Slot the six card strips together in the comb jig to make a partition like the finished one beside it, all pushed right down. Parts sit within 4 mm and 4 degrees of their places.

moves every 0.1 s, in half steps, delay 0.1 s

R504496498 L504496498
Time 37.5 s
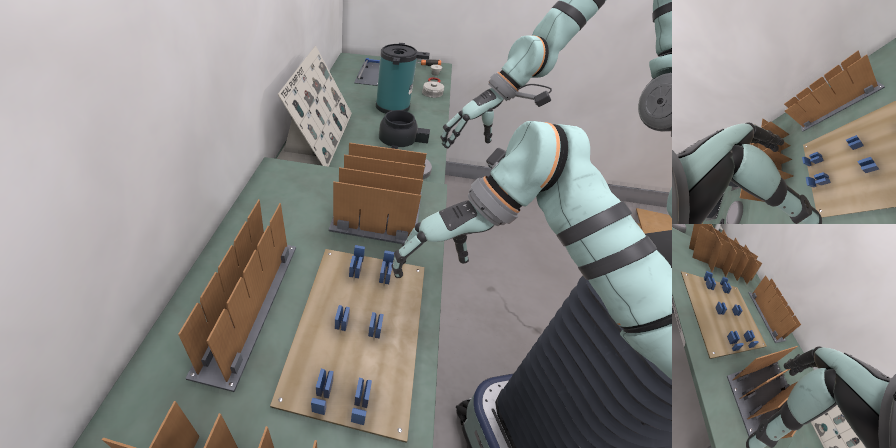C543 R577616441499600499401499484081t513490603i518589604m503589605e647517456 L536604342500600501599500516081t513510603i518411604m503411605e597589288

B504499496
B514497484
B526494469
R490502501 L490504501 B538491455
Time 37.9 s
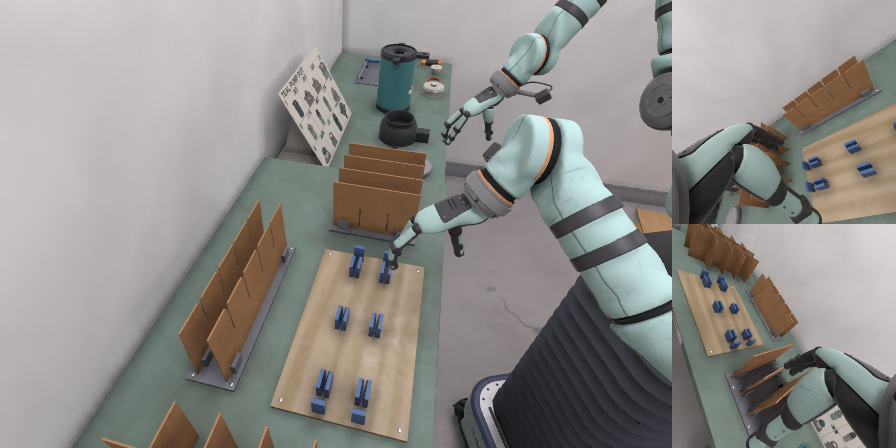C543 R578615444499600499401499487081t513490603i518589604m503589605e646517456 L533603347499600501599501513081t513510603i518411604m503411605e593589290

B548488444
B554486437
B556485434
B555485435
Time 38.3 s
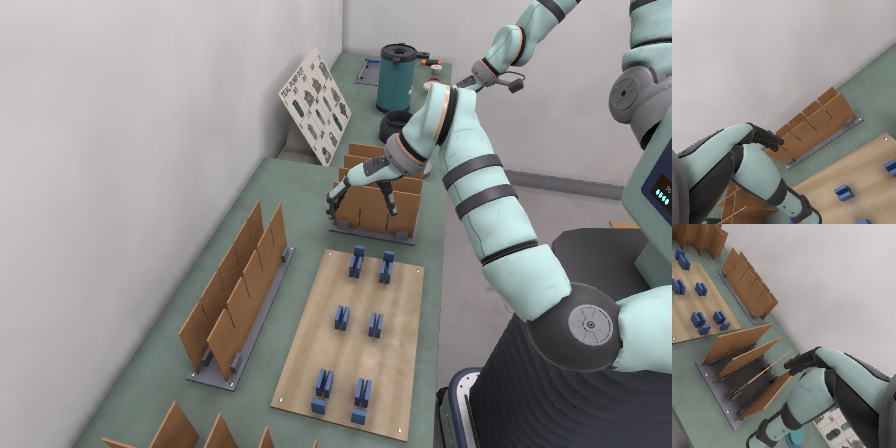C543 R571616463500600500400500505081t513490603i518589604m503589605e643518462 L510604375500600501600500495081t513510603i518411604m503411605e564589306

B551486439
B543488448
B533492460
B521495475
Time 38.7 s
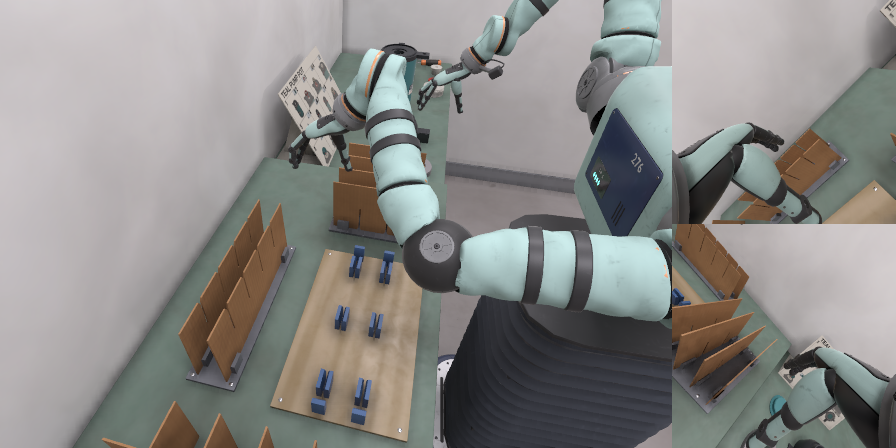C543 R570616483499600499402500522081t513490603i518589604m503589605e642517469 L495605407500600500598500478081t513510603i518411604m503411605e535589330

B509498490
hold
hold
hold
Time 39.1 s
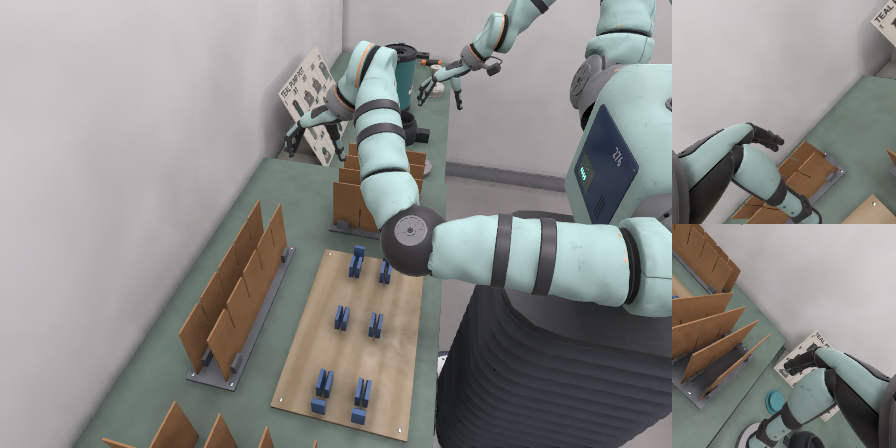C543 R572616485499600500403499525081t513490603i518589604m503589605e642517471 L494604411500600501597500475081t513510603i518411604m503411605e528589337

hold
hold
hold
hold
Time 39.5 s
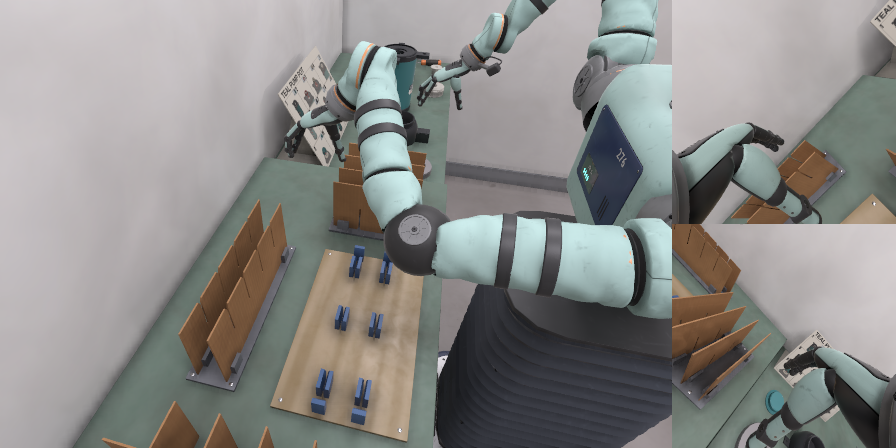C543 R571616486499600499403500525081t513490603i518589604m503589605e641517471 L493604412500600500597500475081t513510603i518411604m503411605e528589337

hold
hold
hold
hold
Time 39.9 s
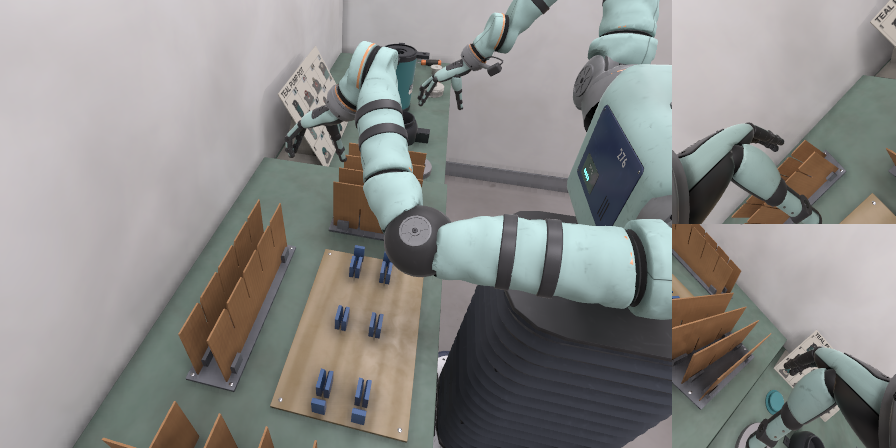C543 R571616486499600500403499525081t513490603i518589604m503589605e641517471 L494604411500600501597500475081t513510603i518411604m503411605e528589337

Re507508509
Re516514514
Re518516516
Re520520518
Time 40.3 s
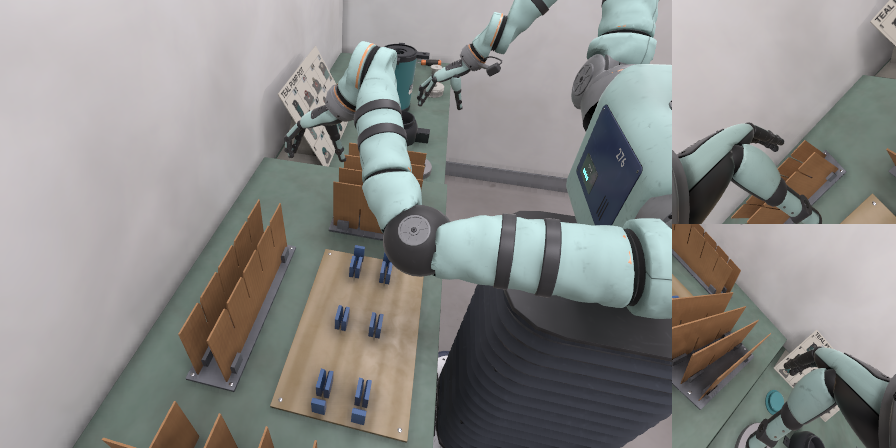C543 R571616486499600499403499525081t513490603i518589604m503589605e643519472 L493604412500600500597500475081t513510603i518411604m503411605e528589337

Re527526523
Rt500502501i500498501m500498500e531534527 Lt500498501i500502501m500502500
R500498496500498500500t500507501i500493501m500492500 L500498496t500493501i500507501m500508500
R495498492500496500500t500511501i500489501m500488500 L497500494t500489501i500511501m500512500
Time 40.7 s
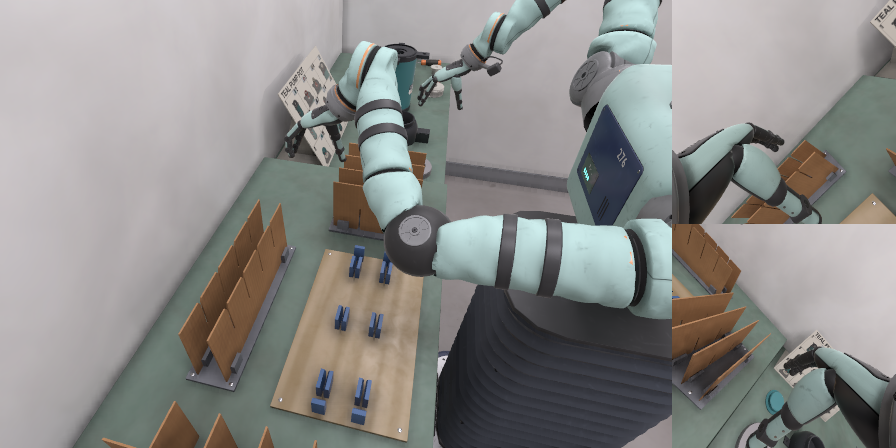C543 R571616486499600499403499525081t513491604i518588605m503589605e649524477 L494604412500600500597500475081t513509604i518412605m503411605e528589337

R490496485500490500500t500513500i500488500m500488500e493506509 L495504489t500487500i500512500m500512500
R486496479500484500500t500512500i500489500m500488500 L490508483t500488500i500511500m500512500
R481498476502478500500t500512500i500489500m500488500 L486510479t500488500i500511500m500512500
R477500470502474502500t500505500i500497500m500498500e486518520 L483514478t500493500i500511500m500512500
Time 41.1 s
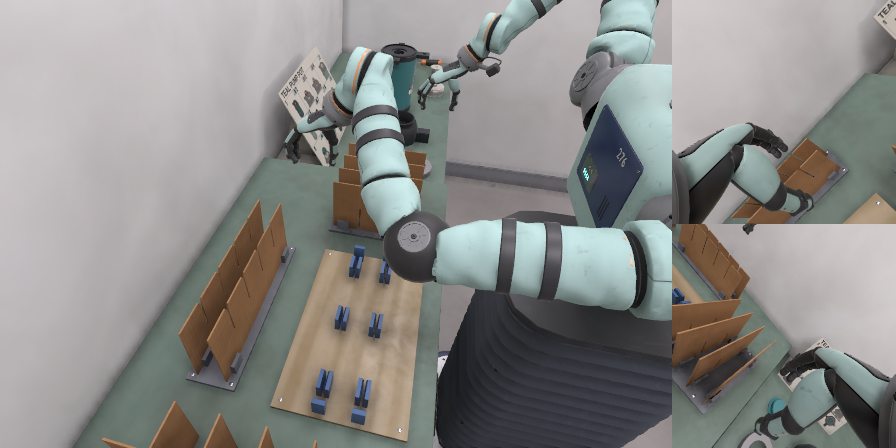C543 R568616483500600499401500515055t513505604i518573605m503574605e648525478 L491606409500600501597500475056t513495604i518427605m504426605e528590335

R474502467500470502500t501515498i500491499m500495499 L479516474t500494500i500504500m500505500
R474502465498468500500t500503500i500497500m500496500 L479518472t500495500i500504500m500504500
R472500463500466500500t500508500i500494500m500496500 L479520470
R472500463500466500500t501518496i500487498m500491499 L477522470t500498500i500503500
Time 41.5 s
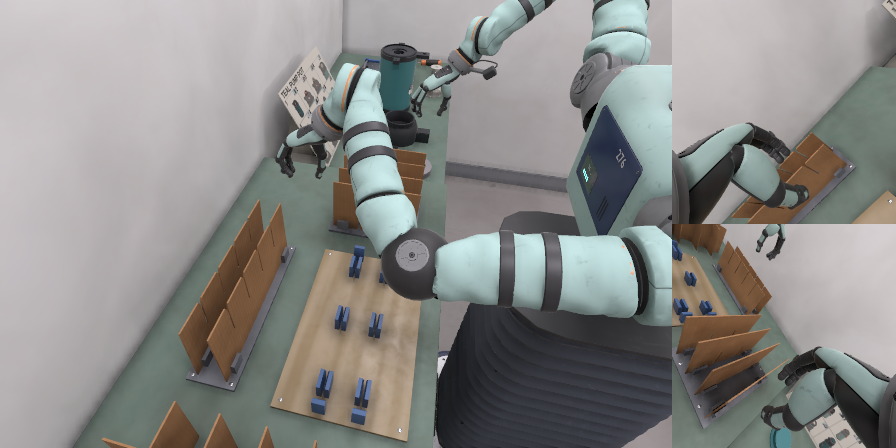C543 R562617476500600499400500492038t513515604i518566605m503567605e645530483 L487610404500600500597500475040t513487605i518434606m504435605e527593331

R470498463500466500500t500498500i500501500m500499500 L477520470t501489498i500509498m500505499
R470498461500466500500i500504500 L476518468t500498500i500502500m500501500
R470500461500466502500t499488502i500507501 L479518470t500501500i500499500
R470500463500466502500 L477518470
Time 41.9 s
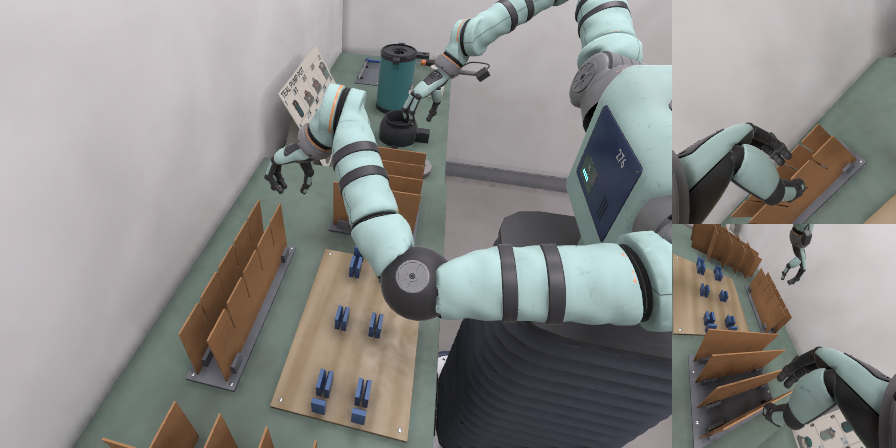C543 R555618468500600499406500467035t513517604i518564605m503565605e643545493 L481615398500600500597500475030t513481604i518440605m504438605e527596325

R472500463500466500500 L477518472m500499500
R474500463500466500500 L479520472i500499500
R474500463500466500500 L479518472
R472498461500468500500 L479518472
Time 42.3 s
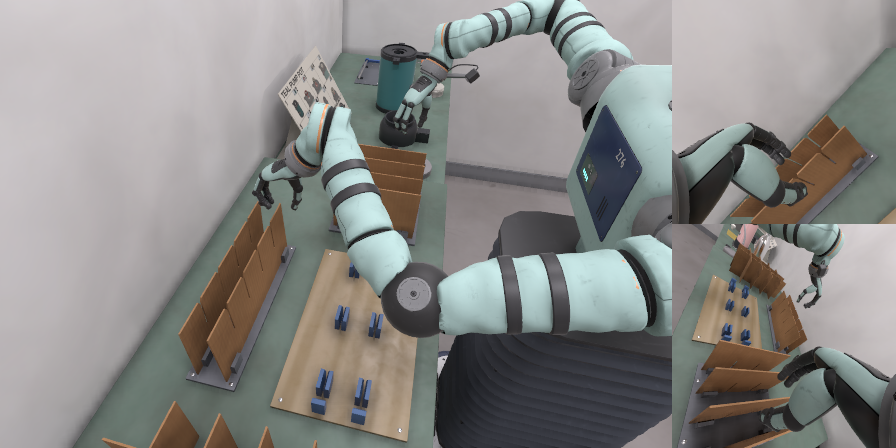C543 R548618460500600499418500443040t513513605i518565605m503565605e636567501 L476620392500600500597500475036t513485604i518437605m504437605e527598321

R470498461500468502500 L479520470
R470498463500466502500 L477518470
R470500463500466500500 L477518472
R470500461500466500500 L477518472
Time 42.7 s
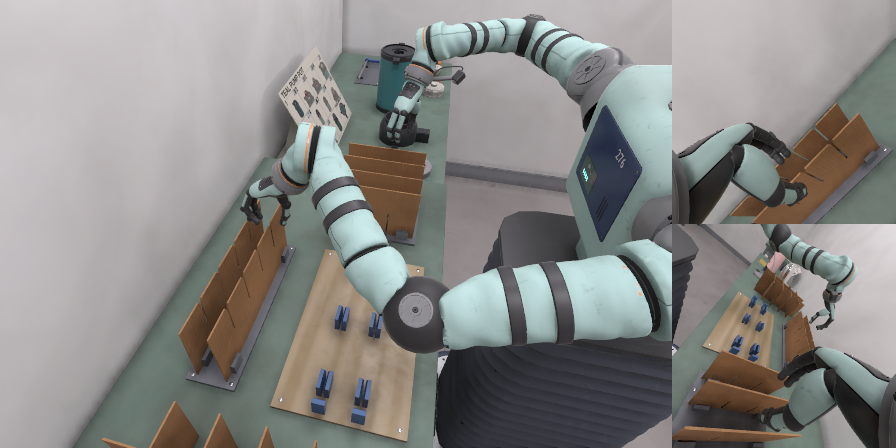C543 R541619452500600499435499424040t513513605i518565605m503565605e623580501 L470625387500600500597500475036t513485604i518437605m504437605e527600317

R472502461500466500500 L477518470
R472502463500468502500 L479516470
R472500467500470502500 L481516474
R475500471500472500500 L483514476
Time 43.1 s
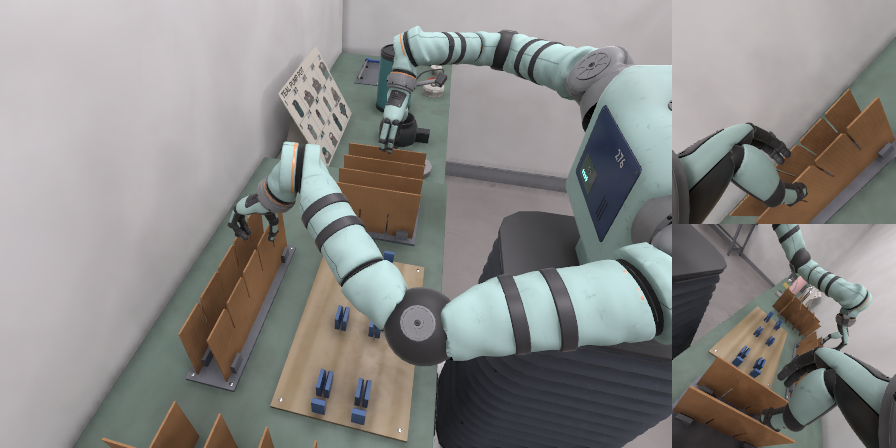C543 R534620445500600499456499410040t513513605i518565605m503565605e609587498 L465630381500600500597500475036t513485604i518437605m504437605e527601314

R479500474500476500500 L485512477
R483500478500480500500 L488508481
R490498485500488502500 L493504489
R495496490500494502500 L497502492
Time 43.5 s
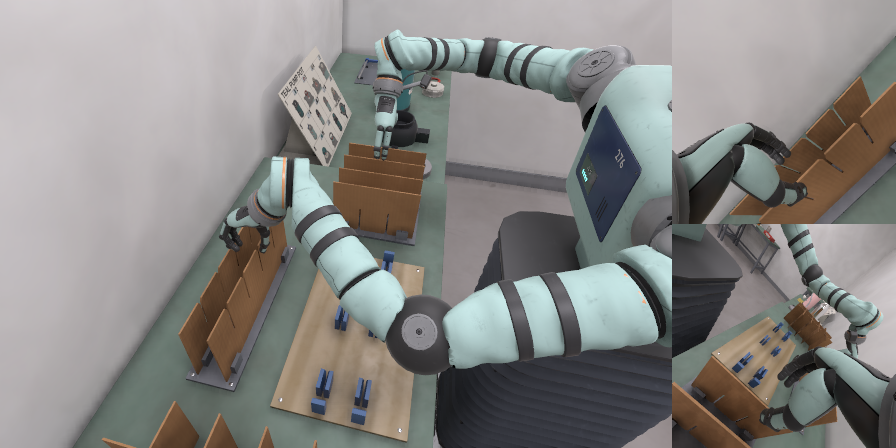C543 R530620440501600499473499404040t513513605i518565605m503565605e599590494 L461633377500600500597500475036t513485604i518437605m504437605e527602312

R499496494 L500498496
R502498496500498500500
R502498498
hold
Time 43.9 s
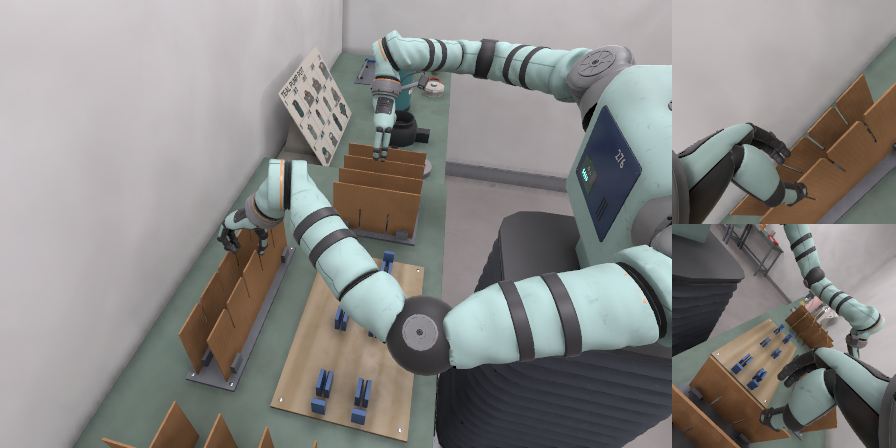C543 R529620439500600499475499403040t513513605i518565605m503565605e597591493 L461633376500600500597500475036t513485604i518437605m504437605e527602311

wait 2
R504494498 L504496498
L506494497
hold
R502496498
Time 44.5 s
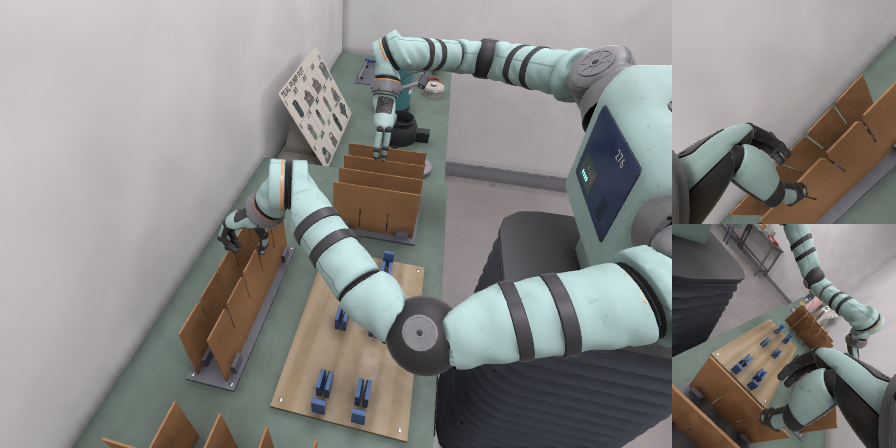C543 R529620439500600499475499403040t513513605i518565605m503565605e597591493 L461633377500600500597500475036t513485604i518437605m504437605e527602311

hold
hold
L502502498t500496500i500504500m500504500
L502508498t500495500i500503500m500501500
L500518498t501484497i500509498m500505499
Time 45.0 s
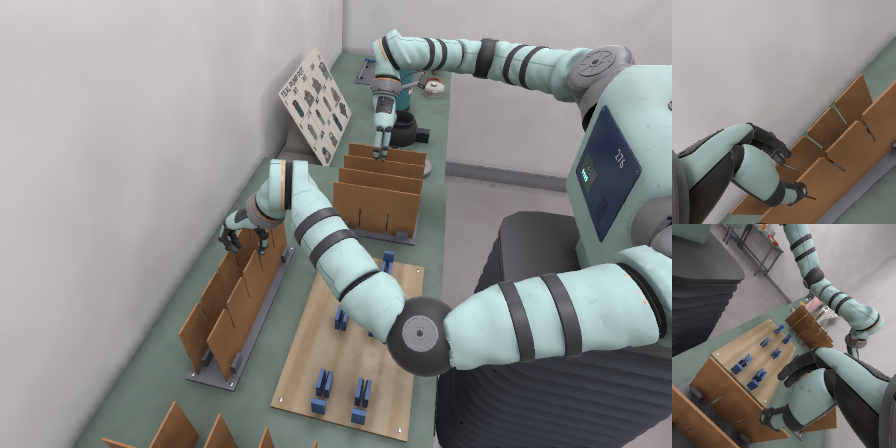C543 R529620439500600499475499403040t513513605i518565605m503565605e597590493 L461633376500600500597500475033t513484604i518438605m504438605e527602311

L500528500t500498500i500502500m500503500
L500534500t500491498i500507499m500505499
L502536498t499505501i500498501m500501500
L502534500
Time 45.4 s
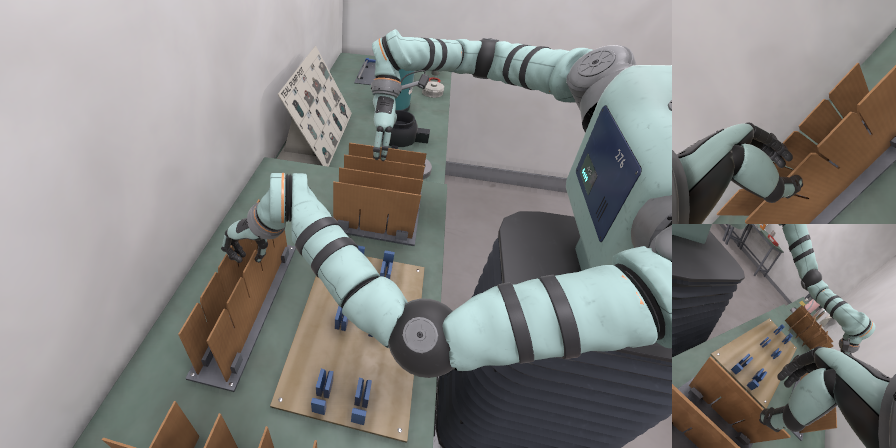C543 R529620439500600499475499403040t513513605i518565605m503565605e597590493 L461640377500600500597500475019t513475603i518444605m504443605e528605312

L502530500
L502522500m500499501
L502512498
L502504498
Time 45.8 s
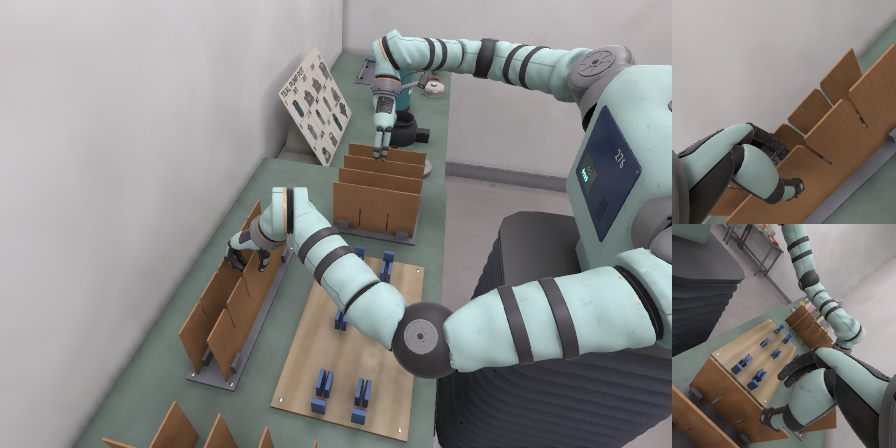C543 R529620439500600499475499403040t513513605i518565605m503565605e597590493 L461647377500600500597500475025t512479604i518442605m504442605e530607313

hold
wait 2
Lt500496500i500505500m500506500
hold
Li500505500
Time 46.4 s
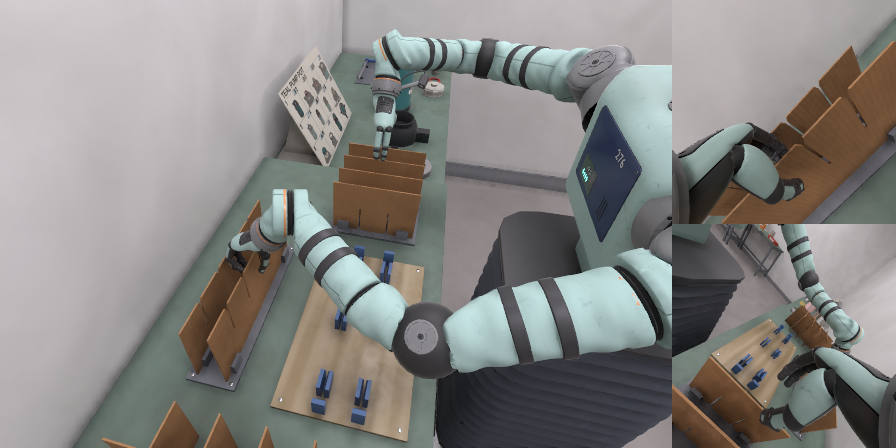C543 R529620439500600499475499403040t513513605i518565605m503565605e597590493 L461648377500600500597500475024t512479604i518442605m504442606e530608313

Lt500497500i500505500m500506499
Lt500497500i500505500m500506499
Li500505500m500505500
Lt500497500i500505500m500504500
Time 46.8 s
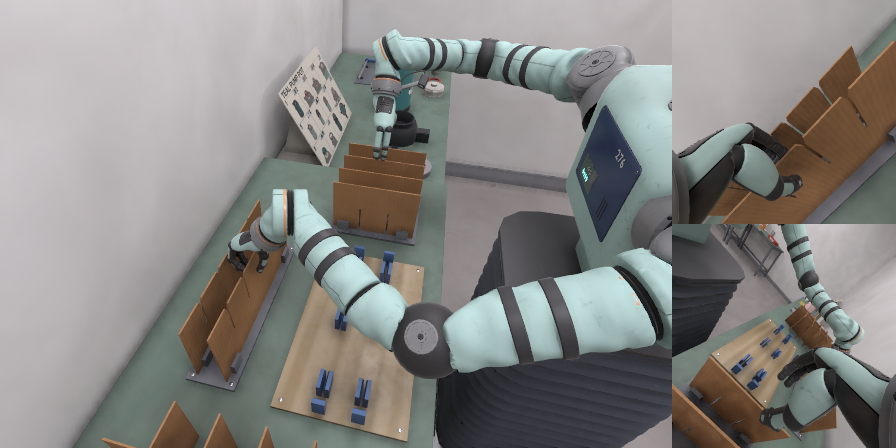C543 R529620439500600499475499403040t513513605i518565605m503565605e597590493 L461648377500600500597500475013t513475604i518449605m504450605e530608313

Lt500496500i500505500m500504500
Li500505500m500505500
Lt500496500i500505500m500505500
Lt500496500m500503500
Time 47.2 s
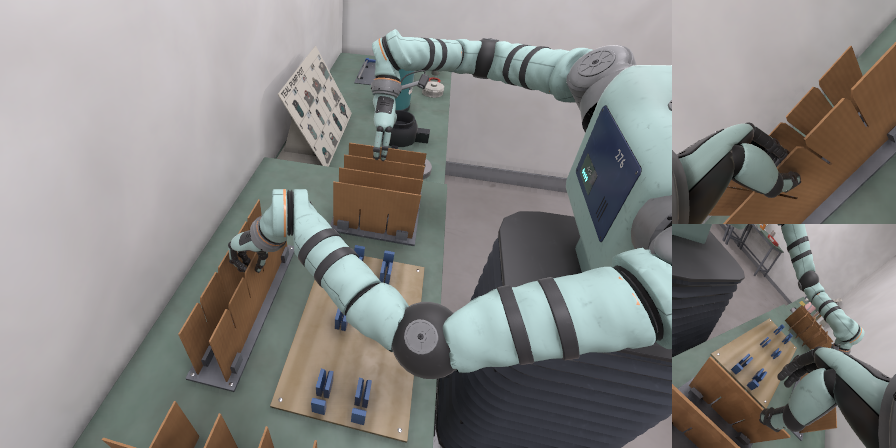C543 R529620439500600499475499403040t513513605i518565605m503565605e597590493 L461648377500600500597500475003t513471604i518455606m504456605e530608313

Lt500499500m500501500
Lt501488496i499509496m500504498
Lt503476489i498516492m501508495
Lt505468482i498521488m501511493
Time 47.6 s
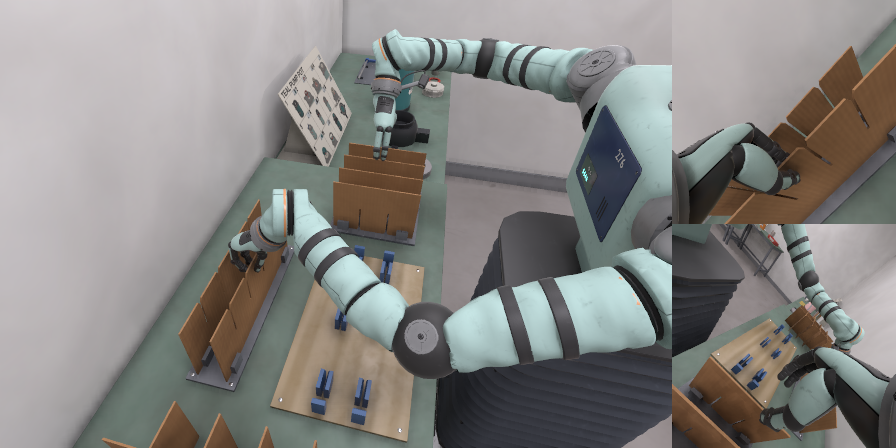C543 R529620439500600499475499403040t513513605i518565605m503565605e597590493 L461647377500600500597500475000t513469604i518458605m503458605e530608313

hold
Lt504469483i497521488m500511494
hold
hold
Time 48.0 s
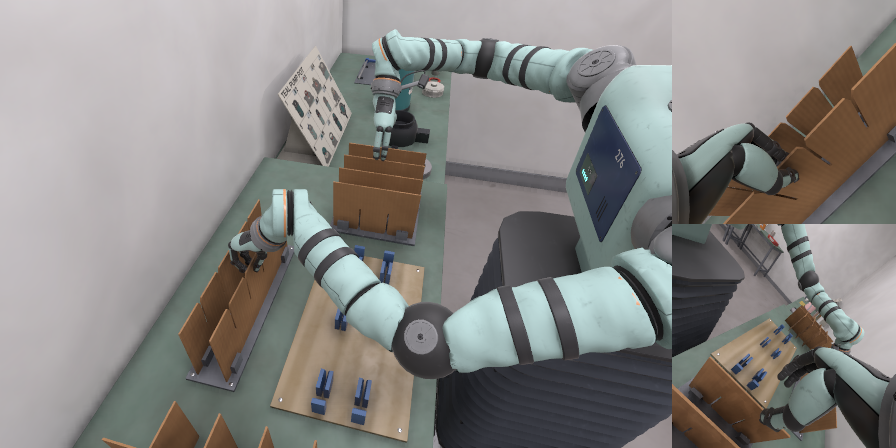C543 R529620439500600499475499403040t513513605i518565605m503565605e597590493 L461648377500600500597500475000t513468604i518459605m503458605e530608313

L502494498
L502492498
L502484498
L502478498
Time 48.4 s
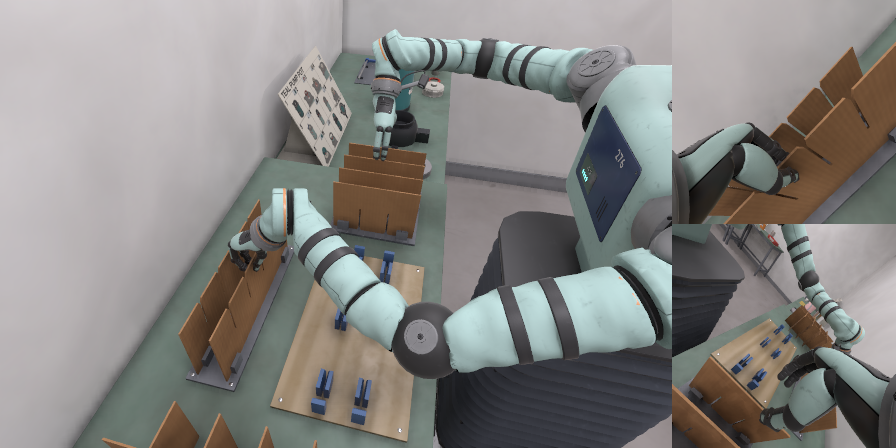C543 R529620439500600499475499403040t513513605i518565605m503565605e597590493 L461647377500600500597500475000t513468604i518459605m504458605e530608313

L502470498
L502462498
L504458498e492478499
L504456498
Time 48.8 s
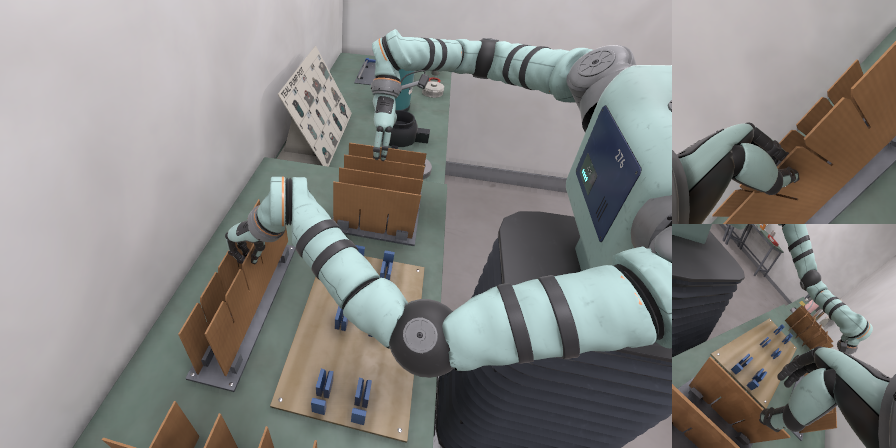C543 R529620439500600499475499403040t513513605i518565605m503565605e597590493 L460640377500600500597500475000t513468604i518459605m504458605e529606312

L512450497
L521452494
L533460490
L543470487
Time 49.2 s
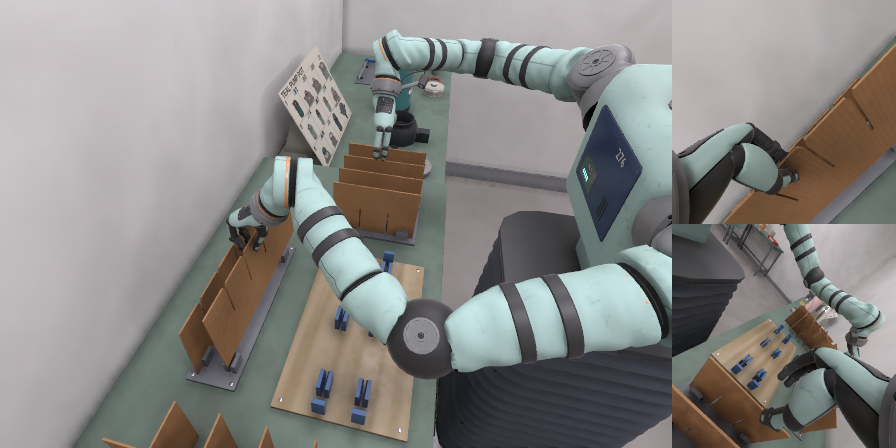C543 R529620439500600499475499403040t513513605i518565605m503565605e597590493 L465630376500600501597500475000t513468604i518459605m504458605e528602309

L551482484
L555492484
L555496484
L555498484
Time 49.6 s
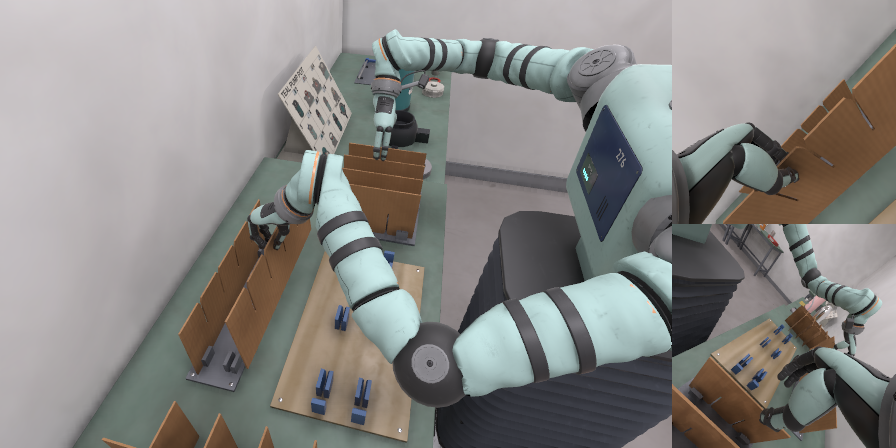C543 R529620439500600499475499403040t513513605i518565605m503565605e597590493 L474628374499600501597501475000t513468604i518459605m504458605e529604304

L555498486t505469483i497520489m500512493
L557498486
L559498485
L559498485
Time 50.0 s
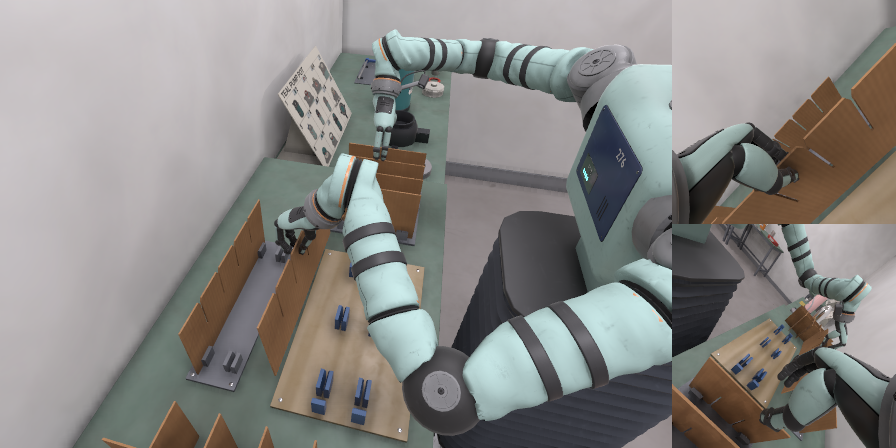C543 R529620439500600499475499403040t513513605i518565605m503565605e597590493 L486628371499600501597501475000t513468604i518459605m504458605e531607297

L557500484
L554500482
L552502482
L553502484
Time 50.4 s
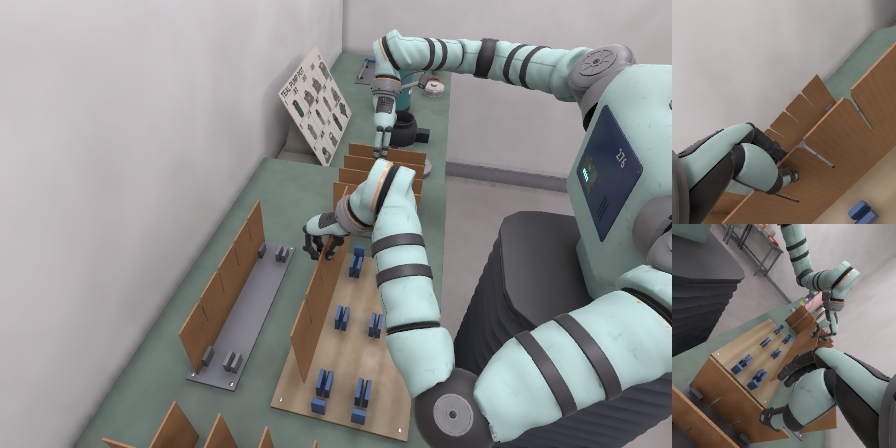C543 R529620439500600499475499403040t513513605i518565605m503565605e597590493 L498628367499600501597501475000t513468604i518459605m504458605e534609292

L553500484
L553500484
L553498486
L551498486
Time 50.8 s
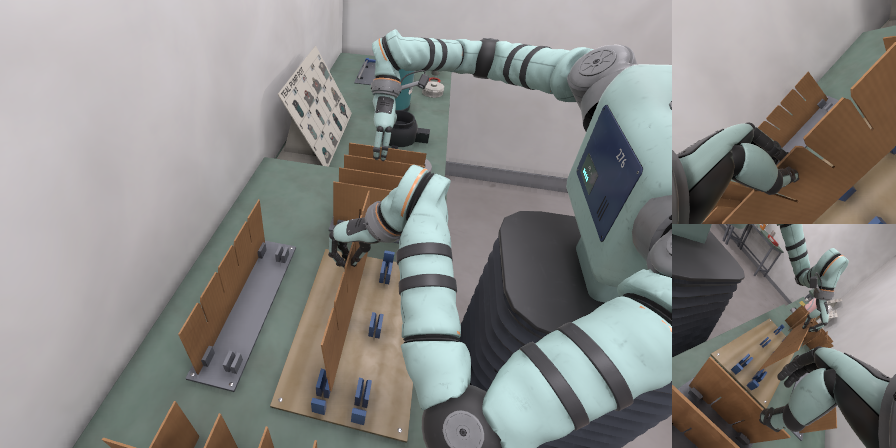C543 R529620439500600499475499403040t513513605i518565605m503565605e597590493 L509628364499600501597501475000t513468604i518459605m504458605e536610288

L549500487
L545502489
L535510490
L527516491
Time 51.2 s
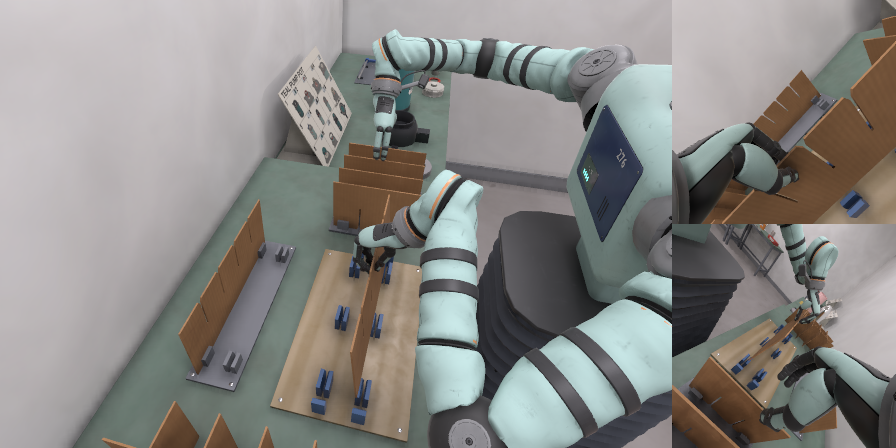C543 R529620439500600499475499403040t513513605i518565605m503565605e597590493 L519629362500600501597501475000t513468604i518459605m504458605e536610285

L517516494
L510514499
L506510499
L504506500
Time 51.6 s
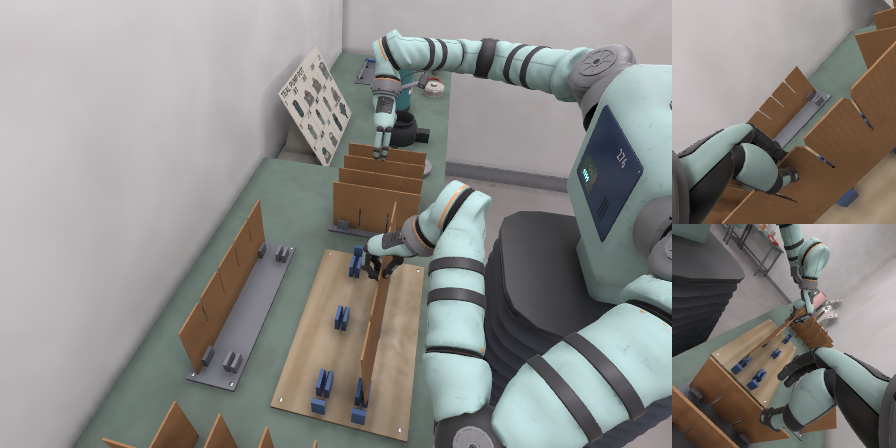C543 R529620439500600499475499403040t513513605i518565605m503565605e597590493 L522633361500600501597500475000t513468604i518459605m504458605e538613284

hold
hold
hold
L504498498500500502500
L504500498500500504500
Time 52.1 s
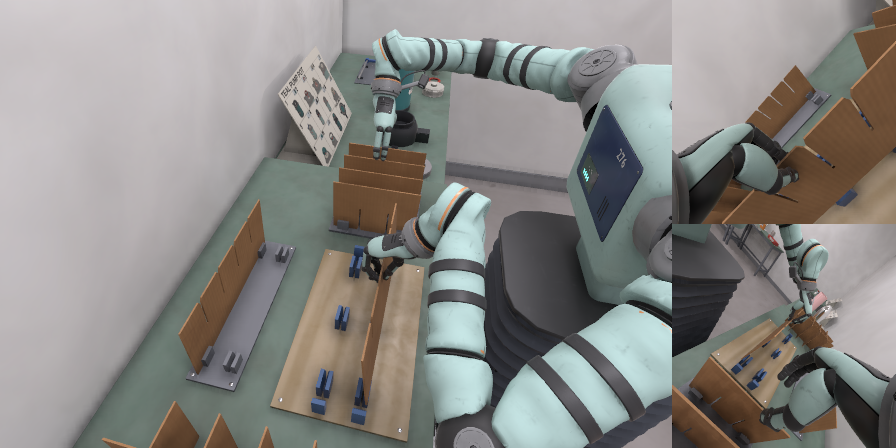C543 R529620439500600499475499403040t513513605i518565605m503565605e597590493 L522634361500600501597500475000t513468604i518459605m504458605e539613284

L504502498503500506500
L506502499503500508500
L506502499501500510500
L504504500501498510500
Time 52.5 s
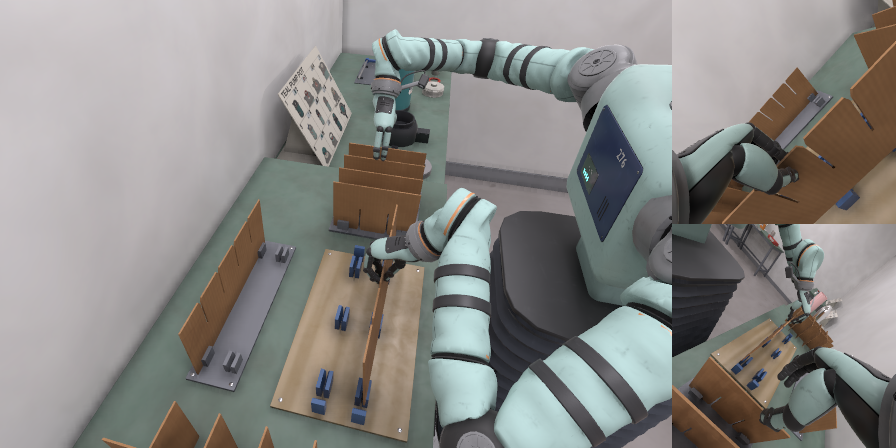C543 R529620439500600499475499403040t513513605i518565605m503565605e597590493 L523635361495600502597505475000t513468604i518458605m504458605e540615283

L504502500503498506500
L504500498502500504500
Lt506470483m501513492
hold
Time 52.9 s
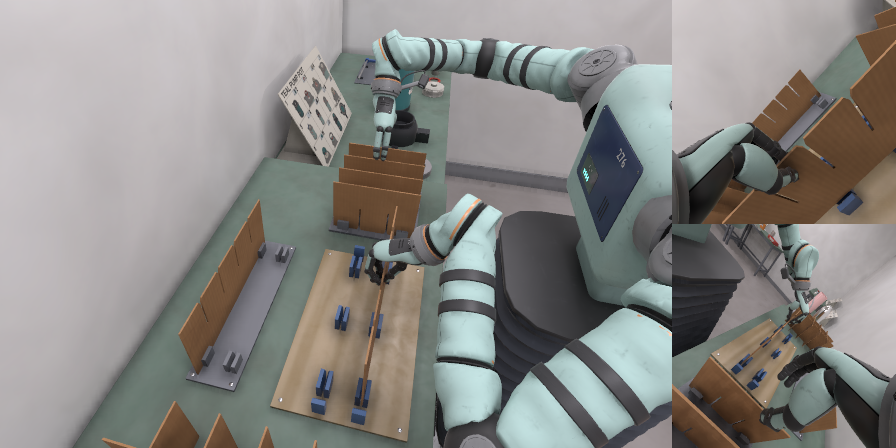C543 R529620439500600499475499403040t513513605i518565605m503565605e597590493 L523636361491600503597510476000t513467604i518458605m504458605e542617283

hold
L502498500
L502500500500500502500
L502500500
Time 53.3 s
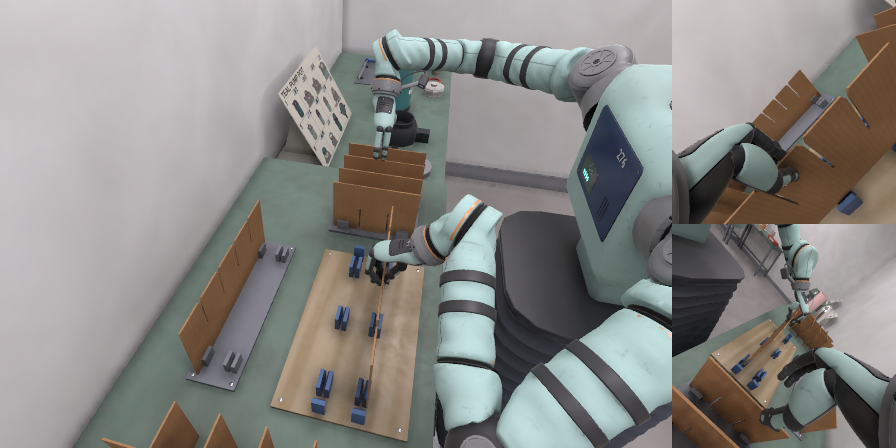C543 R529620439500600499475499403040t513513605i518565605m503565605e597590493 L523636361490599503597510476000t513467604i518458605m503458605e542617283

L502500500500500502500
L502504500
L504508500
L504512500
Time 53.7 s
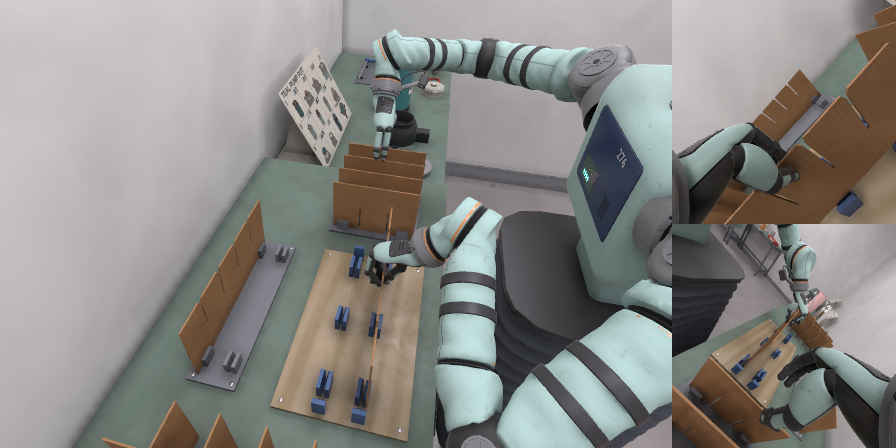C543 R529620439500600499475499403040t513513605i518565605m503565605e597590493 L523638361489599503596511476000t513467604i518458605m503458605e542618283

L502514500
L502516498
L502524498
L500530500t504470483i497522487m501511494
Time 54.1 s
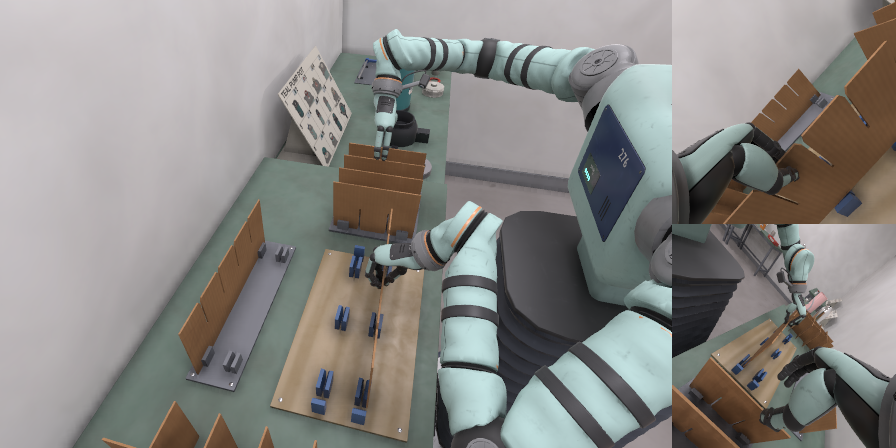C543 R530620439500600499475499403040t513513605i518565605m503565605e597590493 L523639361488599503596512476000t514467603i518458605m503458605e543618282

L500536498498500498500
L500542498
L500542498
L502538498
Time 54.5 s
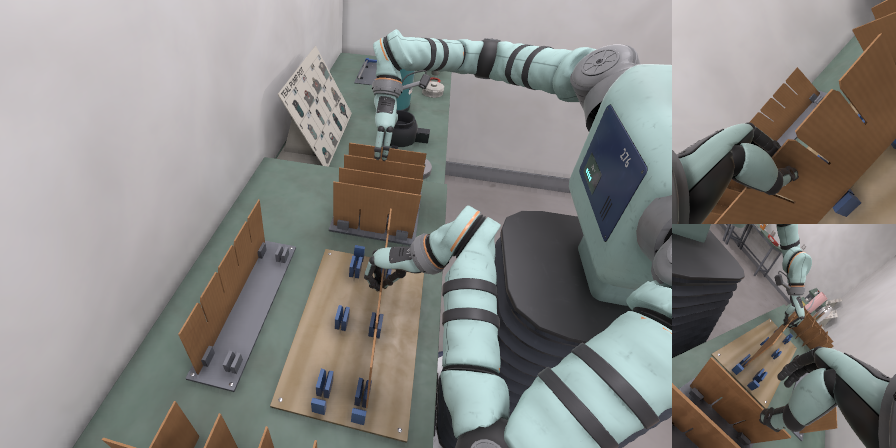C543 R530620439500600499475499403040t513513605i518565605m503565605e596591493 L523642361488599503596513476000t513466603i518457605m504458605e544619282

L504536496
L504536496
L502530496
hold
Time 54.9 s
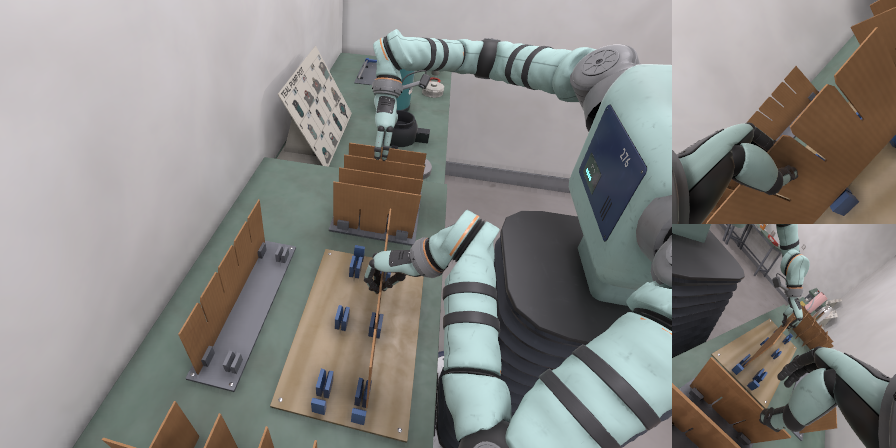C543 R530620439500600499475499403040t513513605i518565605m503565605e596591493 L523643361487599503596513476000t513465603i518457606m504457605e545620281

hold
L500524498
L500516498
L500506496
L500498496
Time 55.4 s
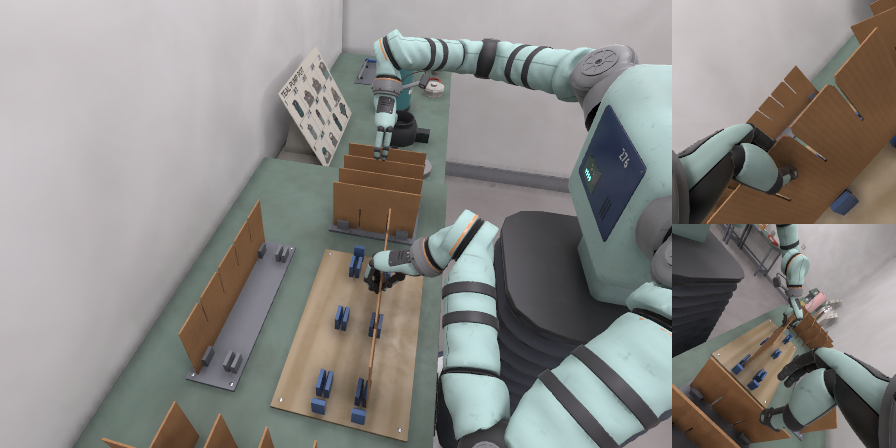C543 R529620439500600499475499403040t513513605i518565605m503565605e596591493 L523643361488599503596512476000t514465603i518457606m504457606e545620282

L502492498
L504488498e494492503
L504488498
hold
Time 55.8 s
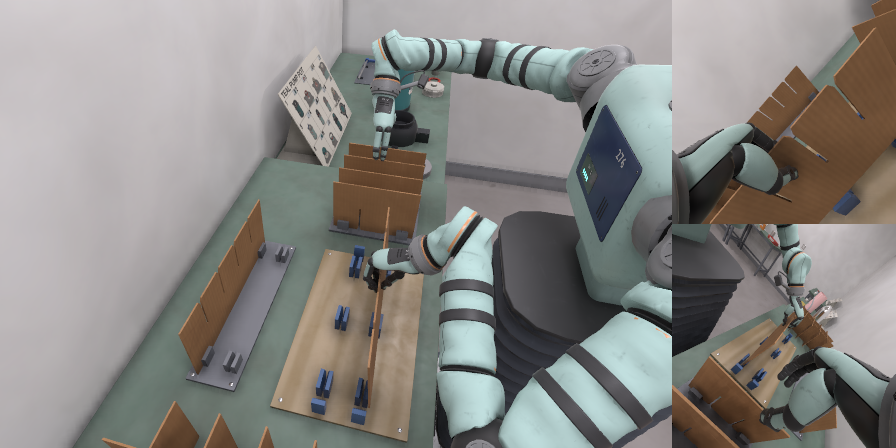C543 R529620439500600499475499403040t513513605i518565605m503565605e597590493 L523641361489599503596511476000t514466603i518457606m504457606e544619282

hold
hold
hold
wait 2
L502498500
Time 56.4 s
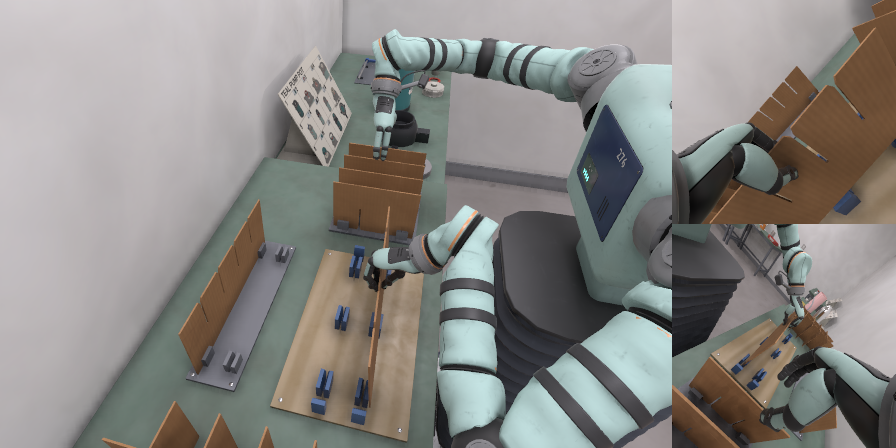C543 R529620439500600499475499403040t513513605i518565605m503565605e597590493 L523641361489599502596511476000t514466603i518457606m504457606e544619282

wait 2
L502498498500500502500
L502498498500502504500
L504498498500504504500
L506496497501504506500
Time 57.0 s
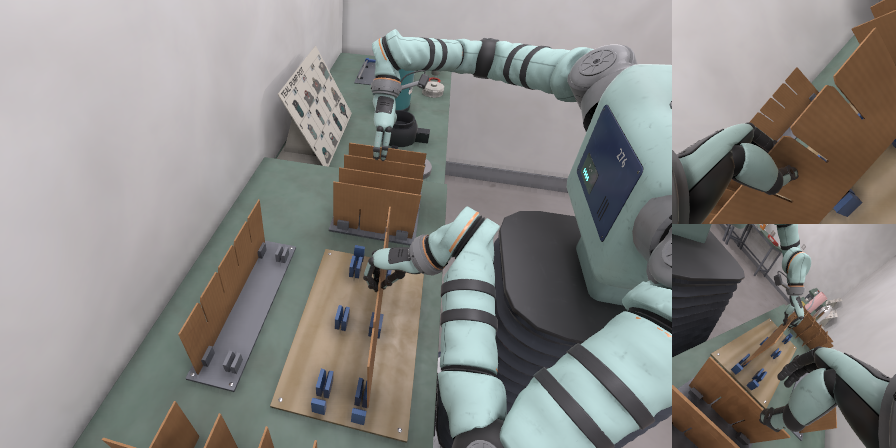C543 R529620439500600499475499403040t513513605i518565605m503565605e597590493 L523641361487599503596513475000t514466603i518457606m504457606e544619282

L504496498501504506500
L504498498501506506500
L504498498503504506500
L504498498502502504500
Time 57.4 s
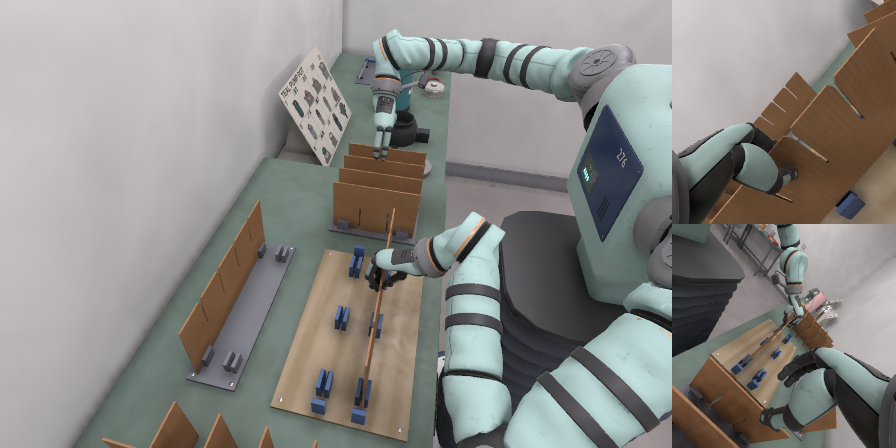C543 R529620439500600499475499403040t513513605i518565605m503565605e597590493 L523641361483598504594517471000t514466603i518457606m504457606e544618280

hold
hold
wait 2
L502500500498500500500
L502504500498502500500
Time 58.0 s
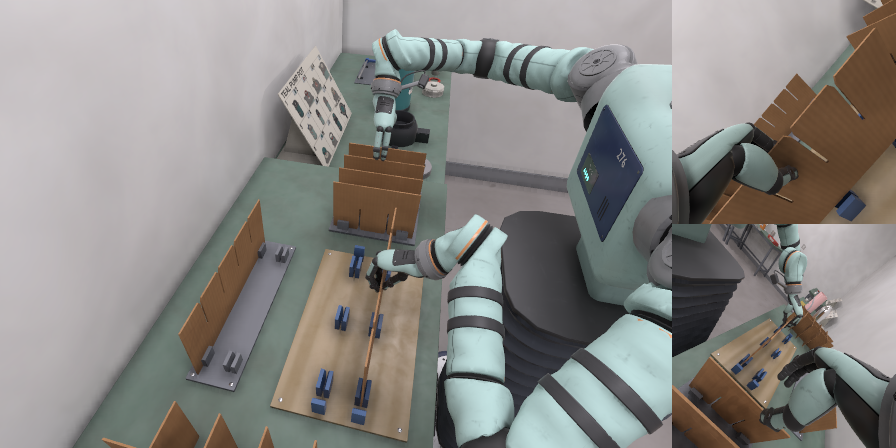C543 R529620439500600499475499403040t513513605i518565605m503565605e597590493 L523641361482598504594519471000t514466603i518457606m504457606e545618279

L502506500
L502506500
L504506500
L504504498
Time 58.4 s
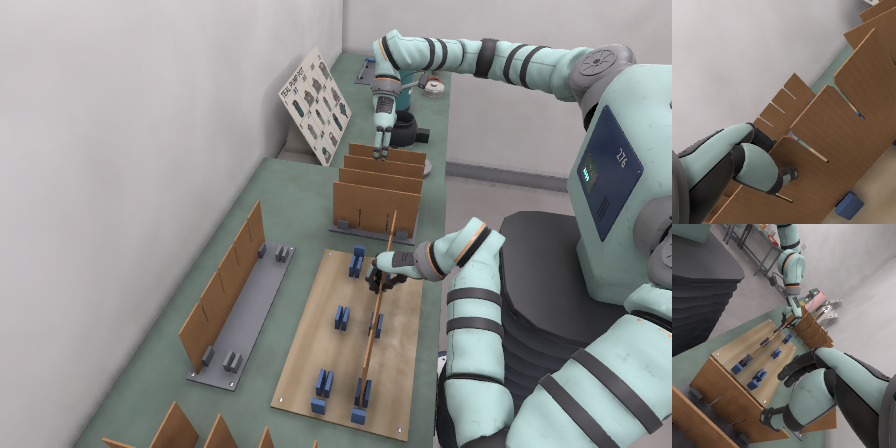C543 R529620439500600499475499403040t513513605i518565605m503565605e597590493 L523643361482598504594518470000t514466603i518457606m504457606e545619279

L502502498
hold
hold
hold
L502500500
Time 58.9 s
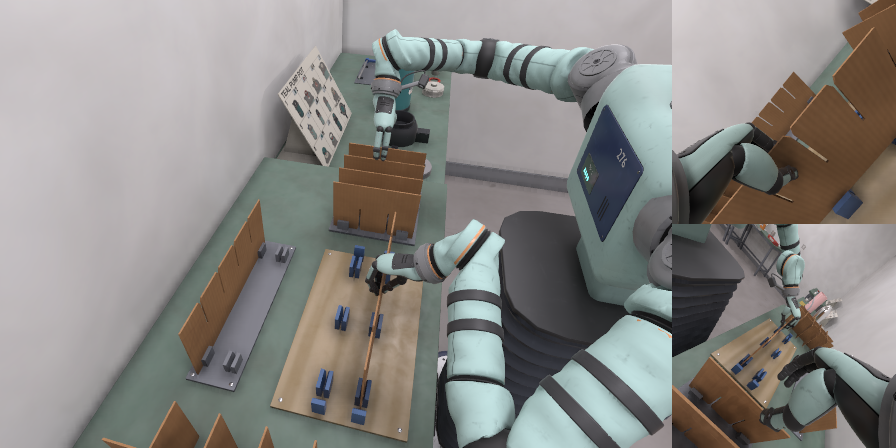C543 R529620439500600499475499403040t513513605i518565605m503565605e597590493 L523644361482598504594518470000t514466603i518457606m504457606e545619279

L502502500
L502504500
L502508500
L502512498
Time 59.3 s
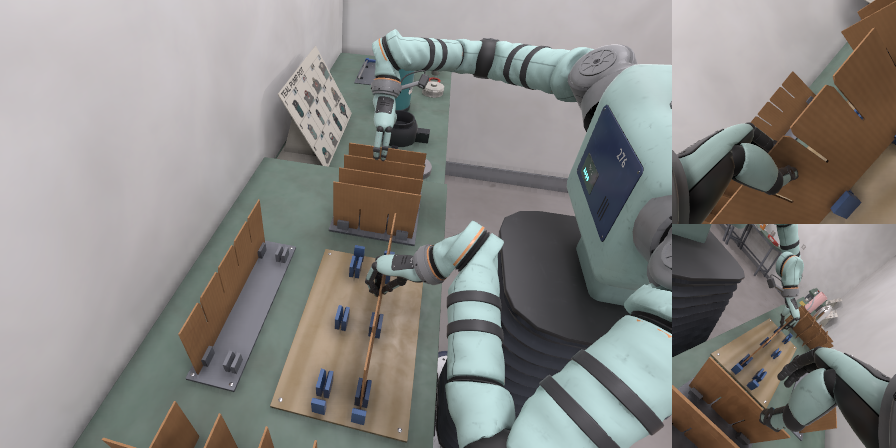C543 R529620439500600499475499403040t513513605i518565605m503565605e597590493 L523645361482598504594518470000t514466603i518457606m504457606e546619279

L502514498
L502514498
L502514500
L502514500
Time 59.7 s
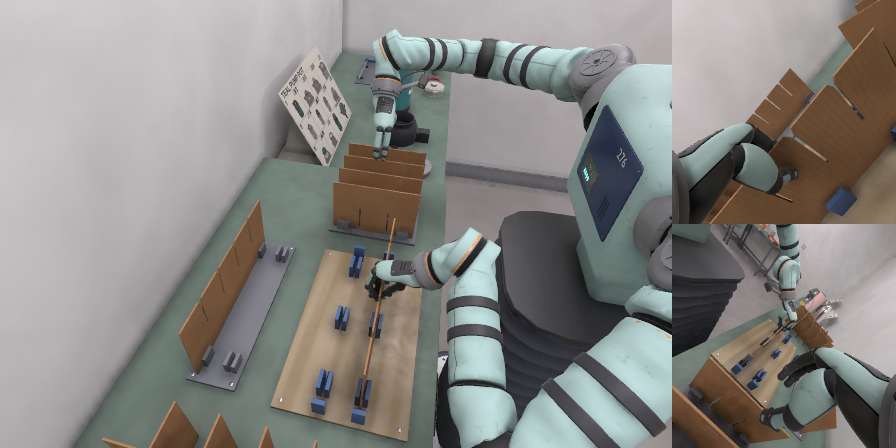C543 R529620439500600499475499403040t513513605i518565605m503565605e597590493 L523649361482598504594518470000t514466603i518457606m504457606e547620278

L502512498
L502508498
hold
L502500500e494494501
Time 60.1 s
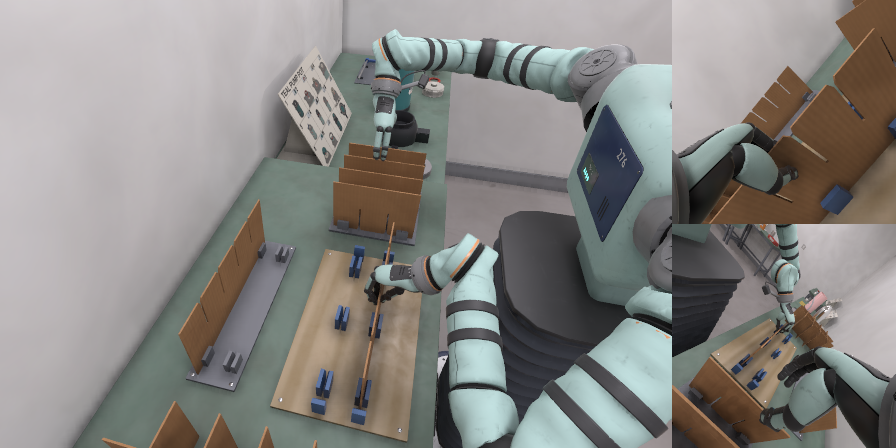C543 R529620439500600499475499403040t513513605i518565605m503565605e597590493 L523652361482598504594518470000t514466603i518457606m504457606e548621278

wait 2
Lt502478489i498518491m500510494
Lt501492497i499506498m500503498
Lt500501500i500499500m500499500
Lt500501500i500499500m501499500
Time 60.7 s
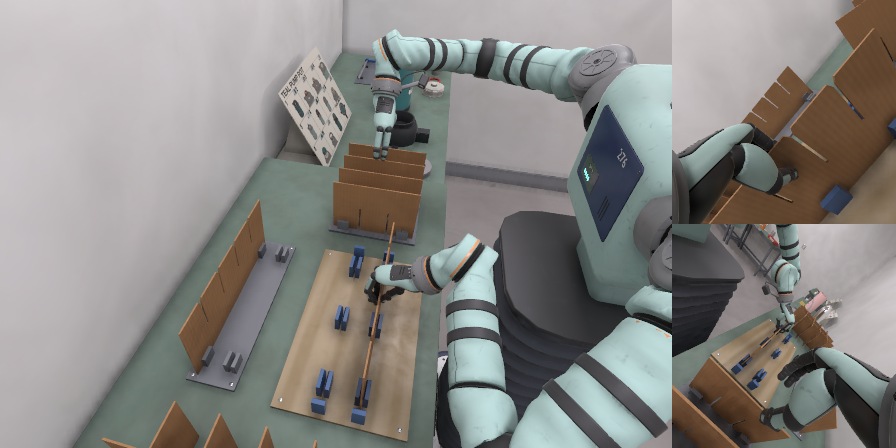C543 R529620439500600499475499403040t513513605i518565605m503565605e597590493 L523652361482598504594518470000t513466603i518456606m503457606e547620278

Lt500502500i500499500m500498500
Lt500502500i500498500m500498500
Lt500506500i500491500m500493499
Lt500513501i500484500m500488500
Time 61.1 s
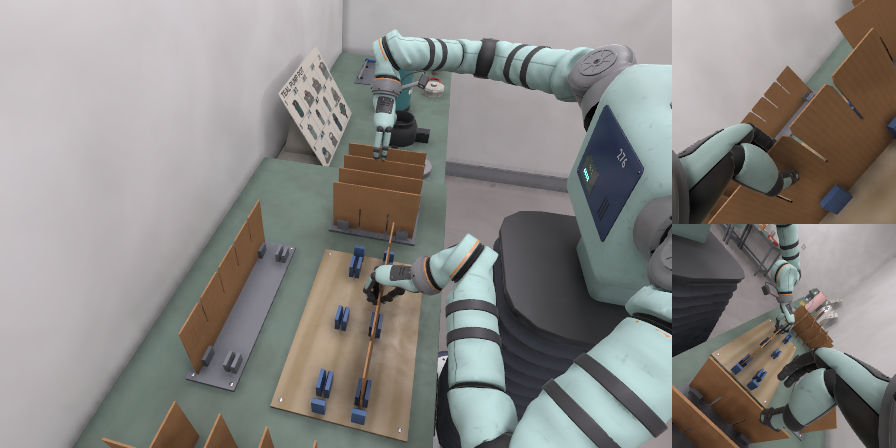C543 R529620439500600499475499403040t513513605i518565605m503565605e597590493 L523652361482598504594518470002t513468603i518454606m504454606e547620278

Lt500514501i500486499m500487499
Lt500509501i500492499m500490500
hold
hold
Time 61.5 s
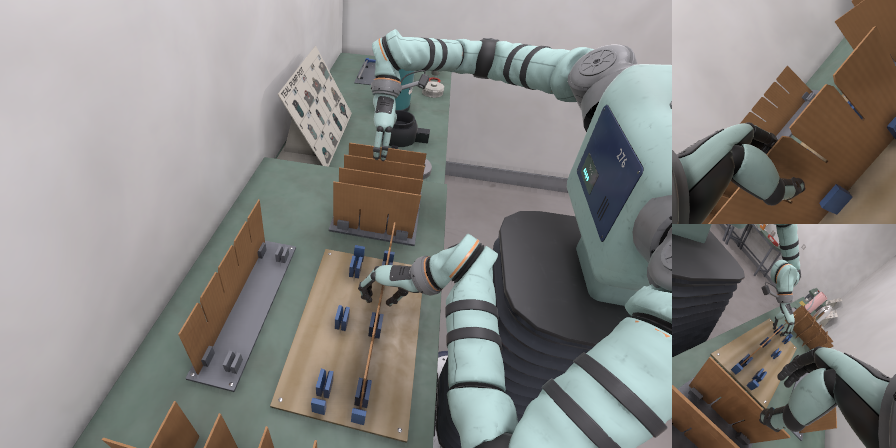C543 R529620439500600499475499403040t513513605i518565605m503565605e597590493 L523652361482598504594518470028t513481604i518440605m504441605e547620278

hold
hold
hold
L502494498
L502490498
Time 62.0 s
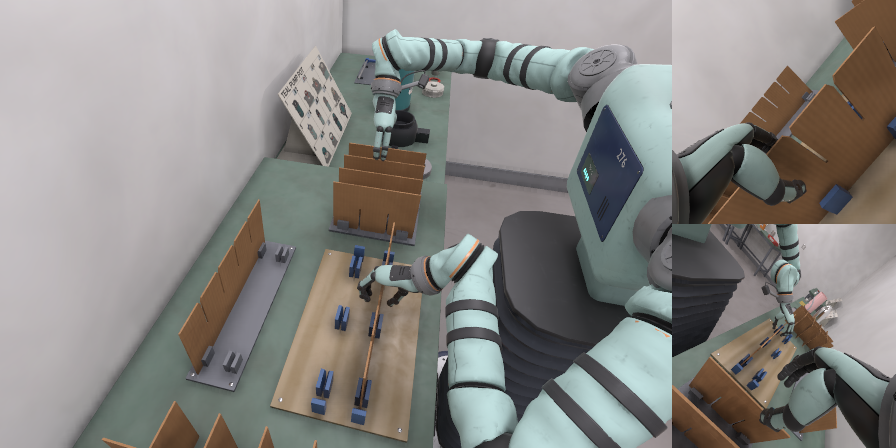C543 R529620439500600499475499403040t513513605i518565605m503565605e597590493 L523652361482598504594518470030t513482604i518439605m504439605e547620278

L502486498
L502480498
L502472500
L502464500
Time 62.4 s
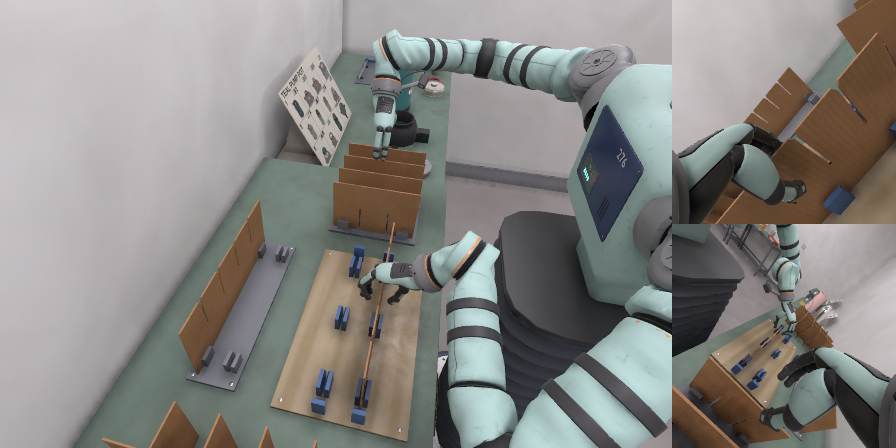C543 R529620439500600499475499403040t513513605i518565605m503565605e597590493 L523650361482598504594518470030t513482604i518439605m504439605e547620278

L502456500
L502452500
L498448500e481484512
L492448501
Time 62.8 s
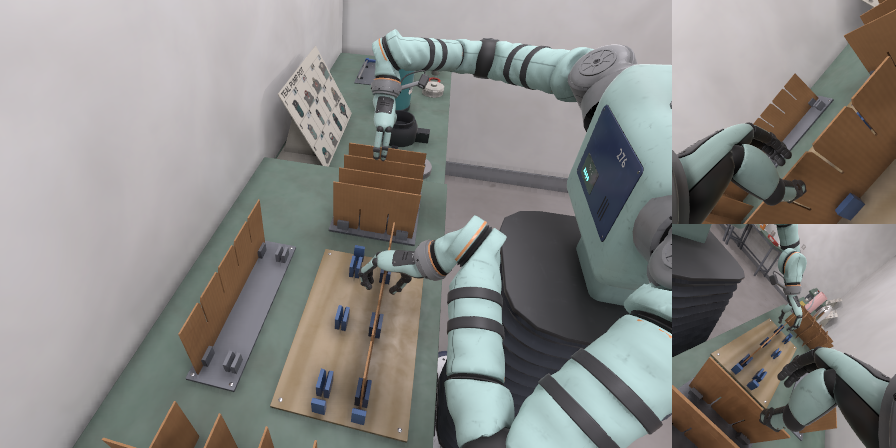C543 R529620439500600499475499403040t513513605i518565605m503565605e597590493 L523641361482598504594518470030t513482604i518439605m504439605e545619280

L478450504
L463458508500498498500
L449472512
L441486515
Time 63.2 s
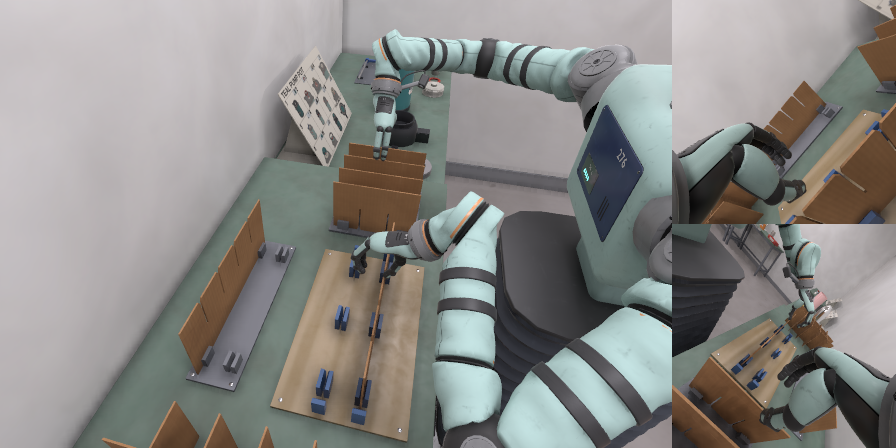C543 R529620439500600499475499403040t513513605i518565605m503565605e597590493 L518631362483598504594518471030t513482604i518439605m504439605e540614282

L441494515500498498500
L441496515
L441498515502498500500
L441498515502498500500
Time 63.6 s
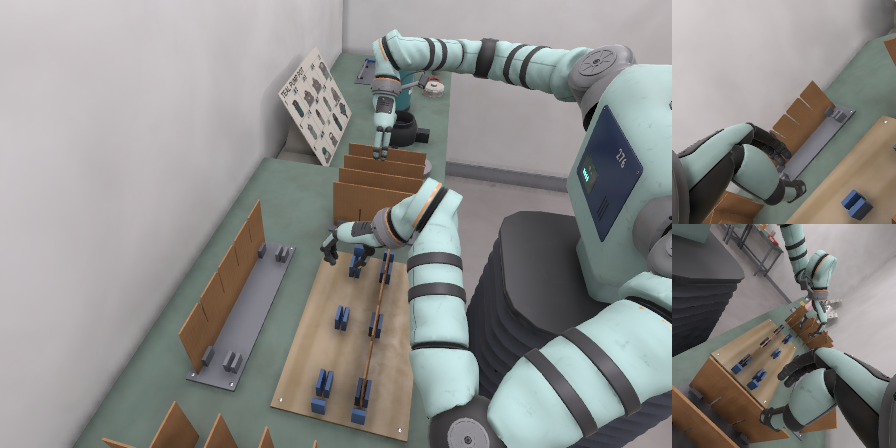C543 R529620439500600499475499403040t513513605i518565605m503565605e597590493 L505630366485599503595515472030t513482604i518439605m504439605e536610286

L441498515
L439498513500500500500
L439498513500498500500
L439498513502498500500e485484524
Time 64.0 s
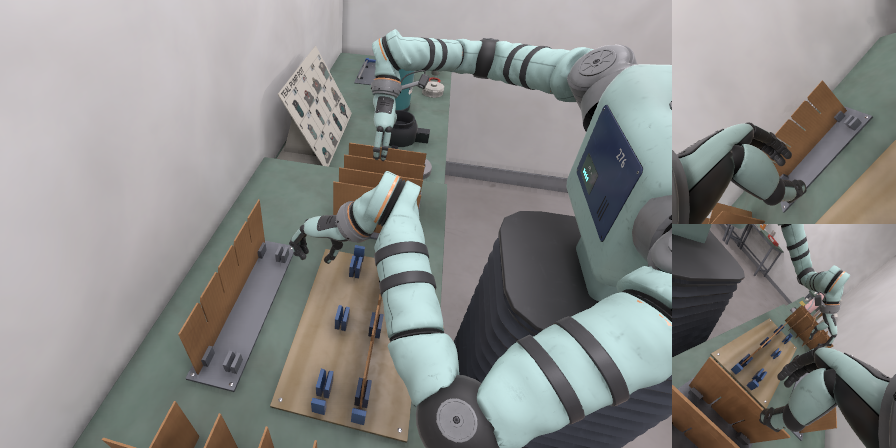C543 R529620439500600499475499403040t513513605i518565605m503565605e597590493 L492630369486599503595514473030t513482604i518439605m504439605e534608290

L439498513502498500500
L439498513
L439498515500500500500
L439496515500498498500
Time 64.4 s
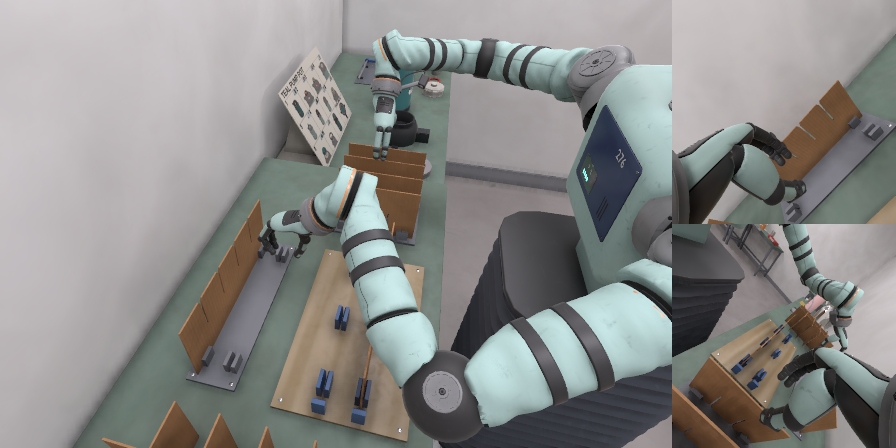C543 R529620439500600499475499403040t513513605i518565605m503565605e597590493 L478630372487599503596513474030t513482604i518439605m504439605e530605296

L439496515
L441498515502498500500
L441498515
L439498515500500500500
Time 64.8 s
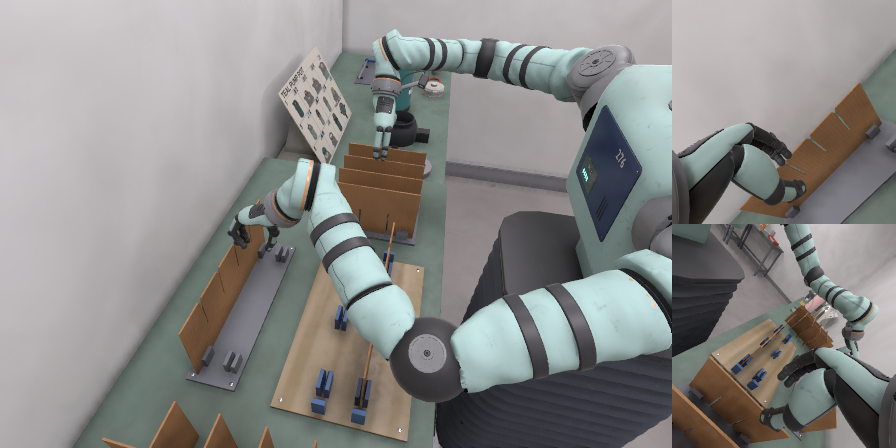C543 R529620439500600499475499403040t513513605i518565605m503565605e597590493 L464629376490599503596511475030t513482604i518439605m504439605e527601305

L441504515
L447514514500498502500
L463530508
L476544503
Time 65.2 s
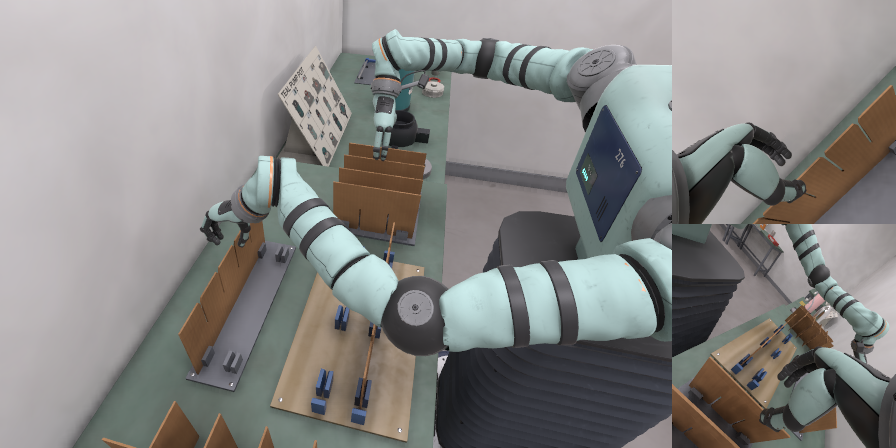C543 R529620439500600499475499403040t513513605i518565605m503565605e597590493 L451631380491600503597510476030t513482604i518439605m504439605e526597316

L488546499
L496546498
L500542498
L502534498
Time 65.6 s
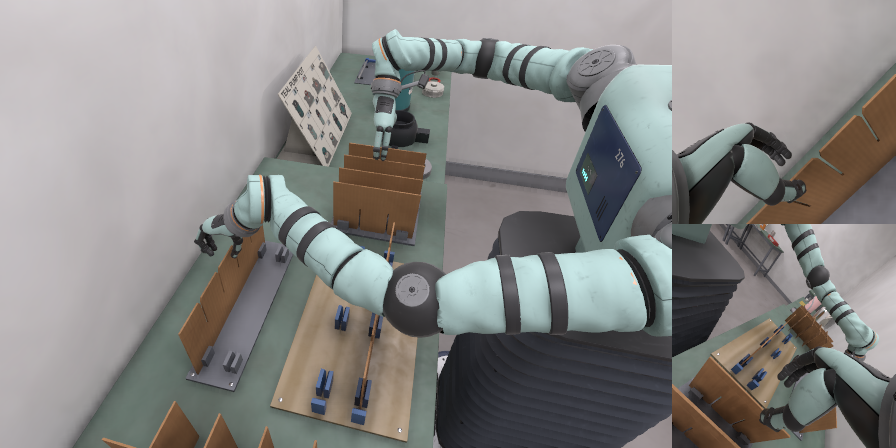C543 R529620439500600499475499403040t513513605i518565605m503565605e597590493 L447641381490599503597510476030t513482604i518439605m504439605e527599322

L504526498
L504518498
L502510496
L502504496
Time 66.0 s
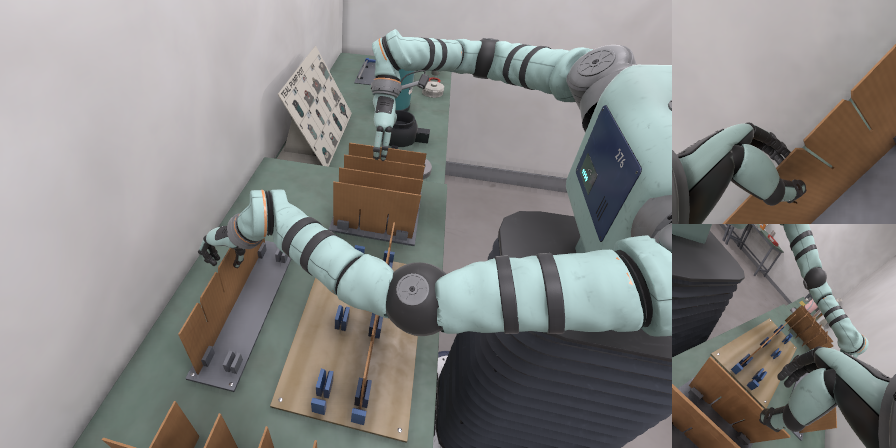C543 R529620439500600499475499403040t513513605i518565605m503565605e597590493 L447648381490599503597510476030t513482604i518439605m504439605e528601324

L504500498
L504498498
hold
hold
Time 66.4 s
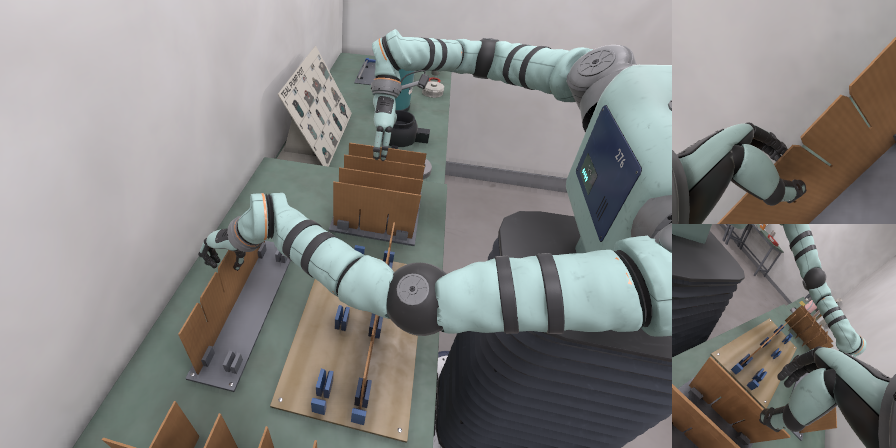C543 R529620439500600499475499403040t513513605i518565605m503565605e597590493 L447649381490599503597511476030t513482604i518439605m504439605e528602324

hold
hold
hold
L504494496
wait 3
Lt499495500i500505500m500505500
hold
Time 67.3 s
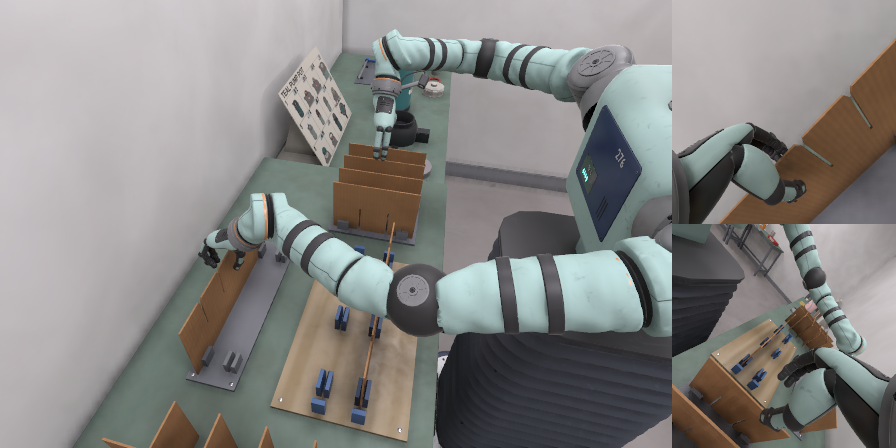C543 R529620439500600499475499403040t513513605i518565605m503565605e597590493 L447649381490599503597511476030t513482604i518439605m504439605e528602323

Lm500505500
Lt500496500i500505500m500506500
Lt500496500i500505500m500505500
Li500505500m500506500
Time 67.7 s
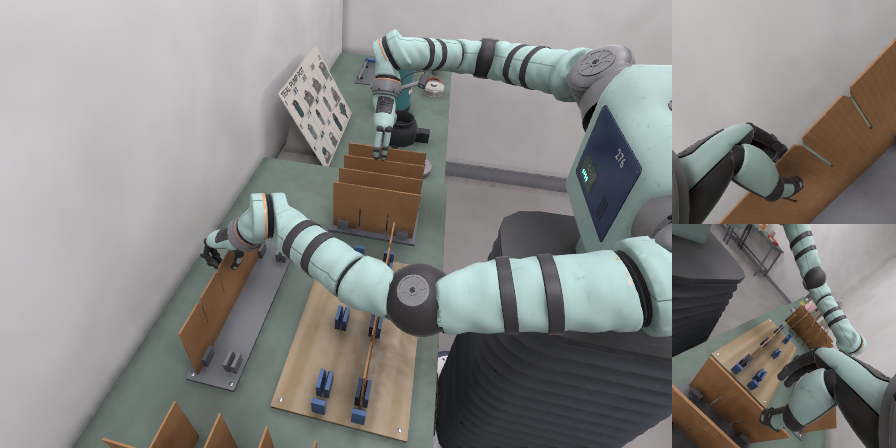C543 R529620439500600499475499403040t513513605i518565605m503565605e597590493 L447649381490599503597511476018t513477604i518445605m504446606e528602323

Lt500496500i500505500m499506500
Lt500496500i500505500m499506500
Lt500496500i500505500m500506500
Lt500496500i500505500m500506500
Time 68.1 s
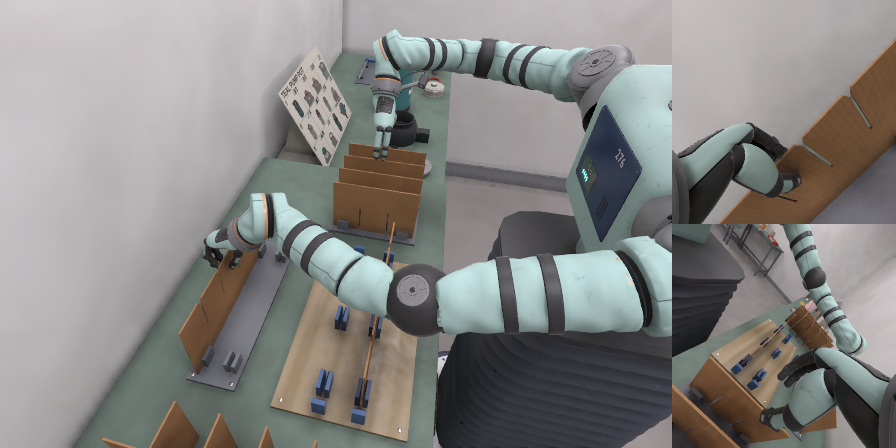C543 R529620439500600499475499403040t513513605i518565605m503565605e597590493 L447649381490599503597511476007t513472604i518451605m503453606e528602323

Lt500496500i500506500
Lt500495500
Lt501494498i499504498m500503498
L504498498t502481492i499511494m501508495
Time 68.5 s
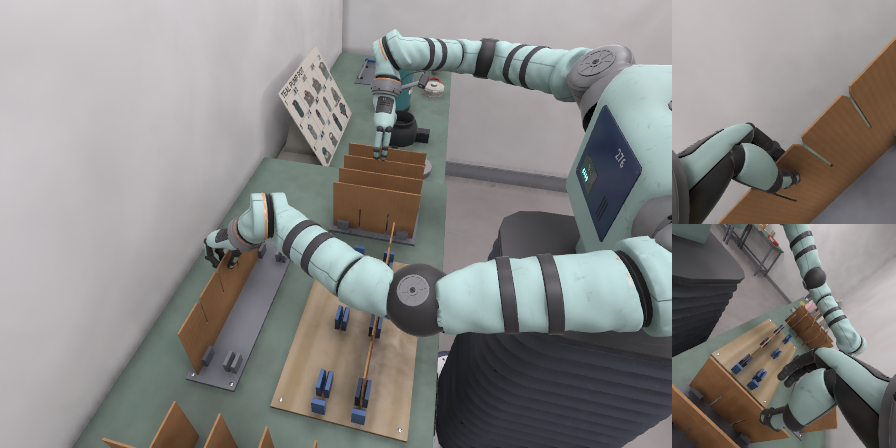C543 R529620439500600499475499403040t513513605i518565605m503565605e597590493 L447649381490599503597511476000t513469605i518456606m503456606e528602323

Lt504471484i498518489m501512493
L504496498t504469482i498519488m501512492
Li497520489m501513493
L504494498
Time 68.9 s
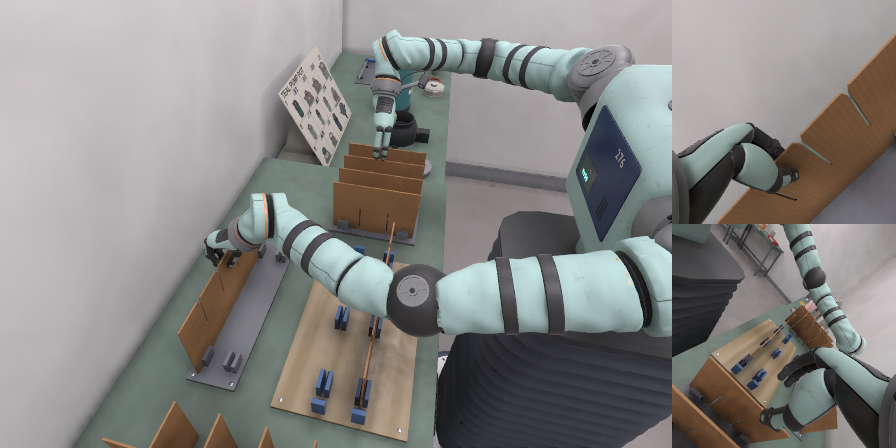C543 R529620439500600499475499403040t513513605i518565605m503565605e597590493 L447649381490599503597511476000t513467604i518458604m505457605e528602323

L504492498
L504486498m502514492
L504480498
L504472498
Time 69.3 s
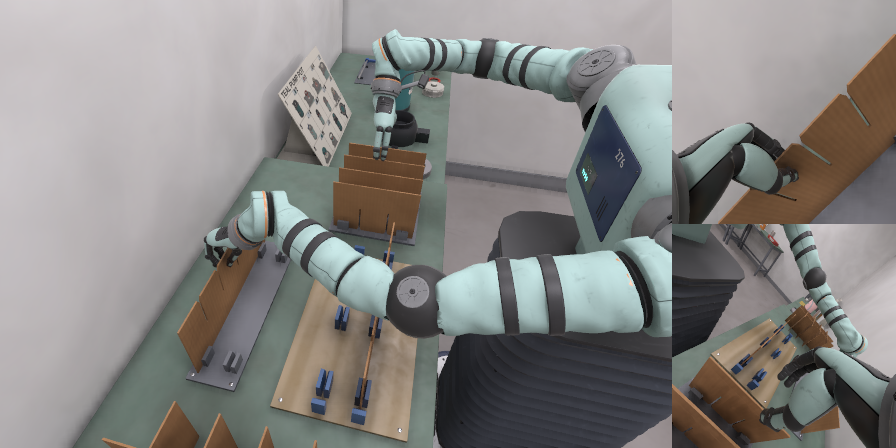C543 R529620439500600499475499403040t513513605i518565605m503565605e597590493 L447647381490599503597511476000t512467604i518458605m503457606e528601323

L504466498
L502458498e492478497
L504452496
L509452493
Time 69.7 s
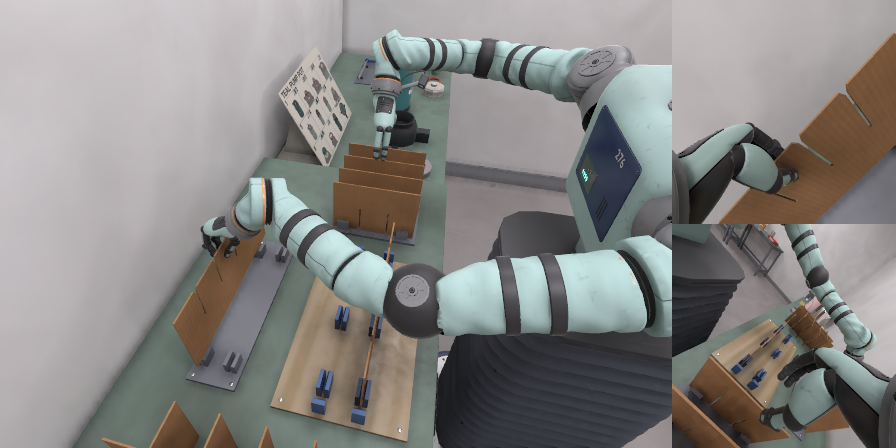C543 R529620439500600499475499403040t513513605i518565605m503565605e597590493 L447640381490599503597511476000t513467604i518458605m504457606e527599321

L519450492
L531456491
L543468485
L553482484
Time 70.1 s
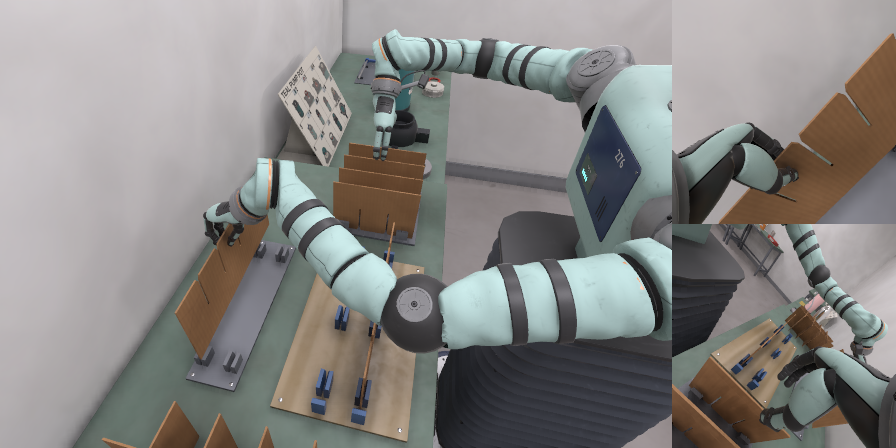C543 R529620439500600499475499403040t513513605i518565605m503565605e597590493 L452631379489599503596511476000t513467603i518458605m504457606e526597315

L557492484
L556498482
L556500482
L557500484e508510467
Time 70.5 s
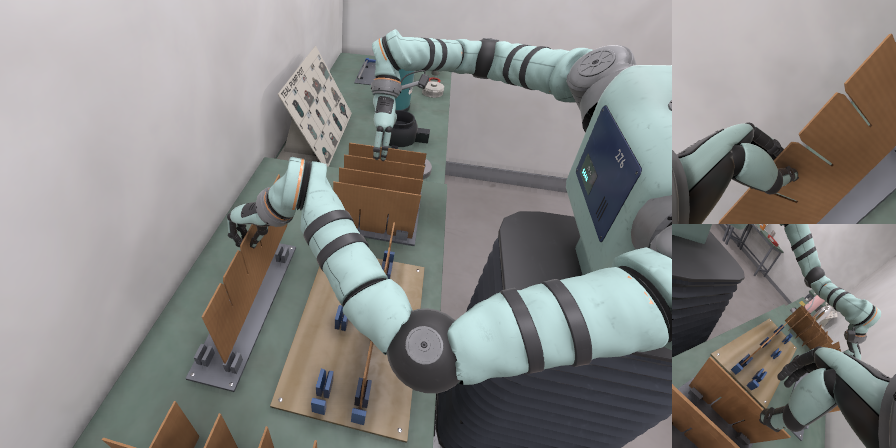C543 R529620439500600499475499403040t513513605i518565605m503565605e597590493 L464629376489599503596512476000t513467603i518458605m504457606e527601306

L555500488
L555502488
L557502486
L555500484
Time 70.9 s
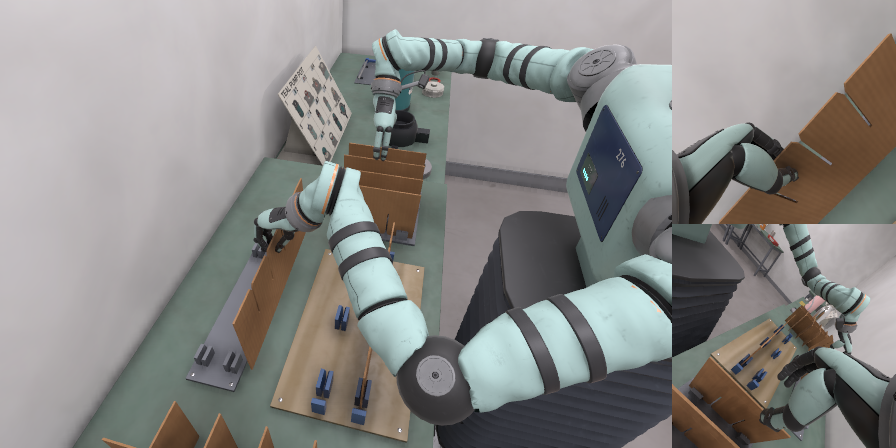C543 R529620439500600499475499403040t513513605i518565605m503565605e597590493 L476630373489599503596511476000t513467603i518458605m504457606e529604299

L555500484
L555500484
L557502484
L557502484
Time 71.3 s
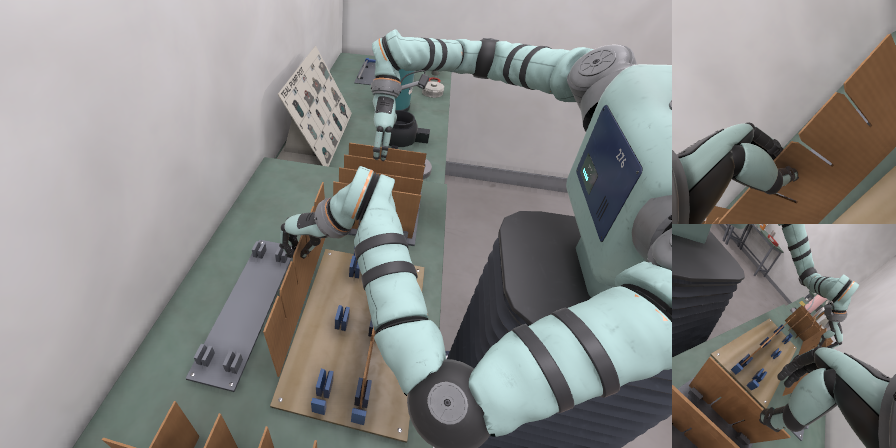C543 R529620439500600499475499403040t513513605i518565605m503565605e597590493 L487630370489599503596512476000t513466603i518457605m504457606e532606293

L557502486
L555502486t505471484m501515491
L551502486
L545506489
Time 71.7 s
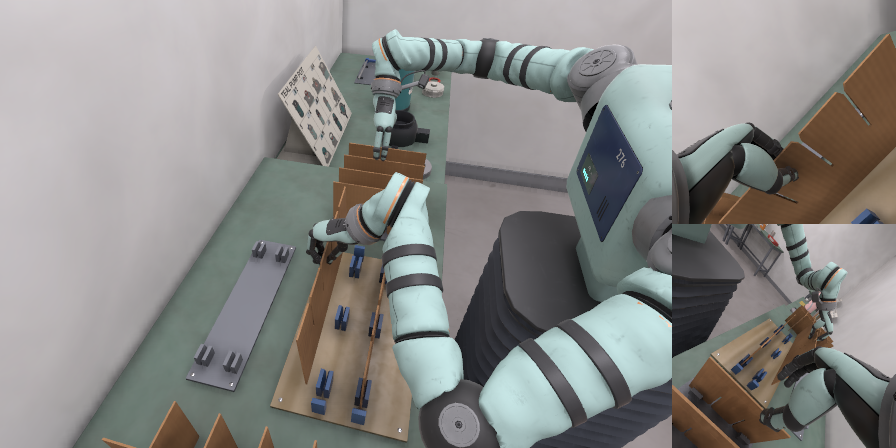C543 R529620439500600499475499403040t513513605i518565605m503565605e597590493 L499631367489599503596511476000t513467603i518457605m503458606e535609288

L537512492
L525518493e507506491
L513518494
L508514497
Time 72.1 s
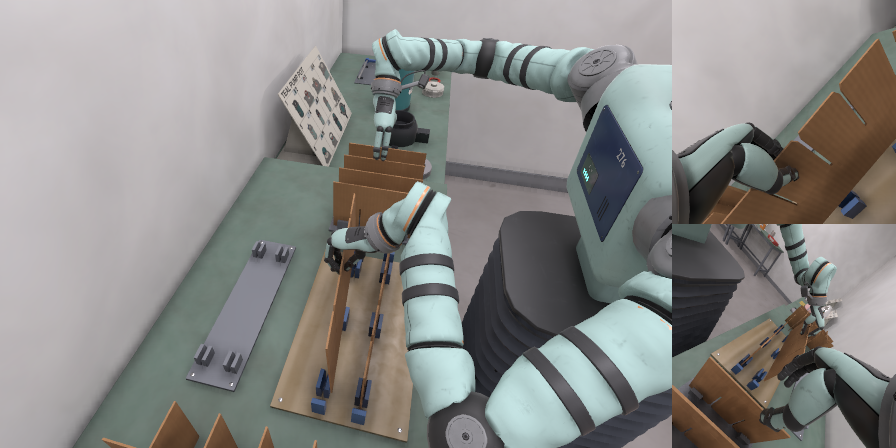C543 R529620439500600499475499403040t513513605i518565605m503565605e597590493 L506634365489599503597511476000t513467604i518457605m503458605e537611286

L504508498
L502502498
hold
L502498500
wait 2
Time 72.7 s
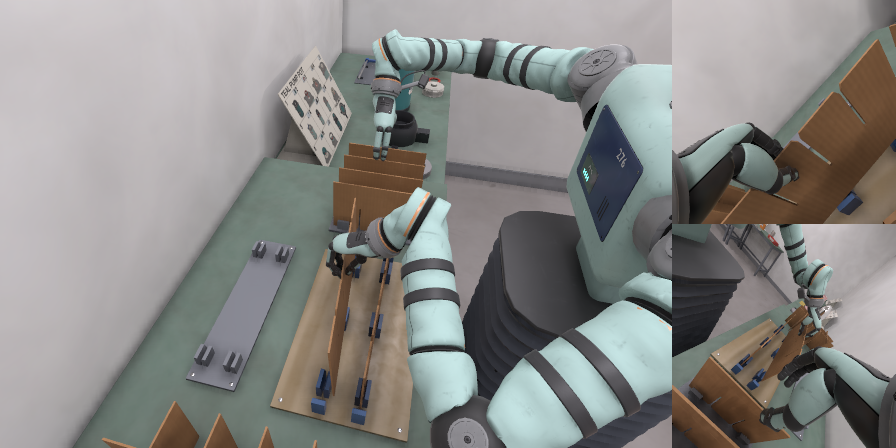C543 R529620439500600499475499403040t513513605i518565605m503565605e597590493 L506636365490599503597511476000t513467604i518457605m503458605e538612285

hold
hold
hold
L500498500
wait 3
L502496498500502502500
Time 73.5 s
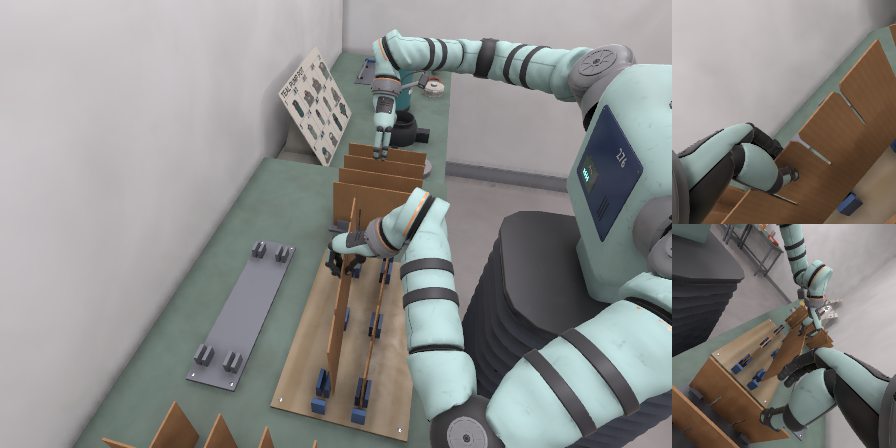C543 R529620439500600499475499403040t513513605i518565605m503565605e597590493 L506636366490599503597511476000t513467604i518457605m503458605e537612286

L502498498500504502500
L502500498500506502500
L502502498500510504500t503471484i498519489
L502502498503510506500
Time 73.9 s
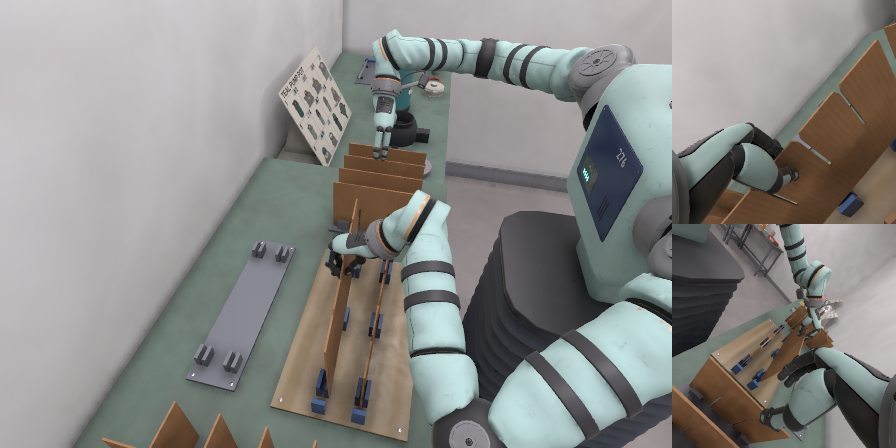C543 R529620439500600499475499403040t513513605i518565605m503565605e597590493 L506637366488599504595512472000t513467604i518457605m503458605e538612285

L502500496503508506500
L502500498500506504500
hold
hold
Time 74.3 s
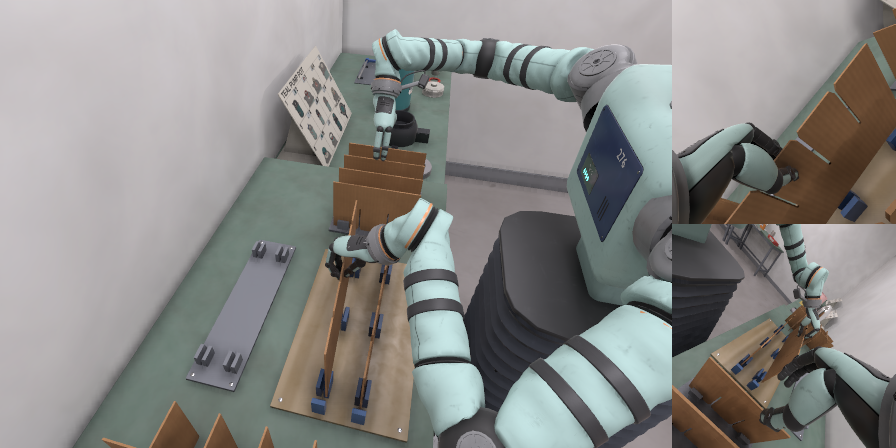C543 R529620439500600499475499403040t513513605i518565605m503565605e597590493 L505638365485599505593516467000t513467604i517457605m503459605e539612282

hold
L502498498
hold
L502500498500502500500
L502500500500506500500
L502500500500506500500
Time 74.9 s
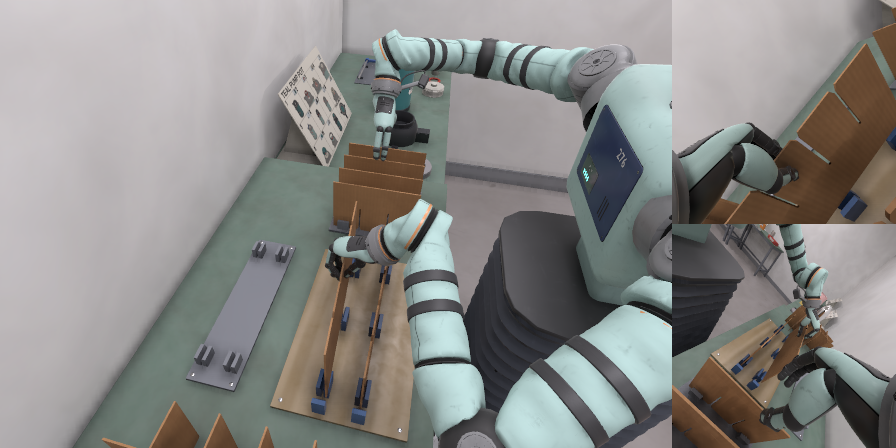C543 R529620439500600499475499403040t513513605i518565605m503565605e597590493 L505638365485599505593516467000t513467604i517457605m503459605e539612282

L504500498502506500500
hold
L502498498500504500500
L502498500500504500500
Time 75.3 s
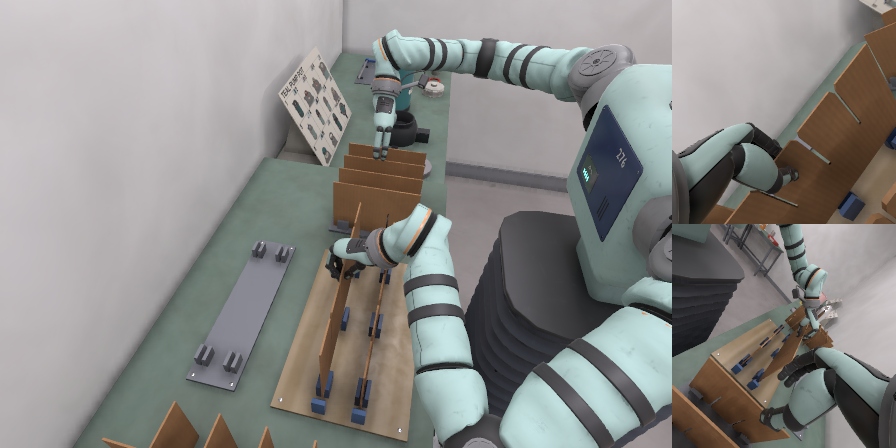C543 R529620439500600499475499403040t513513605i518565605m503565605e597590493 L506639365486599506591516463000t513467604i517457605m503459605e540612280

L502498500t502471484i499520489m502514491
hold
hold
L502500500
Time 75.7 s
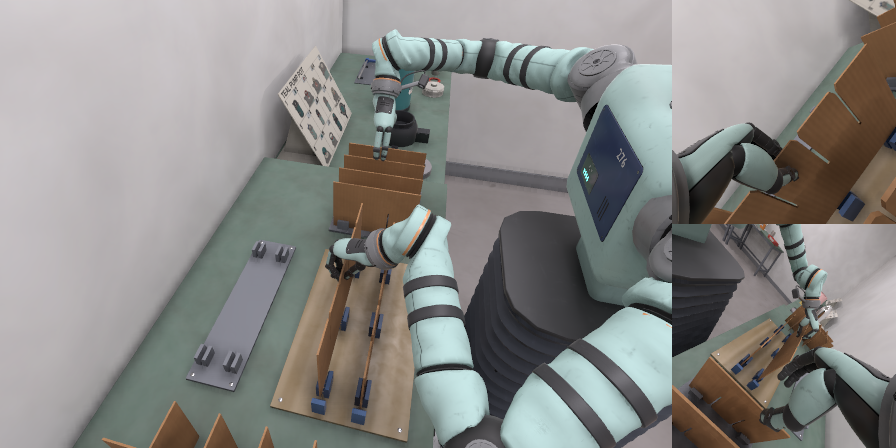C543 R529620439500600499475499403040t513513605i518565605m503565605e597590493 L506639365486599506591516461000t513467603i517457605m503459605e540612280

L502502500500502500500
L502502500
L502504500
L502504500
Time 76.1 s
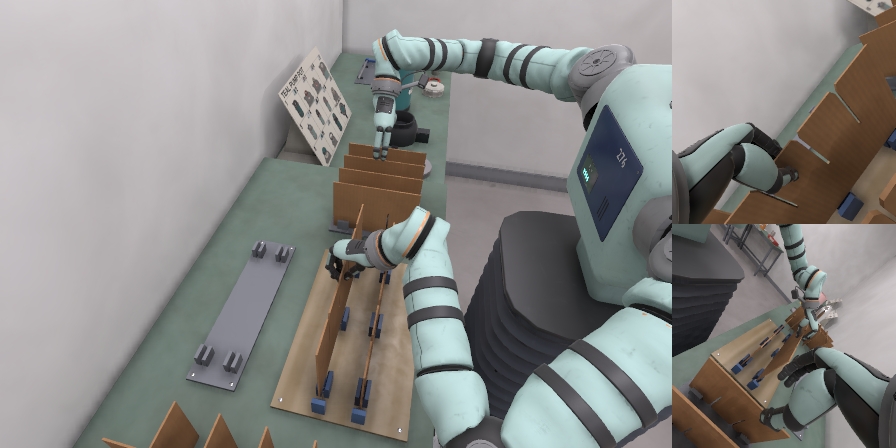C543 R529620439500600499475499403040t513513605i518565605m503565605e597590493 L506640365486599507591515461000t513467603i517457605m503459605e540612280

L502504500
L502504498
hold
hold
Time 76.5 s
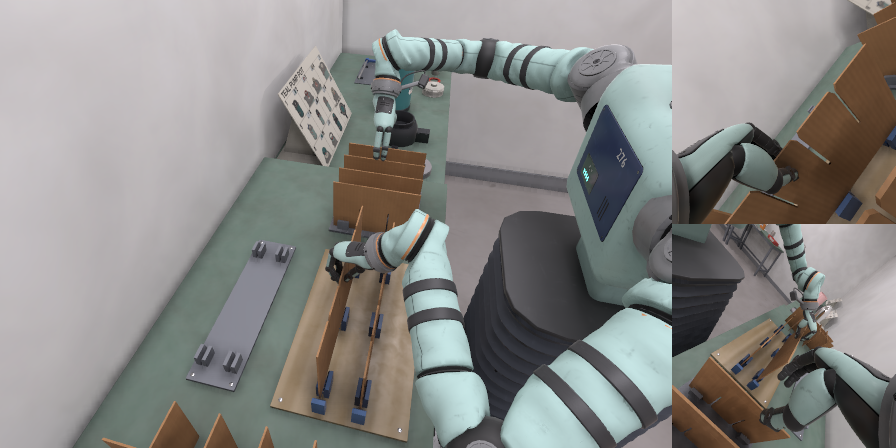C543 R529620439500600499475499403040t513513605i518565605m503565605e597590493 L506641365486599507591515461000t513467603i517457605m503459605e540613280

hold
L502500500
L502502500t501471484
L502506500
L502510498
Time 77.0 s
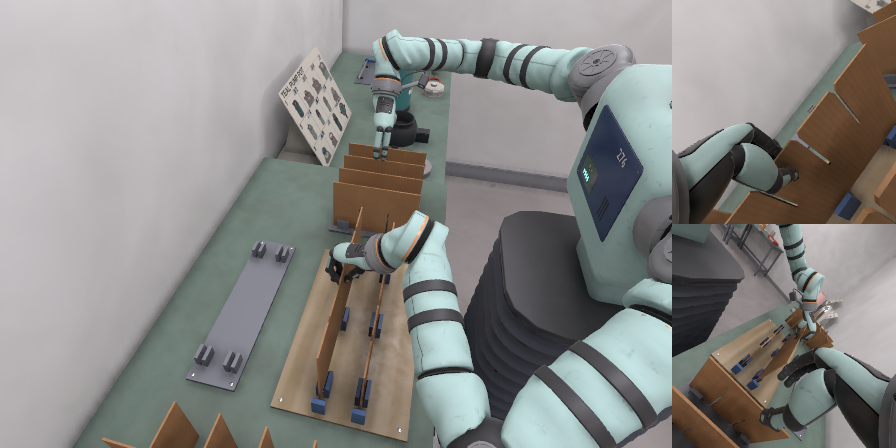C543 R529620439500600499475499403040t513513605i518565605m503565605e597590493 L506642365486599507591515461000t513467603i517457605m503459605e541613280

L502514498
L504514500
L504514500
L502516498
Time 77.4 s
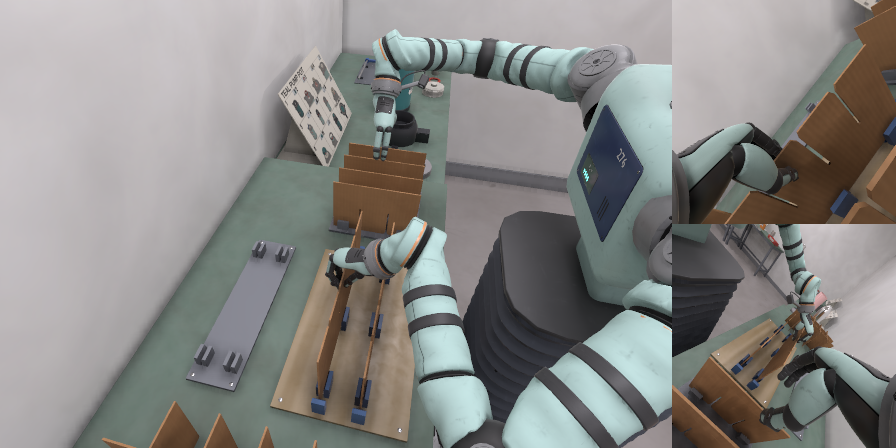C543 R529620439500600499475499403040t513513605i518565605m503565605e597590493 L506645365486599507591515461000t513467603i517457605m503459605e542615280

L502514498
L502512498
L502508498
hold
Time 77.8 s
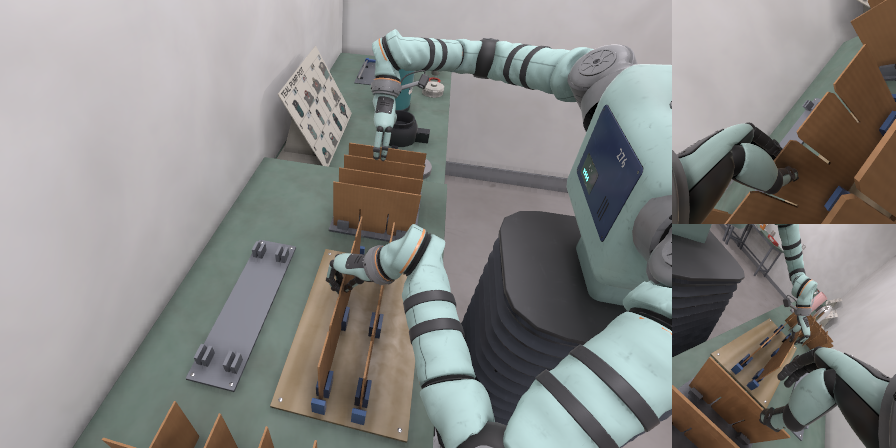C543 R529620439500600499475499403040t513513605i518565605m503565605e597590493 L506649365486599507591516461000t513467603i517457605m503459605e543616280

L502502498
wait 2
Lt500485494i500510496m501507496
Lt499500500i500501500m500501500
Lt500501500i500499500m500499500
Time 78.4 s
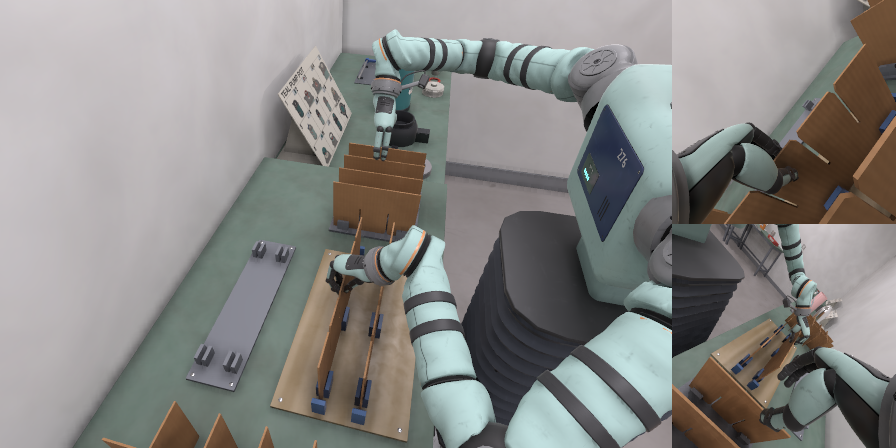C543 R529620439500600499475499403040t513513605i518565605m503565605e597590493 L506649365486599507591516461000t513467604i518457605m503459605e543616279

Lt500501500i499499500m500498500
Lt500501499i500498499m500498499
Lt500502500i499498500m500497500
Lt500509500i500491499m500488499
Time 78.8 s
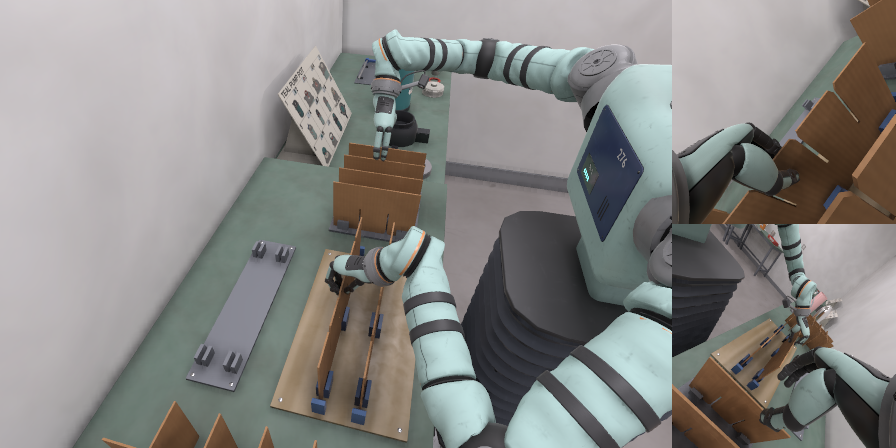C543 R529620439500600499475499403040t513513605i518565605m503565605e597590493 L506650365486599507591515461001t513469604i518454605m503456605e543617279

Lt500516501i500485500m501487500
Lt500512501m501487500
Lt500506500i500492500m501492500
Lt500501500
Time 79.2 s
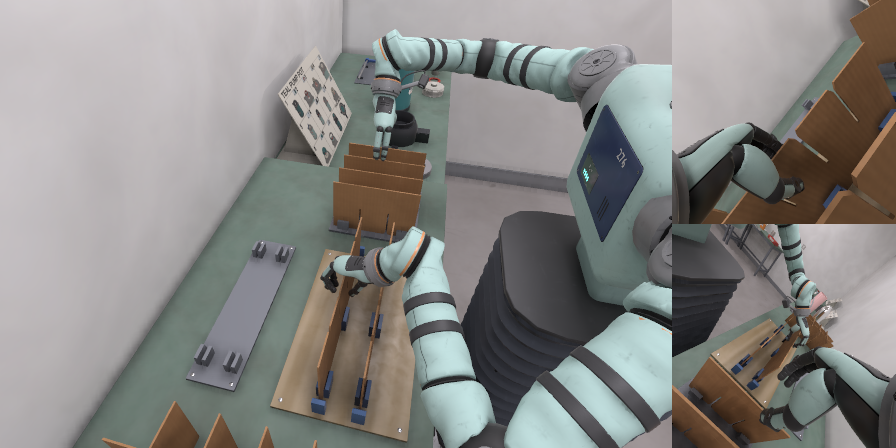C543 R529620439500600499475499403040t513513605i518565605m503565605e597590493 L506650365486599507591515461026t513481604i517442605m503444605e543617279

Lm500498500
hold
hold
L502498500
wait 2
Rt500504500i500497500m500497500 L502494498
R504498498t500506500i500495500m500495500 L502488498
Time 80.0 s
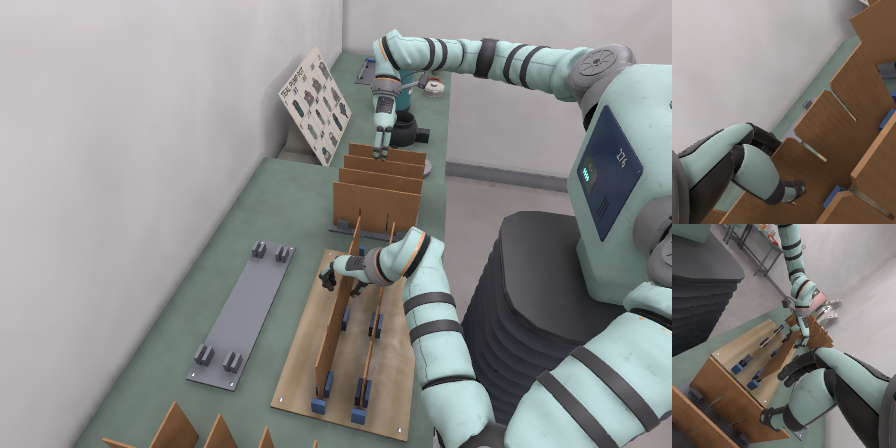C543 R529620439500600499475499403040t513513605i518565605m503565605e597590493 L506650365486599507591515461030t513482604i517439605m503440605e543617280

R504502496i500495500 L500476500
R502504496498500500500i500498500m500499500 L500466500
R502508496t501514497i500492498m500496499 L502454500
R501510494498500500500t500503500i500497500m500499500 L502444498e482472500
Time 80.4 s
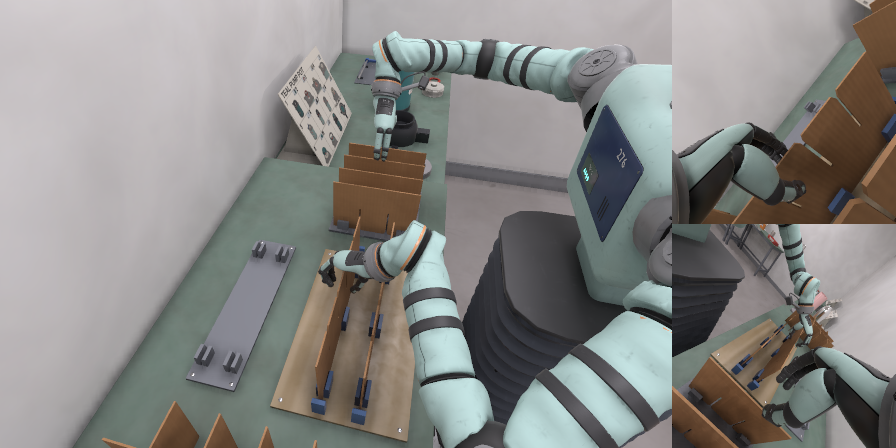C543 R529621438500600498475498403030t513518605i518561605m503561605e597591493 L506646365486599507591516461030t513482604i517439605m503440605e542615280

R499512494496500502500t500498500i500500501 L503434492
R499516494i500503501 L504430485
R499518492496500500500 L507434471502504500500
R499520490496500500500 L511442455506506501500
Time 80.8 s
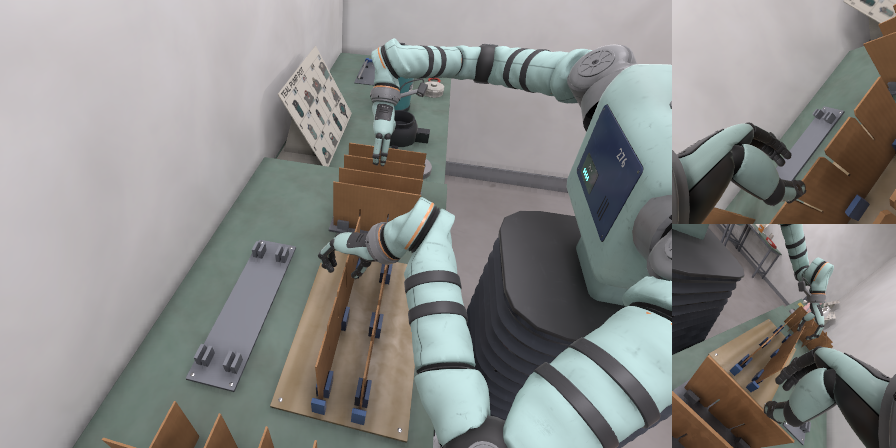C543 R529625437499600496475496403027t513520604i518559606m503560605e597595492 L506631363486599507590516460030t513482604i517439605m503440605e539606276

R499520488496500502500 L513454438508508499500
R501520490494500503500 L514464430506508499500
R501522490 L516468428506508499500
R499524492496500502500 L518472428506508499500
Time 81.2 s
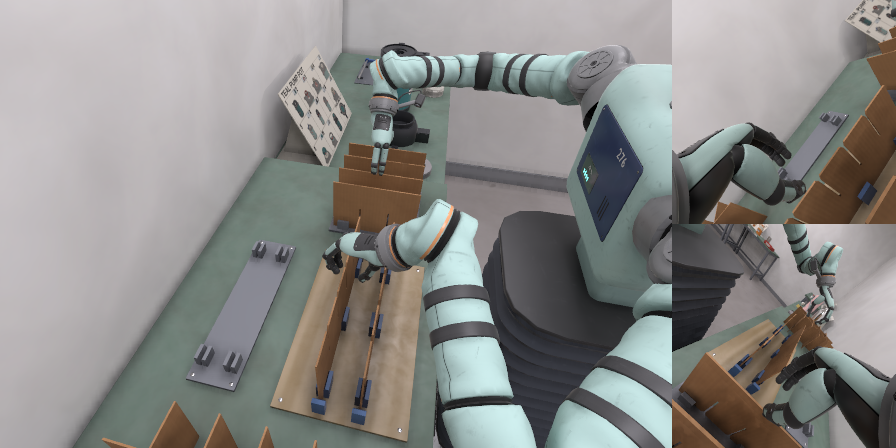C543 R528630435498600492475492404028t513519604i518559605m503560605e598599491 L509621350486598513588518456030t513482604i517439605m503440605e547596259

R497524494494502503500 L516472428506508499500
R498524496 L516470428506508499500
R502524498496500500500 L514470428506508499500
R504524498 L512470426508506499500
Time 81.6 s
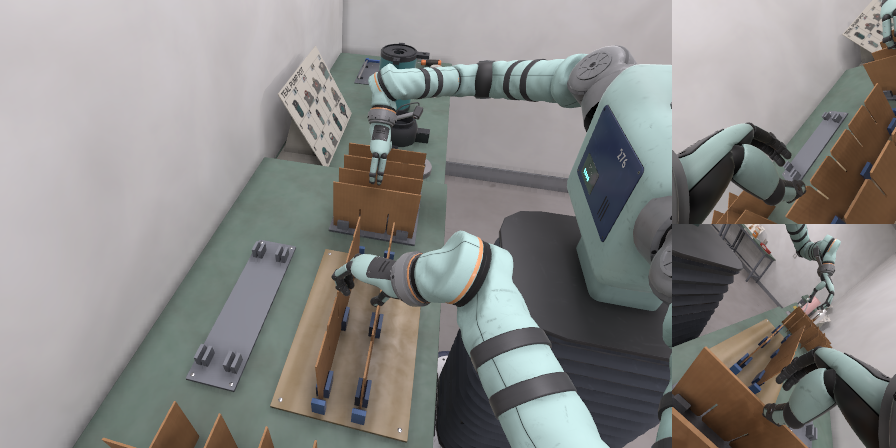C543 R527635434497599489474489404028t513519604i518559605m503560605e598603490 L512616336487598518585520452030t513482604i517439605m503440605e560585247

R502522500 L511474436506506499500e579332485
R502518500 L512478448504508500500e562290533
R502518502 L512476446506508499500
R502520504 L515470434506506499500
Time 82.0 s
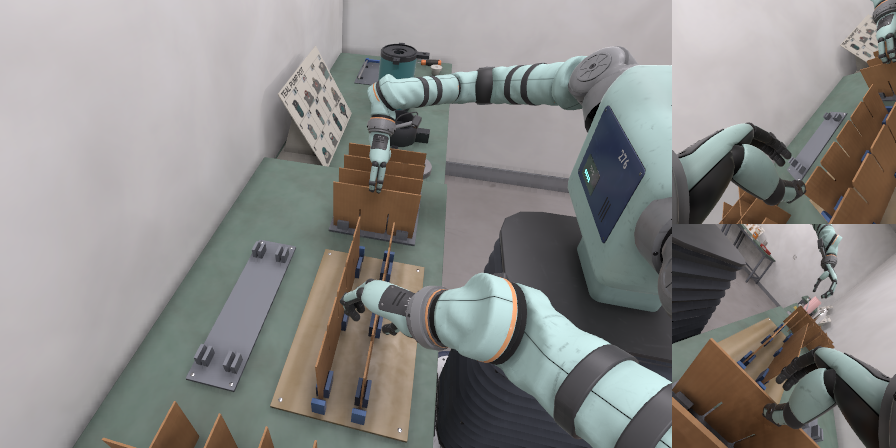C543 R528641433497599488475488404028t513519604i518559605m503560605e599606489 L514611322488597522583522448030t513482604i517439605m503440605e576549244

R502520502 L518468428506506499500
R504518498 L516468428508506499500
R504514498 L517472434508508499500
R502514500 L514476440506506499500e521472526
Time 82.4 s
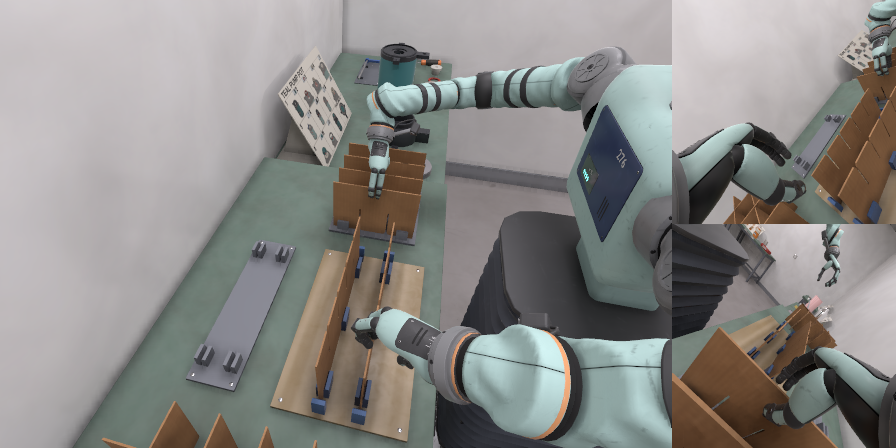C543 R528646434497599488475487404028t513519604i518559605m503560605e600609488 L517605307489595528580525445030t513482604i517439605m503440605e589523258

R500512500 L510480447504506498500e521490506
R500508500 L510482459504504498500
R502506500 L511488469504504500500e513504494
L508492481e511508489
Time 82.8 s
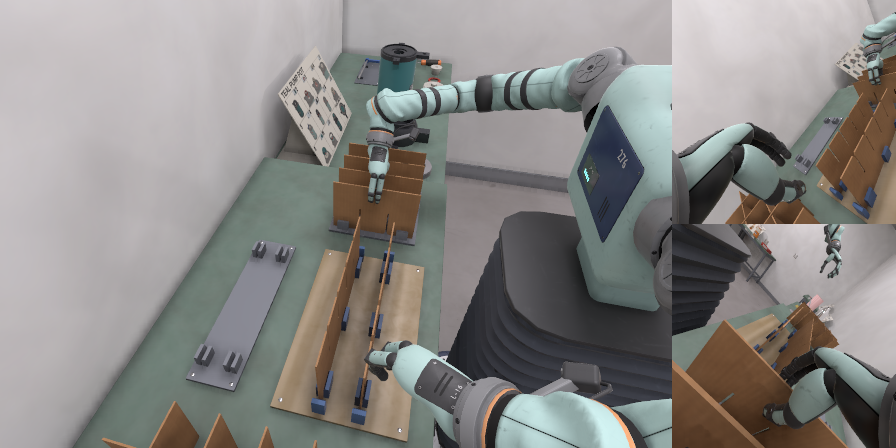C543 R527649434497599488475488404028t513519604i518559605m503560605e600610487 L519601296491594532578526443030t513482604i517439605m503440605e594519262

R504500500 L505494489
hold
hold
hold
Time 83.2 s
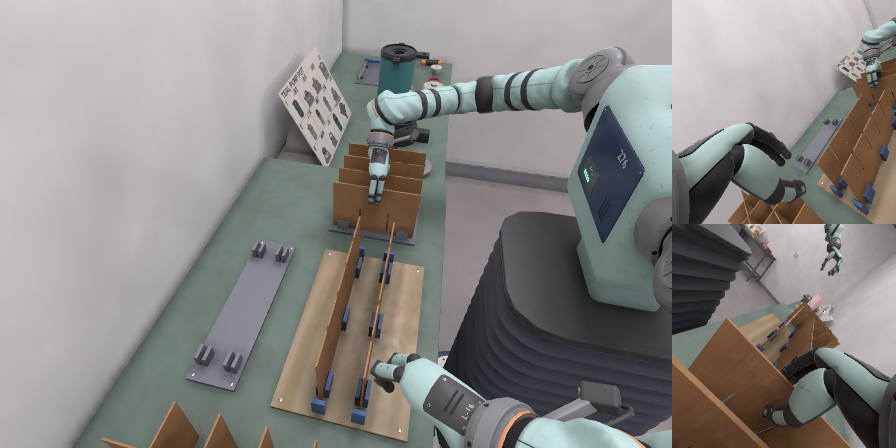C543 R528650434497599488475488404028t513519604i518559605m503560605e600611487 L520600293492594533577527442030t513482604i517439605m503440605e595520261

hold
hold
L502498502
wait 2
Rt500501500i500498500m500499500
Rt500505500i500495500m500496500
Ri500495500
Rt500505500i500494500m500495500
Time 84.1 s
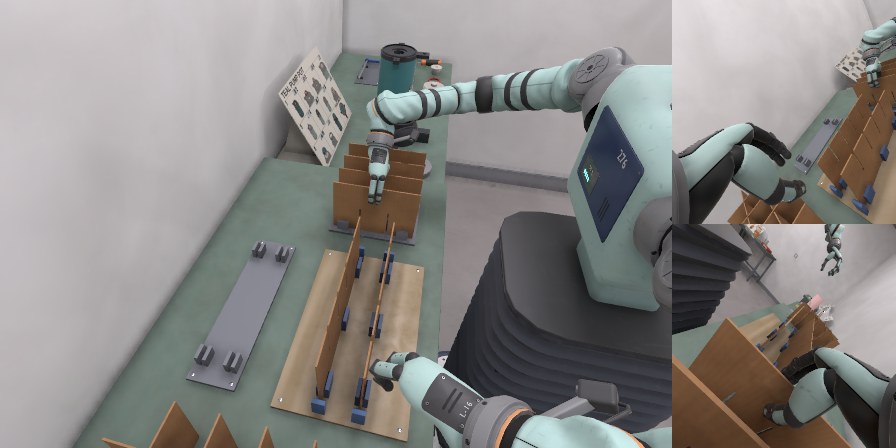C543 R528650434497599488475488404026t513520604i518558605m504559605e600611487 L520600293492594533577527442030t513482604i517439605m503440605e595520261

Rt500504500i500494500m500495500
Rt500504500i500494500m500495500
Rt500504500i500494500m500495500
Rt500504500i500494500m500495500
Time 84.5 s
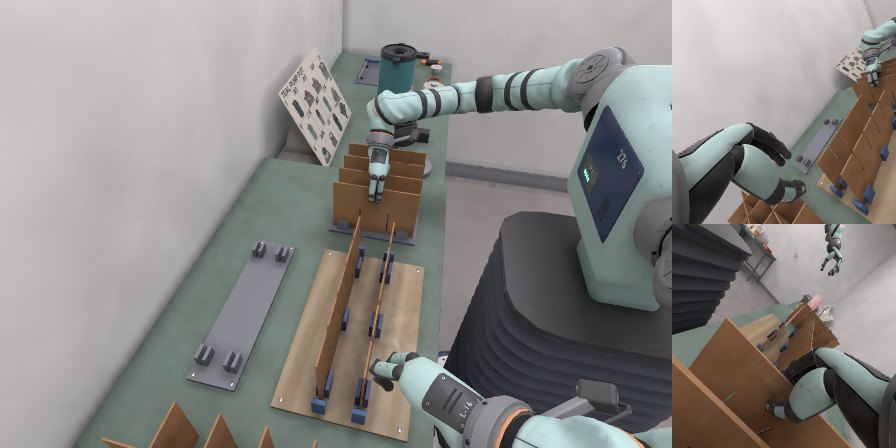C543 R528650434497599488475488404014t513525604i518550606m504553605e600611487 L520600293492594533577527442030t513482604i517439605m503440605e595520261

Rt500504500i500494500m500495500
Rt500504500i500494499m500495500
Rt500504500i500496499m500495500
Rm500495500
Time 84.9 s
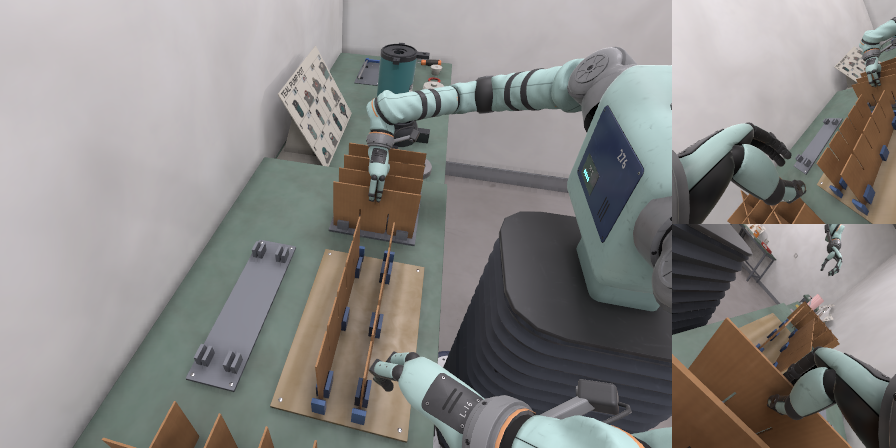C543 R528650434497599488475488404003t513530604i518544606m504547605e600611487 L520600293492594533577527442030t513482604i517439605m503440605e595520261

Rt501509497i499494498m500498499
Rt502521490i498485493m500495496
Rt504531483i497478488m501492494
Rt504530483i497477487m501491494
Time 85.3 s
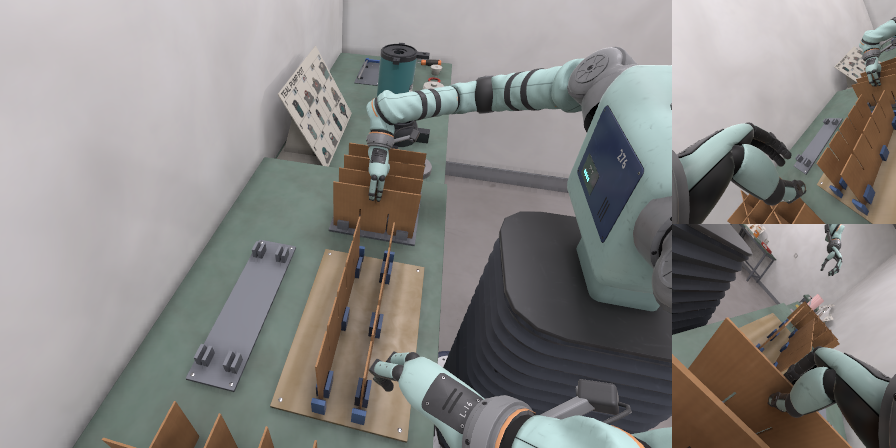C543 R528650434497599488475488404000t513532604i518543606m503544605e600611487 L520600293492594533577527442030t513482604i517439605m503440605e595520261

Rt504530483i496476487m501490495
hold
hold
R502494500
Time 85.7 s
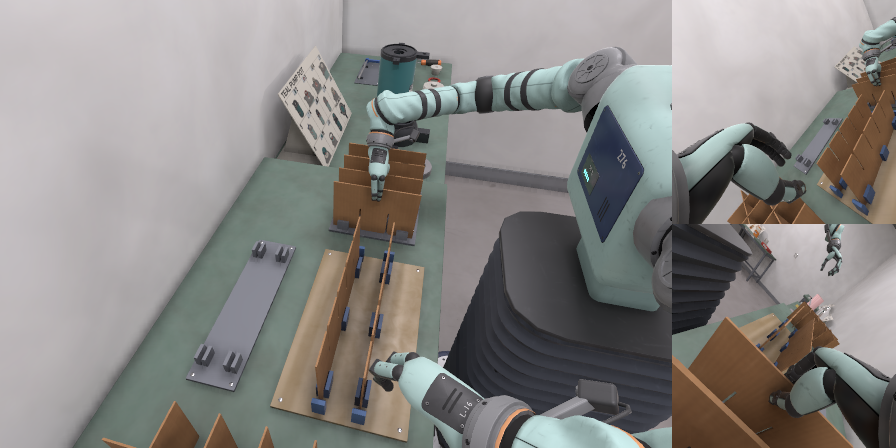C543 R528650434497599488475488404000t514533604i518542605m507543604e600611487 L520600293492594533577527442030t513482604i517439605m503440605e595520261

R502490500
R502484500
R500478500
R502468500
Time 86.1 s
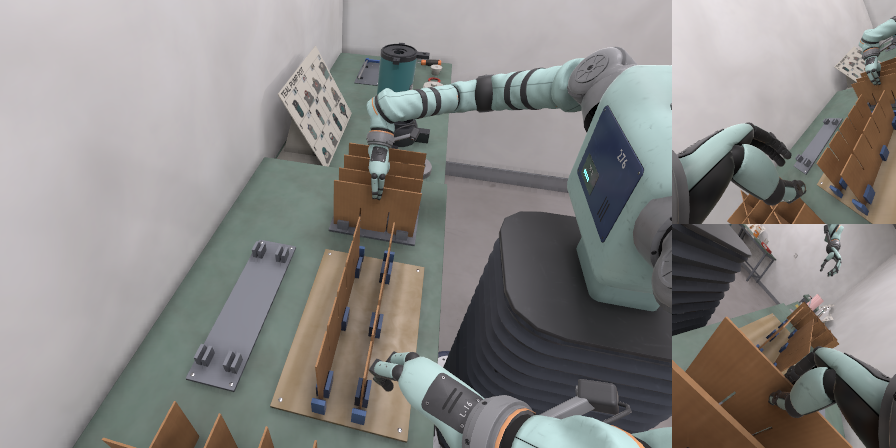C543 R528648434497599488475488404000t514533604i518542605m507543604e600610487 L520600294492594533577527442030t513482604i517439605m503440605e595520261

R502460500
R502452500498500500500
R500444498
R500438498
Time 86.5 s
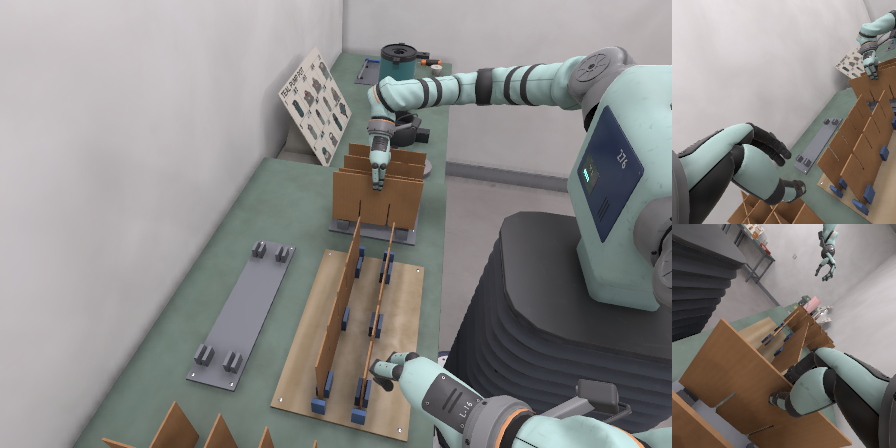C543 R528640434497599488475487404000t513533604i518542605m507543604e599606489 L520600293492594533577527442030t513482604i517439605m503440605e595520261

R502434500
R504430502
R502428502t505531482i497478487m497490494
R502424498
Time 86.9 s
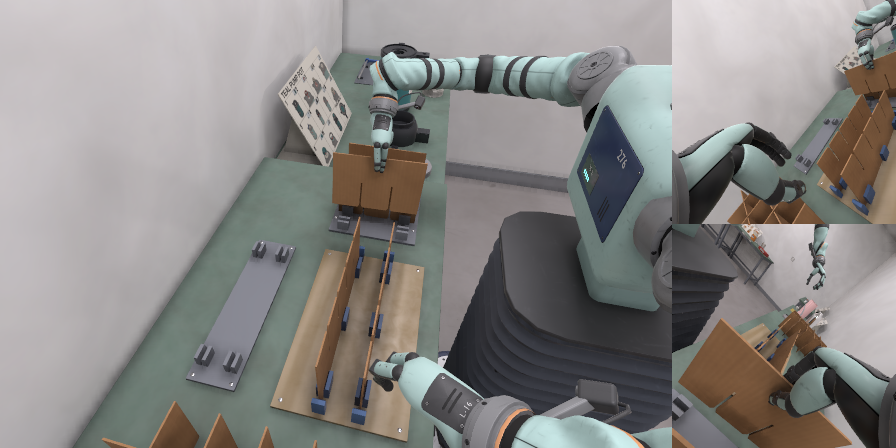C543 R527626433497599487475487404000t513533604i518542605m507543604e597598491 L520600293492594533577527442030t513482604i517439605m503440605e595520261

R501422492
R498428478
R492438465
R488454447
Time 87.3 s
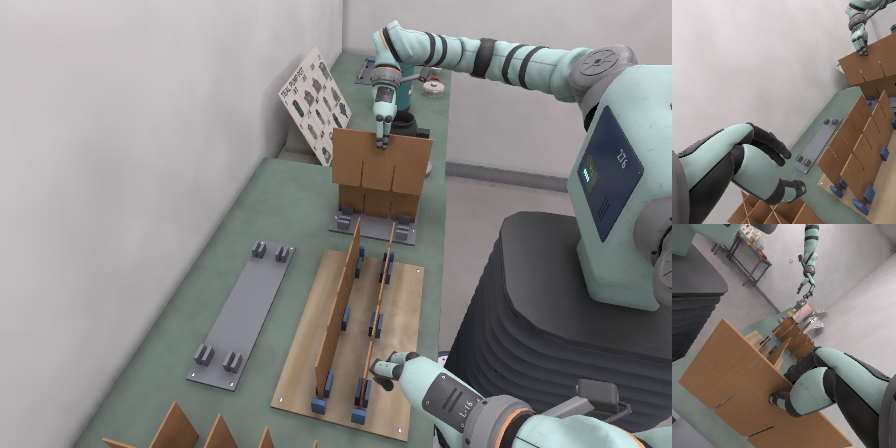C543 R527610431497599487475487404000t514533604i518542605m507543604e594589492 L520600294492594533577527442030t513482604i517439605m503440605e595520261

R489470433
R488484427
R488490425
R488494425
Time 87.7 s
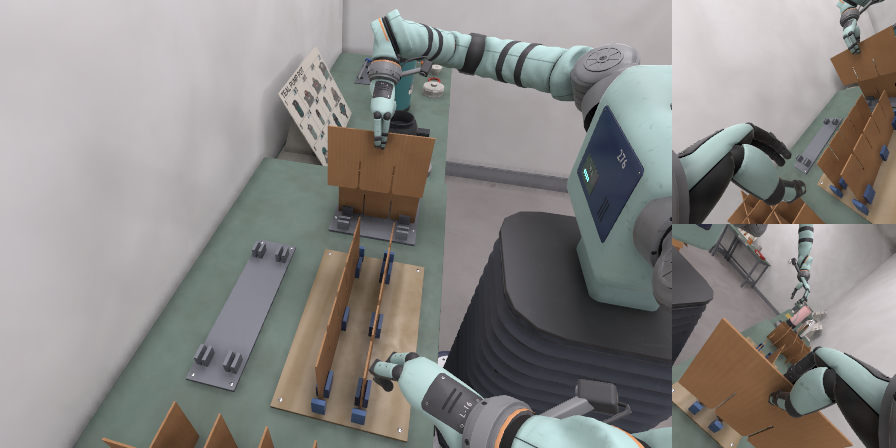C543 R524603417498599487475487404000t514533604i518542605m507543604e584586487 L520600293492594533577527442030t513482604i517439605m503440605e595520261

R486496425
R486496427
R488496425
R488498425
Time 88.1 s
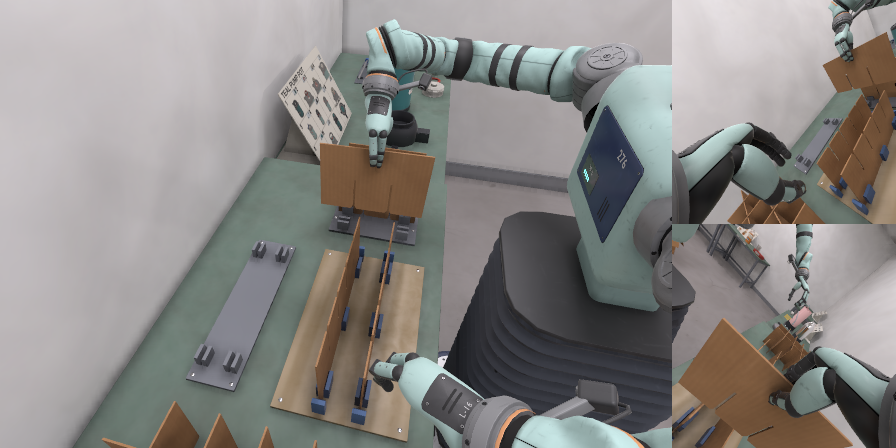C543 R520603401498599487475487404000t514533604i518542605m507543604e574586478 L520600293492594533577527442030t513482604i517439605m503440605e595520261

R486500427t506531482m497489493
R486500427
R486498427
R486498425
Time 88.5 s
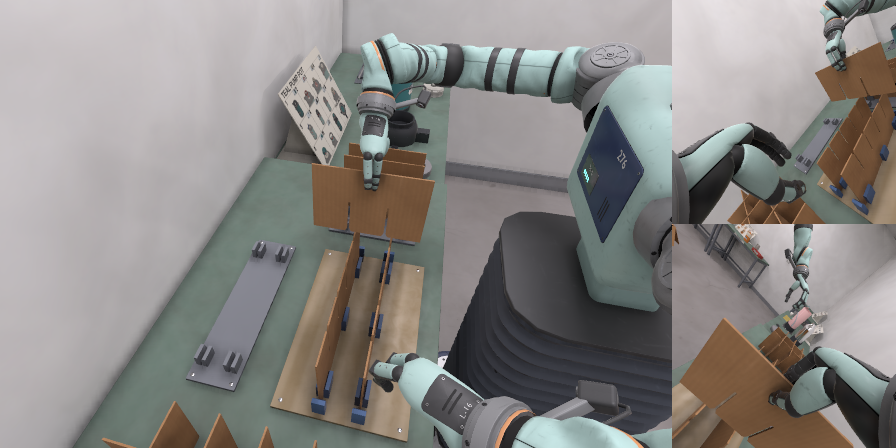C543 R517603384498599488475488404000t514533604i518542605m506543604e565585467 L520600293492594533577527442030t513482604i517439605m503440605e595520261

R488498425
R488498425m498490494
R486498425
R484498429
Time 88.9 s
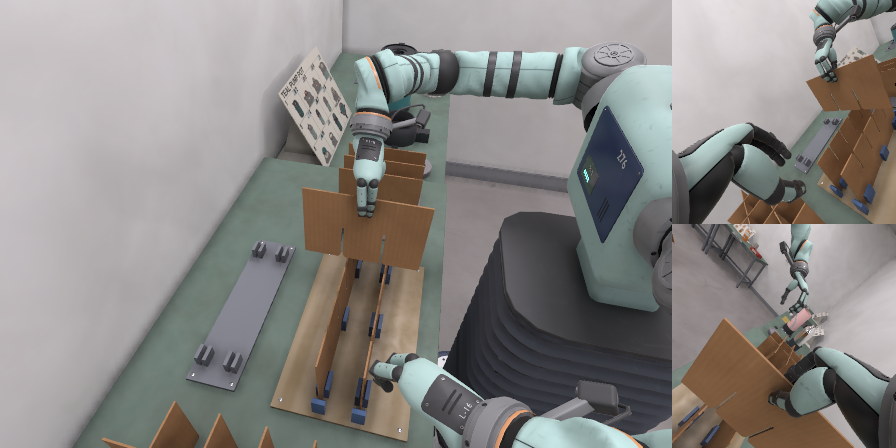C543 R513604367498599488475488404000t514533604i518542605m506543604e557583453 L520600293492594533577527442030t513482604i517439605m503440605e595520261

R486496431
R487494433m499491495
R487494437
R490498443
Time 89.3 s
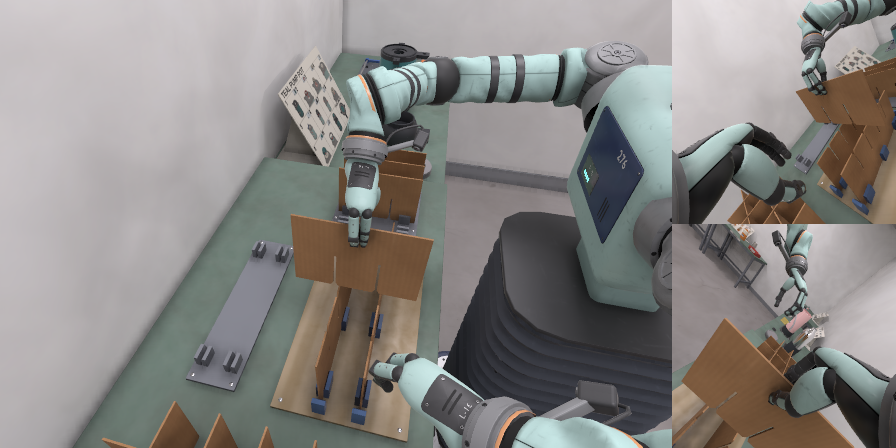C543 R510603351498599488475488404000t514533604i518542605m505543604e553581438 L520600293492594533577527442030t513482604i517439605m503440605e595520261

R493502451
R494510460
R495518470
R498520482
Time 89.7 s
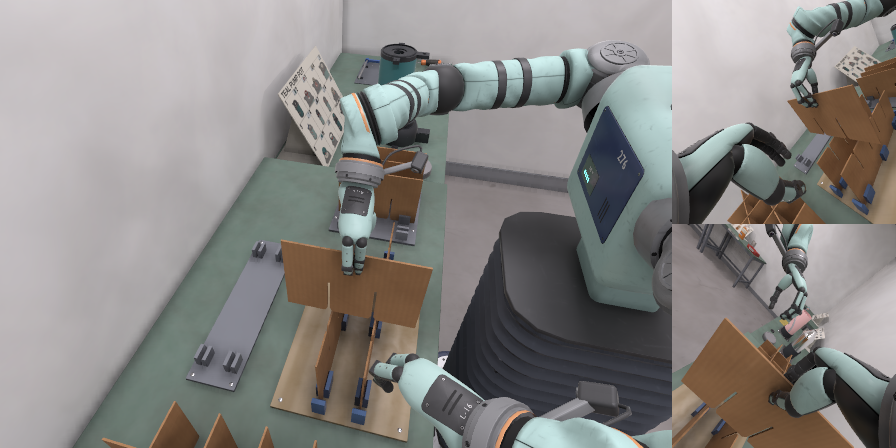C543 R507605340498599488475487404000t514533604i518542605m505543604e552580427 L520600293492594533577527442030t513482604i517439605m503440605e595520261

R501516494
R502510500
R502506502
hold
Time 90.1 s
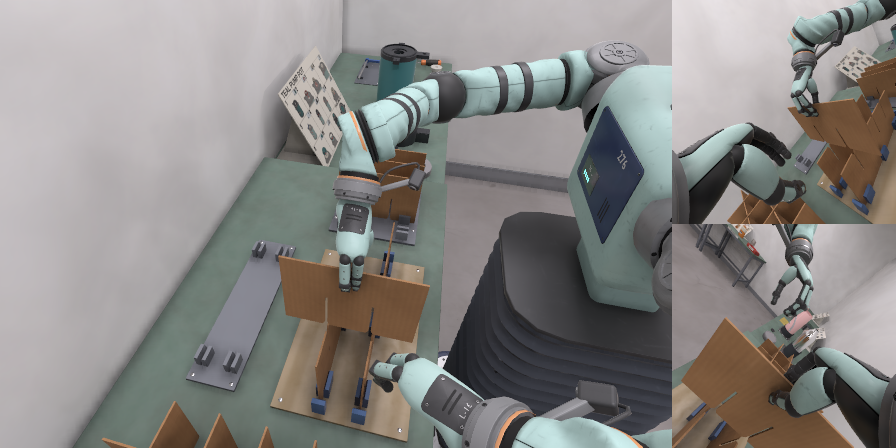C543 R507609337497599487475487404000t514533604i518542605m505543604e552582424 L520600293492594533577527442030t513482604i517439605m503440605e595520261

hold
hold
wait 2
R505496506
hold
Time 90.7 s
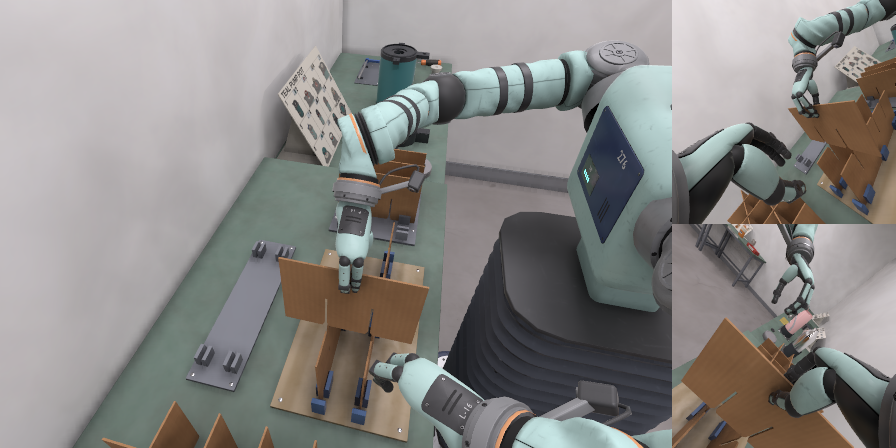C543 R507609337497599487475487404000t514533604i518542605m505543604e552583425 L520600293492594533577527442030t513482604i517439605m503440605e595520261

hold
hold
R504500502
R506504503
R506510503498500498500
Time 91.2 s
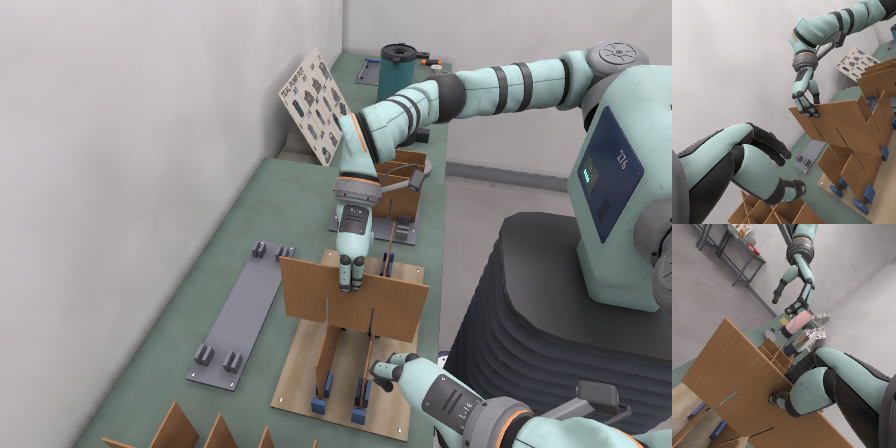C543 R507610337497599487475487404000t514533604i518542605m505543604e552583425 L520600293492594533577527442030t513482604i517439605m503440605e595520261

R506514503
R506520501
R504524502
R504526502
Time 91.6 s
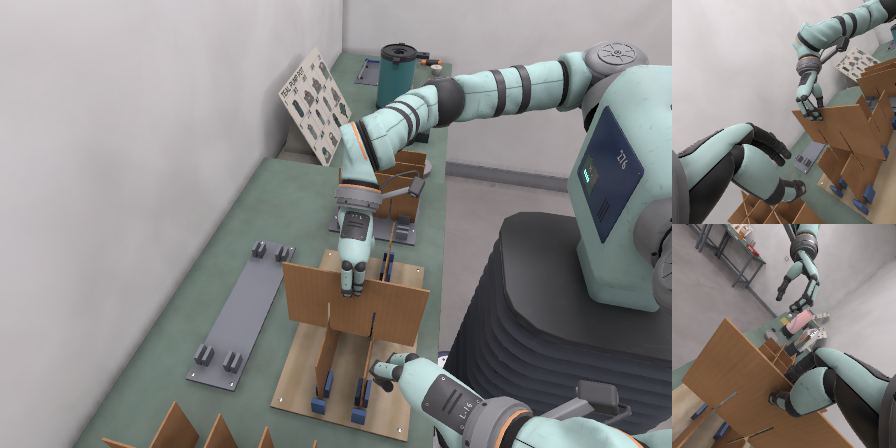C543 R508614338498599486474486404000t514533604i518542605m505543604e553586426 L520600293492594533577527442030t513482604i517439605m503440605e595520261

R504526504
R504528504
R504528502
R502528502
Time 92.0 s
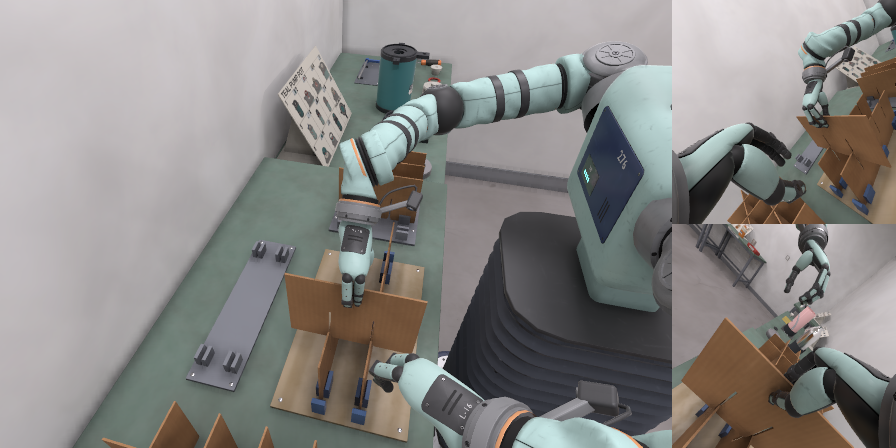C543 R508620338498599486475486404000t514533604i518542605m505543604e553590426 L520600293492594533577527442030t513482604i517439605m503440605e595520261

R502524500
R502522500
R504518500
R504512500
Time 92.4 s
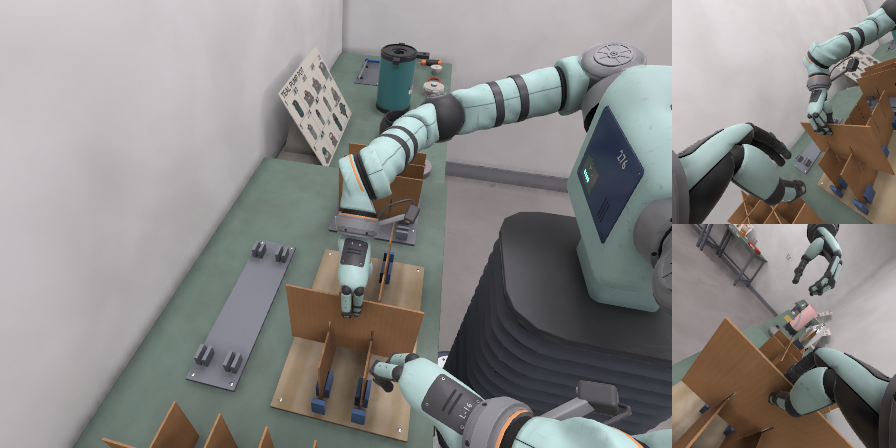C543 R508627337498599486475486404000t514533604i518542605m505543604e554594425 L520600293492594533577527442030t513482604i517439605m503440605e595520261

R502506502
hold
hold
hold
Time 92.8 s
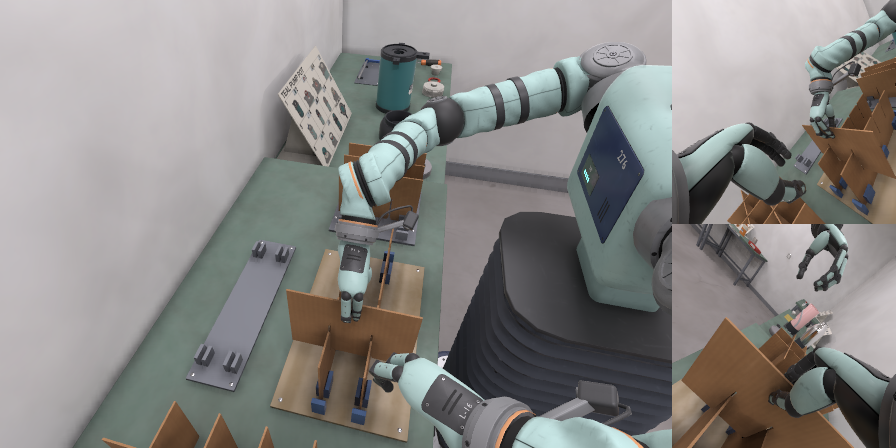C543 R508629337498599486475486404000t514533604i518542605m505543604e555595425 L520600293492594533577527442030t513482604i517439605m503440605e595520261

R504500502
R502506502498498500500
R502512502
R504516502
R502518502
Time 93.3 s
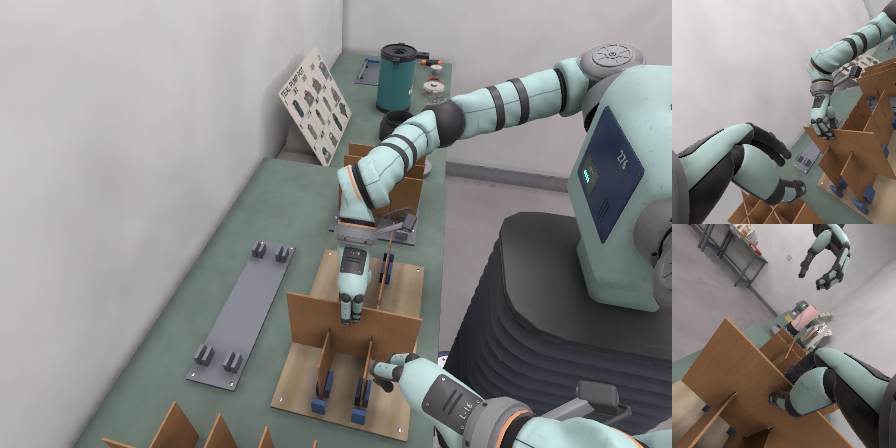C543 R508631337498599485475486404000t514533604i518542605m505543604e555597425 L520600293492594533577527442030t513482604i517439605m503440605e595520261

R502518502
R502514502
R502508502
hold
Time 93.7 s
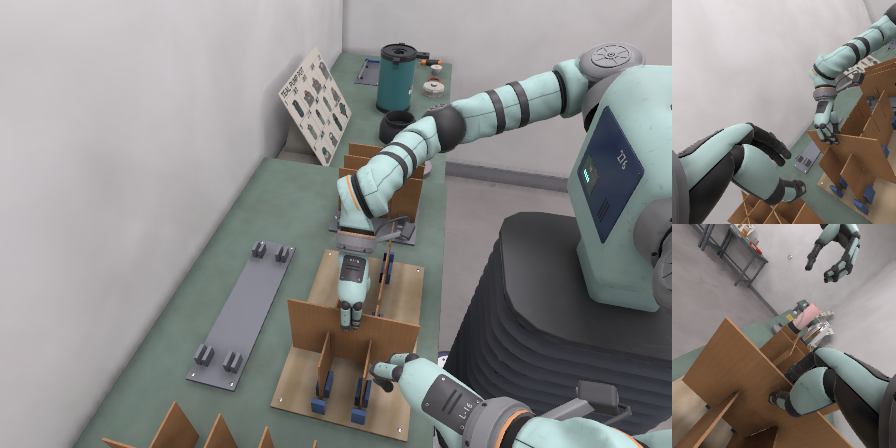C543 R508635337498599485475486404000t514533604i518542605m505543604e556599425 L520600293492594533577527442030t513482604i517439605m503440605e595520261

hold
hold
R502500500
R502504500502500500500
R504510502
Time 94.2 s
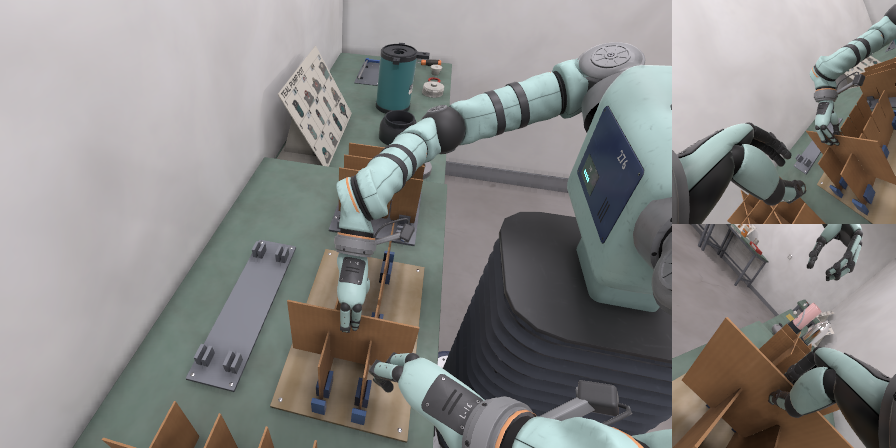C543 R508636337498599486475486404000t514533604i518542605m505543604e556600424 L520600293492594533577527442030t513482604i517439605m503440605e595520261

R504514502
R504518502
R504522502
R502524502
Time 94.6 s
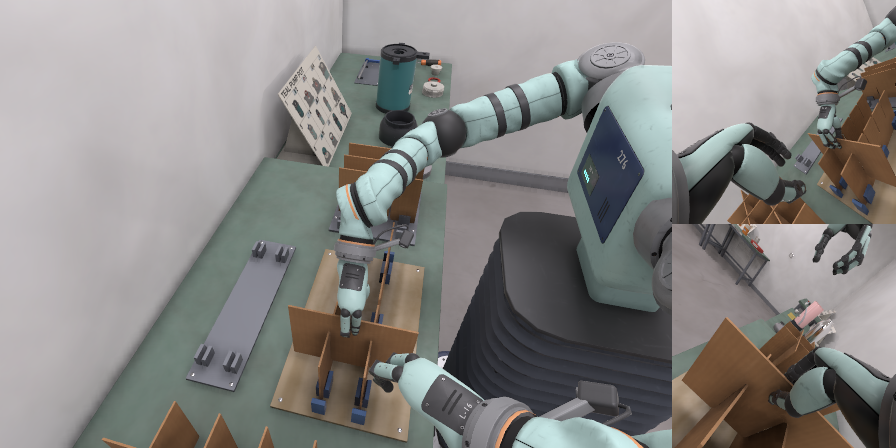C543 R508640337499599486475487404000t514533604i518542605m505543604e557601423 L520600293492594533577527442030t513482604i517439605m503440605e595520261

R502524502
R502524502
R502522502
R502520502
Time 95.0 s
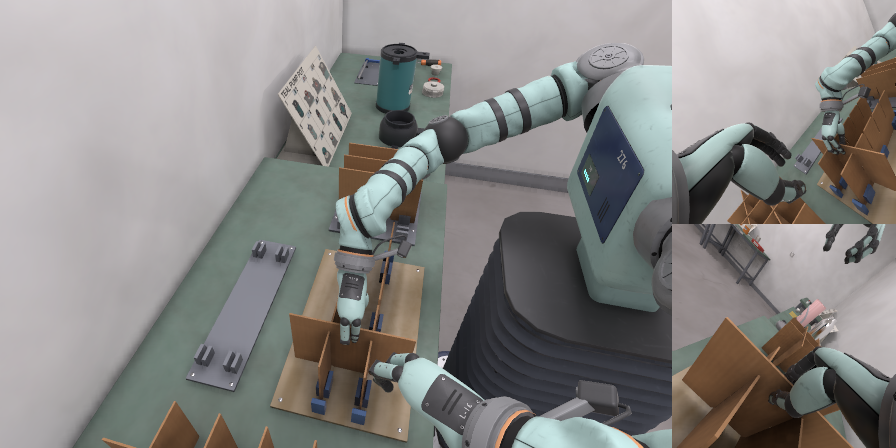C543 R508646337499599486475486404000t514533604i518542605m505543604e558604422 L520600293492594533577527442030t513482604i517439605m503440605e595520261

R502518500
R504512500
R504504502
hold
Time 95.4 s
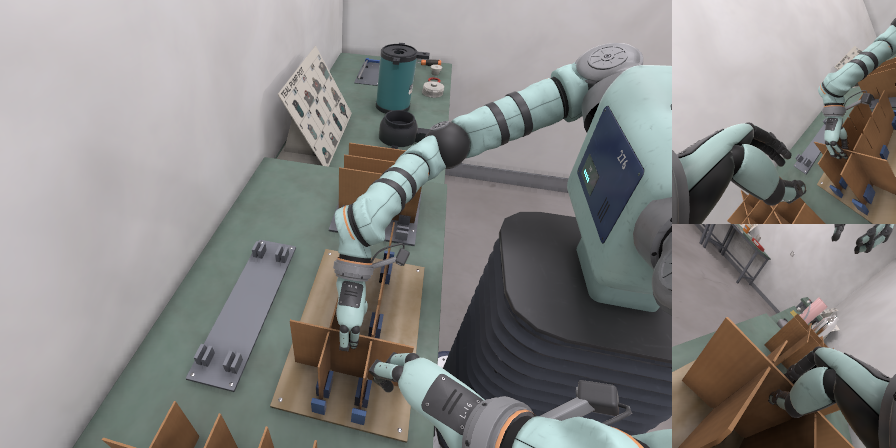C543 R508650337499599486475486404000t514533604i518542605m505543604e559606421 L520600293492594533577527442030t513482604i517439605m503440605e595520261

hold
Rt505530483i497477487m499492496
hold
Rt503523489i498482491m499493497
Rt501508497i499494498m500498499
Rt500499500i500501500m501500500
Rt500499500i500501500m501501500
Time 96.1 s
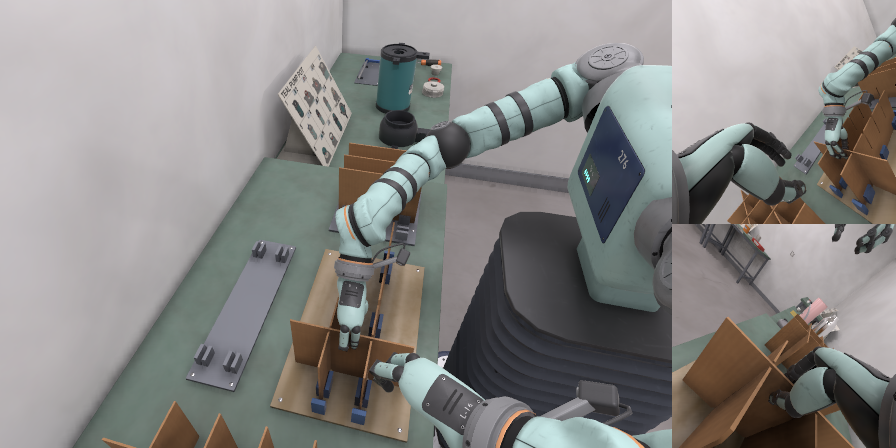C543 R508650337499599486475486404000t514533604i518543606m504544605e559606421 L520600293492594533577527442030t513482604i517439605m503440605e595520261

Rt500498500i500502500m501502500
Rt500499500i500505501m501503500
R502500502t500495500i500509500m501506500
Rt500489500i500517499m500512500
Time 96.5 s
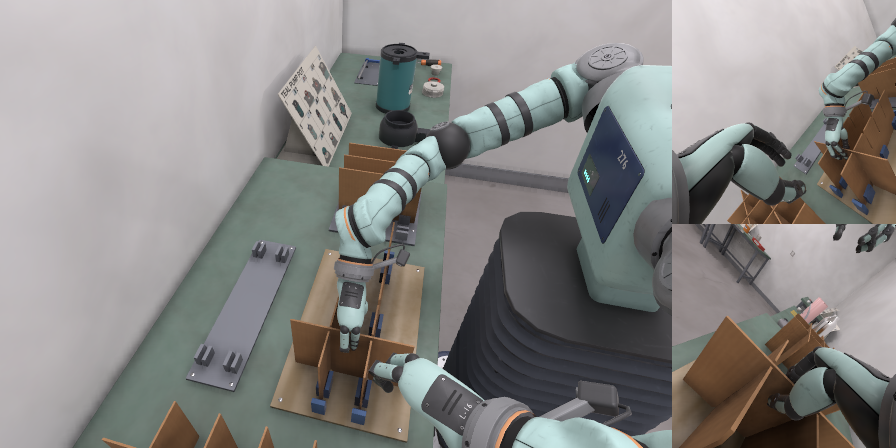C543 R508651337499599486475487404002t514530604i518543606m505545605e559607421 L520600293492594533577527442030t513482604i517439605m503440605e595520261

Rt499488500i500517498m499512500 L504496502
Rt499493500i500511499m498509500
Ri500503500
hold
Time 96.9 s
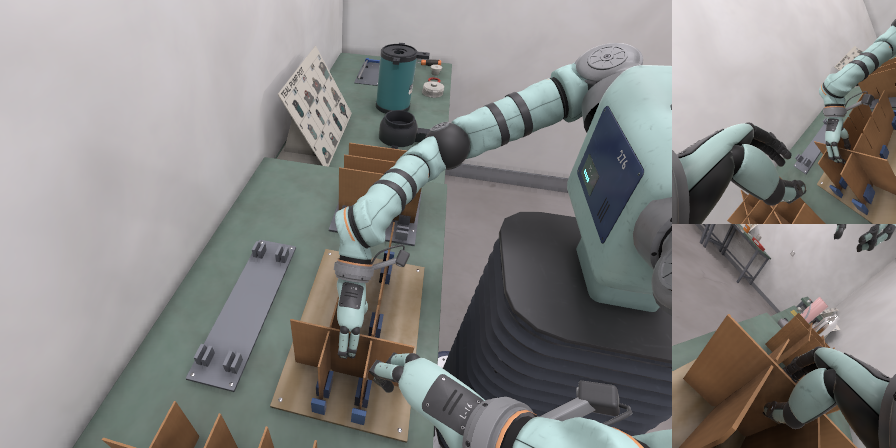C543 R508651337499599486475487404027t513519604i518560605m505558605e559607421 L520600293492594533577527442030t513482604i517439605m503440605e595520261

hold
hold
R504494502
R504492502
R502486502
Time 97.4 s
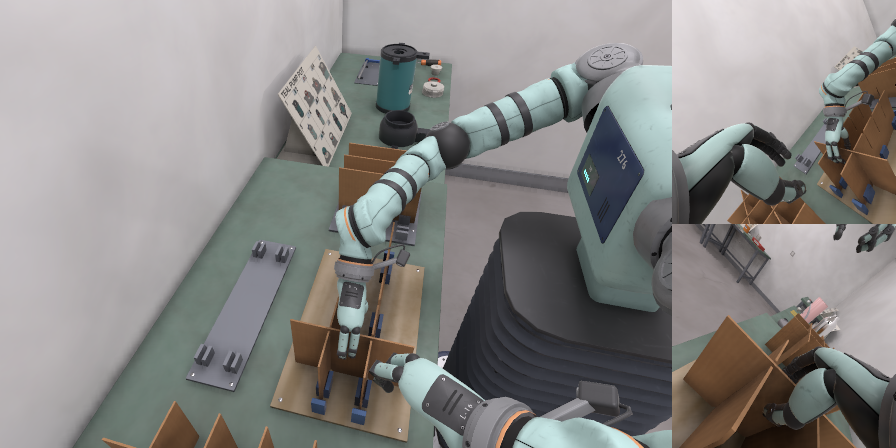C543 R508650337499599486475486404028t513519604i518559605m504559605e559607421 L520600293492594533577527442030t513482604i517439605m503440605e595520261

R502480502
R502472502
R502466502
R502458502
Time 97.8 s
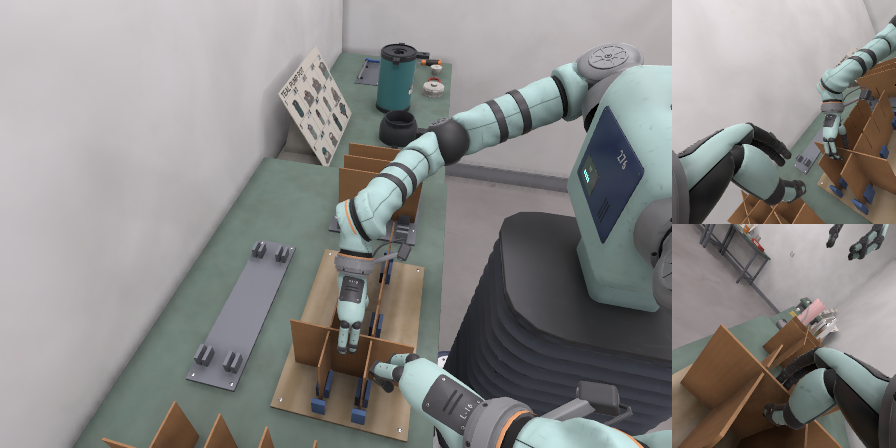C543 R508646337499599486475486404028t513519604i518559605m504559605e558605422 L520600293492594533577527442030t513482604i517439605m503440605e595520261

R502452504
R505446508
R506444513
R510452533
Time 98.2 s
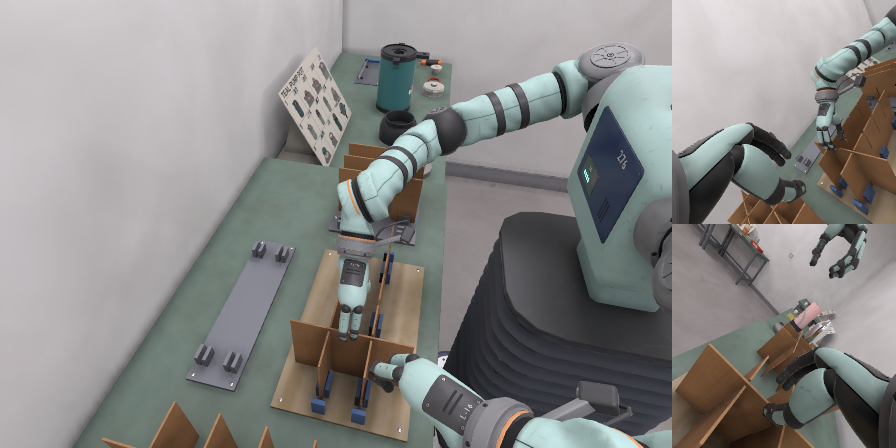C543 R508636338498599487475487404028t513519604i518559605m504559605e556600424 L520600293492594533577527442030t513482604i517439605m503440605e595520261

R516462553
R517476566
R515490577
R515498579
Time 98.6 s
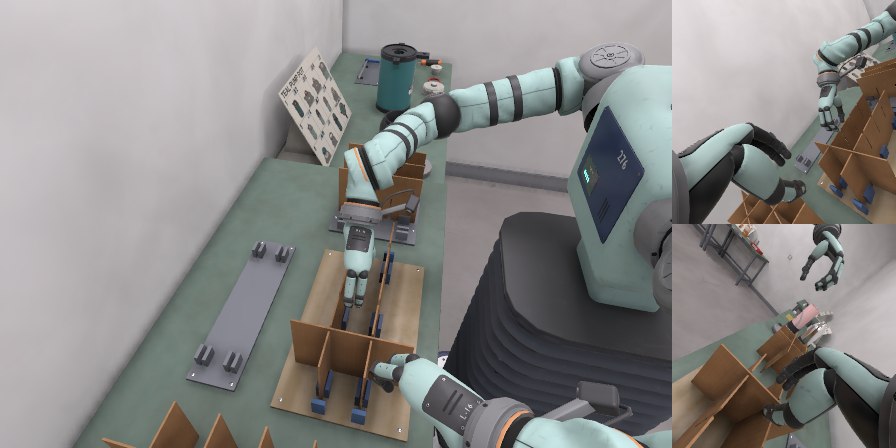C543 R510629350498599486475486404028t513519604i518559605m504559605e556598436 L520600293492594533577527442030t513482604i517439605m503440605e595520261

R517498579
R521496578
R523496578
R521496580502500500500
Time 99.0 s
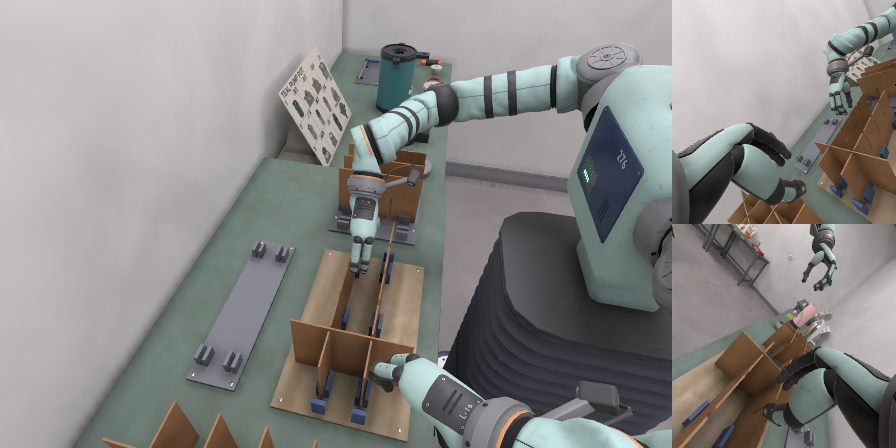C543 R514629367498599486475486404028t513519604i518559605m504559605e561600451 L520600293492594533577527442030t513482604i517439605m503440605e595520261

R519498580
R519500582
R519500582
R521500582
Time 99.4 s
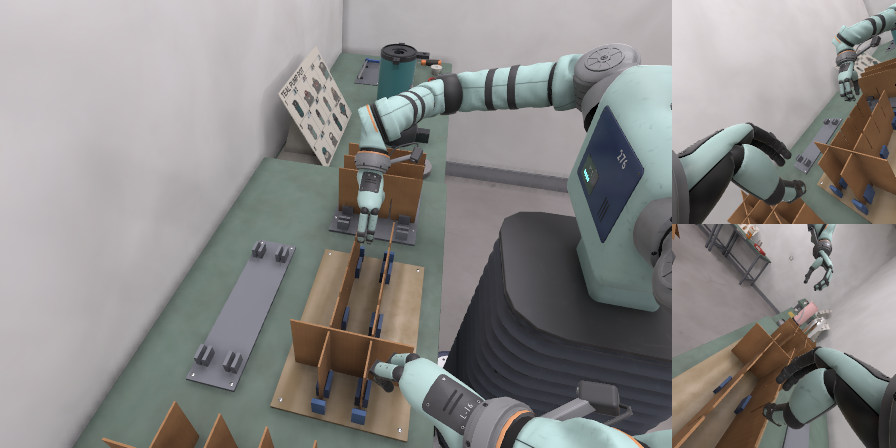C543 R518629384497599487475487404028t513519604i518559605m504559605e568600465 L520600293492594533577527442030t513482604i517439605m503440605e595520261

R521500582
R519500582500500500500
R519500580
R519500578
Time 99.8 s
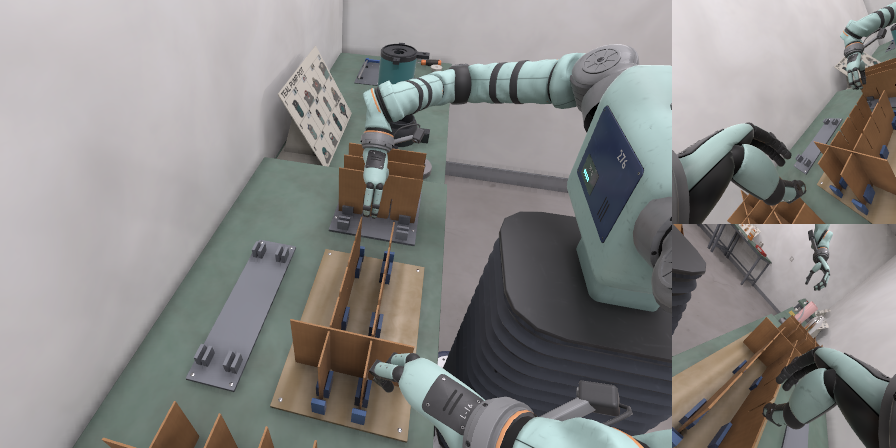C543 R522629402497599487475486404028t513519604i518559605m504559605e578600477 L520600293492594533577527442030t513482604i517439605m503440605e595520261

R517500581
R517500581
R519498582502500500500
R519498580
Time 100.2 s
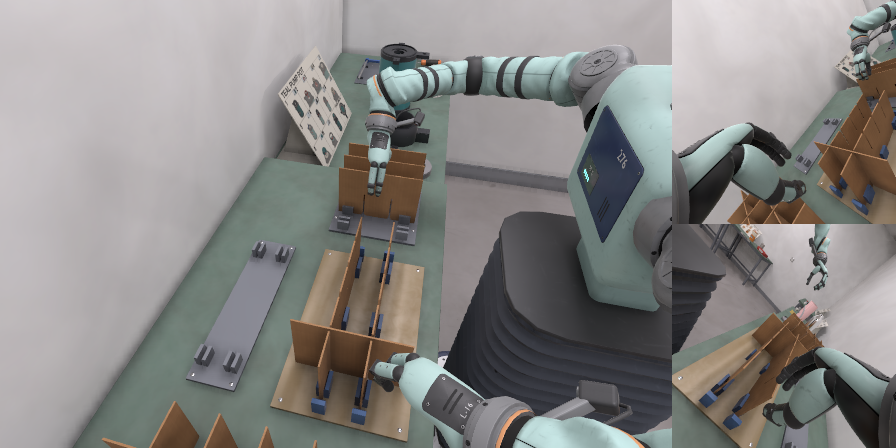C543 R525629419497599487475486404028t513519604i518559605m504559605e589598486 L520600293492594533577527442030t513482604i517439605m503440605e595520261

R519500578
R519498576
R518500572
R517510566
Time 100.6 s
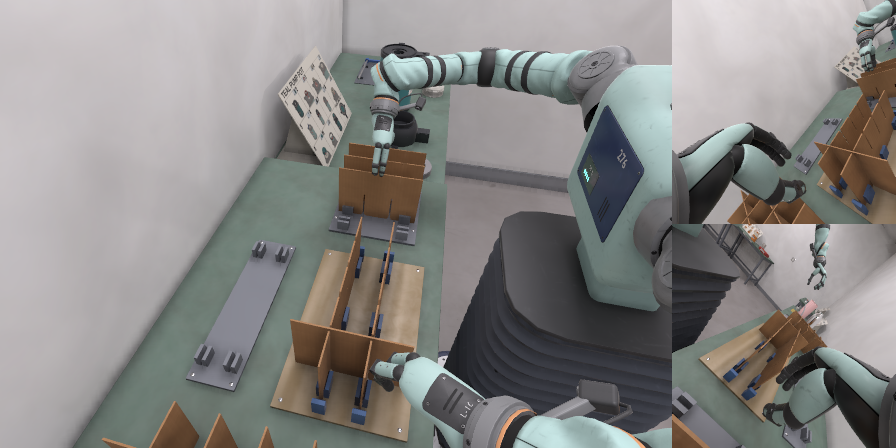C543 R529629436497599487475487404028t513519604i518559605m504559605e599596493 L520600293492594533577527442030t513482604i517439605m503440605e595520261

R515520559
R511534541
R507546525
R503548512
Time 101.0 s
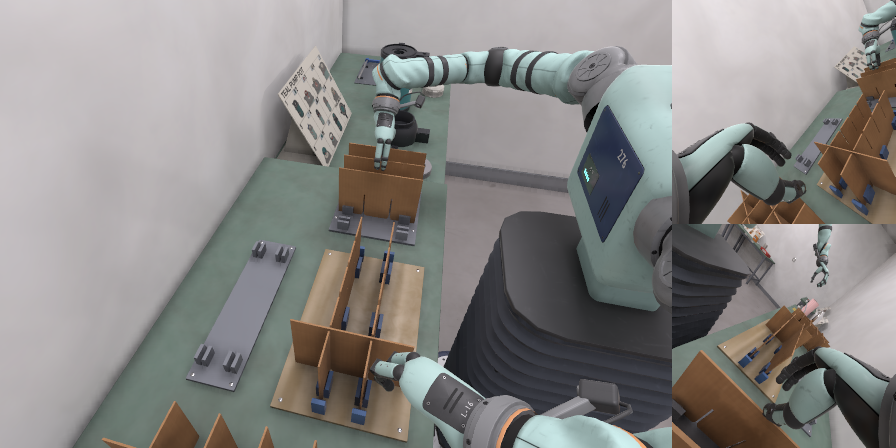C543 R531637448497599487475487404028t513519604i518559605m504559605e606598495 L520600293492594533577527442030t513482604i517439605m503440605e595520261

R502544504
R502538500
R502532498
R502524498
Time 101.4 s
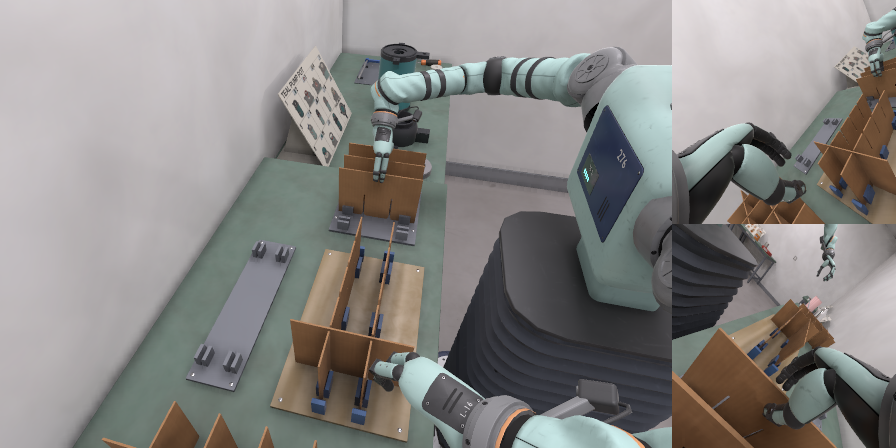C543 R531646448497599487475487404028t513519604i518559605m504559605e606603493 L520600293492594533577527442030t513482604i517439605m503440605e595520261

R502516500
R502510500
R502504500
hold
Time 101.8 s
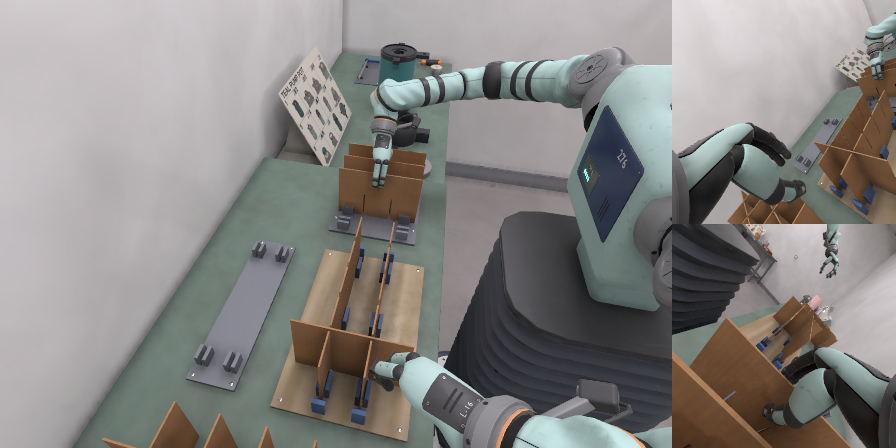C543 R531649448497599487475487404028t513519604i518559605m504559605e606604493 L520600293492594533577527442030t513482604i517439605m503440605e595520261

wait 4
R502498498
hold
hold
hold
Rt500504500i500496500m500496500
hold
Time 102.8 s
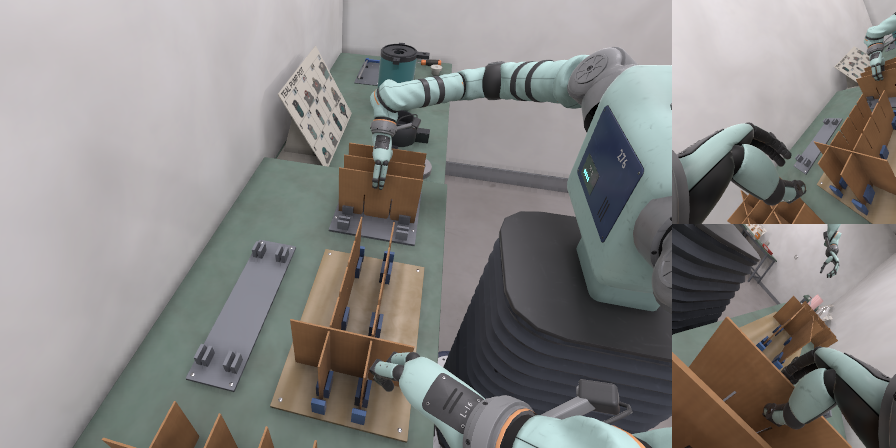C543 R531650448497599487475487404028t513519604i518559605m504559605e606604493 L520600293492594533577527442030t513482604i517439605m503440605e595520261

Rt500504500i500496500
Rt500504500i500496500m500496500
Ri500496500m500496500
Rt500503500i500496500
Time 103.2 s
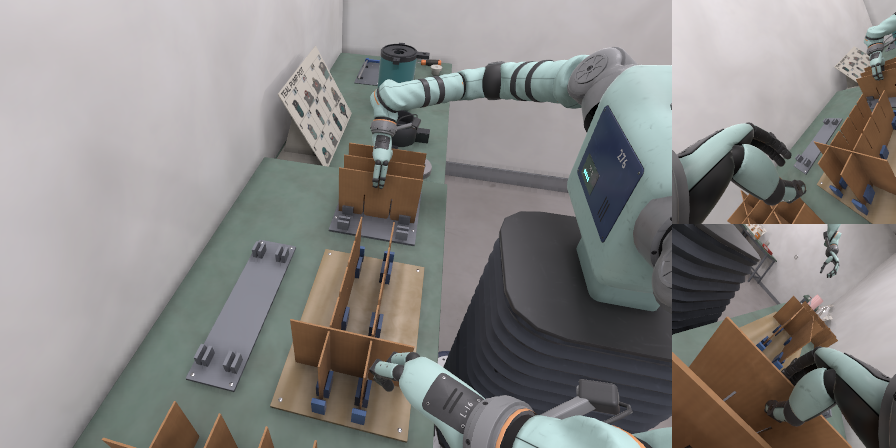C543 R531650448497599487475487404019t513523604i518555605m504555605e606604493 L520600293492594533577527442030t513482604i517439605m503440605e595520261

Rt500503500i500495500m500496500
Rt500503500i500495500m500496500
Rt500504500i500495500m500496500
Rt500504500i500495500m500496500
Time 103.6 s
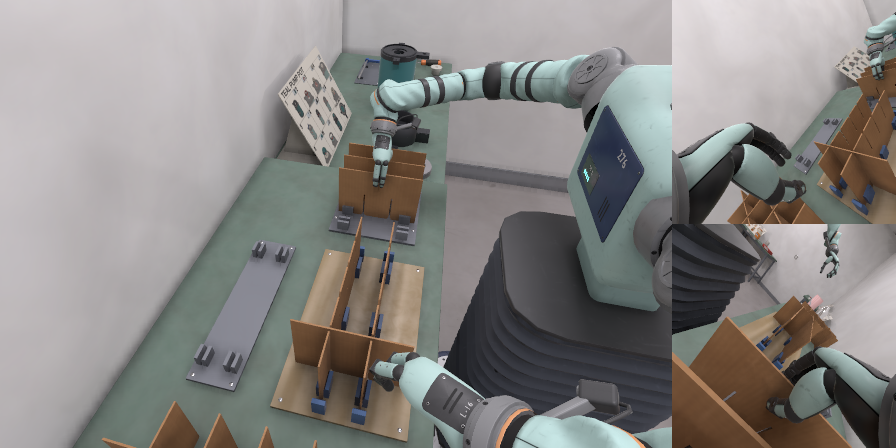C543 R531650448497599487475487404010t513527604i518549605m504550605e606604493 L520600293492594533577527442030t513482604i517439605m503440605e595520261

Rt500504500i500495500m500496500
Rt500504500i500495500m500496500
Rt500504500m500496500
Rt500504498i500495498m500499499
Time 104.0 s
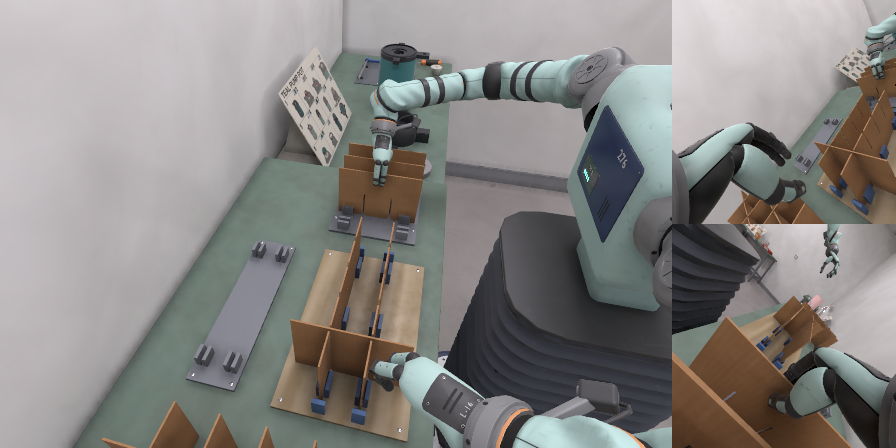C543 R531650448497599487475487404002t513531604i518545606m504545605e606604493 L520600293492594533577527442030t513482604i517439605m503440605e595520261

Rt502517493i499487494m500496497
Rt504528485i498481489m500492495
Rt504531482i497479488m500491495
hold
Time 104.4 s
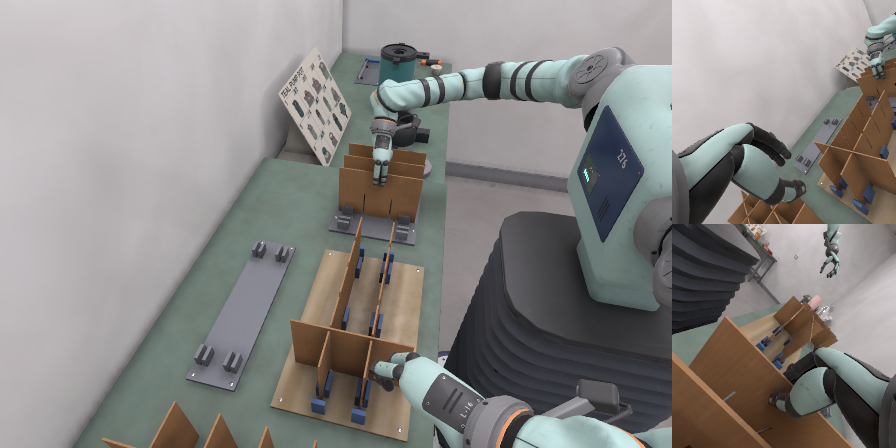C543 R531650448497599487475487404000t513533604i520542605m504544604e606604493 L520600293492594533577527442030t513482604i517439605m503440605e595520261

Rt504530483i497479488
Ri498478488
hold
R502496500
R502492500
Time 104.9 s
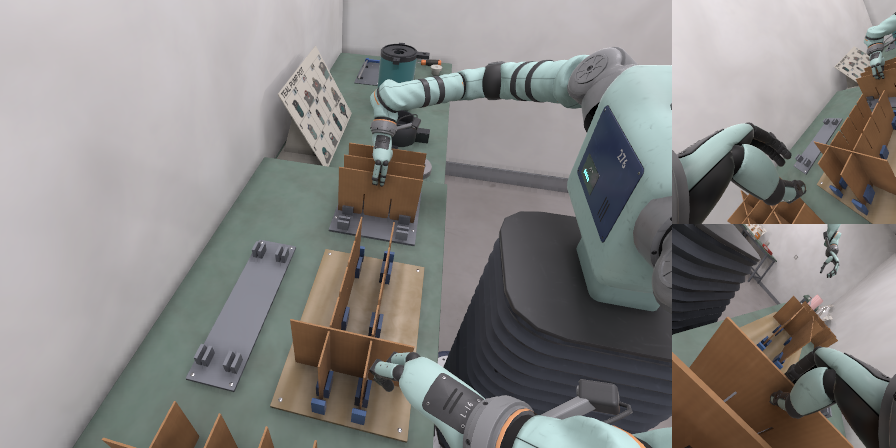C543 R531650448497599487475487404000t513534603i517543605m503544604e606604493 L520600293492594533577527442030t513482604i517439605m503440605e595520261

R502486500
R502482500
R502476498
R502466498
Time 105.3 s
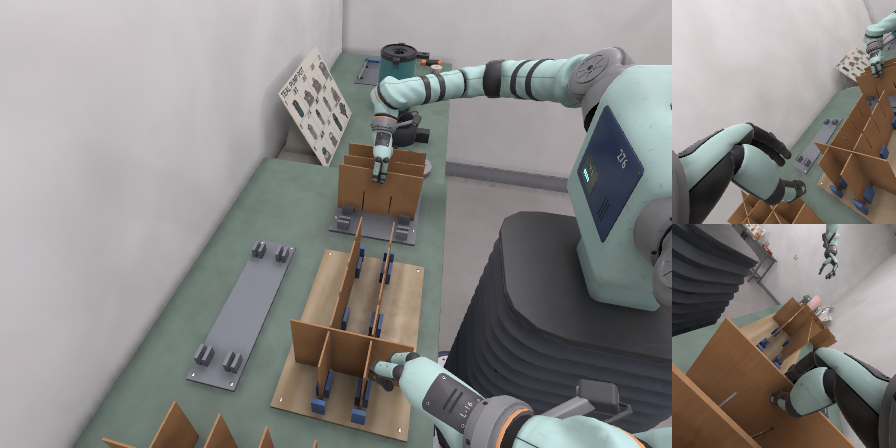C543 R531647448497599487475487404000t512534603i517543605m503544604e606603493 L520600293492594533577527442030t513482604i517439605m503440605e595520261

R502456500
R502448500
R502444500
R502438498
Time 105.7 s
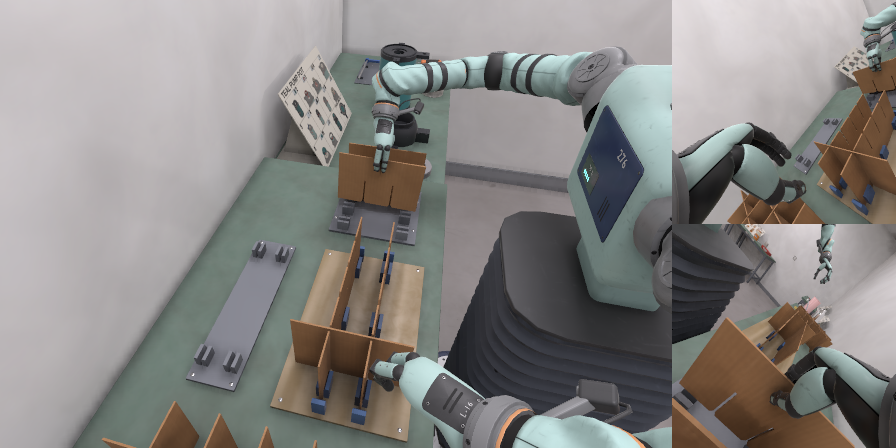C543 R531637448497599488475487404000t512534603i517543605m503544604e606599495 L520600293492594533577527442030t513482604i517439605m503440605e595520261

R504432498
R504428502
R502426502t505529484i498477487
R500424498
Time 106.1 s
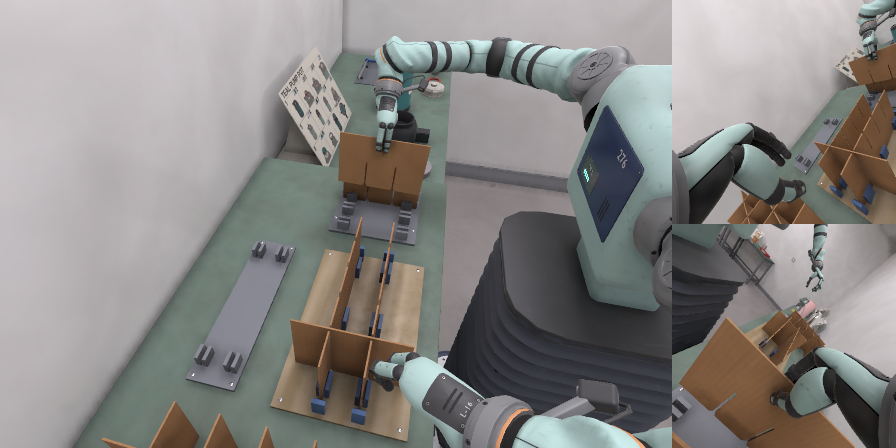C543 R532623448497599488475487404000t512534603i517543605m503544604e606591497 L520600293492594533577527442030t513482604i517439605m503440605e595520261

R499424488
R497426472
R493440456
R490458443
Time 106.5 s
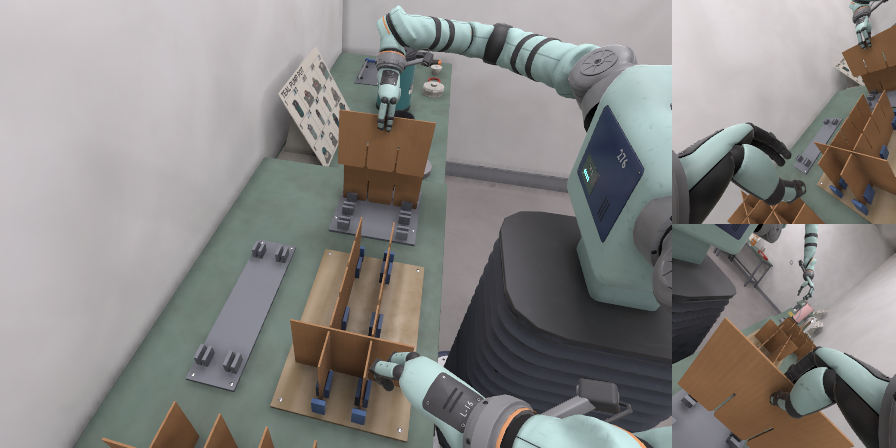C543 R531607444497599488475487404000t513534603i518542605m503544604e602583497 L520600294492594533577527442030t513482604i517439605m503440605e595520261

R489476433
R486490427498500500500
R486494425
R488496427
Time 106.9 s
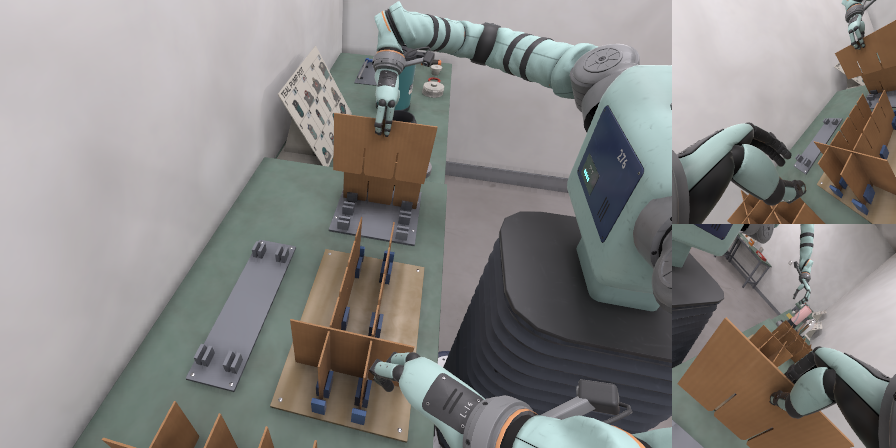C543 R527603429498599487475487404000t513534603i518542605m503544604e594582493 L520600293492594533577527442030t513482604i517439605m503440605e595520261

R490496427
R490498427
R488498427
R486498427498500500500
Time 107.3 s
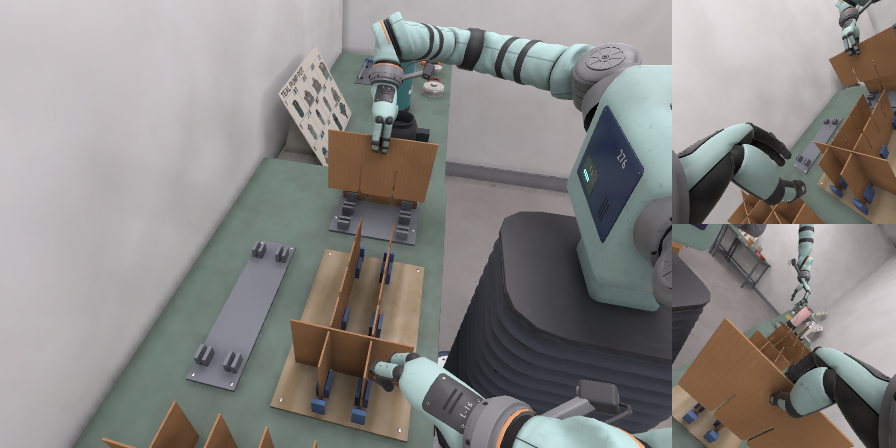C543 R524603413498599487475487404000t513534603i518542605m503544604e584583487 L520600293492594533577527442030t513482604i517439605m503440605e595520261

R486498427
R488494429
R488494429
R486498429
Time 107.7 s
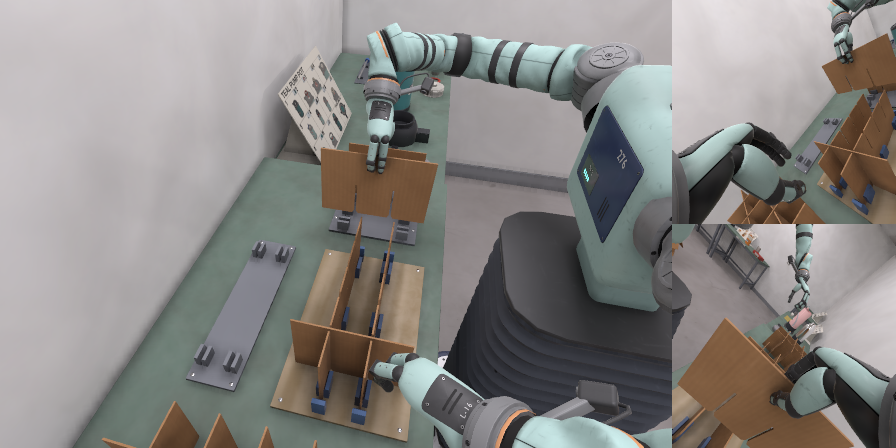C543 R521603396498599487475487404000t513534603i518542605m503544604e573583478 L520600293492594533577527442030t513482604i517439605m503440605e595520261

R486498429498500500500
R486498429
R488496427
R488496429
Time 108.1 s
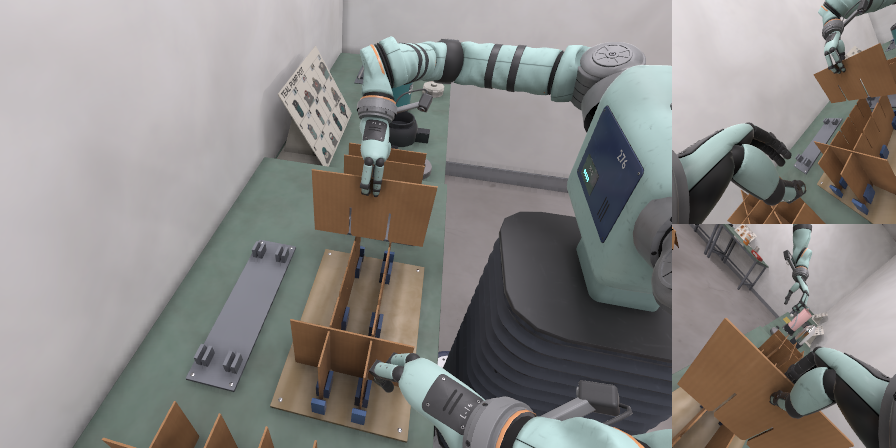C543 R517603380499599487475487404000t513534603i518542605m503544604e564582467 L520600293492594533577527442030t513482604i517439605m503440605e595520261

R489498433
R487498439
R488498445
R492502449
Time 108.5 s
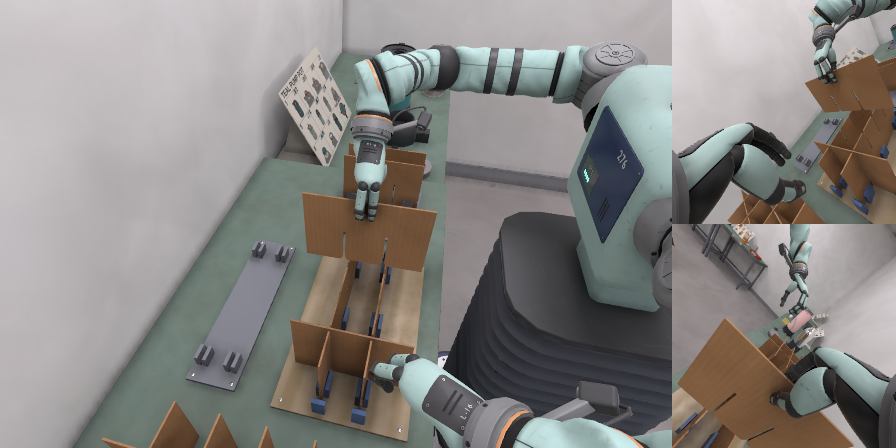C543 R514603365499599487475487404000t513534603i518542605m503544604e558581454 L520600293492594533577527442030t513482604i517439605m503440605e595520261

R495508456
R496514466
R498518478
R501518490t504529484i498477486
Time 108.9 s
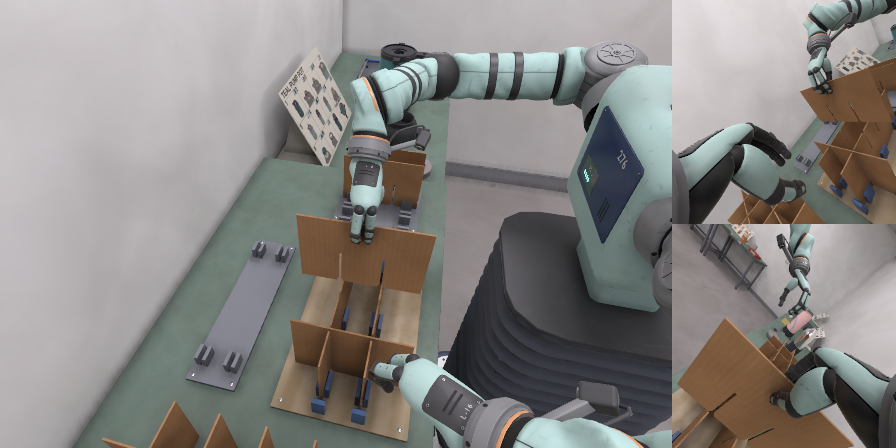C543 R512606356499599486475487404000t513534603i518542605m503544604e555581445 L520600293492594533577527442030t513482604i517439605m503440605e595520261

R502514496
R502508500
R502504502
hold
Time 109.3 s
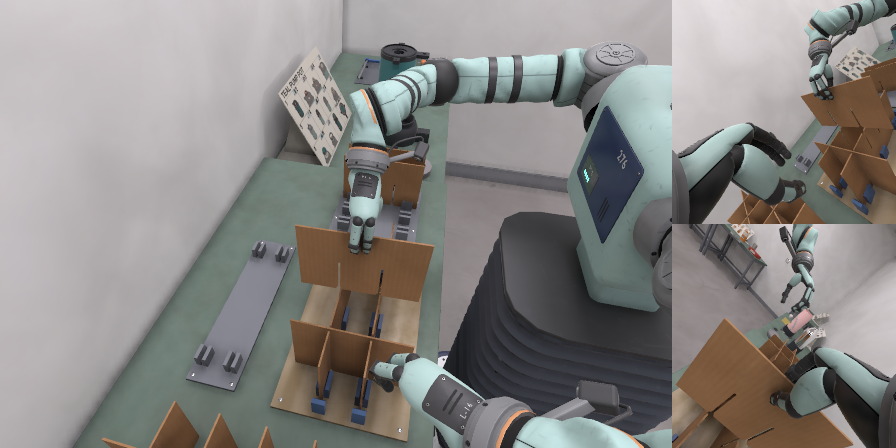C543 R512609355499599486475486404000t512534603i517542605m503544604e554584444 L520600293492594533577527442030t513482604i517439605m503440605e595520261

hold
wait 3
R504496504
hold
hold
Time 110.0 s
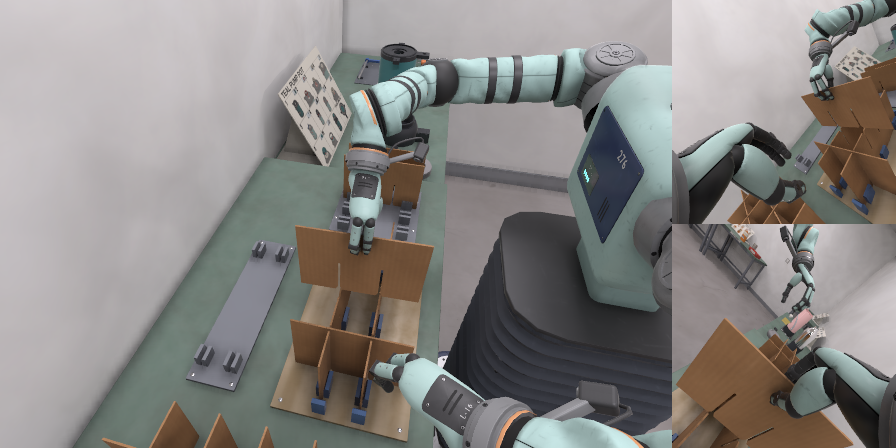C543 R512610355498599486475486404000t512534603i517542605m503544604e555584444 L520600293492594533577527442030t513482604i517439605m503440605e595520261

hold
R504498502498502500500
R504498502494504501500
R504500504494504501500
R506502501496504500500
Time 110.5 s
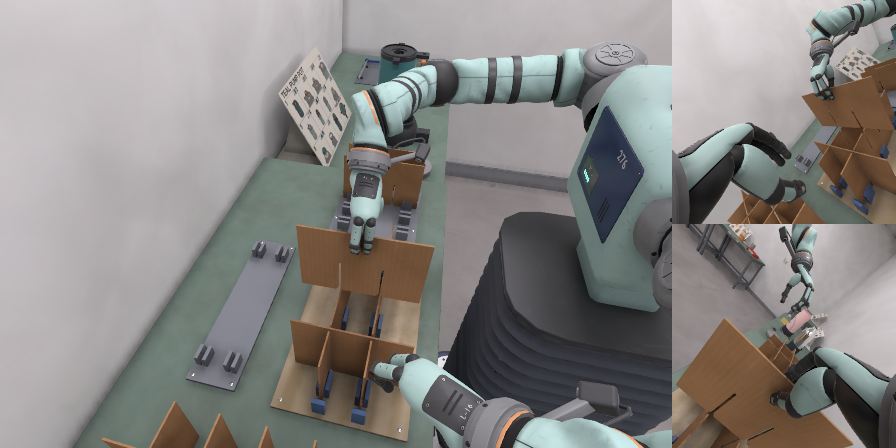C543 R512610355498599484474484405000t512534603i517542605m503544604e555585445 L520600293492594533577527442030t513482604i517439605m503440605e595520261

R504504502496502500500
R504506502
R504512500
R504518500
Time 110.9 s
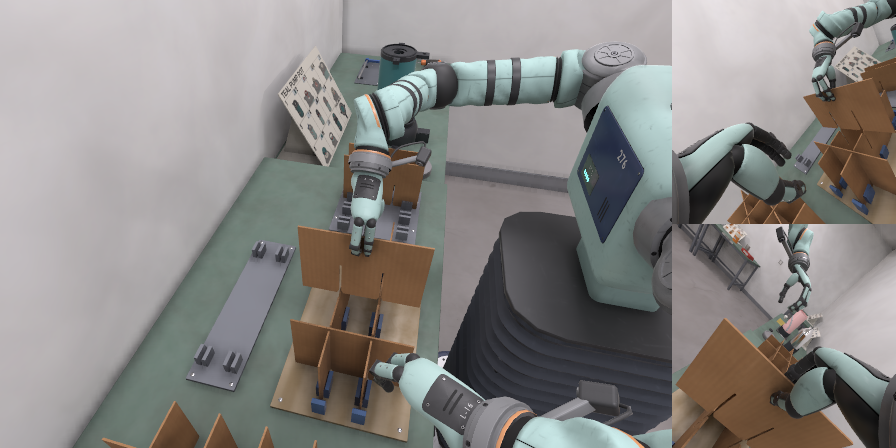C543 R513611355498598482472482406000t512534603i517542605m503544604e556587446 L520600293492594533577527442030t513482604i517439605m503440605e595520261

R504522502
R502526502
R502530502
R502532504
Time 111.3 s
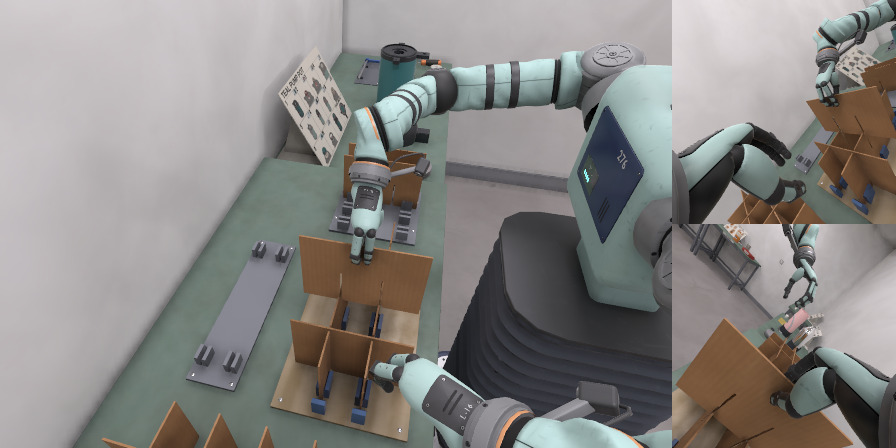C543 R513618355498598482472482406000t512534603i517542605m503544604e557592446 L520600293492594533577527442030t513482604i517439605m503440605e595520261

R502530504
R502530502
R502526500
R504520500
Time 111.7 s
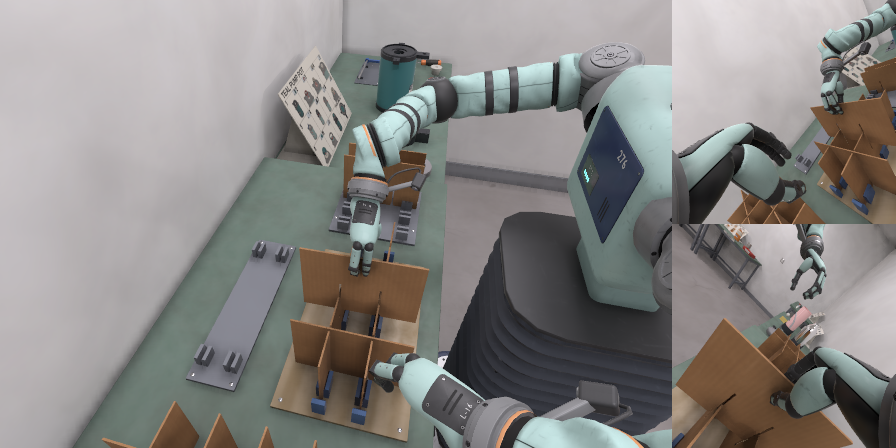C543 R513624355498598482472482406000t512534603i517542605m503544604e557595446 L520600293492594533577527442030t513482604i517439605m503440605e595520261

R504514502
R502508502
R502502502
hold
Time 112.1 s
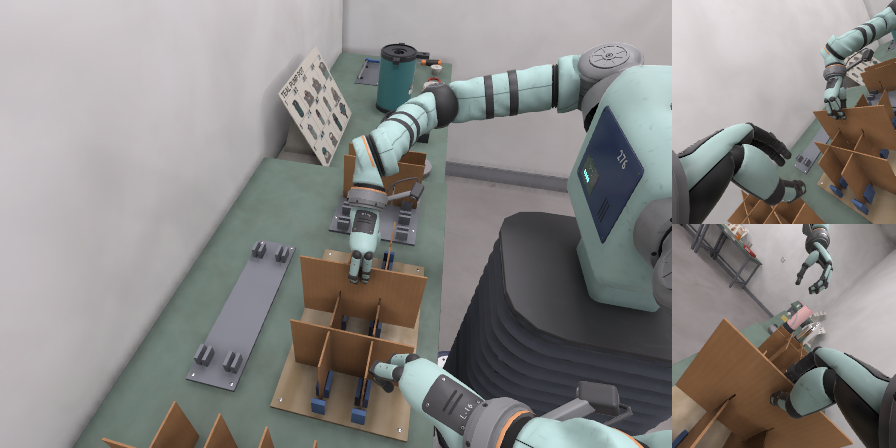C543 R513628355498598482472482406000t512534603i517542605m503544604e558598446 L520600293492594533577527442030t513482604i517439605m503440605e595520261

hold
R504502502500502502500
R504506502
R504512500
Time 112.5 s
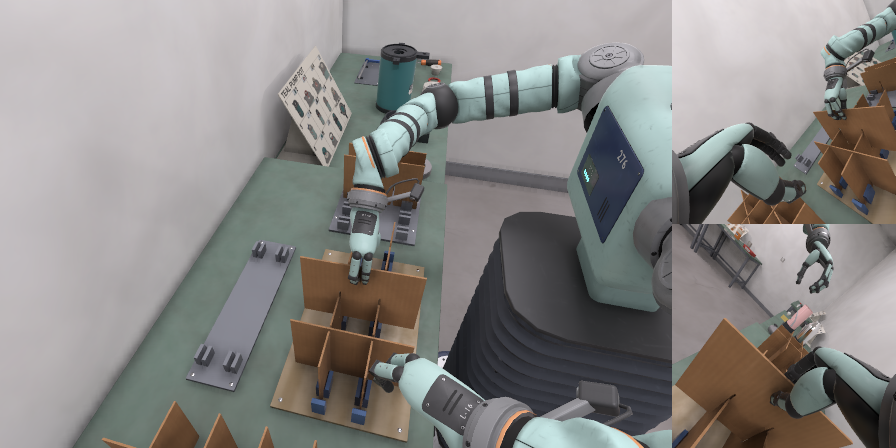C543 R513629355497598482472482406000t512534603i517542605m503544604e558598446 L520600293492594533577527442030t513482604i517439605m503440605e595520261

R504516500
R502518502
R502520502
R502516502
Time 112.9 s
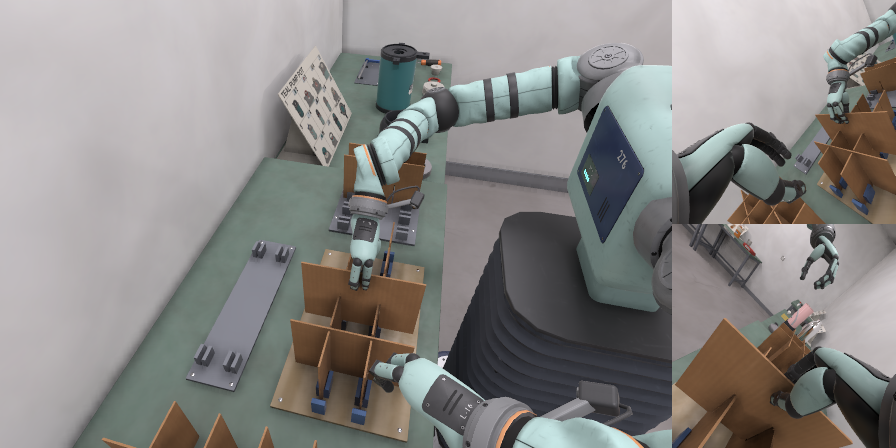C543 R513633355497598482472482406000t512534603i517542605m503544604e559600445 L520600293492594533577527442030t513482604i517439605m503440605e595520261

R502508502
hold
Rt506529484i498476485m502491495
hold
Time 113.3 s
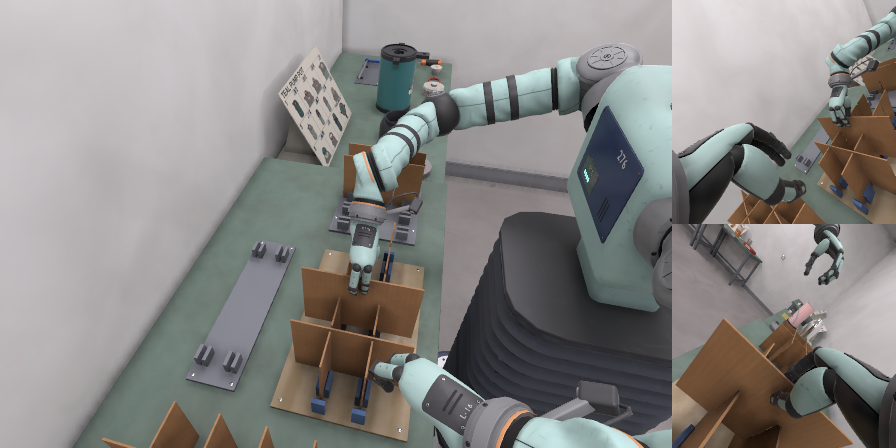C543 R513636355497598482471482406000t512534603i517542605m503544604e560602445 L520600293492594533577527442030t513482604i517439605m503440605e595520261

hold
Rm498493497
R504498502
R504500502
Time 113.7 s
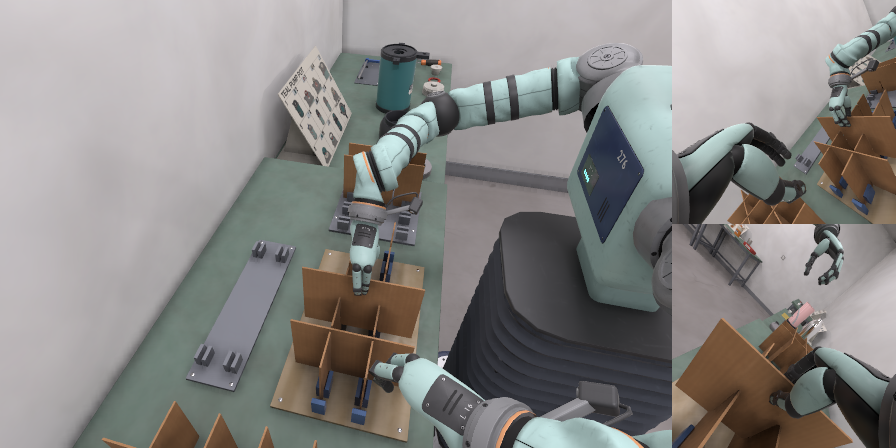C543 R513636355497598482471482406000t513533603i518542605m506544604e560602445 L520600293492594533577527442030t513482604i517439605m503440605e595520261

R502504500m500491495
R502512502
R502518502500502502500
R502520502
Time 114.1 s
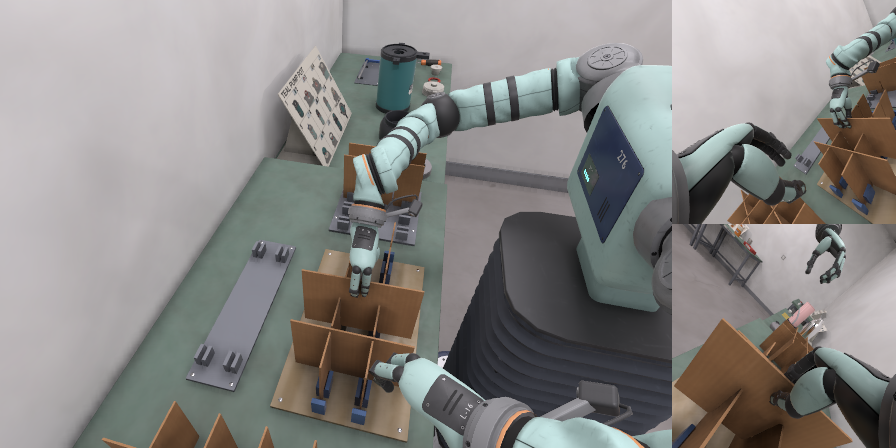C543 R513637355497598482471482406000t513534603i518542605m504544604e560603445 L520600293492594533577527442030t513482604i517439605m503440605e595520261

R504520500500500500500
R504522500
R502524502
R502522504
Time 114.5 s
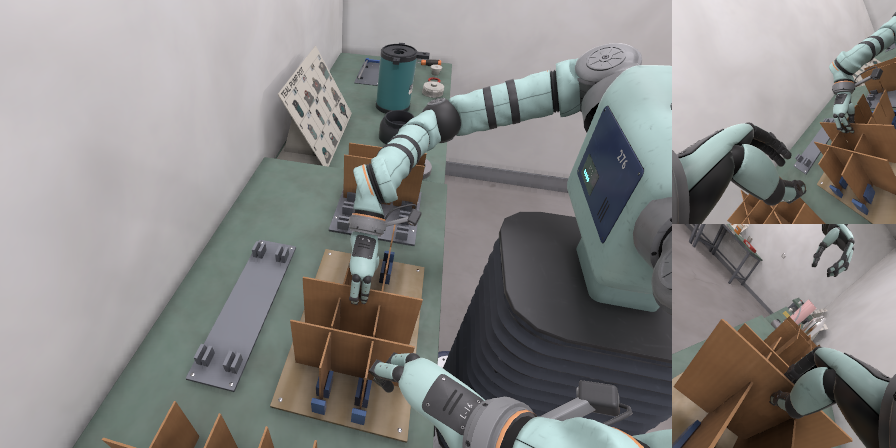C543 R513643354496598482471482406000t513534603i518542605m504544604e561606444 L520600293492594533577527442030t513482604i517439605m503440605e595520261

R502522502
R502520502
R504518502
R504510502
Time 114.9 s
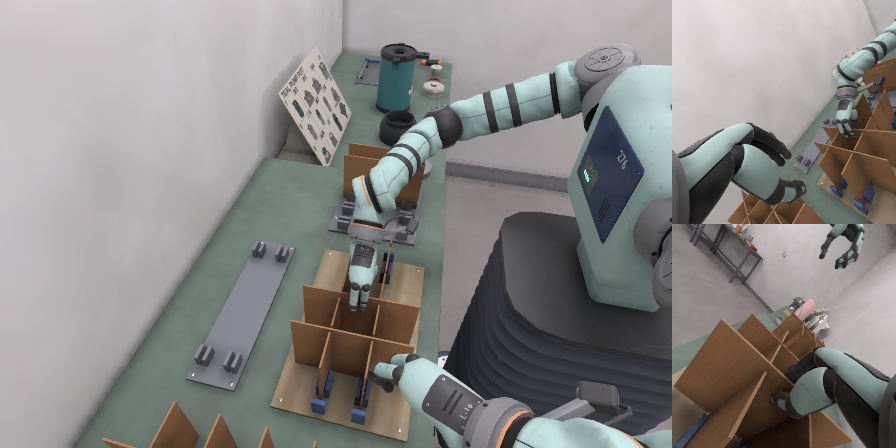C543 R513648355496598482471482406000t513534603i518542605m504544604e562609443 L520600293492594533577527442030t513482604i517439605m503440605e595520261

R502504502
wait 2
Rt504520491i498484492m500494497
Rt501505498i500496498m500499499
Rt500499500i500501500m500501500
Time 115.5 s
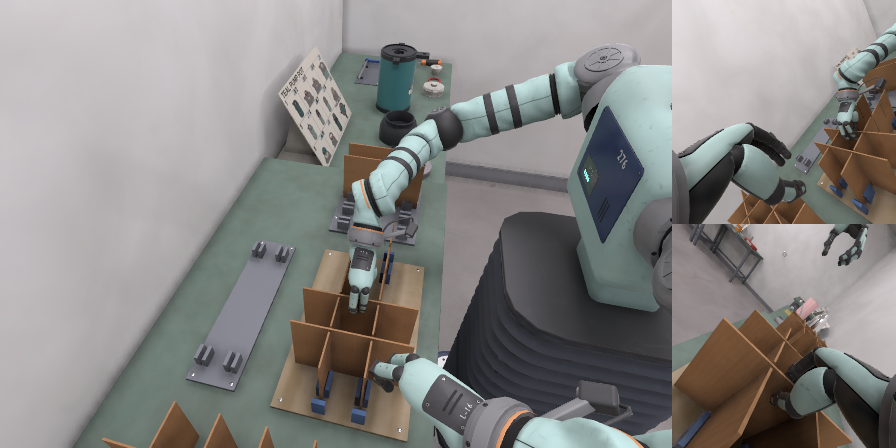C543 R513650355496598482471482406000t512533603i518542605m504544605e563610443 L520600293492594533577527442030t513482604i517439605m503440605e595520261

Rt500499500i500501500m500501500
Rt500498500i500502500m500502500
Rt500498500i500502500m500502500
R502498502t500493500i499510500m500507500
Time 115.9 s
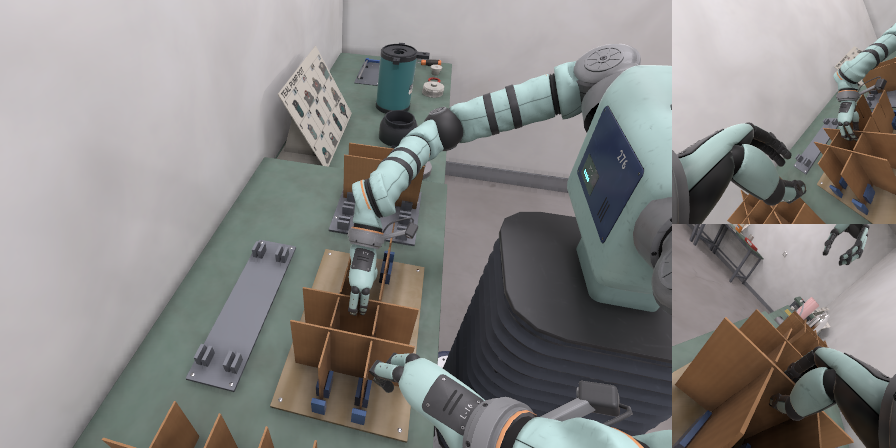C543 R513650355496598482471482406002t512531604i518545605m504546605e563610443 L520600293492594533577527442030t513482604i517439605m503440605e595520261

Rt501487500i499515499m500512500
Rt501490501i500513500
Rm500507501
hold
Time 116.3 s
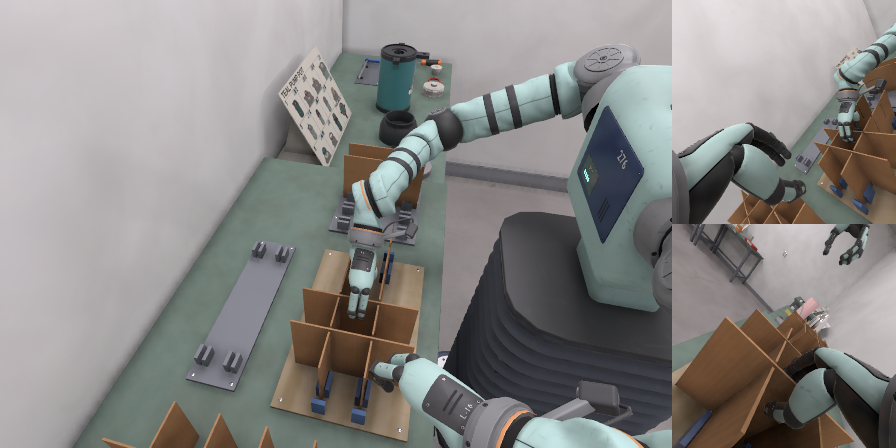C543 R513650355496598482471482406025t513520604i518558605m504557605e563610443 L520600293492594533577527442030t513482604i517439605m503440605e595520261

Rm500502500
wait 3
R502494502
R502490502
R504486502
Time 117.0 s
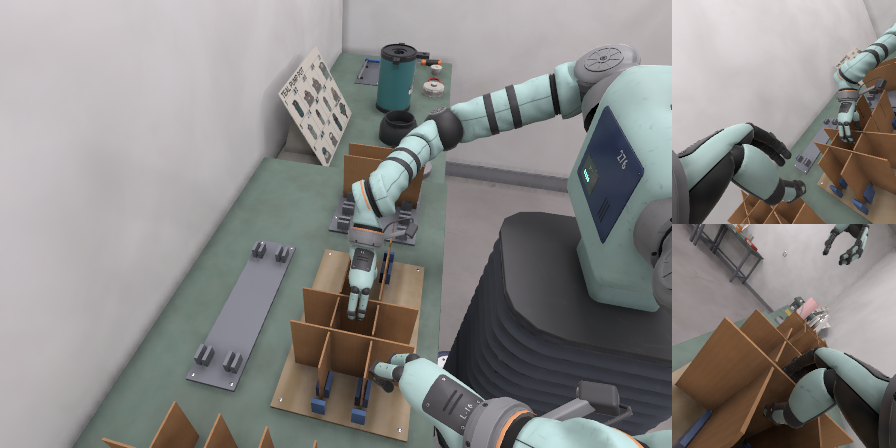C543 R513650355496598482471482406028t513519605i518560605m504560605e563610443 L520600293492594533577527442030t513482604i517439605m503440605e595520261

R504480502
R504474500
R502468500
R502460502
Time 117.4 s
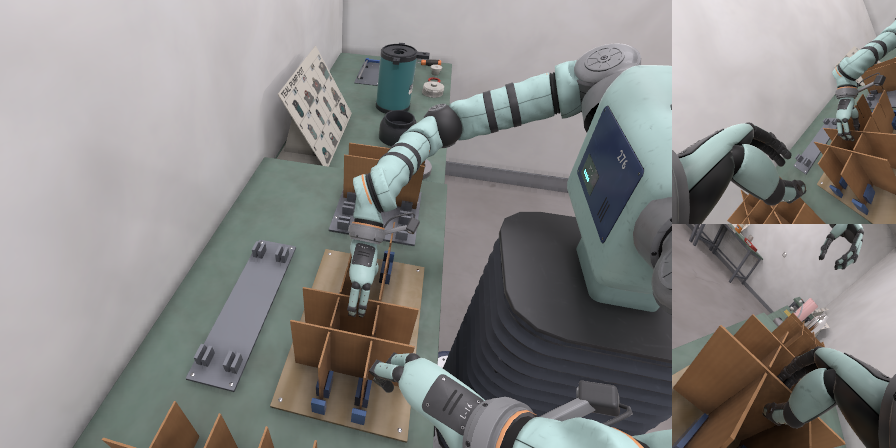C543 R513647355496598482471482406028t513519605i518560605m504560605e562608444 L520600293492594533577527442030t513482604i517439605m503440605e595520261

R502452502
R503448508
R506448515
R508452533
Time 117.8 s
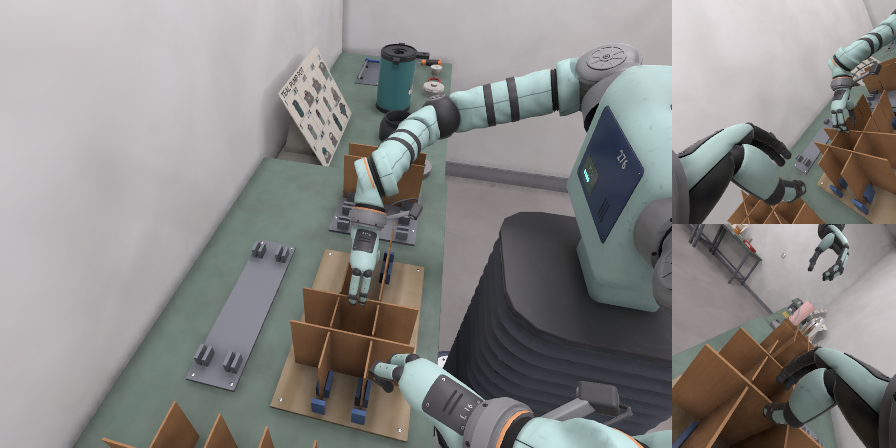C543 R513637355496598482471482406028t513519605i518560605m504560605e560603446 L520600293492594533577527442030t513482604i517439605m503440605e595520261

R511462549
R515478561
R518490570502498500500
R519496576
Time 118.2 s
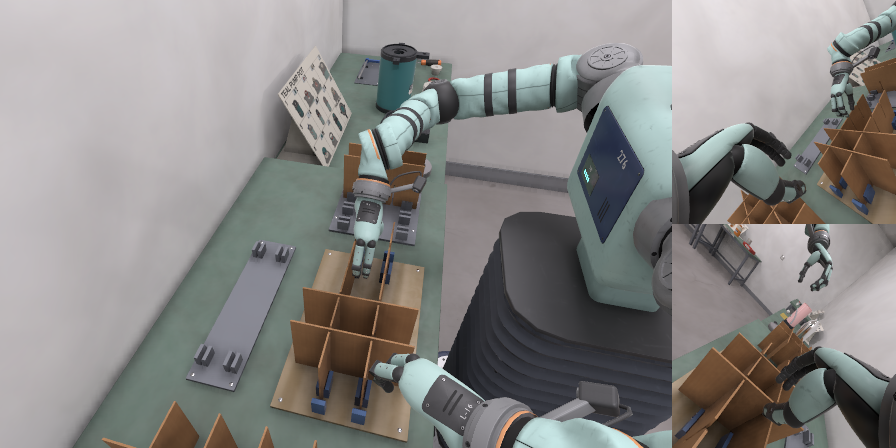C543 R515630365496598482471482406028t513519605i518560605m504560605e562599455 L520600293492594533577527442030t513482604i517439605m503440605e595520261

R519498578
R517498579502498498500
R517498579
R517498579
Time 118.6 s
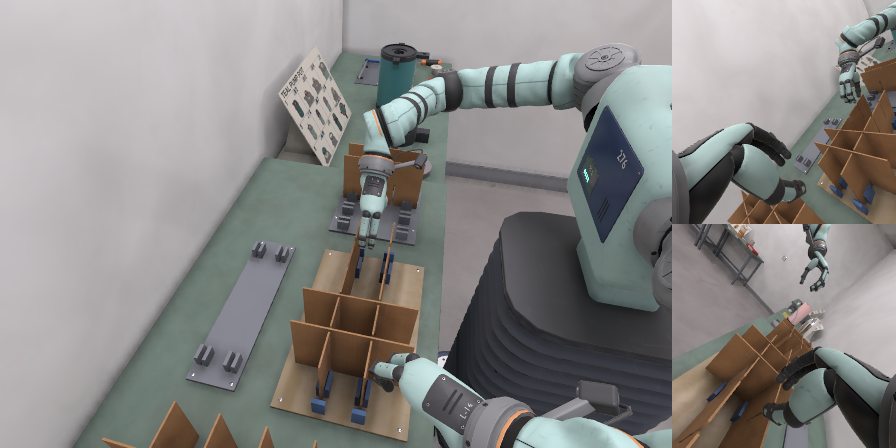C543 R519629384496599483472483406028t513519605i518560605m504560605e572598471 L520600293492594533577527442030t513482604i517439605m503440605e595520261

R517498579502498500500
R519500580
R521498582
R519498578502498498500
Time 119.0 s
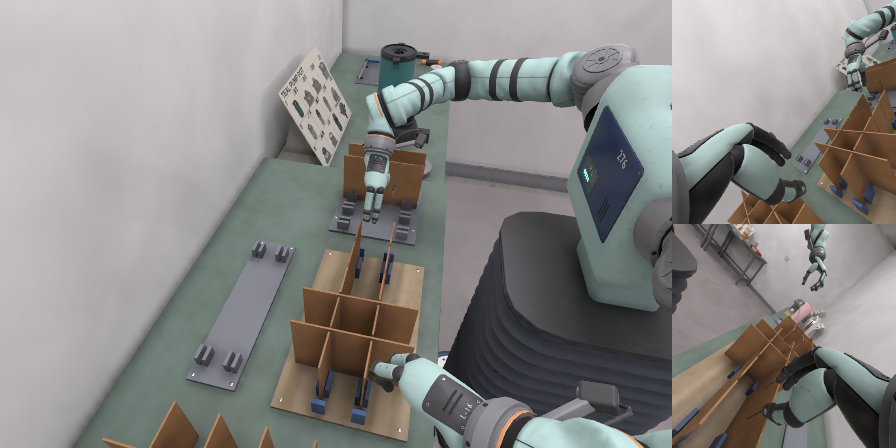C543 R522629399496599484473484405028t513519605i518560605m504560605e579597479 L520600293492594533577527442030t513482604i517439605m503440605e595520261

R517498577
R517498577502500500500
R519500576502500500500
R519500576502498500500
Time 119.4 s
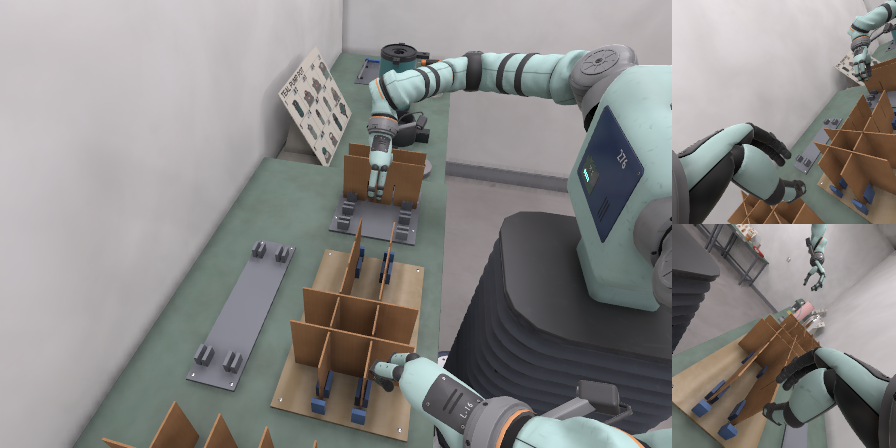C543 R525629416496599485473485405028t513519605i518560605m504560605e589596488 L520600293492594533577527442030t513482604i517439605m503440605e595520261

R519500576
R519498576
R517496579502498498500
R517496577504498498500
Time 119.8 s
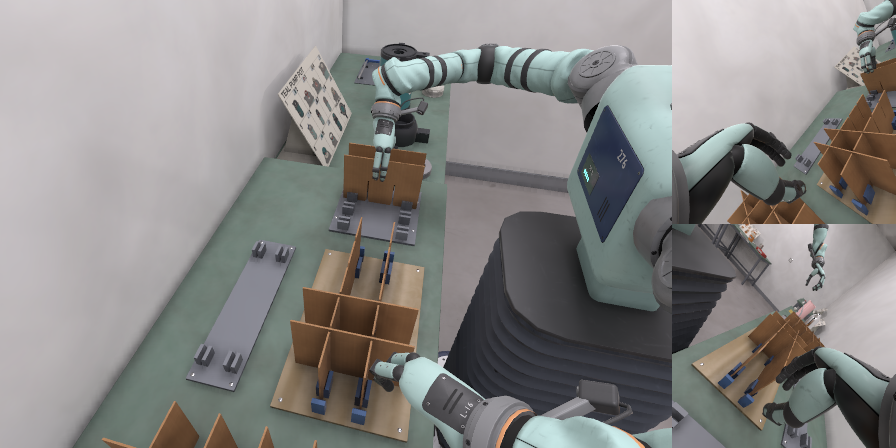C543 R529629432496599485474485405028t513519605i518560605m504560605e599593494 L520600293492594533577527442030t513482604i517439605m503440605e595520261

R518496574
R520496572
R520500570
R515512565
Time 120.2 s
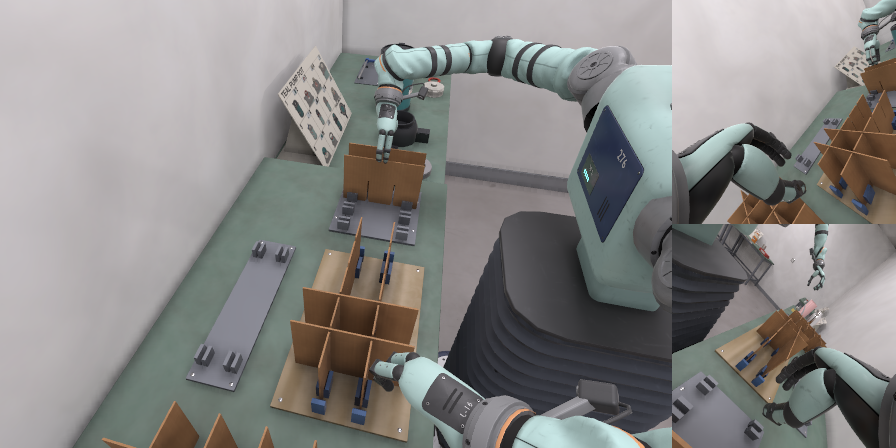C543 R533629449497599487475486404028t513519605i518560605m504560605e607590497 L520600293492594533577527442030t513482604i517439605m503440605e595520261

R512526557
R510540539
R506546521
R503546508
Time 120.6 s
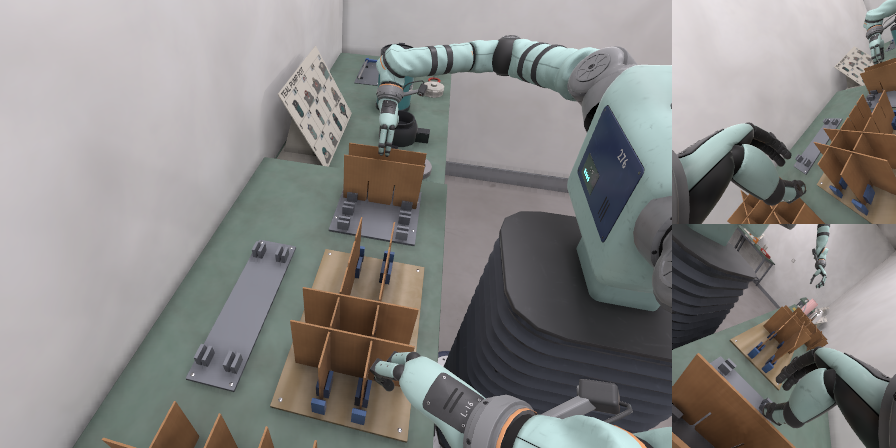C543 R535635461497599487475486404028t513519605i518560605m504560605e612591498 L520600294492594533577527442030t513482604i517439605m503440605e595520261

R502542502
R502536500
R500530500
R500522500
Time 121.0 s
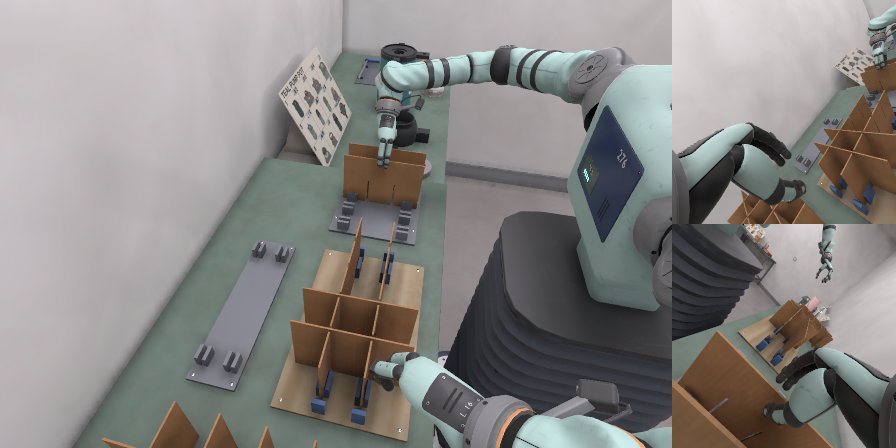C543 R535645463497599487475486404028t513519605i518560605m504560605e612597497 L520600293492594533577527442030t513482604i517439605m503440605e595520261

R502516500
R504510502
R502504502
R502500500
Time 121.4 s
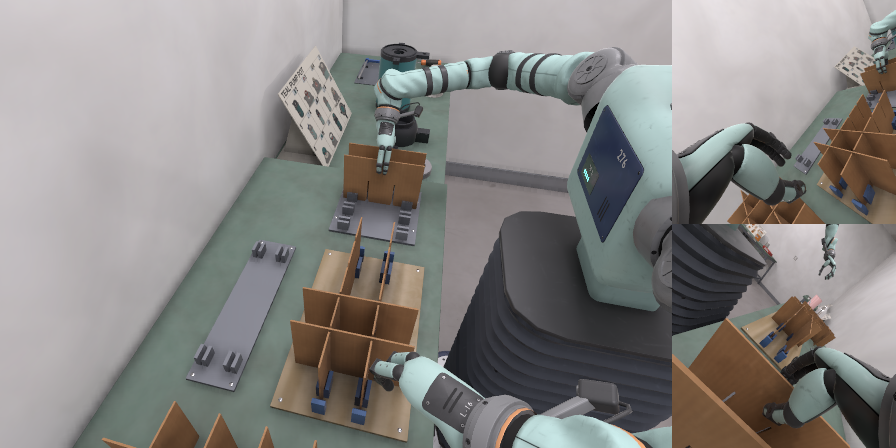C543 R535649463497599487475487404028t513519605i518560605m504560605e611599496 L520600294492594533577527442030t513482604i517439605m503440605e595520261

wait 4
R502498498
hold
hold
R500496498
hold
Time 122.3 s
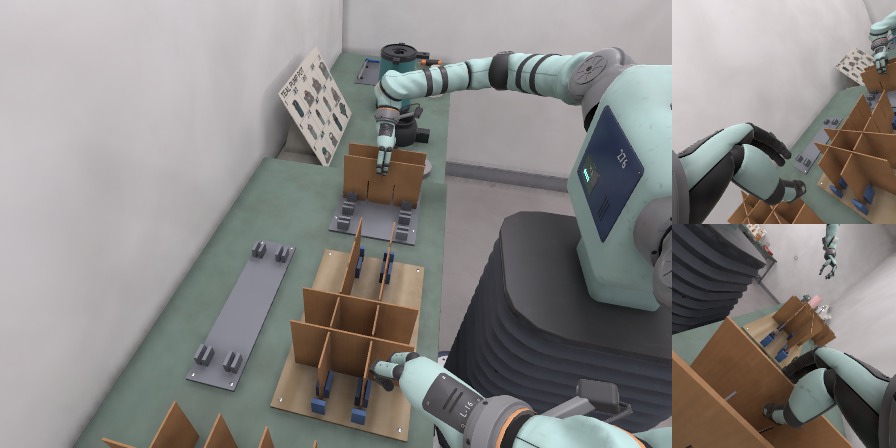C543 R535650463497599487475487404028t513519605i518560605m504560605e611599496 L520600293492594533577527442030t513482604i517439605m503440605e595520261

hold
Rt500505500i500495500m500496500
hold
Rt500505500i500494500m500496500
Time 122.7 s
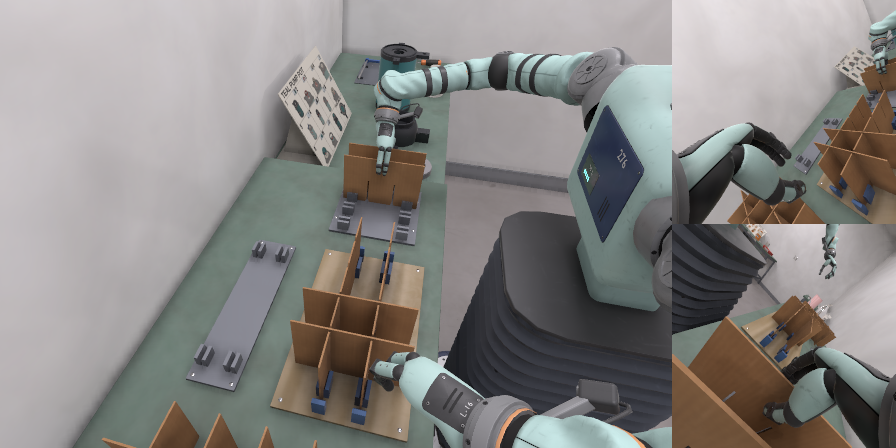C543 R535650463497599487475487404024t513521605i518558606m504558605e611599496 L520600293492594533577527442030t513482604i517439605m503440605e595520261

Rt500504500i500494500m500496500
Rt500504500i500494500m500496500
Rt500504500i500494500m500496500
Rt500505500i500494500m500496500
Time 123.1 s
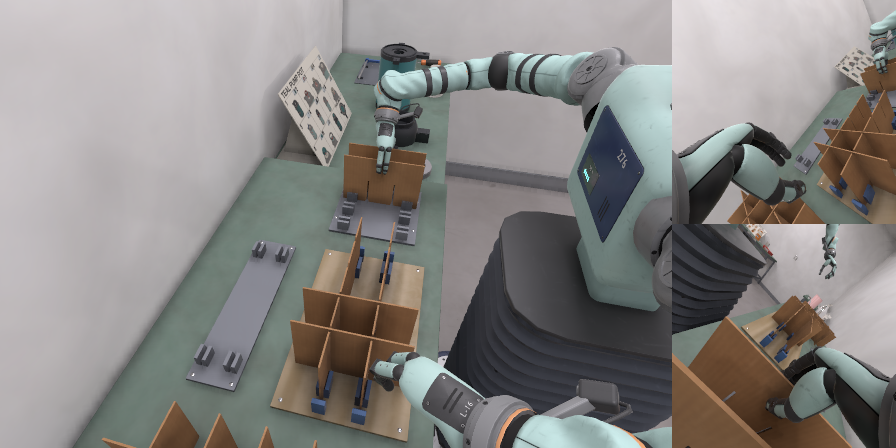C543 R535650463497599487475487404013t513526605i518551606m504553605e611599496 L520600293492594533577527442030t513482604i517439605m503440605e595520261

Rt500505500i500494500m500496500
Rt500505500i500494500m500496501
Rt500505500i500495499m500496500
Ri500497499m500495500
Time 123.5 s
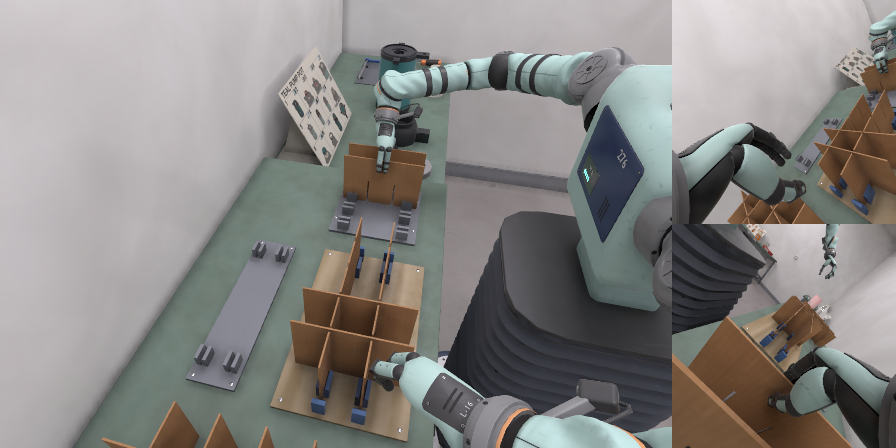C543 R535650463497599487475487404003t513531605i518545606m504549606e611599496 L520600293492594533577527442030t513482604i517439605m503440605e595520261

Rt500500499m500494499
hold
Rt501515495i498490496m500498498
Rt503528487i498483492m500495496
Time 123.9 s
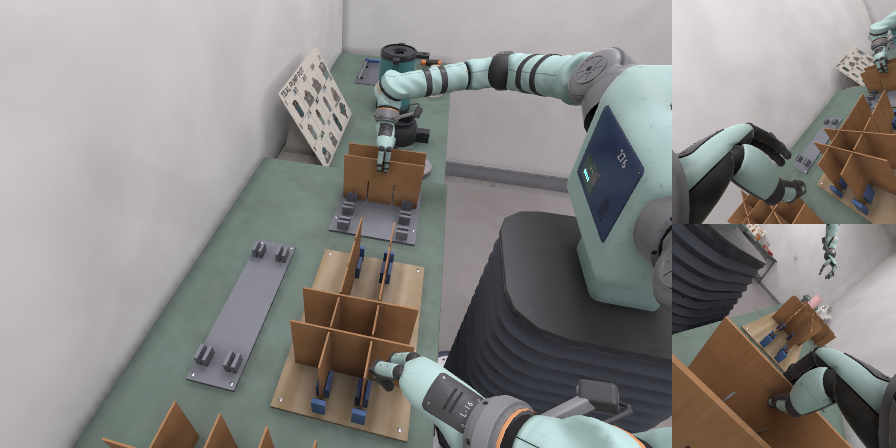C543 R535650463497599487475487404001t513530605i518544606m504544605e611599496 L520600293492594533577527442030t513482604i517439605m503440605e595520261

Rt505536481i497478488m500492495
Rt505533481i498477487m500490494
R504496500i498476487
R504492500
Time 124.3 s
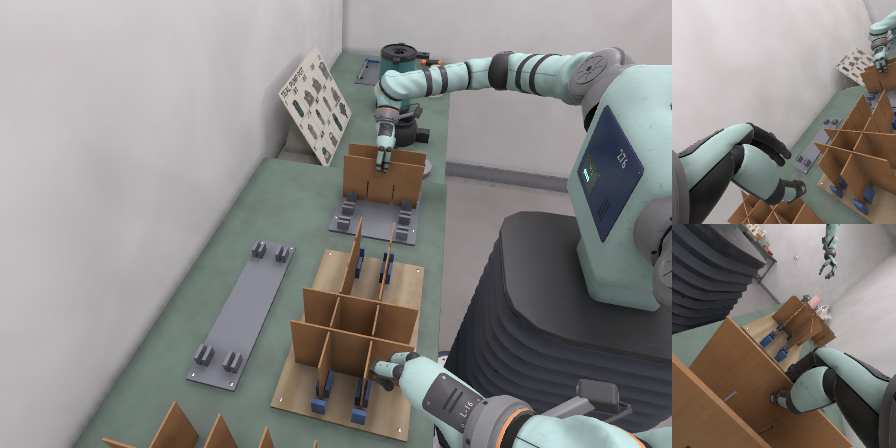C543 R535650463497599487475487404000t513535604i518544606m502545605e611599496 L520600294492594533577527442030t513482604i517439605m503440605e595520261

R502486500t505531482
R502480500
R502472500
R502462500e499474506
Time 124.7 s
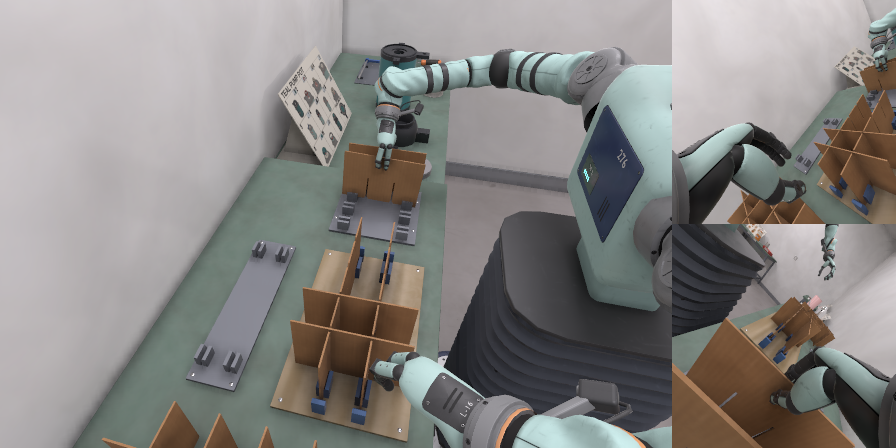C543 R535647463497599487475487404000t512535604i518543606m501544604e612598496 L520600294492594533577527442030t513482604i517439605m503440605e595520261

R502454498
R502446498
R500438500
R500432500
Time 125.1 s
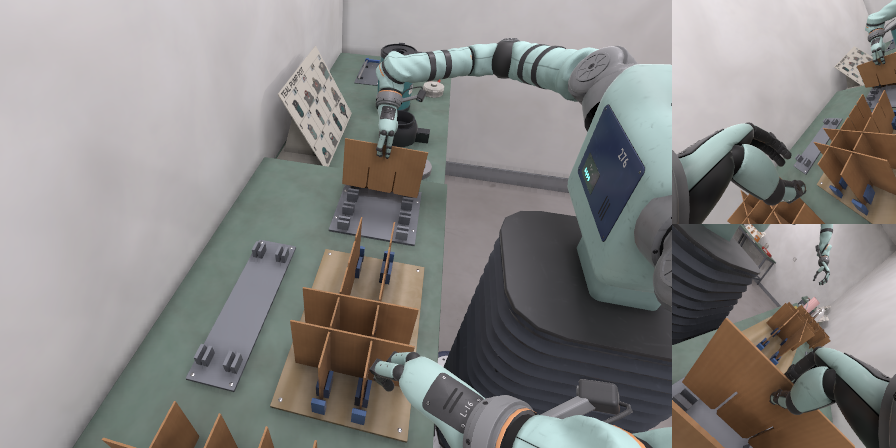C543 R535636463497599487475487404000t512535604i518543606m501544604e612592498 L520600293492594533577527442030t513482604i517439605m503440605e595520260

R500428498
R502424498
R504422496
R501422494
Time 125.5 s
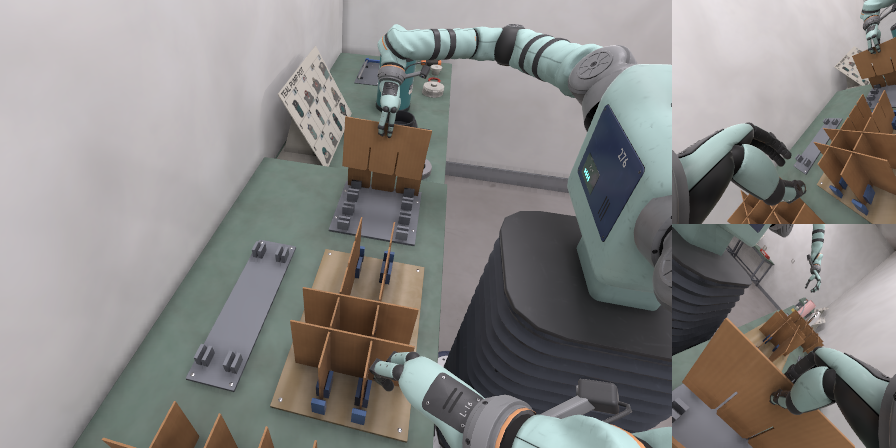C543 R535621462497599487474487404000t512535604i518543606m501544604e612585499 L520600294492594533577527442030t513482604i517439605m503440605e595520260

R498426482t504532482i497476486
R494434464
R492450447
R489468435498500500500
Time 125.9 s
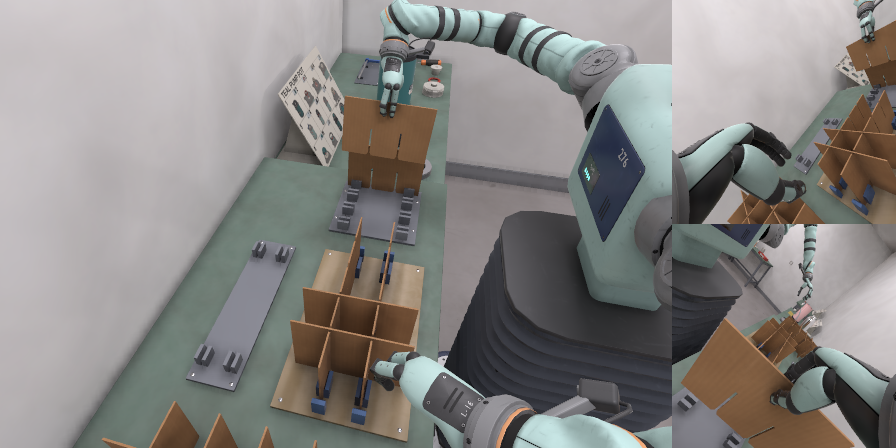C543 R534606457497599487474487404000t512534604i518543606m501544604e609578499 L520600294492594533577527442030t513482604i517439605m503440605e595520260

R488482427
R489490423
R490496425
R488498425
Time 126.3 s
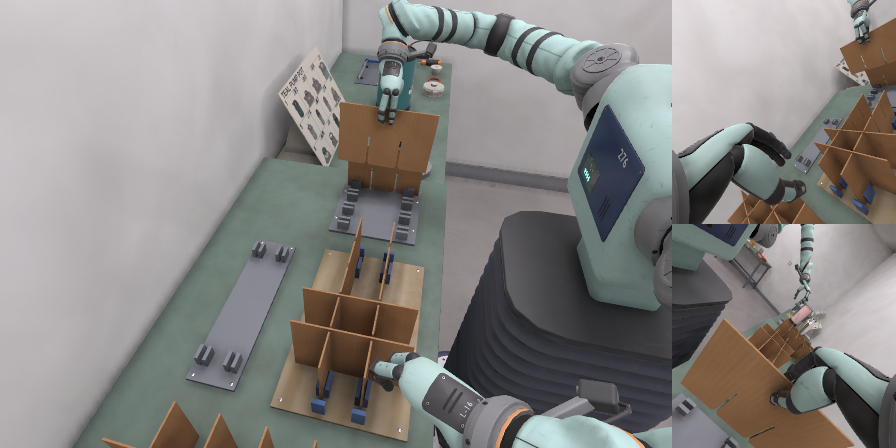C543 R531603441498599487474487404000t512534604i518543606m501544604e602578497 L520600293492594533577527442030t513482604i517439605m503440605e595520260

R486498425496500500500
R483498423e455504479
R486498425
R488496427
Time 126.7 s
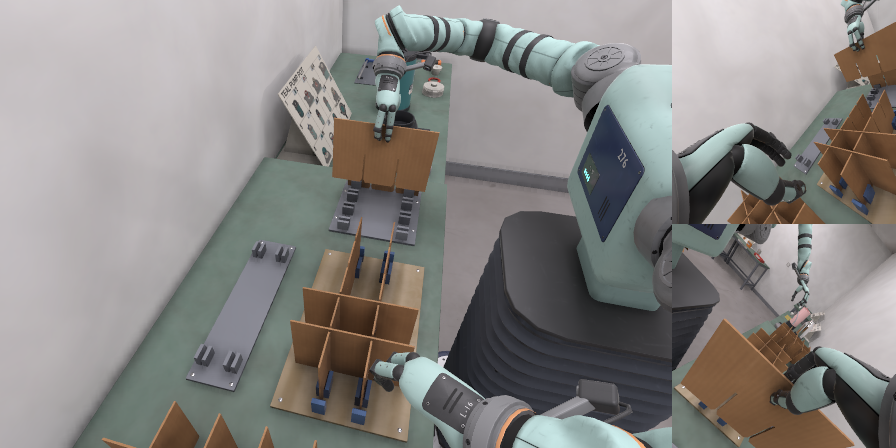C543 R527603424498599486475486404000t512534604i518543606m501544604e592580492 L520600293492594533577527442030t513482604i517439605m503440605e595520261

R488494427498502502500
R490496425
R490498425
R486496425498500500500
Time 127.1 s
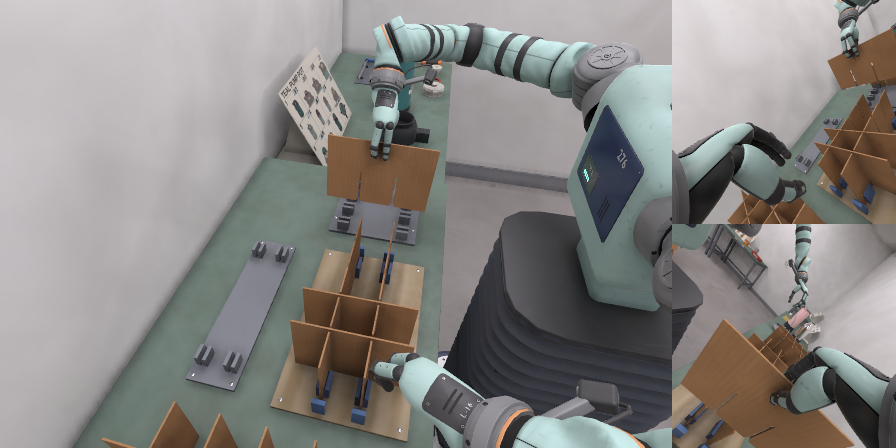C543 R524603407497599485474485405000t512534604i518543606m501544604e582580486 L520600293492594533577527442030t513482604i517439605m503440605e595520261

R484496427t503532482i497475486m503489494
R484500429
R488500429
R491496433498502502500
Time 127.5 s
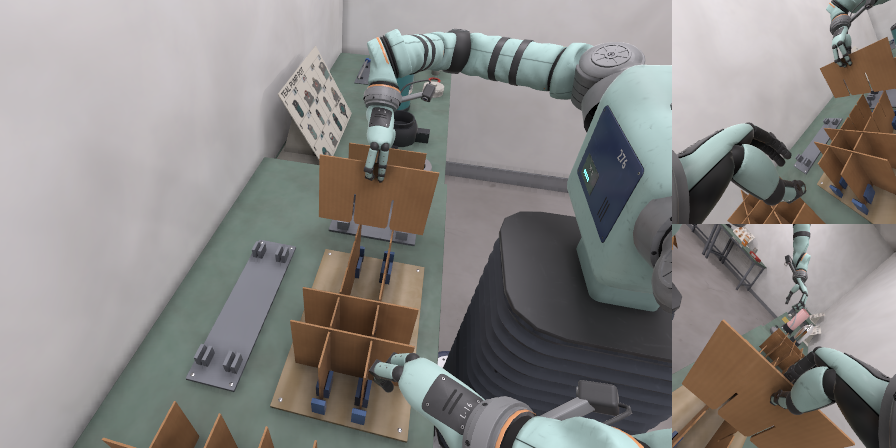C543 R520603391498599485474485405000t511534604i518543606m501544604e571580476 L520600293492594533577527442030t513482604i517439605m503440605e595520261

R491498439
R492500443
R493506453
R494514462
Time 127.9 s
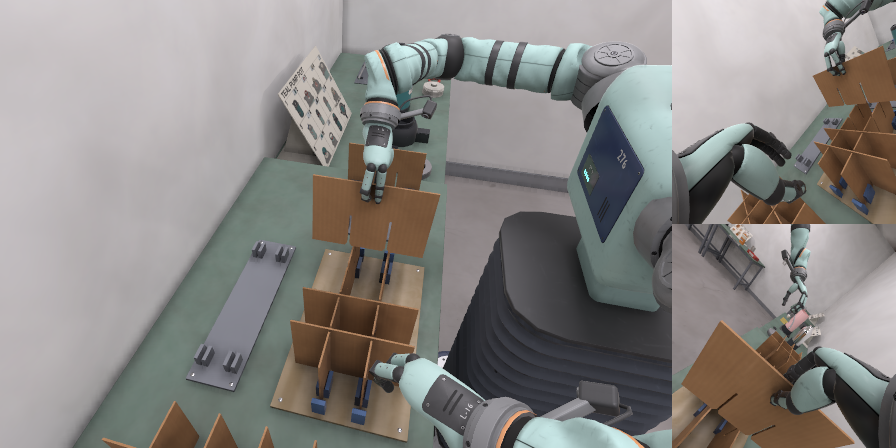C543 R518604377498599485474484405000t511534604i518543606m501544604e564580466 L520600293492594533577527442030t513482604i517439605m503440605e595520261

R497520476
R501520488
R502516496
R502508500
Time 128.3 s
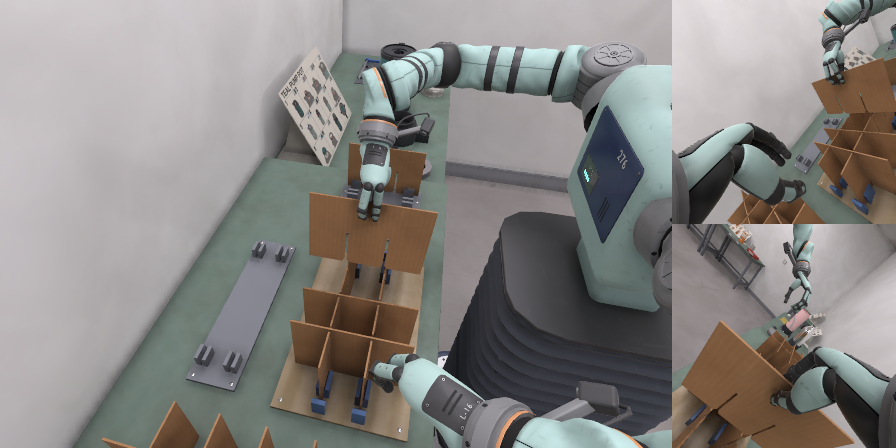C543 R517609372497599484473484405000t511534604i518543606m501544604e561582462 L520600293492594533577527442030t513482604i517439605m503440605e595520261

R502502502
hold
hold
hold
hold
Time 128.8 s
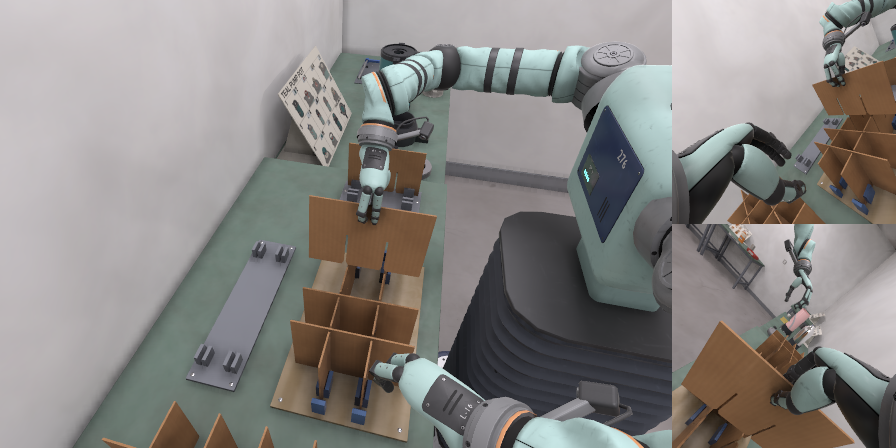C543 R517610372497599484473484405000t511534604i518543606m501544604e561583461 L520600293492594533577527442030t513482604i517439605m503440605e595520261

hold
R504498504
hold
Ri498475485
R502496502
hold
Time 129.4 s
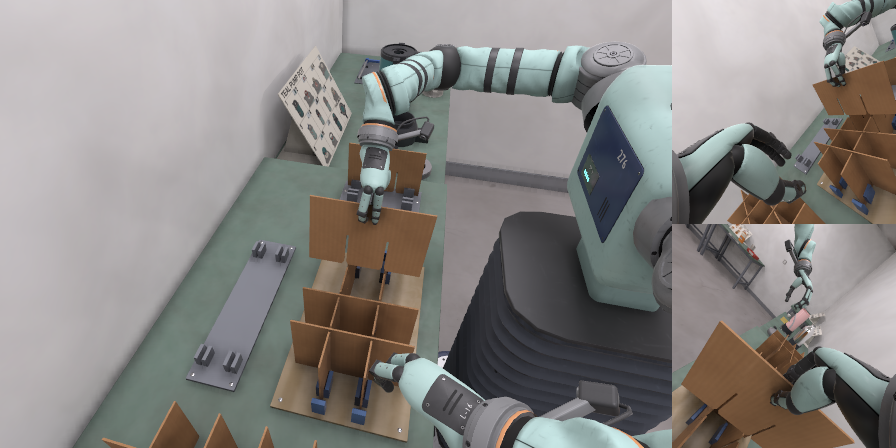C543 R517610372497599484473484405000t511534604i518543606m501544604e561583462 L520600293492594533577527442030t513482604i517439605m503440605e595520261

hold
R502496502502502498500
R502496500504502496500
R504498500502502496500
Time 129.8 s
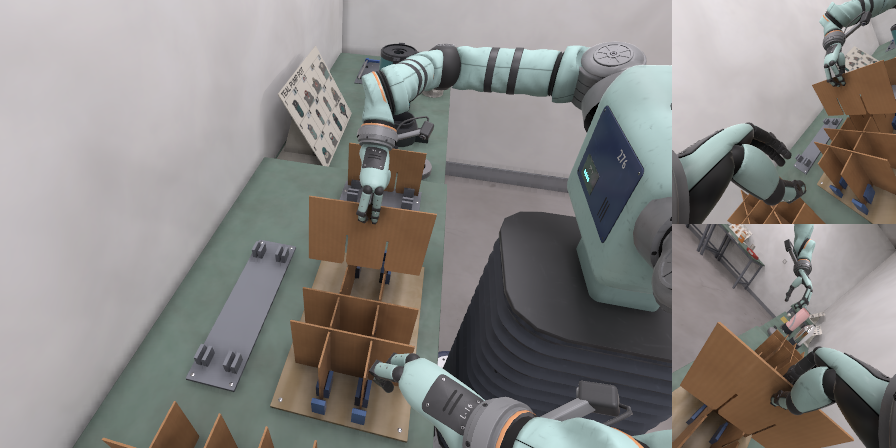C543 R517610372498599485473485405000t511534604i517542605m501544604e561583461 L520600293492594533577527442030t513482604i517439605m503440605e595520261

R504500500502502498500
R504500502502502498500
R504500502502502498500
R502502502502502498500
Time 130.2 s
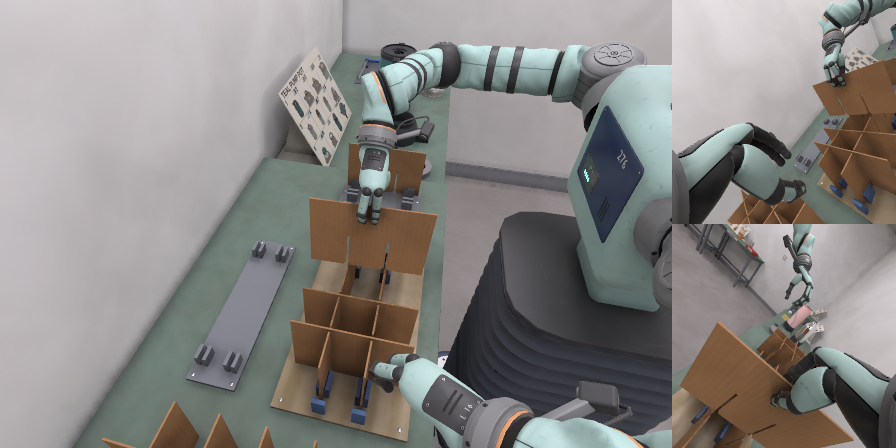C543 R517610372500599486471487405000t511534604i517542605m501544604e561582461 L520600293492594533577527442030t513482604i517439605m503440605e595520261

R502504500
R504510500
R504516502
R502522504
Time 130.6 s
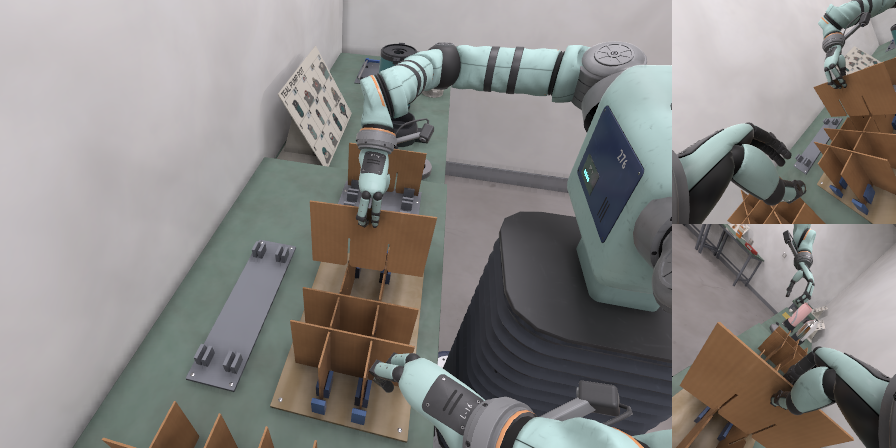C543 R517612372501599487470488405000t511534604i517542605m501544604e561582460 L520600293492594533577527442030t513482604i517439605m503440605e595520261

R502528504
R502530502
R502532502
R502532504t506533481m503488493
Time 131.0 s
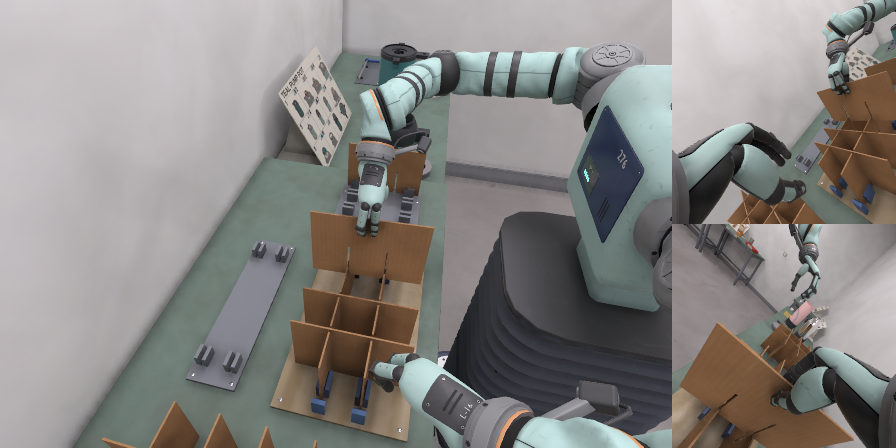C543 R517618372501599487470488405000t511534604i517542605m501544604e561587460 L520600293492594533577527442030t513482604i517439605m503440605e595520261

R504530504
R504526502m502489494
R504522500m499493497
R502514500
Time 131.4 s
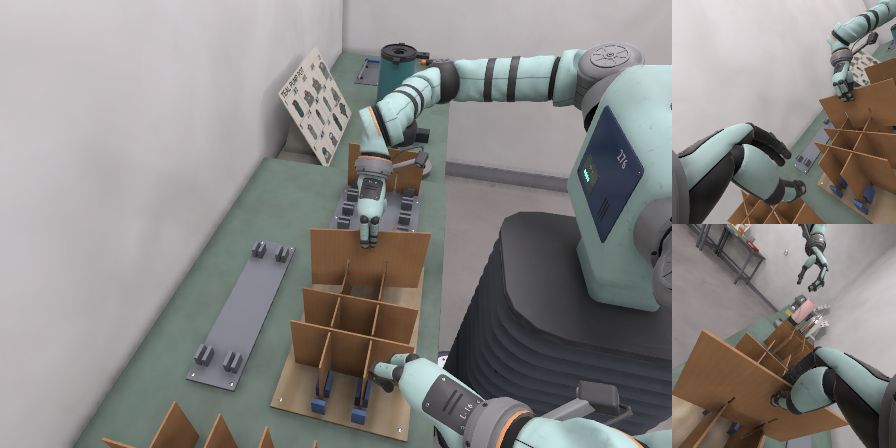C543 R517626372501599487470488405000t510534604i517541605m505545605e562592460 L520600293492594533577527442030t513482604i517439605m503440605e595520261

R500508502m500491495
R502504502
hold
hold
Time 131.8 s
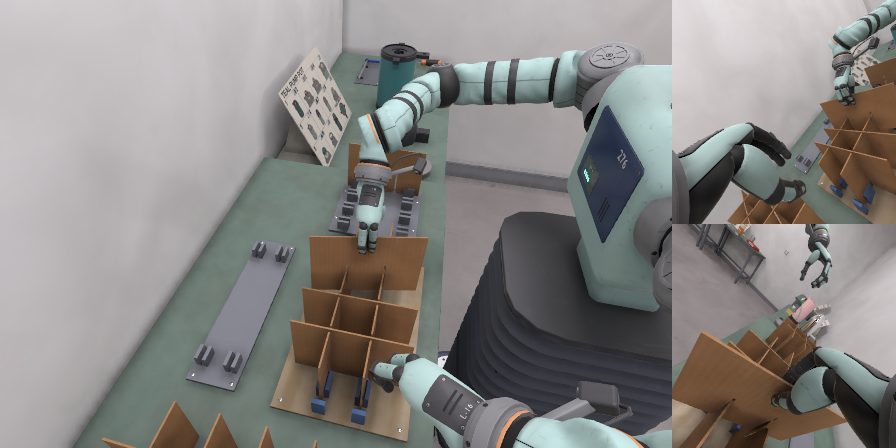C543 R517628372501599487470488405000t510534604i517541605m504546605e563593460 L520600293492594533577527442030t513482604i517439605m503440605e595520261

R502498502500502500500
R502498502500504500500t508532481m500490495
R502498502500506500500
R502498500500510500500
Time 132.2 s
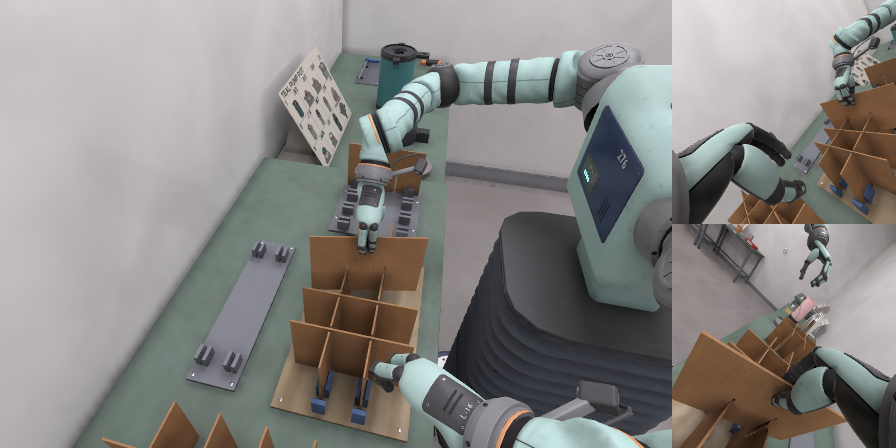C543 R517628372501599487468488406000t510534604i517541605m504546605e563593460 L520600293492594533577527442030t513482604i517439605m503440605e595520261

R502498500502512500500
R502498502502514500500
R502498500500514500500
R502498500500514500500t509532482
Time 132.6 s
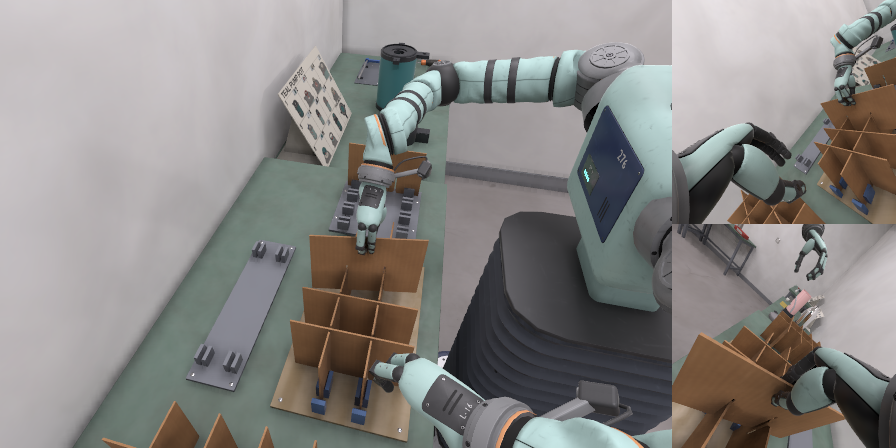C543 R517629372500599488460489409000t510534604i517541605m504546605e563592461 L520600293492594533577527442030t513482604i517439605m503440605e595520261

R504498500502512500500
R504498500502512500500
R502498502500508500500
R502496502500504500500
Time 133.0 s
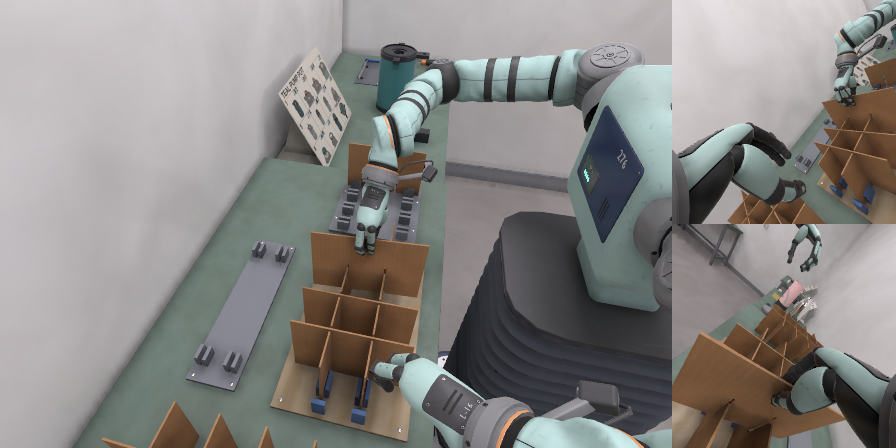C543 R517629372499599489451490413000t510534604i517541605m504546605e563591461 L520600293492594533577527442030t513482604i517439605m503440605e595520261

R502496502500502500500
Rt510532481m500489494
hold
hold
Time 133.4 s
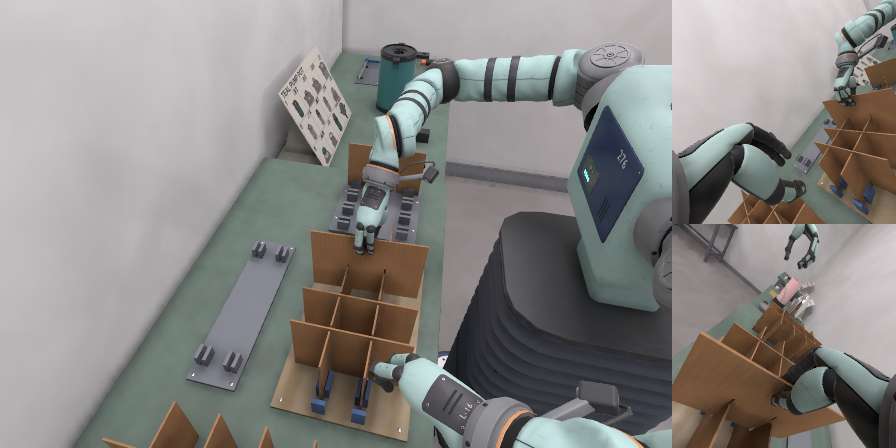C543 R517629372499599489450490414000t511534604i517541605m504546605e563591461 L520600293492594533577527442030t513482604i517439605m503440605e595520261

R504498502500502500500
R504500504500506502500
R504500504500506502500
R504502504500506502500
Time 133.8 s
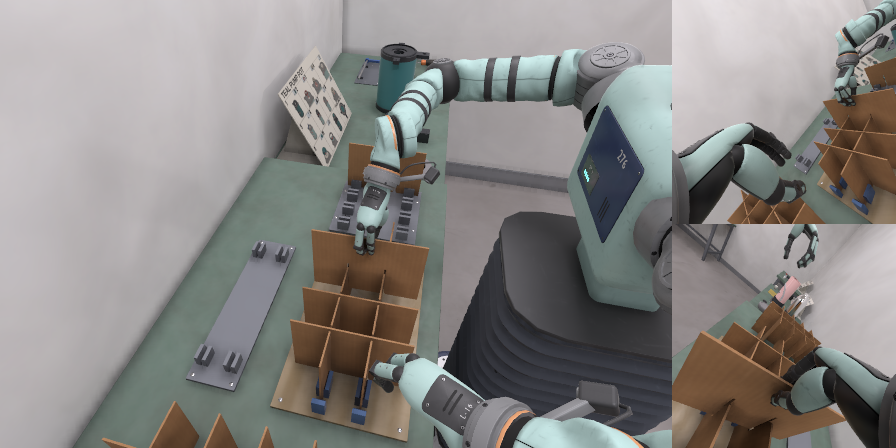C543 R517629372499599489448490415000t511534604i517541605m504546605e563591461 L520600293492594533577527442030t513482604i517439605m503440605e595520261

R504504502
R504508500
R504510502
R502510502t511533481i498477486
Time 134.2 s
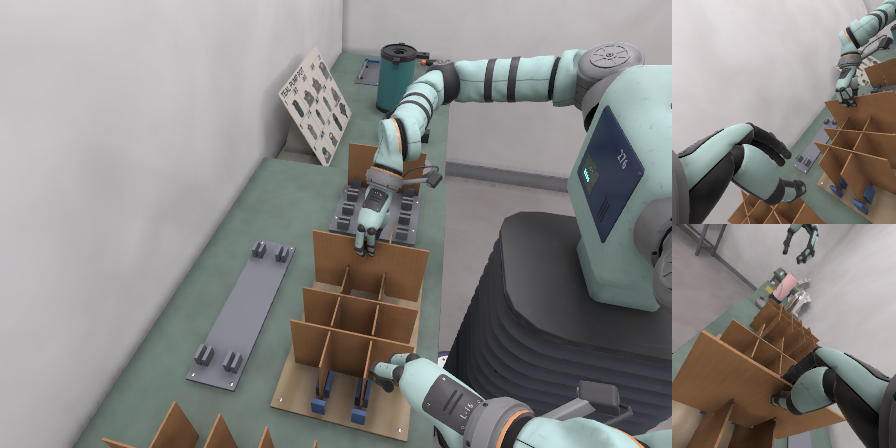C543 R517631372498599490446490417000t511534604i517541605m504546605e563592462 L520600293492594533577527442030t513482604i517439605m503440605e595520261

R502510502
R504508502
hold
R502498500
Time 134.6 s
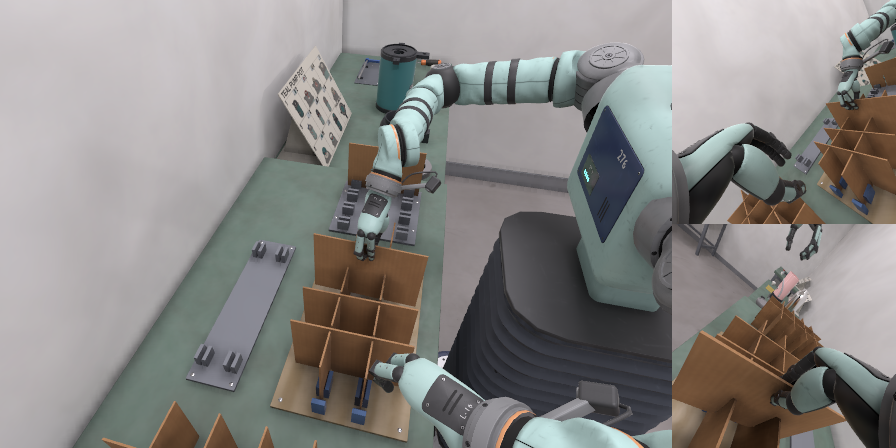C543 R517634372498599489446490417000t511534604i518541605m504546605e564594462 L520600293492594533577527442030t513482604i517439605m503440605e595520261

hold
R502498502
hold
R502500502
R502502502500498498500
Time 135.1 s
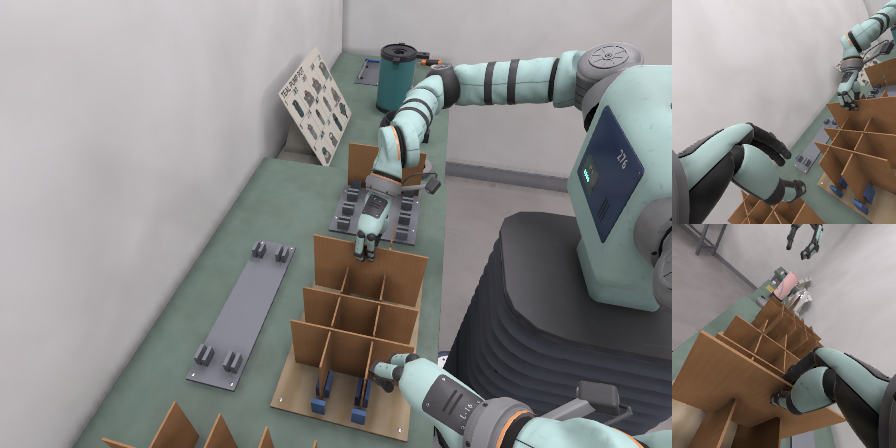C543 R517634372498599489446490417000t511534604i518541605m504546605e564594461 L520600293492594533577527442030t513482604i517439605m503440605e595520261

R502508500
R502512500502498500500
R502516500
R502520500
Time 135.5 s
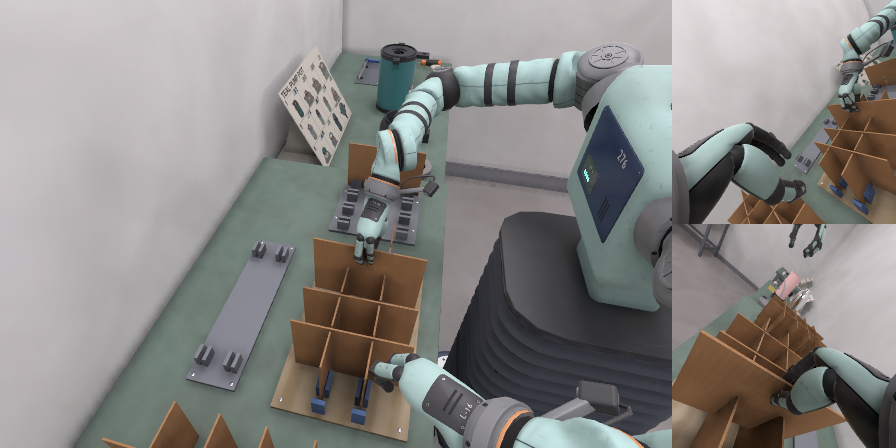C543 R517636372499599490447491416000t511534604i518541605m504546605e564595461 L520600293492594533577527442030t513482604i517439605m503440605e595520261

R502522502t512533481
R502524504
R502524504
R504522502
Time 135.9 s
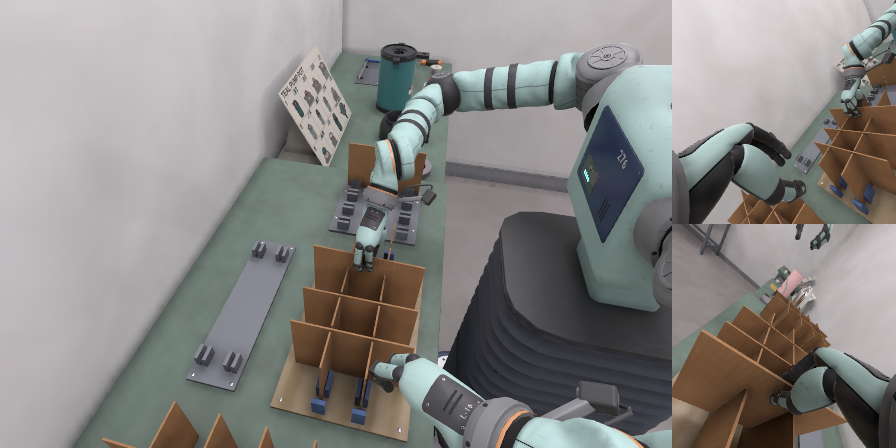C543 R517641372499600490447491416000t512534604i518542605m504546605e564598460 L520600293492594533577527442030t513482604i517439605m503440605e595520261

R504522500
R502522502
R502518502
R502514502
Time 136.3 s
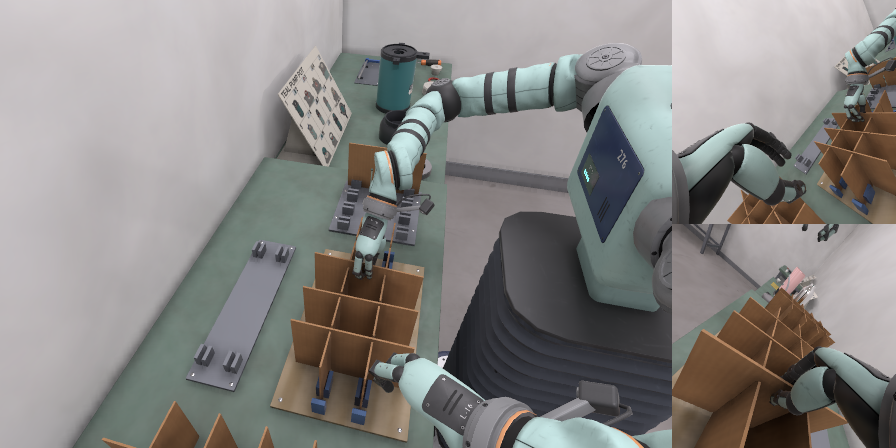C543 R517647372499600490447491416000t512534604i518542605m504546605e565602459 L520600293492594533577527442030t513482604i517439605m503440605e595520261

R502510502
R502504502
hold
R504500502
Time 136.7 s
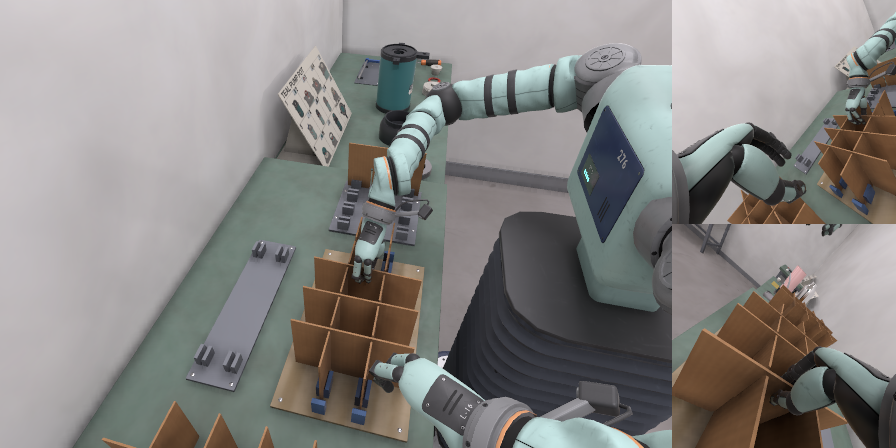C543 R517650372498600490447491416000t512534604i518542605m504546605e566603459 L520600293492594533577527442030t513482604i517439605m503440605e595520261

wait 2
R504500502500498500500
R504500502500496500500
R502500502500494500500
R502498502500494498500
R502498502500496500500
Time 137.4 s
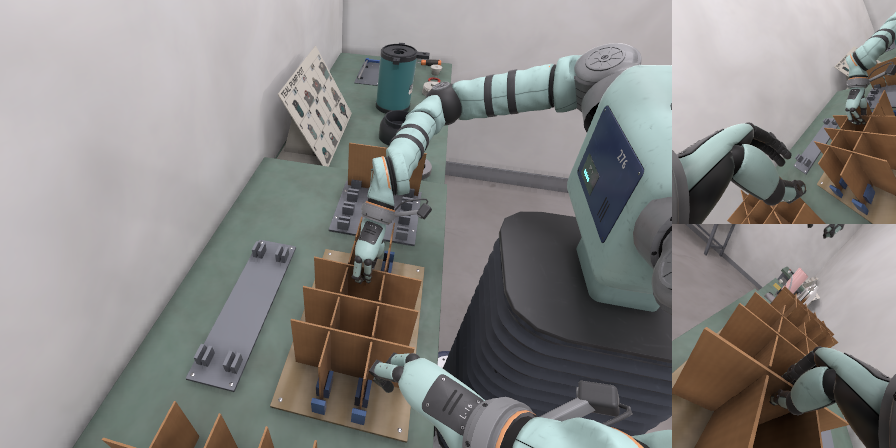C543 R517650372499600490449491414000t512534604i518542605m504546605e566603459 L520600293492594533577527442030t513482604i517439605m503440605e595520261

R502500502500496500500
hold
hold
Rt509526487i498481490m500491496
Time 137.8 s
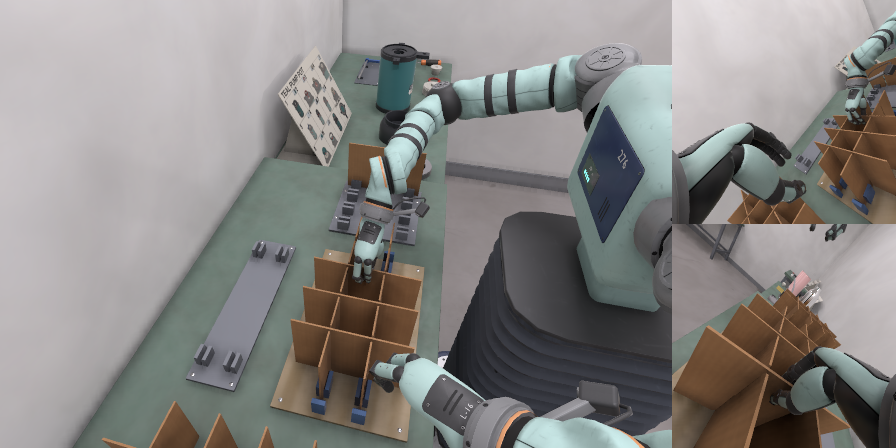C543 R517650372500600490452491413000t512534604i518542605m504546605e566603459 L520600293492594533577527442030t513482604i517439605m503440605e595520261

Rt503509497i499493497m500497499
Rt500499500i500501500m500501500
Rt500499500i500501500m500501500
Rt501498500i500502500m500502500
Rt501498500i500502500m500502500
Rt501495500i500507500m500506500
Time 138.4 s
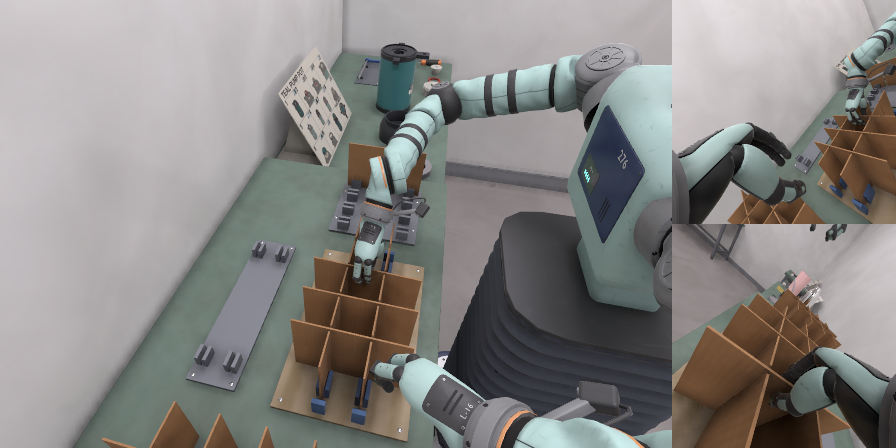C543 R517650372500600490452491413002t512532605i518544606m504548605e566603459 L520600293492594533577527442030t513482604i517439605m503440605e595520261

Rt500490500i500514500m500511500
Ri500512500
Rm499505500
Ri500502500
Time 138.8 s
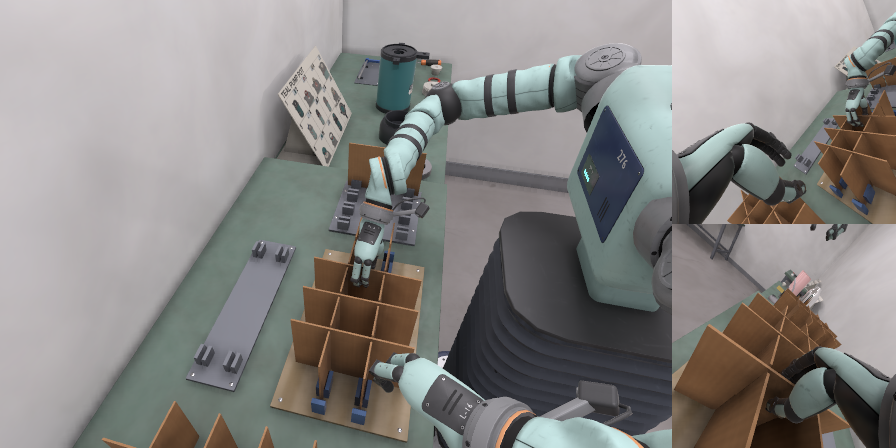C543 R517650372500600490452491413020t512524605i518555606m504557605e566603459 L520600293492594533577527442030t513482604i517439605m503440605e595520261

hold
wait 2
R502494500
R502490500
R504486502
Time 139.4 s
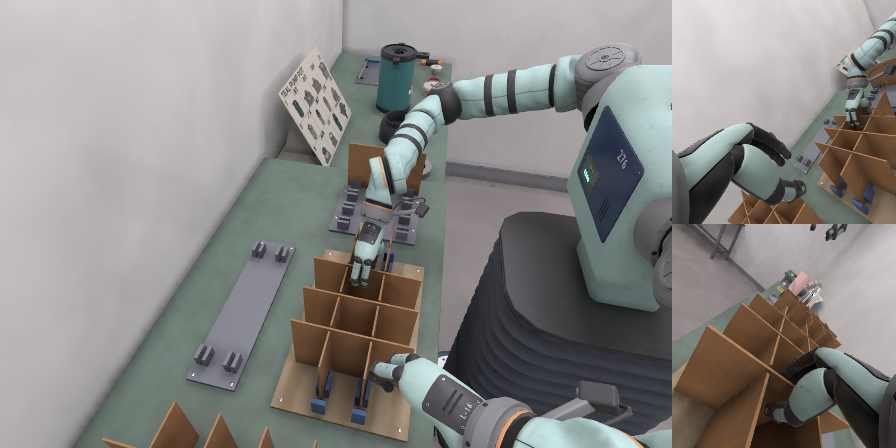C543 R517650372500600490452491413024t512521605i518558606m503558605e566603459 L520600293492594533577527442030t513482604i517439605m503440605e595520261

R504482502
R504474502
R502468502
R502462502
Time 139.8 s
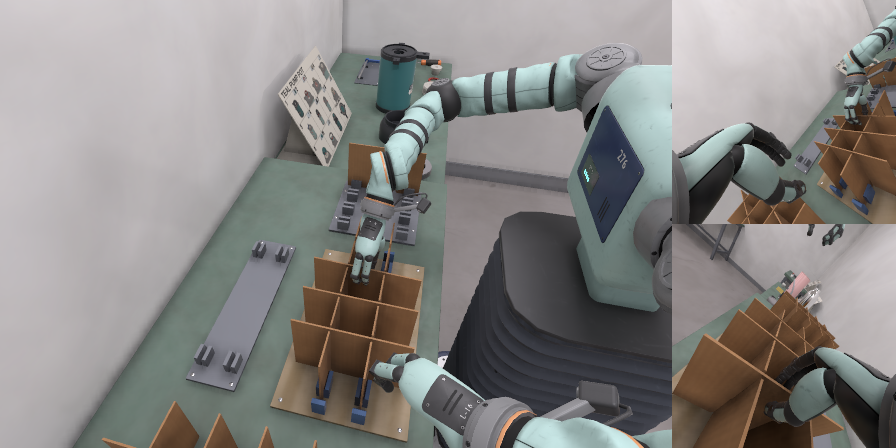C543 R517646372500600490452491413024t512521605i518558606m503558605e565601459 L520600293492594533577527442030t513482604i517439605m503440605e595520261

R502456502
R505448506500498500500
R506446513
R507452531500496500500
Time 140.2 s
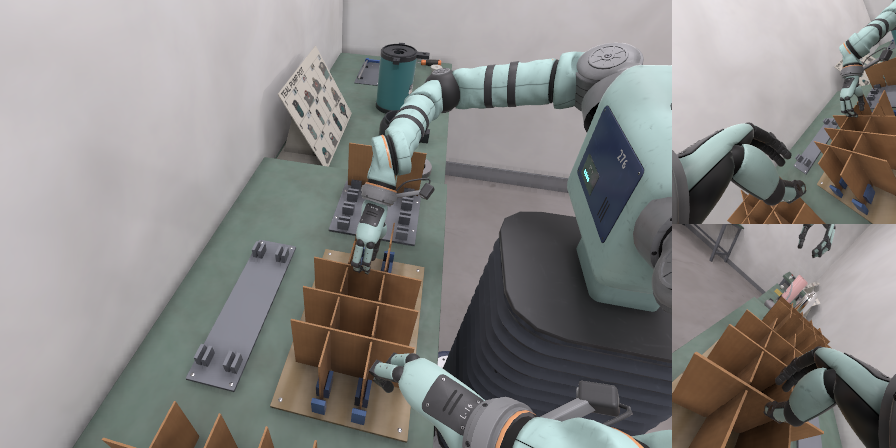C543 R517637372499600490452491413024t512521605i518558606m503558605e564595461 L520600293492594533577527442030t513482604i517439605m503440605e595520261

R511460547498496500500
R515476561498496502500
R518488568500494502500
R518494572500494500500
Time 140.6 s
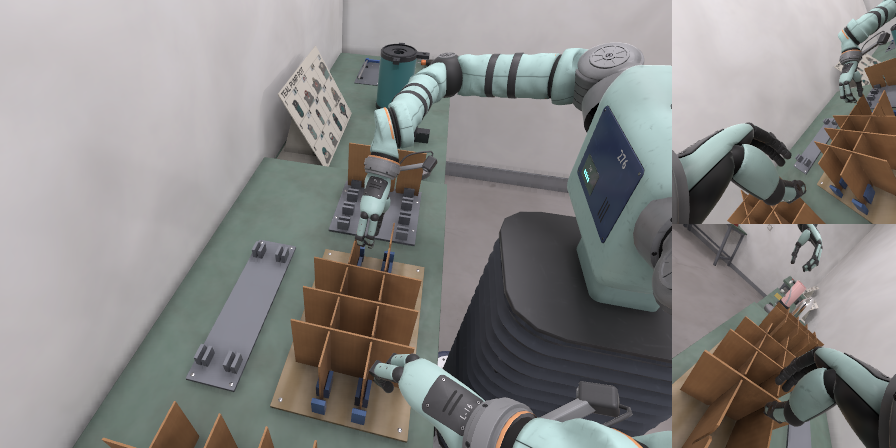C543 R519629382499599490455490411024t512521605i518558606m503558605e568590469 L520600293492594533577527442030t513482604i517439605m503440605e595520261

R518498574500494500500
R517500577500494500500
R517500577500494500500
R517500577500494500500
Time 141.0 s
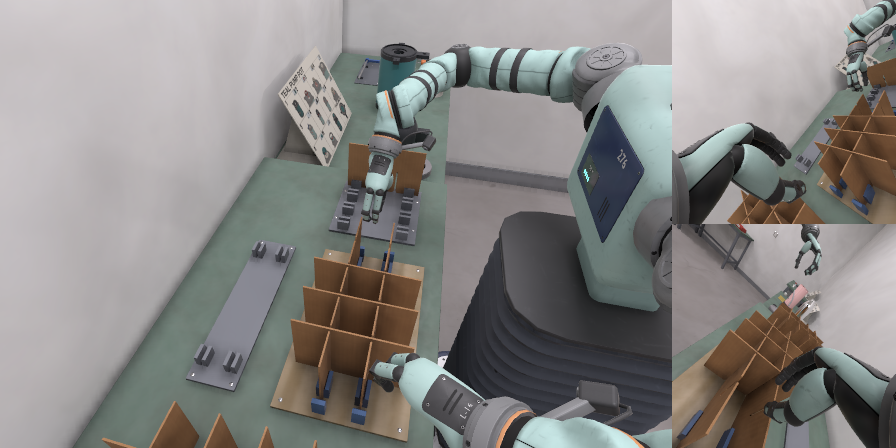C543 R523629400498599489459490409024t512521605i518558606m503558605e580589483 L520600293492594533577527442030t513482604i517439605m503440605e595520261

R519498578500494500500
R519498578500494500500
R520500576500496500500
R520500576500496500500
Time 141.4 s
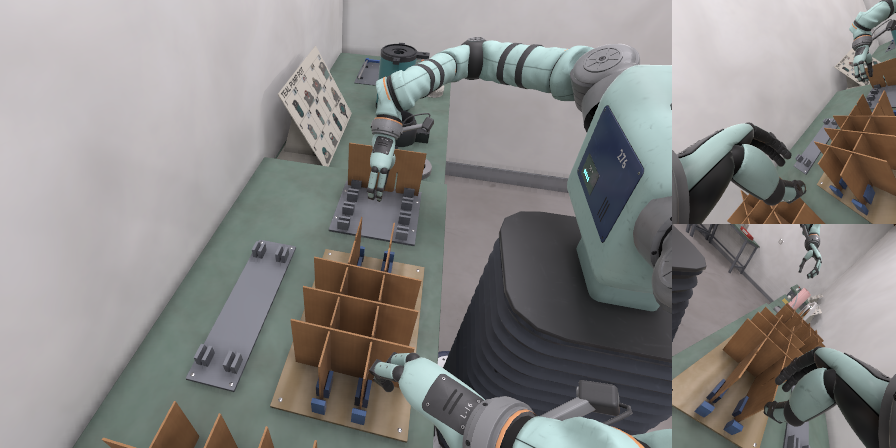C543 R526629415498599489463489408024t512521605i518558606m503558605e588589489 L520600293492594533577527442030t513482604i517439605m503440605e595520261

R519498576500494502500
R517496577500494500500
R517496577500494500500
R516496575500494500500
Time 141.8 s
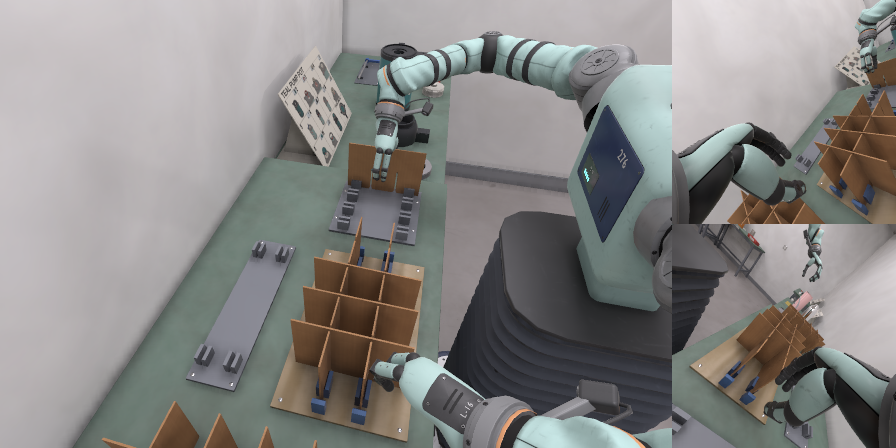C543 R530629432498599488466488407024t512521605i518558606m503558605e599587495 L520600293492594533577527442030t513482604i517439605m503440605e595520261

R516498573500494500500
R516500573500496500500
R518500574500496502500
R518496574500494502500
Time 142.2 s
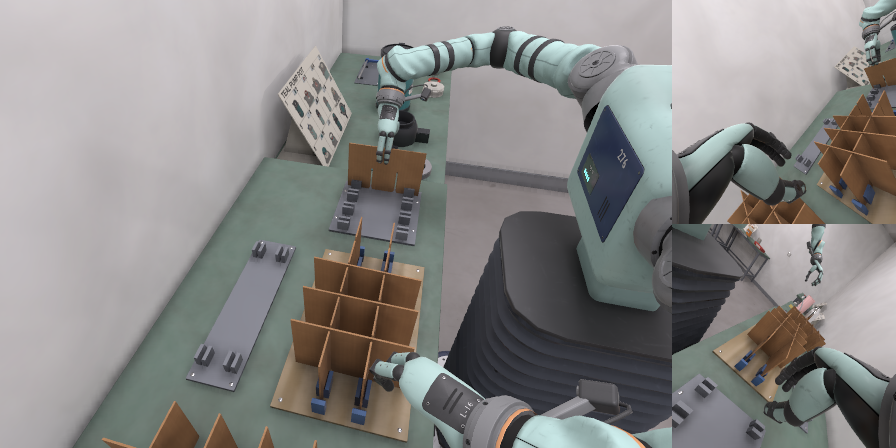C543 R533629448498599488470487405024t512521605i518558606m503558605e608585498 L520600293492594533577527442030t513482604i517439605m503440605e595520261

R518496574500494500500
R518498572500496500500
R516502569
R515514561502498500500
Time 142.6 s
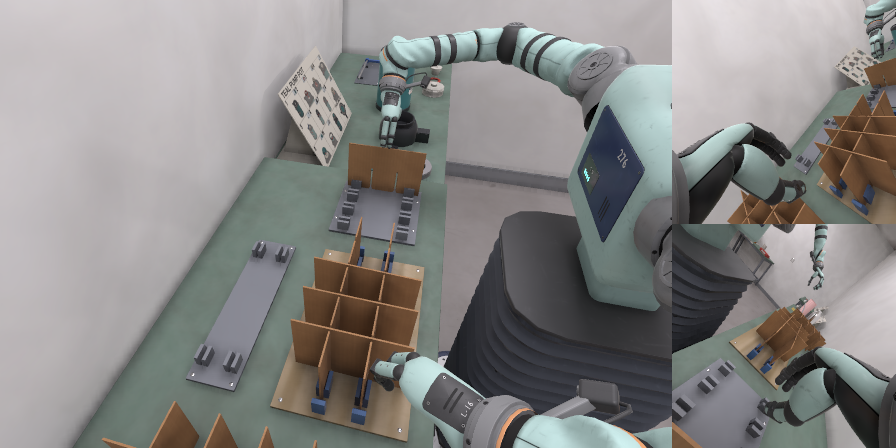C543 R536629465497599487474486404024t512521605i518558606m503558605e613584500 L520600294492594533577527442030t513482604i517439605m503440605e595520261

R514524553e506502501
R510536535
R504546520
R503546508
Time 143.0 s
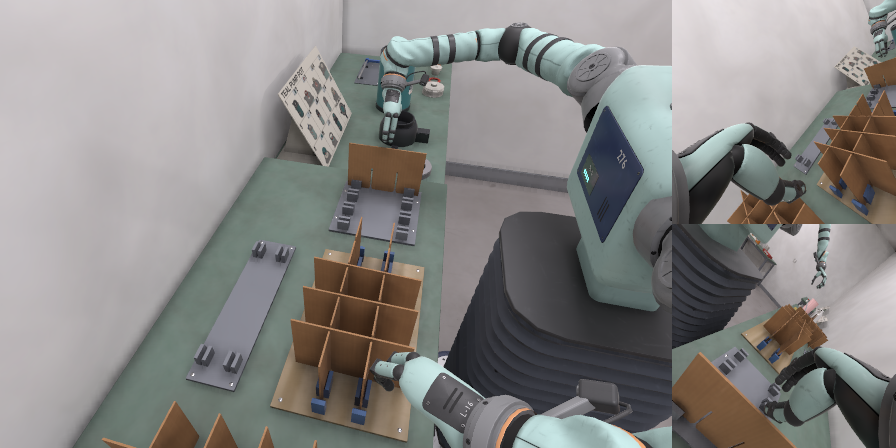C543 R539635476497599487475487404024t512521605i518558606m503558605e615585500 L520600294492594533577527442030t513482604i517439605m503440605e595520261

R502542502
R502536500
R502530498
R502524498
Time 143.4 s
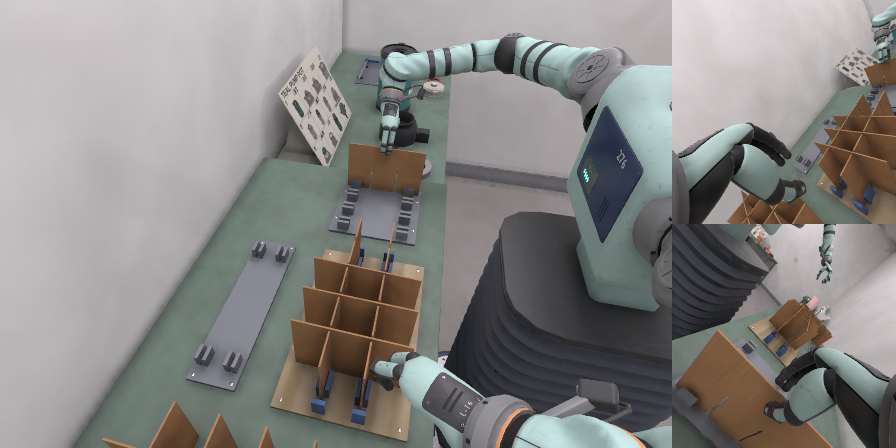C543 R539645477497599487475487404024t512521605i518558606m503558605e614590499 L520600294492594533577527442030t513482604i517439605m503440605e595520261

R502516500
R502508500
R504504500
hold
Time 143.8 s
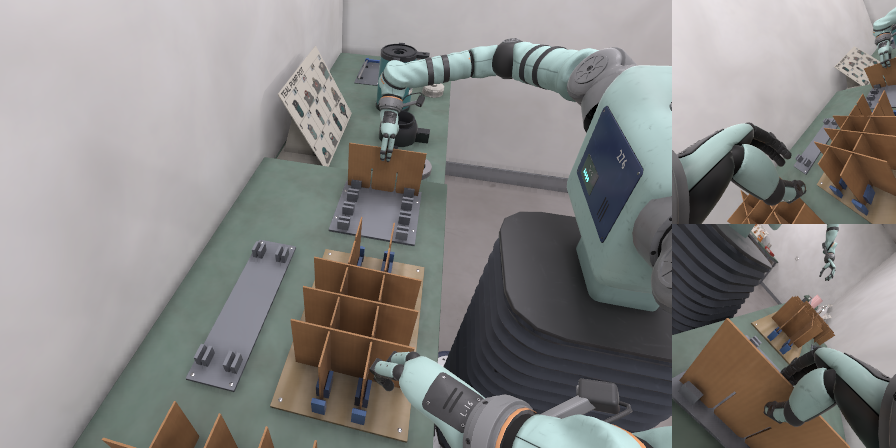C543 R539649477497599487475487404024t512521605i518558606m503558605e614593498 L520600294492594533577527442030t513482604i517439605m503440605e595520261

hold
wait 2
R500498498
R500498496
hold
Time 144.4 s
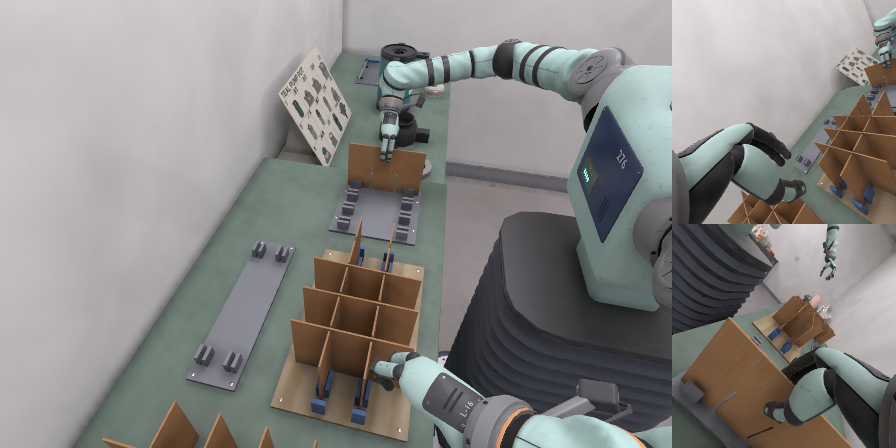C543 R539650477497599488475487404024t512521605i518558606m503558605e614593498 L520600294492594533577527442030t513482604i517439605m503440605e595520261

hold
hold
Rt500506500i500494500m500495500
hold
Rt500506500i500493500m500495500
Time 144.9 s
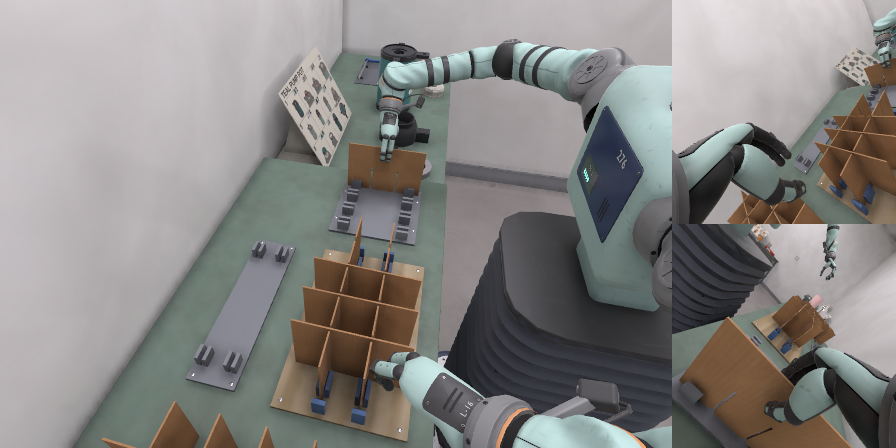C543 R539650477497599488475487404019t512523605i518555606m503556605e614593498 L520600294492594533577527442030t513482604i517439605m503440605e595520261

Rt500506500i500493500m500495500
Rt500505500i500493500m500495500
Rt500505500i500493500m500495500
Rt500505500i500494499m500495500
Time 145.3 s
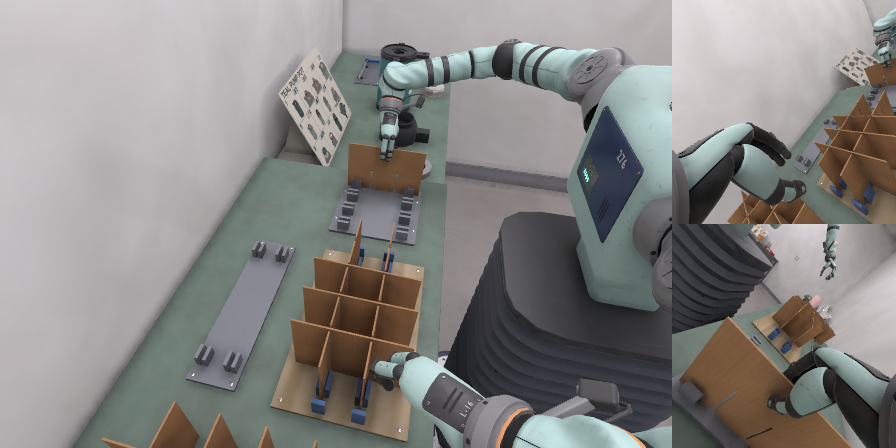C543 R539650477497599488475487404006t512530605i518547606m503550605e614593498 L520600294492594533577527442030t513482604i517439605m503440605e595520261

Rt500506500m500495500
Rt500501500m500495500
Rt501508497i499494498m500498499
Rt502520491i498485494m500495497
Rt504532483i498478489m501492495
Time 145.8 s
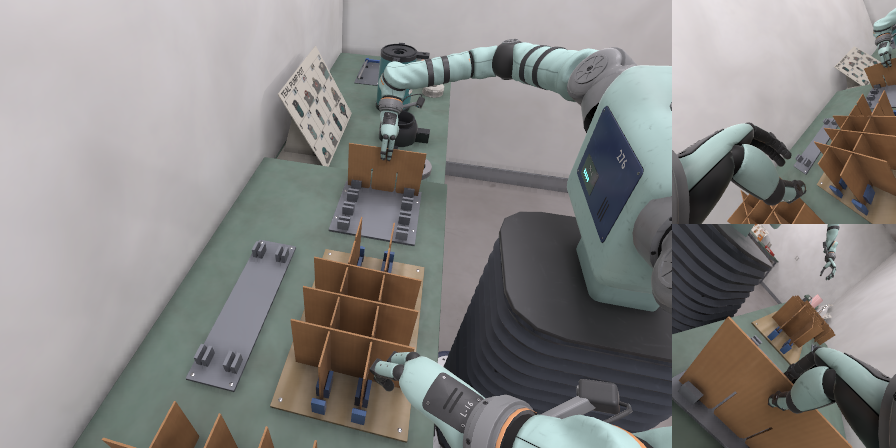C543 R539650477497599488475487404000t512532605i518544606m503545606e614593498 L520600294492594533577527442030t513482604i517439605m503440605e595520261

Rt505534481i497476487m501490494
R502494500
R502492500i497475486m500490494
R502488500t505532481
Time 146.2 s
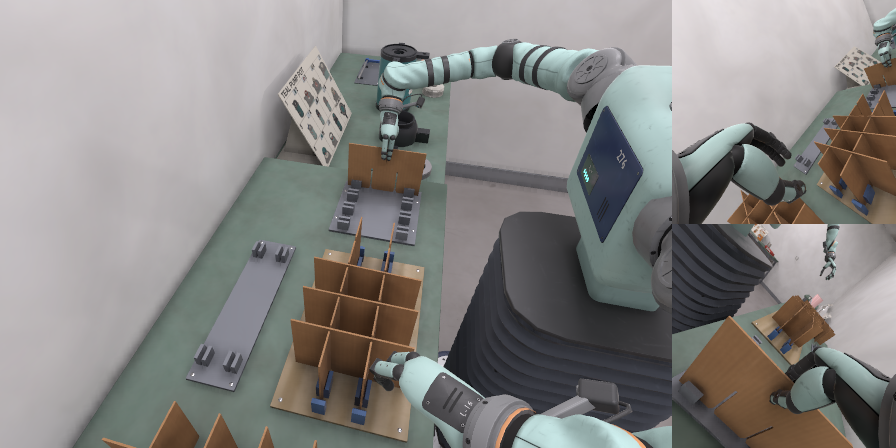C543 R539650477497599488475487404000t513535604i518544606m505545605e614593498 L520600294492594533577527442030t513482604i517439605m503440605e595520261

R500480498
R500470498
R502462498
R502454498
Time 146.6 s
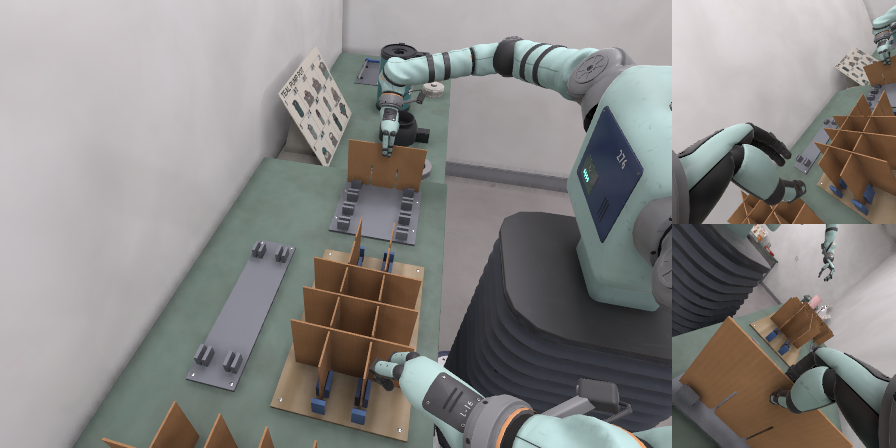C543 R539646477497599488475487404000t513535604i518544606m506545605e614591499 L520600294492594533577527442030t513482604i517439605m503440605e595520261

R500446498
R500440498e500466504
R504434500
R504428500
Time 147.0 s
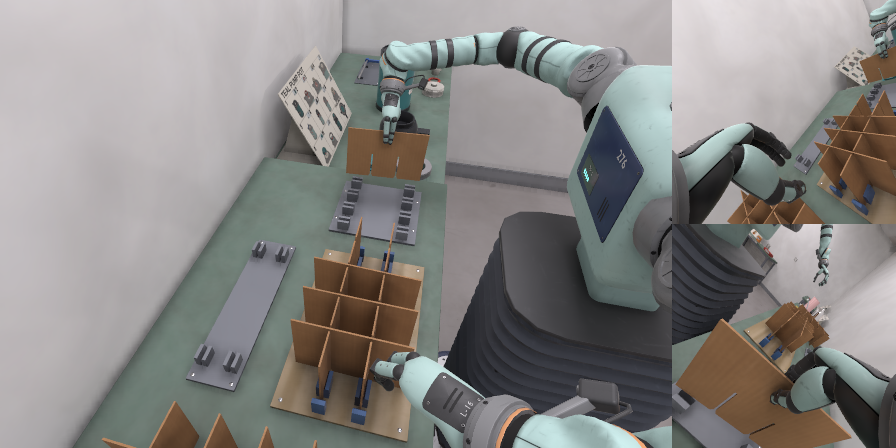C543 R539635477497599488475487404000t512535604i518543606m506545605e615585500 L520600294492594533577527442030t513482604i517439605m503440605e595520261

R500424500
R498422498
R500424496t507532481m498488493
R498428486
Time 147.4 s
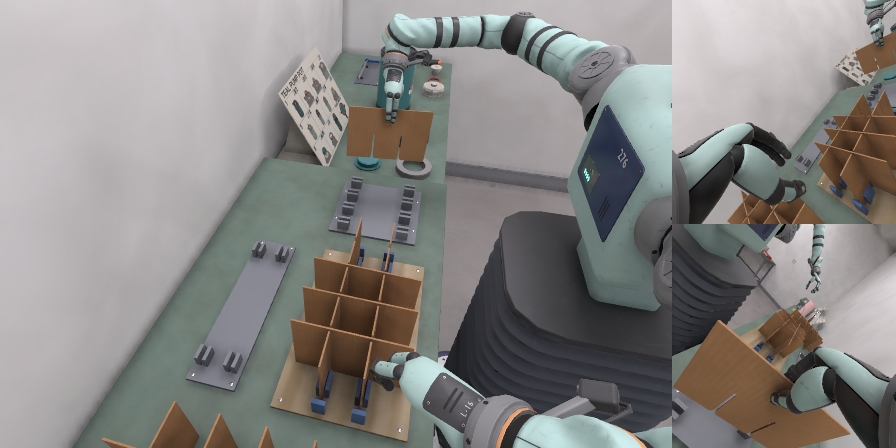C543 R538619477497599488475487404000t512535604i518543606m506546605e615577501 L520600294492594533577527442030t513482604i517439605m503440605e595520261

R496432468498500498500
R495446450
R491464437
R488480429
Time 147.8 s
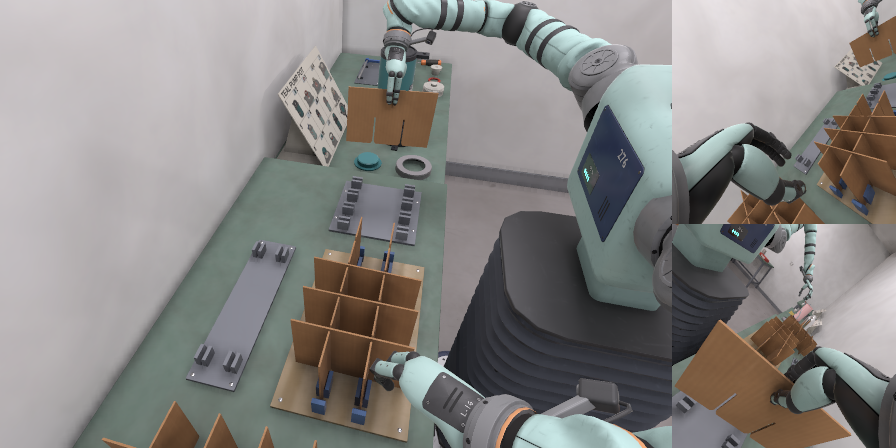C543 R537605471498599487475487404000t512535604i518543606m505545605e614572500 L520600294492594533577527442030t513482604i517439605m503440605e595520261

R488490427498502500500
R486494429e475502495
R486496427 Le500504496
R486498427
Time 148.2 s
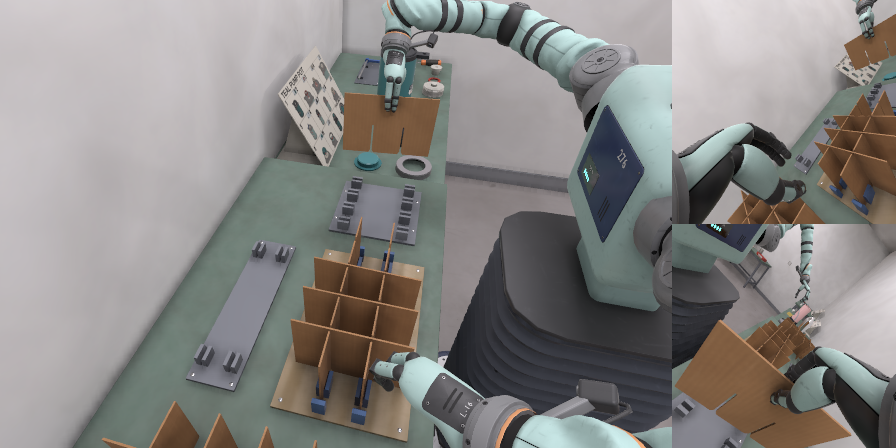C543 R534603455498599487474487404000t512535604i518543606m505545605e609573499 L520600293492594533577527442030t513482604i517439605m503440605e595520261

R488500427
R488502425498500500500
R488498425
R488496425
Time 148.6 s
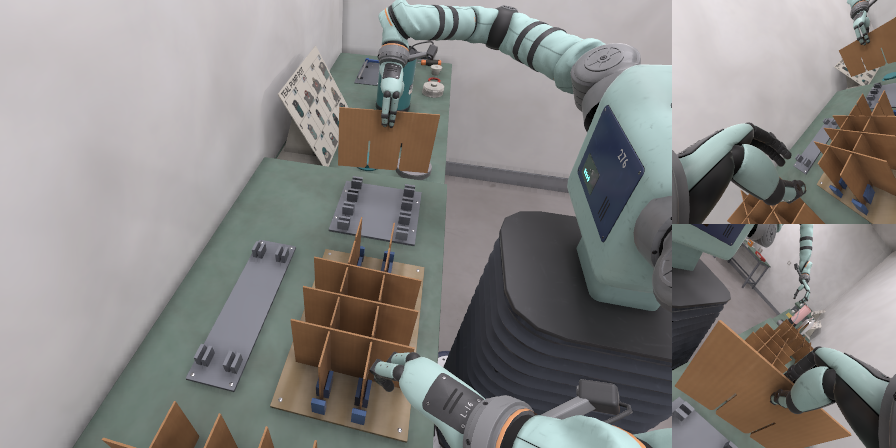C543 R531603439498599487474487404000t512535604i518543606m505545605e601574497 L520600293492594533577527442030t513482604i517439605m503440605e595520260

R490496425498502500500
R490498425
R490498425
R488496427
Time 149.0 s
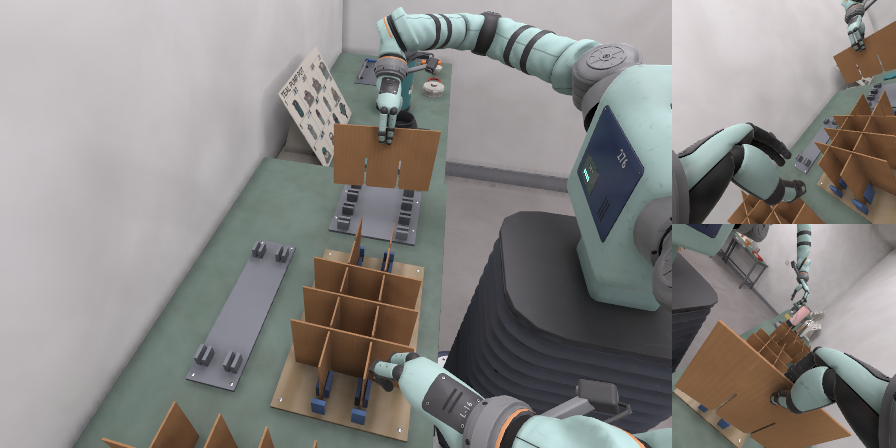C543 R528604422499599486473486405000t512535604i518543606m505545605e591576492 L520600293492594533577527442030t513482604i517439605m503440605e595520260

R488494427
R488494429
R489494433
R491498439t508532481
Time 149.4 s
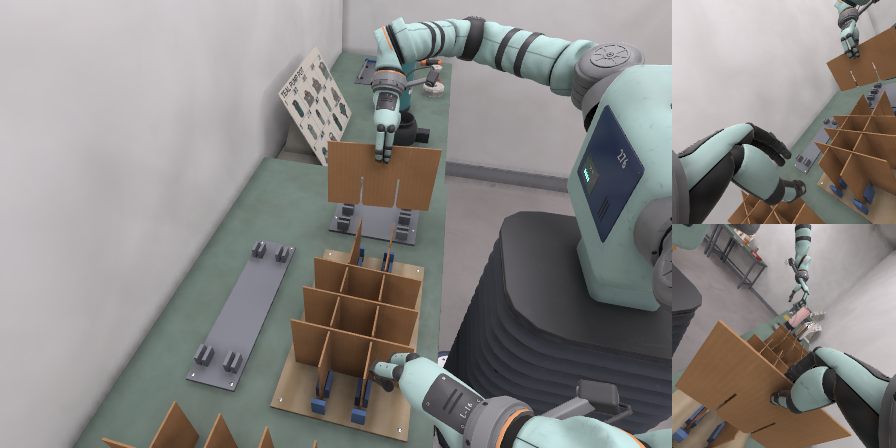C543 R525603405499599486473486405000t512535604i518543606m505545605e580576485 L520600293492594533577527442030t513482604i517439605m503440605e596520260

R492500445
R493506454
R494514462
R497518474
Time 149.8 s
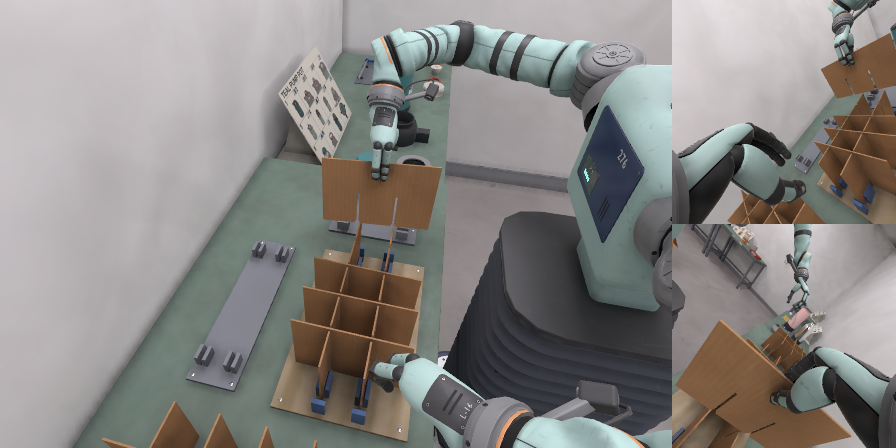C543 R522604393499599486473486405000t512535604i518543606m505545605e572577477 L520600293492594533577527442030t513482604i517439605m503440605e596520260

R501518488498500500500
R502516496
R504510500
hold
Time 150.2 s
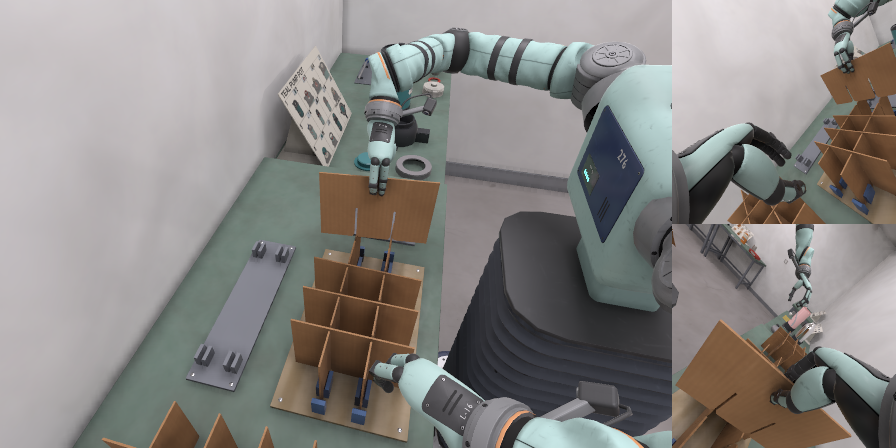C543 R521609389499599485473485405000t512535604i518543606m505545605e570580475 L520600293492594533577527442030t513482604i517439605m503440605e596520260

R502500502
R502498502
hold
hold
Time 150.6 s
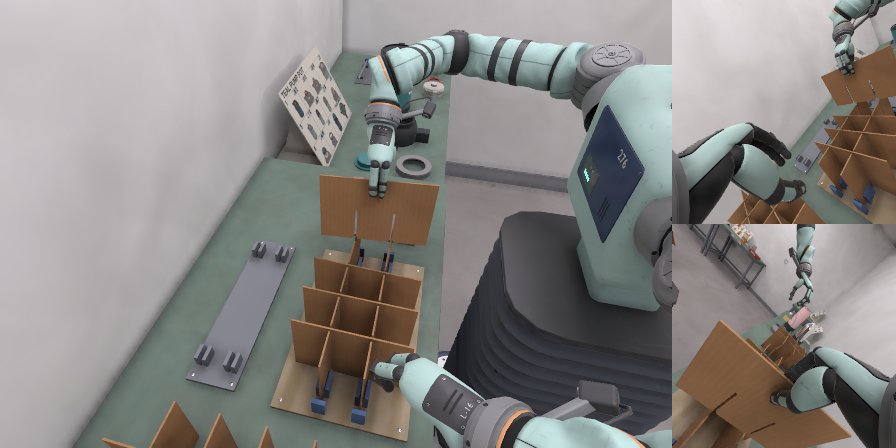C543 R521609389499599485473485405000t512535604i518543606m505545605e570580475 L520600293492594533577527442030t513482604i517439605m503440605e596520260

hold
hold
R504498504
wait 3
R502496502500506500500
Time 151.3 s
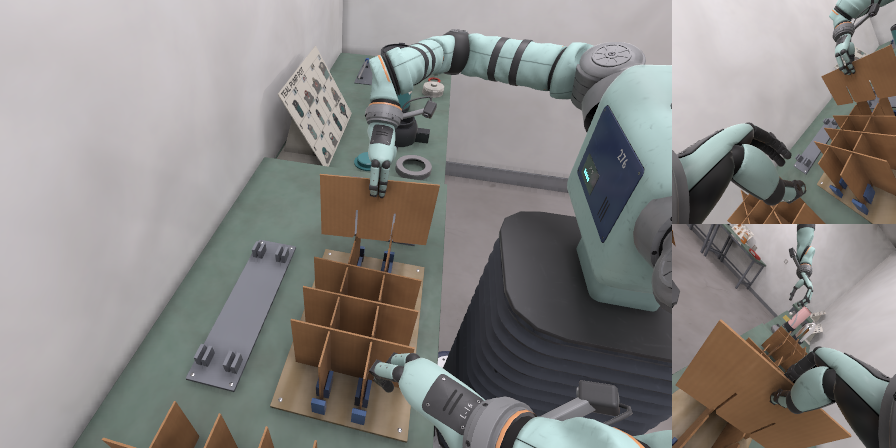C543 R521609389499599485473485405000t512535604i518543606m505545605e570580475 L520600293492594533577527442030t513482604i517439605m503440605e596520260

R504498502500510500500
R504500504500510502500
R504500504502508502500t509532481e505490506
R504502504502508500500
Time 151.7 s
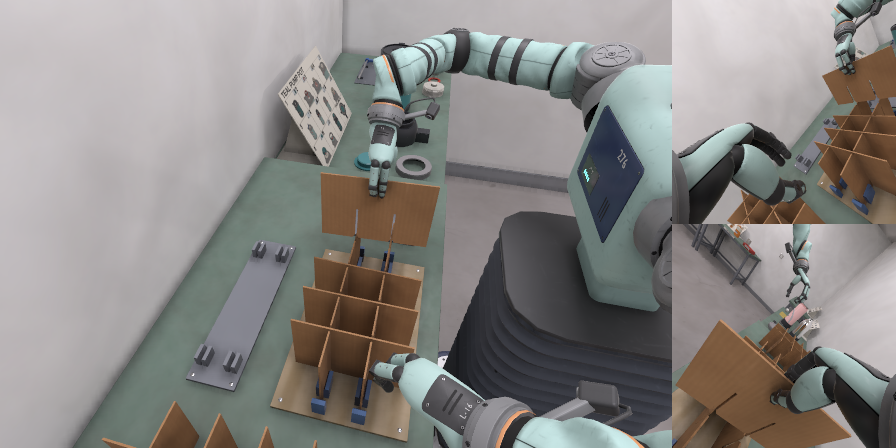C543 R522610389497599485468485406000t512535604i518543606m505545605e571580476 L520600293492594533577527442030t513482604i517439605m503440605e596520260

R502504502500506500500
R502506502500504500500
R502506502
R504512502
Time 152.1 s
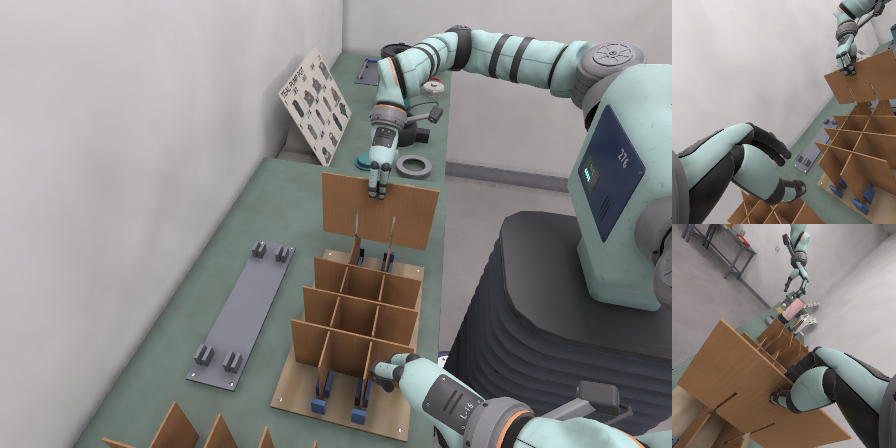C543 R522611390497599486463486408000t513535604i518543606m505545605e572579477 L520600293492594533577527442030t513482604i517439605m503440605e595520260

R504518500
R502524502
R502528502
R502530500
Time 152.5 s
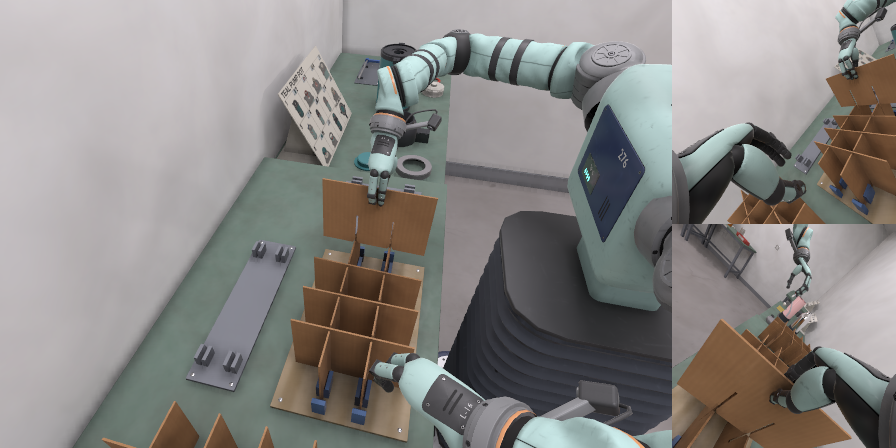C543 R522616390497599487463486408000t513535604i518543606m505545605e572581477 L520600293492594533577527442030t513482604i517439605m503440605e595520260

R502532500
R504530502
R502530502
R502526502
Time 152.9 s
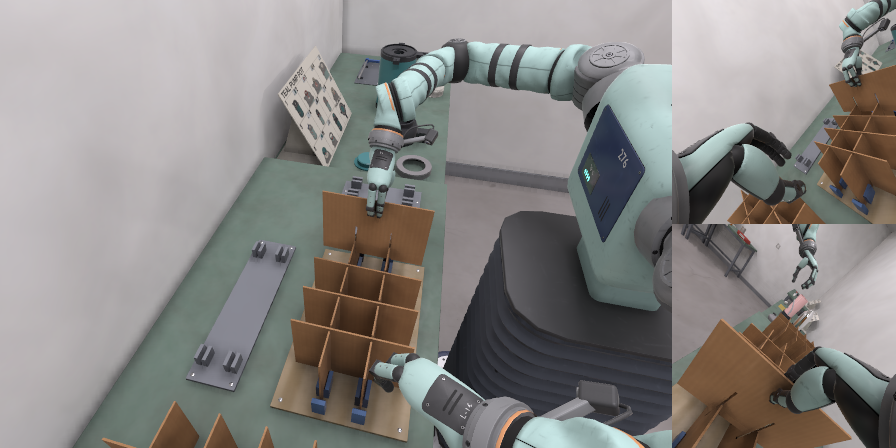C543 R522623390497599487463486408000t513535604i518543606m505545605e573586476 L520600293492594533577527442030t513482604i517439605m503440605e595520260

R502522502
R502514502
R502508502
hold
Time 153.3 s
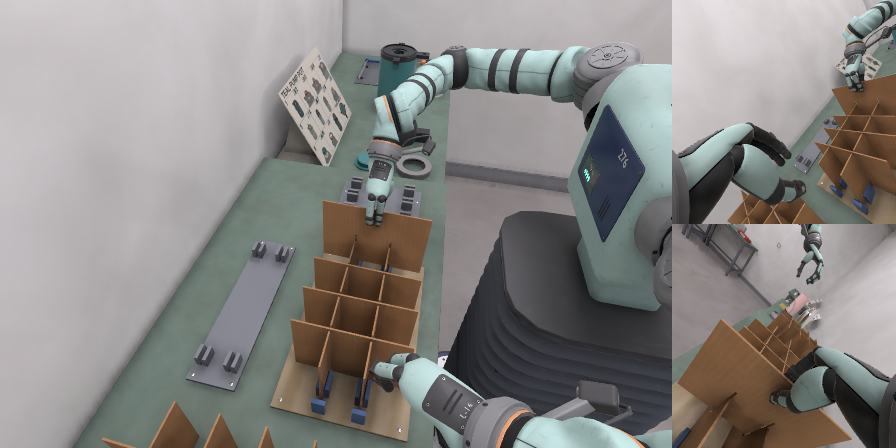C543 R522628390497599486463486408000t513535604i518543606m505545605e573589476 L520600293492594533577527442030t513482604i517439605m503440605e595520260

hold
hold
R504500500
R504506500500498500500
R502510500
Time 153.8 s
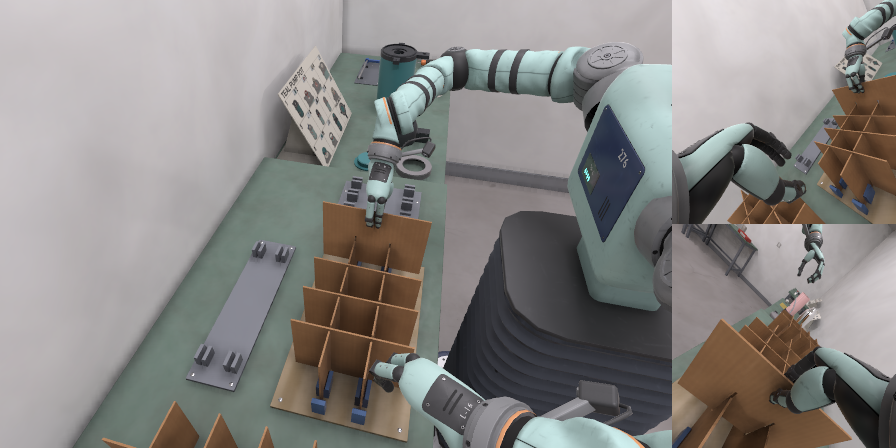C543 R522630390497599487463486408000t513535604i518543606m505545605e573590476 L520600293492594533577527442030t513482604i517439605m503440605e595520260

R502514502
R502516502
R502516502
R502512502
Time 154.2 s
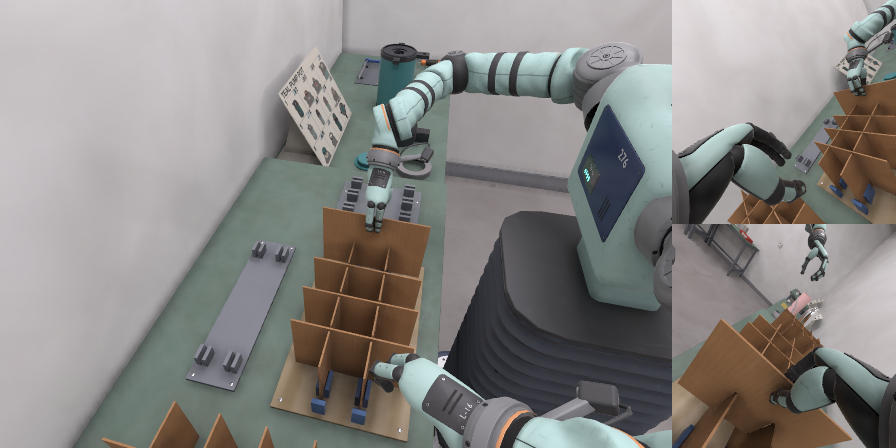C543 R522633390497599486464486408000t513535604i518543606m505545605e574593475 L520600293492594533577527442030t513482604i517439605m503440605e595520260

R502508502
hold
hold
hold
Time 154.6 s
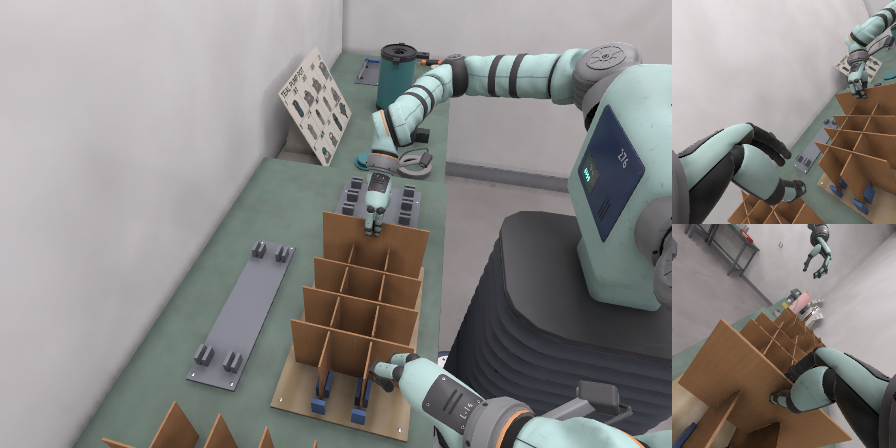C543 R522635390497599487464486408000t513535604i518543606m505545605e574594475 L520600293492594533577527442030t513482604i517439605m503440605e595520260

R502500502500498500500
R502502502
R502508500500498500500
R502514500500496502500
R502518502500496502500
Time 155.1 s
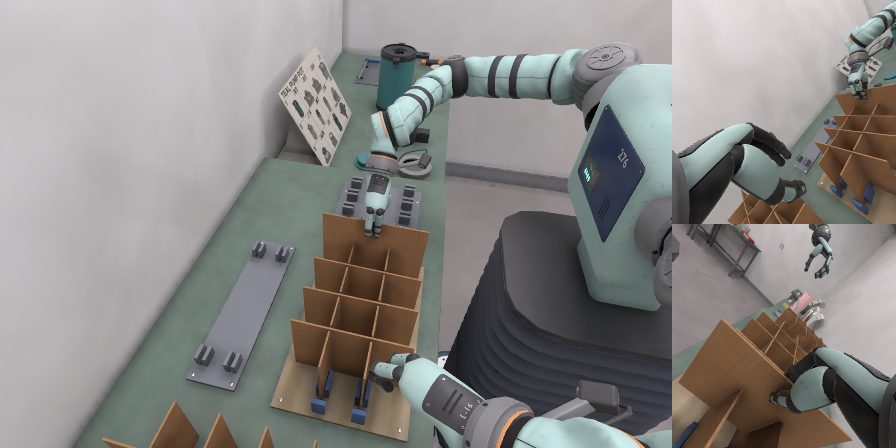C543 R522637390497599487465486407000t513535604i518543606m505545605e574595475 L520600293492594533577527442030t513482604i517439605m503440605e595520260

R502520502500496500500
R502520500
R504520500502498500500
R504520502
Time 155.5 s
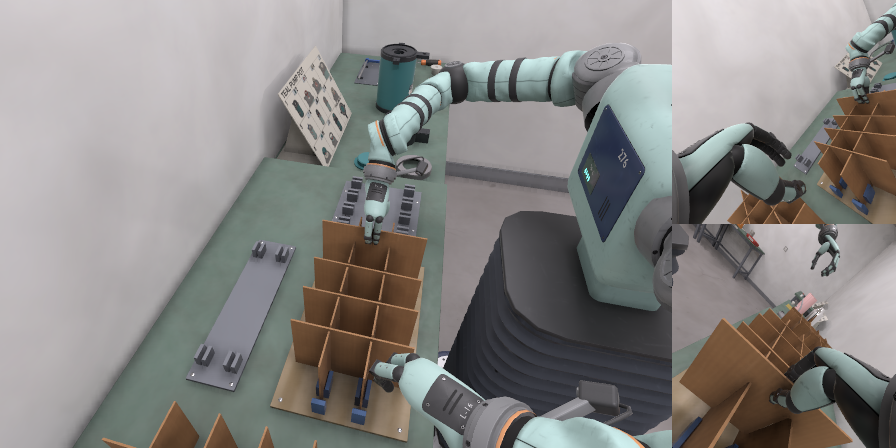C543 R521641390497599487468486406000t513535604i518543606m505545605e574598474 L520600293492594533577527442030t513482604i517439605m503440605e595520260

R502520502500498500500
R502520500
R502520500t507532482i497475486m500489494
R502518502
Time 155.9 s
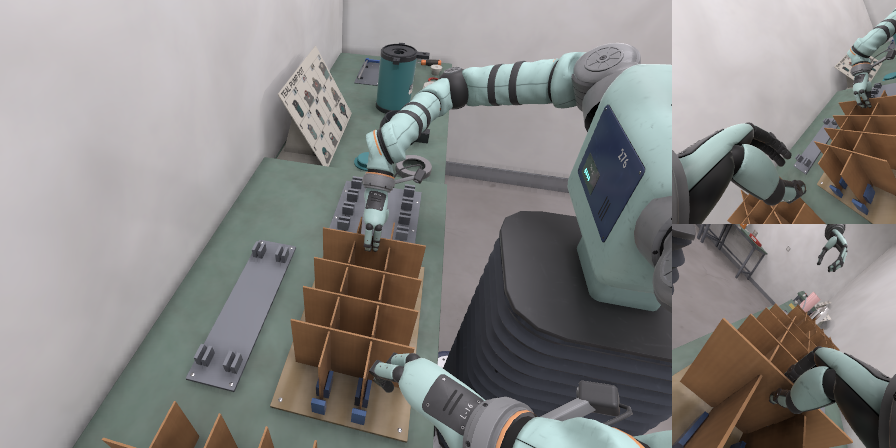C543 R522647390498599487469487406000t513535604i518543606m505545605e575601473 L520600293492594533577527442030t513482604i517439605m503440605e595520260

R502516502
R504508502i496476486m497485491
R504502502
Ri496476487m498486492
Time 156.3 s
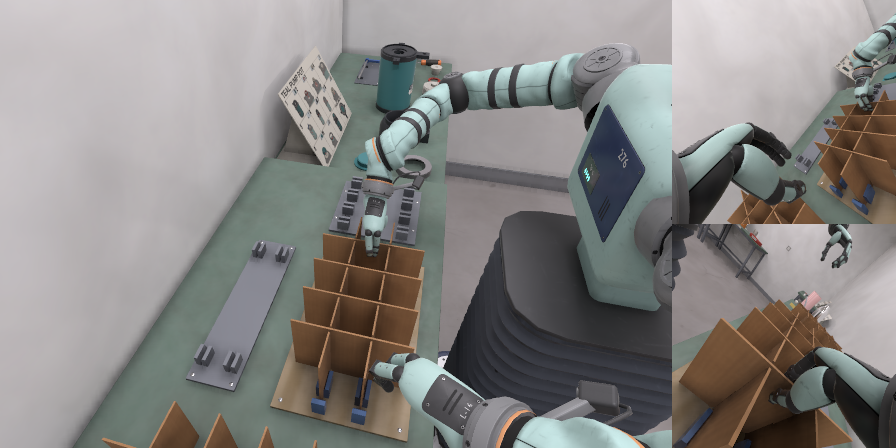C543 R521650390498599487469487406000t514534605i518543606m507545605e575603472 L520600293492594533577527442030t513482604i517439605m503440605e595520260

R502502502t507532481i496477487m499490495
Rm500492496
Rm502495497
Rt506526487i497482491m502497498
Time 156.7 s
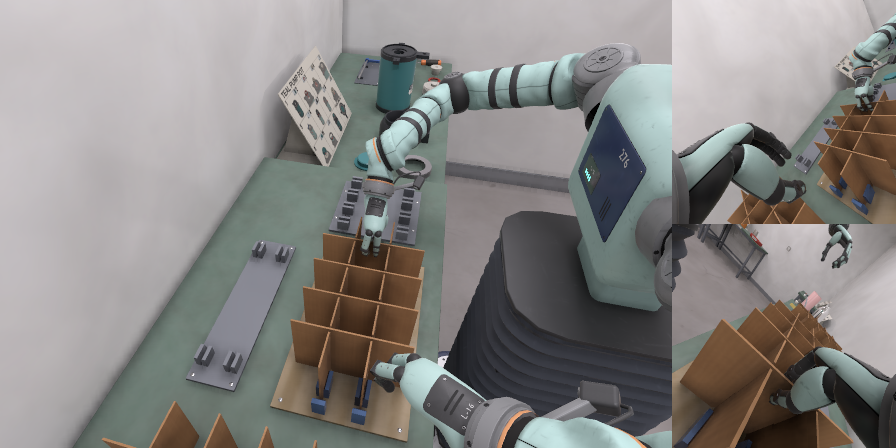C543 R522650389498599487469487406000t513534605i518543606m501544605e575603472 L520600293492594533577527442030t513482604i517439605m503440605e595520260

Rt502509497i499494497m500498499
Rt500499500i500499500m499499500
Rt500498500i500500499m499500500
Rt500498500i500501500m499501500
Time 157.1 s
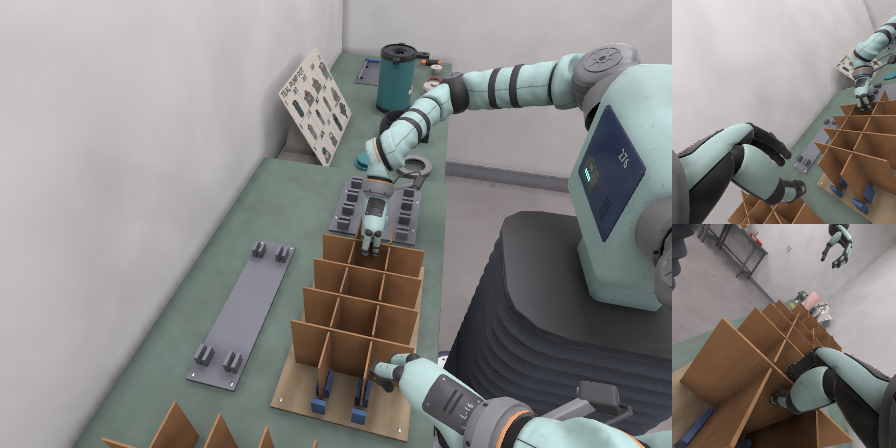C543 R522650390498599487469487406000t513534605i519544606m501546605e575603472 L520600293492594533577527442030t513482604i517439605m503440605e595520260

Rt500498500i500502499m499502499
Rt500495500i500508500m499505500
Rt500489499i500512498m501510500
Rt500486499i499519497m500513500
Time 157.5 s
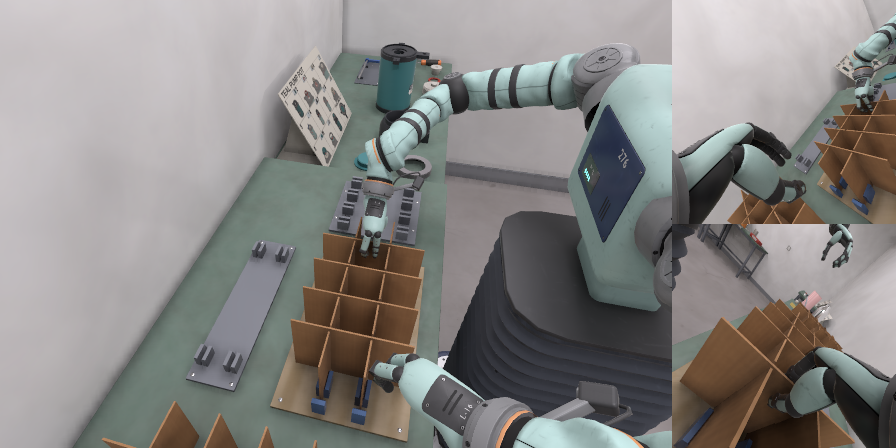C543 R522651390498599487469487406004t513530605i519545606m500548605e575603472 L520600293492594533577527442030t513482604i517439605m503440605e595520260

Rt500490500i499513499m501510500
Rt500495500m502505500
Ri500501501
hold
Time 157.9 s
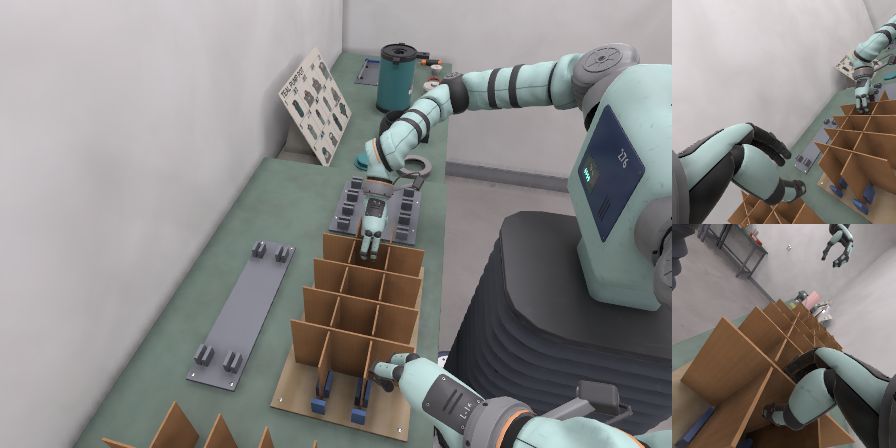C543 R522651390498599487469487406031t513518604i518561605m501560605e575603472 L520600293492594533577527442030t513482604i517439605m503440605e595520260

hold
Ri500499500
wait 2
R502494502
R502486502
R504474500
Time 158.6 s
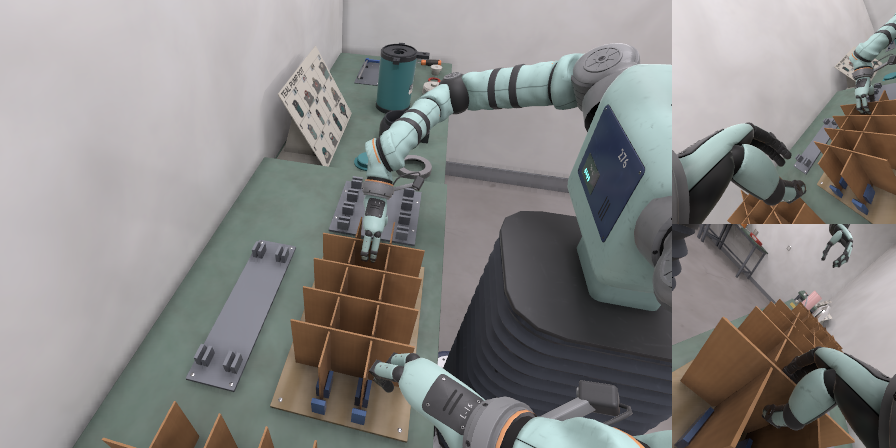C543 R522650390498599487469487406030t513517604i518561605m503560605e575603472 L520600293492594533577527442030t513482604i517439605m503440605e595520260

R502462500
R502448502
R502438504
R503430512
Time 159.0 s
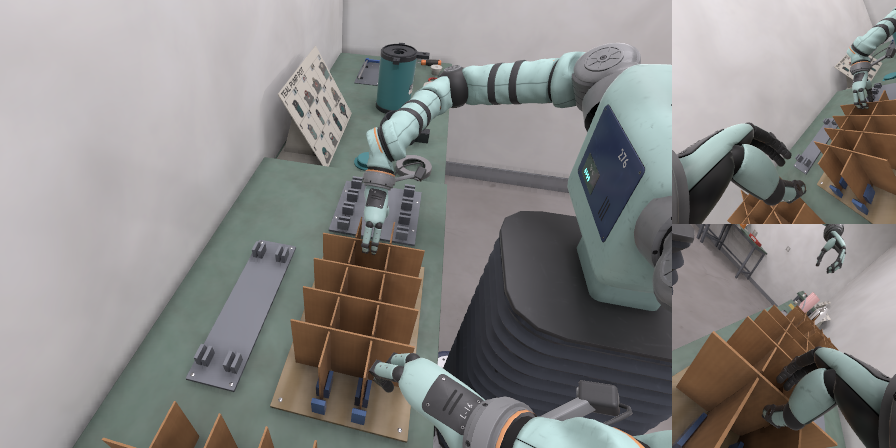C543 R522643390498599487469487406030t513517604i518560605m503560605e574598474 L520600293492594533577527442030t513482604i517439605m503440605e595520260

R508428519
R516434532
R521442546
R524452558
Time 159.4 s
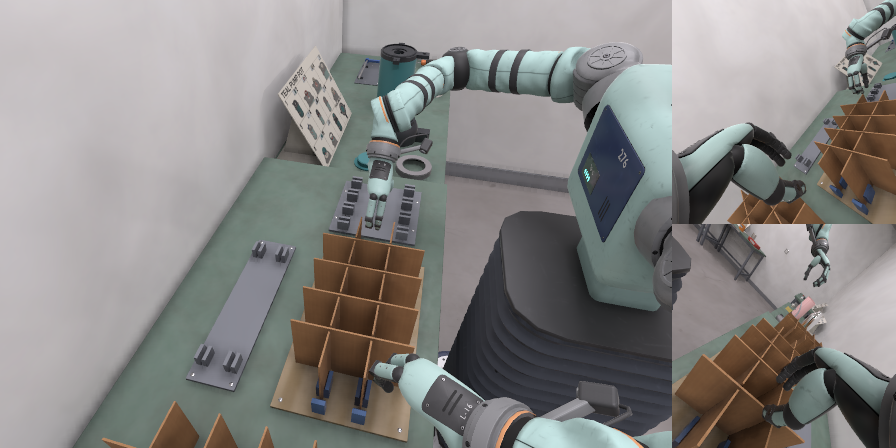C543 R523628394497599487469487406030t513517604i518560605m503560605e575589478 L520600293492594533577527442030t513482604i517439605m503440605e595520260

R527462563
R527466565
R527466565
R527466565
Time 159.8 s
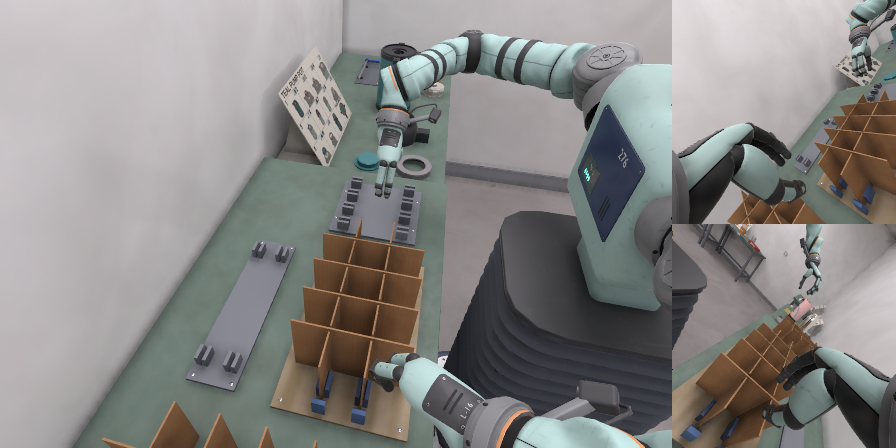C543 R528619407497599487469487406030t513517604i518560605m503560605e585583487 L520600293492594533577527442030t513482604i517439605m503440605e595520260

R525468566
R523470562
R520470554
R517474546
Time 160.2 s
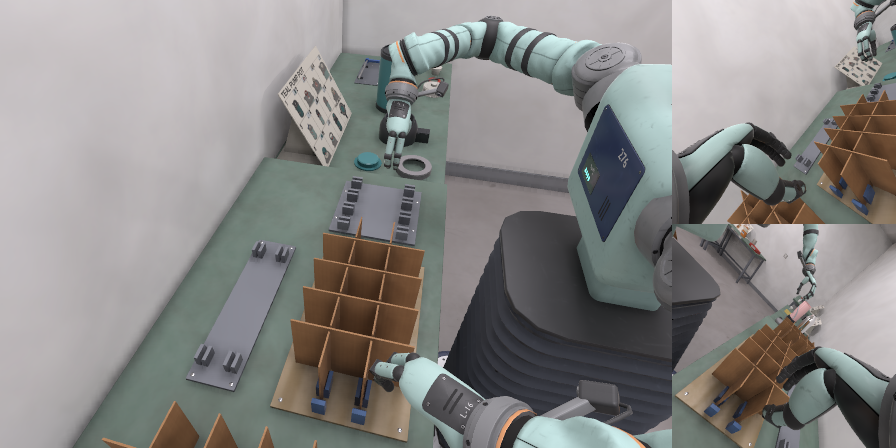C543 R533613421497599487469487406030t513517604i518560605m503560605e596578494 L520600293492594533577527442030t513482604i517439605m503440605e595520260

R514480537
R511488525
R508492513
R505494506
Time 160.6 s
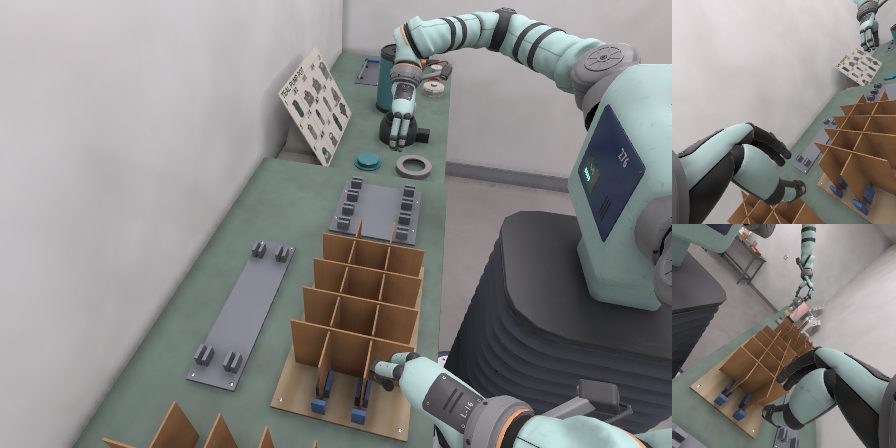C543 R536608429498599487469487406030t513517604i518560605m503560605e603575497 L520600293492594533577527442030t513482604i517439605m503440605e595520260

hold
R502498500
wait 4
R502498498
hold
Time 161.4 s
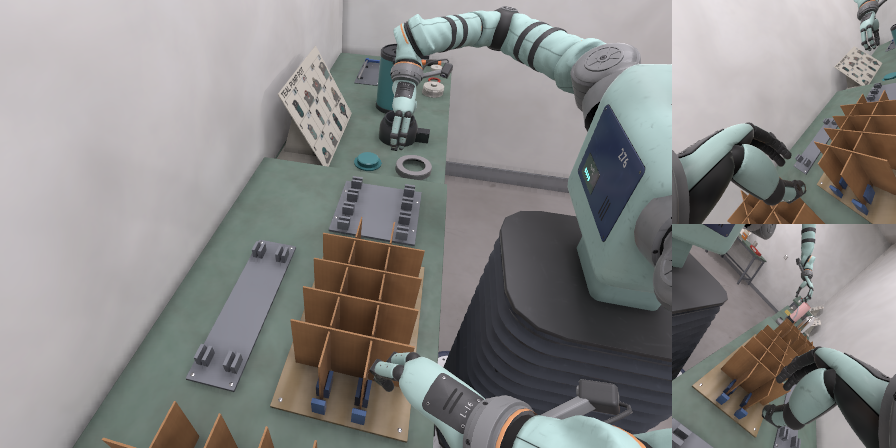C543 R536608430498599487469487406030t513517604i518560605m503560605e603575497 L520600293492594533577527442030t513482604i517439605m503440605e595520260

hold
hold
hold
hold
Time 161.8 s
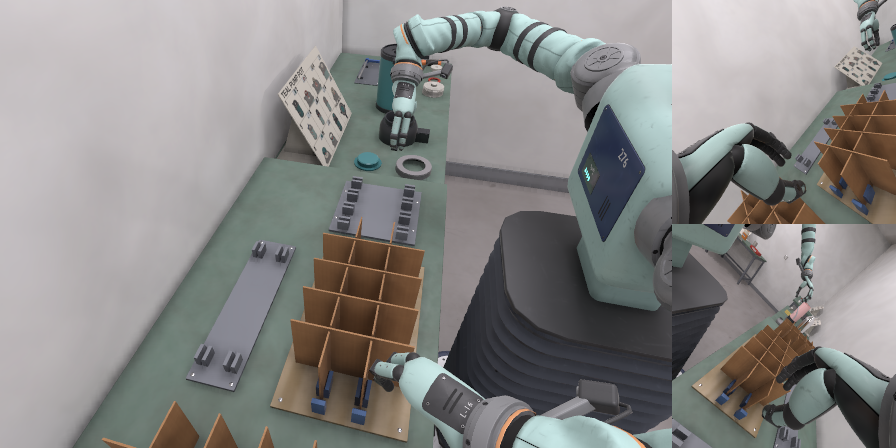C543 R536608429498599487469487406030t513517604i518560605m503560605e603575497 L520600293492594533577527442030t513482604i517439605m503440605e595520260

hold
hold
hold
hold
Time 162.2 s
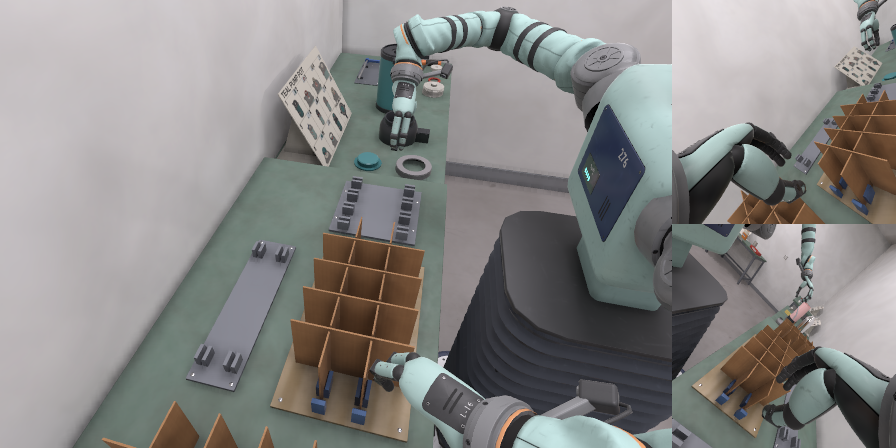C543 R536608429498599487469487406030t513517604i518560605m503560605e603575497 L520600293492594533577527442030t513482604i517439605m503440605e595520260

done
